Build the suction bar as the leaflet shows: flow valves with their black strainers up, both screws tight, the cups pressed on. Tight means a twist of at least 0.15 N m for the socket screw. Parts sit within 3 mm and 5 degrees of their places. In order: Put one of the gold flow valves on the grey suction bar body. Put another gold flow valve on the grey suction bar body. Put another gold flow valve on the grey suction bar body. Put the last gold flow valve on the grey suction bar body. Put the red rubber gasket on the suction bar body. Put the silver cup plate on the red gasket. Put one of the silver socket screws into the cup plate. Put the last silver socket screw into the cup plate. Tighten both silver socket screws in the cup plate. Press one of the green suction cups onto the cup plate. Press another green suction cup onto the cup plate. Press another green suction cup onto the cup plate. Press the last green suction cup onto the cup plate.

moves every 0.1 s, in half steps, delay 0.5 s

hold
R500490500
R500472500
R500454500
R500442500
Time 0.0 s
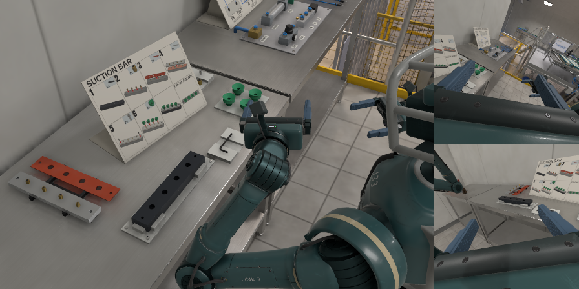C543 R604709498402507480480495598110e695737453 L532647439520507598597485481110e491711376

R500444500
R500456500
R501474498
hold
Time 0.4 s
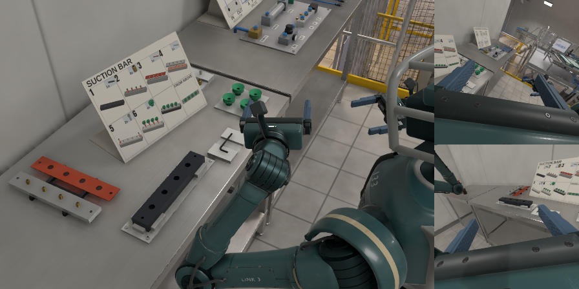C543 R604705498402508480480495598110e695736454 L532647439520507598597485481110e491711376

R500498500
hold
hold
B500499501
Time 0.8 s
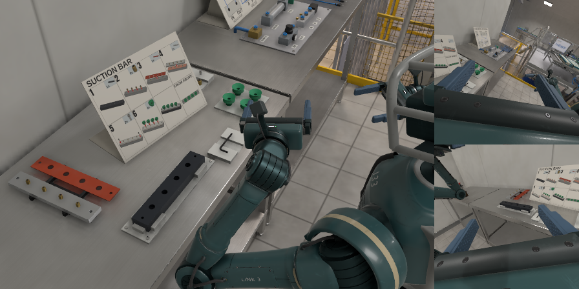C543 R604695498402508480480496598110e697732460 L532647439520507598597484481110e491711376

B501497504
B501495508
B502492513
B502489517
B503486521
B504484524
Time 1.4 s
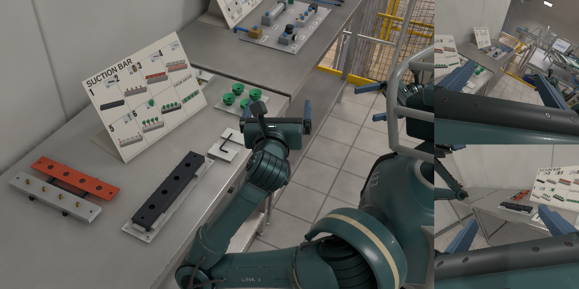C543 R604694498402508480480495598110e697732461 L532647439520507598597484481110e491711376

B504482528
B505479531
B505477535
B506475538
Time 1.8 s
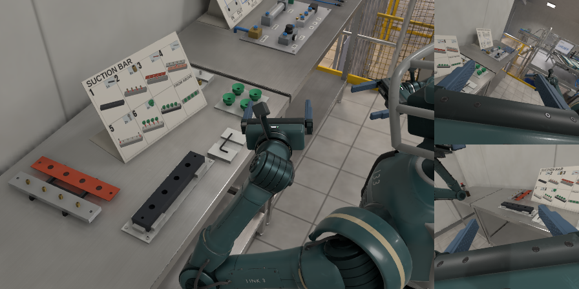C543 R602694500403508476476495597110e696732467 L533647439516507598598484485110e493711375

B507473541
B508471545
B508469548
B508468549
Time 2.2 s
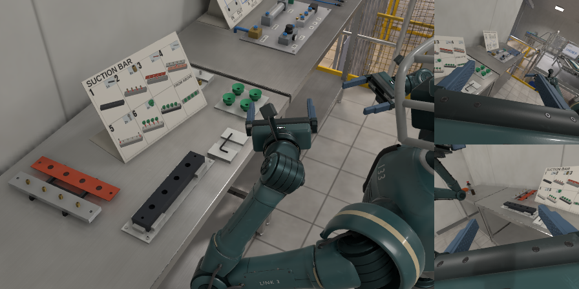C543 R598694506405508469468495595110e694732480 L533647439508507599599484493110e499711372

B508466552
B509465554
B509464556
B510463557
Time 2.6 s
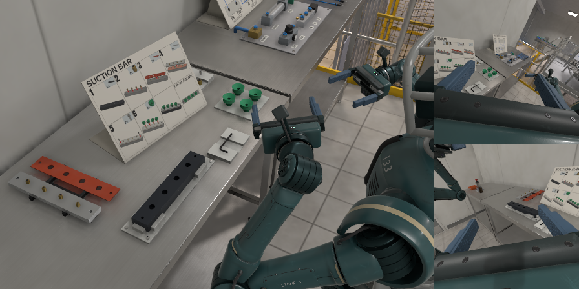C543 R590694513410508457457495590110e689732499 L535647439496507600599484505110e509711368

B510462558
B510461559
B510461560
B511460562
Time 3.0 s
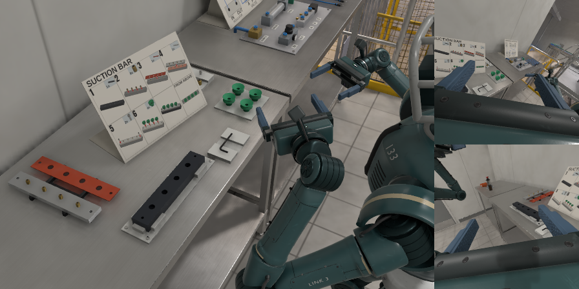C543 R579694521418507443443495582110e679732523 L536647438480507598597485521110e522711364

B511460561
B510461560
B510461560
B510461559
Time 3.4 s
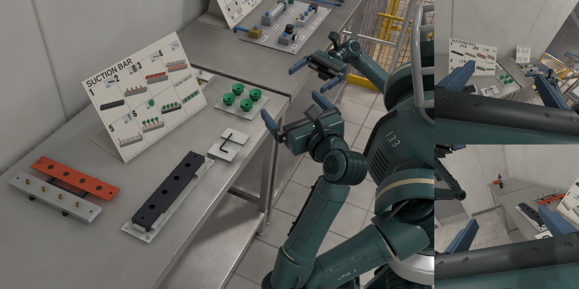C543 R566694527429507430430495571110e664732546 L538647439464507593592485537110e537711363

B510462558
B510463558
B509464556
B509465554
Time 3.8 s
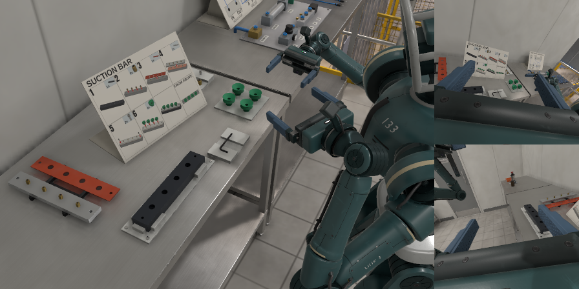C543 R551694532443507418418495557110e643732569 L539647439447507584583484553110e552711365

B508467551
B508468549
B508469547
B507471544
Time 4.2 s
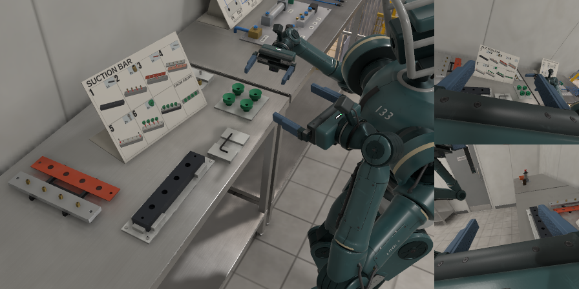C543 R535694533459507409409496541110e620732586 L541647440433507574572485567110e567711369

B506474541
B506476538
B506477535
B505479530
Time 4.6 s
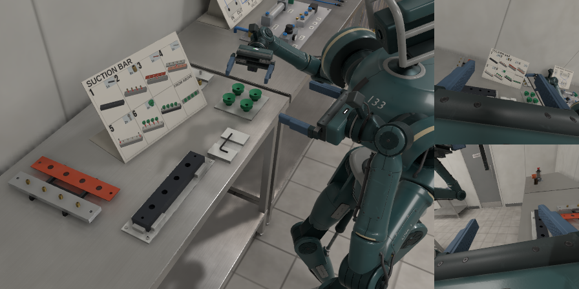C543 R522694532473507404404495526110e597732597 L542647441422507562561485578110e579711375

B504482527
B503485524
B503487520
B502490515
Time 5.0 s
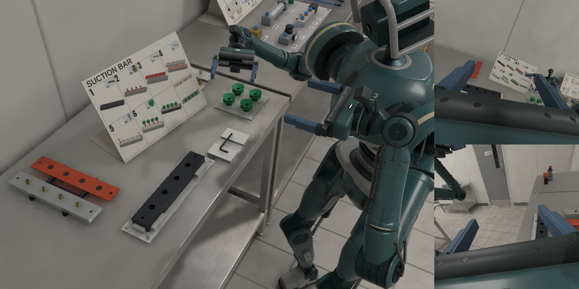C543 R512694529486507401401495514110e578732604 L543647442415507552550485585110e588711381

B502492511
B501495507
B500498504
hold
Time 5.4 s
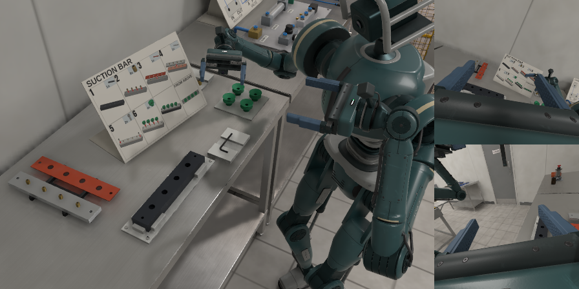C543 R505694527494507400400495505110e565732607 L543647443411507544543485589110e593711386

hold
hold
hold
E495502
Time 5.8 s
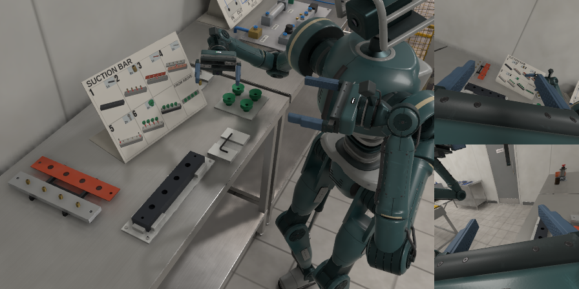C543 R502694526498507400400495502110e559732608 L543647443409507541540485590110e595711388

E474510
E442523
E411535
E393542
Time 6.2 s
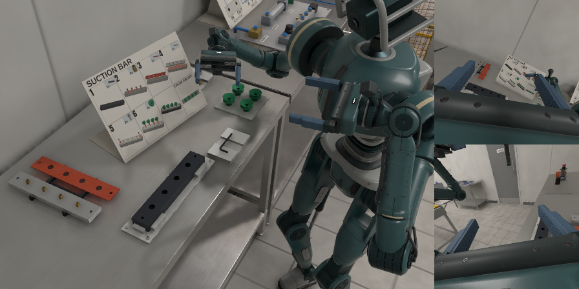C543 R502694526498507400400495502110e559732608 L544647443409507541540484590110e595711388

E394541
E413534
E446521
hold
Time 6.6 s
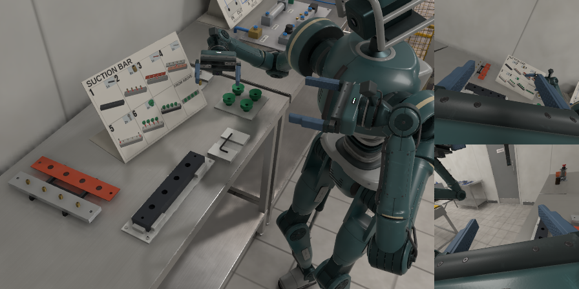C543 R502694526498507400400495502110e559732608 L544647443409507541540484590110e595711388

hold
hold
hold
hold
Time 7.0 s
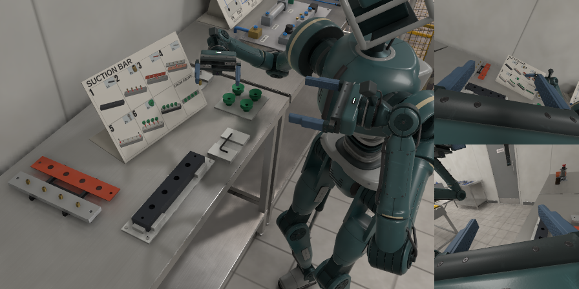C543 R502694526498507400400495502110e559732608 L543647443409507541540485590110e595711388

hold
R498486511502506500460
R495476524506512499460
R492488541512520497460
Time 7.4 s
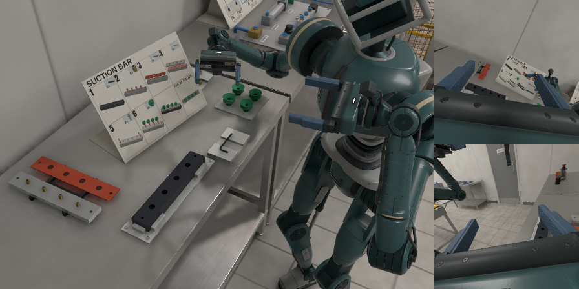C543 R502694526498507400400495502110e559732608 L543647443409507541540484590110e595711388

R491510553516526497460
R489524562518532496460
R487532564518532496460
R488536566517532494460
R488540566519532492500
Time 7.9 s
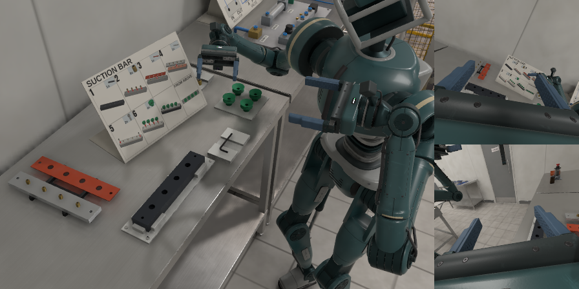C543 R501691529492511401400496508092e559730609 L543647443409507541540485590110e595711388

R488540566517532492500
R488540566516532490500
R488542566516532488500
R490542566516532488500
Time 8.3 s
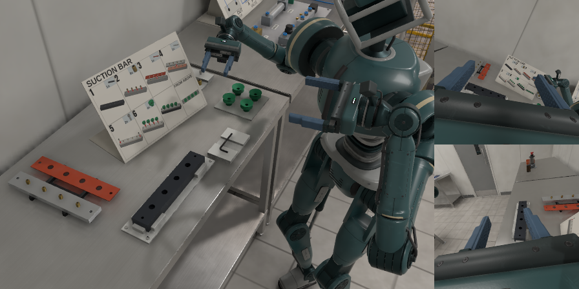C543 R499697543470524408405496530056e570729612 L544647443409507541540484590110e595711388

R490542568514532489500
R490540568514532487500
R492542567513534485500
R492542569513534485500
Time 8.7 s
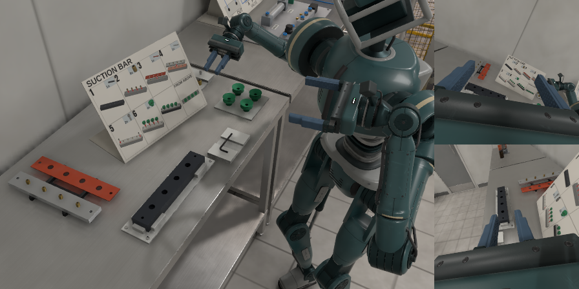C543 R496705557451538421415497552030e581729612 L543647443409507541540484590110e595711388

R492542569511532485500
R492540567511532483500
R494540569509532484500
R494540569509532484500e503506495
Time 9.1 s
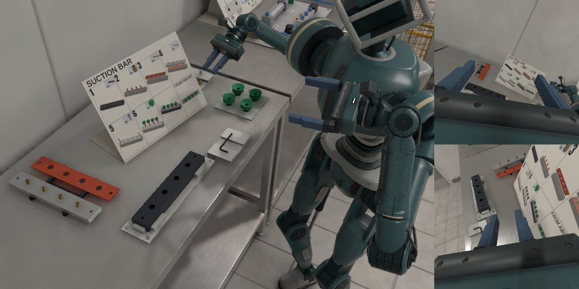C543 R494714572438550439429498571030e590727611 L544647443409507541540484590110e595711388

R496542568508534482500e494518489
R496542566506534482500e490512492
R496542566506532480500e484516491
R496542566504532481500e477520491
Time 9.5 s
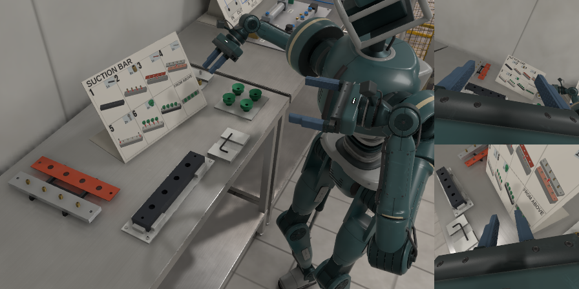C543 R493723587433562460448499586030e595725612 L543647443409507541540485590110e595711388

R496544566504532481500e472526486
R498546566502532481500e470526486
R499550562501530484500e467530479
R499552553501528484500e465536471
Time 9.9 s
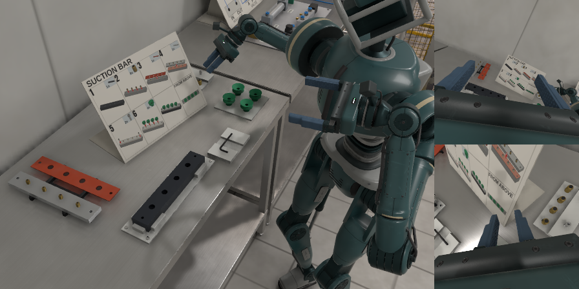C543 R492732602434572480471499596030e595727610 L543647443409507541540484590110e595711388

R500546537501520487500e468534468
R500536518501510494500e479528470
R499520506e490516482
R500506502e497506495
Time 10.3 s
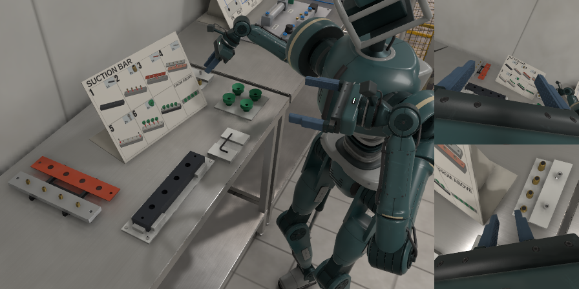C543 R492742616442581497495500600030e589732607 L543647443409507541540485591110e595711388

hold
hold
R486502501500500500494e478506493
R470508504e457514483
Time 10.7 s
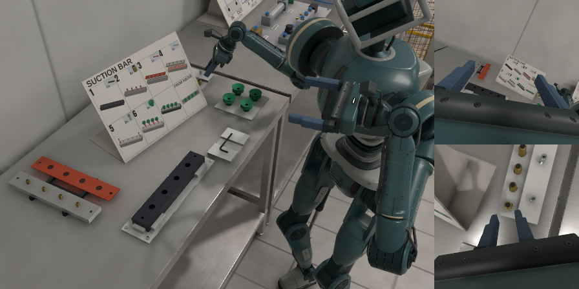C543 R492751623448585503507500600030e583739601 L543647443409507541540484591110e595711388

R462514504e450518478
R464520504e456518475
R478530501e468520468
R490538500e481522461
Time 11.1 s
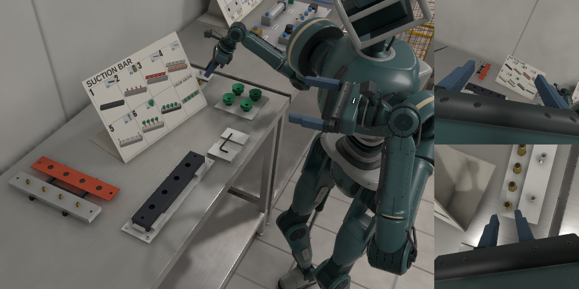C543 R491751624448585504507500600030e582740600 L544647443409507541540485590110e595711388

R498534500e488520466
R500524500e493514475
hold
hold
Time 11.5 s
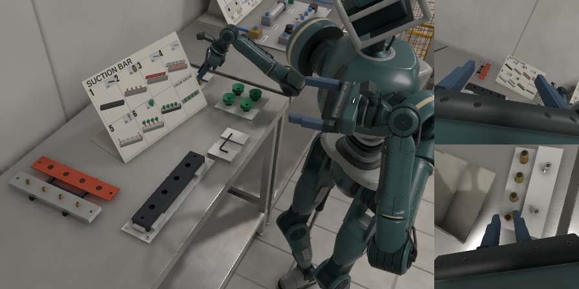C543 R484755625448585503507500600024e573743596 L543647443409507541540484591110e595711388

R500500500
hold
R500500500500500500476
hold
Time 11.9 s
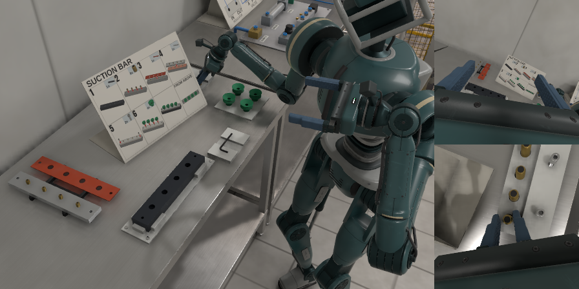C543 R483761625448585503507500600024e570747589 L543647443409507541540485591110e595711388

hold
hold
hold
Re475512471
Re449520444
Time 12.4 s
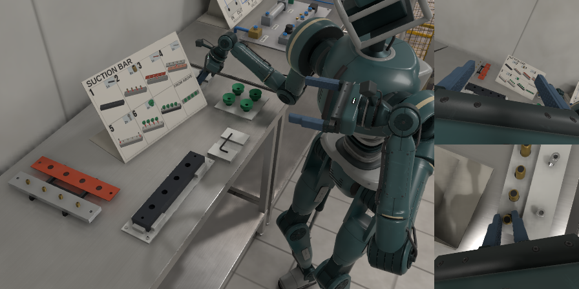C543 R483761625448585503507500600018e570747589 L543647443409507541540485590110e595711388

R498500498e437518434
Re435510438
Re434504439
R500500500502500500500e434496441
R498498498e433490445
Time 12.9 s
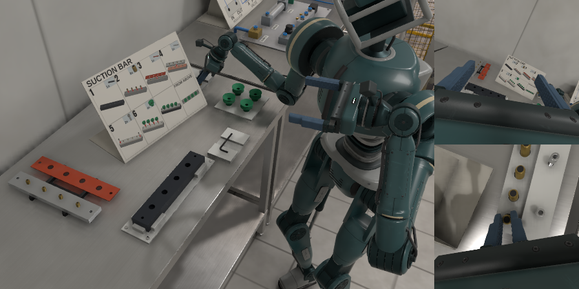C543 R484761625447585504507500600016e568748586 L544647443409507541540485591110e595711388

Re431482447
Re432476451
Re433470455
Re434466459
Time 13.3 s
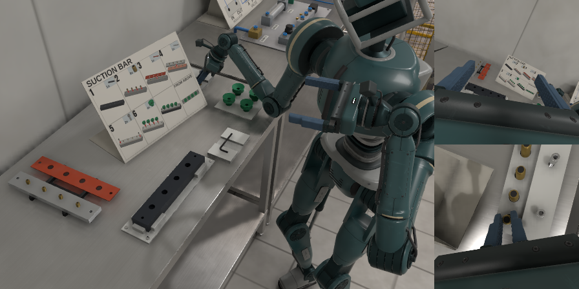C543 R483761625447585503507500600016e554751573 L544647443409507541540485591110e595711388

R500498500e435460463
Re436454467
Re436448471
R498498502e439442474
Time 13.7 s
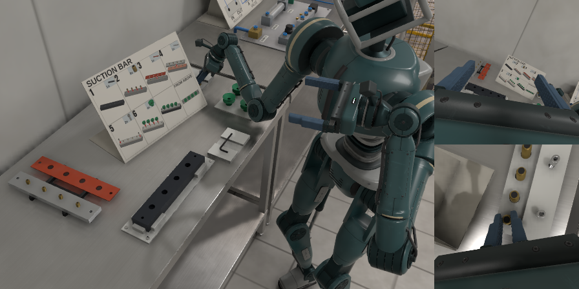C543 R483761625448585504507500600016e539747561 L543647443409507541540484591110e595711388

R498498502500500500500e440438480
Re443434484
Re448430489
Re451424492
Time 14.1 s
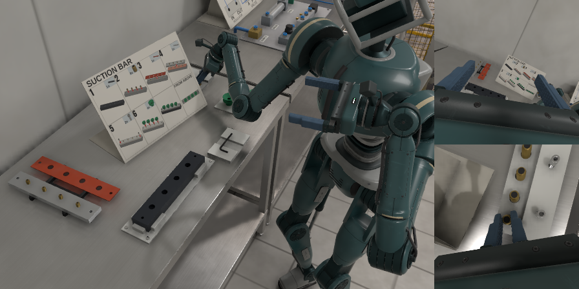C543 R483761624448585504507500600016e525739553 L543647443409507541540485591110e595711388

R500498502e454422498
Re458420505
R500498502502500500500e463416510
Re470416515
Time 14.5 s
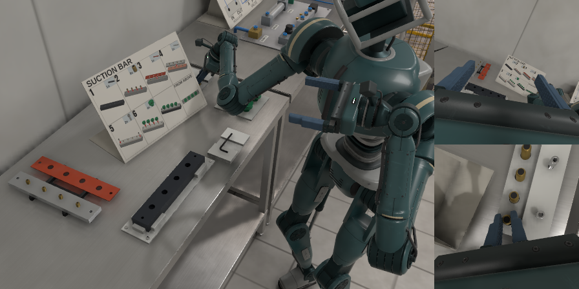C543 R483761625448585504507500600016e512726549 L543647443409507541540485591110e595711388

Re474410524
Re482414529
R500498502e488418529
R500482502e494438518
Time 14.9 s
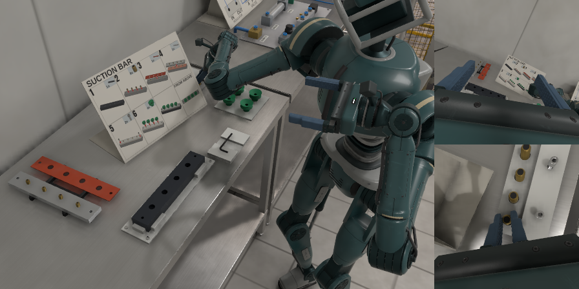C543 R483761625448585503507500600016e502709548 L543647443409507541540485591110e595711388

R500466500e497458503
R502450498e498470492
R503440493500498502500
R507424478499488506500
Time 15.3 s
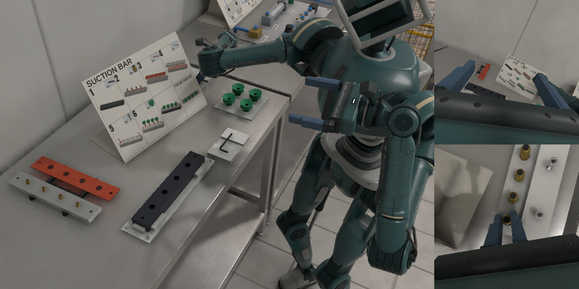C543 R483761625448585504507500600016e497690553 L543647443409507541540484590110e595711388

R512412461500480508500
R514408444500474510500
R512410434498472511500
R511414428498470511500
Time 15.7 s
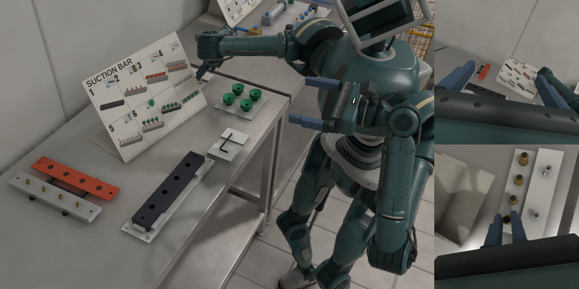C543 R483755624448585504507500600016e496680555 L543647443409507541540485590110e595711388

R510418424496468511500e508478459
R508420416496466511500
R503426411496466511500
R498430406496468511500
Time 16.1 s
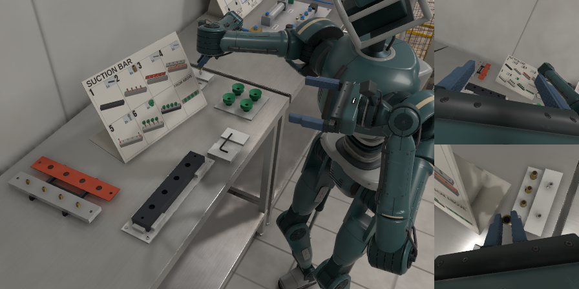C543 R485737616443582497494499600016e496671549 L543647443409507541540485591110e595711388

R493436403496470509500
R484446399495472507500
R478454396495474505500
R469468396497478505500
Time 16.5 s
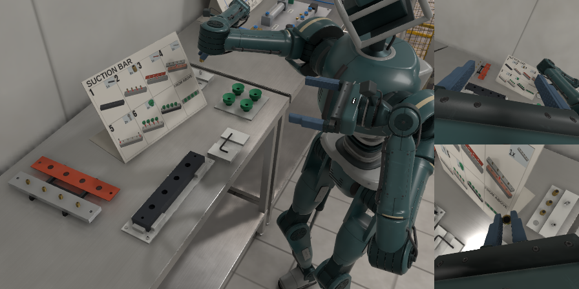C543 R487719600439577483472500596016e498664539 L543647443409507541540484591110e596711388

R461478396497482503500
R453488398498486502500
R450496402500488500500
R456504420e543530444
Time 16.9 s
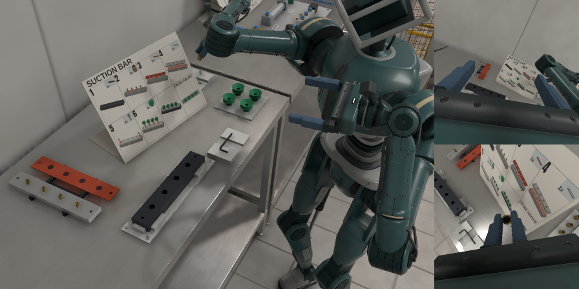C543 R486705579439572467452499587016e504657525 L543647443409507541540485591110e596711388

R465506440500496500500e517588457
R472508457e499620478
R484508475500496500500e496578493
hold
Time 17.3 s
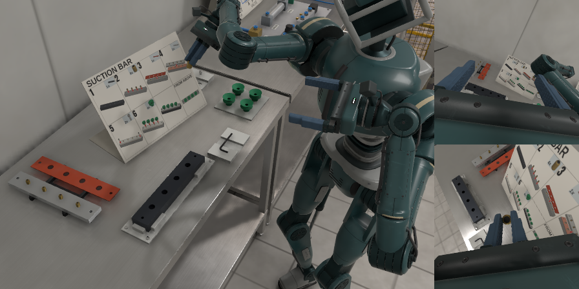C543 R477700557443571458440500580016e515656506 L543647443409507541540484591110e596711388

R500498502
hold
hold
hold
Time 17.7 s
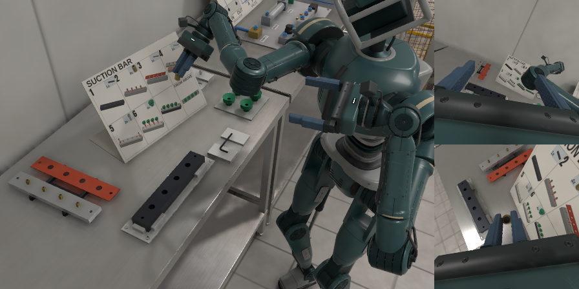C543 R469701543445571456437500578016e521672497 L543647443409507541540485591110e595711388

R496498501
R488494503502500500500
R480488504504500499500
R473480506506500501500
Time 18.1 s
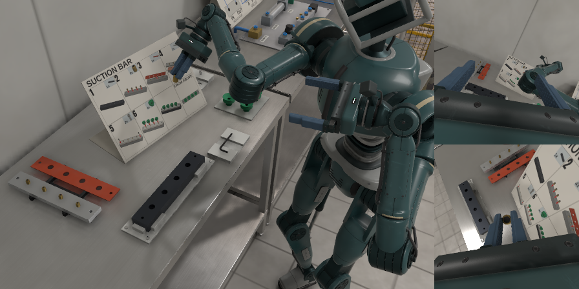C543 R469702542446571455436500577016e520675497 L543647443409507541540485591110e595711388

R465474508509500502500
R457466507511500502500
R448458507513500501500
R444452506517500502500e485494516
R443448500521500504500
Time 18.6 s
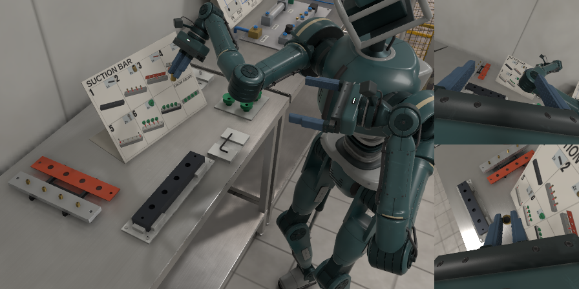C543 R466700543446572456436499577016e520674498 L543647443409507541540484591110e595711388

R440442497524500505500
R439434493530500506500
R440430488536498506500
R443428482541496508500
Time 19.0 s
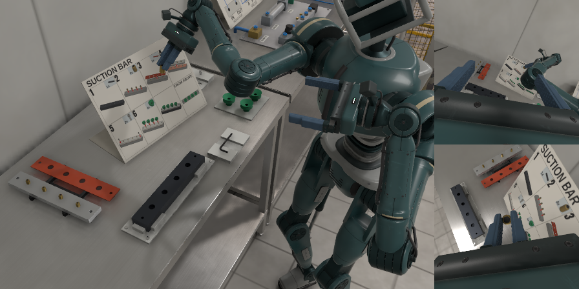C543 R457693544446575461436493576016e517671500 L543647443409507541540484591110e595711388

R445426475549494508500
R446424469558492512500
R446422460569488516500e495504505
R446418450582482519500e497512503
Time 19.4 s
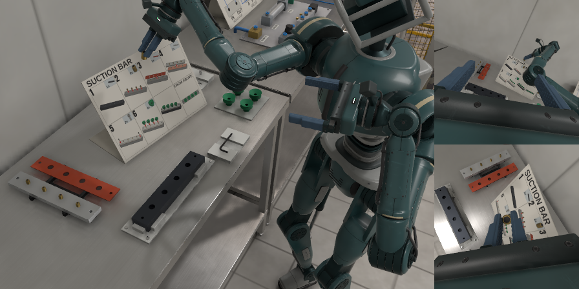C543 R444681544444579476435477573016e514669504 L543647443409507541540484591110e596711388

R445416436593476525500e499518496
R447416417597472532500e504532489
R449420396596466537500e507542486
R452432373589462540500e506550489
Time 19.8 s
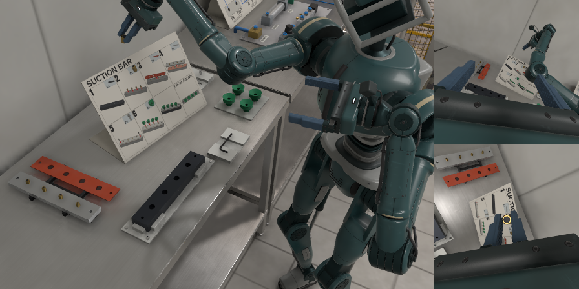C543 R431665539440580503434449556016e513666506 L543647443409507541540485591110e596711388

R458450356574460541500e502548491
R464474342559458538500
R469500337546458533500
R476526350531464528500
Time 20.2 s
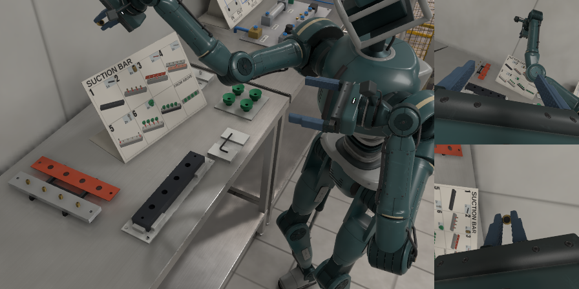C543 R419647526425554538441419499016e513670505 L543647443409507541540485591110e595711388

R481542375521470522500
R485550403514476515500
R491546428508480510500
R493538448506486507500
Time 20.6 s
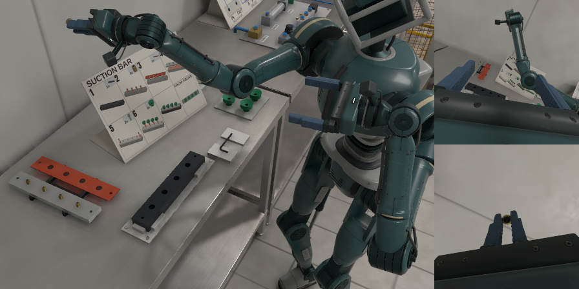C543 R410636496405508531474424440016e514678504 L543647443409507541540484591110e595711388

R494532464503490505500
R497522478501494504500
R499516486500496502500
hold
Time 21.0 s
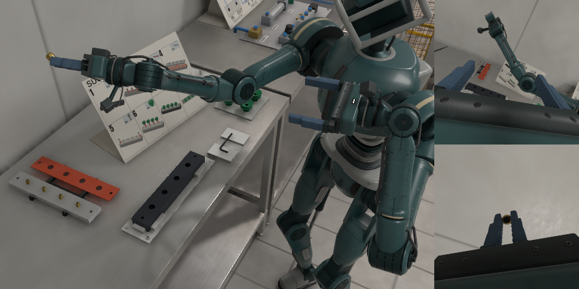C543 R405643468401488509501435424016e514682503 L543647443409507541540484591110e595711388

hold
hold
hold
R500478498512496510500
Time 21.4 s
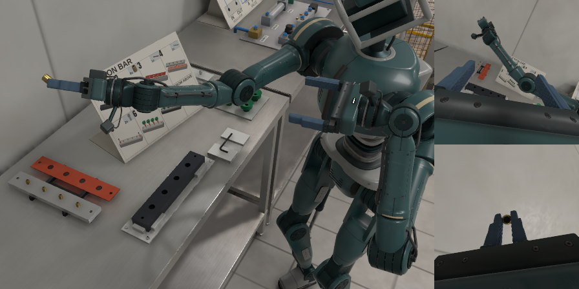C543 R404650459401483500510437423016e514683504 L543647443409507541540485591110e595711388

R501458496523494520500
R505454493525494523500
R508458490526494525500
R512460487528494525500
R512464487530494524500
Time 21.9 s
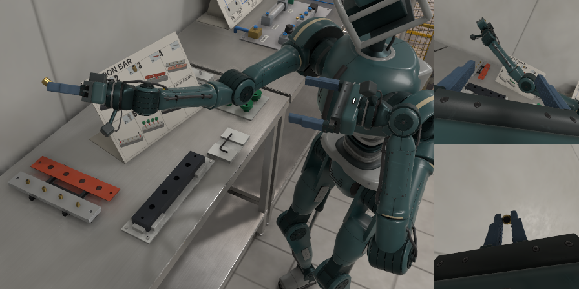C543 R404651458401483500511437423016e514683504 L543647443409507541540485590110e595711388

R515468484529494522500
R517472482527494523500
R519474482529494522500
R520480479529496520500
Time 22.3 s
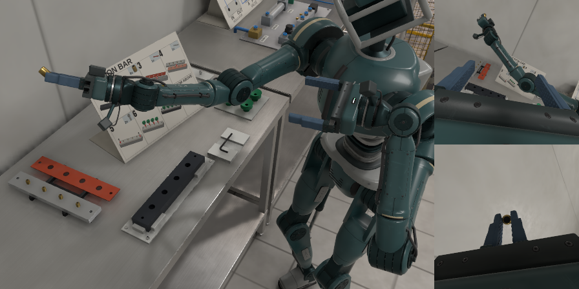C543 R405642457406468491523455414016e512684506 L543647443409507541540485590110e595711388

R520484479529496520500
R522488477529496520500
R522492477529496520500
R523494475529496520500
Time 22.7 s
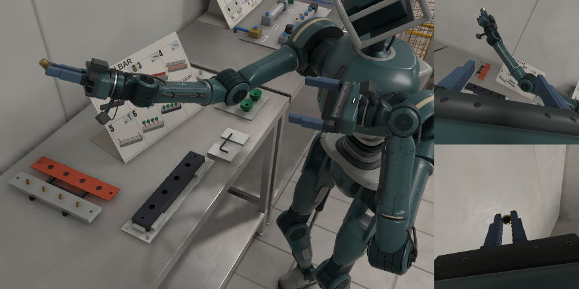C543 R408635453413456479533480408016e510686509 L543647443409507541540484590110e595711388

R525498474529496518500
R525502474529496518500
R525506474529496520500
R527510474531496520500
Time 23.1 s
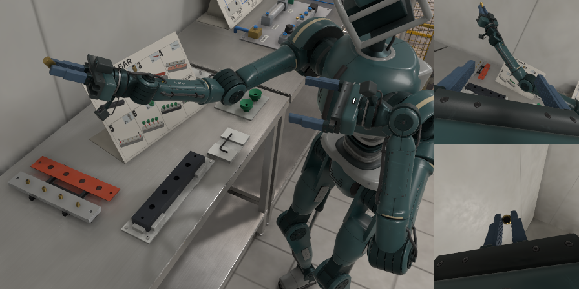C543 R413631449421449465537506407016e508689512 L543647443409507541540484590110e595711388

R527514472531496520500
R528516469530496518500e507516492
R525522472532496518500e512520489
R527528474532496518500
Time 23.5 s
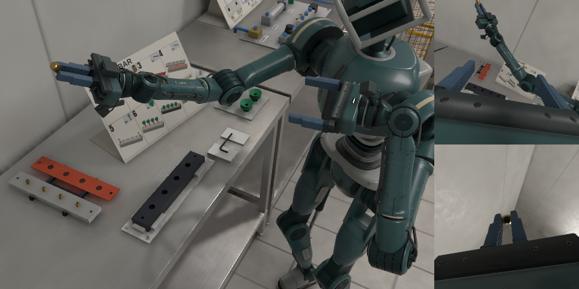C543 R418631443430448452537531412016e507690515 L544647443409507541540484590110e595711388

R526528476530496518500
R524532476530496518500
R524536476530496518500
R524538480530496516500
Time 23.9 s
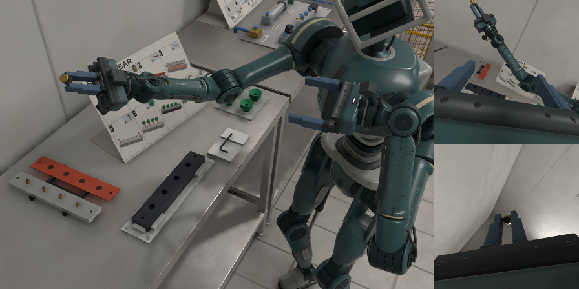C543 R424633437439451438533555424016e506693517 L543647443409507541540485590110e595711388

R524542480532496518500
R522544481532496518500
R523550483532496518500
R521550485532496516500
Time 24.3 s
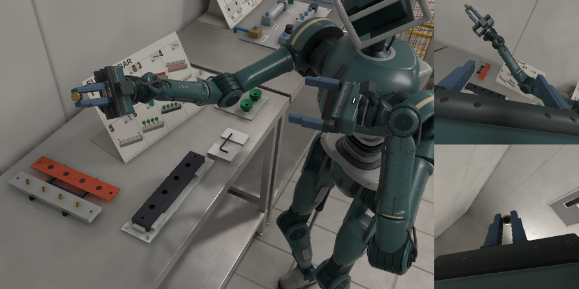C543 R429640431447459426526576440016e506696518 L543647443409507541540485590110e595711388

R520552488532496516500
R520552489530496516500
R519558492532496516500
R519560494532496516500
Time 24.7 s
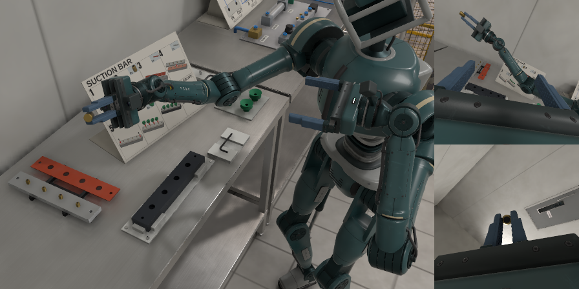C543 R434649427454472416516591461016e505698522 L543647443409507541540485590110e595711388

R518562498534496515500
R518562500532496516500
R517562502532494516500
R515566505534494513500
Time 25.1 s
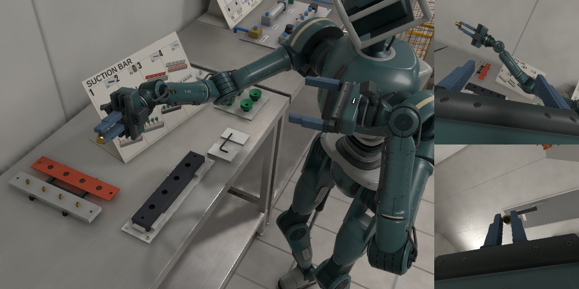C543 R439660424459487410505599484016e504700526 L543647443409507541540484590110e595711388

R514564507534496513500
R515564511532496514500
R515566513534494513500
R512568518534494513500
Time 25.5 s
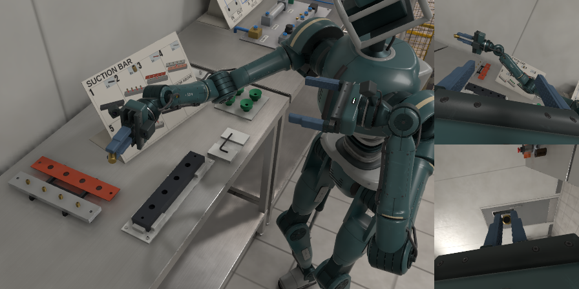C543 R443673423462505408494599508016e503701530 L543647443409507541540484590110e595711388

R512568520534494513500
R511570524534494513500
R511564524534494513500
R510562527531494512500
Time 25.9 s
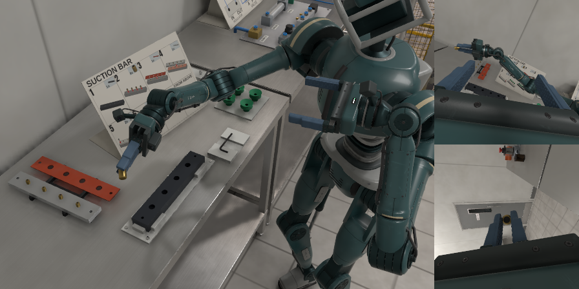C543 R447687425464524410482593531016e502702534 L543647443409507541540484590110e595711388

R511564530533494511500
R512566534533494511500
R510564539533494511500
R511562541535494511500
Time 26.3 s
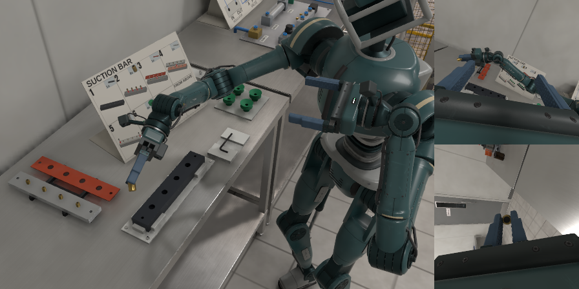C543 R450702429464542417471580553016e502703538 L543647443409507541540484590110e595711388

R509560541535494509500
R509558543533494509500
R511558549535492509500
R511558553537492508500
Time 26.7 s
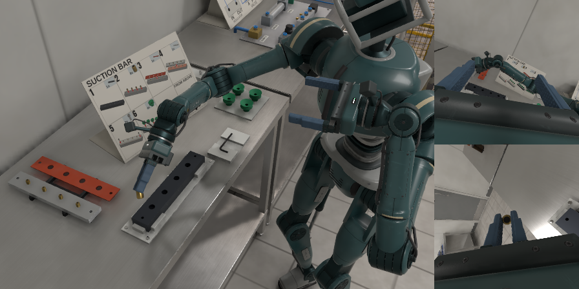C543 R452716435463558427462562568016e501704542 L543647443409507541540484590110e595711388

R509554553535494509500
R509552551533494509500
R508542545530494508500
R507532540524496505500
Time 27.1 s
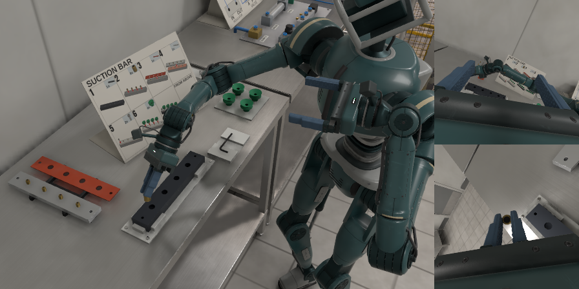C543 R454730444461571442454540579016e501705546 L543647443409507541540484590110e595711388

R506522529517496502500
R505518522513496501500
R503508512
R501502504502500502500
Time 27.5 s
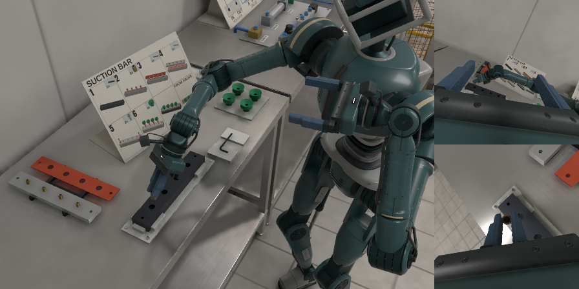C543 R457742456458581459447515584016e500705550 L543647443409507541540484590110e595711388

hold
hold
R494502493
R491504486
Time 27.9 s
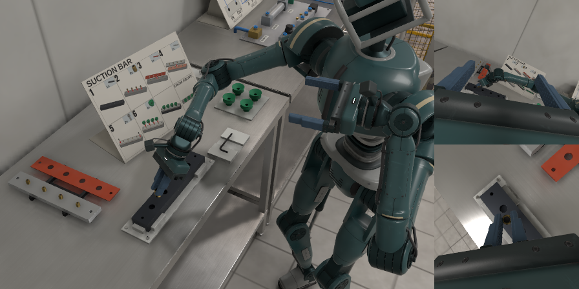C543 R458747462457585470444502583016e500705552 L543647443409507541540485590110e595711388

R488506480
R487508478
R486508481
R488510482
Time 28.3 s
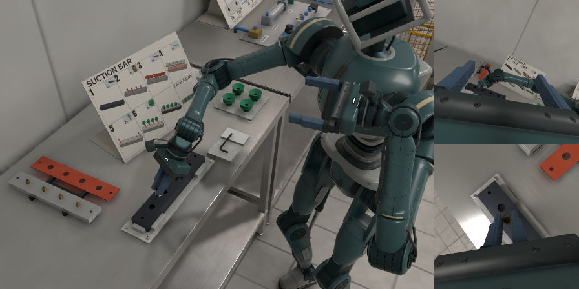C543 R458748463457585471444500583016e500705552 L543647443409507541540484590110e595711388

R491510488
R494512491
R497514497
R500514498
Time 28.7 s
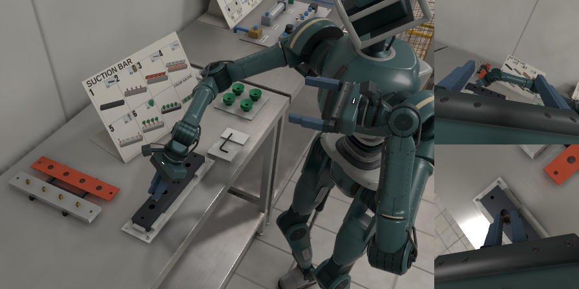C543 R456749459457585471444500583016e501705548 L543647443409507541540484591110e595711388

R500514500
R500514500
R500516500
R500514500
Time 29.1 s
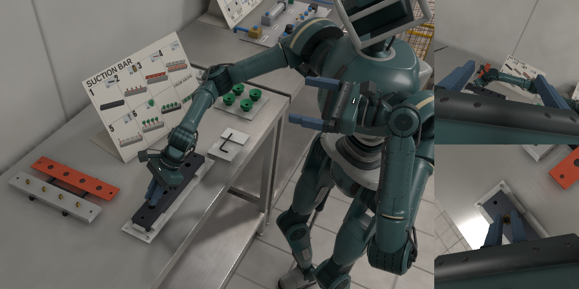C543 R454751456457585471444500583016e501705544 L543647443409507541540485591110e595711388

R500508500
hold
hold
R500502500502500500514
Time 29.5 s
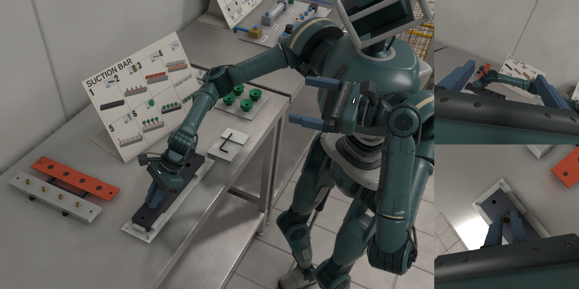C543 R454755456457585471444500583016e502707543 L544647443409507541540485591110e595711388

hold
hold
hold
R500498498
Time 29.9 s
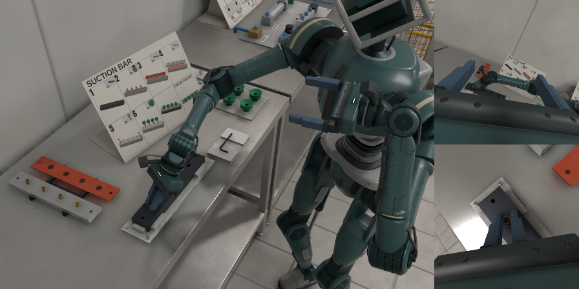C543 R454756456457585471444500583016e502707543 L544647443409507541540485591110e595711388

R500484500
R501466506
R505456532
R510460557498500500500
R516472583e493488590
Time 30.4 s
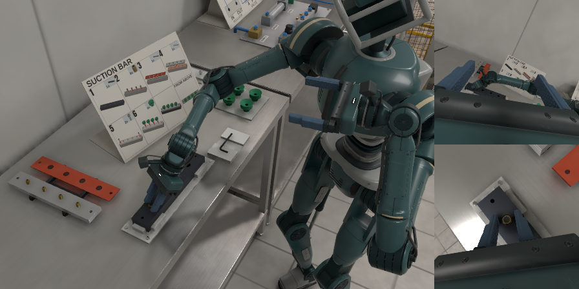C543 R454756456457585471444500583030e502707543 L544647443409507541540485590110e595711388

R519484596
R522490604
R524496603500500500500
R524496603
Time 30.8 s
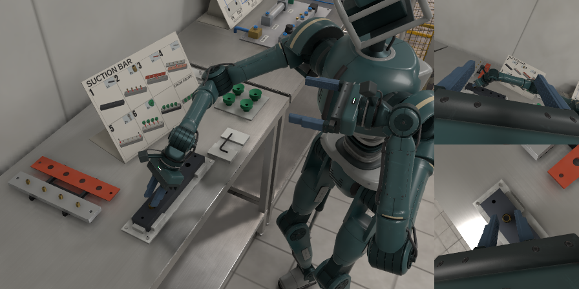C543 R454750459456585471444500583030e501705546 L544647443409507541540484590110e595711388

R524498603
R526500603
R526500603500502500500
R528498602
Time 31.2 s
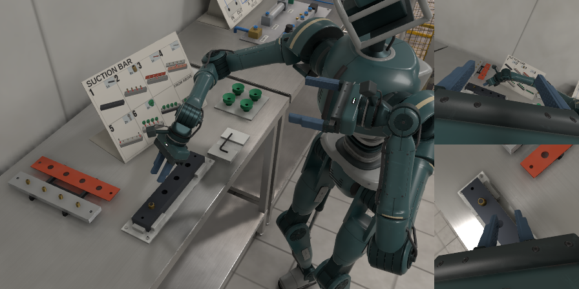C543 R458745478456585470444500583030e501703567 L543647443409507541540484590110e595711388

R530498602500502500500
R532498601500502500500
R534498601500504498500
R536496599
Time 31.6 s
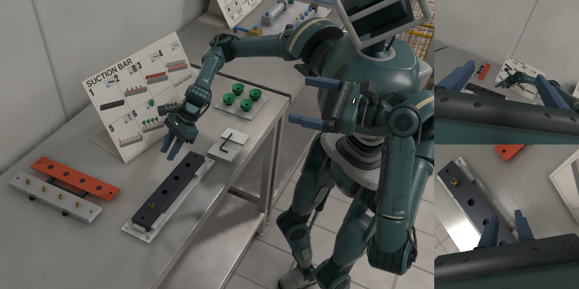C543 R464745500456585470444500583030e508700589 L543647443409507541540484590110e595711388

R538494598500504500500
R540494598500504500500
R540494598502506498500
R540492600502506498500e593424531
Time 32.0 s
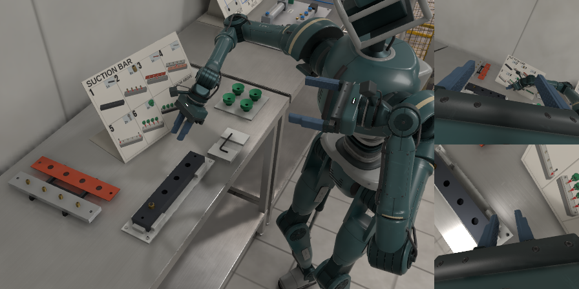C543 R470744522454584471446500584030e521691609 L543647443409507541540484590110e595711388

R542492597500506500500
R540490598500506500500
R540492598502506498500
R536492601502506498500
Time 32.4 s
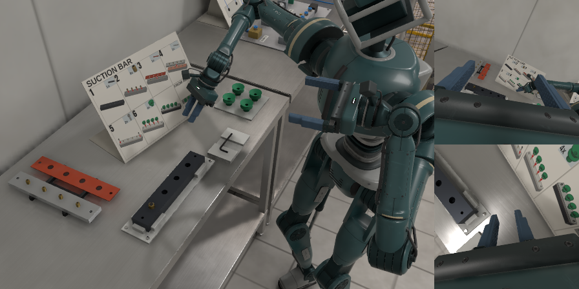C543 R478743543454584472448500586030e538675623 L543647443409507541540485590110e595711388

R532492601500506498500
R524492603500506500500
R517494605502506502500e558488494
R504498605502506500500e564536513
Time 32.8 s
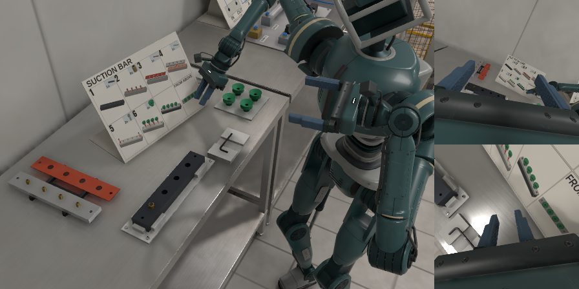C543 R487741565453585474452500588030e558658627 L544647443409507541540485590110e596711388

R491502602498504500500e554560521
R474508596e521566522
R458514591
R446518583500498502500
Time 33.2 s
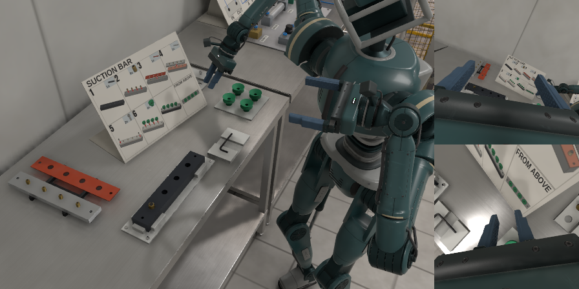C543 R494739586453585477457501590030e572643623 L544647443409507541540484590110e596711388

R437522579499498504500
R436530565499498504500
R440534554500498502500
R458532534500498502500
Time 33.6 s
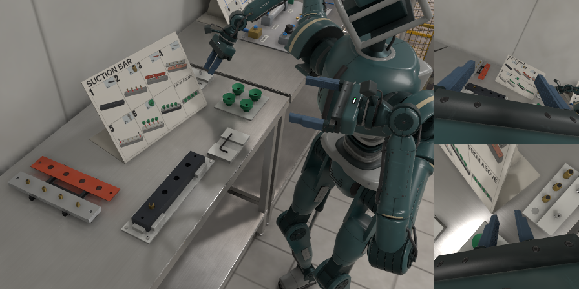C543 R492739609451584478460500592030e583654627 L544647443409507541540485590110e595711388

R479526517
R493516506
hold
hold
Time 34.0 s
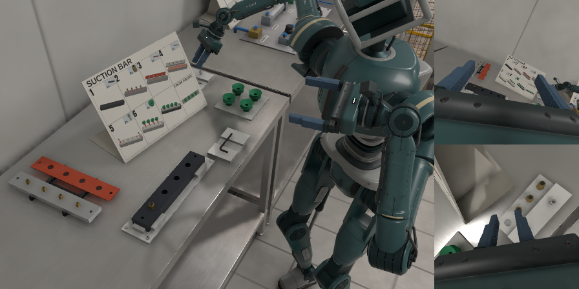C543 R479744626450583476458501591030e575667630 L544647443409507541540485590110e595711388

R500500500
R500502500500500500494
R499516494
R497532488
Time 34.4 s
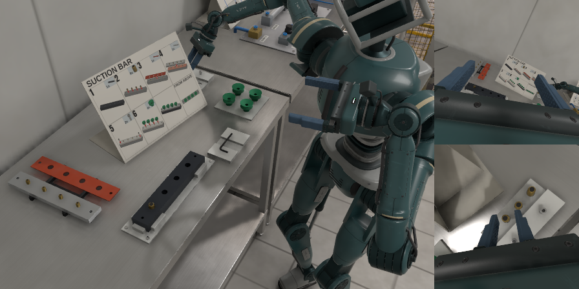C543 R473750631449583475457501590030e568672631 L543647443409507541540485590110e595711388

R497544486
R498546490
R499538494
R500528498502500500500
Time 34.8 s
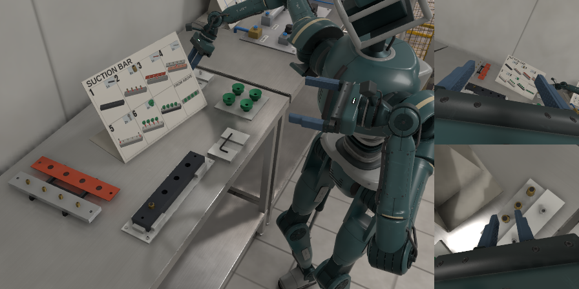C543 R473750631449583476457500590027e568672631 L543647443409507541540485591110e595711388

hold
R500504500
hold
hold
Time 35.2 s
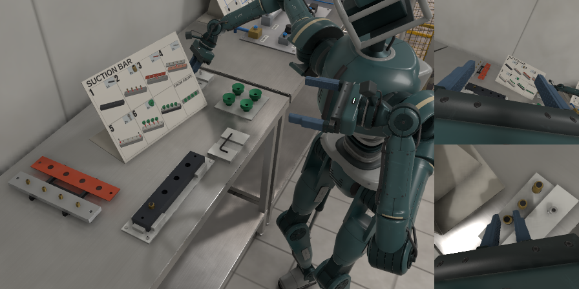C543 R473758628449583476457501590024e565675631 L543647443409507541540484590110e595711388

R500500500500500500476
hold
hold
hold
R500496500
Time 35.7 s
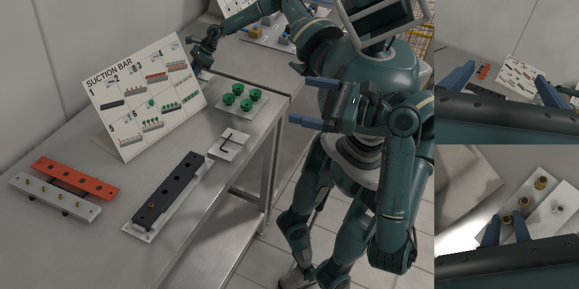C543 R473762628449583476457500590024e563676630 L543647443409507541540485590110e595711388

R500482500
R500464500
R504450499e527488502
R513444493498500500500e537484502
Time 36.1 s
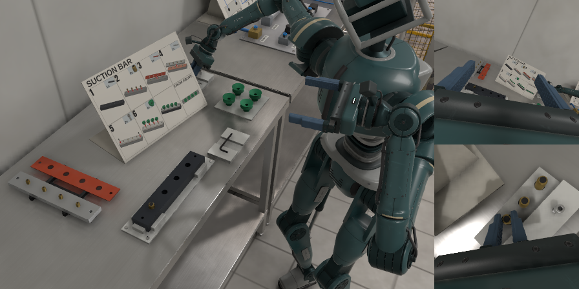C543 R473762628449583476457500590017e563676630 L543647443409507541540485590110e595711388

R536442478497500503500e555470500
R561446460
R574460443499498504500
R575476431
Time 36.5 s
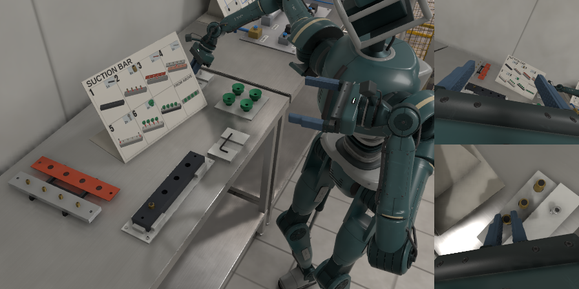C543 R472758628449583476457500590016e564674631 L543647443409507541540484591110e595711388

R564486419498496502500
R551490407
R533492399498496500500
R517494398500496500500e451430480
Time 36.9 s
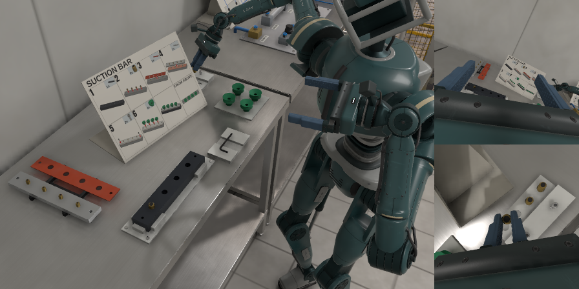C543 R480746623448582476457500591016e576668630 L543647443409507541540485591110e595711388

R502496414500496500500e432436478
R495498429500496498500e435456481
R493500438
R490498435498498498500
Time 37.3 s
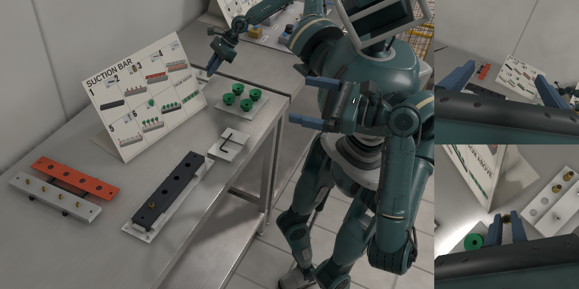C543 R494742606447581475456499590016e586656627 L544647443409507541540485591110e595711388

R480496418500498498500
R473496402502496498500
R465496395502496500500
R465496395502496498500
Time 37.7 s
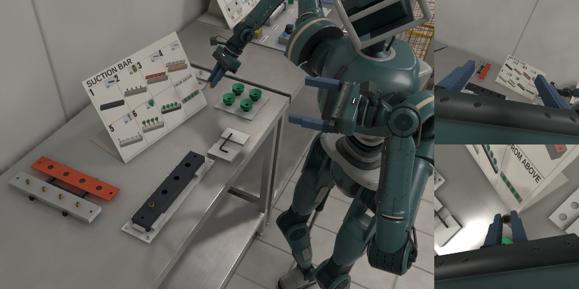C543 R496741587449582473453500588016e573642622 L543647443409507541540484591110e595711388

R467496395502496498500
R467498395500496498500
R465500395500496500500
R467500395500496500500
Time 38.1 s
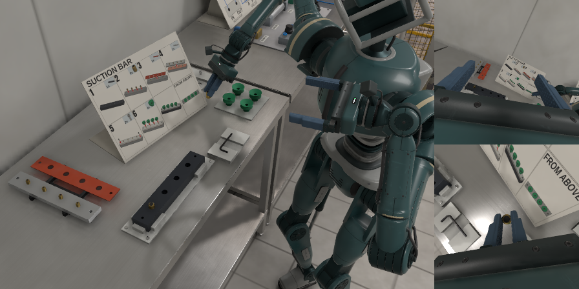C543 R493740570451582472451500587016e568656628 L544647443409507541540485590110e595711388

R469500394500496500500
R471502394500496498500
R471502394500496500500
R473504393500494500500
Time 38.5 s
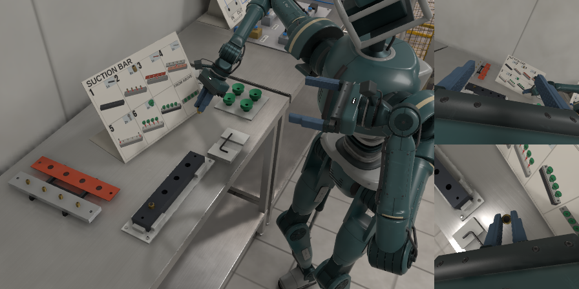C543 R485740547453583471448500585016e546671626 L543647443409507541540485591110e595711388

R475504393e431540407
R477506394500496502500e440532404
R479508392498496502500e450532400
R479514394498496502500e458524403
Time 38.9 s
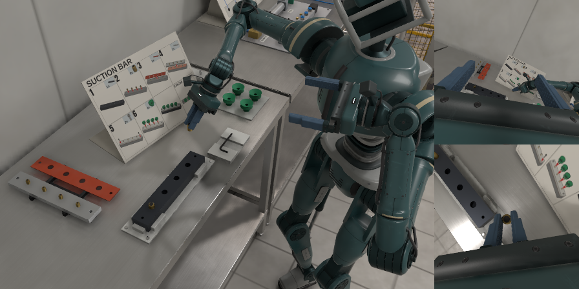C543 R478740525454584470446501584016e524686613 L543647443409507541540485591110e595711388

R480520400498496502500e466514407
R481522414498496502500
R490526443
R496522472
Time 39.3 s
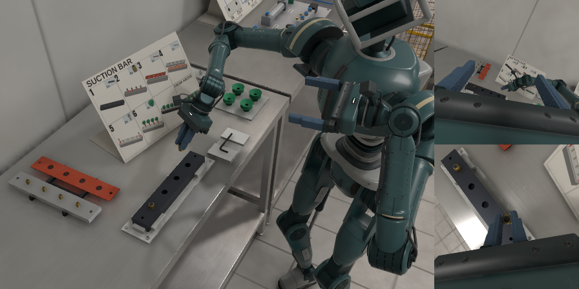C543 R472741502455584469443500582016e509695593 L543647443409507541540485591110e595711388

R498514492
R500504500500498500500
hold
R500500500
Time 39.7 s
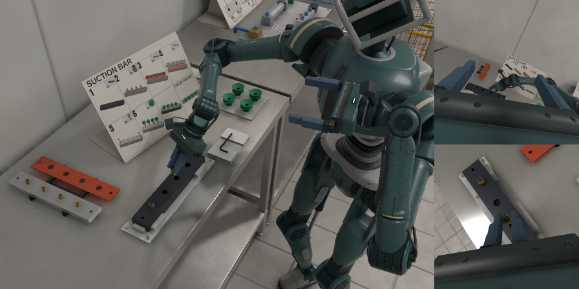C543 R468745480455583467441500581016e501699573 L543647443409507541540485591110e595711388

R498500498
R490502490
R484506483
R479508478
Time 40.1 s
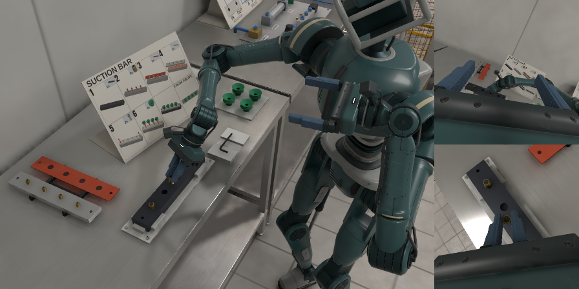C543 R468748476455583466440500580016e501701570 L543647443409507541540485591110e595711388

R477510480
R484510485
R490512490
R495514495
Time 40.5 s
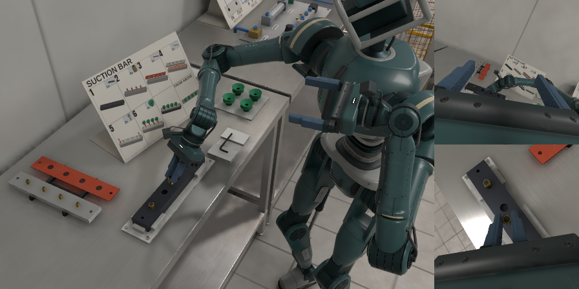C543 R467749476455583466440500580016e501701569 L544647443409507541540485591110e595711388

R500516498
R500516500
R500514500
R500514500
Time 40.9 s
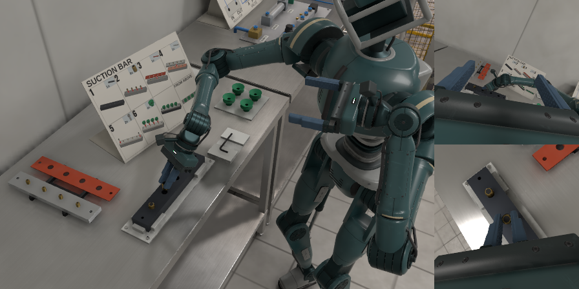C543 R463751471455583466440500580016e500702564 L543647443409507541540484591110e595711388

R500512500
R500506500
hold
hold
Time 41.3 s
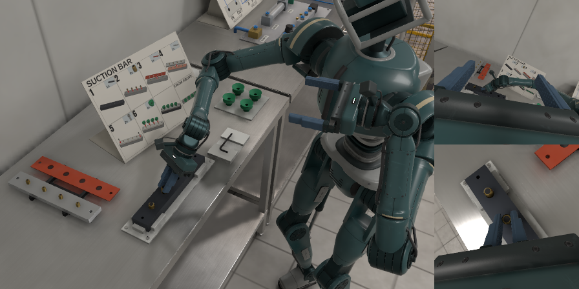C543 R462754471455583466440500580016e500704563 L543647443409507541540485591110e595711388

R500504500500500500514
hold
hold
hold
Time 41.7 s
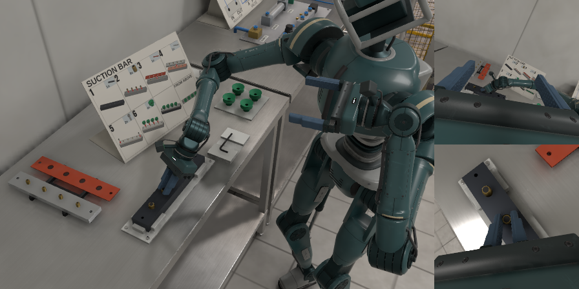C543 R462756471455583466440500580016e501704563 L544647443409507541540485591110e595711388

R502498500
R502482500
R502464510
R506454538500498500500
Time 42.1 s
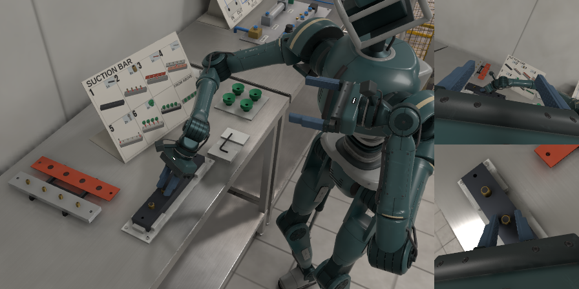C543 R462756471455582466440500580030e501705563 L544647443409507541540485590110e595711388

R512460567
R518472590502496498500
R522484602e526470601
R523492606500496500500
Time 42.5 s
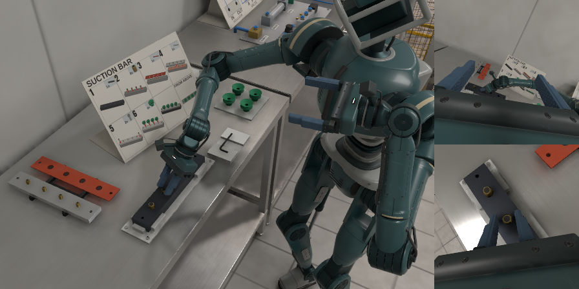C543 R462754471455583466440500580030e501704563 L543647443409507541540484591110e595711388

R525494607500494500500
R527496607
R527498605502496498500
R529498604502496498500
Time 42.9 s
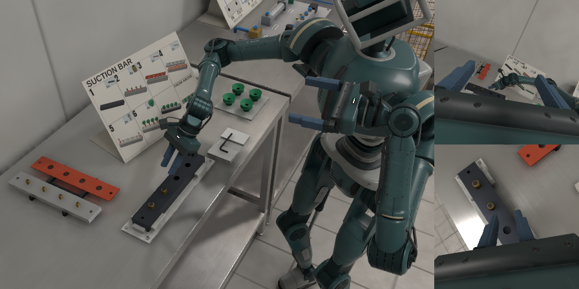C543 R465746487456583465438500579030e502699577 L543647443409507541540484590110e595711388

R531498604500496500500
R533496603
R537496603500498500500
R539494602500496500500
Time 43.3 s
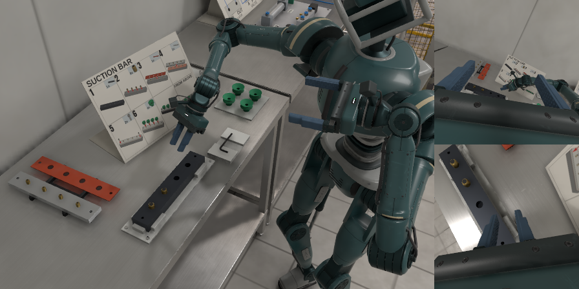C543 R471745509457583464436500577030e512693599 L543647443409507541540484590110e596711388

R539494602
R540492602498498500500e606438534
R540492600
R538490600
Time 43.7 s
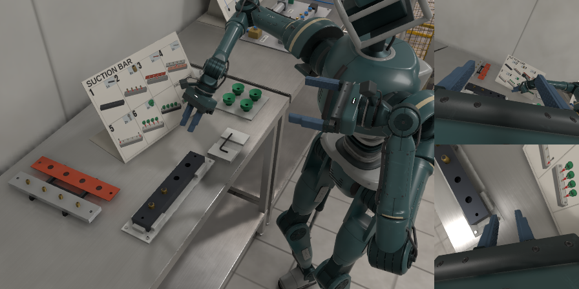C543 R478744532458583463434500575030e529682617 L543647443409507541540484590110e595711388

R539492602500498500500
R535492603e592464499
R531492606500498502500e598498501
R527492605498496500500
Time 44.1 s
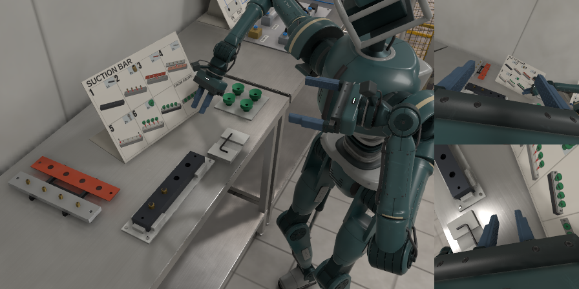C543 R486742554458582462432500574030e551668627 L543647443409507541540484590110e595711388

R519492604498496500500
R506496603498496500500
R489500603500496500500
R468504599500494500500
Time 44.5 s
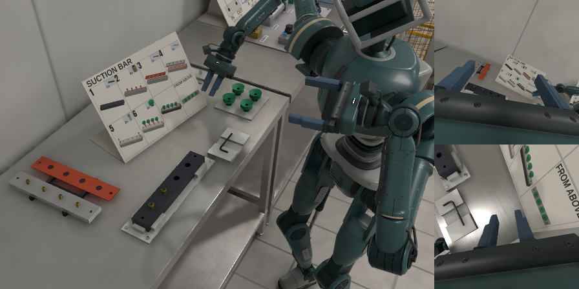C543 R494740576458582461432500574030e572657628 L543647443409507541540484590110e595711388

R451508595502494500500
R437512585502494500500
R428516575502494498500e420538509
R419520569502494498500
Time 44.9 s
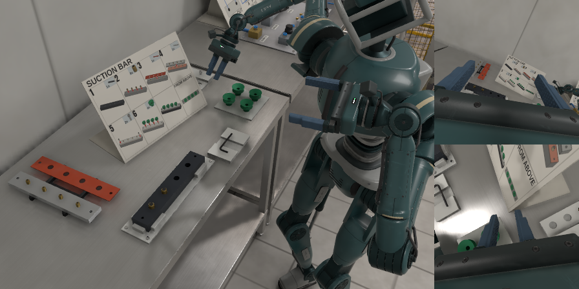C543 R496738599458581459431500572030e588664628 L544647443409507541540484590110e595711388

R415524561504494499500
R419532552504496499500
R429532542504496499500
R451530527
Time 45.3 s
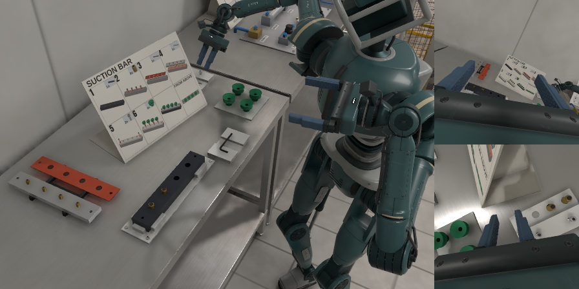C543 R485740618460581457427501569030e580671631 L544647443409507541540484590110e595711388

R472526514
R489516506
R498506502502500500500
hold
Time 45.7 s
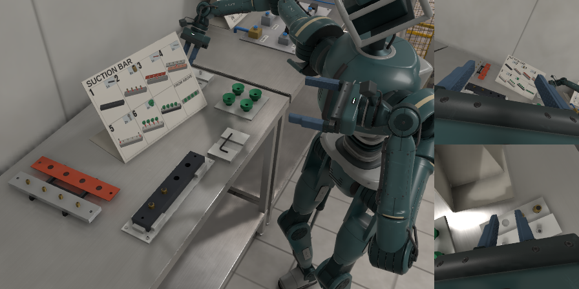C543 R468746631463582456424501565030e558678630 L543647443409507541540484590110e596711389

R500500500
R500504500500500500494
R502520498
R503534497
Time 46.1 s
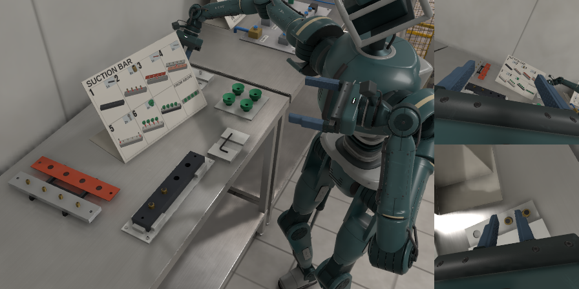C543 R462750634464582456424501565030e546679626 L543647443409507541540484591110e596711389

R503542497e489510496
R502542500
R500534500
R500522500
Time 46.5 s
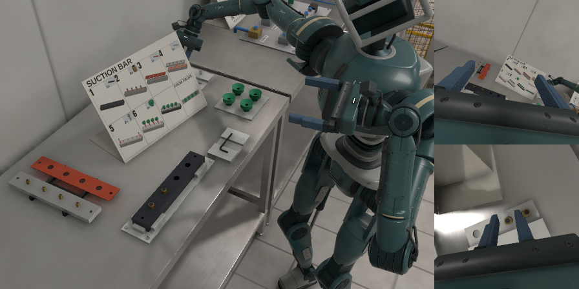C543 R463751634464582457424500564025e546679626 L544647443409507541540485591110e596711389

hold
hold
hold
R500500500502500500476
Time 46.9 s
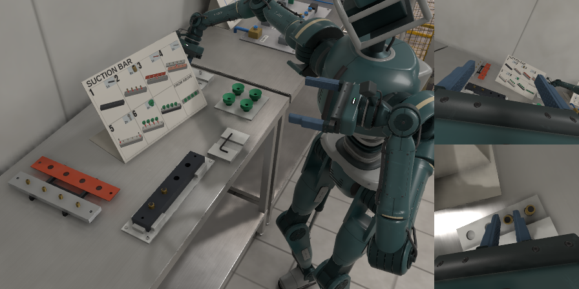C543 R463760633464583456424501565024e543681625 L543647443409507541540485591110e595711388

hold
hold
hold
R500494500
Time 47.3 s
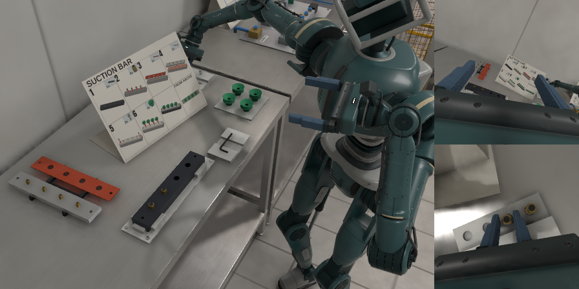C543 R464762633464583456424501565024e541681624 L543647443409507541540485591110e595711388

R500480500
R502462500
R505450497498500500500
R517446492498502500500
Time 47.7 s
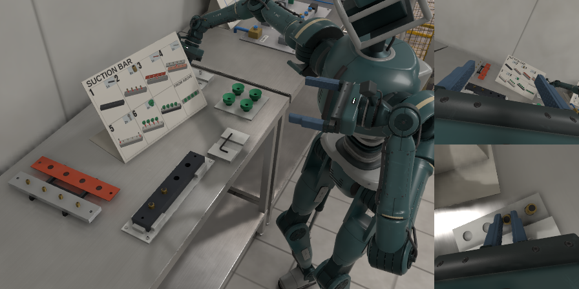C543 R464762633464583457424500565016e541681624 L543647443409507541540485591110e595711388

R540446479498506500500
R566448463497508503500
R579456450497508503500
R581470441497508503500
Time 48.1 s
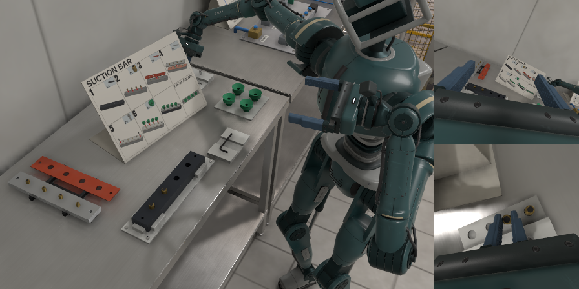C543 R464756633464583457424500565016e544681626 L543647443409507541540485590110e595711388

R580482434496508501500e598474499
R576488424496508501500
R566490416496508501500
R552492409496506501500
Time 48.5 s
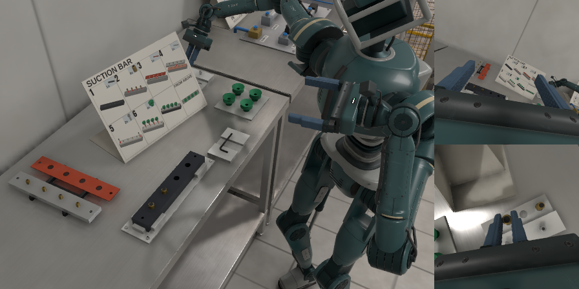C543 R474745627461582458427500568016e561677630 L543647443409507541540485590110e595711388

R534492401498506500500
R519494398498506500500
R504494397500504500500
R493494399500504502500e436440489
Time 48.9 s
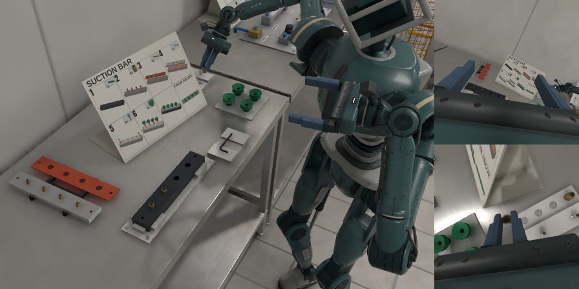C543 R491740613457581460431499573016e583670630 L544647443409507541540484591110e596711388

R488496406e426450487
R487498419498502500500e430470491
R485500419498502498500e439510501
R479502412e443552512
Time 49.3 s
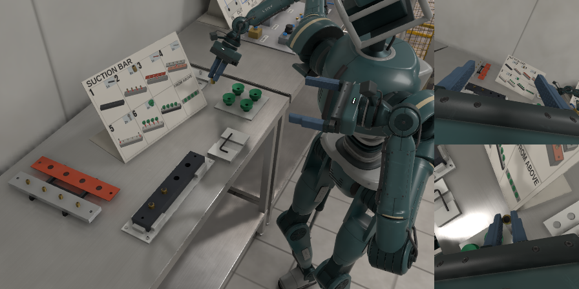C543 R497739591455580461435500576016e587659628 L544647443409507541540484591110e596711388

R471500406500504500500
R471498402502506500500
R470500400
R470502398500504500500
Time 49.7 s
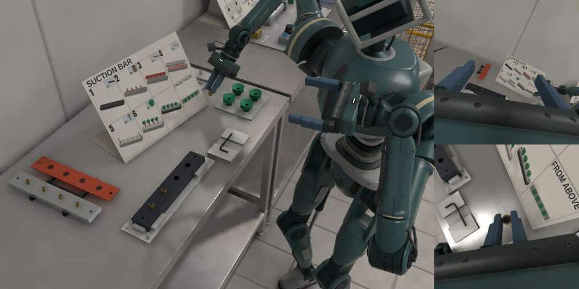C543 R495738572454580462436500577016e573648625 L543647443409507541540484591110e595711388

R471504394500504498500
R475504395502504498500
R477504394502504500500
R477508394500504500500
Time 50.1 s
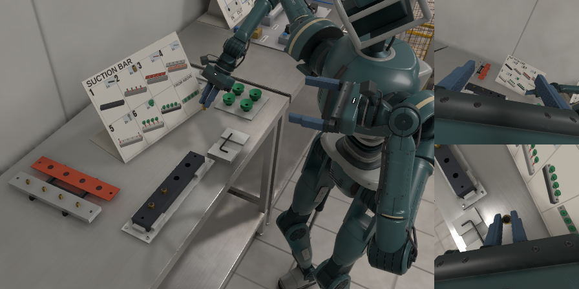C543 R490739551454581463438500578016e558662628 L543647443409507541540485591110e595711388

R479510394500504498500
R479512394502504498500e420554403
R479514396502504500500e431546398
R484520405500504500500e448540403
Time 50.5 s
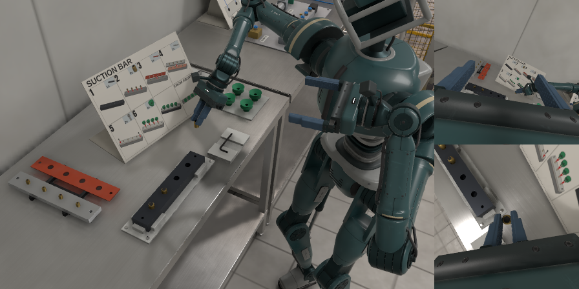C543 R484739529454581465440500580016e534679621 L543647443409507541540485591110e595711388

R487526419500504500500e464536418
R491526447500502500500e480522445
R496524472
hold
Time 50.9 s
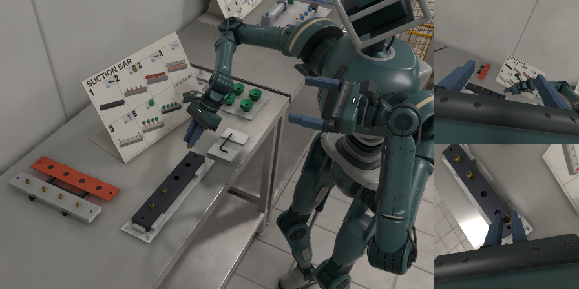C543 R479742506454582467443500582016e514693602 L543647443409507541540484591110e595711388

R500504500
hold
hold
R492502493
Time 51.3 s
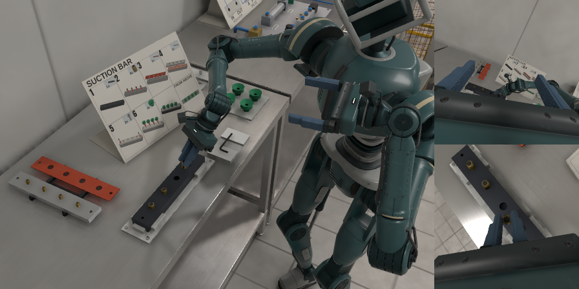C543 R476747491453583469445500583016e506701584 L543647443409507541540484591110e596711388

R483504485
R477506480
R477508478
R480512484
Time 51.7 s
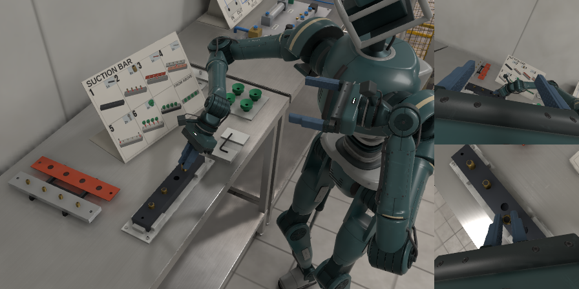C543 R476748490453582468445500583016e505701583 L543647443409507541540484591110e596711388

R487512488
R493514495
R498514498
R500516500
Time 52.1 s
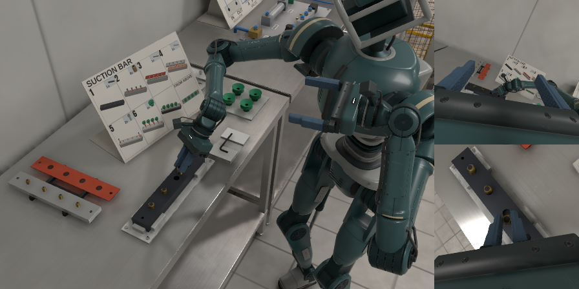C543 R472750487453583469445500583016e505702580 L543647443409507541540484591110e596711388

R500516500
R500516500
R500514500
hold
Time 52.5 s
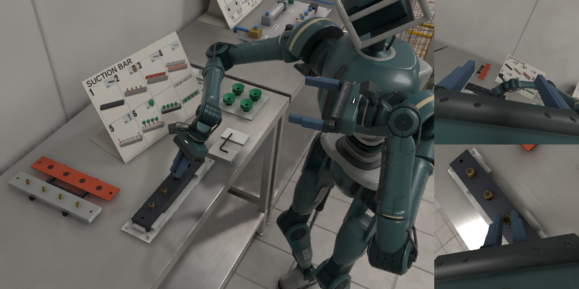C543 R470752485453583468445500583016e504704577 L543647443409507541540485591110e596711388

hold
hold
R500500500500500500500
hold
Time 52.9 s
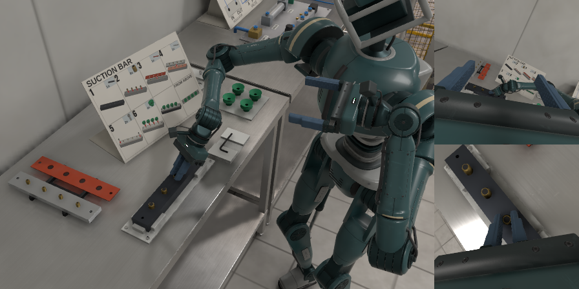C543 R470756485453582468444500583016e504705577 L543647443409507541540485590110e596711388

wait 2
R500502500500500500514
R500504500
R500506500502500500500
hold
R502498500
R502480500500500498500
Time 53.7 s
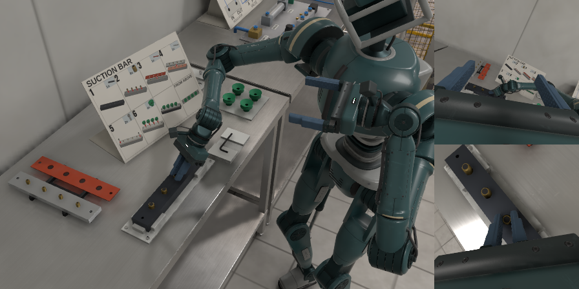C543 R470756485453582468444500583016e505705577 L544647443409507541540484590110e596711388

R502460510
R506450536
R514454563502500498500
R519464586
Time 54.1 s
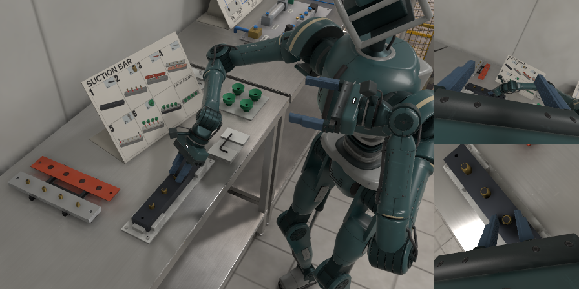C543 R470756485453582469445500583030e504705577 L544647443409507541540485591110e596711388

R522476600502500498500
R523486606502500498500
R524490603502500498500
R526492603502500498500
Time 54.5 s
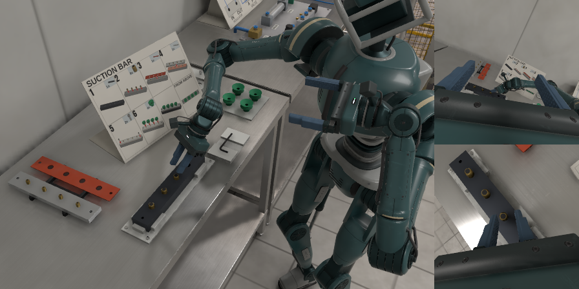C543 R471748490453583469445500583030e505702580 L543647443409507541540484590110e596711388

R528494602502500498500
R529494604
R530494602
R532496601502500498500
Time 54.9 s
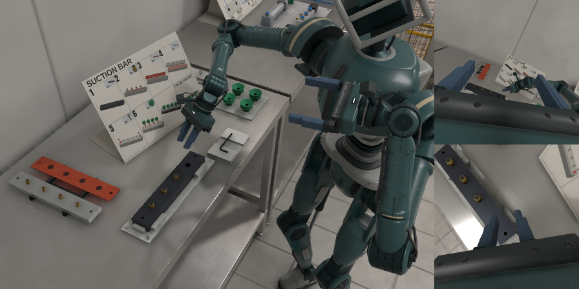C543 R476743512455584470445500583030e513694600 L543647443409507541540485590110e596711388

R532494601e601428542
R531494604e607430532
R531494604500498500500
R531496604
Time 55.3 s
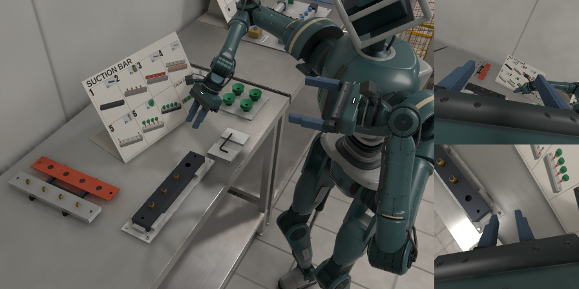C543 R482741534455584470445500583030e530682618 L543647443409507541540484590110e596711388

R528496602
R525494605500498500500e577442487
R521494606e576468492
R515496609e576506500
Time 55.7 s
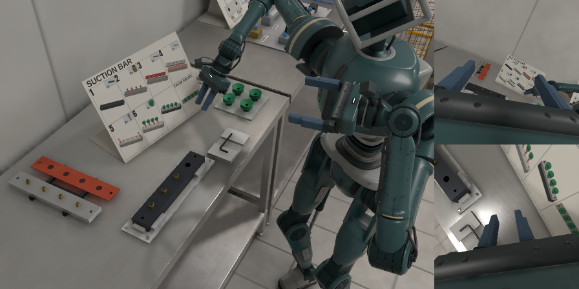C543 R489740556456585471444500583030e552666627 L543647443409507541540484590110e596711388

R510500604500496500500
R502500602
R489502603500496498500
R473504600
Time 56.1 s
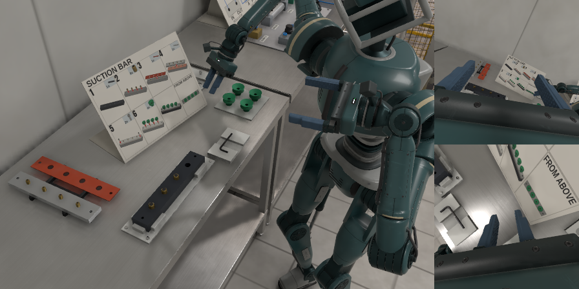C543 R495739578456585470443500582030e571652627 L543647443409507541540484590110e596711388

R457508593500496500500
R443510584502496500500
R431510576e431540511
R421512568502498500500e422542507
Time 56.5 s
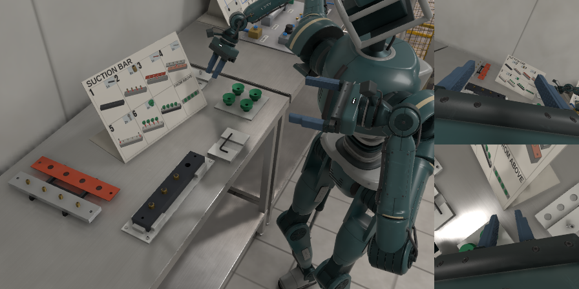C543 R495738601457585469442500582030e586657627 L544647443409507541540485590110e596711388

R413516560502498500500
R409518552502498500500
R408522547502498500500
R412528539502498500500
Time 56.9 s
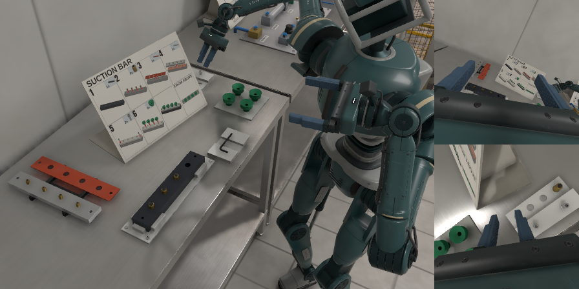C543 R485740621458585468440501580030e580666630 L544647443409507541540485590110e596711388

R427530530
R450528517504500501500
R473522510
R491512504
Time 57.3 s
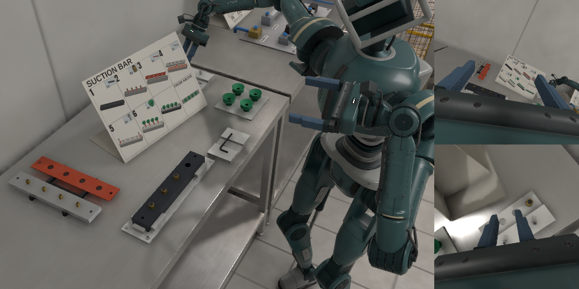C543 R466743634459585467438501579030e561674630 L543647443409507541540485590110e596711388

R496506501500500500500
R500502500
hold
R500506500500500500494
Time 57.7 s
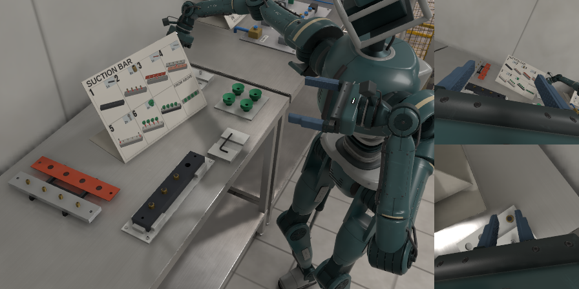C543 R453749639460585467437500578030e539679623 L543647443409507541540484591110e596711388

R502520500
R503536497
R503544497
R503542497502500500500
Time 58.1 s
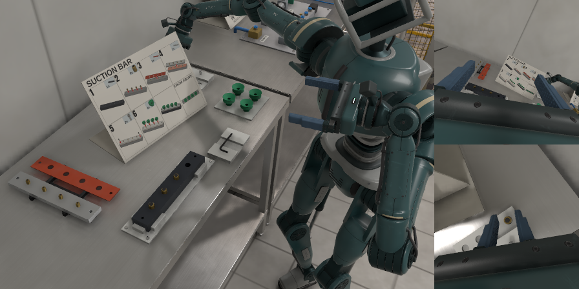C543 R452750639460585467437500578030e536680622 L543647443409507541540485591110e596711388

R500532500
R500522500
R500510500
R500504500
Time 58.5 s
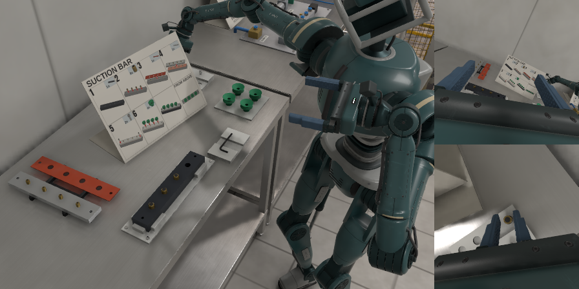C543 R453756639460585467437501578024e535681621 L543647443409507541540485590110e596711388

hold
hold
R500500500500500502476
hold
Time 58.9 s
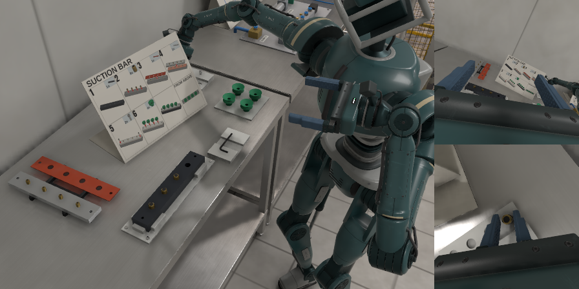C543 R453762639460586467437500578024e532683619 L543647443409507541540484590110e596711388

R500498500500500500500
hold
R500494500
R502478500
R504462499
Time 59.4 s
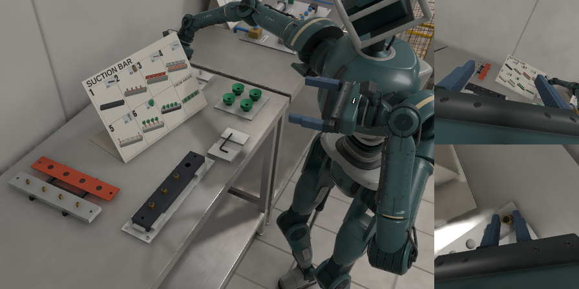C543 R453763639459585468437500578024e532683619 L543647443409507541540484590110e596711388

R506450499498500498500
R519446494
R548446484498502500500
R573448476498504500500e616476542
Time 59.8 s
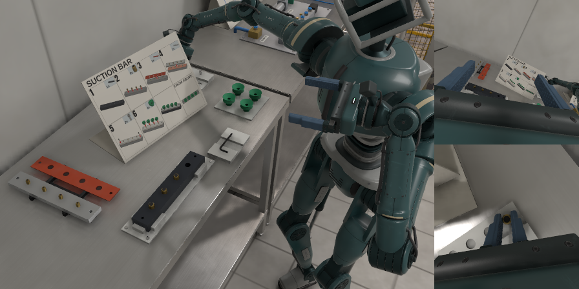C543 R453762639460586468437500578016e532682619 L543647443409507541540484590110e596711388

R587458469498504500500e615476532
R592470460e613474521
R591480449500502498500e606470510
R588486442500504498500
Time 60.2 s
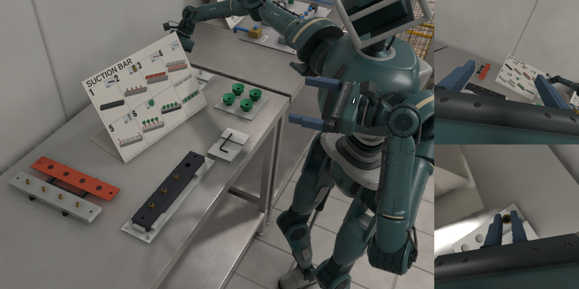C543 R455752638460586467437501578016e540679623 L543647443409507541540484591110e596711388

R582488435
R572492425500502498500
R557494412500502498500
R540494403500502498500
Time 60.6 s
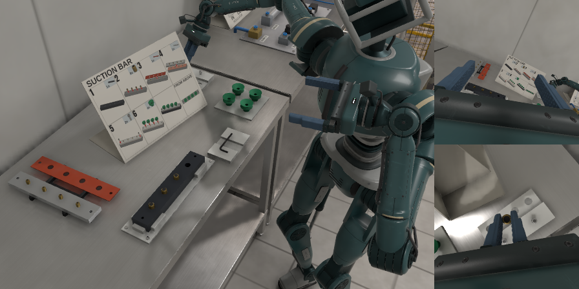C543 R472742632458585469440500580016e565673631 L543647443409507541540484590110e596711388

R525496398500502498500e499456488
R512498395500502498500e477458491
R499498394500502498500e453460492
R492498395500502498500e437462493
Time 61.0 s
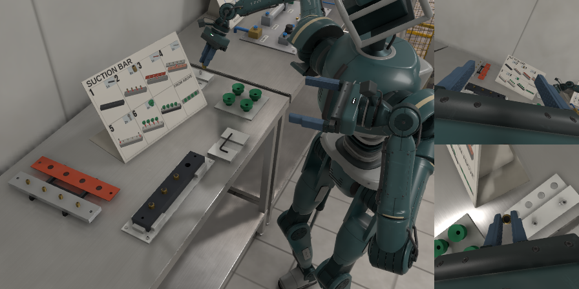C543 R490739618458586470442499581016e583665629 L544647443409507541540485591110e596711388

R487500394e427482495
R485500393500502498500e427512502
R483502393e424540506
R481504396500504500500e418558508
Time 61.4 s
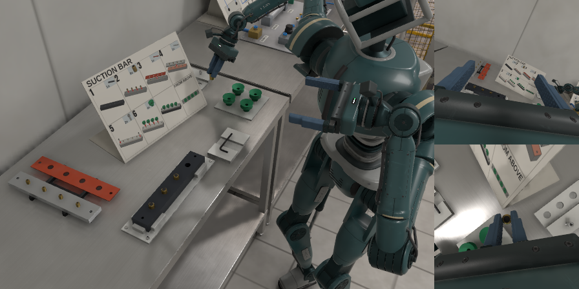C543 R496738596458586471443500582016e584655627 L544647443409507541540485591110e596711388

R479504396
R481504394498504502500
R483504393
R483506395500504500500
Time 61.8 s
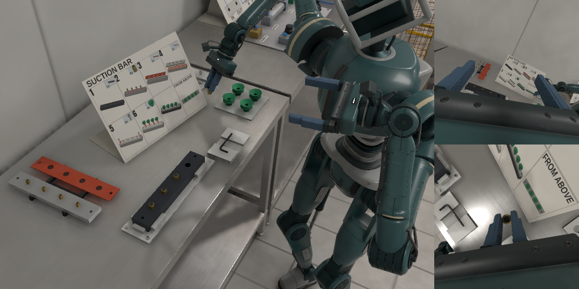C543 R494738573460587472444500583016e569651626 L543647443409507541540485591110e596711388

R485508393500504500500
R485510395498504502500
R488512396498504502500
R488516398498504502500
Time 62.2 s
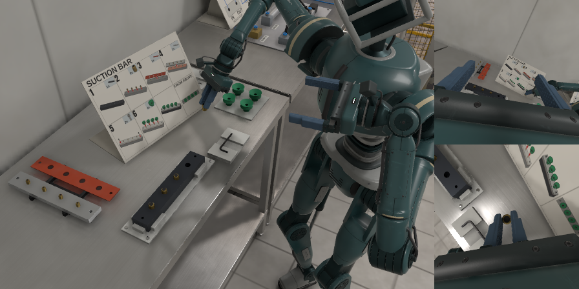C543 R490739550459587473445500584016e549666626 L543647443409507541540485591110e596711388

R489522404
R493528420498502502500e453546424
R495528450e475528450
R499522476
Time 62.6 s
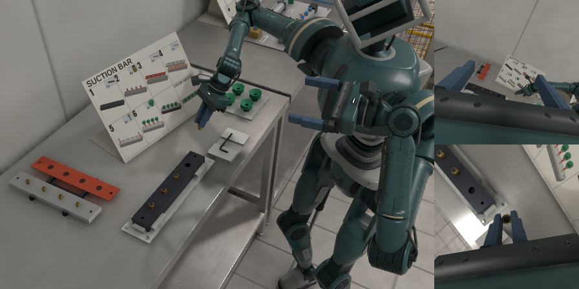C543 R487741528457587474448500585016e527685615 L543647443409507541540484591110e596711388

R500512492500500500500
hold
hold
R492502493
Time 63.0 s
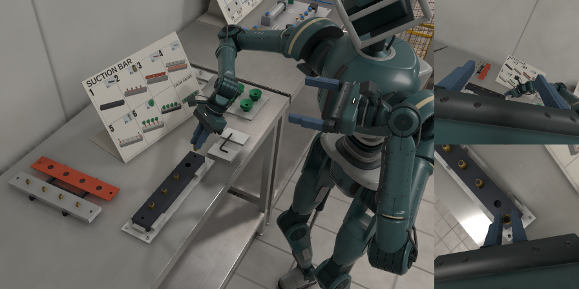C543 R484746508456586474450500587016e513700597 L543647443409507541540484591110e596711388

R483504487
R478506482
R475508481
R481510486
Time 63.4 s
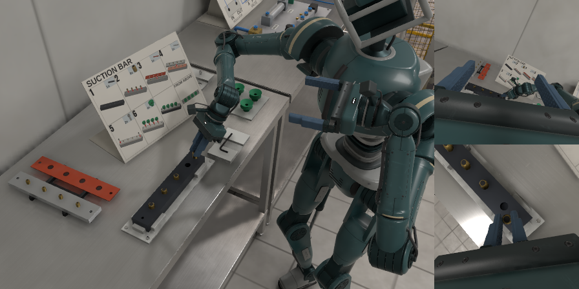C543 R484748504455585474451500587016e511702594 L543647443409507541540485591110e596711388

R488512490
R495514495
R498514498
R500514500
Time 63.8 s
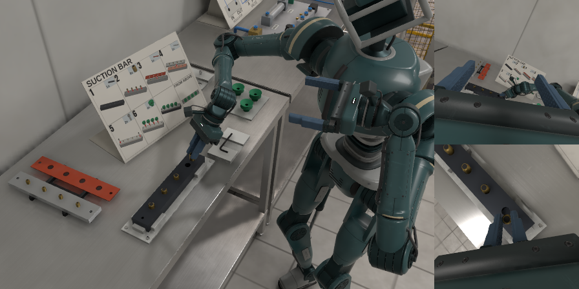C543 R481749502455586474450500587016e510703591 L543647443409507541540484591110e596711388

R500514500
R500516500
R500514500
R500508500
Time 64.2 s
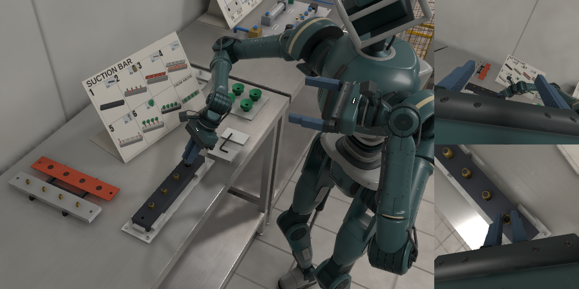C543 R478752500455586474450500587016e510705589 L543647443409507541540484591110e596711388

hold
hold
R500500500500500500500 L498500498
hold
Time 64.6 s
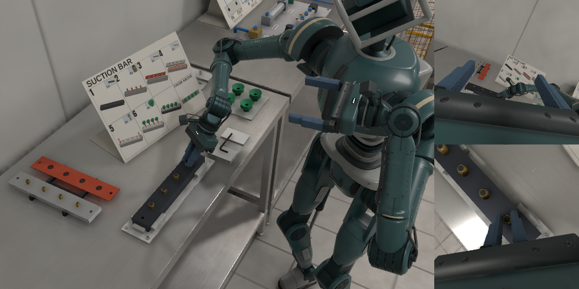C543 R478755500455586474450500587016e510706589 L543647443409507541540484590110e596711388

hold
hold
R500502500500500500514
R500504500
hold
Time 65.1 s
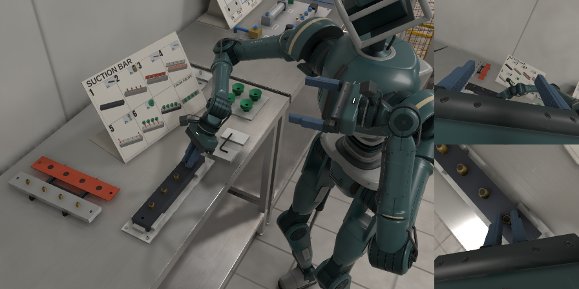C543 R478755499454585474450500587016e510706589 L543647443409507541540484591110e596711388

R500502500
R500496500
R500482500
R500462500
R500444500
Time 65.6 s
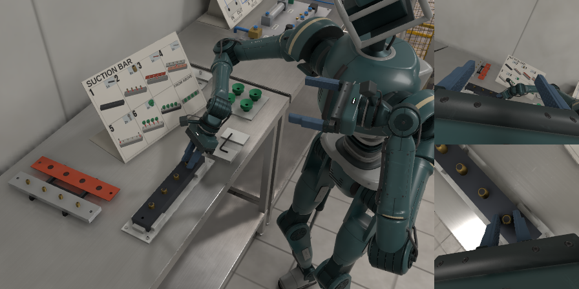C543 R478756500454585474450500587030e510706589 L543647443409507541540485590110e596711388

R500430500500500498500
R500420500
R502426500
R500442498
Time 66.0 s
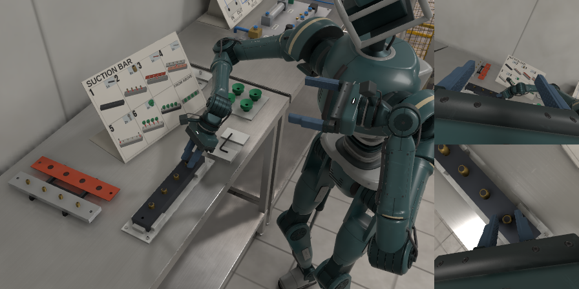C543 R478753500455585474450500587030e510706589 L543647443409507541540484590110e596711388

R500464498
R500484500
hold
hold
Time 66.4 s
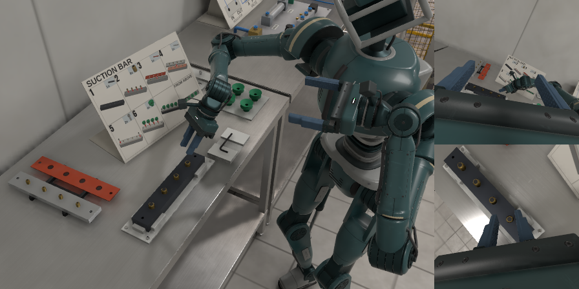C543 R478738500455585474450501587030e508701589 L543647443409507541540485591110e596711388

hold
R500500500 B502502500
B506506501
B512511503
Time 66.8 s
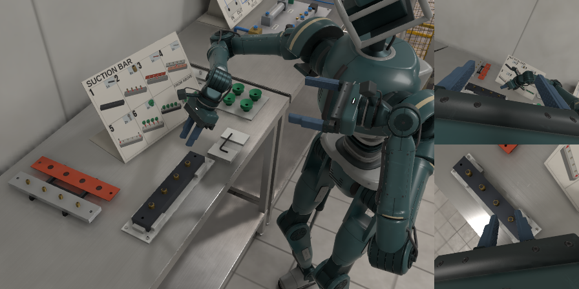C543 R478731500455585474450500587030e507698588 L543647443409507541540484590110e596711388

B518516504
B523520505
B528524506
B531528507
B534531507
B537534508
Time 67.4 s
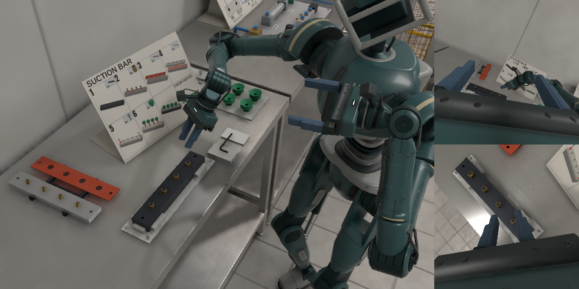C543 R477731496455585474450500587030e505698584 L543647440409507541539485591110e595711385

B540535508
B541537509
B542537509
B542537509
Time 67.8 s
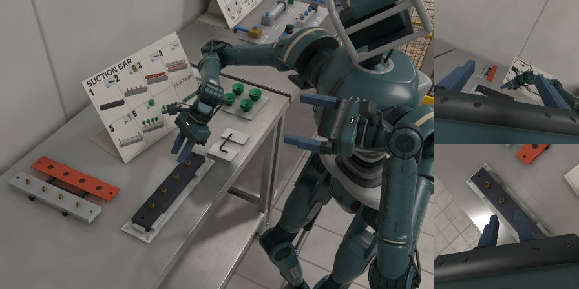C543 R472731479456585473449500586030e498698568 L538647424408507539538485591110e592711370

B541537508
B539536508
B537533508
B534530508
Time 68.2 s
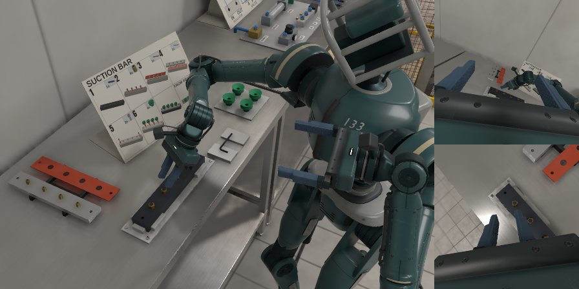C543 R464731455456585472446500584030e489698544 L532647401407507537535485592110e587711349

B531528507
B527525506
B522520504
B517515503
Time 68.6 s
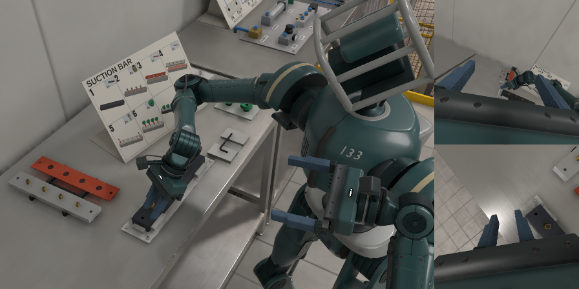C543 R457731428457585471444500583030e480698518 L527647376406507534533484593110e583711325

B512510503
B507506502
hold
hold
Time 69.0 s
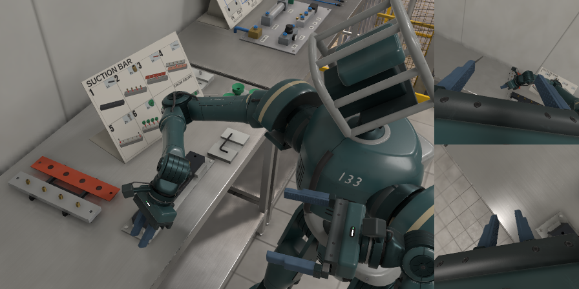C543 R453731407458586470443500582030e473698498 L523647357406507532531484594110e580711308

hold
hold
hold
hold
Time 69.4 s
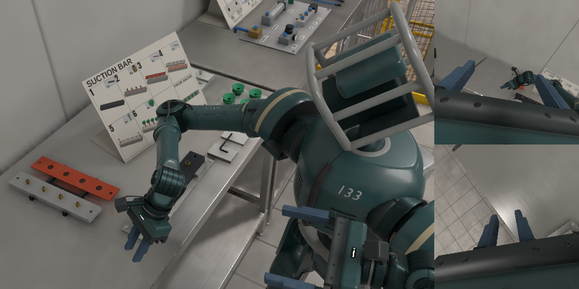C543 R451731399458586470442500581030e470698490 L522647349405507532530484594110e579711300

hold
E499500
E484500
E455500
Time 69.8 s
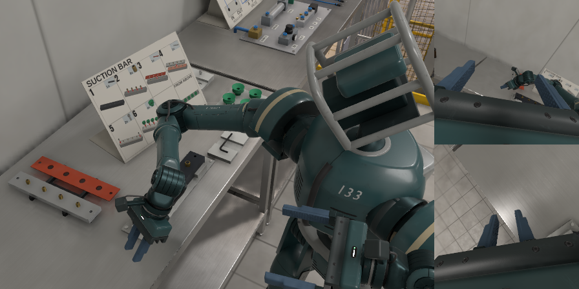C543 R451731399458585470442500581030e470698490 L522647349405507532530485594110e579711300

E422500
E398500
E392500
E406500
E437500
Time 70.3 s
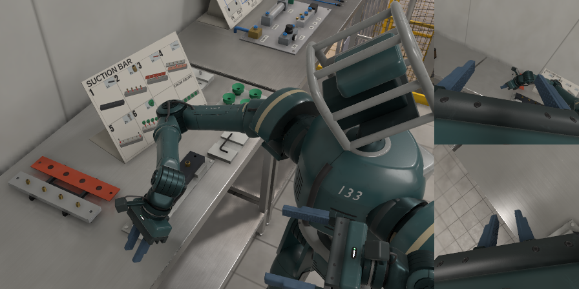C543 R451731399458585470442500581030e470698490 L522647349405507532530484594110e579711300

hold
hold
hold
hold
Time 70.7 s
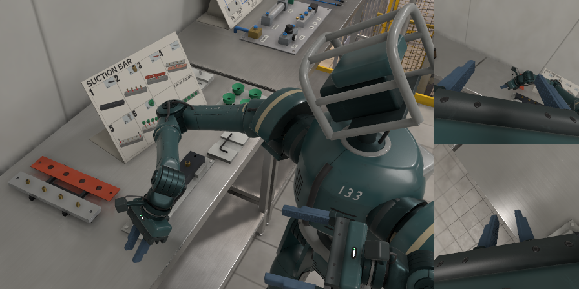C543 R451731399458585470442500581030e470698490 L522647349405507532530485594110e579711300

hold
hold
R494482511500504500540
R483468526500508500540
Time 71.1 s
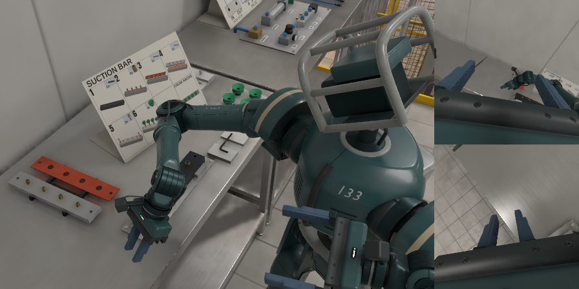C543 R451731399458585470442500581030e470698490 L522647349405507532530485594110e579711300

R464470550500516500540
R447486573502524499535
R441500587500528497500
R439508588499528498500
R439514588500530500500
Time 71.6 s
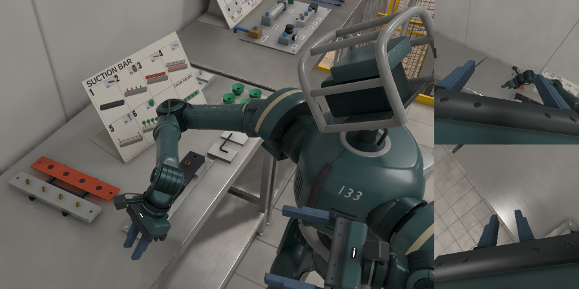C543 R450729401457585470444500583035e470698490 L522647349405507532530484594110e579711300

R438518590502530499500
R438518590502528499500
R440518590500528500500
R442518588500528500500
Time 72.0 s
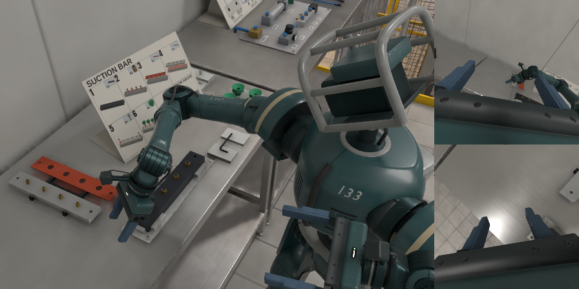C543 R439726417454586478459501591071e474693500 L522647349405507532530485594110e579711300

R440518590500530500500
R441518587500530500500
R441516587500528500500
R442516588502528499500
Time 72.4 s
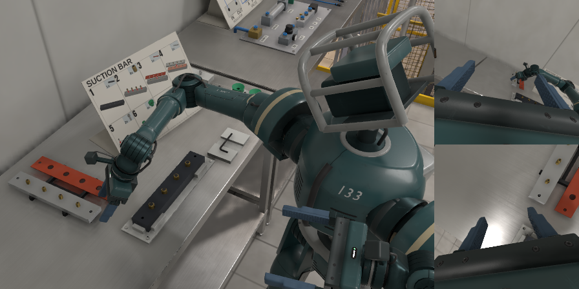C543 R425730436451587489479500598074e480690510 L522647349405507532530484594110e579711300

R442518588502530499500
R442520586500528500500
R442520588500528500500
R443520587500528500500e488504486
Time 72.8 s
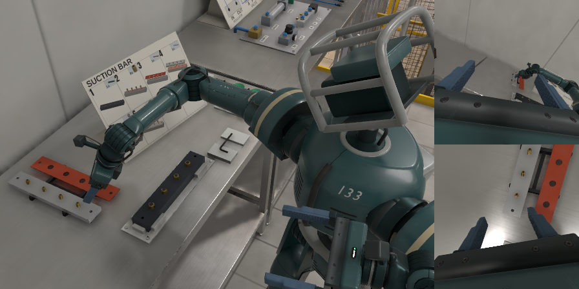C543 R412734455450587500501501600074e484687515 L522647349405507532530484594110e579711300

R444524584499528498500
R450530576500526500500
R458534564500522500500
R470534545500516500500
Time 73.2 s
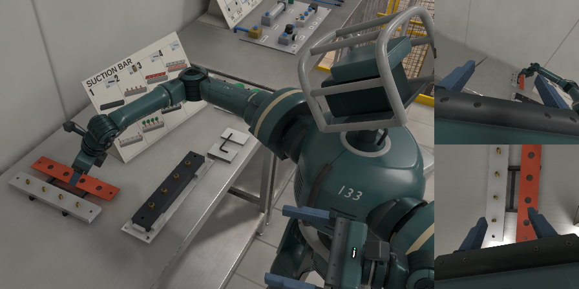C543 R399739474452587511523500597074e484688515 L522647349405507532530484594110e579711300

R483528520
R494516505501502502500
hold
hold
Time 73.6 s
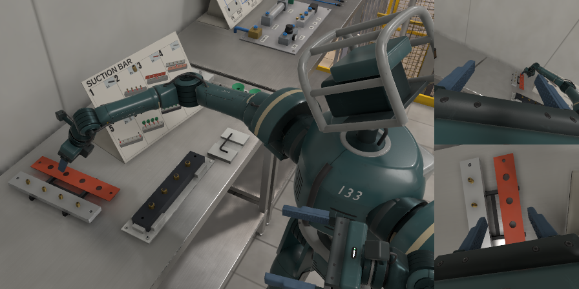C543 R388745492456588520542500591074e481690511 L522647349405507532530485594110e579711300

R502514493500500500496
R505528488500498500500
R505536482
R504538483500498500500
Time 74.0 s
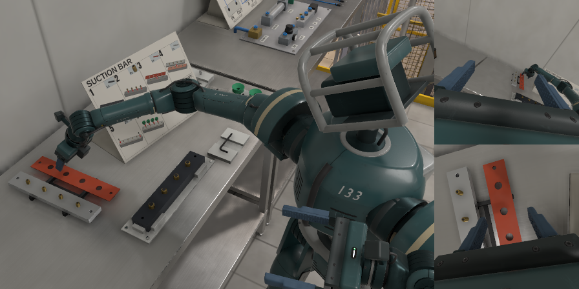C543 R384749496458588522547500588074e479693508 L522647349405507532530485594110e579711300

R505542488
R503542492
R502534496
R500522500
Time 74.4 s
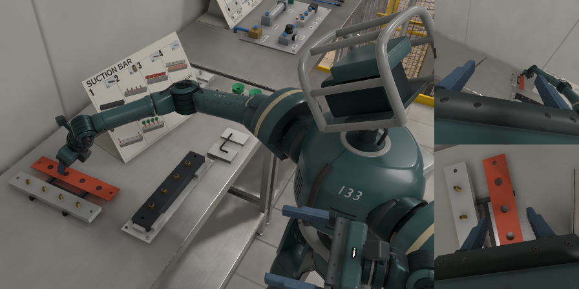C543 R385753495457588522546500589070e479694507 L522647349405507532530484594110e579711300

R500510500
hold
hold
R500500500500500500460
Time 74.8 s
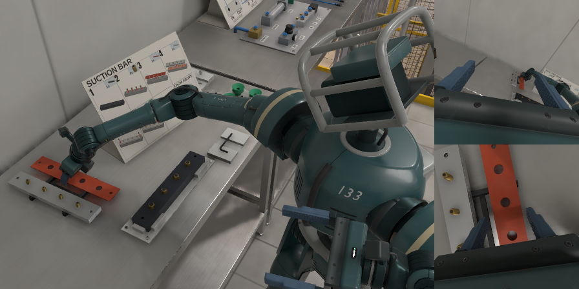C543 R386762492457588522546500589070e478697506 L522647349405507532530484594110e579711300

R500500500500500500460
R500500500500500500460
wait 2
R500500500500500500460
R500500500500500500460
R500500500500500500490
R500496500500500500490
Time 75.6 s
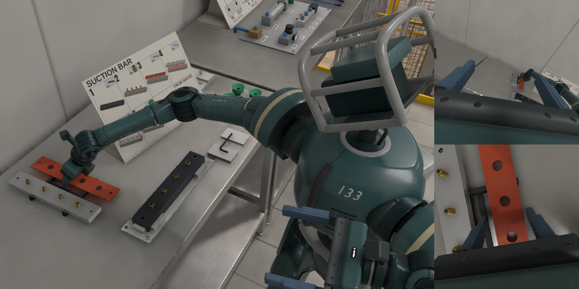C543 R386764492457588522546500589070e478698505 L522647349405507532530484594110e579711300

R500482500500500500490
R500462500500498500500
R510444499500492500500
R521434497500484500500
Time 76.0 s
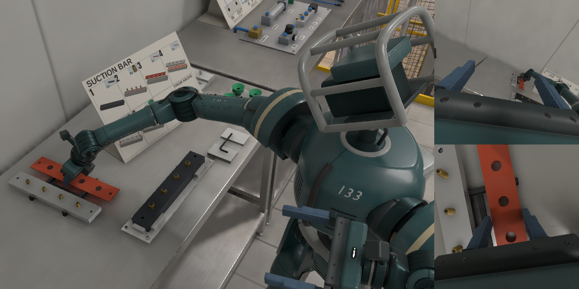C543 R386764492457588522546500589055e478698505 L522647349405507532530484594110e579711300

R536446495500472500500
R543466494501466502500
R546482494501462502500
R547490493500462500500
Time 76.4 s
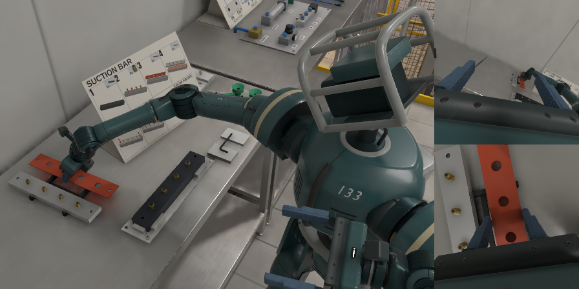C543 R386759492457588521544500590055e479696506 L522647349405507532530484594110e579711300

R547494493499462498500
R550496493500462500500
R550498493500462500500
R550496493500462500500
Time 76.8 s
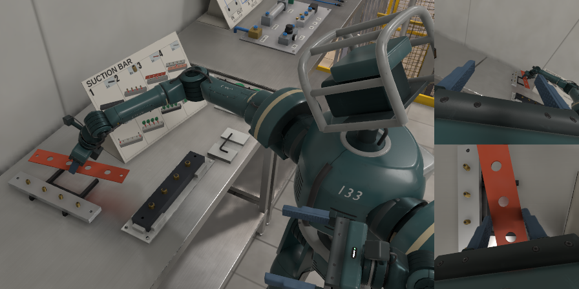C543 R395748491452587511521499598055e488686519 L522647349405507532530485594110e579711300

R551494495499462498500
R554492495500462497500
R556490494502462499500
R557488492502462499500e537468515
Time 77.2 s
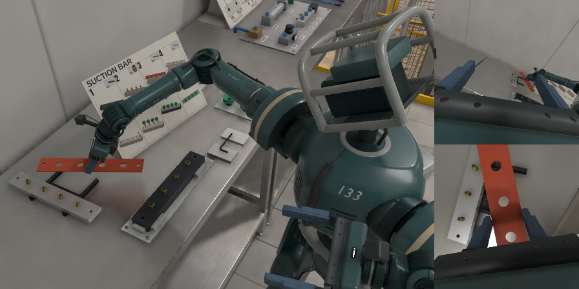C543 R405747489451587498496500600055e494679525 L522647349405507532530484594110e579711300

R562490491500462497500
R565492489500462497500
R569496487502462499500
R569498487500462500500
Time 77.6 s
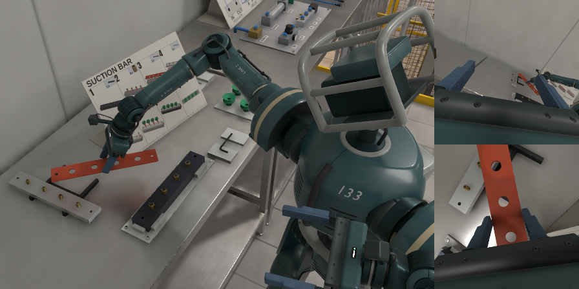C543 R416746488454587484468500595055e502669529 L522647349405507532530485594110e579711300

R572504488500460500500
R570508486500462500500
R568516486500464500500
R560522487500466500500
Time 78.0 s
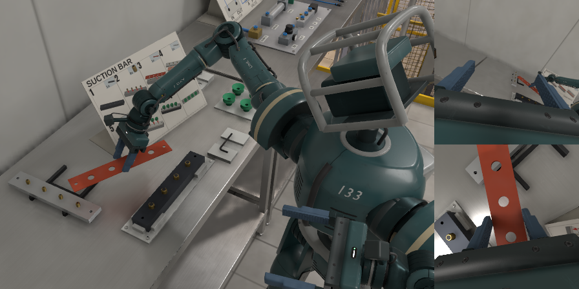C543 R430744486461588473442500582055e510662532 L522647349405507532530485594110e579711300

R542526493500476500500
R523526496499488498500
R510518496
hold
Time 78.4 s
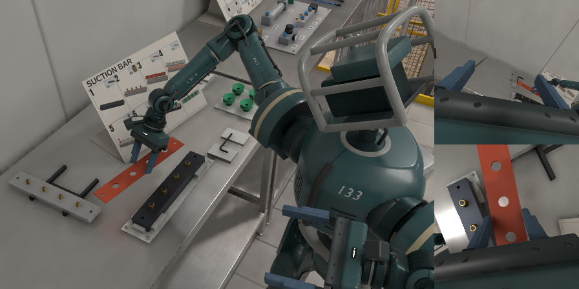C543 R445744483470588463422500562055e518658534 L522647349405507532530485594110e579711300

hold
hold
R507500499
R516500494500498500500
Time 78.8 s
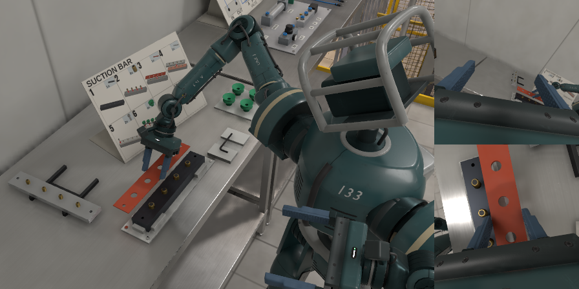C543 R453750482476588458413500550055e521659535 L522647349405507532530484594110e579711300

R525502492
R529504491
R529504491500498500500
R530504489
R528504489e511492501
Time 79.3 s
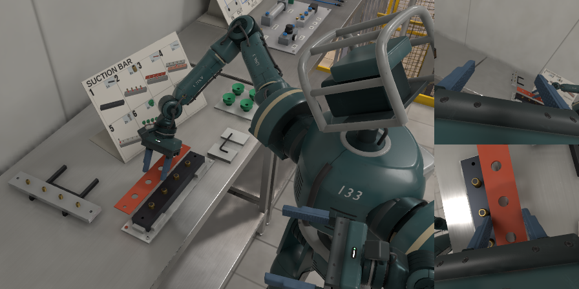C543 R454750481476588458413500550055e521659535 L522647349405507532530485594110e579711300

R522504491e508496501
R514504495500498500500
R510506496
R506508498
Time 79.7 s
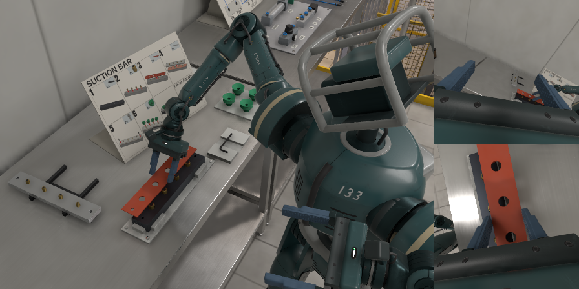C543 R460751479477588458413500549055e523656535 L522647349405507532530485594110e579711300

R502510499
R500512500
R498512501
R500512500
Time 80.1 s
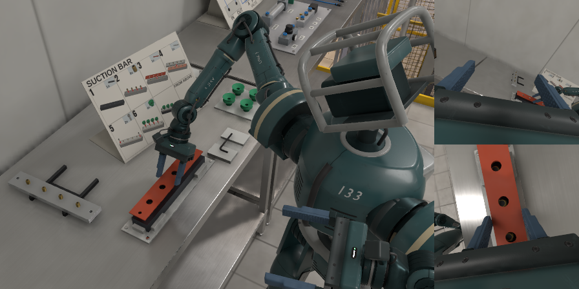C543 R465752478477588458412500548055e524655535 L522647349405507532530484594110e579711300

R500512500501500502500
R500508500
hold
hold
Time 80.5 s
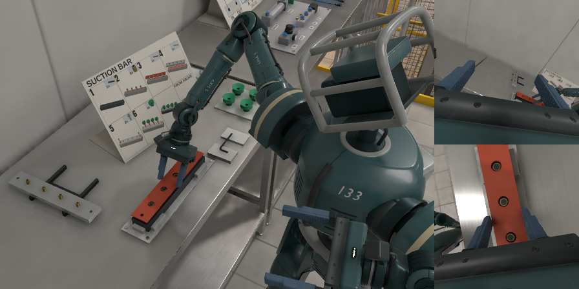C543 R465754477477588457412500548055e523656535 L522647349405507532530484594110e579711300

hold
R498502501500500500519
hold
hold
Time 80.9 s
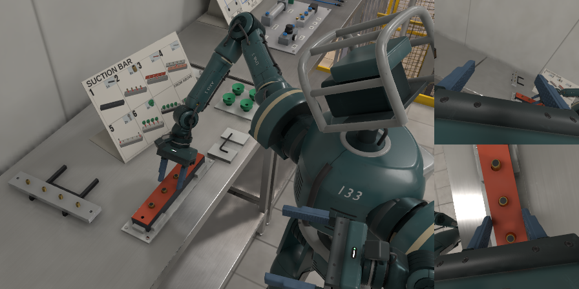C543 R466756477477588458412500548055e522656535 L522647349405507532530485594110e579711300

hold
R502496499
R500482500
R498466501500502500500
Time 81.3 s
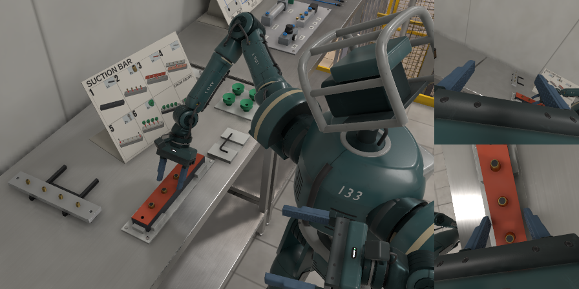C543 R465756477477588458412500548066e522656535 L522647349405507532530484594110e579711300

R489452499500506500500
R473446497500512500500
R452454497498522501500
R432468498498532501500e476500494
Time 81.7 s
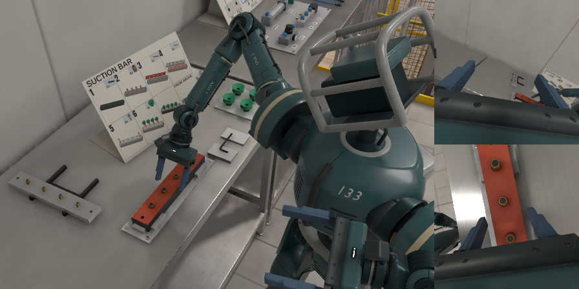C543 R466755477477588458412500548074e522656535 L522647349405507532530484594110e579711300

R425484497497536500500e458510492
R421490498498536501500
R421494498498536501500
R424496498498538501500
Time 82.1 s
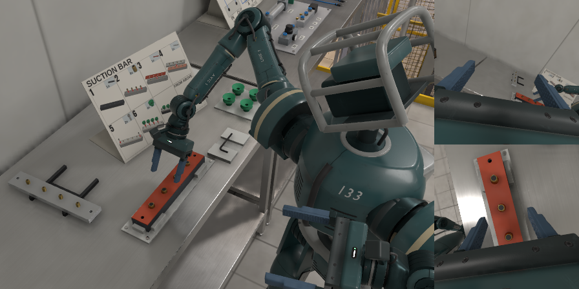C543 R461745477474588460416500554074e525653534 L522647349405507532530485594110e579711300

R426498498498538501500
R425498499498538501500
R425498499498536501500
R426498498500536503500
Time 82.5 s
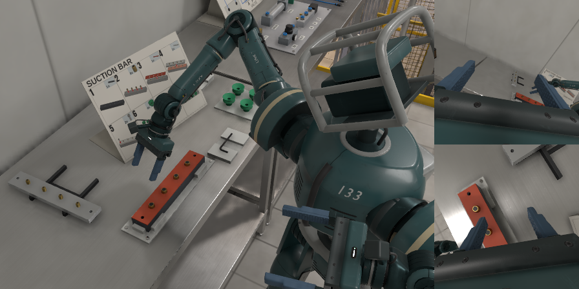C543 R445742477464587467432500574074e518653533 L522647349405507532530485594110e579711300

R428500500500536503500
R426500501498536501500
R425498499498536501500
R428498497501536502500
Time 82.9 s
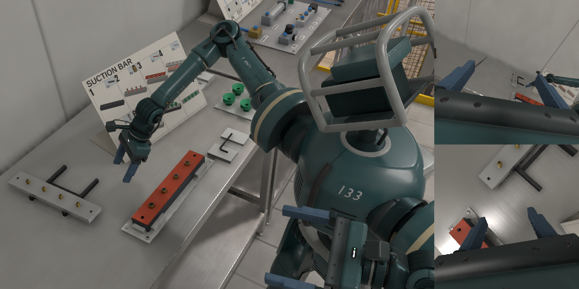C543 R429742476456587478455501589074e508660531 L522647349405507532530484594110e579711300

R429500498501536502500
R428500500500536503500
R428500500500536503500
R429500498501536502500
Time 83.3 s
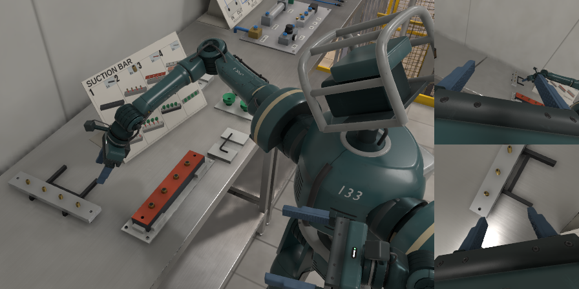C543 R412742476451586490481501598074e498672528 L522647349405507532530485594110e579711300

R429502498501536502500
R429506498501536502500e447524416
R435512499501534502500
R442516498501528502500
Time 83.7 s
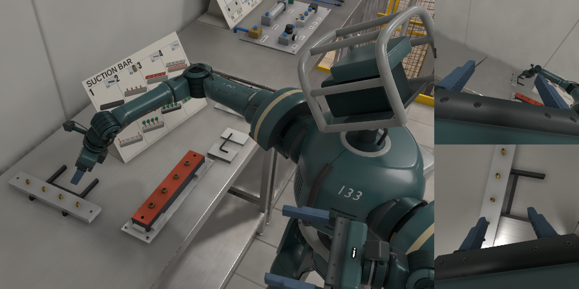C543 R397742476449586504508501600074e488687519 L522647349405507532530485594110e579711300

R460524497501520502500
R479522500503510503500
R491512502
R496504501
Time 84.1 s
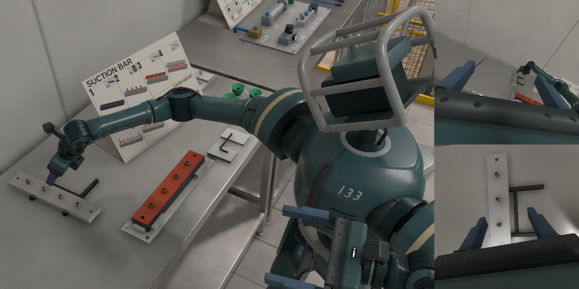C543 R381743476452586518535500594074e476696502 L522647349405507532530485594110e579711300

R499500498500500500500
R500500500
R500502500498500501496
R502514493
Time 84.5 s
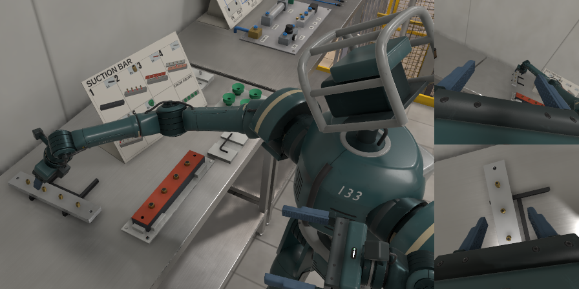C543 R374748476454585525547500588074e470698488 L522647349405507532530485594110e579711300

R504526486
R505536482502498499500
R505540485
R504542489
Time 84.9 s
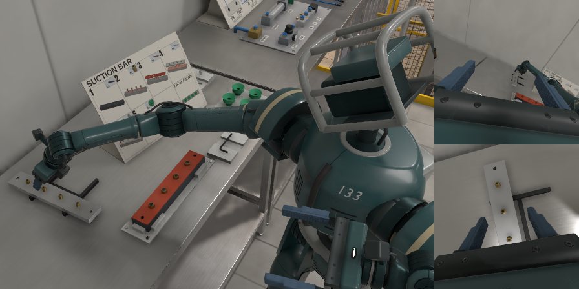C543 R374748476454585525547500588074e470698488 L522647349405507532530484594110e579711300

R502544496
R499534498
R500524500
hold
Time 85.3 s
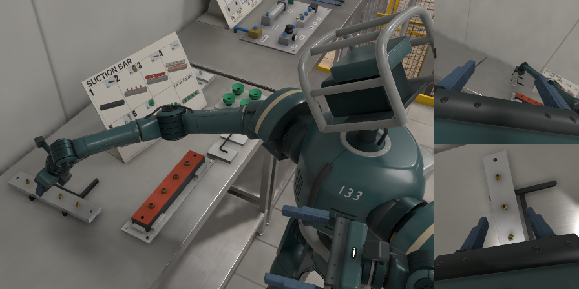C543 R375754473454585524546500589070e470700487 L522647349405507532530484594110e579711300

hold
R500500500
hold
R500500500500500500460
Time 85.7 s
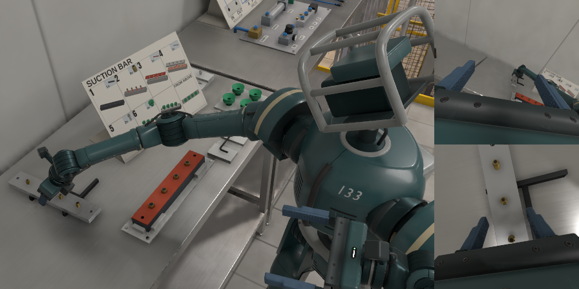C543 R375762472454585524546500589070e470703484 L522647349405507532530484594110e579711300

R500500500500500500460
R500500500500500500460
R500500500500500500460
R500500497498500501490
R500500497498500501490
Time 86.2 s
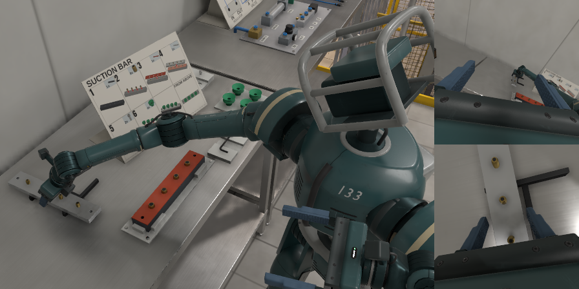C543 R375763472454585524546500589070e470704484 L522647349405507532530484594110e579711300

R500498497500500500490
R500482497
R500464497498498501500
R507438502500494503500
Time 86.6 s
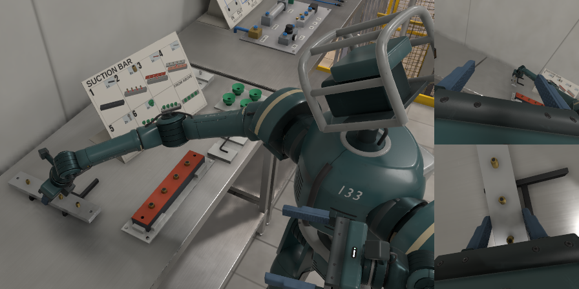C543 R375763472454585524546500589056e470704484 L522647349405507532530485594110e579711300

R520424504500490500500
R537430505500480500500
R551448506500470503500
R560468508501464502500
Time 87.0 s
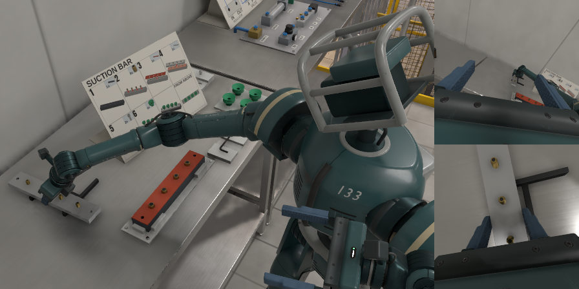C543 R375761472454586524546500589056e470704484 L521647349405507532530484594110e579711300

R560478508500464500500
R562484507500464500500
R562488507500466500500
R563490508500466500500
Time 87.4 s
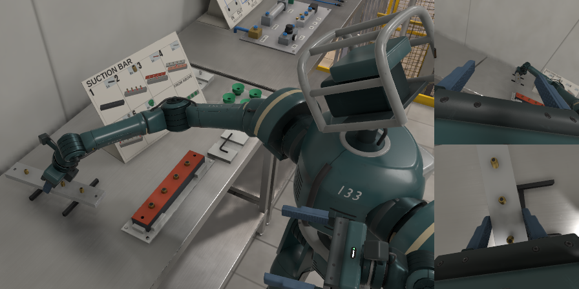C543 R381748472451585518535500594056e473699495 L521647349405507532530484594110e579711300

R563490508500464500500
R563490508500464500500
R562490507500466500500
R562492507501466502500
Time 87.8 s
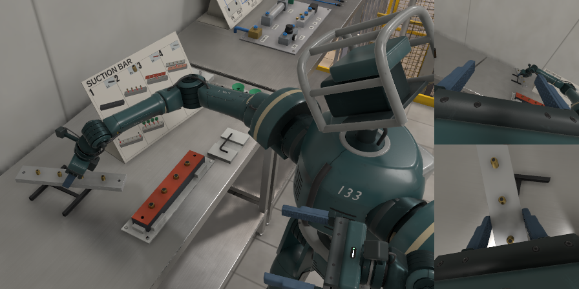C543 R394745474448585504508500600056e483692513 L521647349405507532530484594110e579711300

R563492508500464503500
R565492510500464500500
R562490510500466500500
R563492508500466500500
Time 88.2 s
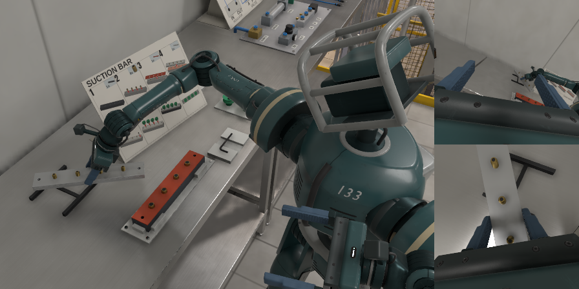C543 R408744475449586490481500598056e493680524 L521647349405507532530484594110e579711300

R563492508501466502500
R565492510501466502500
R565494510500466500500
R565498510500464500500
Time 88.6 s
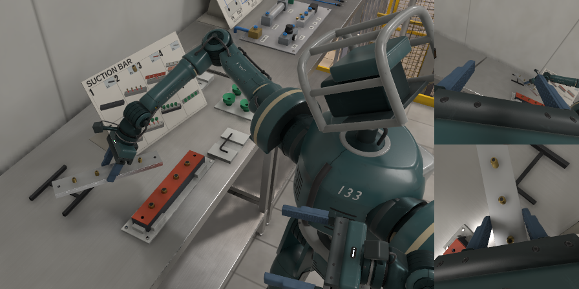C543 R422743477454585477455500589056e502666529 L522647349405507532530485594110e579711300

R565502510500464500500
R560508508500468500500
R553514506500472500500
R538520504500482500500
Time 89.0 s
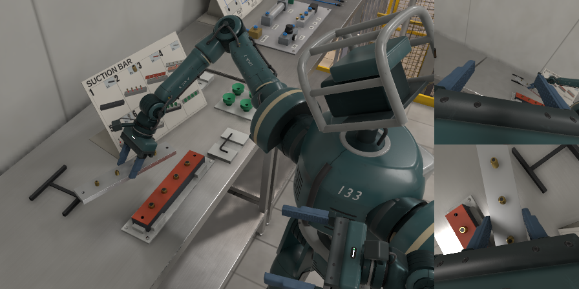C543 R436743479461585465434500575056e511657531 L521647349405507532530484594110e579711300

R520518504500492500500
R508512503500496500500
hold
hold
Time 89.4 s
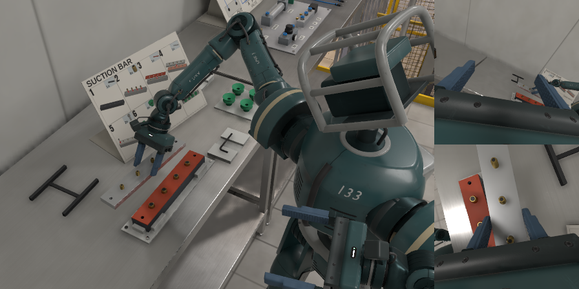C543 R449744480471585456417500555056e520656534 L522647349405507532530485594110e579711300

R502494499
hold
R509496498
R517496495
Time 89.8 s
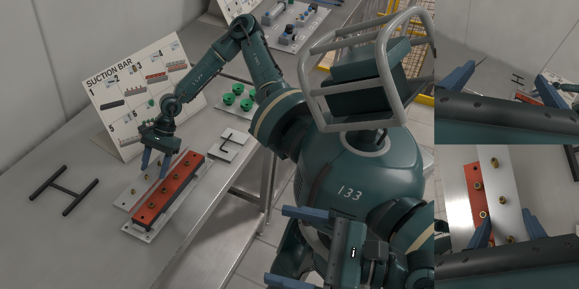C543 R453748481474585454413500549056e522658535 L521647349405507532530484594110e579711300

R527498492500498500500
R532498491
R533500489
R532500491
R529500491500498500500
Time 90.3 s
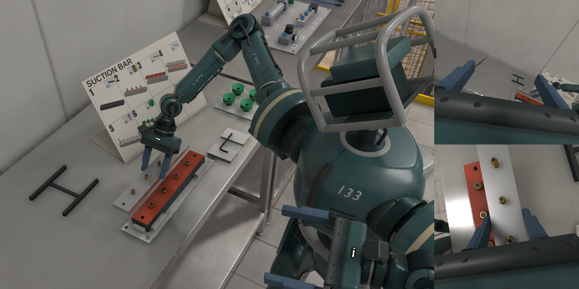C543 R453748481474585454413500549056e522657535 L521647349405507532530485594110e579711300

R525500492
R517502495
R511502498
R507504499
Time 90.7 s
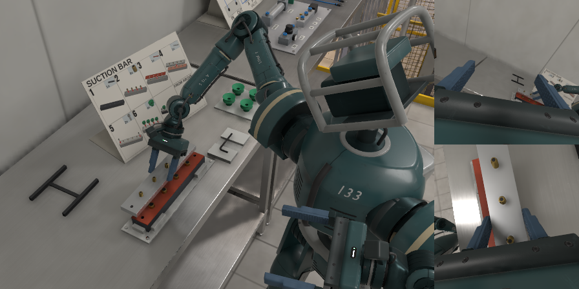C543 R460749479475585454413500549056e524655535 L522647349405507532530485594110e579711300

R503508500
R500510500
R500510500
R500510500
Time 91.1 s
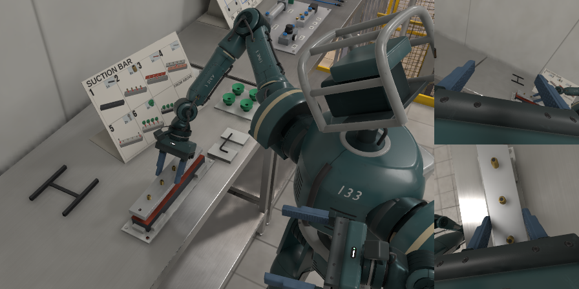C543 R465750477475585454412500548056e525653534 L522647349405507532530485594110e579711300

R500508500
R500502500
hold
hold
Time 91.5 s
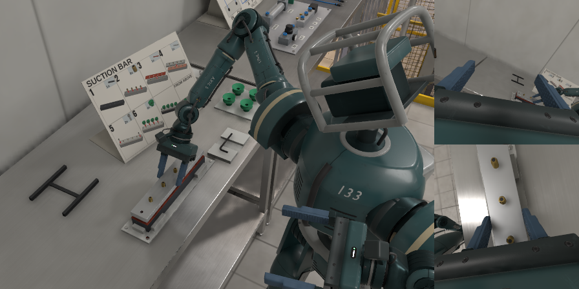C543 R465752477475585454412500548056e524654534 L522647349405507532530485594110e579711300

hold
R500496500500500500500
hold
hold
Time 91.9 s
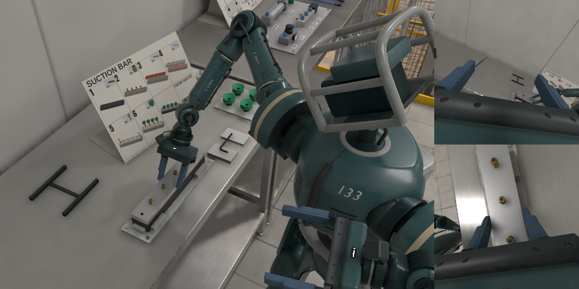C543 R465754477475585454412501548056e523655535 L522647349405507532530485594110e579711300

hold
R500500500500500500512
R500502500501500502500
hold
hold
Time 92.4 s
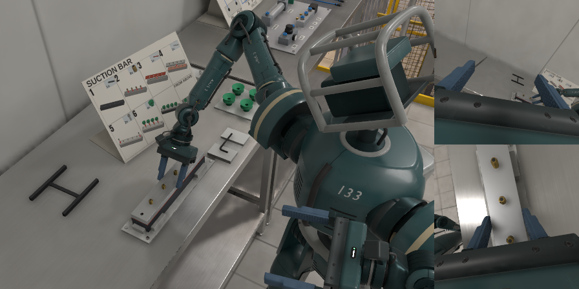C543 R465754477475585454412501548056e523655535 L522647349405507532530485594110e579711300

R500494500
R500480500
R500462500
R500448500
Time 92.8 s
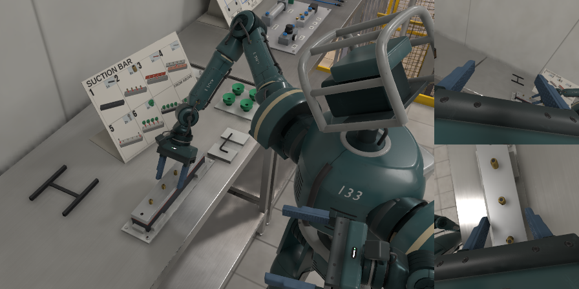C543 R465754477475585454412500548068e522654534 L522647349405507532530484594110e579711300

R503436500
R503422500
R502420499
R499438498
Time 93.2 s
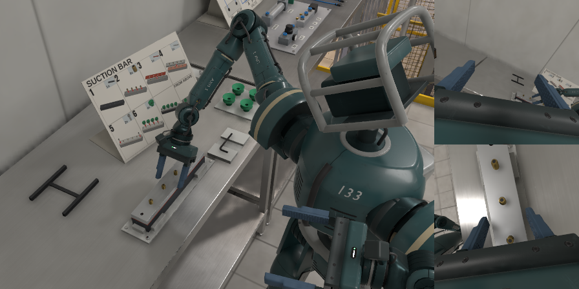C543 R465752477475585454412500548068e523653534 L522647349405507532530485594110e579711300

R500460500
R500484500
hold
hold
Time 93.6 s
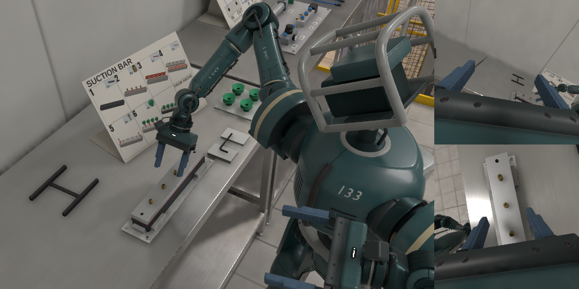C543 R465739477475585454412500548068e532648534 L522647349405507532530485594110e579711300

hold
hold
B499498496
B497494489
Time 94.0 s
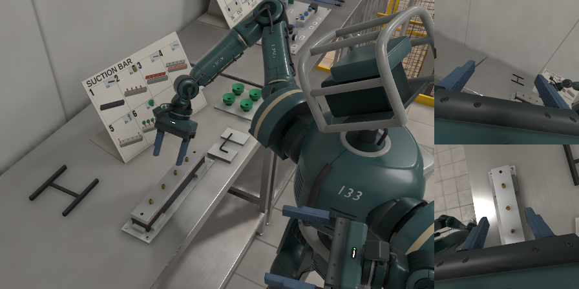C543 R465729477475585455412500548068e538646533 L522647349405507532530484594110e579711300

B494488480
R500500503 B491482471
B489478463
B487474456
B485471450
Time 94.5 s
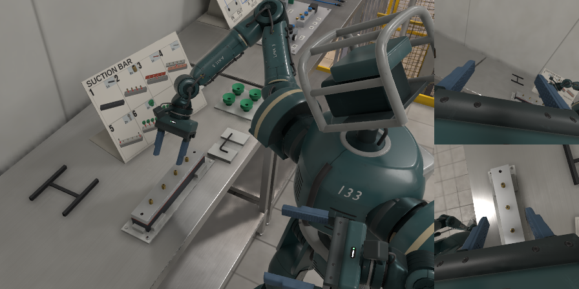C543 R466729478474585455413500549068e538646534 L521647350406507532531484594110e579711301

B483468444
B481466440
B481465440
B481465439
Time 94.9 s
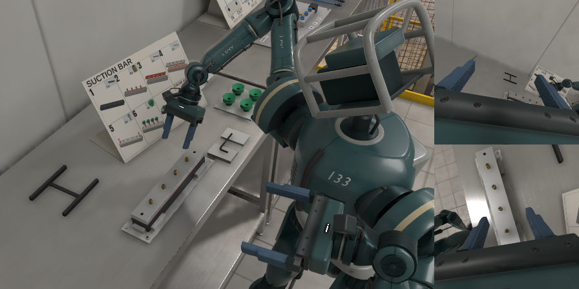C543 R471729498470585457418500557068e547646545 L514647365409507541540484590110e568711309

B481465439
B482466442
B483468445
B485471450
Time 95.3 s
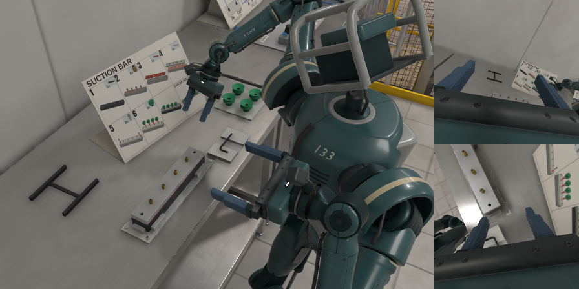C543 R485729532464585463428500570068e566646564 L504647394417507556555485582110e549711328

B487475456
R499500497500500500500 B489479463
B492484471
B495489481
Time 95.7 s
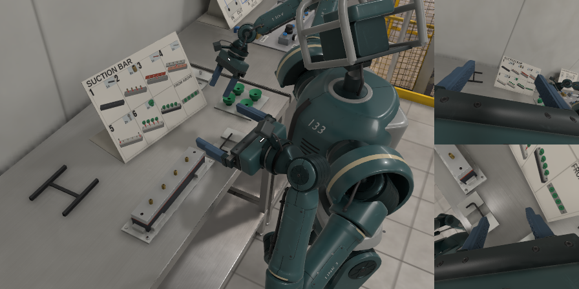C543 R505729565457585470442500582068e592646582 L500647425429507570568485571110e532711353

B497494490
hold
hold
hold
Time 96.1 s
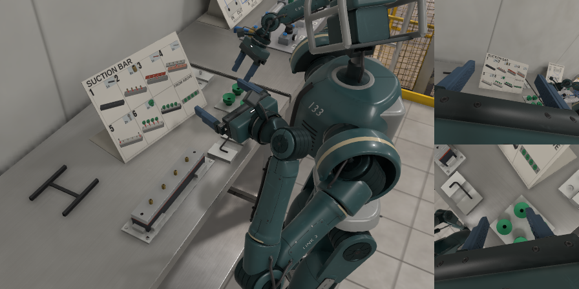C543 R523729585454585475453500588068e613646592 L500647447438507578577485562110e522711373

hold
hold
hold
hold
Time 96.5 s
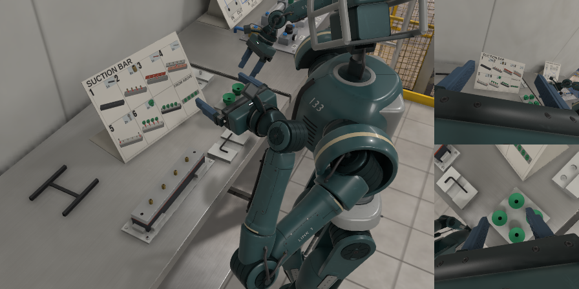C543 R527729589453585477455500589068e619646594 L501647452440507580578485560110e520711379

E502500
E517500
E545500
E580500
E610500
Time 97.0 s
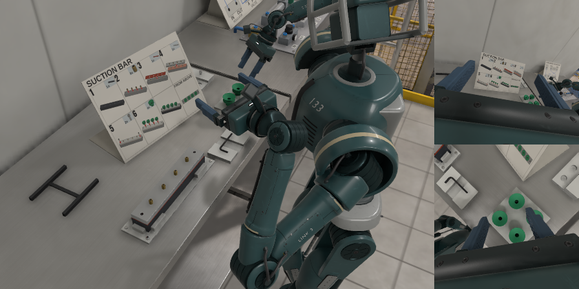C543 R527729589453585477455500589068e618646594 L500647452440507580578485560110e520711379

E629500
E632500
E619500
E593500
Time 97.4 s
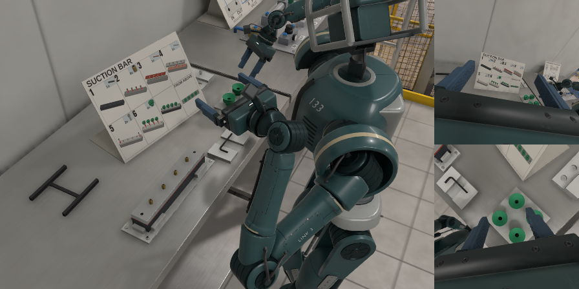C543 R527729589453585477455500589068e618646594 L500647452440507580578484560110e520711379

E557500
hold
hold
hold
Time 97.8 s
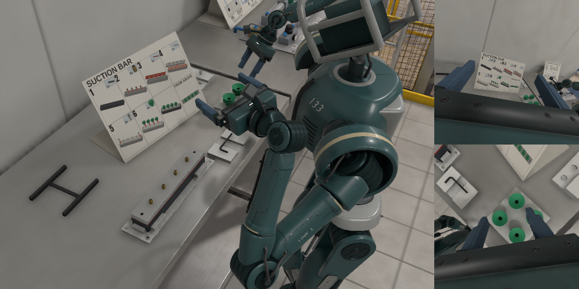C543 R527729589453585477455500589068e618646594 L500647452440507580578484560110e520711379

hold
hold
hold
R493480508500504500466
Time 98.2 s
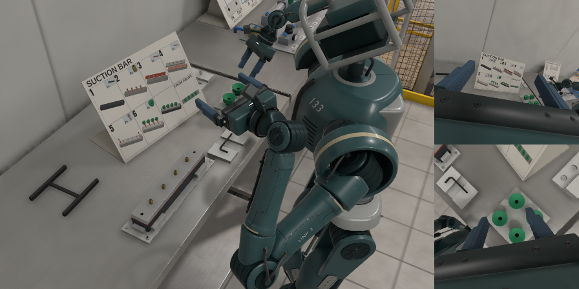C543 R527729589453585477455500589068e618646594 L500647452440507580578484560110e520711379

R480466520500510500500
R462478542500522500500
R444502561500532500500
R436520571500536500500
R435530574500538500500
R435534574501538502500
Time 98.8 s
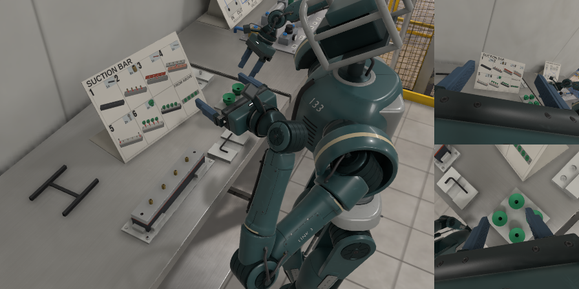C543 R526728589453585477456500590062e618646594 L500647452440507580578485560110e520711379

R435534574501538502500
R436534573501538502500
R435536574501538502500
R435538574501540502500e427536522
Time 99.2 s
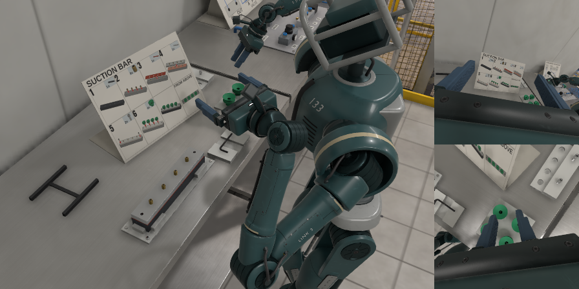C543 R516727601450586487476500597034e609644598 L500647452440507580578484560110e520711379

R436540573500538500500e436554523
R440546567500534500500e445572523
R449552556501530502500e464592523
R469546538503522501500
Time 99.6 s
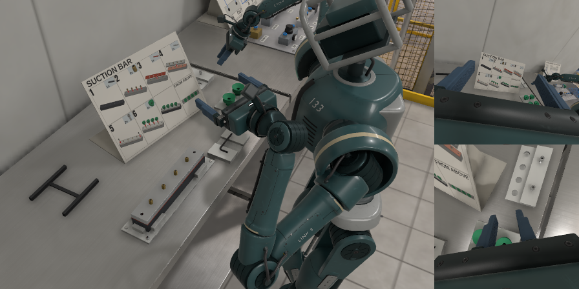C543 R502735617448585502504500600034e592646604 L500647452440507580578485560110e520711379

R488536521502512499500
R497518508
hold
hold
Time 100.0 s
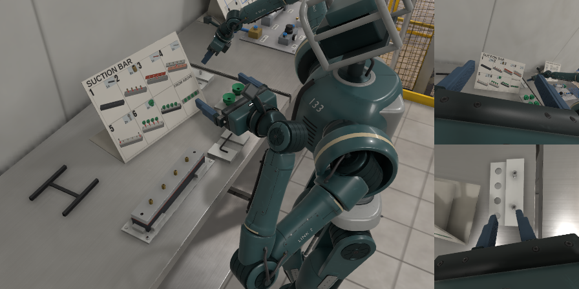C543 R488744632451586515531501595034e578657609 L500647452440507580578485560110e520711379

hold
R498520496500500500492
R498540495
R500546496
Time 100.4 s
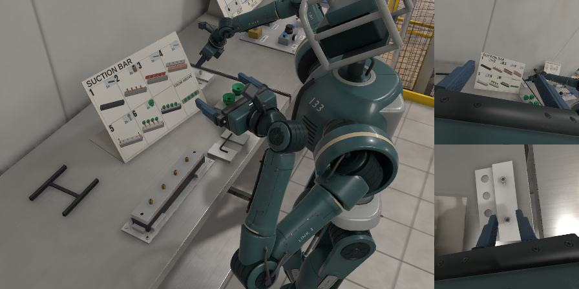C543 R484752637453586521541500591034e576672612 L500647452440507580578485560110e520711379

R499532498
R499516498
hold
hold
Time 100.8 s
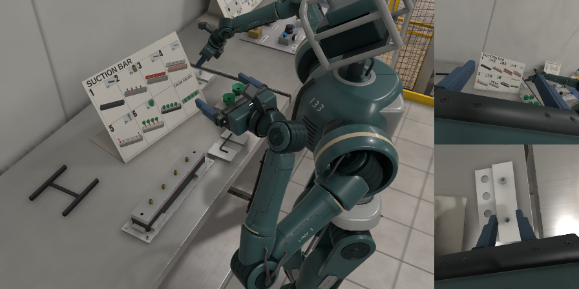C543 R484753637452585521540500591030e577674612 L500647452440507580578484560110e520711379

hold
R500502500500500500474
hold
hold
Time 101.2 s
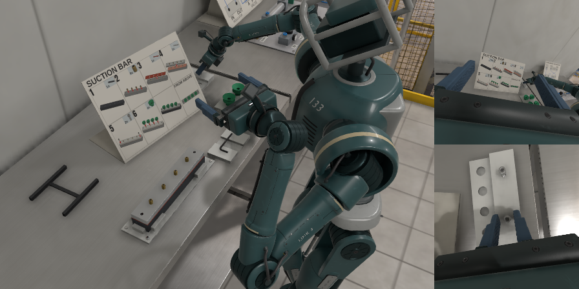C543 R484760637452585521541500591026e579686611 L500647452440507580578484560110e520711379

hold
hold
hold
hold
R500498500e496480502
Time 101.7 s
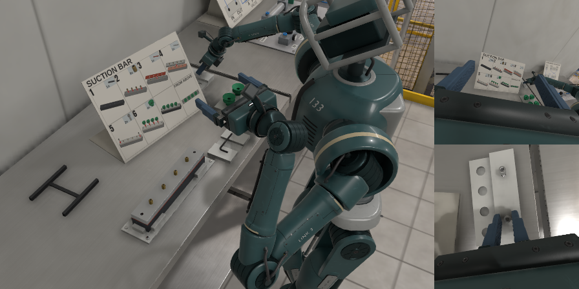C543 R484760637452585521541500591015e579686611 L500647452440507580578484560110e520711379

Re490474502
R501498502
hold
R503502501
hold
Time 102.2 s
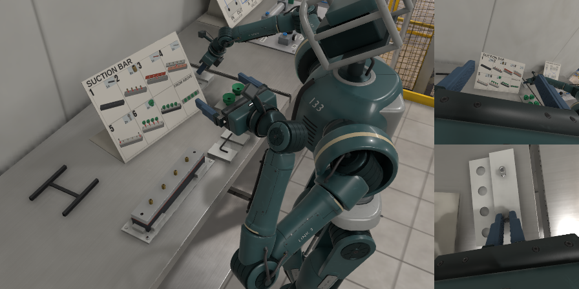C543 R484760636452585521541500591012e579686611 L500647452440507580578485560110e520711379

hold
R503500501e496492502
Re498488501
hold
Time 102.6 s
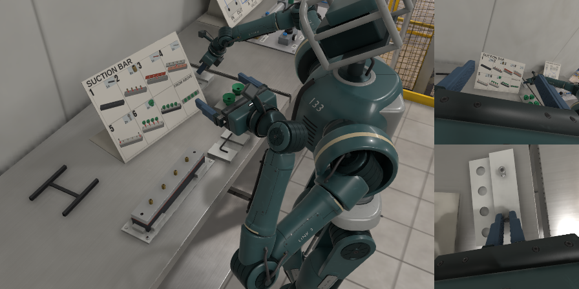C543 R484760637452585521541500591012e577683612 L500647452440507580578485560110e520711379

hold
hold
hold
hold
R500494500
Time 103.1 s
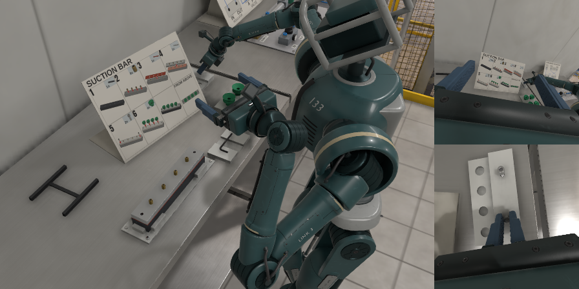C543 R484760637452585521540500591012e577681612 L500647452440507580578484560110e520711379

R500476500
R502458499e510472502
R506444493e521478502 Le494498501
R513442476497494499500e531474501
R528432446497484499500e550464499
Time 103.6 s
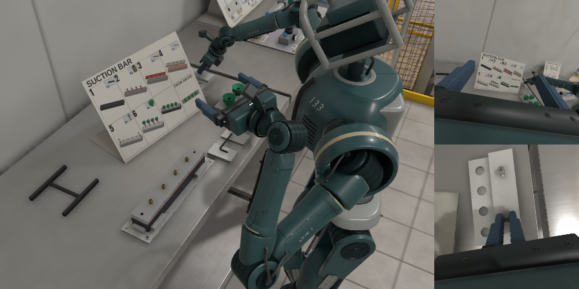C543 R484760637452585521541500591012e577681612 L500647452440507580578484560110e520711379

R544440412498474496500e559454495
R548460393498470496500
R538478390498472496500
R525488390498474496500
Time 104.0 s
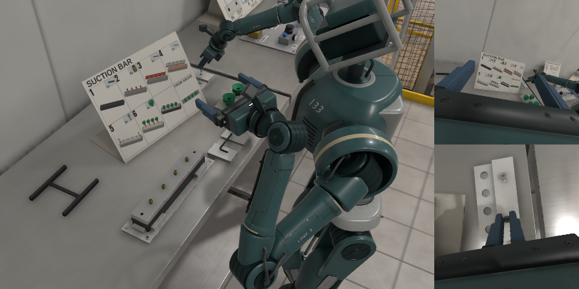C543 R484752636452585521540500592012e579677612 L500647452440507580578485560110e519711379

R515490388498474496500
R507492385499476498500
R496492385500478500500
R485492386498480501500
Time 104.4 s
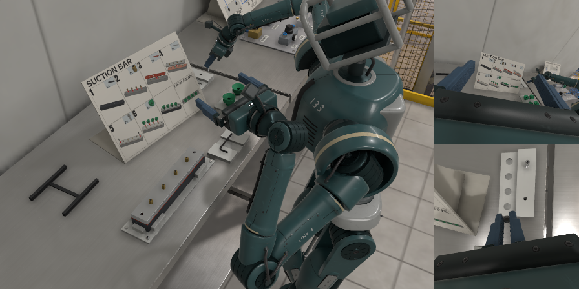C543 R492741618451586512523500597012e589669611 L501647452440507580578485560110e520711379

R476492390498484501500
R470492391499486503500
R466492392499486503500
R464492391499488503500
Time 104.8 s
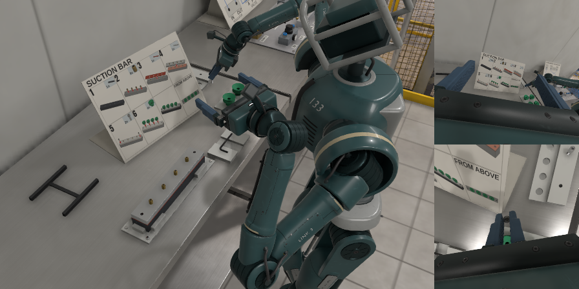C543 R495739593451587503506500600012e592666610 L500647452440507580578484560110e520711379

R462492392499488503500
R461492395502488504500
R459494396501490502500e396562464
R458494394499490503500
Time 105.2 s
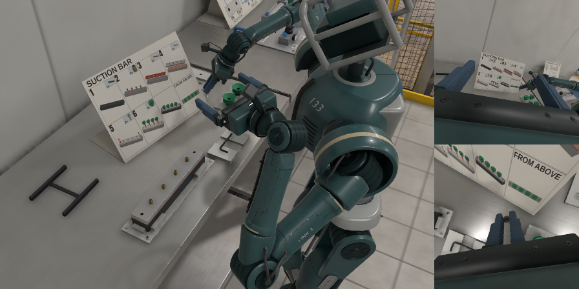C543 R490737570450586496493500600012e582674612 L500647452440507580578485560110e520711379

R459494396499490503500
R461496395499490503500
R463496394501490502500
R462498392501490502500e411514426
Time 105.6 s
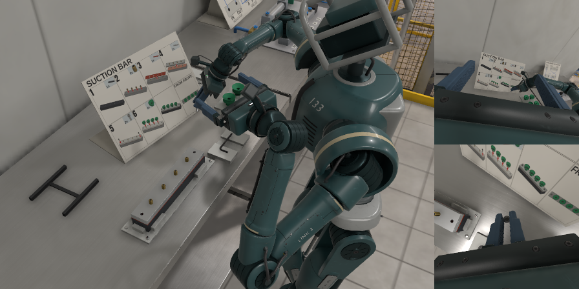C543 R482735547449585492485500599012e563690609 L500647452440507580578485560110e520711379

R463498394500490500500e420504425
R465498395498490501500e430506420
R469500393498490501500
R469502393501488502500
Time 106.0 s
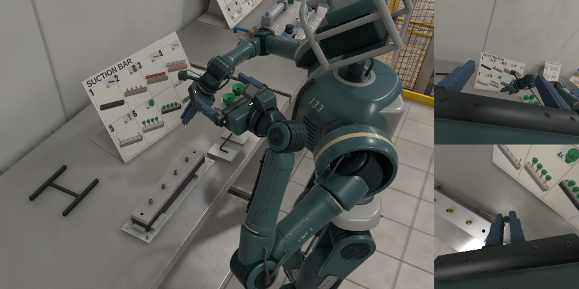C543 R474734524448585488477500597012e541701597 L500647452440507580578485560110e520711379

R469504393500488500500
R469504393500488500500
R470506395500490500500
R472508394500490500500
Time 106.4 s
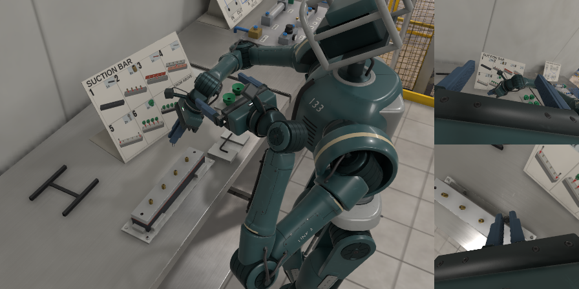C543 R466734501449585484471500596012e523703580 L500647452440507580578484560110e520711379

R472512396498488501500
R475518402498488501500
R477522416500490500500
R484524441500494500500
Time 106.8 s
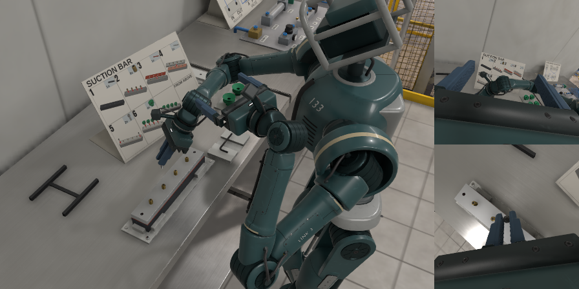C543 R459735478451585480462500593012e512704560 L500647452440507580578484560110e520711379

R491522471
R496512491
hold
R500500500
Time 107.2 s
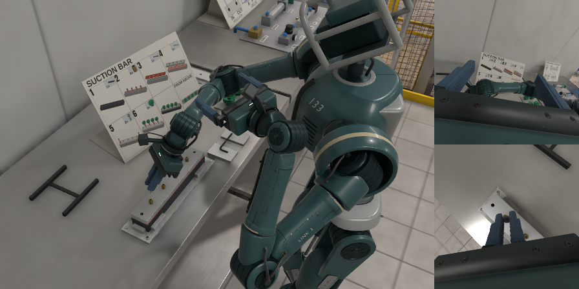C543 R453738456453585477455500589012e507703540 L500647452440507580578485560110e520711379

hold
R497502499
R493502494
R490502487
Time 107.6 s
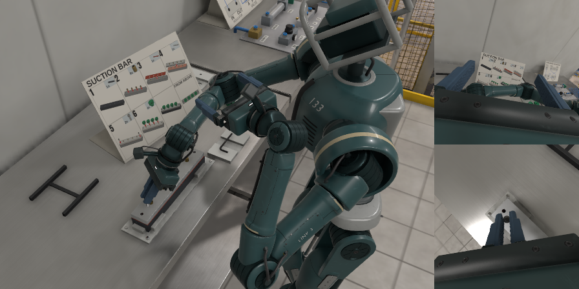C543 R452741450453585476454500589012e507703532 L500647452440507580578485560110e520711379

R486504484
R486506484
R490506487
R492508493
R497512497
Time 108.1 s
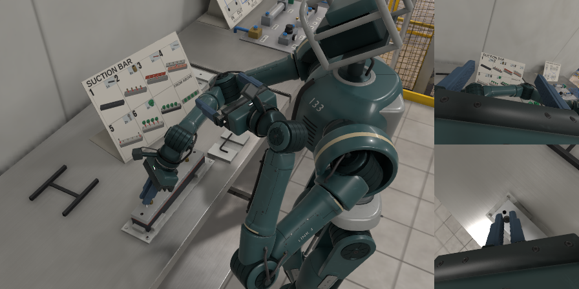C543 R451742449454585476454500589012e507703531 L500647452440507580578485560110e520711379

R500516500
R500518500
R498516501
R500516500
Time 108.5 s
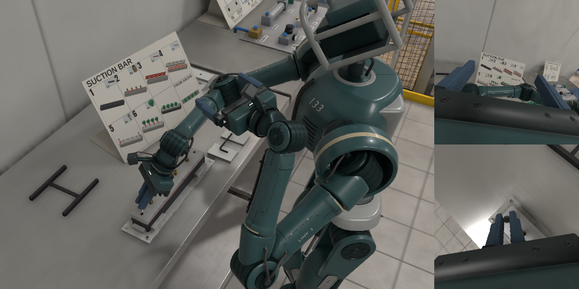C543 R448743446454585476454500589012e507703527 L500647452440507580578484560110e520711379

R500516500
R500518500
R500514500
hold
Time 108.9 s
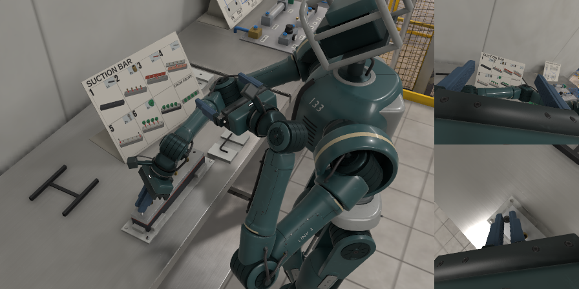C543 R448747446453585476454500589012e508704526 L500647452440507580578485560110e520711379

R500500500
hold
hold
R500504500
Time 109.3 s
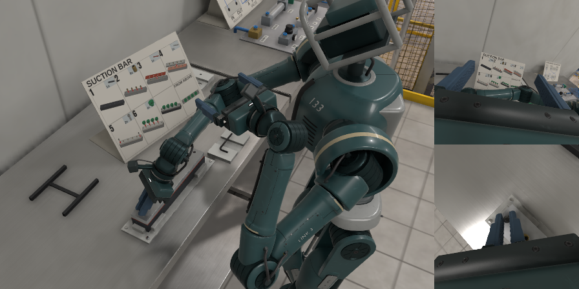C543 R448750446454585476454500589012e508705526 L500647452440507580578485560110e520711379

R500506500
hold
hold
R500500500
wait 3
R500502500500500500522
R500504500
R500504500
hold
hold
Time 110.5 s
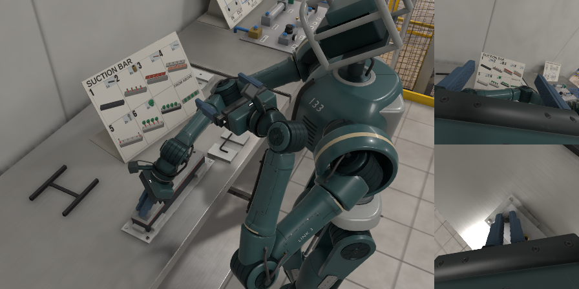C543 R448750446453585476454500589012e508706526 L500647452440507580578485560110e520711379

hold
R500494500
R501476502
R505462515
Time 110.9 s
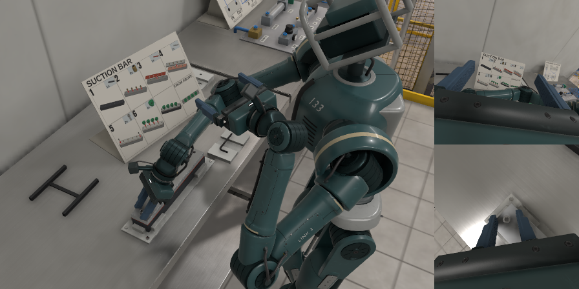C543 R448751446453585476454500589034e508706526 L500647452440507580578484560110e520711379

R512460545501502497500
R519468575501504497500
R523478593501504497500
R526490600501504497500
R528496604501504497500
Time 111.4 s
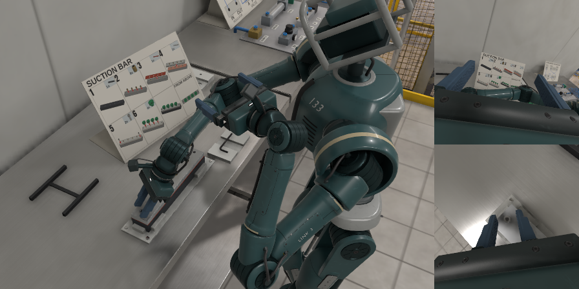C543 R448748446453585475454500589034e508705526 L500647452440507580578484560110e520711379

R530500605501506497500
R530500605501506497500
R532502604501504497500
R532502604501504497500
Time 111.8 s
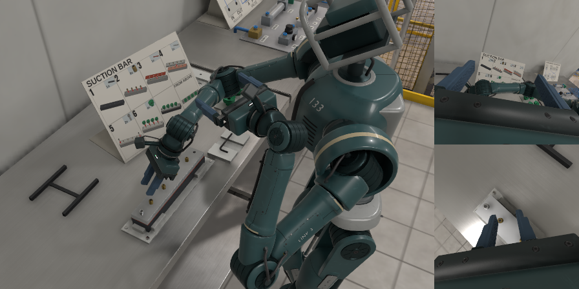C543 R452741463454586477456500590034e507704541 L500647452440507580579485560110e520711379

R532502604501506497500
R533502601501506497500
R534502603501504497500
R537502602501504497500
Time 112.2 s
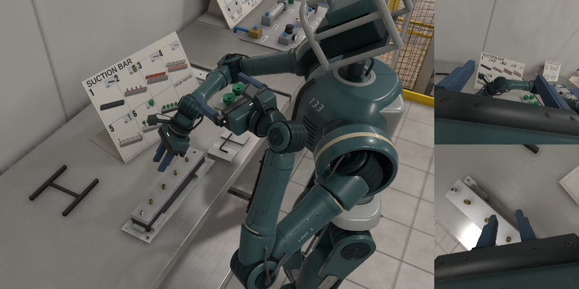C543 R459741485454586479459500591034e513706562 L500647452440507580579484560110e520711379

R537500602501504497500
R537500600501504497500
R537498600501506497500
R540498598
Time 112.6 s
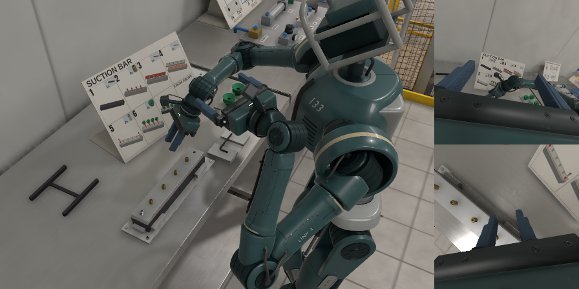C543 R466741507454587481463500593034e524705581 L500647452440507580579484560110e520711379

R542496602501504497500
R539496601499504498500
R538496599500506500500
R539496601502506499500
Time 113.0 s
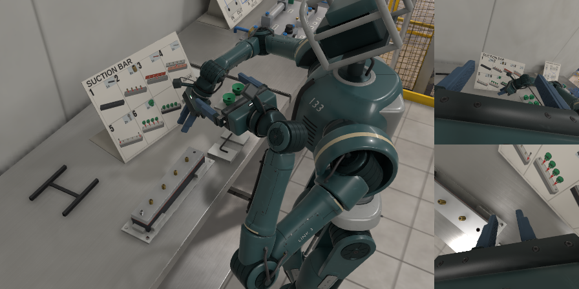C543 R474741529455588483466500594034e541700597 L500647452440507580579484560110e520711379

R537496602501506497500
R534496603499506498500
R529498603500506500500
R526496605500508500500
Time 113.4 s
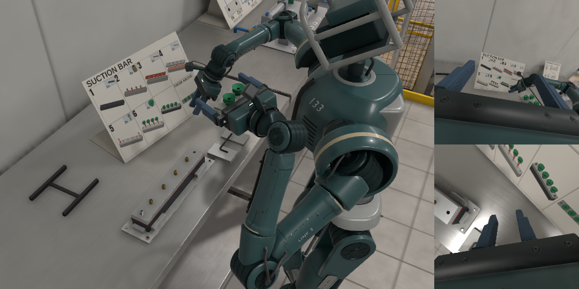C543 R483740551455588485469500595034e561690608 L500647452440507580579484560110e520711379

R521498605500510500500e548464494
R516500607500510500500e537478494
R505500608500512500500e523488496
R492502609501514502500e506498499
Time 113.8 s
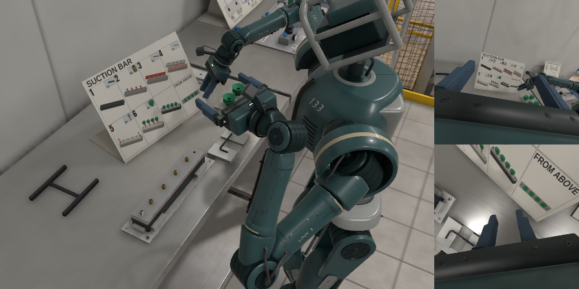C543 R490739573455588487473500596034e580677612 L500647452440507580578484560110e520711379

R480506606501516502500e488514503
R469510600501516502500
R456512597501518502500
R447514592500520504500
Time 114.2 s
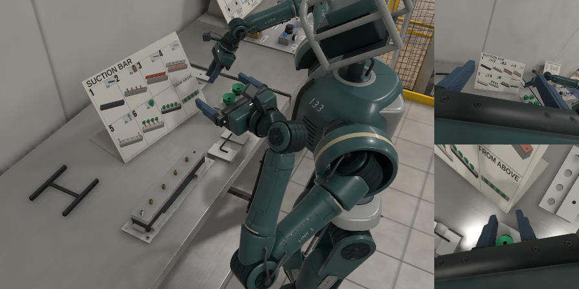C543 R494739596454588490480500598034e590668611 L500647452440507580578485560110e520711379

R441518588500520504500
R432520583502522504500
R429524576502522504500
R431530566502520504500
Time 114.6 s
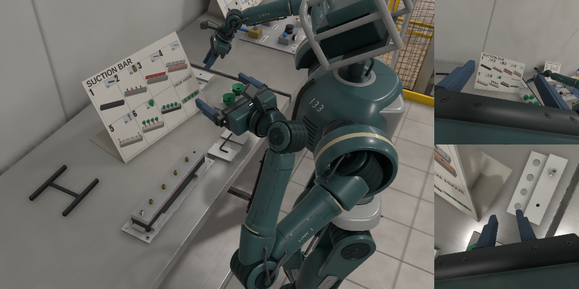C543 R489741619452588496492500600034e588671611 L500647452440507580578485560110e520711379

R441532553502516504500
R459530532502510504500
R479524516503506501500
R492512506
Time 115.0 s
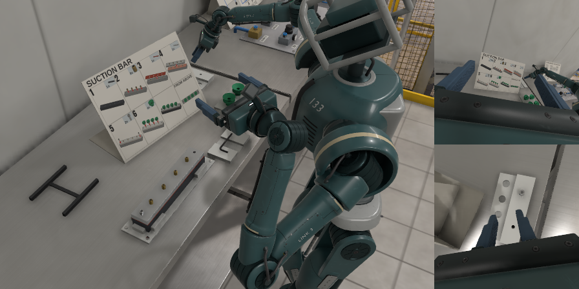C543 R475745637450586503507501600034e575681612 L500647452440507580578485560110e520711379

hold
hold
hold
R496518500500500500492
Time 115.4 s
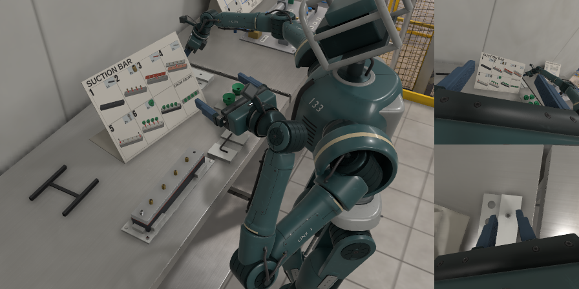C543 R465751647448585508516501599034e559690608 L500647452440507580578484560110e520711379

R493534499
R492536497
R497528499
R500516500
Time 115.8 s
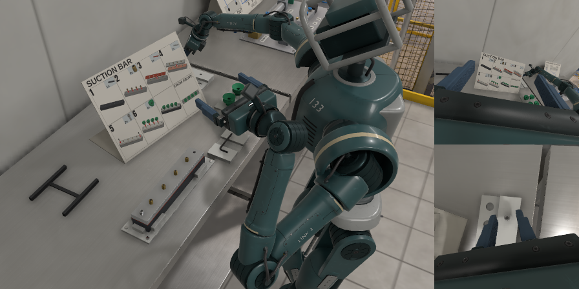C543 R464752648449585509517500599034e557691607 L500647452440507580578485560110e520711379

R500506500
hold
hold
R500500500500500500474
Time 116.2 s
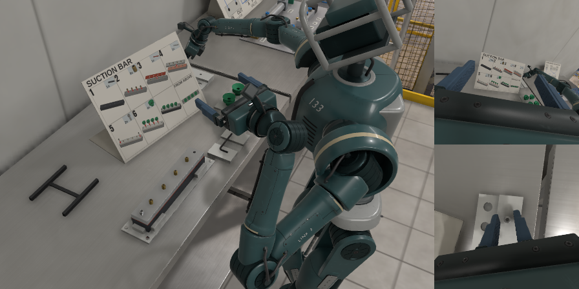C543 R463758647449585509517500599026e555694606 L500647452440507580578484560110e520711379

hold
hold
hold
hold
hold
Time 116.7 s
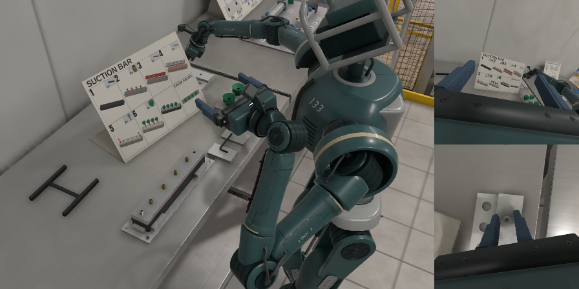C543 R463760647449585509517500598026e554695605 L500647452440507580578484560110e520711379

R500490500
R500474500
R504458498
R506448495
R519444483500498500500
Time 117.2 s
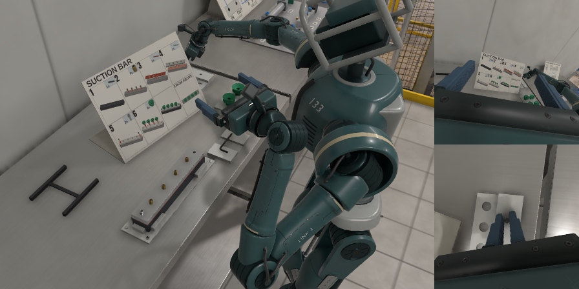C543 R463760647449585509517500598012e554695605 L500647452440507580578484560110e520711379

R543446463499494498500
R561456446499492498500
R570470433499490498500
R571482424498488496500
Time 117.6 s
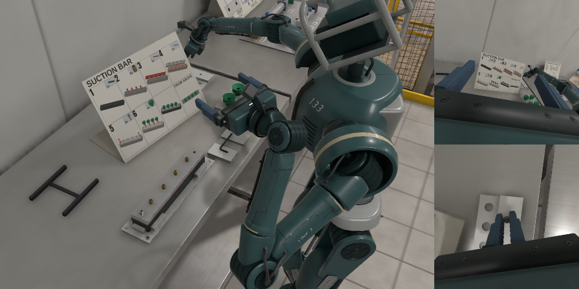C543 R463755647449585509517500598012e556693607 L500647452440507580578484560110e520711379

R568488418498488496500
R563492416497490497500
R559496412497490497500
R550500407499490498500e545470493
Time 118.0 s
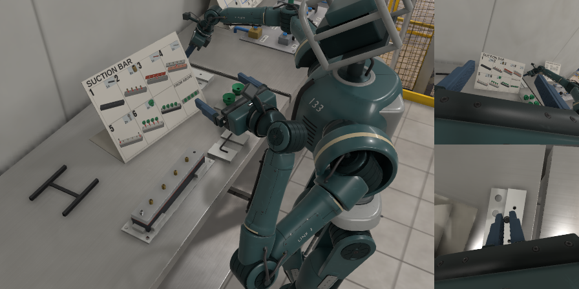C543 R471743640449586508514499599012e570684611 L500647452440507580578485560110e520711379

R540502400499490498500
R526500398499492498500
R515502397499492498500
R503502395498494501500
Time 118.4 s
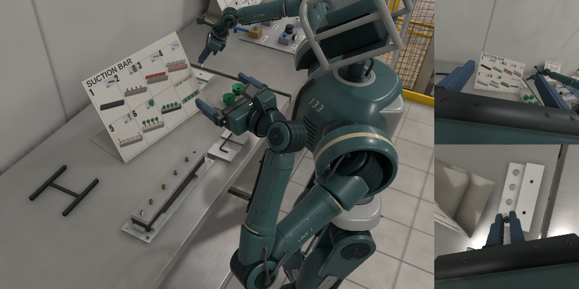C543 R486740623450587504506499600012e586672611 L500647452440507580578484560110e520711379

R496504394498494501500
R490502395501494502500
R488500396501496502500
R485498395498496501500
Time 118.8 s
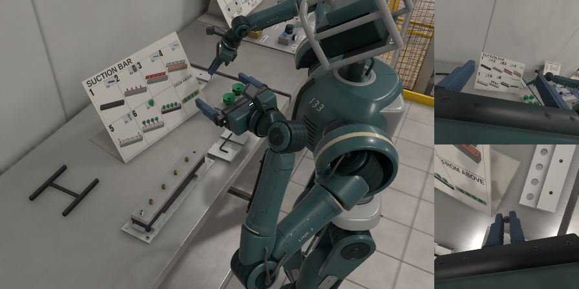C543 R495740602451587500500500600012e593667610 L500647452440507580578485560110e520711379

R485498395498494501500
R485498395
R487496394501496502500
R489496393501494502500
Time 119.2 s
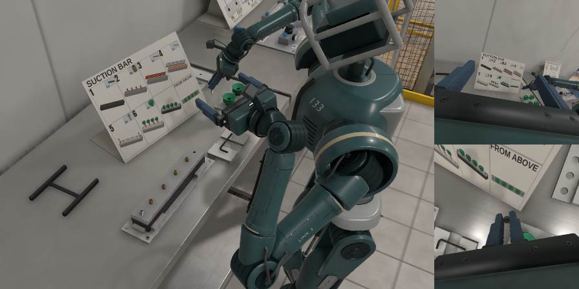C543 R495740579451587498495500600012e588670611 L500647452440507580578485560110e520711379

R491496394501494502500e401556466
R492496396498494501500e400550453
R493498393498494501500
R495504397500496500500
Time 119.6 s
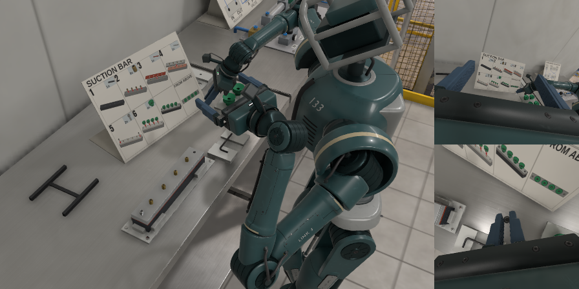C543 R492739557450586496492500600012e573682611 L500647452440507580578485560110e520711379

R494508404501496502500
R496514427501496502500
R500520456
R501518478498498501500
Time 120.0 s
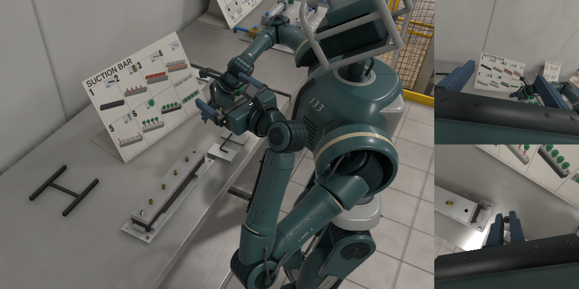C543 R490738534449586494488500599012e552695605 L500647452440507580578485560110e520711379

hold
hold
hold
R490500498
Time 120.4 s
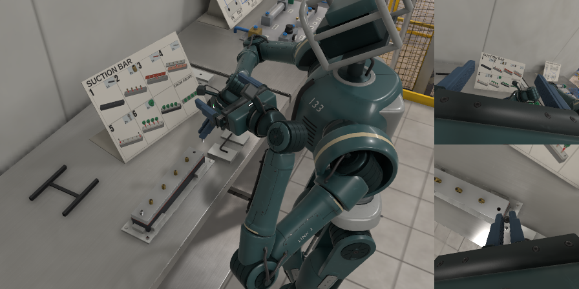C543 R489740514448585493485500599012e535705591 L500647452440507580578484560110e520711379

R480500496
R475502494
R473502495
R478502495
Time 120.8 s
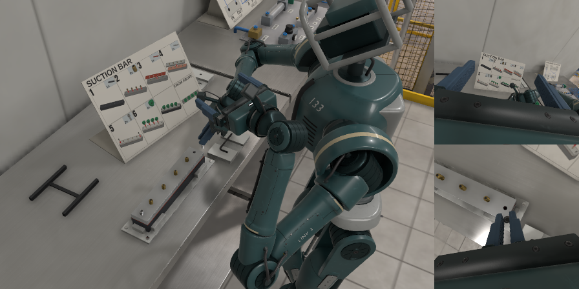C543 R489742511448585491484500599012e533707589 L500647452440507580578485560110e520711379

R485502496
R495508498
R498514501
R500516500
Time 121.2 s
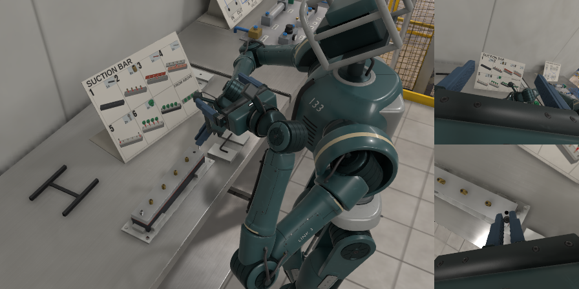C543 R486742511448585491484500599012e532708587 L500647452440507580578484560110e520711379

R500516500
R500516500
R500516500
R500516500
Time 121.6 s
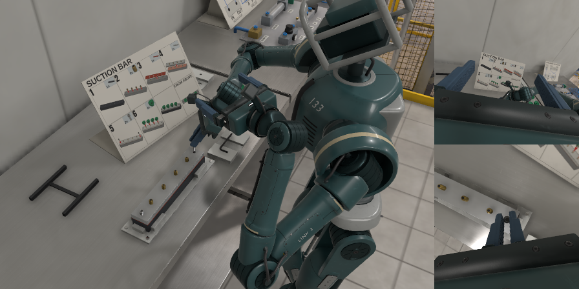C543 R482743510448585491484500599012e531708586 L500647452440507580578484560110e520711379

R500516500
R500510500502500499500
hold
hold
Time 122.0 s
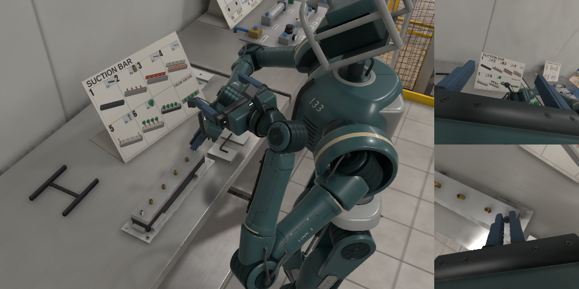C543 R482747510448585491484500599012e532710586 L500647452440507580578484560110e520711379

R501502502500500500510 L491496500495498498460
R501498502 L482496499490494493460
R500480500499500498500e492486501 L471514498483488488460
R499462498500502496500e483478497 L463540495477486484460
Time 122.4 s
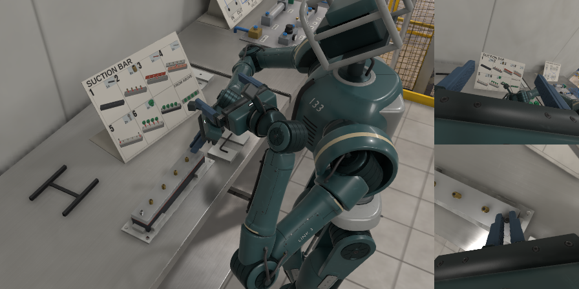C543 R482749510448585492484500599012e532711586 L500647452440507580578485560110e520711379

R498446501500508487500 L458558495475484483460
R498438501503514477500 L456566496476484480460
R500442500504516470500 L456570496476484480460
R504458500502516466500 L457572493476484480460
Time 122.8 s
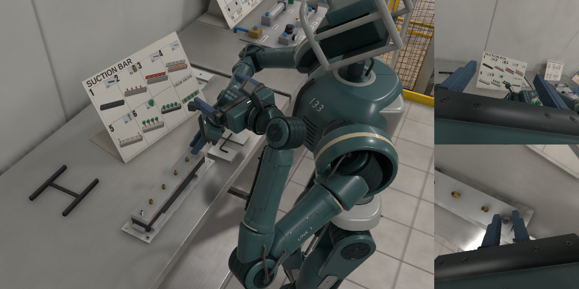C543 R482750510448585492484500599022e532711586 L499647452439511578577485562100e519707378

R507492501499518465500e471470480 L457574493477484478467
R507524501500518467500e481480487 L458574495478484475500
R504540500499516468500e489500485 L461572496478484477500
R504540498497516469500e491504484 L461574496478484477500e495490502
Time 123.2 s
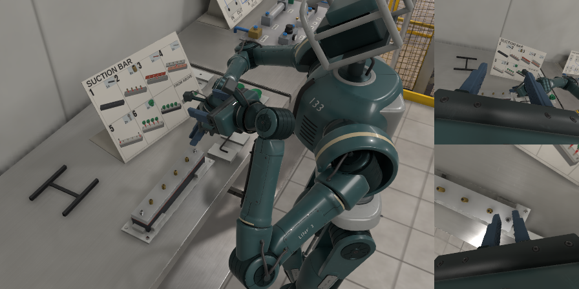C543 R482739510456590495490500599022e527705583 L490658451434533567568488573064e519703375

R504532498497514475500e492498488 L460574494479484474500e495482498
R501518497500508485500e493494494 L459574492481484473500e493486503
R500510500499504492500e497496497 L462572493483486473500e490484507
L463574495483486473500e487484510
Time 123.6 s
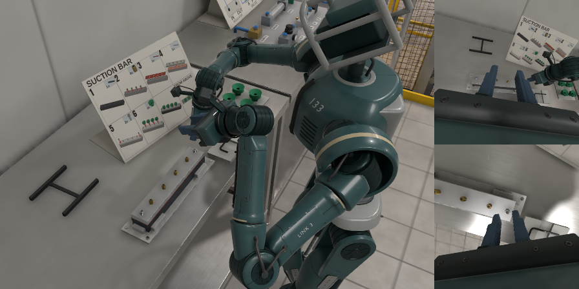C543 R483737510480598501502500600022e520700578 L481674450434554552557491582028e519703375

R500500500500500500500 L463570497483486473500e483484516
L463572497485486472500e482484519
L463572495487484471500e482492524
L463572495489484470500
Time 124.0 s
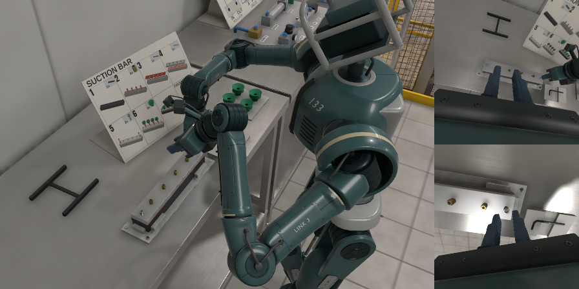C543 R484743510499600500512500599022e519700576 L472690449441573534545495589022e517700376

L465572496489486470500
L466572498490486469500e481496535
L463574497490486469500e479488536
L463574497491486471500
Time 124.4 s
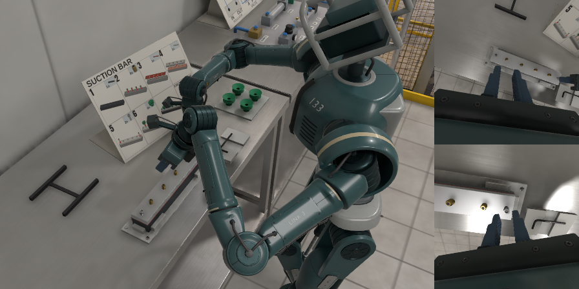C543 R484744510500600500512500599022e518700576 L464706448456588519535498594022e514697379

L466578498494488472500
L471574500496488477500
L482558499498492486500
L491538500499496494500
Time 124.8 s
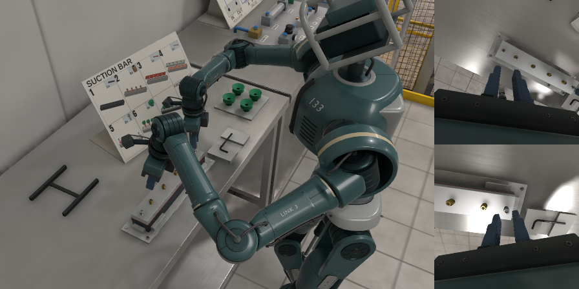C543 R484744510500600500512500599022e518700576 L456722447476597507524499597022e510697387

L498520501
L500506500500500500500
L500500500
hold
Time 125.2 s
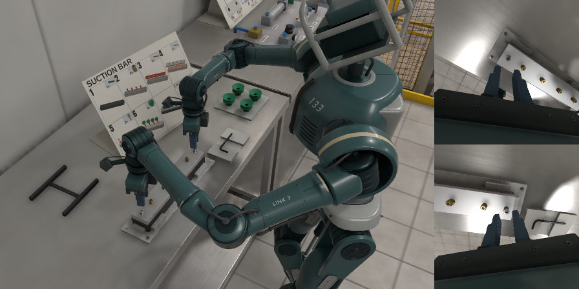C543 R484744510500600500512500599022e518700576 L449738447497600500514500599022e505698397

hold
R500510500 L499510503
R500520500 L499520503
R500526500 L499526503
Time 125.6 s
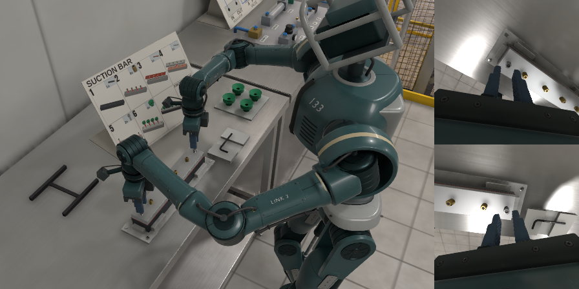C543 R484744510500600500512500599022e518700576 L448744447500600500512500599022e505699399

R500526500 L499526503
R500522500 L499524503
R500516500500492500500 L501518502500494500500
R500508500500454500500 L500510500500458500500
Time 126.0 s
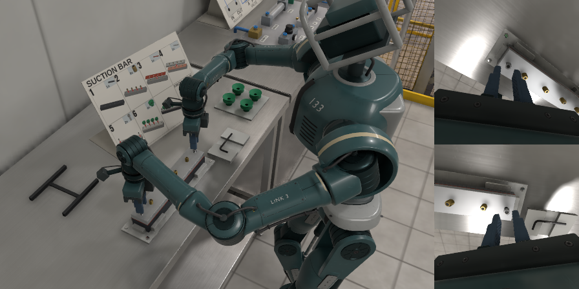C543 R484745510500600500512500599022e518700576 L448745447500600500512500599022e505699399

R500502500500414500500 L500502500500422500500
R500500500500394500500 L500500500502404499500
R498500501502388499500 L500500500502400499500
R498500501502388499500 L499500498500400500500
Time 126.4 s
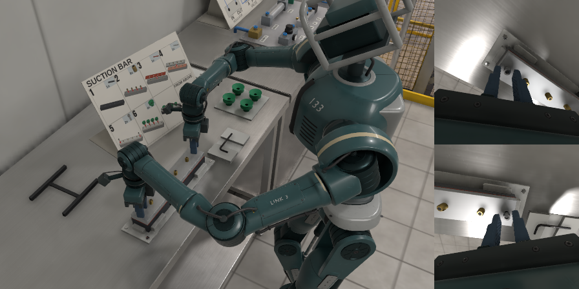C543 R484750510500600500512500599022e519702576 L448751447500600500512500599022e506702400

R500498500500390500500 L500500500500400500500
R500500500499390498500 L500500500500400500500e505518511
R500500500501390497500 L500500500500400500500
R500500500502390499500 L498500501502400499500
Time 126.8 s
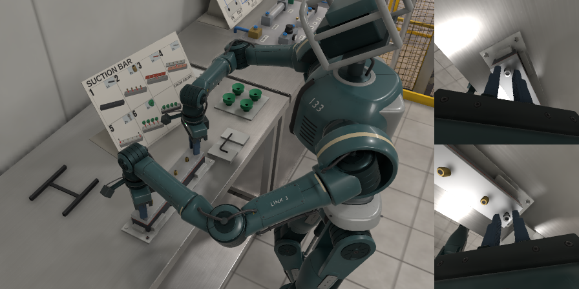C543 R484751510500600500451500587022e519701576 L448751447500600500456500590022e506703401

R500500500500388500500 L500500500502400499500
R500498500500390500500 L500500500499402498500
R500498500502390499500 L500500500499408498500
R500500500502388499500 L500500500500442500500
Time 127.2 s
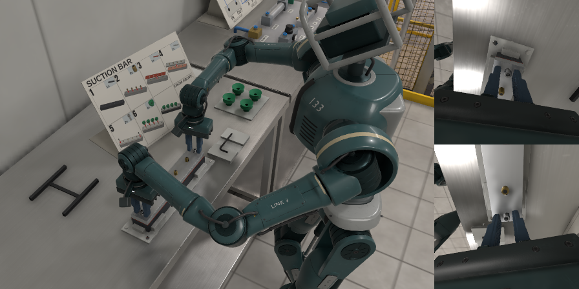C543 R484751510500600500403500522022e518698577 L448751447500600500407500536022e507706402

R499500498501388497500 L500500500500478500500
R500500500501388497500
R500500500500390500500
R498500501500390500500
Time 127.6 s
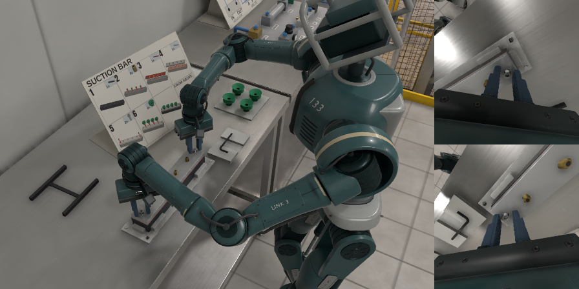C543 R484751510500600500417500443022e518695577 L448751447500600500407500464022e508709404

R500500500502388499500
R500500500502388499500
R500500500502396499500
R500500500502434499500
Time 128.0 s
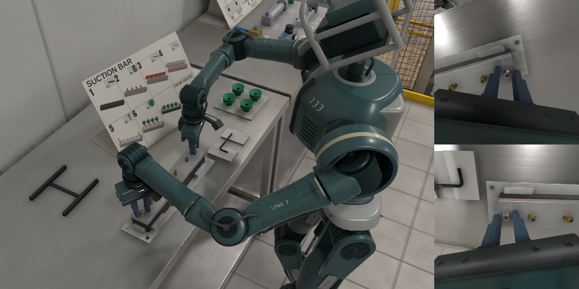C543 R484751510500600500486500401022e517692577 L448751447500600500415500448022e508710405

hold
hold
hold
R500500500500500500478 L500500500500500500478
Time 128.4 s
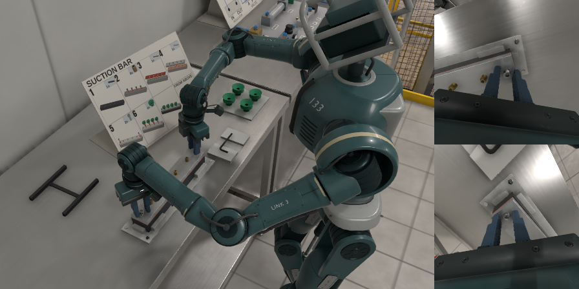C543 R484751510500600500563500422022e517690577 L448751447500600500415500448022e508710405

hold
hold
hold
hold
hold
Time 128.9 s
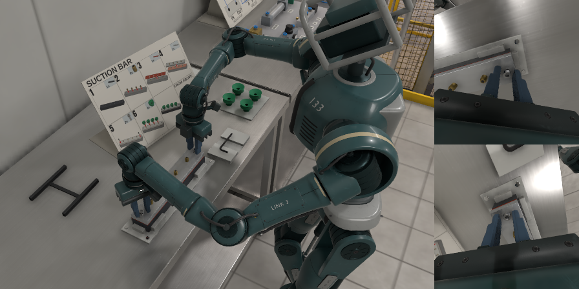C543 R484751510500600500577500436022e517690577 L448751447500600500415500448022e508710405

R498500501498524501500 L503500501500524500500
R498500501498568501500 L503500501500568500500
R498500501498598501500 L503502501500598500500
R500500500498608501500 L503502501500608500500
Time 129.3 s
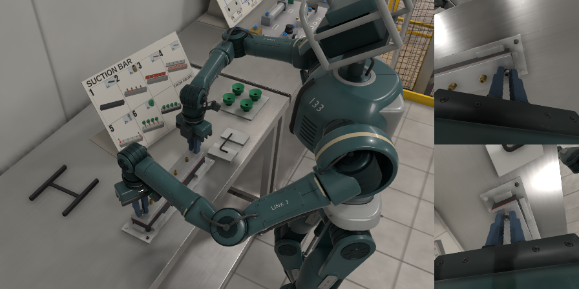C543 R484751510500600500577500436012e517690577 L448751447500600500415500448011e508710405

R500500500498610501500 L503502501498610501500
R500500500498610501500 L503502503498610501500
R500500500499610503500 L505502502500610500500
R500500500499610503500e500504500 L505502502499610498500e498492496
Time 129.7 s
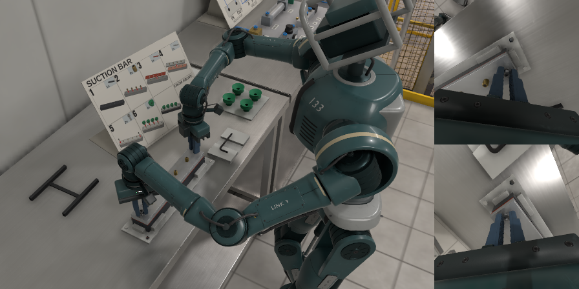C543 R484751510500600500553500415012e517690577 L448751447500600500403500478011e508709404

R500500500498608501500 L505502502499610498500
R499500498498608501500 L507502501499610498500
R499500498499608503500 L506502499499608498500
R499500498499610503500 L506502499499610498500
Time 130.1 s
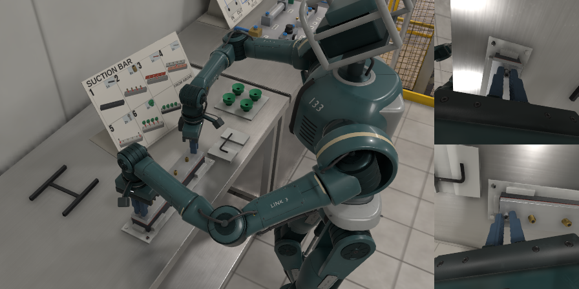C543 R484751510500600500474500404012e517693577 L447751447499600500416499555011e507706402

R499500498499610503500 L506502499497610499500
R499502498499610503500 L506502499497610499500
R499502498500610504500 L508502499499610498500
R499502498500610504500 L507502497499610498500
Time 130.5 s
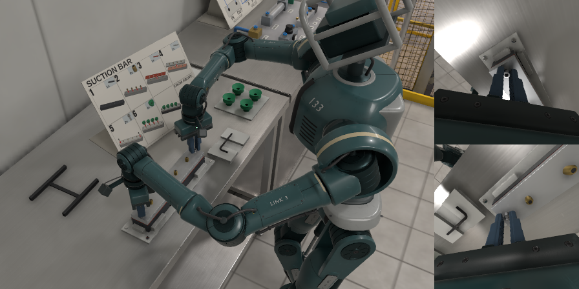C543 R484751510501600500412501453012e518694577 L447751448499600500482500598011e506703401

R497502497499610503500 L507502497497610499500
R497502499499608503500 L505502498497610499500
R497502499500608504500 L505502498497610499500
R497502499499608503500 L505502496497608499500
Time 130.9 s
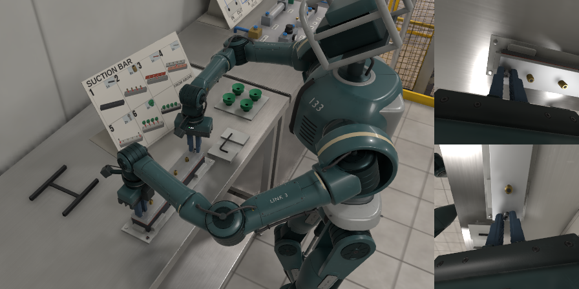C543 R484751510501600500405501532012e518697577 L447751448499600500558500581011e505700400

R497502499499610503500 L505502496497610499500
R497502499501610502500 L505502496497610499500
R497502499501608502500 L505502496497608499500
R497502499499608503500 L503502497497608499500e500498500
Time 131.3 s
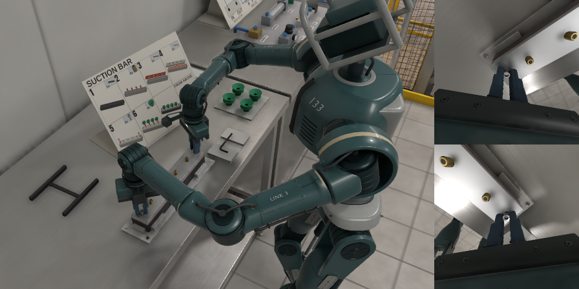C543 R484751510501600500458500591012e519700576 L447751448499600501599501514011e505698399

R498502501499608503500 L503502497497608499500
R498502501501610502500 L503502497497608499500
R498502501501610502500 L503502497498610501500
R498502501501610502500 L503502497498610501500
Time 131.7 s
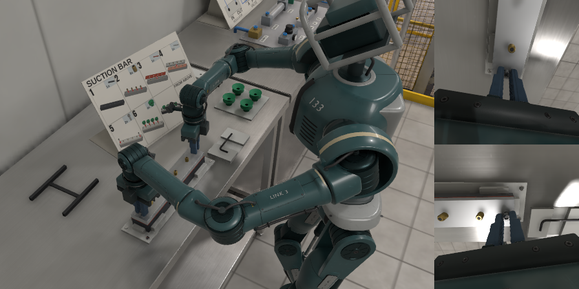C543 R484751510501600500538500593012e520704575 L447751448499600501578501438011e505696398

R500502500501584502500 L504502498497586499500
R500502500501542502500 L502502499497542499500
L502502499499512498500
hold
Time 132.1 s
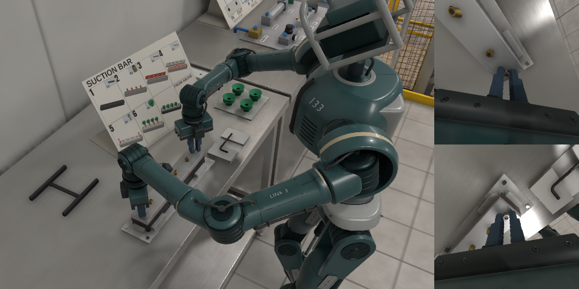C543 R484751510501600500593500536012e521708574 L448751448500600501510501400011e504694398

hold
R501500502500498500510 L502502499499500498511
R501500502500492500500 L502500499499492498500
R500500500500456500500 L500498500500456500500
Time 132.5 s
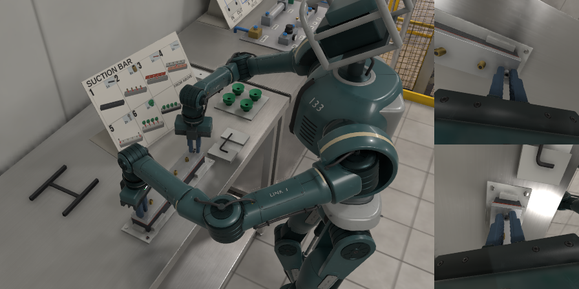C543 R484751510500600500599500488012e521711573 L448751448500600500462500407011e504693398

R500498500500414500500 L500498500500416500500
R500498500500396500500 L500500500500396500500
R500500500500394500500 L500500500500394500500
R500500500502392499500 L500500500502394499500
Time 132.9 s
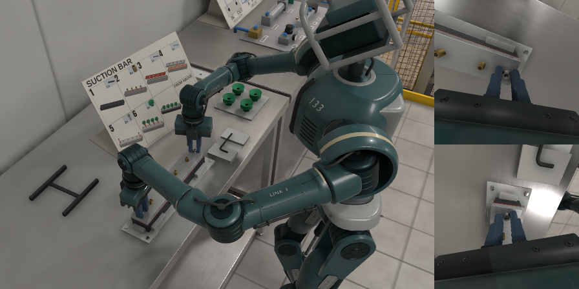C543 R484751510500600500599500489019e522711573 L448752447500600500462500407022e504693398

R500500500501390497500 L500500500502392499500
R500500500501392497500 L500500500500392500500e502514504
R498500501500392500500 L500500500500392500500
R500500500500392500500 L500500500500392500500
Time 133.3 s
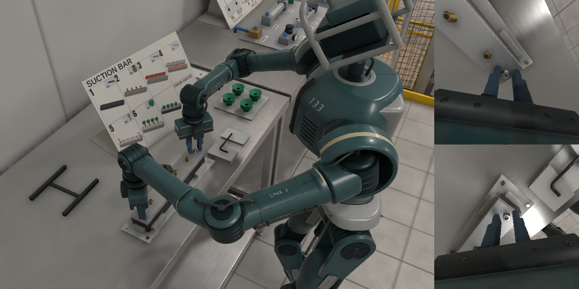C543 R484751510500600500588500548022e521708574 L448751447500600500523500403022e504694398

R500500500500392500500 L500500500500392500500
R500500500501394497500 L500500500502394499500
R500498500501392497500 L500500500502392499500
R499500498500392500500 L500500500500392500500
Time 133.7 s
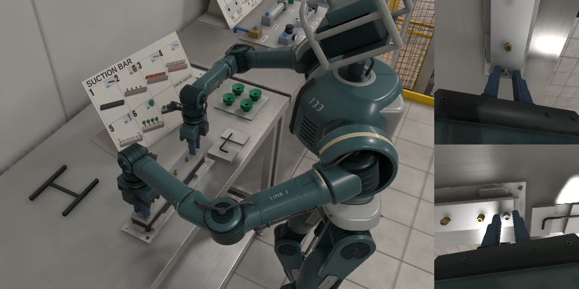C543 R484751510500600500525500597022e520704575 L448751447500600500586500449022e505696398

R498500501500392500500 L500500500500392500500
R500500500501394497500 L500500500500394500500
R500500500501394497500 L500500500500394500500e503518507
R500500500500392500500 L500500500502394499500
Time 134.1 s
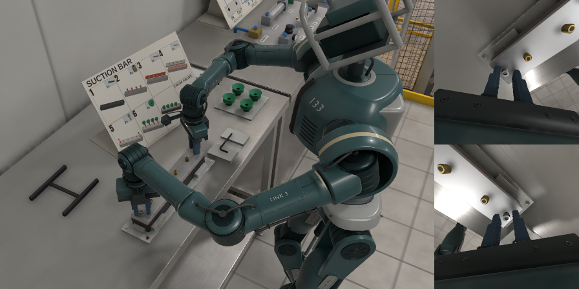C543 R484751510500600500448500585022e519701576 L448751447500600500597500526022e505698399

R500500500500390500500 L500502500502392499500
R500500500500392500500 L498500501500392500500
R500498500502392499500 L501500502499392498500
R500500500502392499500 L500500500499394498500
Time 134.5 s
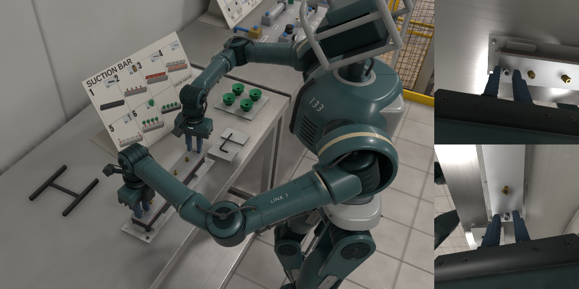C543 R484751510500600500402500521022e518698577 L448751447500600500548500588022e505700399

R500500500501392497500 L500500500500394500500
R498500501501392497500 L500500500500394500500
R500500500502394499500 L500500500502394499500
R500500500500394500500 L500500500502394499500
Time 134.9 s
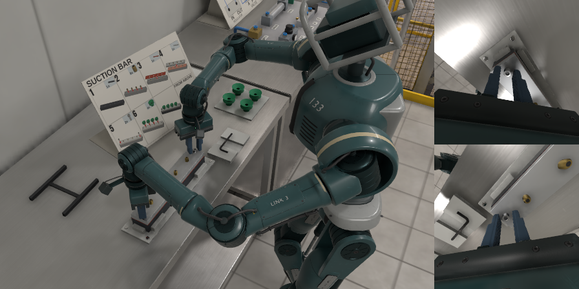C543 R484751510500600500417500444022e518695577 L448751447500600500470500595022e506703400

R500500500500392500500 L500500500500392500500e506520513
R500500500502392499500 L500500500500392500500
R500500500502398499500 L500500500500400500500
R500500500501436497500 L500500500500436500500
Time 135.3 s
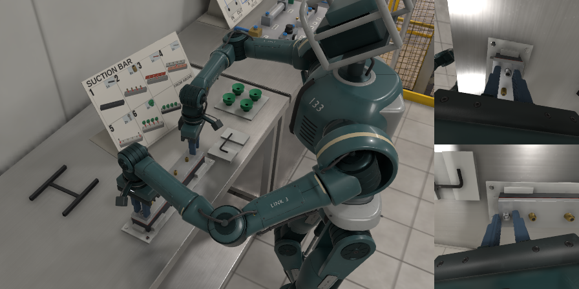C543 R484751510500600500483500401022e517693577 L448751447500600500411500546022e507705402

R500500500500478500500
hold
R500500500500500500500 L500500500500500500500
hold
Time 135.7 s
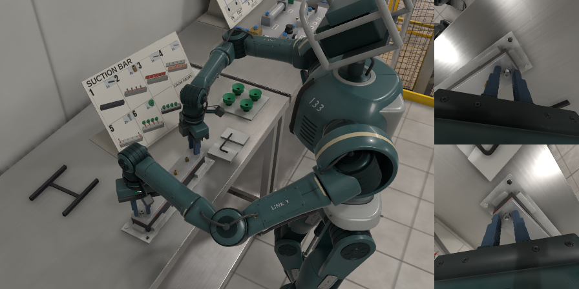C543 R484751510500600500559500419022e517691578 L448751447500600500405500468022e508709404

R500500500500500500478 L500500500500500500478
hold
hold
hold
hold
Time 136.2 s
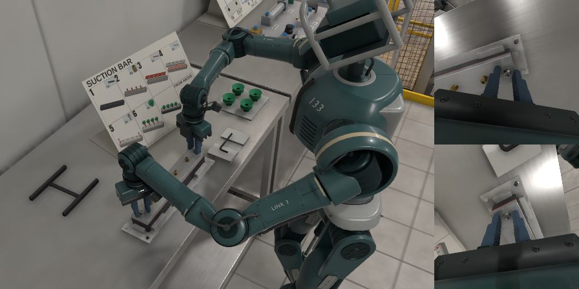C543 R484751510500600500573500432022e517690578 L448751447500600500413500451022e508710405

hold
R498500501500508500500 L503500501502508499500
R500500500500546500500 L503500501500546500500
R500500500500586500500 L503500501499586498500
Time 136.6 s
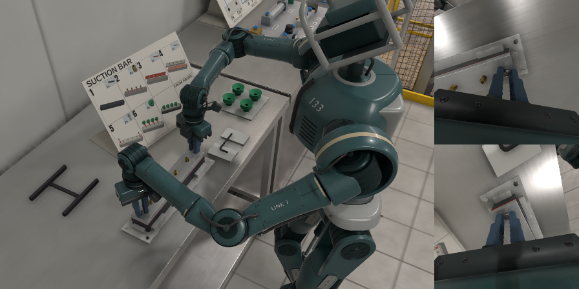C543 R484751510500600500573500432011e517690577 L448751447500600500413499451012e508710405

R500500500498602501500 L503502501499604498500
R500500500498606501500e500502500 L503502501500608500500
R500500500498608501500 L503502503498610501500
R500500500499608503500 L505502502498610501500
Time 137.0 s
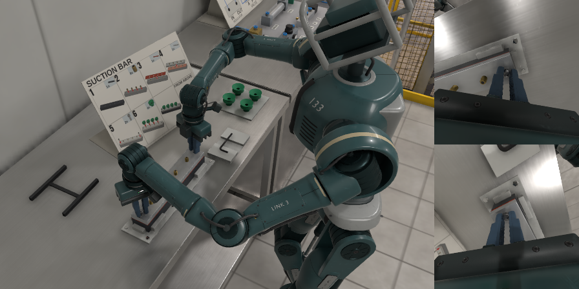C543 R484751510500600500569500427010e517690577 L448751447499600500410499456012e508710405

R500500500499608503500 L505502502499608498500
R500500500498608501500 L505502502499610498500
R499500498498608501500 L507502501499610498500
R501500497499608503500 L507502501499610498500
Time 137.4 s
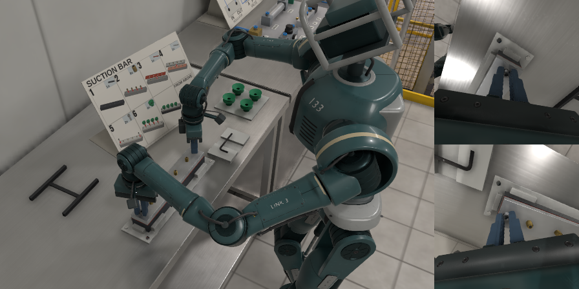C543 R484751510500600500500500400010e517691577 L447751447500600500404500530012e507707403

R499500498499608503500 L506502499499610498500
R499500498499608503500 L506502499497610499500
R499500498499608503500 L508502499497608499500
R499502498499608503500 L508502499497608499500
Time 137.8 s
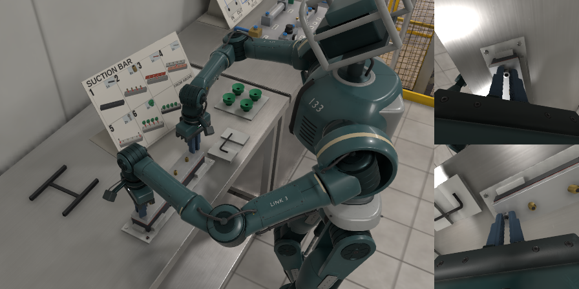C543 R484751510501600500428501431010e517693577 L447751447499600500455499589012e506704401

R498502496499608503500 L507502497497610499500
R498502496499608503500 L507502497497610499500
R498502496500608504500 L507502497497608497500
R497502499500610504500 L507502497497610497500
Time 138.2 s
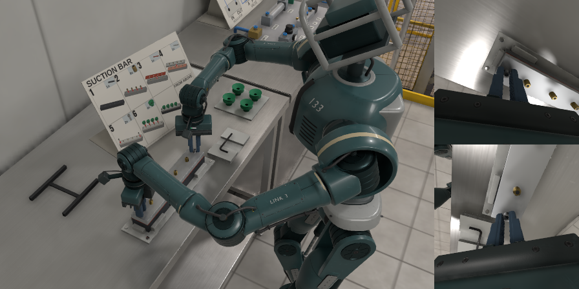C543 R484751510501600500400501505010e518696577 L447751448499600500533500594012e506701400

R497502499499608503500 L505502496497608499500
R497502499499608503500 L505502496499608498500e501498497
R497502499499608503500 L505502496497610499500
R497502499499608503500 L505502496497610499500
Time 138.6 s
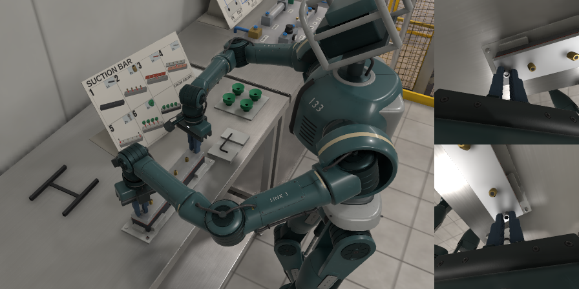C543 R484751510501600500434501576010e518699576 L447751448499600501591501542012e505698399

R497502499501608502500 L505502496497608499500
R497502499501608502500 L503502497497608499500
R498502501499606503500 L503502497497608499500
R498502501501608502500 L503502497498610501500
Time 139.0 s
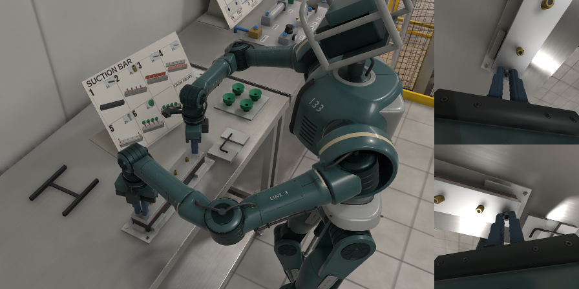C543 R484751510501600500510500600010e519702576 L447751448499600501593501464012e505697398

R498502501501608502500 L503502497498610501500
R500502500501600502500 L501502497497600499500
R500502500501564502500 L502502499497564499500
L502502499
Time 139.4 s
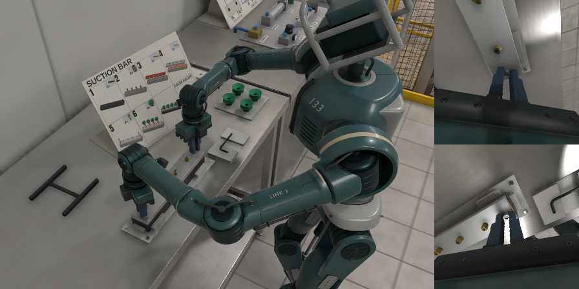C543 R484751510501600500578500562010e520706575 L448751448500600500539501408012e504695398

R500502500500504500500
hold
hold
R501502502500498500512 L502502499500500500510
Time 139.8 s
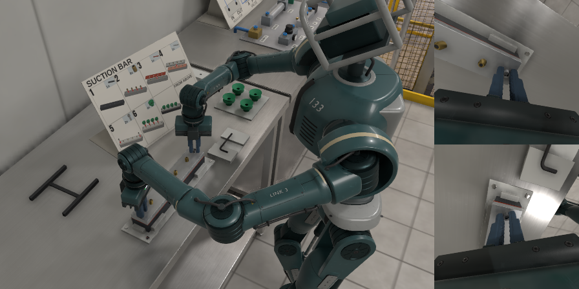C543 R484751510500600500600500493010e521710573 L448751448500600500466500406012e504693398

hold
L502500499
R499498498
R499498498500494500500 L500498500500494500500
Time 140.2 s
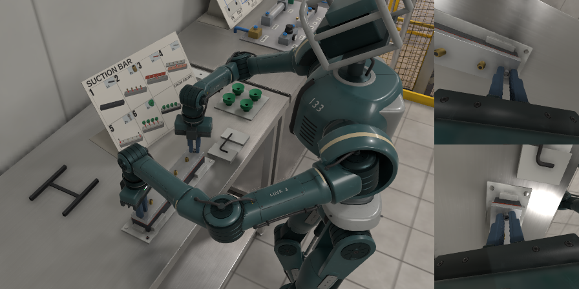C543 R484751510500600500599500488010e521710573 L448751447500600500462500407012e504693398

R500500500500456500500 L500500500499456498500
R500500500500414500500 L500500500499416498500
R500500500500396500500 L500500500500398500500
R500498500500394500500 L500500500500394500500
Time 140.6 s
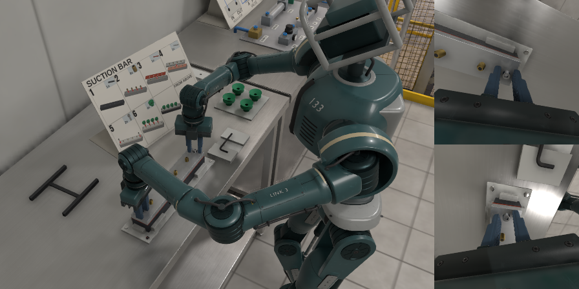C543 R484751510500600500599500489022e521711573 L448752447500600500462500408022e504693397

R500500500502392499500 L500500500502392499500
R498500501502392499500 L498500501502392499500e503516503
R498500501499394498500 L500502500500392500500
R500498500499392498500 L501502502500392500500
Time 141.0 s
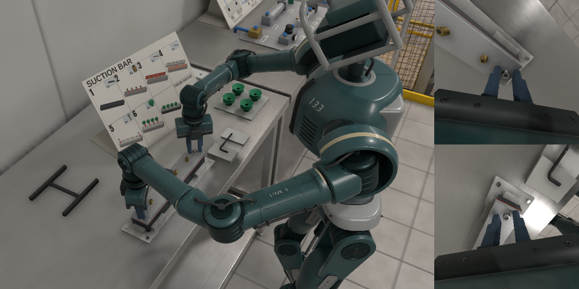C543 R484751510500600500595500531022e521709574 L448752447500600500503500400022e504693398

R500500500502392499500 L500500500500394500500
R500500500502392499500 L500500500500394500500
R500500500500394500500 L500500500500394500500
R500500500500392500500 L500500500502392499500
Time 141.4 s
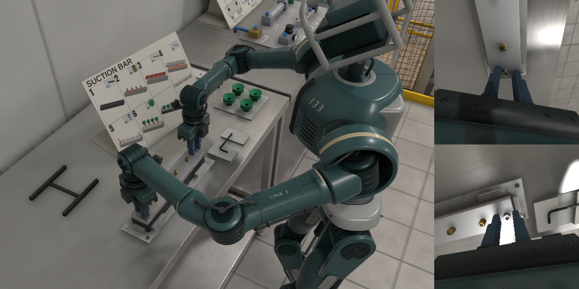C543 R484751510500600500544500590022e520705575 L448752447500600500574500433022e505695398

R501500502502392499500 L500500500502394499500
R500498500501392497500 L499500498500394500500
R500500500499394498500 L500500500500394500500
R498500501500394500500 L500500500500392500500
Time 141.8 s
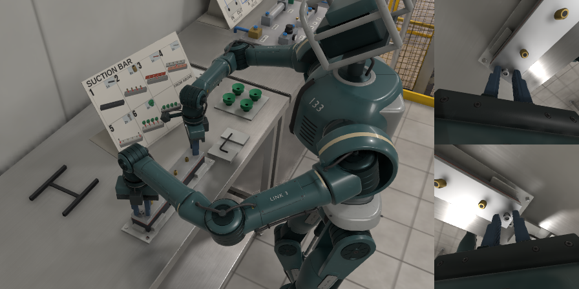C543 R484751510500600500465500594022e519701576 L448752447500600500600500506022e505697399

R498500501502392499500 L500500500502392499500e502516505
R500500500502390499500 L500500500502392499500
R502500499501390497500 L500500500499392498500
R500498500499392498500 L501500502499392498500
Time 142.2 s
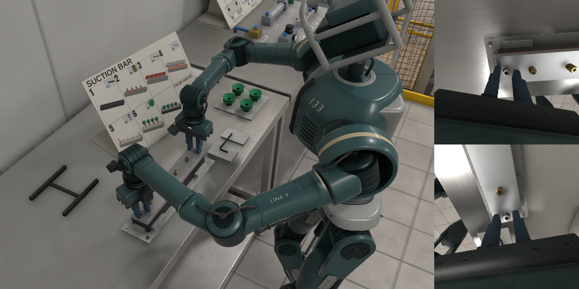C543 R484751510500600500408500540022e518698577 L448752447500600500565500576022e505699399

R500500500500392500500 L501500502500392500500
R500500500502392499500 L500500500500394500500
R500500500502392499500 L500500500502394499500
R499500498501392497500 L499500498502392499500e505520511
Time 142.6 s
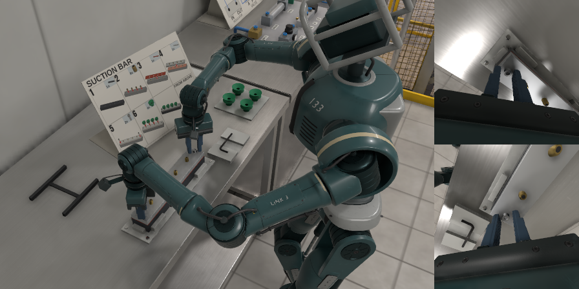C543 R484751510500600500408500461022e518696577 L448752447500600500491500600022e506702400

R500500500502394499500 L500500500500394500500
R500500500500392500500 L500500500500392500500
R500500500500390500500 L500500500500392500500
R500500500502398499500 L500500500501400497500
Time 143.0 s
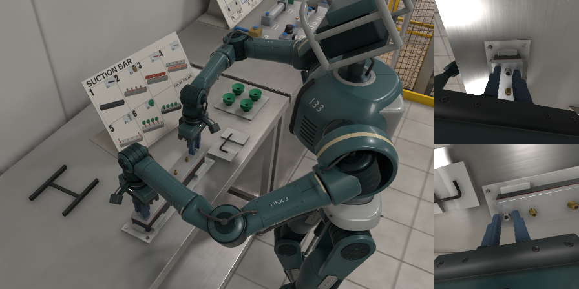C543 R484751510500600500464500407022e517693577 L448751447500600500422500562022e506704401

R500500500502436499500 L498502501502438499500
L500500500500478500500
hold
hold
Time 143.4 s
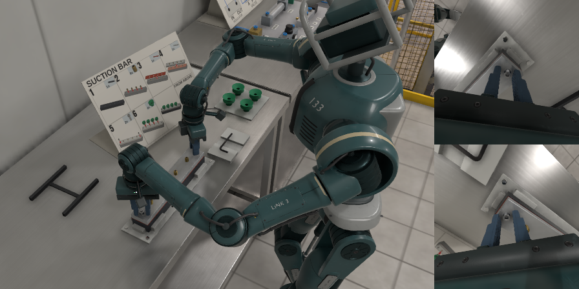C543 R484751510500600500542500409022e517691577 L448752447500600500401500487022e508708403

R500500500500500500478 L500500500500500500478
hold
hold
hold
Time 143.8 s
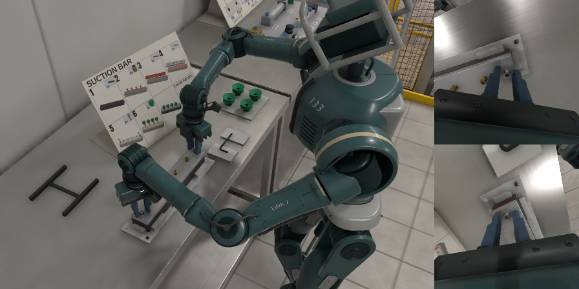C543 R484751510500600500573500432022e517690577 L448752447500600500413500451022e508710404

R498500501500508500500 L501500502500508500500
R498500501500546500500 L501500502500546500500
R498500501498586501500 L503500501500586500500
R500500500498604501500 L503500501498604501500
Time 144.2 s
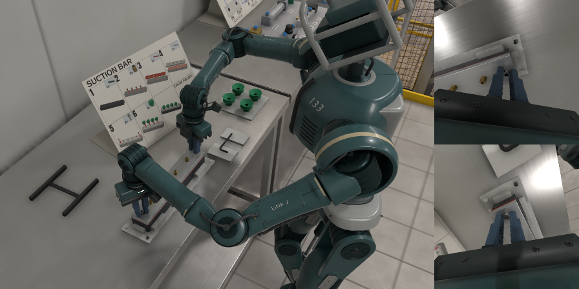C543 R484751510500600500574500432012e517690577 L448752447500600500413500451012e508710404

R500500500499606503500 L503500503498608501500
R500500500499608503500 L503500503499610498500
R500500500498608501500e499502498 L505502502499608498500
R500500500498608501500 L505502502500610500500
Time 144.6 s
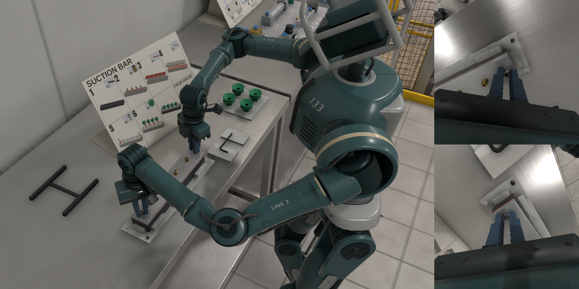C543 R484751510500600500556500417012e517690577 L448752447500600500404500472011e508709404

R500500500499606503500 L505502502499610498500
R499500498499608503500 L507502501499610498500
R499500498498608501500 L507502501499608498500
R499500498498608501500 L507502501497610499500
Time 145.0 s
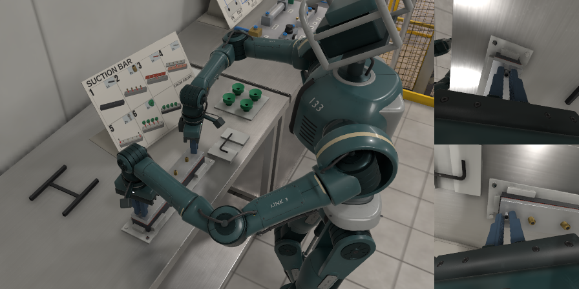C543 R484751510500600500479500402012e517692577 L447752447500600500413500548011e507706402

R499500498499608503500 L508502499499610498500
R499500498499608503500 L508502499499610498500
R499502498499608503500 L508502499497608499500
R499502498500608504500 L507502497497608499500
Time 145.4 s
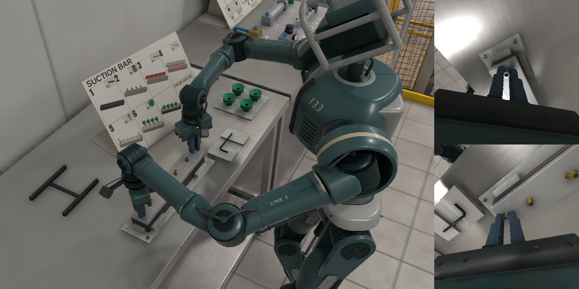C543 R484751510501600501415501447012e517694577 L447752447499600500474499597011e506703401

R499502498500608504500 L507502497497610497500e501494497
R499502498499608503500 L507502497497610497500e500496500
R499502498499610503500 L506502495497610499500
R497502499499608503500 L506502495497608499500
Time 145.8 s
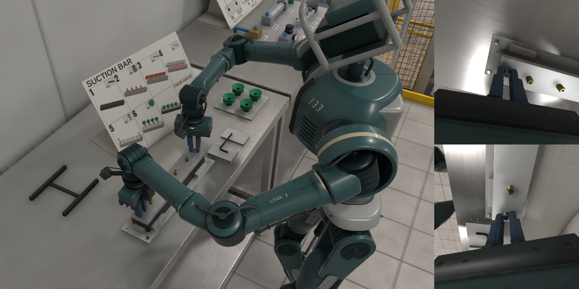C543 R484751510501600500403501524012e518696577 L447752448499600501552500586011e505700399

R497502499499608503500 L505502496497608499500
R497502499499608503500 L505502496497608499500
R497502499499608503500 L505502496497608499500
R497502499501608502500 L505502496497608499500
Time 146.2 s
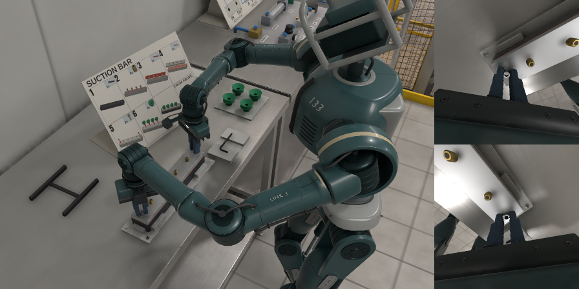C543 R484751510501600500451500587012e519699576 L447752448499600501597501522011e505698399

R497502499501608502500 L503502497497608499500
R500502500499608503500 L503502497497610499500
R500502500499608503500 L503502497497610499500
R500502500498606501500 L501502497497608499500
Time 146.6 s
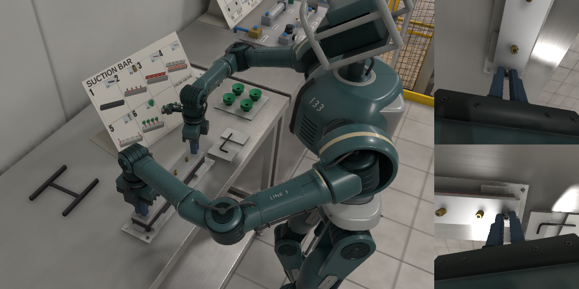C543 R484751510500600500529500596012e520703576 L448752448499600501584501445011e505696398

R500502500498600501500 L501502497498602501500
R500502500500564500500 L501502497498564501500
R500502500500524500500 L502502499
L502502499499504498500
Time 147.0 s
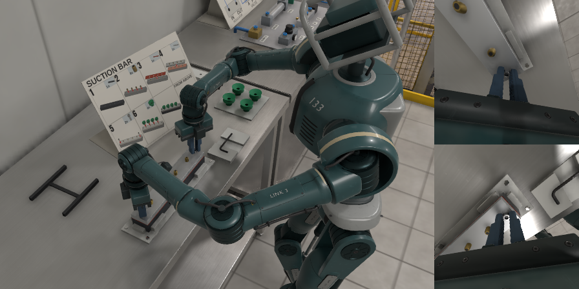C543 R484751510500600500589500545012e520707574 L448752448500600501519501402011e504694398

hold
hold
R500502500500500500510 L502502499500498500511
hold
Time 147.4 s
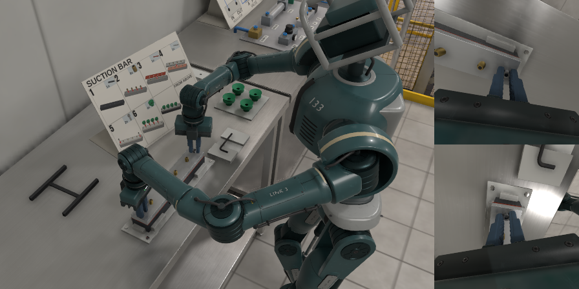C543 R484751510500600500599500489012e521710573 L448752447500600501462500408011e504693397

R500500500
hold
R500498500500492500500 L500498500500492500500
R500498500500454500500 L500498500500456500500
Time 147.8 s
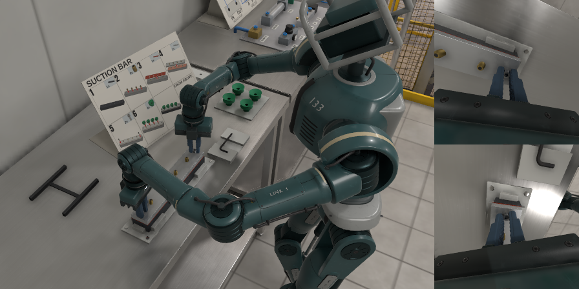C543 R484751510500600500599500488013e522710573 L448752447500600500461500408011e504693398

R500500500500414500500 L500500500500416500500
R500500500502396499500 L500500500499396498500
R500500500502394499500 L501500502501394497500e501516506
R500500500501392497500 L500500500500392500500
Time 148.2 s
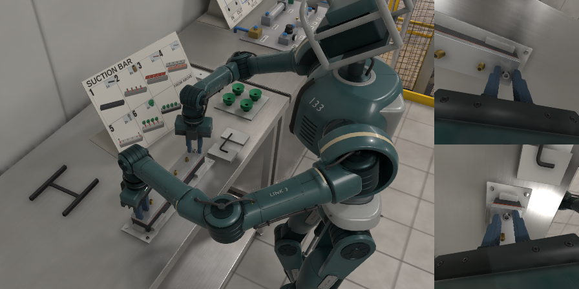C543 R484751510500600500599500488022e522710573 L448752447500600500462500408022e504693397

R500500500499390498500 L500502500500390500500
R498500501500392500500 L498500501500392500500
R500500500500394500500 L500500500500394500500
R500500500500392500500 L500500500502392499500
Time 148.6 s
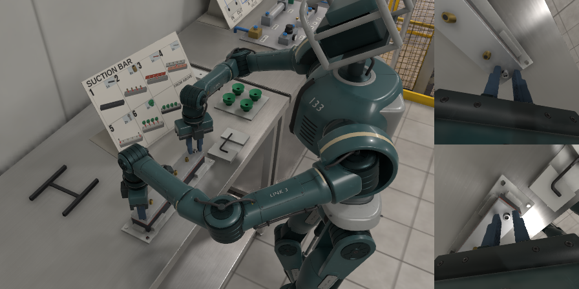C543 R484751510500600500588500548022e521708574 L448752447500600500522500402022e504693398

R500498500502392499500 L500500500502392499500
R500500500502392499500 L500500500500394500500
R500500500499392498500 L500500500500392500500
R500500500499392498500 L500500500500392500500
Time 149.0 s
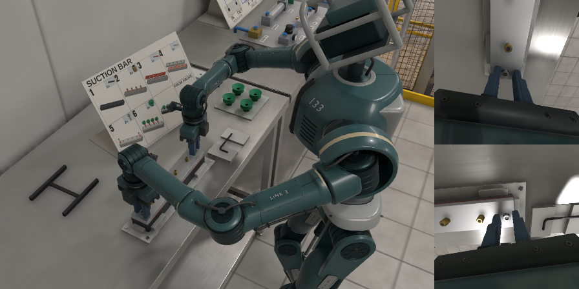C543 R484751510500600500525500597022e520704575 L448752447500600500586500448022e505696398

R498498501502392499500 L500500500500392500500
R500500500502392499500 L500500500502394499500
R500500500500392500500 L500500500502392499500
R500500500500392500500 L500500500500390500500e503518507
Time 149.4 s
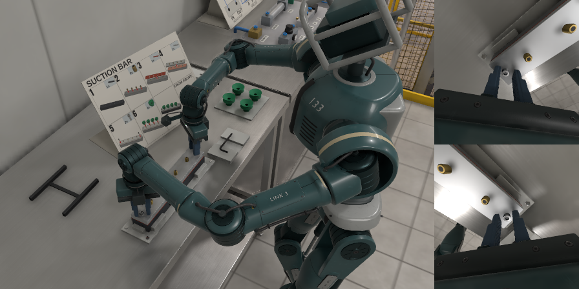C543 R484751510500600500448500585022e519700576 L448752447500600500597500526022e505698399

R500500500501392497500 L500500500499392498500
R500500500501392497500 L500500500499392498500
R500500500500392500500 L500500500500392500500
R500500500500392500500 L500502500500394500500
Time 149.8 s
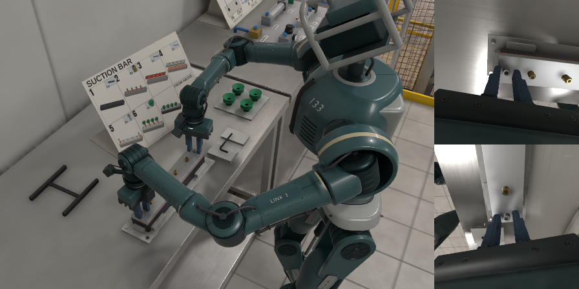C543 R484751510500600500402500521022e518697577 L448752447500600501548500588022e505700399

R500498500502390499500 L500500500500392500500
R500500500502392499500 L500500500502392499500
R500500500502394499500 L500500500502394499500
R500500500502392499500 L500500500500394500500
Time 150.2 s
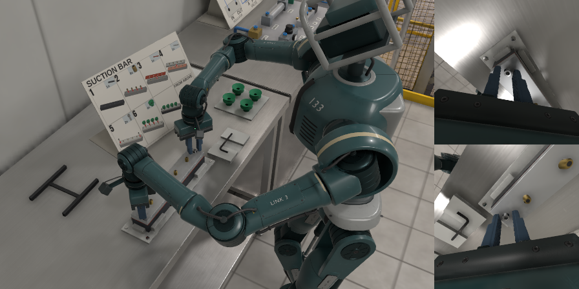C543 R484751510500600500417500444022e518695577 L448752447500600500470500595022e506703400

R500500500501392497500 L498500501500392500500
R500500500501392497500 L500500500500392500500e505522515
R498500501500398500500 L500500500502398499500
R500500500500436500500 L500500500502436499500
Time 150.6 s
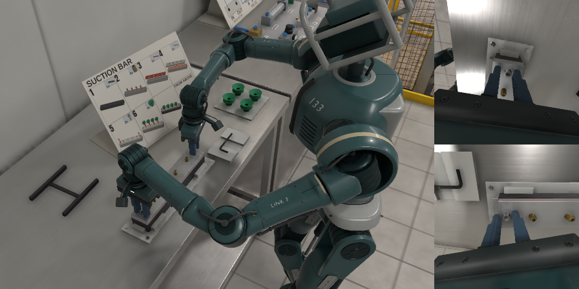C543 R484751510500600500483500401022e517693577 L448752447500600500411500545022e507705401

R500500500500478500500 L500500500500478500500
hold
R500500500
R500500500500502500478 L500500500500502500478
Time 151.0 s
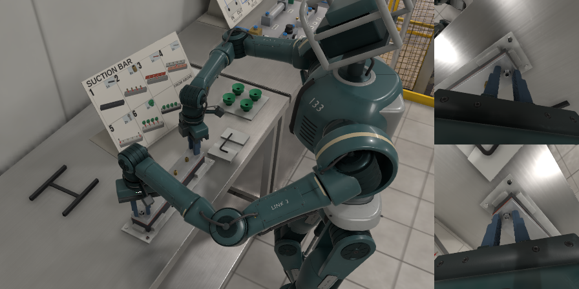C543 R484751510500600500559500420022e517691577 L448752447500600500406500467022e508709403

hold
hold
L503500501499500498500
R498500501500506500500 L503500501499508498500
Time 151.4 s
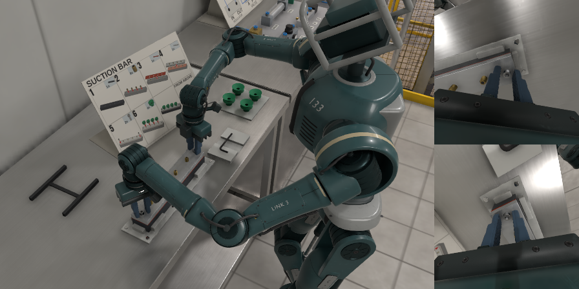C543 R484751510500600500573500432022e517690578 L448752447500600500414500450022e508710404

R500500500500544500500 L503500501500544500500
R500500500500586500500 L503500501500584500500
R500500500499606503500e499500498 L503500501498606501500
R500500500499608503500 L503500501498610501500
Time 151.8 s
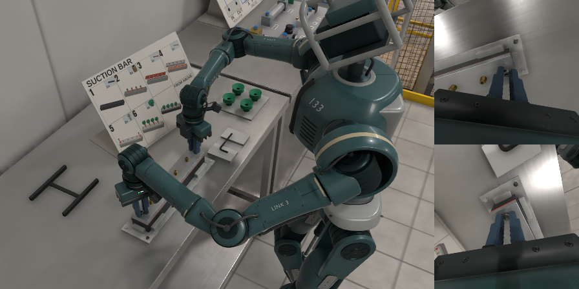C543 R484751510500600500573500432012e517690577 L448752447500600500413500450012e508710404

R500500500498606501500 L503500503499608498500
R500500500498606501500 L505500502499608498500
R500500500498608501500 L505500502500610500500
R499500498499608503500 L505500502500610500500
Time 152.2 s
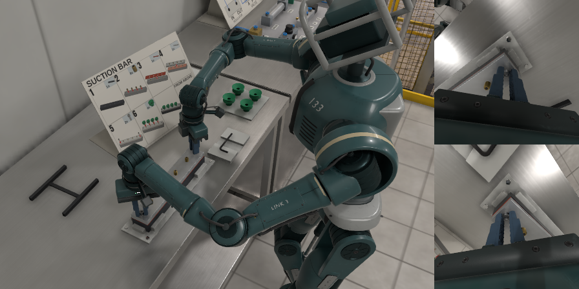C543 R484751510501600500538500408012e517691577 L447752447500600500401500490011e508709403

R499500498499608503500 L507500501497610499500
R499500498499608503500 L507500501497610499500
R499500498499608503500 L506500499499610498500
R499500498499608503500 L506500499499608498500
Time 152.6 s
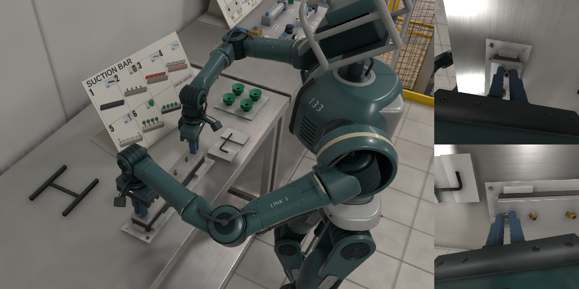C543 R484751510500600500460500408012e517692577 L447752447500600500423500564011e507705402

R499500498499608503500 L508500499499608498500
R500500500499608503500 L508500499497610499500
R500500500499608503500 L507500497497610499500
R500500500499608503500 L507500497497608497500
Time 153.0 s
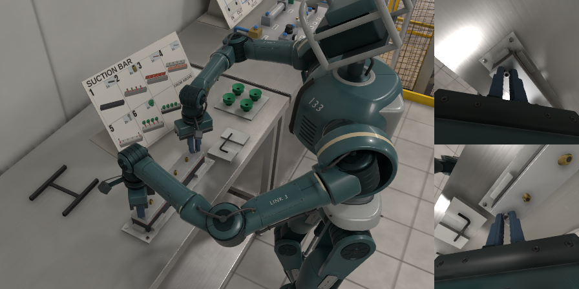C543 R484751510501600501406501465011e518694577 L447752448499600500493500600011e506702400

R500502500499608503500 L507500497497608497500
R500502500499608503500 L506500495497608499500
R500502500501608502500 L505500496497610499500
R500502500500606500500 L505500496497608499500
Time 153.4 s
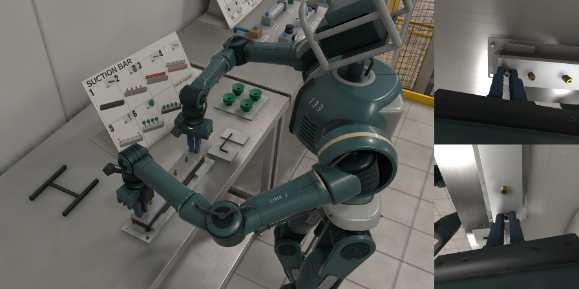C543 R484751510501600500410500544011e518697577 L447752448499600501568501574011e505699399

R500502500498608501500 L505500496497610499500e500500500
R500502500499608503500 L505502496497608499500
R500502500501608502500 L503502497497608499500
R501502497500606500500 L503502497498608501500
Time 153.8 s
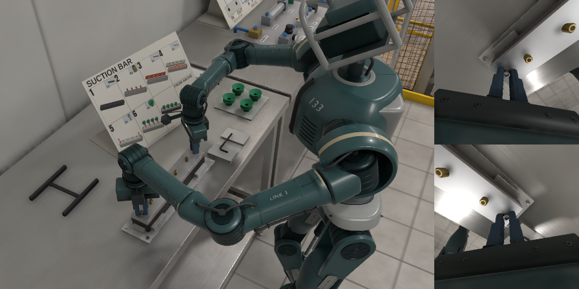C543 R484751510500600500470500595011e519700576 L447752448499600501600501503011e505697398

R501502497500606500500 L503502497498608501500
R501502497498608501500 L503502497497610499500
R501502497499608503500 L503502497497610499500
R501502497499600503500 L502502499497602499500
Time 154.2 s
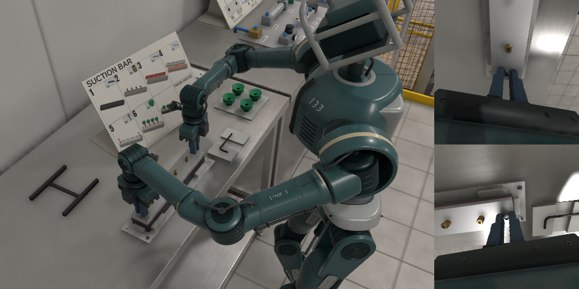C543 R484751510500600500548500587011e520704576 L448752448500600500571501430011e505696398

R501502497500562500500 L502502499499564498500
R501502497500524500500 L502502499500524500500
hold
hold
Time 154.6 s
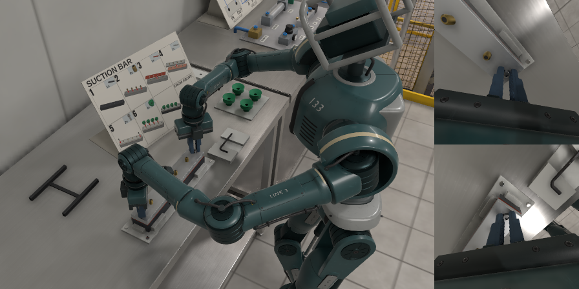C543 R484751510500600500597500526011e521708574 L448752448500600500498500400011e504694398

R501502497498498501512 L502500499499500498510
hold
R500500500500498500500
hold
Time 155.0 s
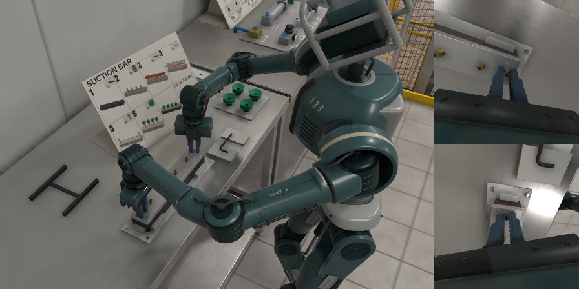C543 R484751510500600501599500487011e522711573 L448752447500600500461500408011e504693398

R500498500500492500500 L500500500500492500500
R500500500500456500500 L500500500500454500500
R500500500500416500500 L500500500500412500500
R500500500501396497500 L500500500500392500500
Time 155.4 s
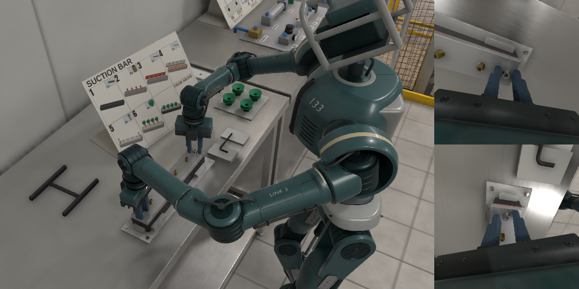C543 R484752510500600500599500487023e522711573 L448752447500600500461500408021e504693398

R500498500501394497500 L500500500500390500500
R498500501500394500500 L500500500502390499500
R500500500500394500500 L500500500502390499500
R500500500502394499500 L500500500500388500500
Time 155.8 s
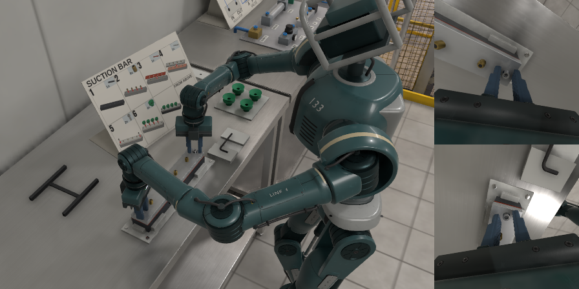C543 R484752510500600500599500510023e521710573 L448752447500600500484500401021e504693398

R500500500502392499500 L500500500500388500500
R500500500499394498500 L500500500500390500500e503516503
R498498501499394498500 L500500500500388500500
R501500502500392500500 L501500502502386499500
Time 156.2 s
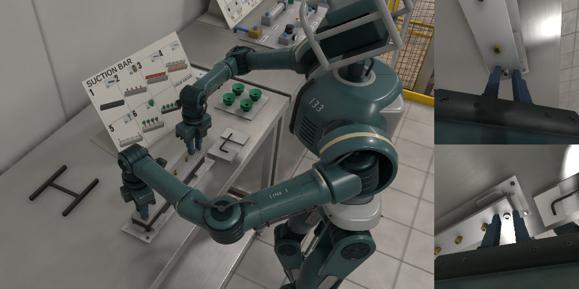C543 R484751510500600500563500578023e520706575 L448752447500600500561500421021e504695398

R500500500500392500500 L500500500502388499500
R500500500502394499500 L499500498500390500500
R498500501502394499500 L500500500500390500500
R500500500499392498500 L500500500500388500500
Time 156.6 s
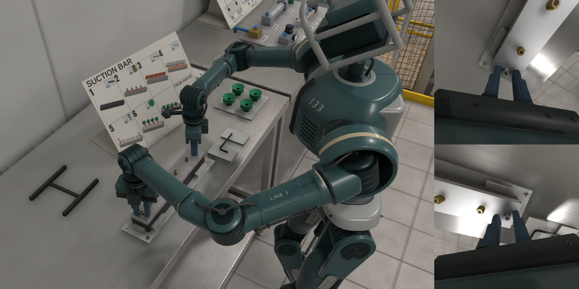C543 R484751510500600500488500599023e519702576 L448752447500600500600500492021e505697398

R500500500499392498500 L500500500500388500500
R500500500502394499500 L500500500502390499500
R500500500502394499500 L500500500502388499500
R500500500500394500500 L500500500499390498500
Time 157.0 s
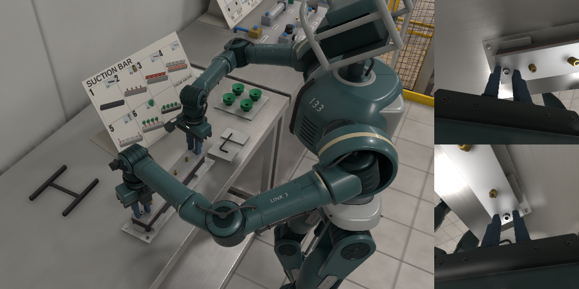C543 R484751510500600500420500561023e519699576 L448752447500600500573500568021e505699399

R498498501500392500500 L499500503499388498500e504518514
R500500500502392499500 L499500503500388500500
R499500498502394499500 L500502500500388500500
R500500500501394497500 L499500498500388500500
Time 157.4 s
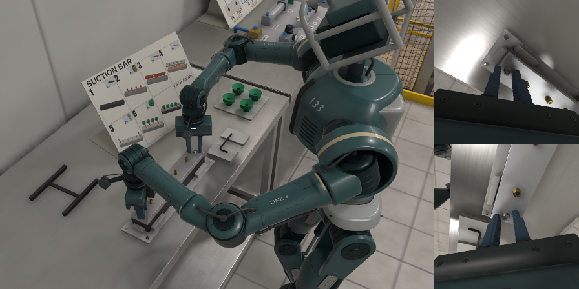C543 R484752510500600500401500485023e518696577 L448752447500600500498500600021e506701399

R500500500501394497500 L500500500502390499500
R500500500500392500500 L500500500502388499500
R500500500500400500500 L500500500500396500500
R500500500502438499500 L500500500500436500500
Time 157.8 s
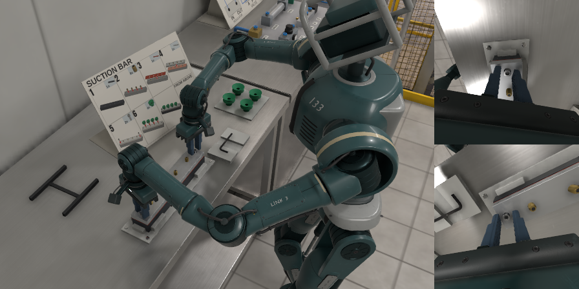C543 R484751510500600500442500418023e518694577 L448752447500600500425500566021e506704401

R500500500 L500500500500478500500
hold
L500500500500500500500
hold
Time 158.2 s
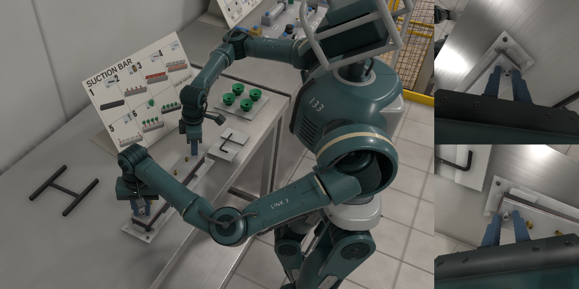C543 R484751510500600500518500402023e517692577 L448752447500600500401500489021e507707403

R500500500500500500478 L500500500500500500478
hold
hold
hold
hold
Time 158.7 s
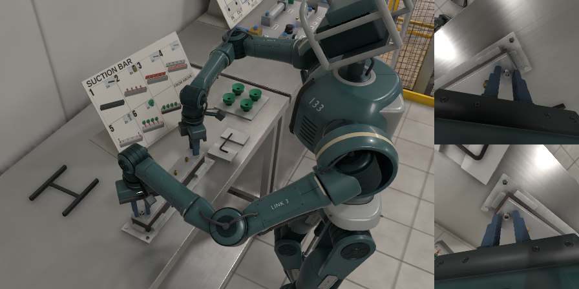C543 R484751510500600500535500406023e517691577 L448752447500600500405500470021e508708403

hold
R500500500500506500500 L503500501500508500500
R500500500498542501500 L503500501500546500500
R500500500498582501500e501500502 L503500501499588498500
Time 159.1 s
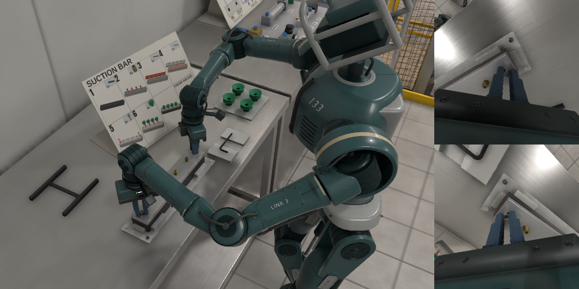C543 R484751510500600500535500406011e517691577 L448752447500600500405500470012e508708403

R500500500498600501500 L503500501499610498500
R500500500498600501500 L504500500500612500500
R502500499498602501500 L504500500500612500500
R502500499499604503500 L504500500498614501500
R501500497499602503500 L504500500498612501500
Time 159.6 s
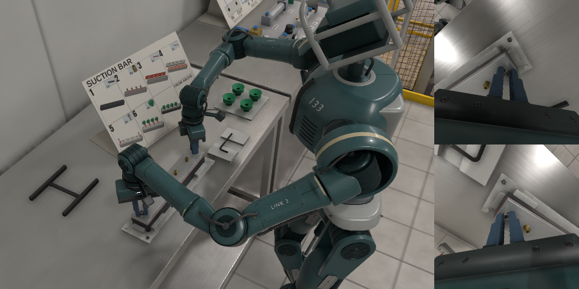C543 R484751510500600500523500403011e517691577 L447752447499600500401499483012e507708403

R501500497498602501500 L506500499499614498500
R501500497498602501500 L506500499499614498500
R499500498499602503500 L506500499499612498500
R499500498499602503500 L506502499497612499500
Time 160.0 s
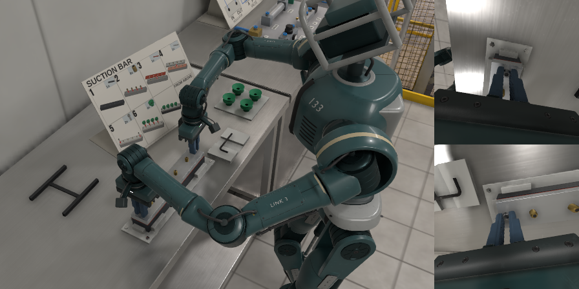C543 R484752510501600500450500413010e517693577 L447752447500600500420500561012e506704401

R498500496499604503500 L506502499497614499500
R498500496499604503500 L505502498499614498500e499496498
R498500496497600503500 L505502498499610498500
R498500496499576503500 L505502498499584498500
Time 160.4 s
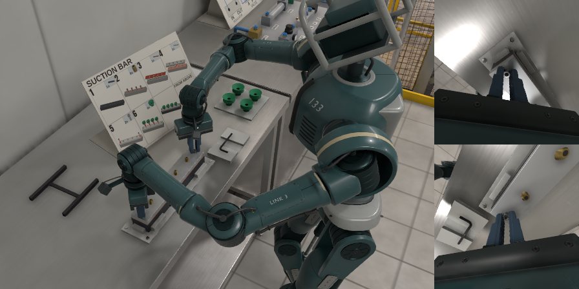C543 R484752510501600501404501472010e518695577 L447752448499600500491500600012e506701400

R500500500502468499500 L500500500500464500500
hold
hold
hold
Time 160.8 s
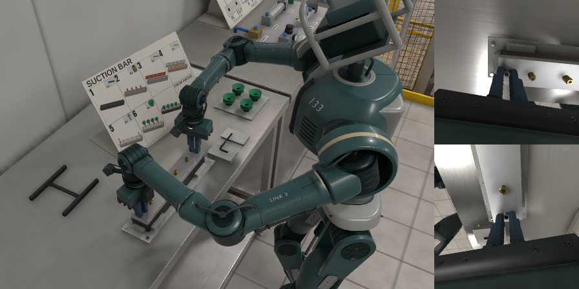C543 R484752510501600501411501546011e518698577 L447752448499600500567500574012e505699399

hold
L502500499500532500500
L504500498499562498500
L504500498499574498500
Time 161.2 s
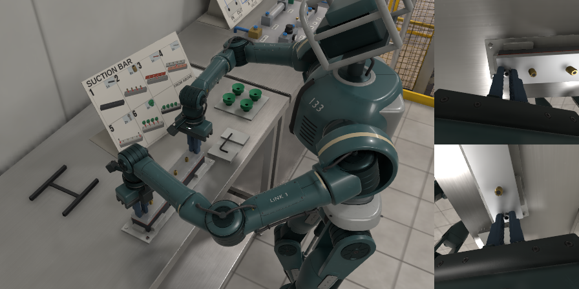C543 R484752510501600501414500550011e518698576 L447752448499600500570501571011e505699399

L504500498499576498500
L504500498500576500500
L504500498500572500500
L503500501499552498500
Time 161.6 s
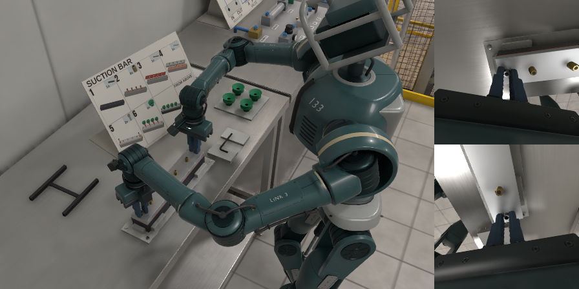C543 R484752510501600501413500550010e518698576 L447752448499600500581501559011e505699399

L503500501499530498500
L500500500501490502500
hold
hold
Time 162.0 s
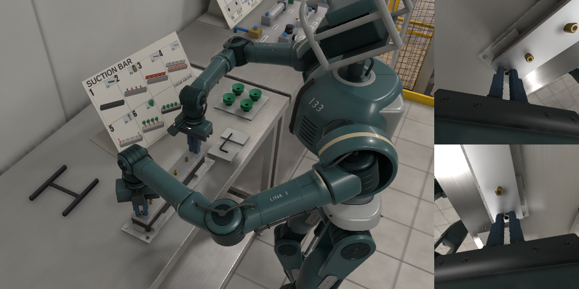C543 R484752510501600501413500550010e518698576 L447752447499600501600501509011e505697398

hold
hold
R500500500498514501500 L503500501499512498500
R497500499497528503500 L505500502497528497500
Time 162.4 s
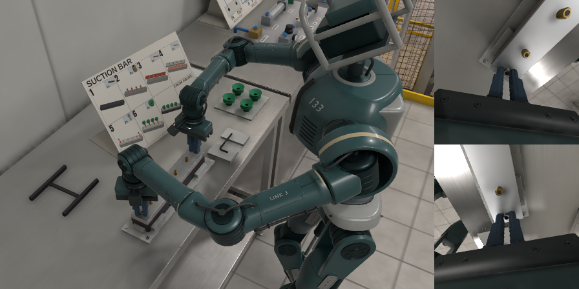C543 R484752510501600501413500550010e518698576 L447752447499600501600501499011e505697398

R497500499499542503500 L505500502497544499500
R497500499498552501500 L506500504499552498500
R497500499498558501500 L505500502501556497500
R498500501499558503500 L505500502501558497500
R500500500501558502500 L505500502499558498500
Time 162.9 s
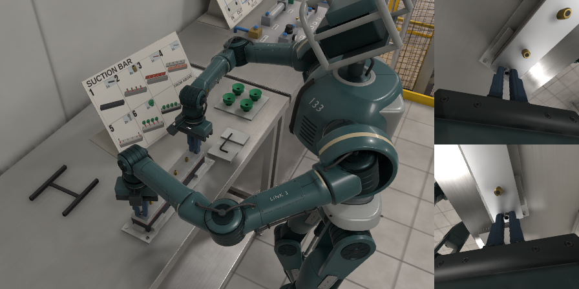C543 R484752510501600500417500555011e518698577 L447752447499600500600501494011e505697398

R500500500501556502500 L506500499499558498500
R500500500500556500500 L506500499499558498500
R500500500500556500500 L504500500499556498500
R500500500500554500500 L504500498499556498500
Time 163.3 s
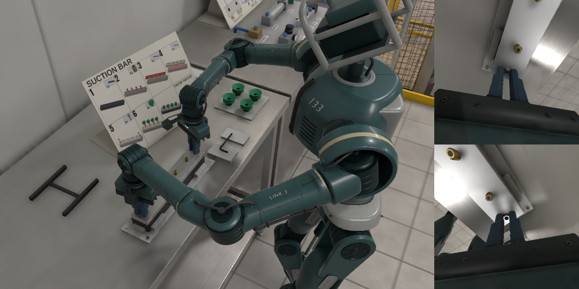C543 R484751510500600499442501582012e519699577 L447752447499600500591501458012e505696398

R502500499501550502500 L504500498499552498500
R502500499501532502500 L503500497500534500500
hold
hold
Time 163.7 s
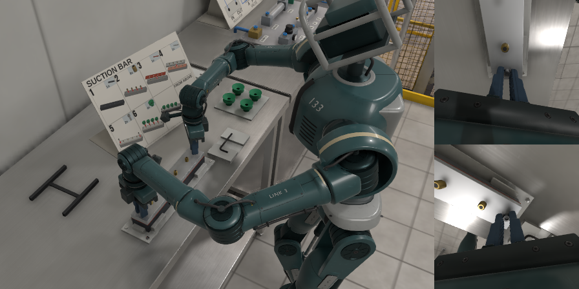C543 R484751510500600500481501598012e519701576 L447752448500600500566500425011e504695398

R502500499500516500500 L501500497497502499500
R502500499500528500500
R500500500500522500500
hold
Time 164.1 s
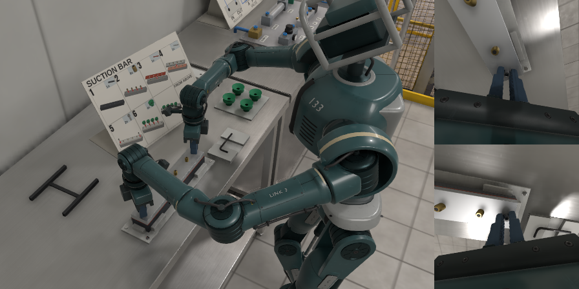C543 R484751510499600500510500600011e520703576 L448752448500600500541500409011e504694398

hold
R499500498500502500540 L501500497500500500511
R499500498500502500540
R500500500500502500540 L502498499
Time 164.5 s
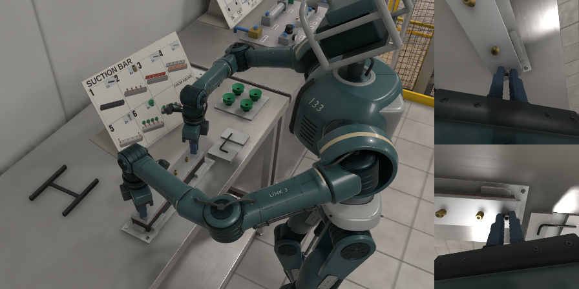C543 R484751510499600500521500598011e520703576 L448752448500600500541500409011e504694398

R500500500500502500538
hold
hold
hold
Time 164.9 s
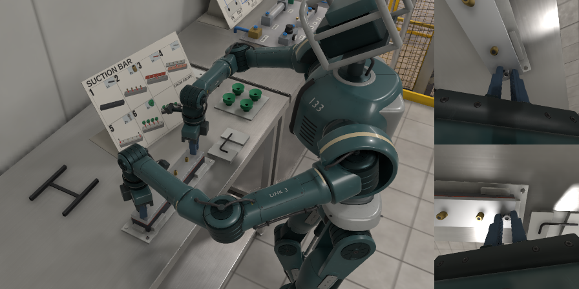C543 R484751510500600500523500597020e520703576 L448752447500600500541500409019e504694398

hold
R499496498
R499482498 L500494500
R503464501500498500500 L500486500
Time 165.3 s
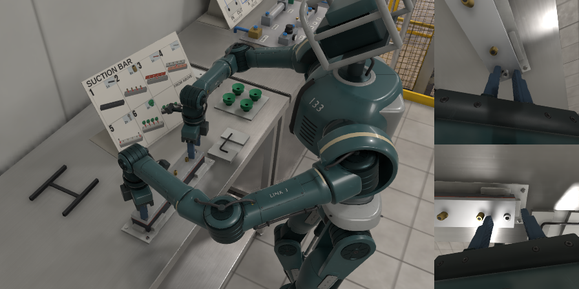C543 R484751510500600500524500597056e520703576 L448752447500600500541500409022e504694398

R514456522500494504500 L500480500
R531462549501490506500 L500482500500494500500
R543480575501486508500 L500490500499460498500
R549500588500482511500 L500496500499422498500
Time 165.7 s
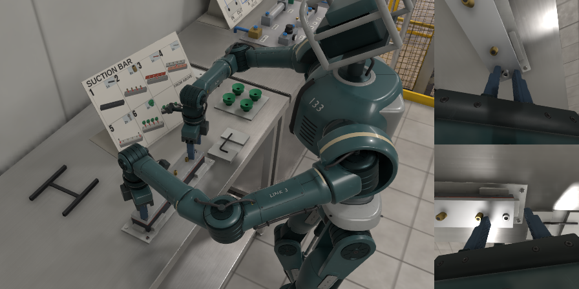C543 R484751510500600500524500597063e520703576 L448752448500600500541500409022e504694398

R551514593501482513500 L500500500500402500500
R551518593503482512500 L500502500500398500500
R550518591501480513500 L502502499500400500500
R548516590501478513500 L500500500500400500500
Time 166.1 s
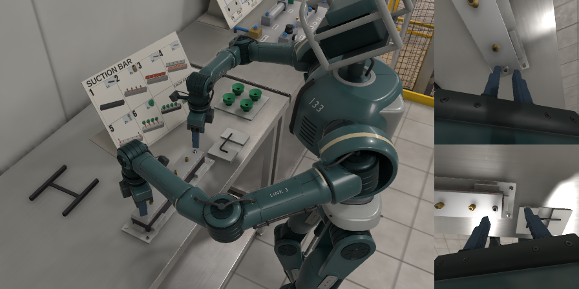C543 R488743517496600501519500598063e522700581 L448748447500600500545500411022e504692398

R548510595500478513500 L500498500500400500500e503516503
R547504593499478516500 L502496499500408500500
R549496594499478518500 L506482495503436501500
R553490588498478521500 L510464489503468503500
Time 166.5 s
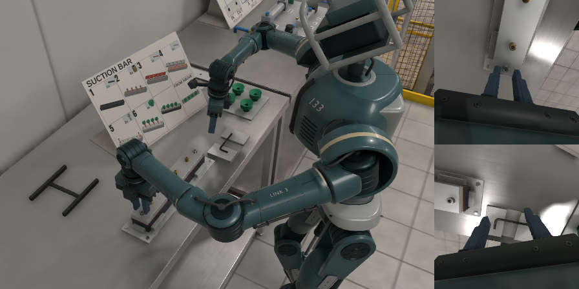C543 R499745537487599501505500600063e542696599 L448748448501600500593499462022e504693398

R559486585497478521500e649398476 L520458480506476504500
R563486581495480522500 L529464472511472504500
R560492574494482520500 L533472465511468506500
R553502564496486520500 L533480465511466506500
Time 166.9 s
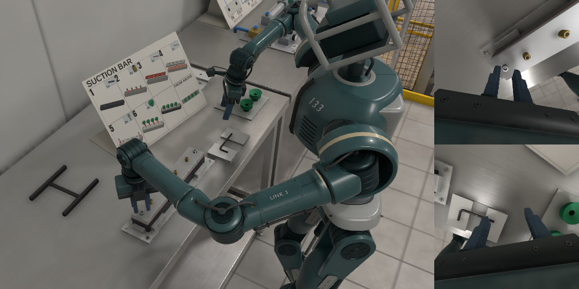C543 R509747557475597497488500599063e571683611 L448747447501600500595500531022e505696398

R535514543498490514500 L533486465511466506500
R517520523 L533486465510466507500
R506514508 L533486465508466507500
R501504502500500500500 L531486466508466507500
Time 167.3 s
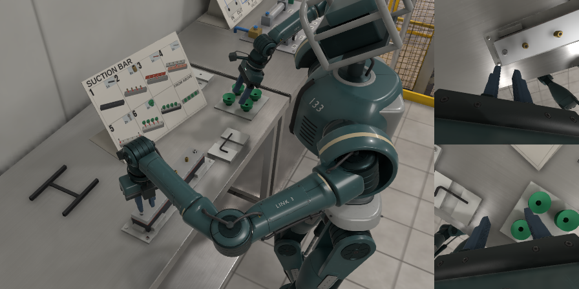C543 R522745575461592489473501596063e603661607 L453739442496600506587500550022e507695390

L532488464509466509500
R500500500 L532486464509466509500
L532488464507466510500
L530486464505466511500
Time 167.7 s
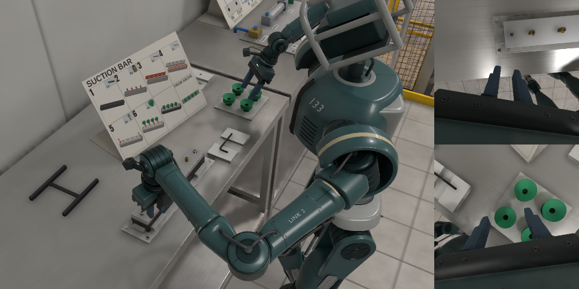C543 R529747582455588484467500595063e613653600 L460735435488599511571500571022e515696376

L531486462505466511500
L531486462505466511500
L531488462503466512500
L531486462503466512500
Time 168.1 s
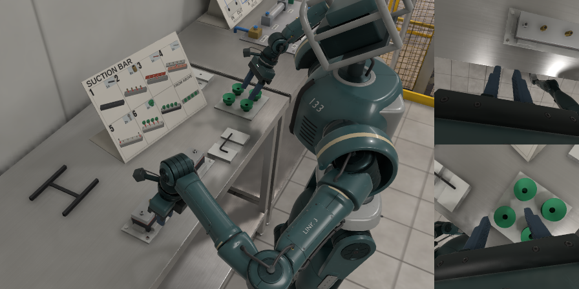C543 R529748582455588484467500595063e613653600 L467732427478597513550500587022e525696365

L531486462503466512500
L530486460500466511500
L532486459499466512500
L529486463499468512500
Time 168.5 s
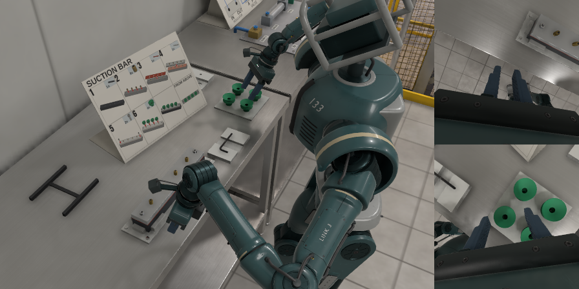C543 R529748582455588484467500595063e613653600 L473729419466594509526500597022e535694356

L523490470500474509500
L517494479500482504500
L508496490499490503500
hold
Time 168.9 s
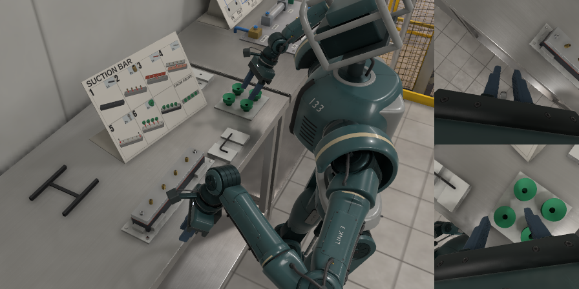C543 R529748582455588484467500595063e613653600 L480726410456590500500500600022e545691350

hold
R499516492
R496532486
R497542488
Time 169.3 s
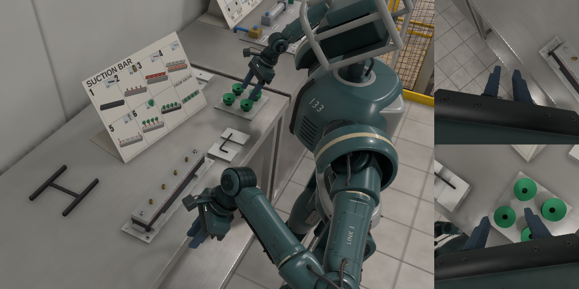C543 R529748582455588484467500595063e613653600 L485724404451587492483500599022e552688347

R499544492
R498538496
R500526500
R500514500
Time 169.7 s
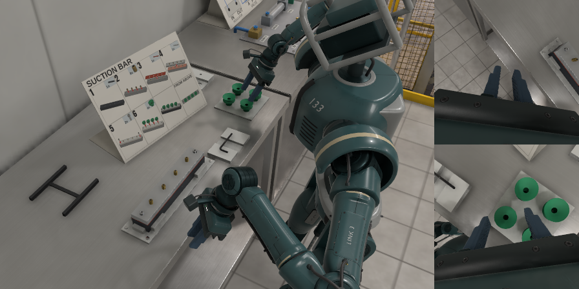C543 R528750581455588484467500595063e612654601 L485724404451587491482500598022e552688347

hold
hold
hold
R500498500500498500460
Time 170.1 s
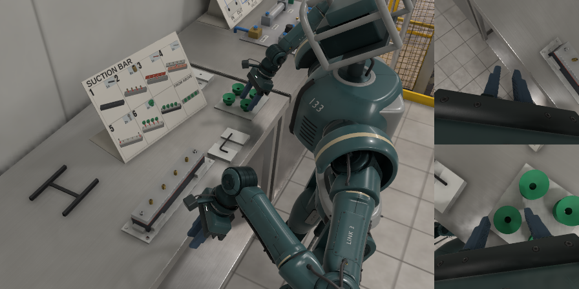C543 R528758580455588484468500595063e607659605 L485724404451587491483500598022e552688347

R500500500500498500460
R501500502500500500460
R501500502500502500460
R500500500500500500490
R502500499500500500490
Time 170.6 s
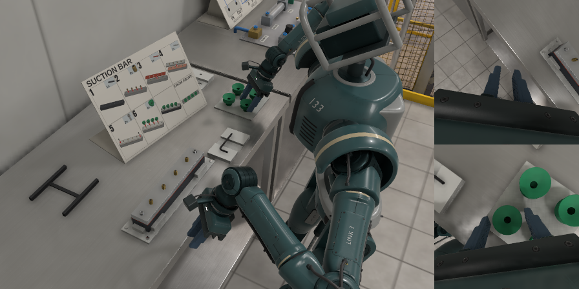C543 R528759580455588484467500595063e606661605 L485724404451587491483500598022e552688347

R500500500500500500490
R500500500500500500490
R500500500500500500490
R500500500500500500490
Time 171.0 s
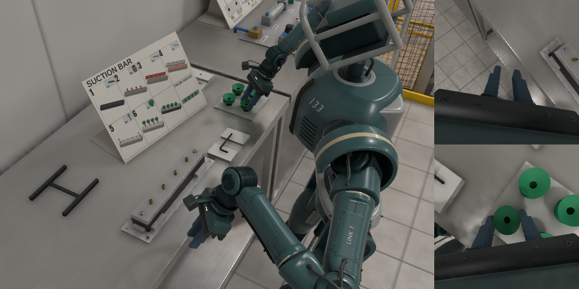C543 R528759580455588484467500595042e606660605 L485724404451587491483500598022e552688347

R500500500500500500490
R500500500500500500490
R500500500500500500490
R500500500500500500490
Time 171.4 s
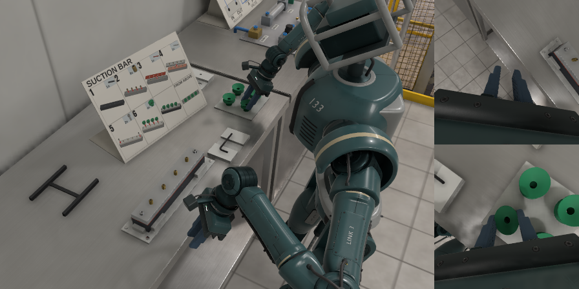C543 R528759580455588484467500594038e606660605 L485724404451587491483500598022e552688347

R500500500500500500490
R500500500500500500490
R500500500500500500490
hold
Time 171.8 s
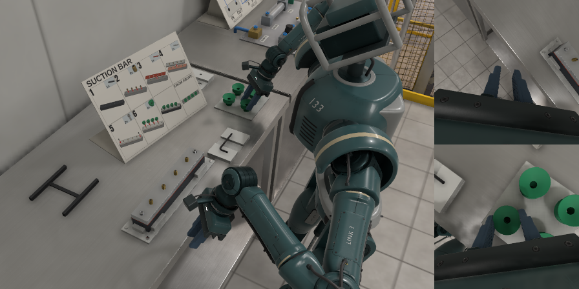C543 R528759580455588484467500594045e606660605 L485724404451587491483500598022e552688347

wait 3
R499480498
R495462494
R478454471500496500500
R456456447501492497500
R443468427501490497500
R437482419501488497500
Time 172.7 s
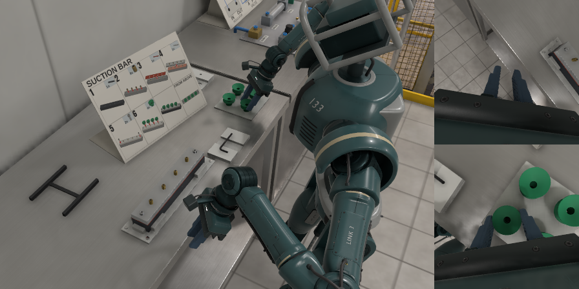C543 R528759580455588484467500594047e606660605 L485724404451587491483500598022e552688347

R435488415499488498500
R436490413499490498500
R440488411502492499500
R444486411502494499500
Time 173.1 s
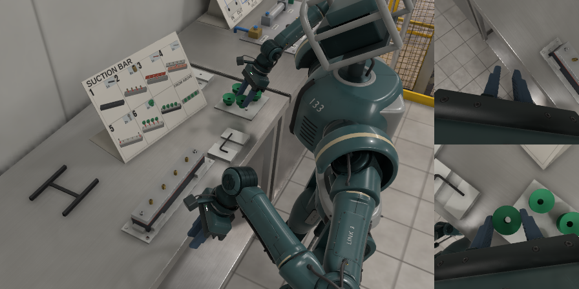C543 R522750572456588483463500593048e606660605 L485724404451587491482500598022e552688347

R448480409
R450476409500498500500e381552475
R452474405e378544463
R455476406e383536455
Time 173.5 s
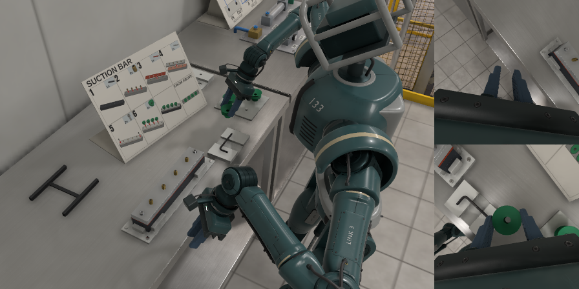C543 R508747554459589480456500590048e588673611 L485724404451587491483500598022e552688347

R457476405
R457476405
R456480404
R455484406499500503500
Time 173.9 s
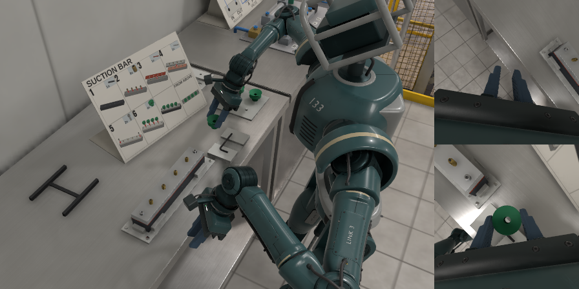C543 R497743534460589480454500589048e563686609 L485724404451587491483500598022e552688347

R454486404
R454488404499498503500
R454490404499496503500e437498414
R453492407
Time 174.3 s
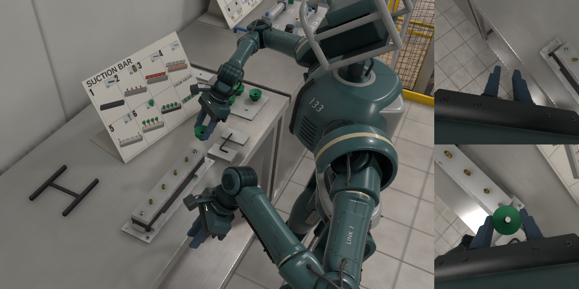C543 R488738514460589480454500589048e538694598 L485724404451587491482500598022e552688347

R451494408497498503500
R451500408497496503500
R454506413
R459512420499498503500
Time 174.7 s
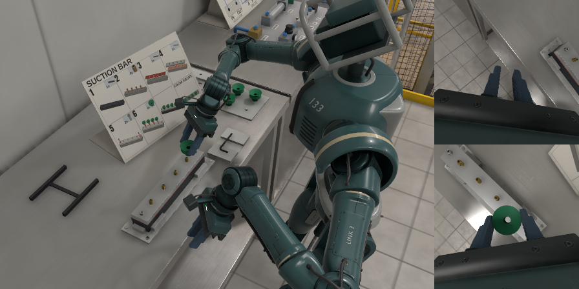C543 R478735493459589479453500588048e520697579 L485724404451587491482500598022e552688347

R471516445499498503500
R482520471
R491514491 L500500500
hold
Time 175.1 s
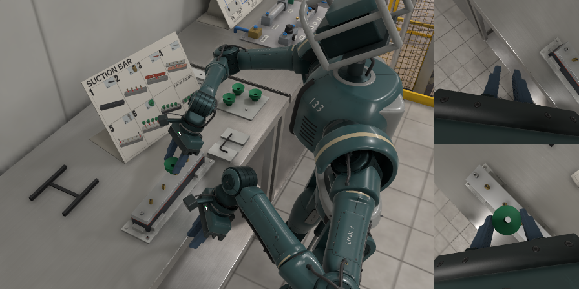C543 R467735473459588477451500587048e509696560 L485724404451587491482500598022e552688347

hold
R493502494
R483504488
R476506482
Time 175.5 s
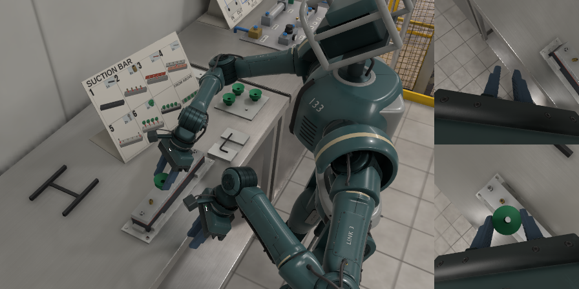C543 R462738462458588477451500587048e506697548 L485724404451587491483500598022e552688347

R475506478
R475506478
R477506479
R483508486
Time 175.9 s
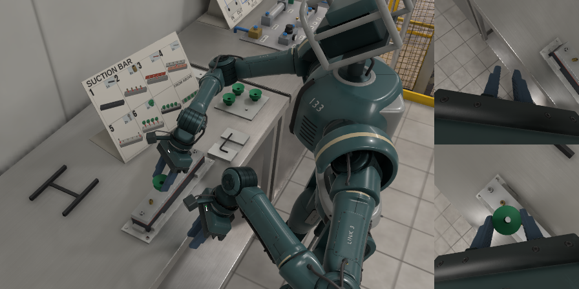C543 R461739462458588476451500587048e506697547 L485724404451587491483500598022e552688347

R488512492
R496514495
R499514498
R500516500
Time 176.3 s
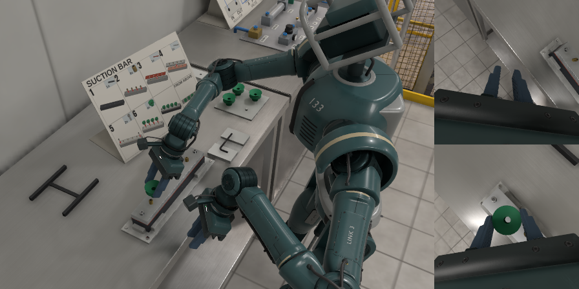C543 R455740457458588476451500587048e505697541 L485724404451587491482500598022e552688347

R501516502
R500516500
R500516500
R500510500
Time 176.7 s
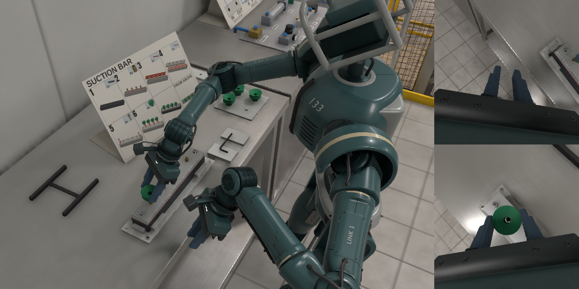C543 R453743455458588476450500587048e505698538 L485724404451587491483500598022e552688347

hold
hold
R501516502
R501528502
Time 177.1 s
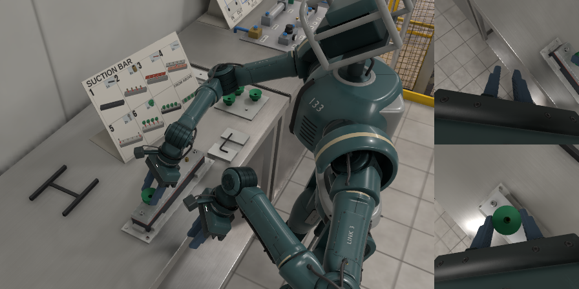C543 R453746455458588476451500587048e506700538 L485724404451587491483500598022e552688347

R501534502
R501540502
R501540502
R501538502
R501522502
R501506502
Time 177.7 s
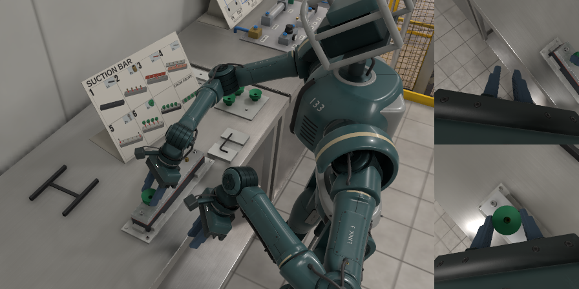C543 R453746455457587475451500587048e506700538 L485723404451587491483500598022e552688347

R500498500
R500492500
hold
hold
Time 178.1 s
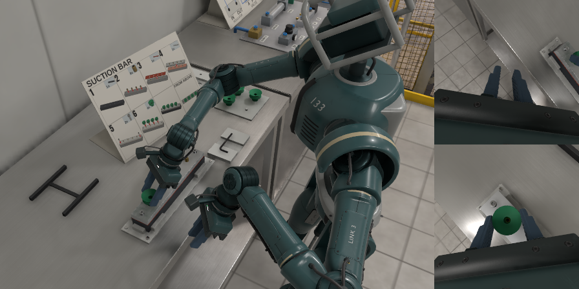C543 R453747455456586475451500587048e506701538 L485724404451587491483500598022e552688347

R500500500
hold
hold
R500500500500500500500
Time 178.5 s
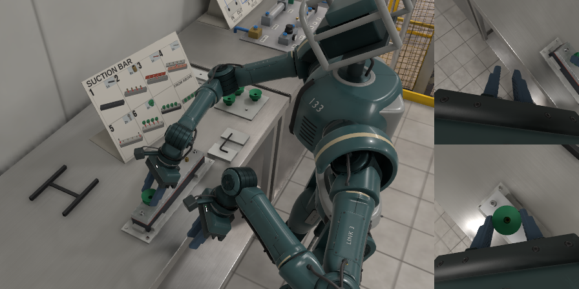C543 R453747455458588476451500587048e506700538 L485724404451587491482500598022e552688347

hold
hold
hold
hold
R500500500500500500516
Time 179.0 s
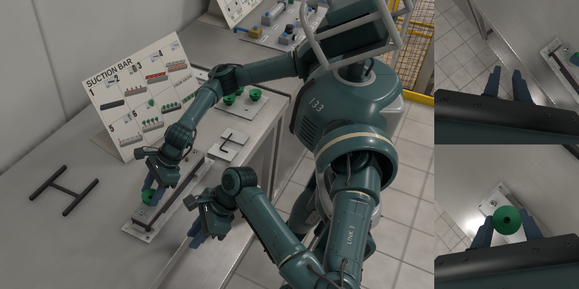C543 R453747455459588476451501587048e506700538 L485724404451587491483500598022e552688347

R500496500
R500492500
R500494500501500502500
R500494500
R501482502
R502466505
R512458521499502498500
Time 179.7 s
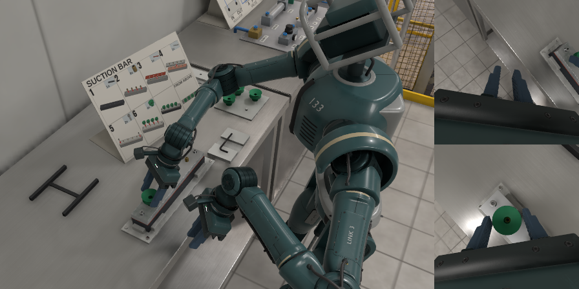C543 R453746455459588476451500587061e506700538 L485724404451587491483500598022e552688347

R525460541501504497500
R537474567501506497500
R547490584501510497500
R551504593502510495500
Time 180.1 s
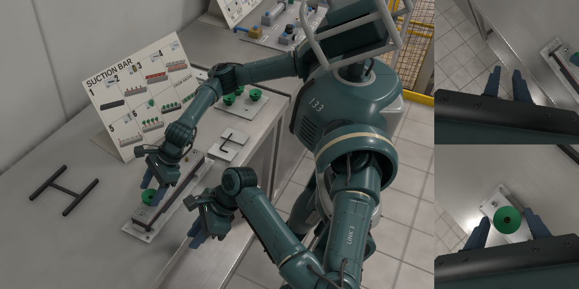C543 R453744455458588476451500587064e505699538 L485724404451587491483500598022e552688347

R551510593502510495500
R549514594502510495500
R549514592502508495500
R549516594502508495500
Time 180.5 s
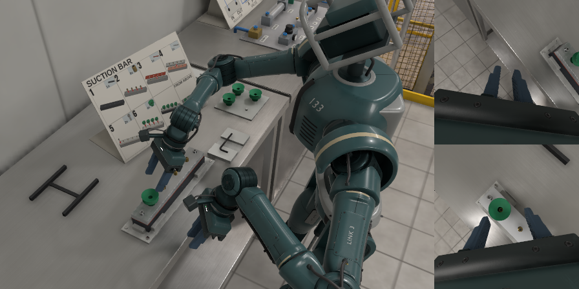C543 R458736464458588478453500588064e506696547 L485724404451587491483500598022e552688347

R550518596502510495500
R549518594502510495500
R549518594502508495500
R548518595502508495500
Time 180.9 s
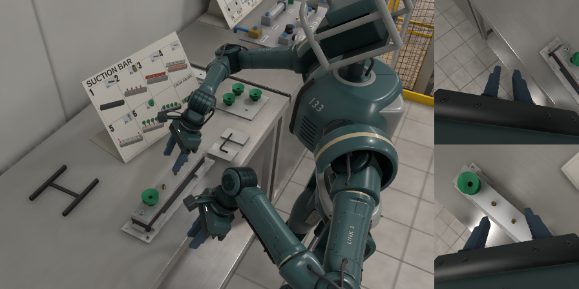C543 R469737484459589482460500591064e512698566 L485724404451587491483500598022e552688347

R548516595502510495500
R548514595502510495500
R548514595502508495500
R548514595501508493500
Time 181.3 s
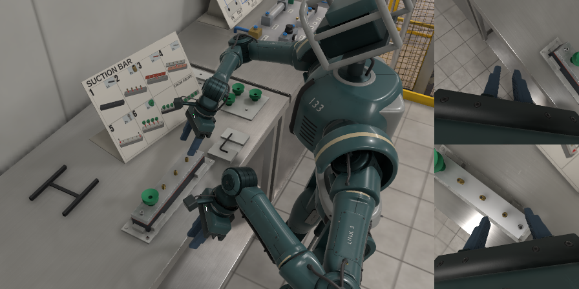C543 R480740504460591485466500594064e524698584 L485724404451587491483500598022e552688347

R547512593502510495500
R547510593502510495500
R551508593500512496500
R551506593501514497500
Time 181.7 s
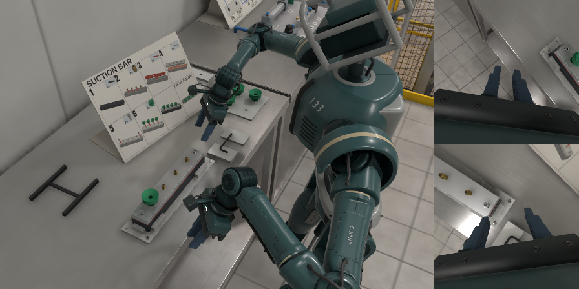C543 R490743525463592489472500596064e542695599 L485724404451587491483500598022e552688347

R555504592500514500500
R557500591500514500500e610436496
R559498587501516502500e607440484
R560496585500518504500
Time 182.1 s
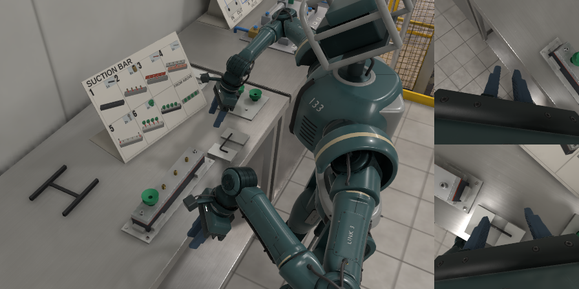C543 R500746545466594492479500598064e564687610 L485724404451587491483500598022e552688347

R562494584500520504500
R565492585501522506500
R568494581500522509500
R564502574500522509500
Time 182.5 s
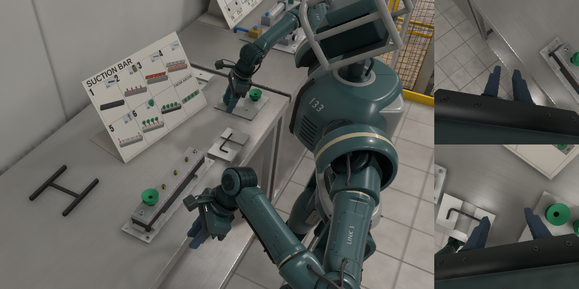C543 R512747565466594496489500599064e588673611 L485724404451587491483500598022e552688347

R557508562501520508500
R537516543502514505500
R519518522
R508514507500502500500
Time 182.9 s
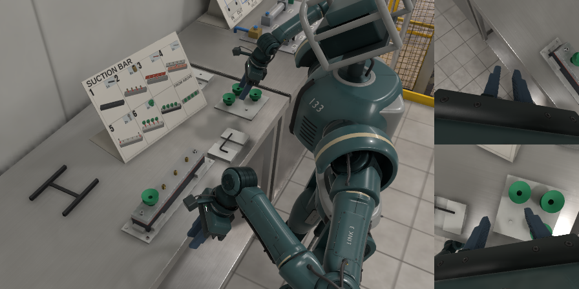C543 R525745583462593501504500600064e610659604 L485724404451587491483500598022e552688347

hold
R500500500
hold
R500504500
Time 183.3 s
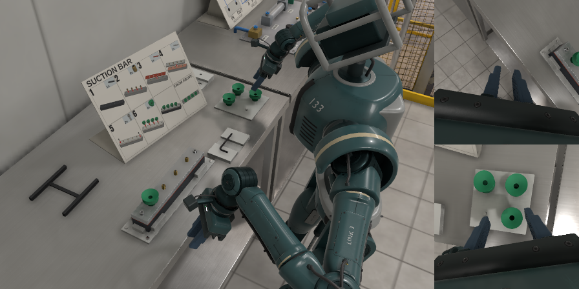C543 R537747596457590508518500598064e621653595 L485724404451587491483500598022e552688347

R497518499
R496530500
R497540499
R499542498
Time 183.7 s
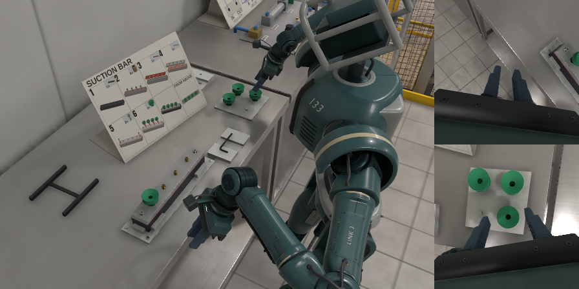C543 R538748597457590508518500598064e621653595 L485724404451587491483500598022e552688347

R499534498
R500522500
R500510500
hold
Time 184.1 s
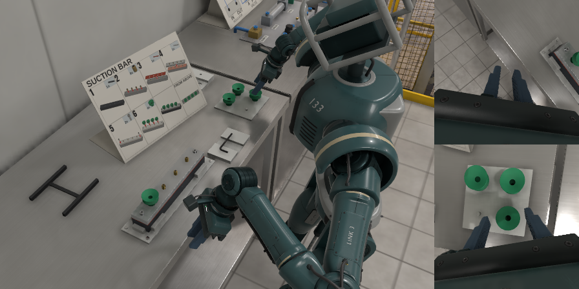C543 R537753597457590508518500598064e620656597 L485724404451587491483500598022e552688347

hold
R500500500500500500460
R500500500500500500460
R500500500500500500460
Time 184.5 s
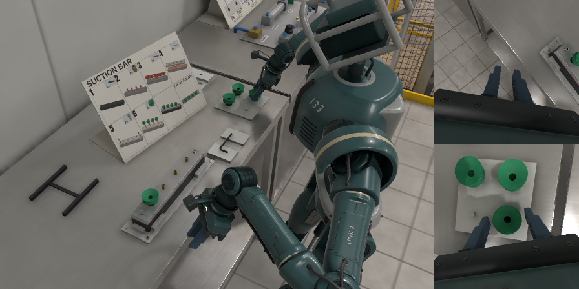C543 R537759597457590508518500598064e618661600 L485724404451587491483500598022e552688347

R500500500500500500460
R500500500500500500490
R500500500500500500490
R500500500500500500490
R500500500500500500490
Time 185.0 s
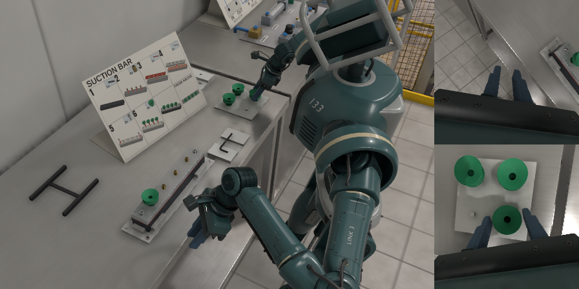C543 R537759597457590508518500598052e618662600 L485724404451587491483500598022e552688347

R500500500500500500490
R500500500500500500490
R500500500500500500490
R500500500500500500490
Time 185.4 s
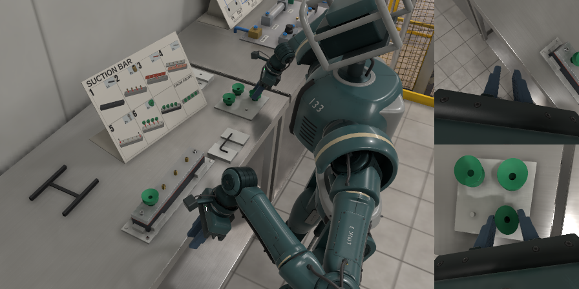C543 R537759597457590508518500598039e618662600 L485724404451587491483500598022e552688347

R500500500500500500490
R500500500500500500490
R500500500500500500490
R500500500500500500490
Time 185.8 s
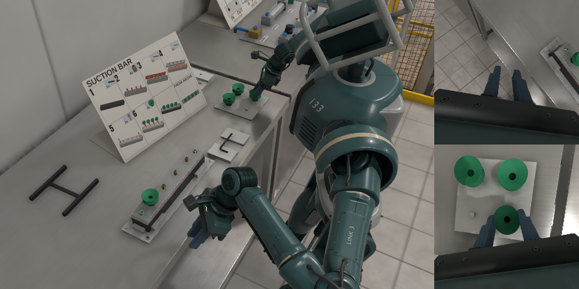C543 R537759597457590508518500598041e618662600 L485724404451587491483500598022e552688347

hold
hold
hold
hold
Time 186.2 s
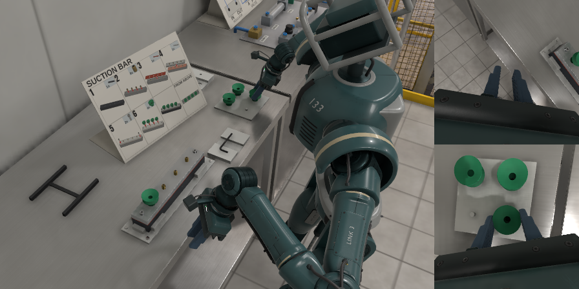C543 R537759597457590508518500598046e618662600 L485724404451587491483500598022e552688347

R499480498
R492460493499498498500
R474450472500494496500
R453452451499488494500
R437464434499484492500
R429474422499482492500
R430482418499482492500
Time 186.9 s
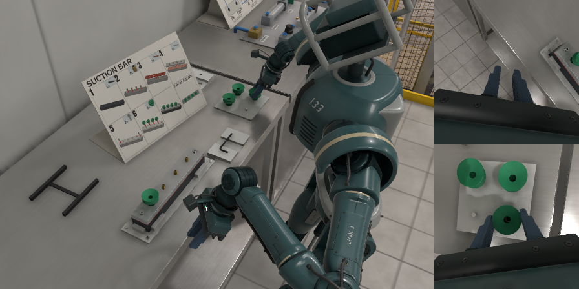C543 R537756597457590508518500598047e619661599 L485724404451587491483500598022e552688347

R432486414499482494500
R435488411499484494500
R439488409500484496500
R446488406501484497500
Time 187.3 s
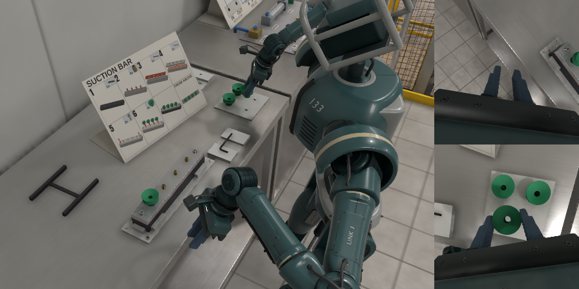C543 R526748585461592503509500600048e613660602 L485724404451587491482500598022e552688347

R452486403501486502500
R457486401500488504500e389548487
R460486397498488505500e385540473
R462486397498488505500
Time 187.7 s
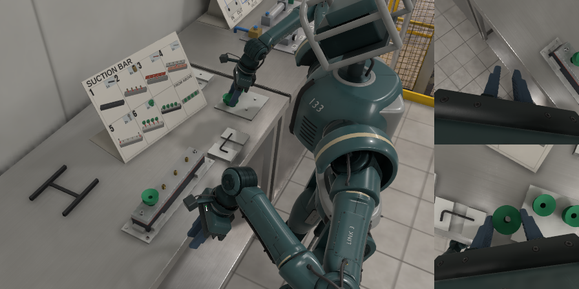C543 R512745567466594498496500600048e592671611 L485724404451587491483500598022e552688347

R464486398498488505500
R464484398498488505500
R460486397498490505500
R458488398500490504500
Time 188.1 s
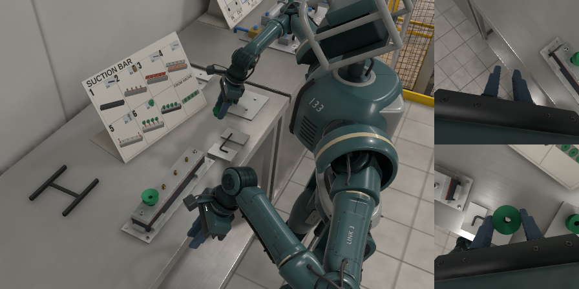C543 R502742546465594495486500599048e567684611 L485724404451587491483500598022e552688347

R457488401500488504500e412510422
R454488400498488505500
R453490401498488505500
R452494403499488503500
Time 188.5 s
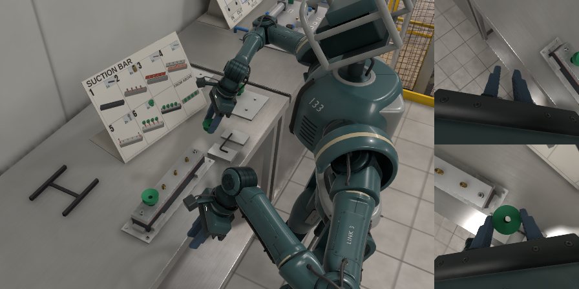C543 R494738523462592491477500597048e543691601 L485724404451587491482500598022e552688347

R450496404499490503500
R452502410499490503500
R457510421497490503500
R468518444497492503500
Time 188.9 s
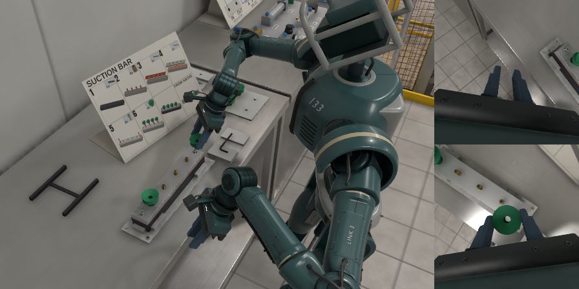C543 R485736502461591487469500595048e523695584 L485724404451587491482500598022e552688347

R482520471
R493514490500498500500
hold
hold
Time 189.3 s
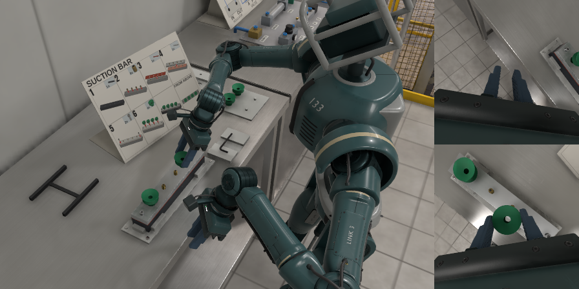C543 R474736481460590484462500593048e511696566 L485724404451587491482500598022e552688347

R500500500
R497500499
R491500495
R482502490
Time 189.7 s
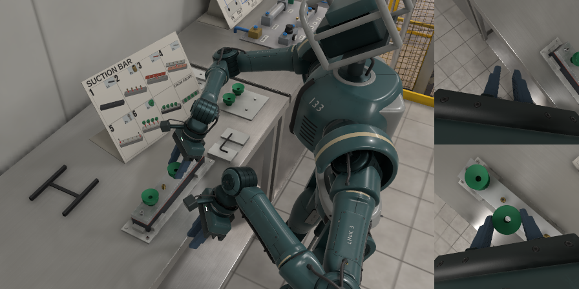C543 R471739475460590482459500591048e509697558 L485724404451587491483500598022e552688347

R475504485
R471504485
R471504485
R474504486
R480506489
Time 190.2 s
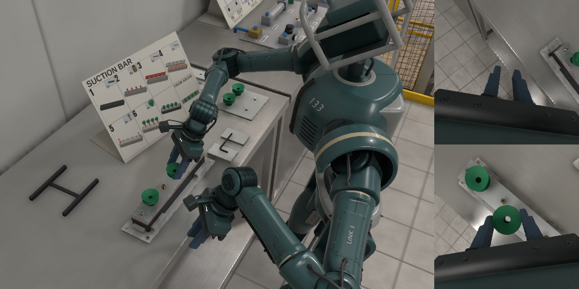C543 R469739475460590482459500591048e509697558 L485724404451587491483500598022e552688347

R489508494
R495512498
R497514499
R500516500
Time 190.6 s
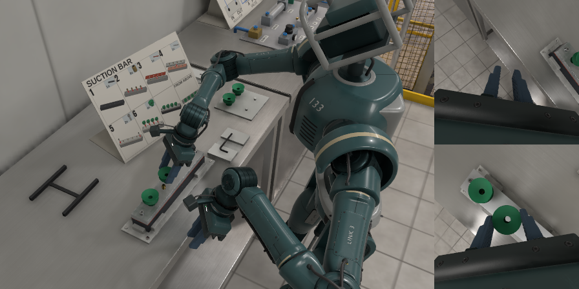C543 R463741471461590482459500591048e508697553 L485724404451587491482500598022e552688347

R502516499
R501518502
R498516501
hold
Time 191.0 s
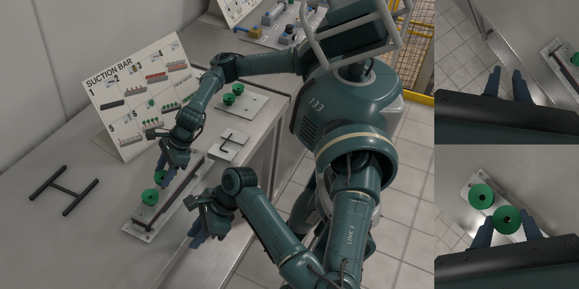C543 R461743470460590482459500591048e507698551 L485724404451587491483500598022e552688347

hold
hold
R501514502
R501522502
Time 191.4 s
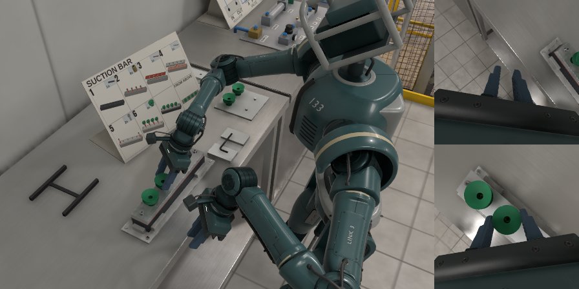C543 R461746470460590482459500591048e508700551 L485724404451587491483500598022e552688347

R499528503
R499532503
R499532503
R499530503
R499518503
R498504501
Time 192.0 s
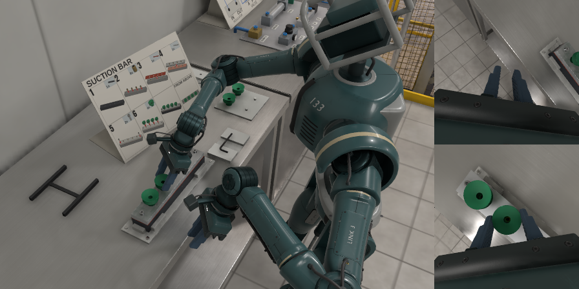C543 R461746470459589481459500591048e508700551 L485724404451587491483500598022e552688347

R498498501
R498492501
hold
hold
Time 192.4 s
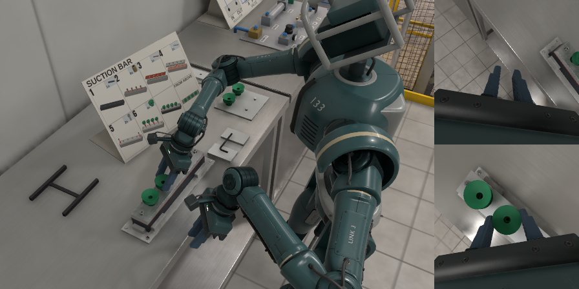C543 R461747470459589481459501591048e508701552 L485724404451587491483500598022e552688347

R500500500500500500500
hold
hold
hold
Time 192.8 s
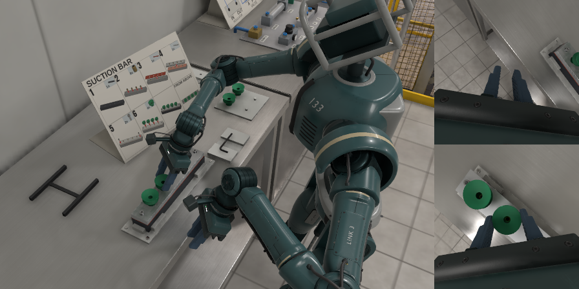C543 R461747470461590482459501591048e508700551 L485724404451587491482500598022e552688347

R500500500500500500516
R500496500501500502500
R500492500
R500494500
hold
R500486500
R501470502
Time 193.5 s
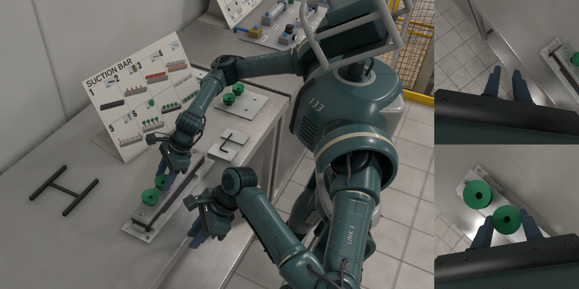C543 R461747470461590482459501591048e508700551 L485724404451587491483500598022e552688347

R507458516501502502500
R516458535501508502500
R526472561500514500500
R535490583500518500500
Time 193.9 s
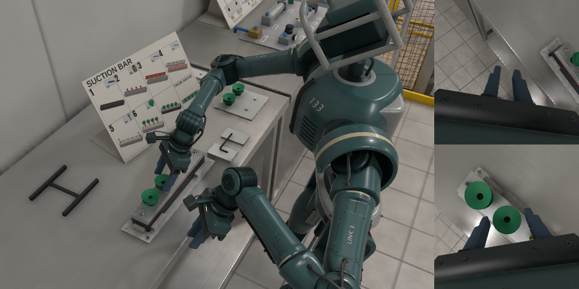C543 R461745470460590482459501591064e508700551 L485724404451587491483500598022e552688347

R540504594500520500500
R542512597500520500500
R540516598500522500500
R539518596500522500500
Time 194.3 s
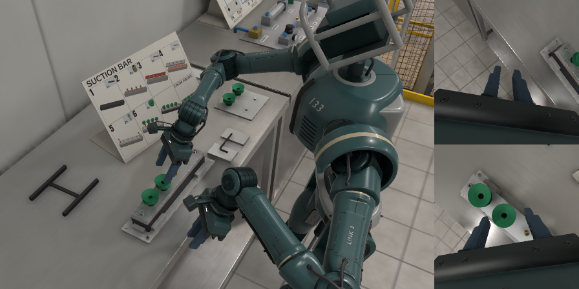C543 R463738474459590483462500592064e508696555 L485724404451587491483500598022e552688347

R539520596500522500500
R539518596500524500500
R540516598501526502500
R540514598501526502500
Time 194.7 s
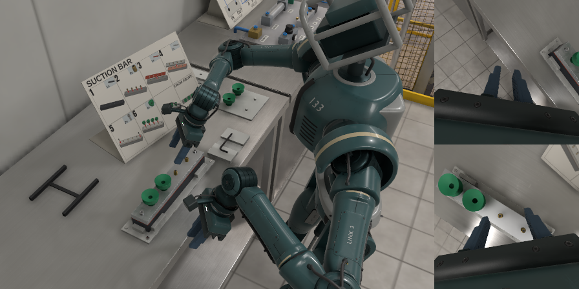C543 R471737493457589489475500597064e515697571 L485724404451587491483500598022e552688347

R538510599500526500500
R538506599500526500500e579470558
R538504599501528502500
R540502598501528502500
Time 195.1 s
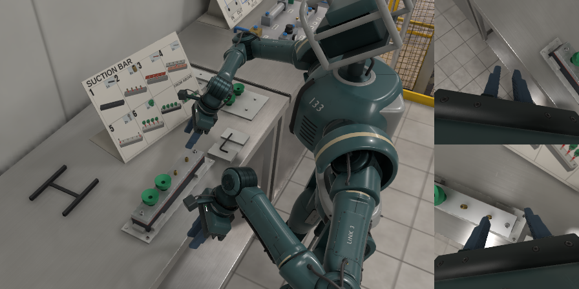C543 R480741514455589496492500600064e527698587 L485724404451587491483500598022e552688347

R540500598500526500500
R541498600500526500500
R541498600501524502500
R542500597501524502500
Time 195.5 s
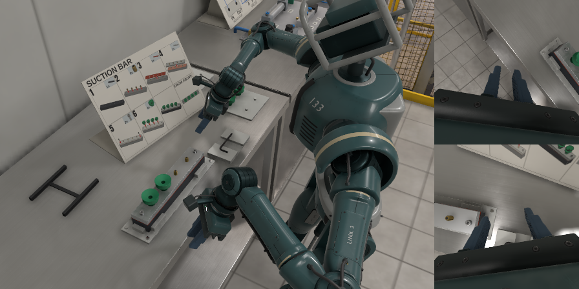C543 R488743535454589505512500599064e545694601 L485724404451587491483500598022e552688347

R544500596500524500500
R544502596500522500500
R542510593500520500500
R537516582500518500500
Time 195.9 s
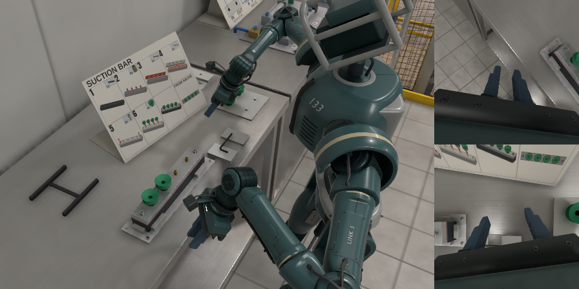C543 R497743557455588514531500595064e565686610 L485724404451587491483500598022e552688347

R527522560502514499500
R513522534
R504516514500502500500e506508499
R502506504500502500500e503504501
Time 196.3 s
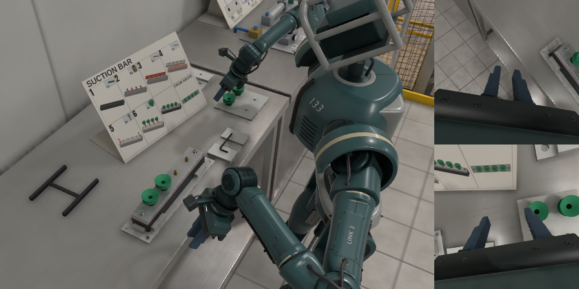C543 R506743578458588522547500588064e585674612 L485724404451587491483500598022e552688347

Re498500501
hold
R500502500
R499514498
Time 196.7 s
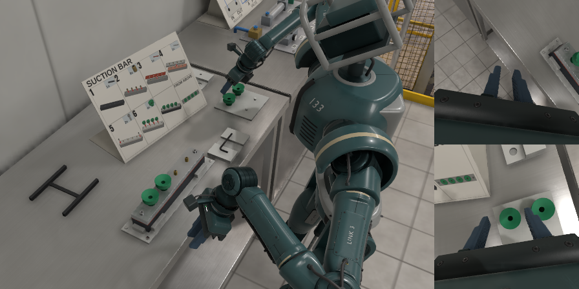C543 R512747591460588526555500583064e594668610 L485724404451587491483500598022e552688347

R500530496
R500540496
R501544497
R499538498
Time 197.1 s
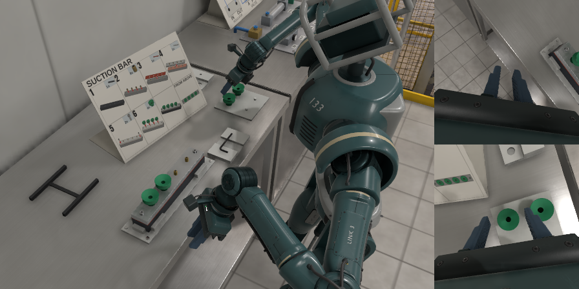C543 R512748591461588527556500583064e594669610 L485724404451587491483500598022e552688347

R500528500
R500516500
hold
hold
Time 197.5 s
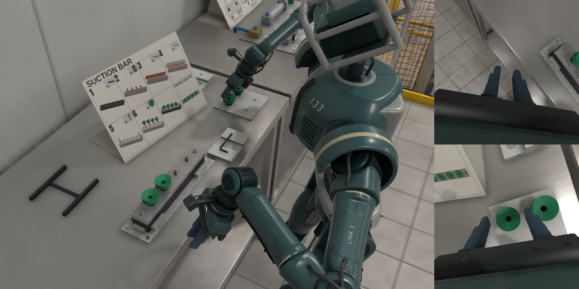C543 R512753590461588527556500583064e591671611 L485724404451587491483500598022e552688347

hold
R500498500500500500460
R500500500500500500460
R500500500500500500460
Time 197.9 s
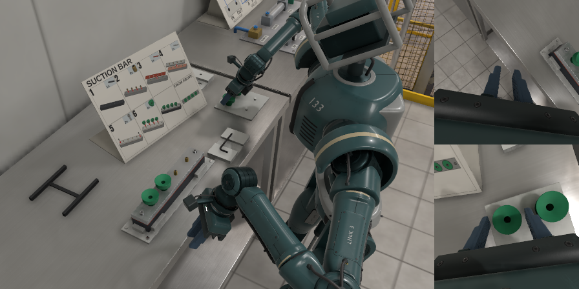C543 R512760590461588527556500583064e588673611 L485724404451587491483500598022e552688347

R500500500500500500460
R500500500500500500490
R500500500500500500490
R500500500500500500490
R500500500500500500490
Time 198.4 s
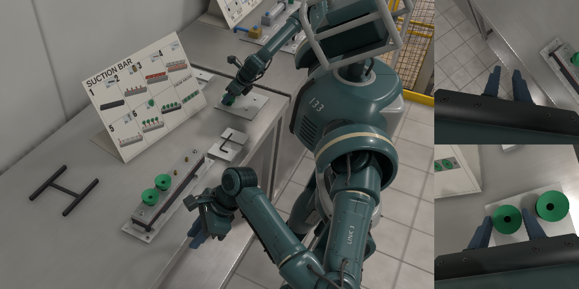C543 R512760590461588527556500583050e588673611 L485724404451587491483500598022e552688347

R500500500500500500490
R500500500500500500490
R500500500500500500490
R500500500500500500490
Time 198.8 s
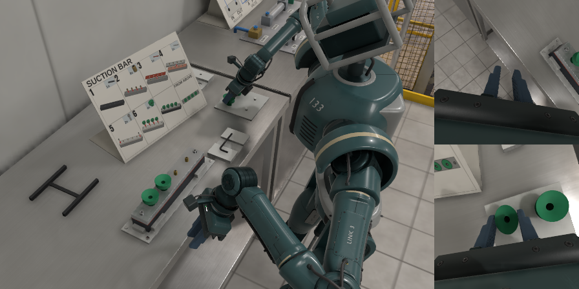C543 R512760590461588527556500583037e588673611 L485724404451587491483500598022e552688347

R500500500500500500490
R500500500500500500490
R500500500500500500490
R500500500500500500490
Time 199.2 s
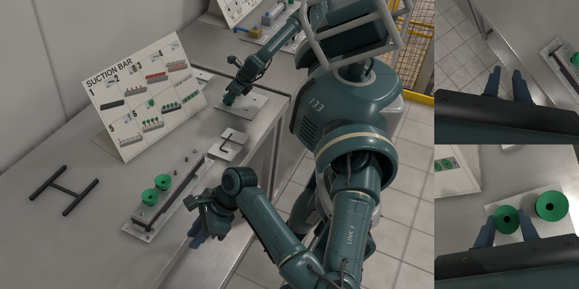C543 R512760590461588527556500583041e588673611 L485724404451587491483500598022e552688347

R500500500500500500490
hold
hold
hold
hold
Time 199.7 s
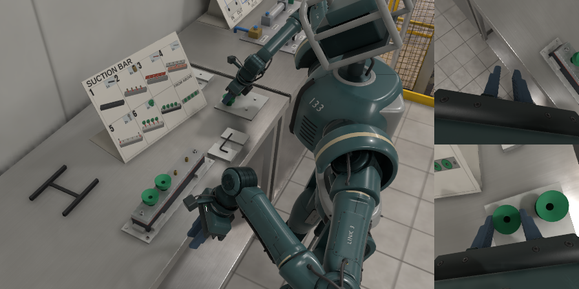C543 R512760590461588527556500583046e588673611 L485724404451587491483500598022e552688347

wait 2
R499480498
R498460490500498500500
R487452462500490500500
R476454432499484498500
R468468411498480496500
R465480399498476496500
R463486394498474496500
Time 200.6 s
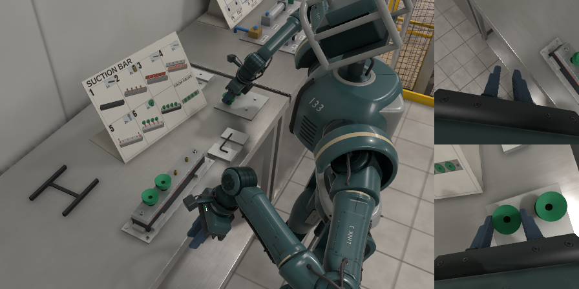C543 R512757590461588527556500583047e589672611 L485724404451587491483500598022e552688347

R465490393498474496500
R465490393499474498500
R465486395500472500500e402542472
R465482395500470500500
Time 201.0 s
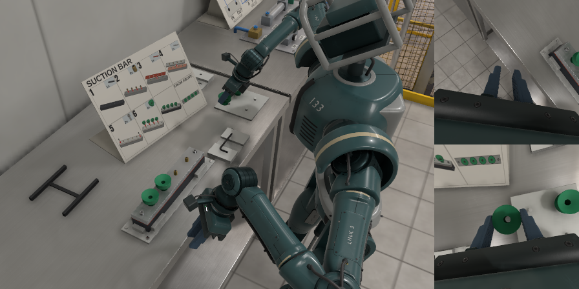C543 R507749575459589521545500589047e584675612 L485724404451587491483500598022e552688347

R468478396500470500500
R468476396499470503500
R468474396499470503500
R468476396499470503500
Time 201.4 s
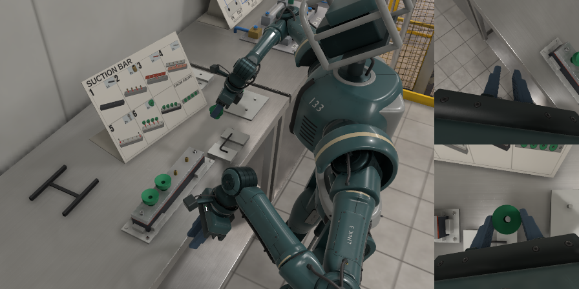C543 R499746552457590512527500596047e565687610 L485724404451587491483500598022e552688347

R467478394499472503500e418508432
R467482394499472503500e424500429
R468486396499474503500
R471494403499476503500
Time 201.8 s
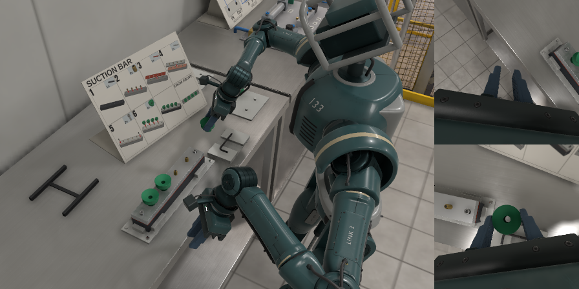C543 R492741529455589502504500600047e544694601 L485724404451587491482500598022e552688347

R474504413499478503500
R482514440499484503500
R490518469499492503500
R497514488
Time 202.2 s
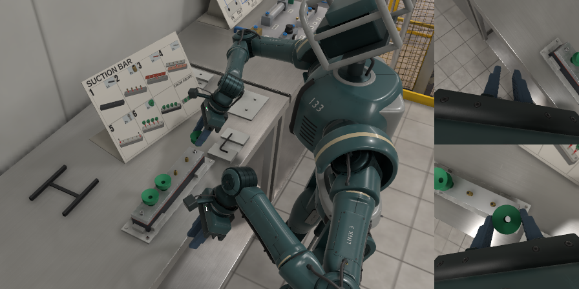C543 R485737506454588492483500599047e526696586 L485724404451587491482500598022e552688347

hold
hold
hold
R493500499
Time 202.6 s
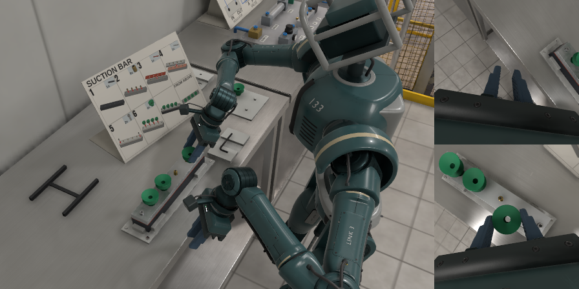C543 R480738490454588486470500595047e516698573 L485724404451587491483500598022e552688347

R484502494
R476502491
R474502490
R473502488
R473502488
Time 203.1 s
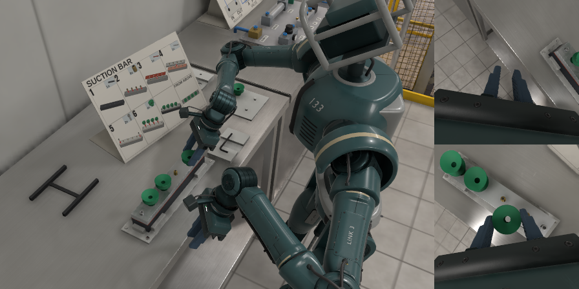C543 R480739489454587485469500595047e516699572 L485724404451587491483500598022e552688347

R475502489
R479504492
R484506494
R491506495
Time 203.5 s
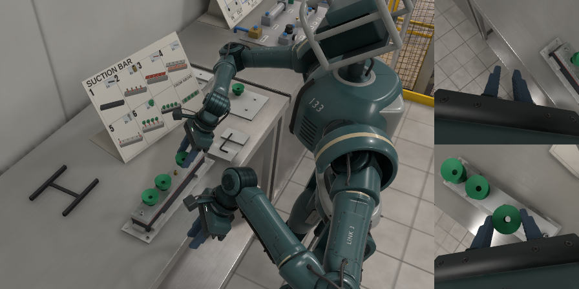C543 R475740488454588485469500595047e515699570 L485724404451587491483500598022e552688347

R497510499
R498514501
R498516501
R500516500
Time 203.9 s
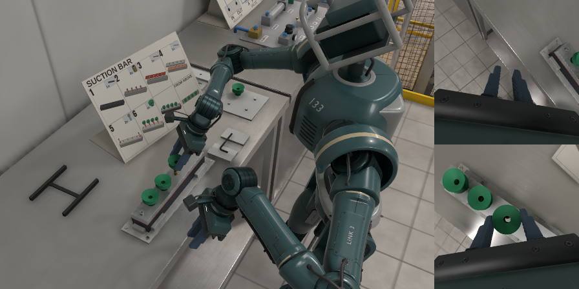C543 R470741485454588485469500595047e513699567 L485724404451587491483500598022e552688347

R501518502
R499520503
hold
R501504502502500499500
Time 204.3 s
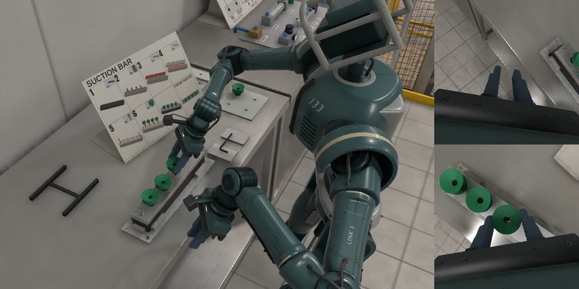C543 R469743485454587485469500595047e513700566 L485724404451587491483500598022e552688347

hold
hold
R499512503
R499520503
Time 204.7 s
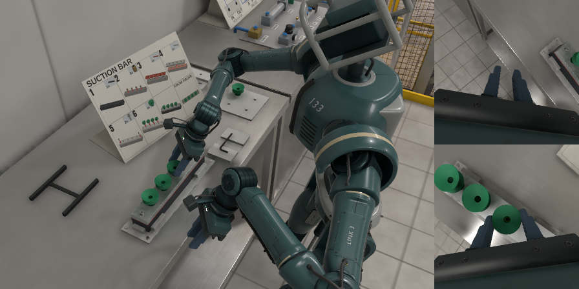C543 R469746485454587484469501595047e514702566 L485724404451587491483500598022e552688347

R499524503
R499528503
R499528503
R499526503
R499516503
R499504503
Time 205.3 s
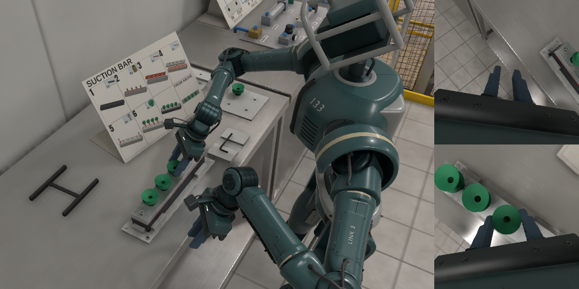C543 R469746485453587484469501595047e514702566 L485724404451587491483500598022e552688347

R499498503
R499494503
hold
hold
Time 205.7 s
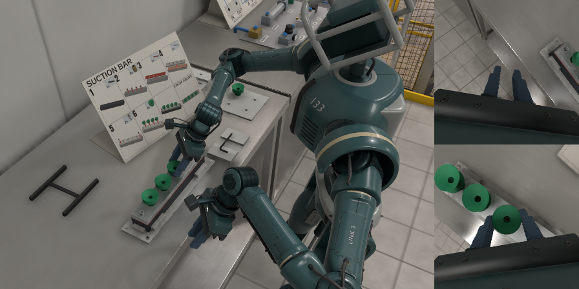C543 R469746485453587484469501595047e514703566 L485724404451587491483500598022e552688347

R500500500500500500500
hold
hold
hold
R501498502500500500516
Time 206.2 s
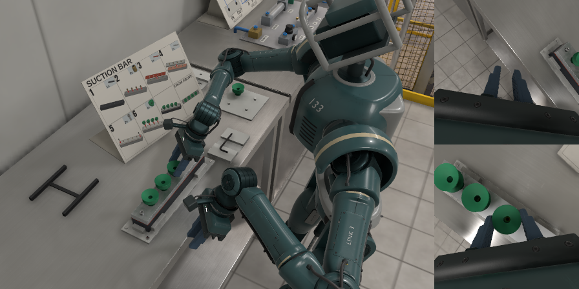C543 R469746485455588484469501595047e514702566 L485724404451587491482500598022e552688347

R501496502
R498494501503500501500
R500496500
R500492500
R500478500
R503462507
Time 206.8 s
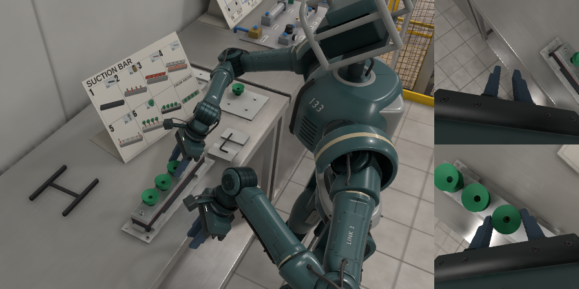C543 R469746485455588484469501595055e514702566 L485724404451587491483500598022e552688347

R511456524500504500500
R522464547499510498500
R531482574499516498500
R540500592500520500500
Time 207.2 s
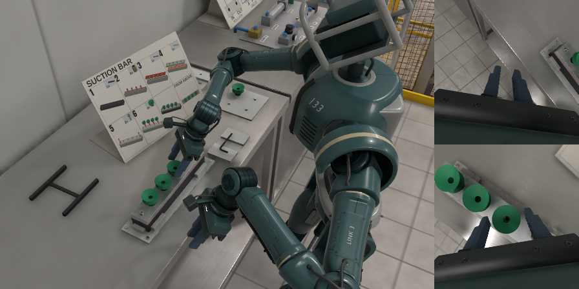C543 R469744485454588485469500595063e513702566 L485724404451587491483500598022e552688347

R542510597500520500500
R542514597499520498500
R539518596501520497500
R539520596502522499500
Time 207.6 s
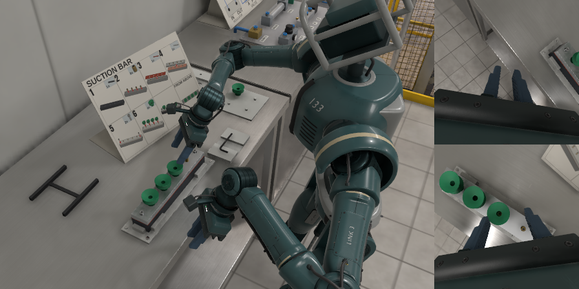C543 R472736492454588487474500596063e515698570 L485724404451587491483500598022e552688347

R540518598500524500500e578482566
R540516598499524498500e583474561
R538516599501524497500
R538514599501526497500
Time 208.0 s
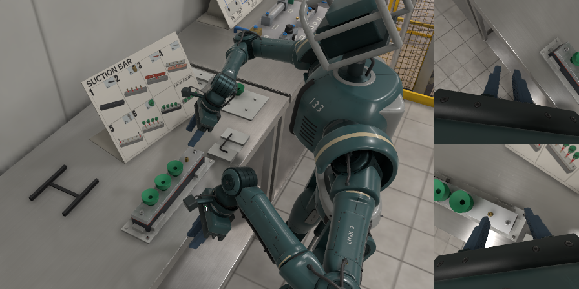C543 R481738513453588494488501599063e527698587 L485724404451587491483500598022e552688347

R538508599500526500500
R540504603500526500500
R539502601500526500500
R541500600500528500500
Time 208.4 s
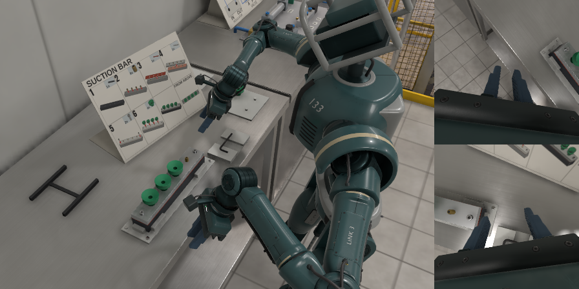C543 R490742535453588503506500600063e544695601 L485724404451587491483500598022e552688347

R543498599500528500500
R545498598500526500500
R545498598500524500500
R545498598501522502500e583452484
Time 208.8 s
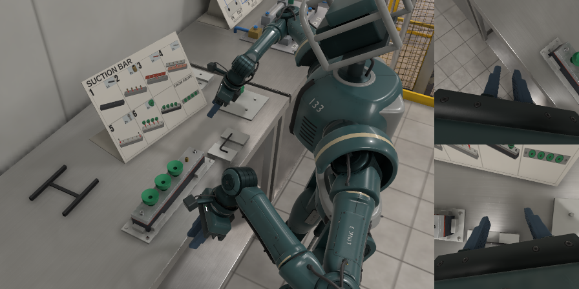C543 R498744556455589512525500597063e564687610 L485724404451587491483500598022e552688347

R547500597501522502500
R546506596501522502500
R542512588502520499500
R535518572502516499500
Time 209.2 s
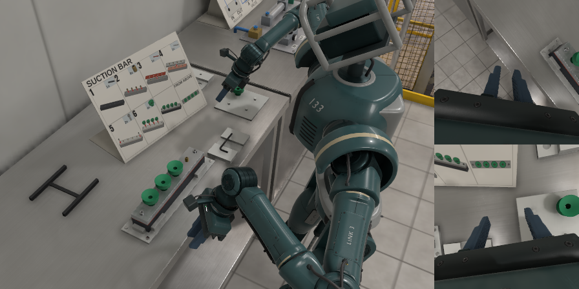C543 R508743578458588520544500590063e585675612 L485724404451587491483500598022e552688347

R523522545500512500500
R510520522
R503510507
hold
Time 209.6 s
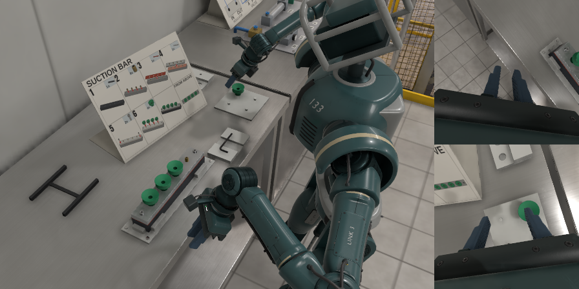C543 R517744598461588527558501581063e601665608 L485724404451587491483500598022e552688347

hold
hold
R499516498
R497534499
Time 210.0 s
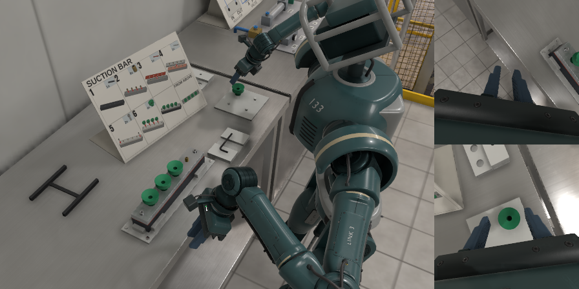C543 R521748607463588530563501577063e605662606 L485724404451587491483500598022e552688347

R498542501
R500544500
R499536498
R499524498
R500512500
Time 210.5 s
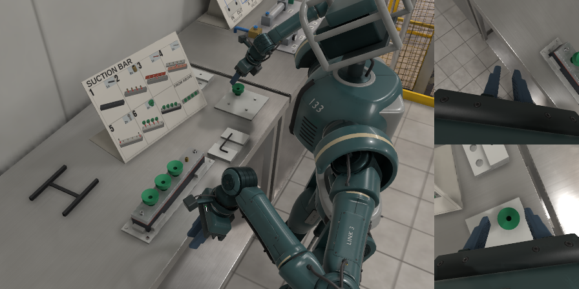C543 R521749607463588530564500577063e604662606 L485724404451587491483500598022e552688347

R500504500502500499500
hold
hold
R500500500500500500460
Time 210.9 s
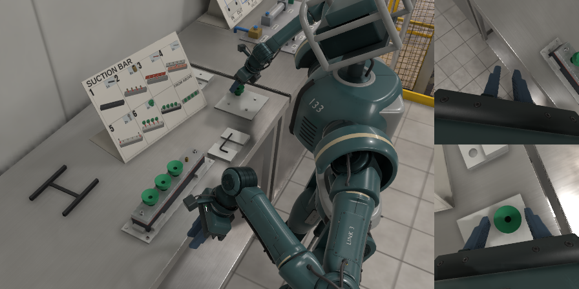C543 R521758607463588530564501577063e600666608 L485724404451587491483500598022e552688347

R500500500500500500460
R500500500500500500460
R500500500500500500460
R500500500500500500490
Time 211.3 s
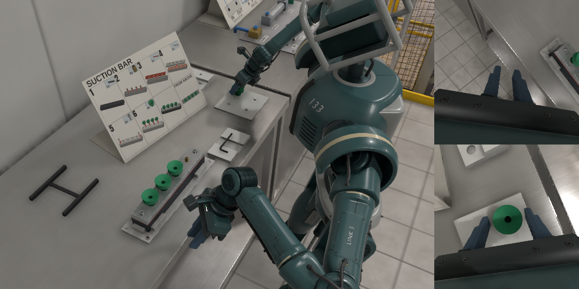C543 R521760606463588531564500577063e599667609 L485724404451587491483500598022e552688347

R500500500500500500490
R500500500500500500490
R500500500500500500490
R500500500500500500490
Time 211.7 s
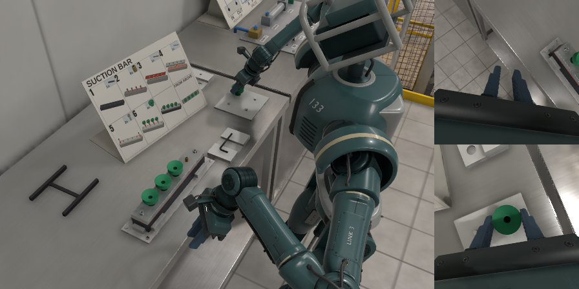C543 R521760606463588531564500577048e599667609 L485724404451587491483500598022e552688347

R500500500500500500490
R500500500500500500490
R500500500500500500490
R500500500500500500490
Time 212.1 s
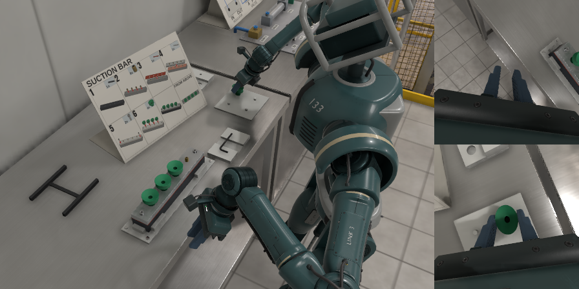C543 R521760606463588531564500577036e599667609 L485724404451587491483500598022e552688347

R500500500500500500490
R500500500500500500490
R500500500500500500490
hold
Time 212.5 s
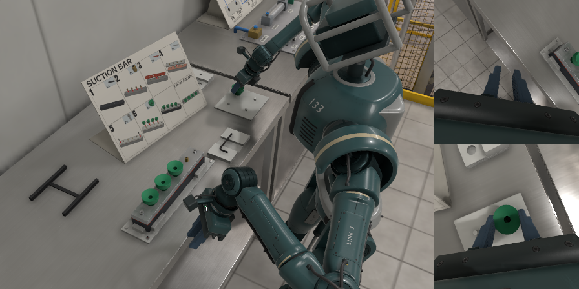C543 R521760606463588531564500577043e599667609 L485724404451587491483500598022e552688347

hold
hold
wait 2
R500482500
R499464494
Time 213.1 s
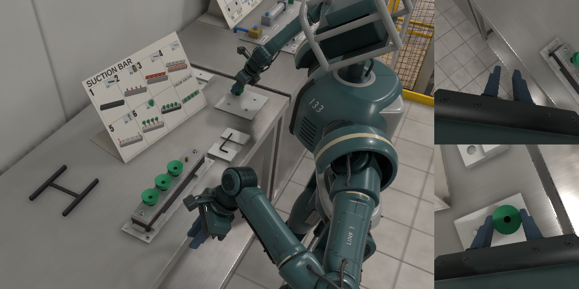C543 R521760606463588531564500577047e599667609 L485724404451587491483500598022e552688347

R490454467497494499500
R477456440497486497500
R470468419498482496500
R465482408498480495500
R462490403496478495500
R462494403496478495500
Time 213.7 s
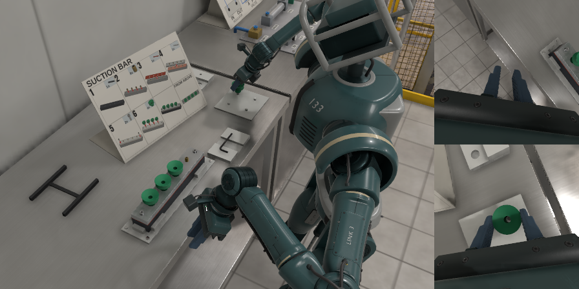C543 R521755605463588530563500577047e600665608 L485724404451587491483500598022e552688347

R463496400498476495500
R462496403498474496500
R462492401499472498500
R464488402499472498500
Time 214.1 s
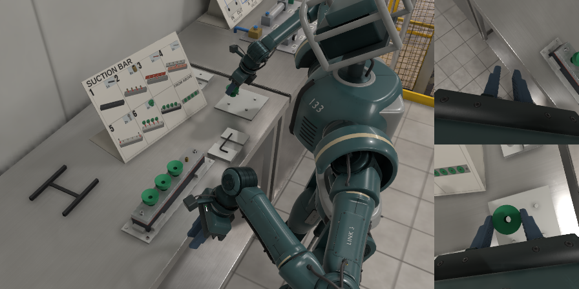C543 R514748587462590523552500586047e596668610 L485724404451587491482500598022e552688347

R463484400499472498500e407542485
R466480401500472500500e406534477
R469478402500472504500e408532467
R470476401500474504500e411534464
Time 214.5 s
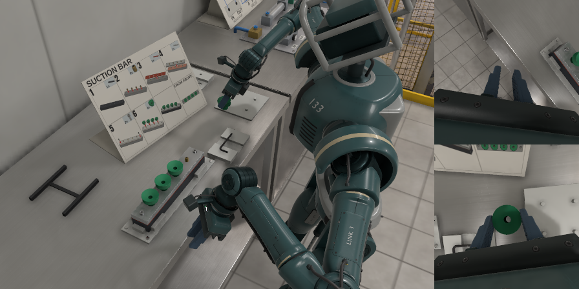C543 R506747566462591515535500594047e580678612 L485724404451587491483500598022e552688347

R472474401500474504500e409526454
R474476400500474504500
R475480402501476506500
R476482403499478507500
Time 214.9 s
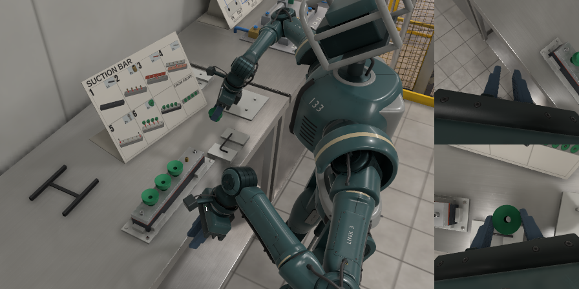C543 R499743545460591506515500599047e560688608 L485724404451587491483500598022e552688347

R479492406498478505500
R482500418500482504500
R486510445500488504500
R493516470499492503500
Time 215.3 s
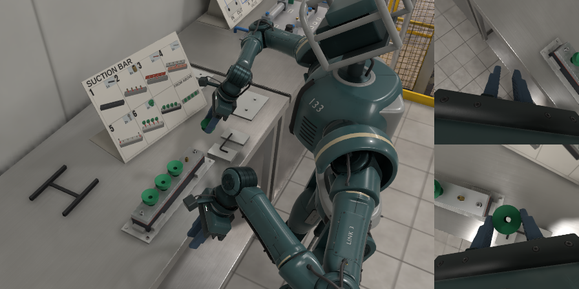C543 R493738524456590498495500600047e540694599 L485724404451587491482500598022e552688347

R500512489
hold
hold
R491502500e497492499
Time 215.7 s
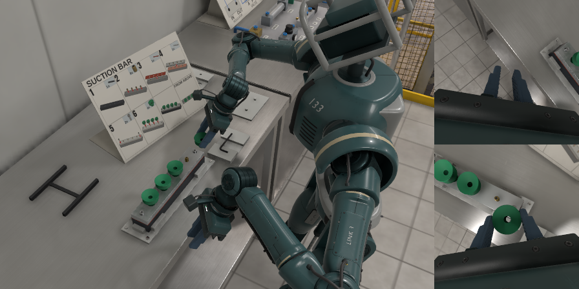C543 R489737505453588491481500598047e525698585 L485724404451587491482500598022e552688347

R483502497
R478502495
R473502493
R470502492
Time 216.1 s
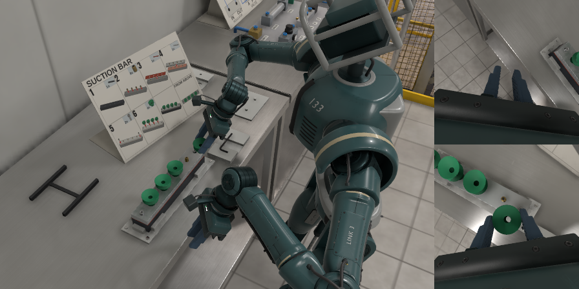C543 R488739503453588490479500598047e523700583 L485724404451587491483500598022e552688347

R470504492
R475506494
R480506494
R485506496
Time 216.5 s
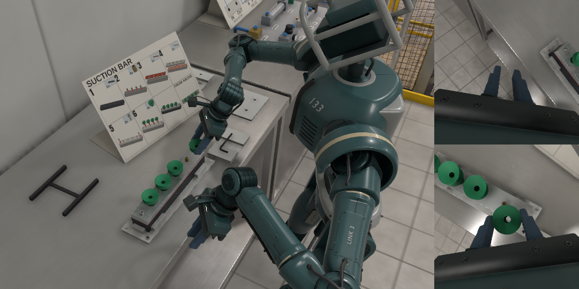C543 R485740502453588490479500598047e523699582 L485724404451587491483500598022e552688347

R490506498
R496510500
R500514500
R500516500
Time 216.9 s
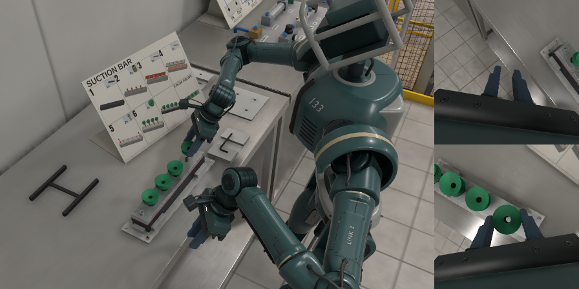C543 R479741500453588490479500598047e521699579 L485724404451587491483500598022e552688347

R500516500
R500524500
R500530500
hold
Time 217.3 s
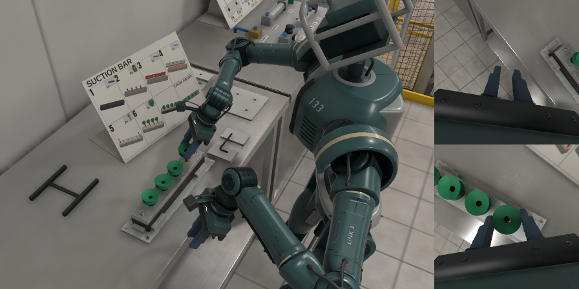C543 R477743500453588490479500598047e520700579 L485724404451587491483500598022e552688347

hold
R500512500
R500496500
R502492499496500495500
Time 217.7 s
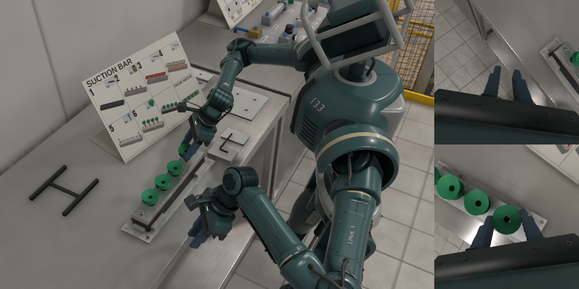C543 R477743500451587489479500598047e521701579 L485724404451587491483500598022e552688347

R504490498491500500500
R504496498494500501500
hold
hold
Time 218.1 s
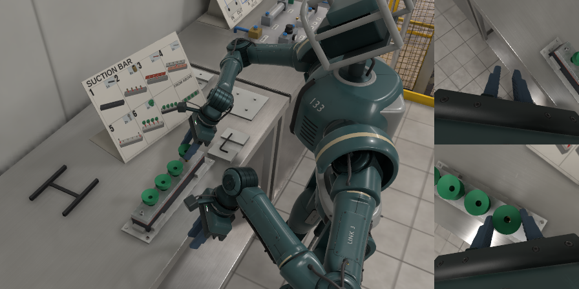C543 R477743500452587489479500598047e521701579 L485724404451587491483500598022e552688347

R500498500
hold
R498500501
R496502500
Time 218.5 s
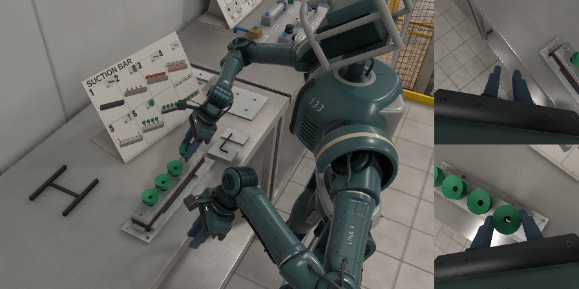C543 R477742499453587486479504598047e522701580 L485724404451587491483500598022e552688347

R498508501
R500512500
R500514500
R500516500
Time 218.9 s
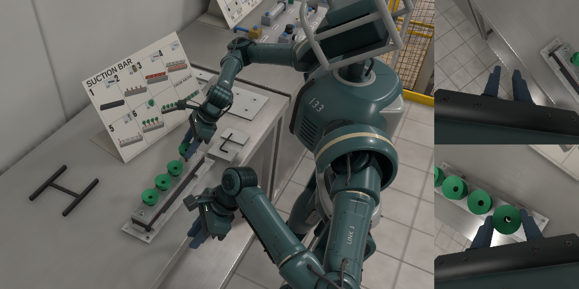C543 R477742499453587486479504598047e522701580 L485724404451587491483500598022e552688347

R498518501
R498516501
hold
hold
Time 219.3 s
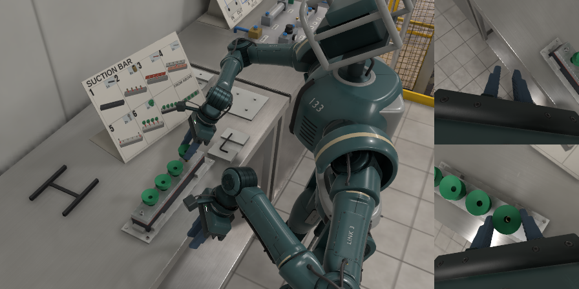C543 R477743499453587486479504598047e522701580 L485724404451587491483500598022e552688347

R498510501
R499516503
R499520503
R499524503
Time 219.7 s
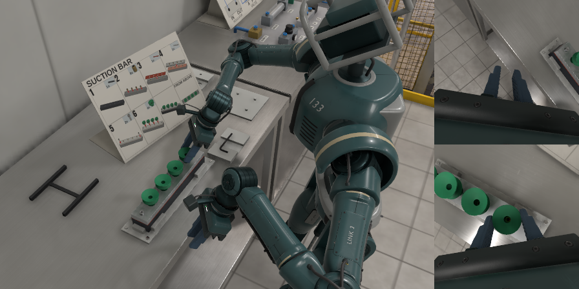C543 R477746499453587486479504598047e522703580 L485724404451587491483500598022e552688347

hold
hold
R499514503
R499504503
R499498503
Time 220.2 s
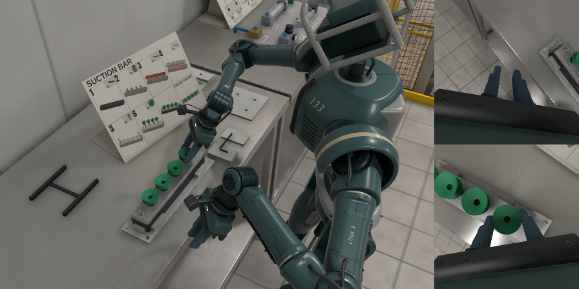C543 R477746499452586485479505598047e523703580 L485724404451587491483500598022e552688347

R498494501
hold
hold
hold
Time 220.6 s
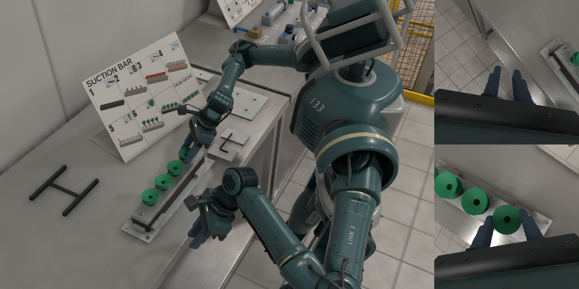C543 R477746499452586485479505598047e523703580 L485724404451587491483500598022e552688347

R500500500500500500500
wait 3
R500498500500500500514
R500496500
R498494501502500499500
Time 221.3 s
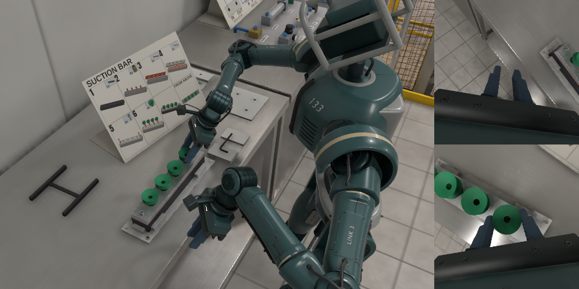C543 R477746499453587485479505598047e523703580 L485724404451587491483500598022e552688347

hold
R500492500
R502480499
R502464499
R506452495500498500500
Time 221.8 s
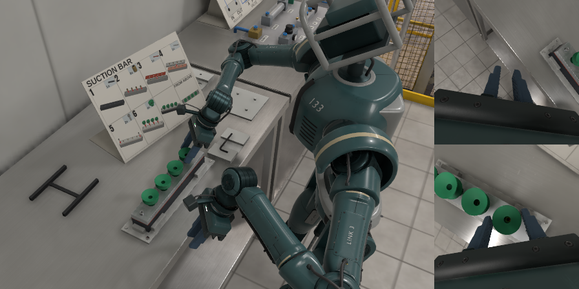C543 R477746499453587485479505598058e523703580 L485724404451587491483500598022e552688347

R516442486500494500500
R533436472500486500500
R550436460503478501500
R560440453503474501500
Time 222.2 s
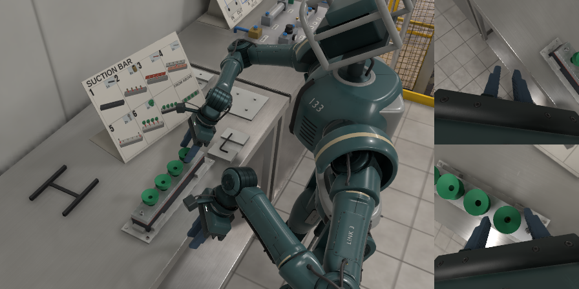C543 R477744499453587486479504598061e522702580 L485724404451587491483500598022e552688347

R565446449503472501500
R566450448503472501500
R565452449503472501500e471468460
R562452452503472501500
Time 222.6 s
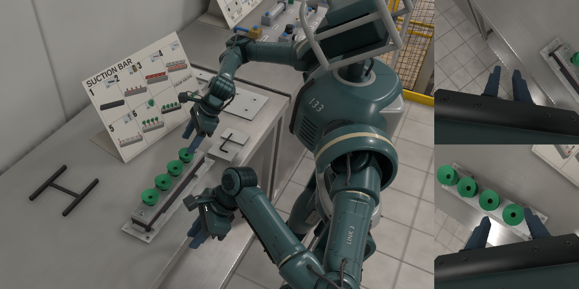C543 R480732496454587483473504596061e519697578 L485724404451587491483500598022e552688347

R555458457501476502500
R541470468500482500500
R526480479500488500500
hold
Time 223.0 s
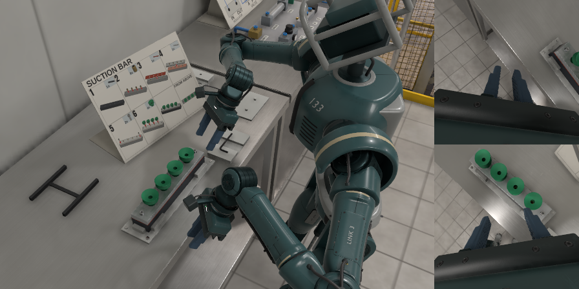C543 R494719486457587476454502589061e513692572 L485724404451587491483500598022e552688347

hold
hold
R500500500
hold
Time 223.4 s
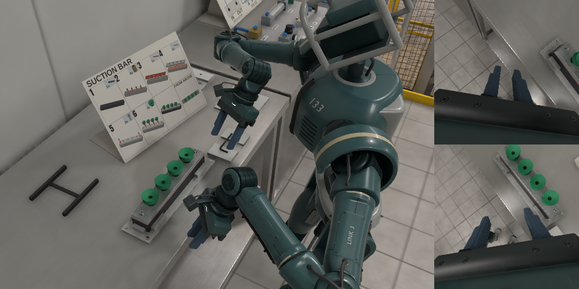C543 R506711477460587470439500580061e508686563 L485724404451587491483500598022e552688347

hold
hold
hold
hold
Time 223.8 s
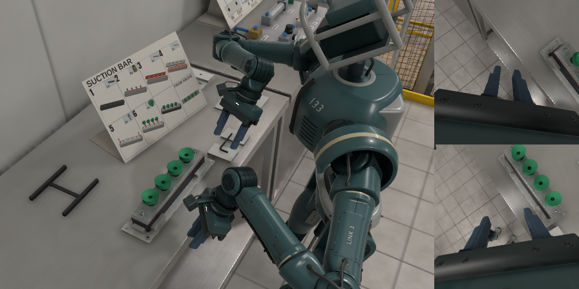C543 R507709476461587469438500578061e508685562 L485724404451587491483500598022e552688347

hold
hold
hold
hold
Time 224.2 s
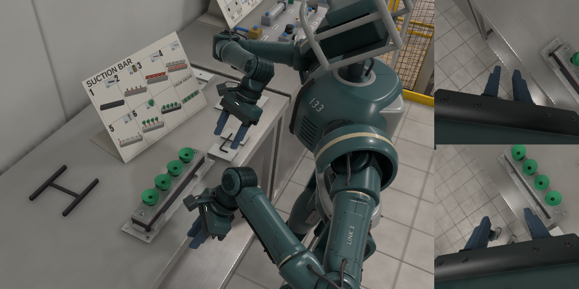C543 R507709476461587469438500578061e508685562 L485724404451587491483500598022e552688347

hold
hold
hold
hold
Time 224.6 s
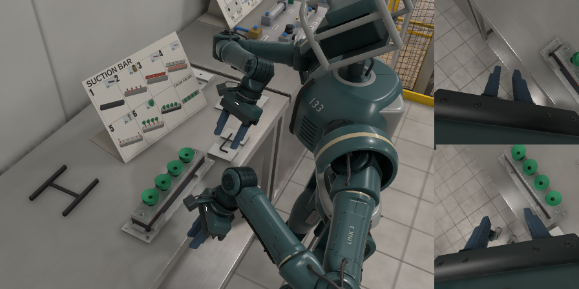C543 R507709476461587469438500578061e508685562 L485724404451587491483500598022e552688347

done
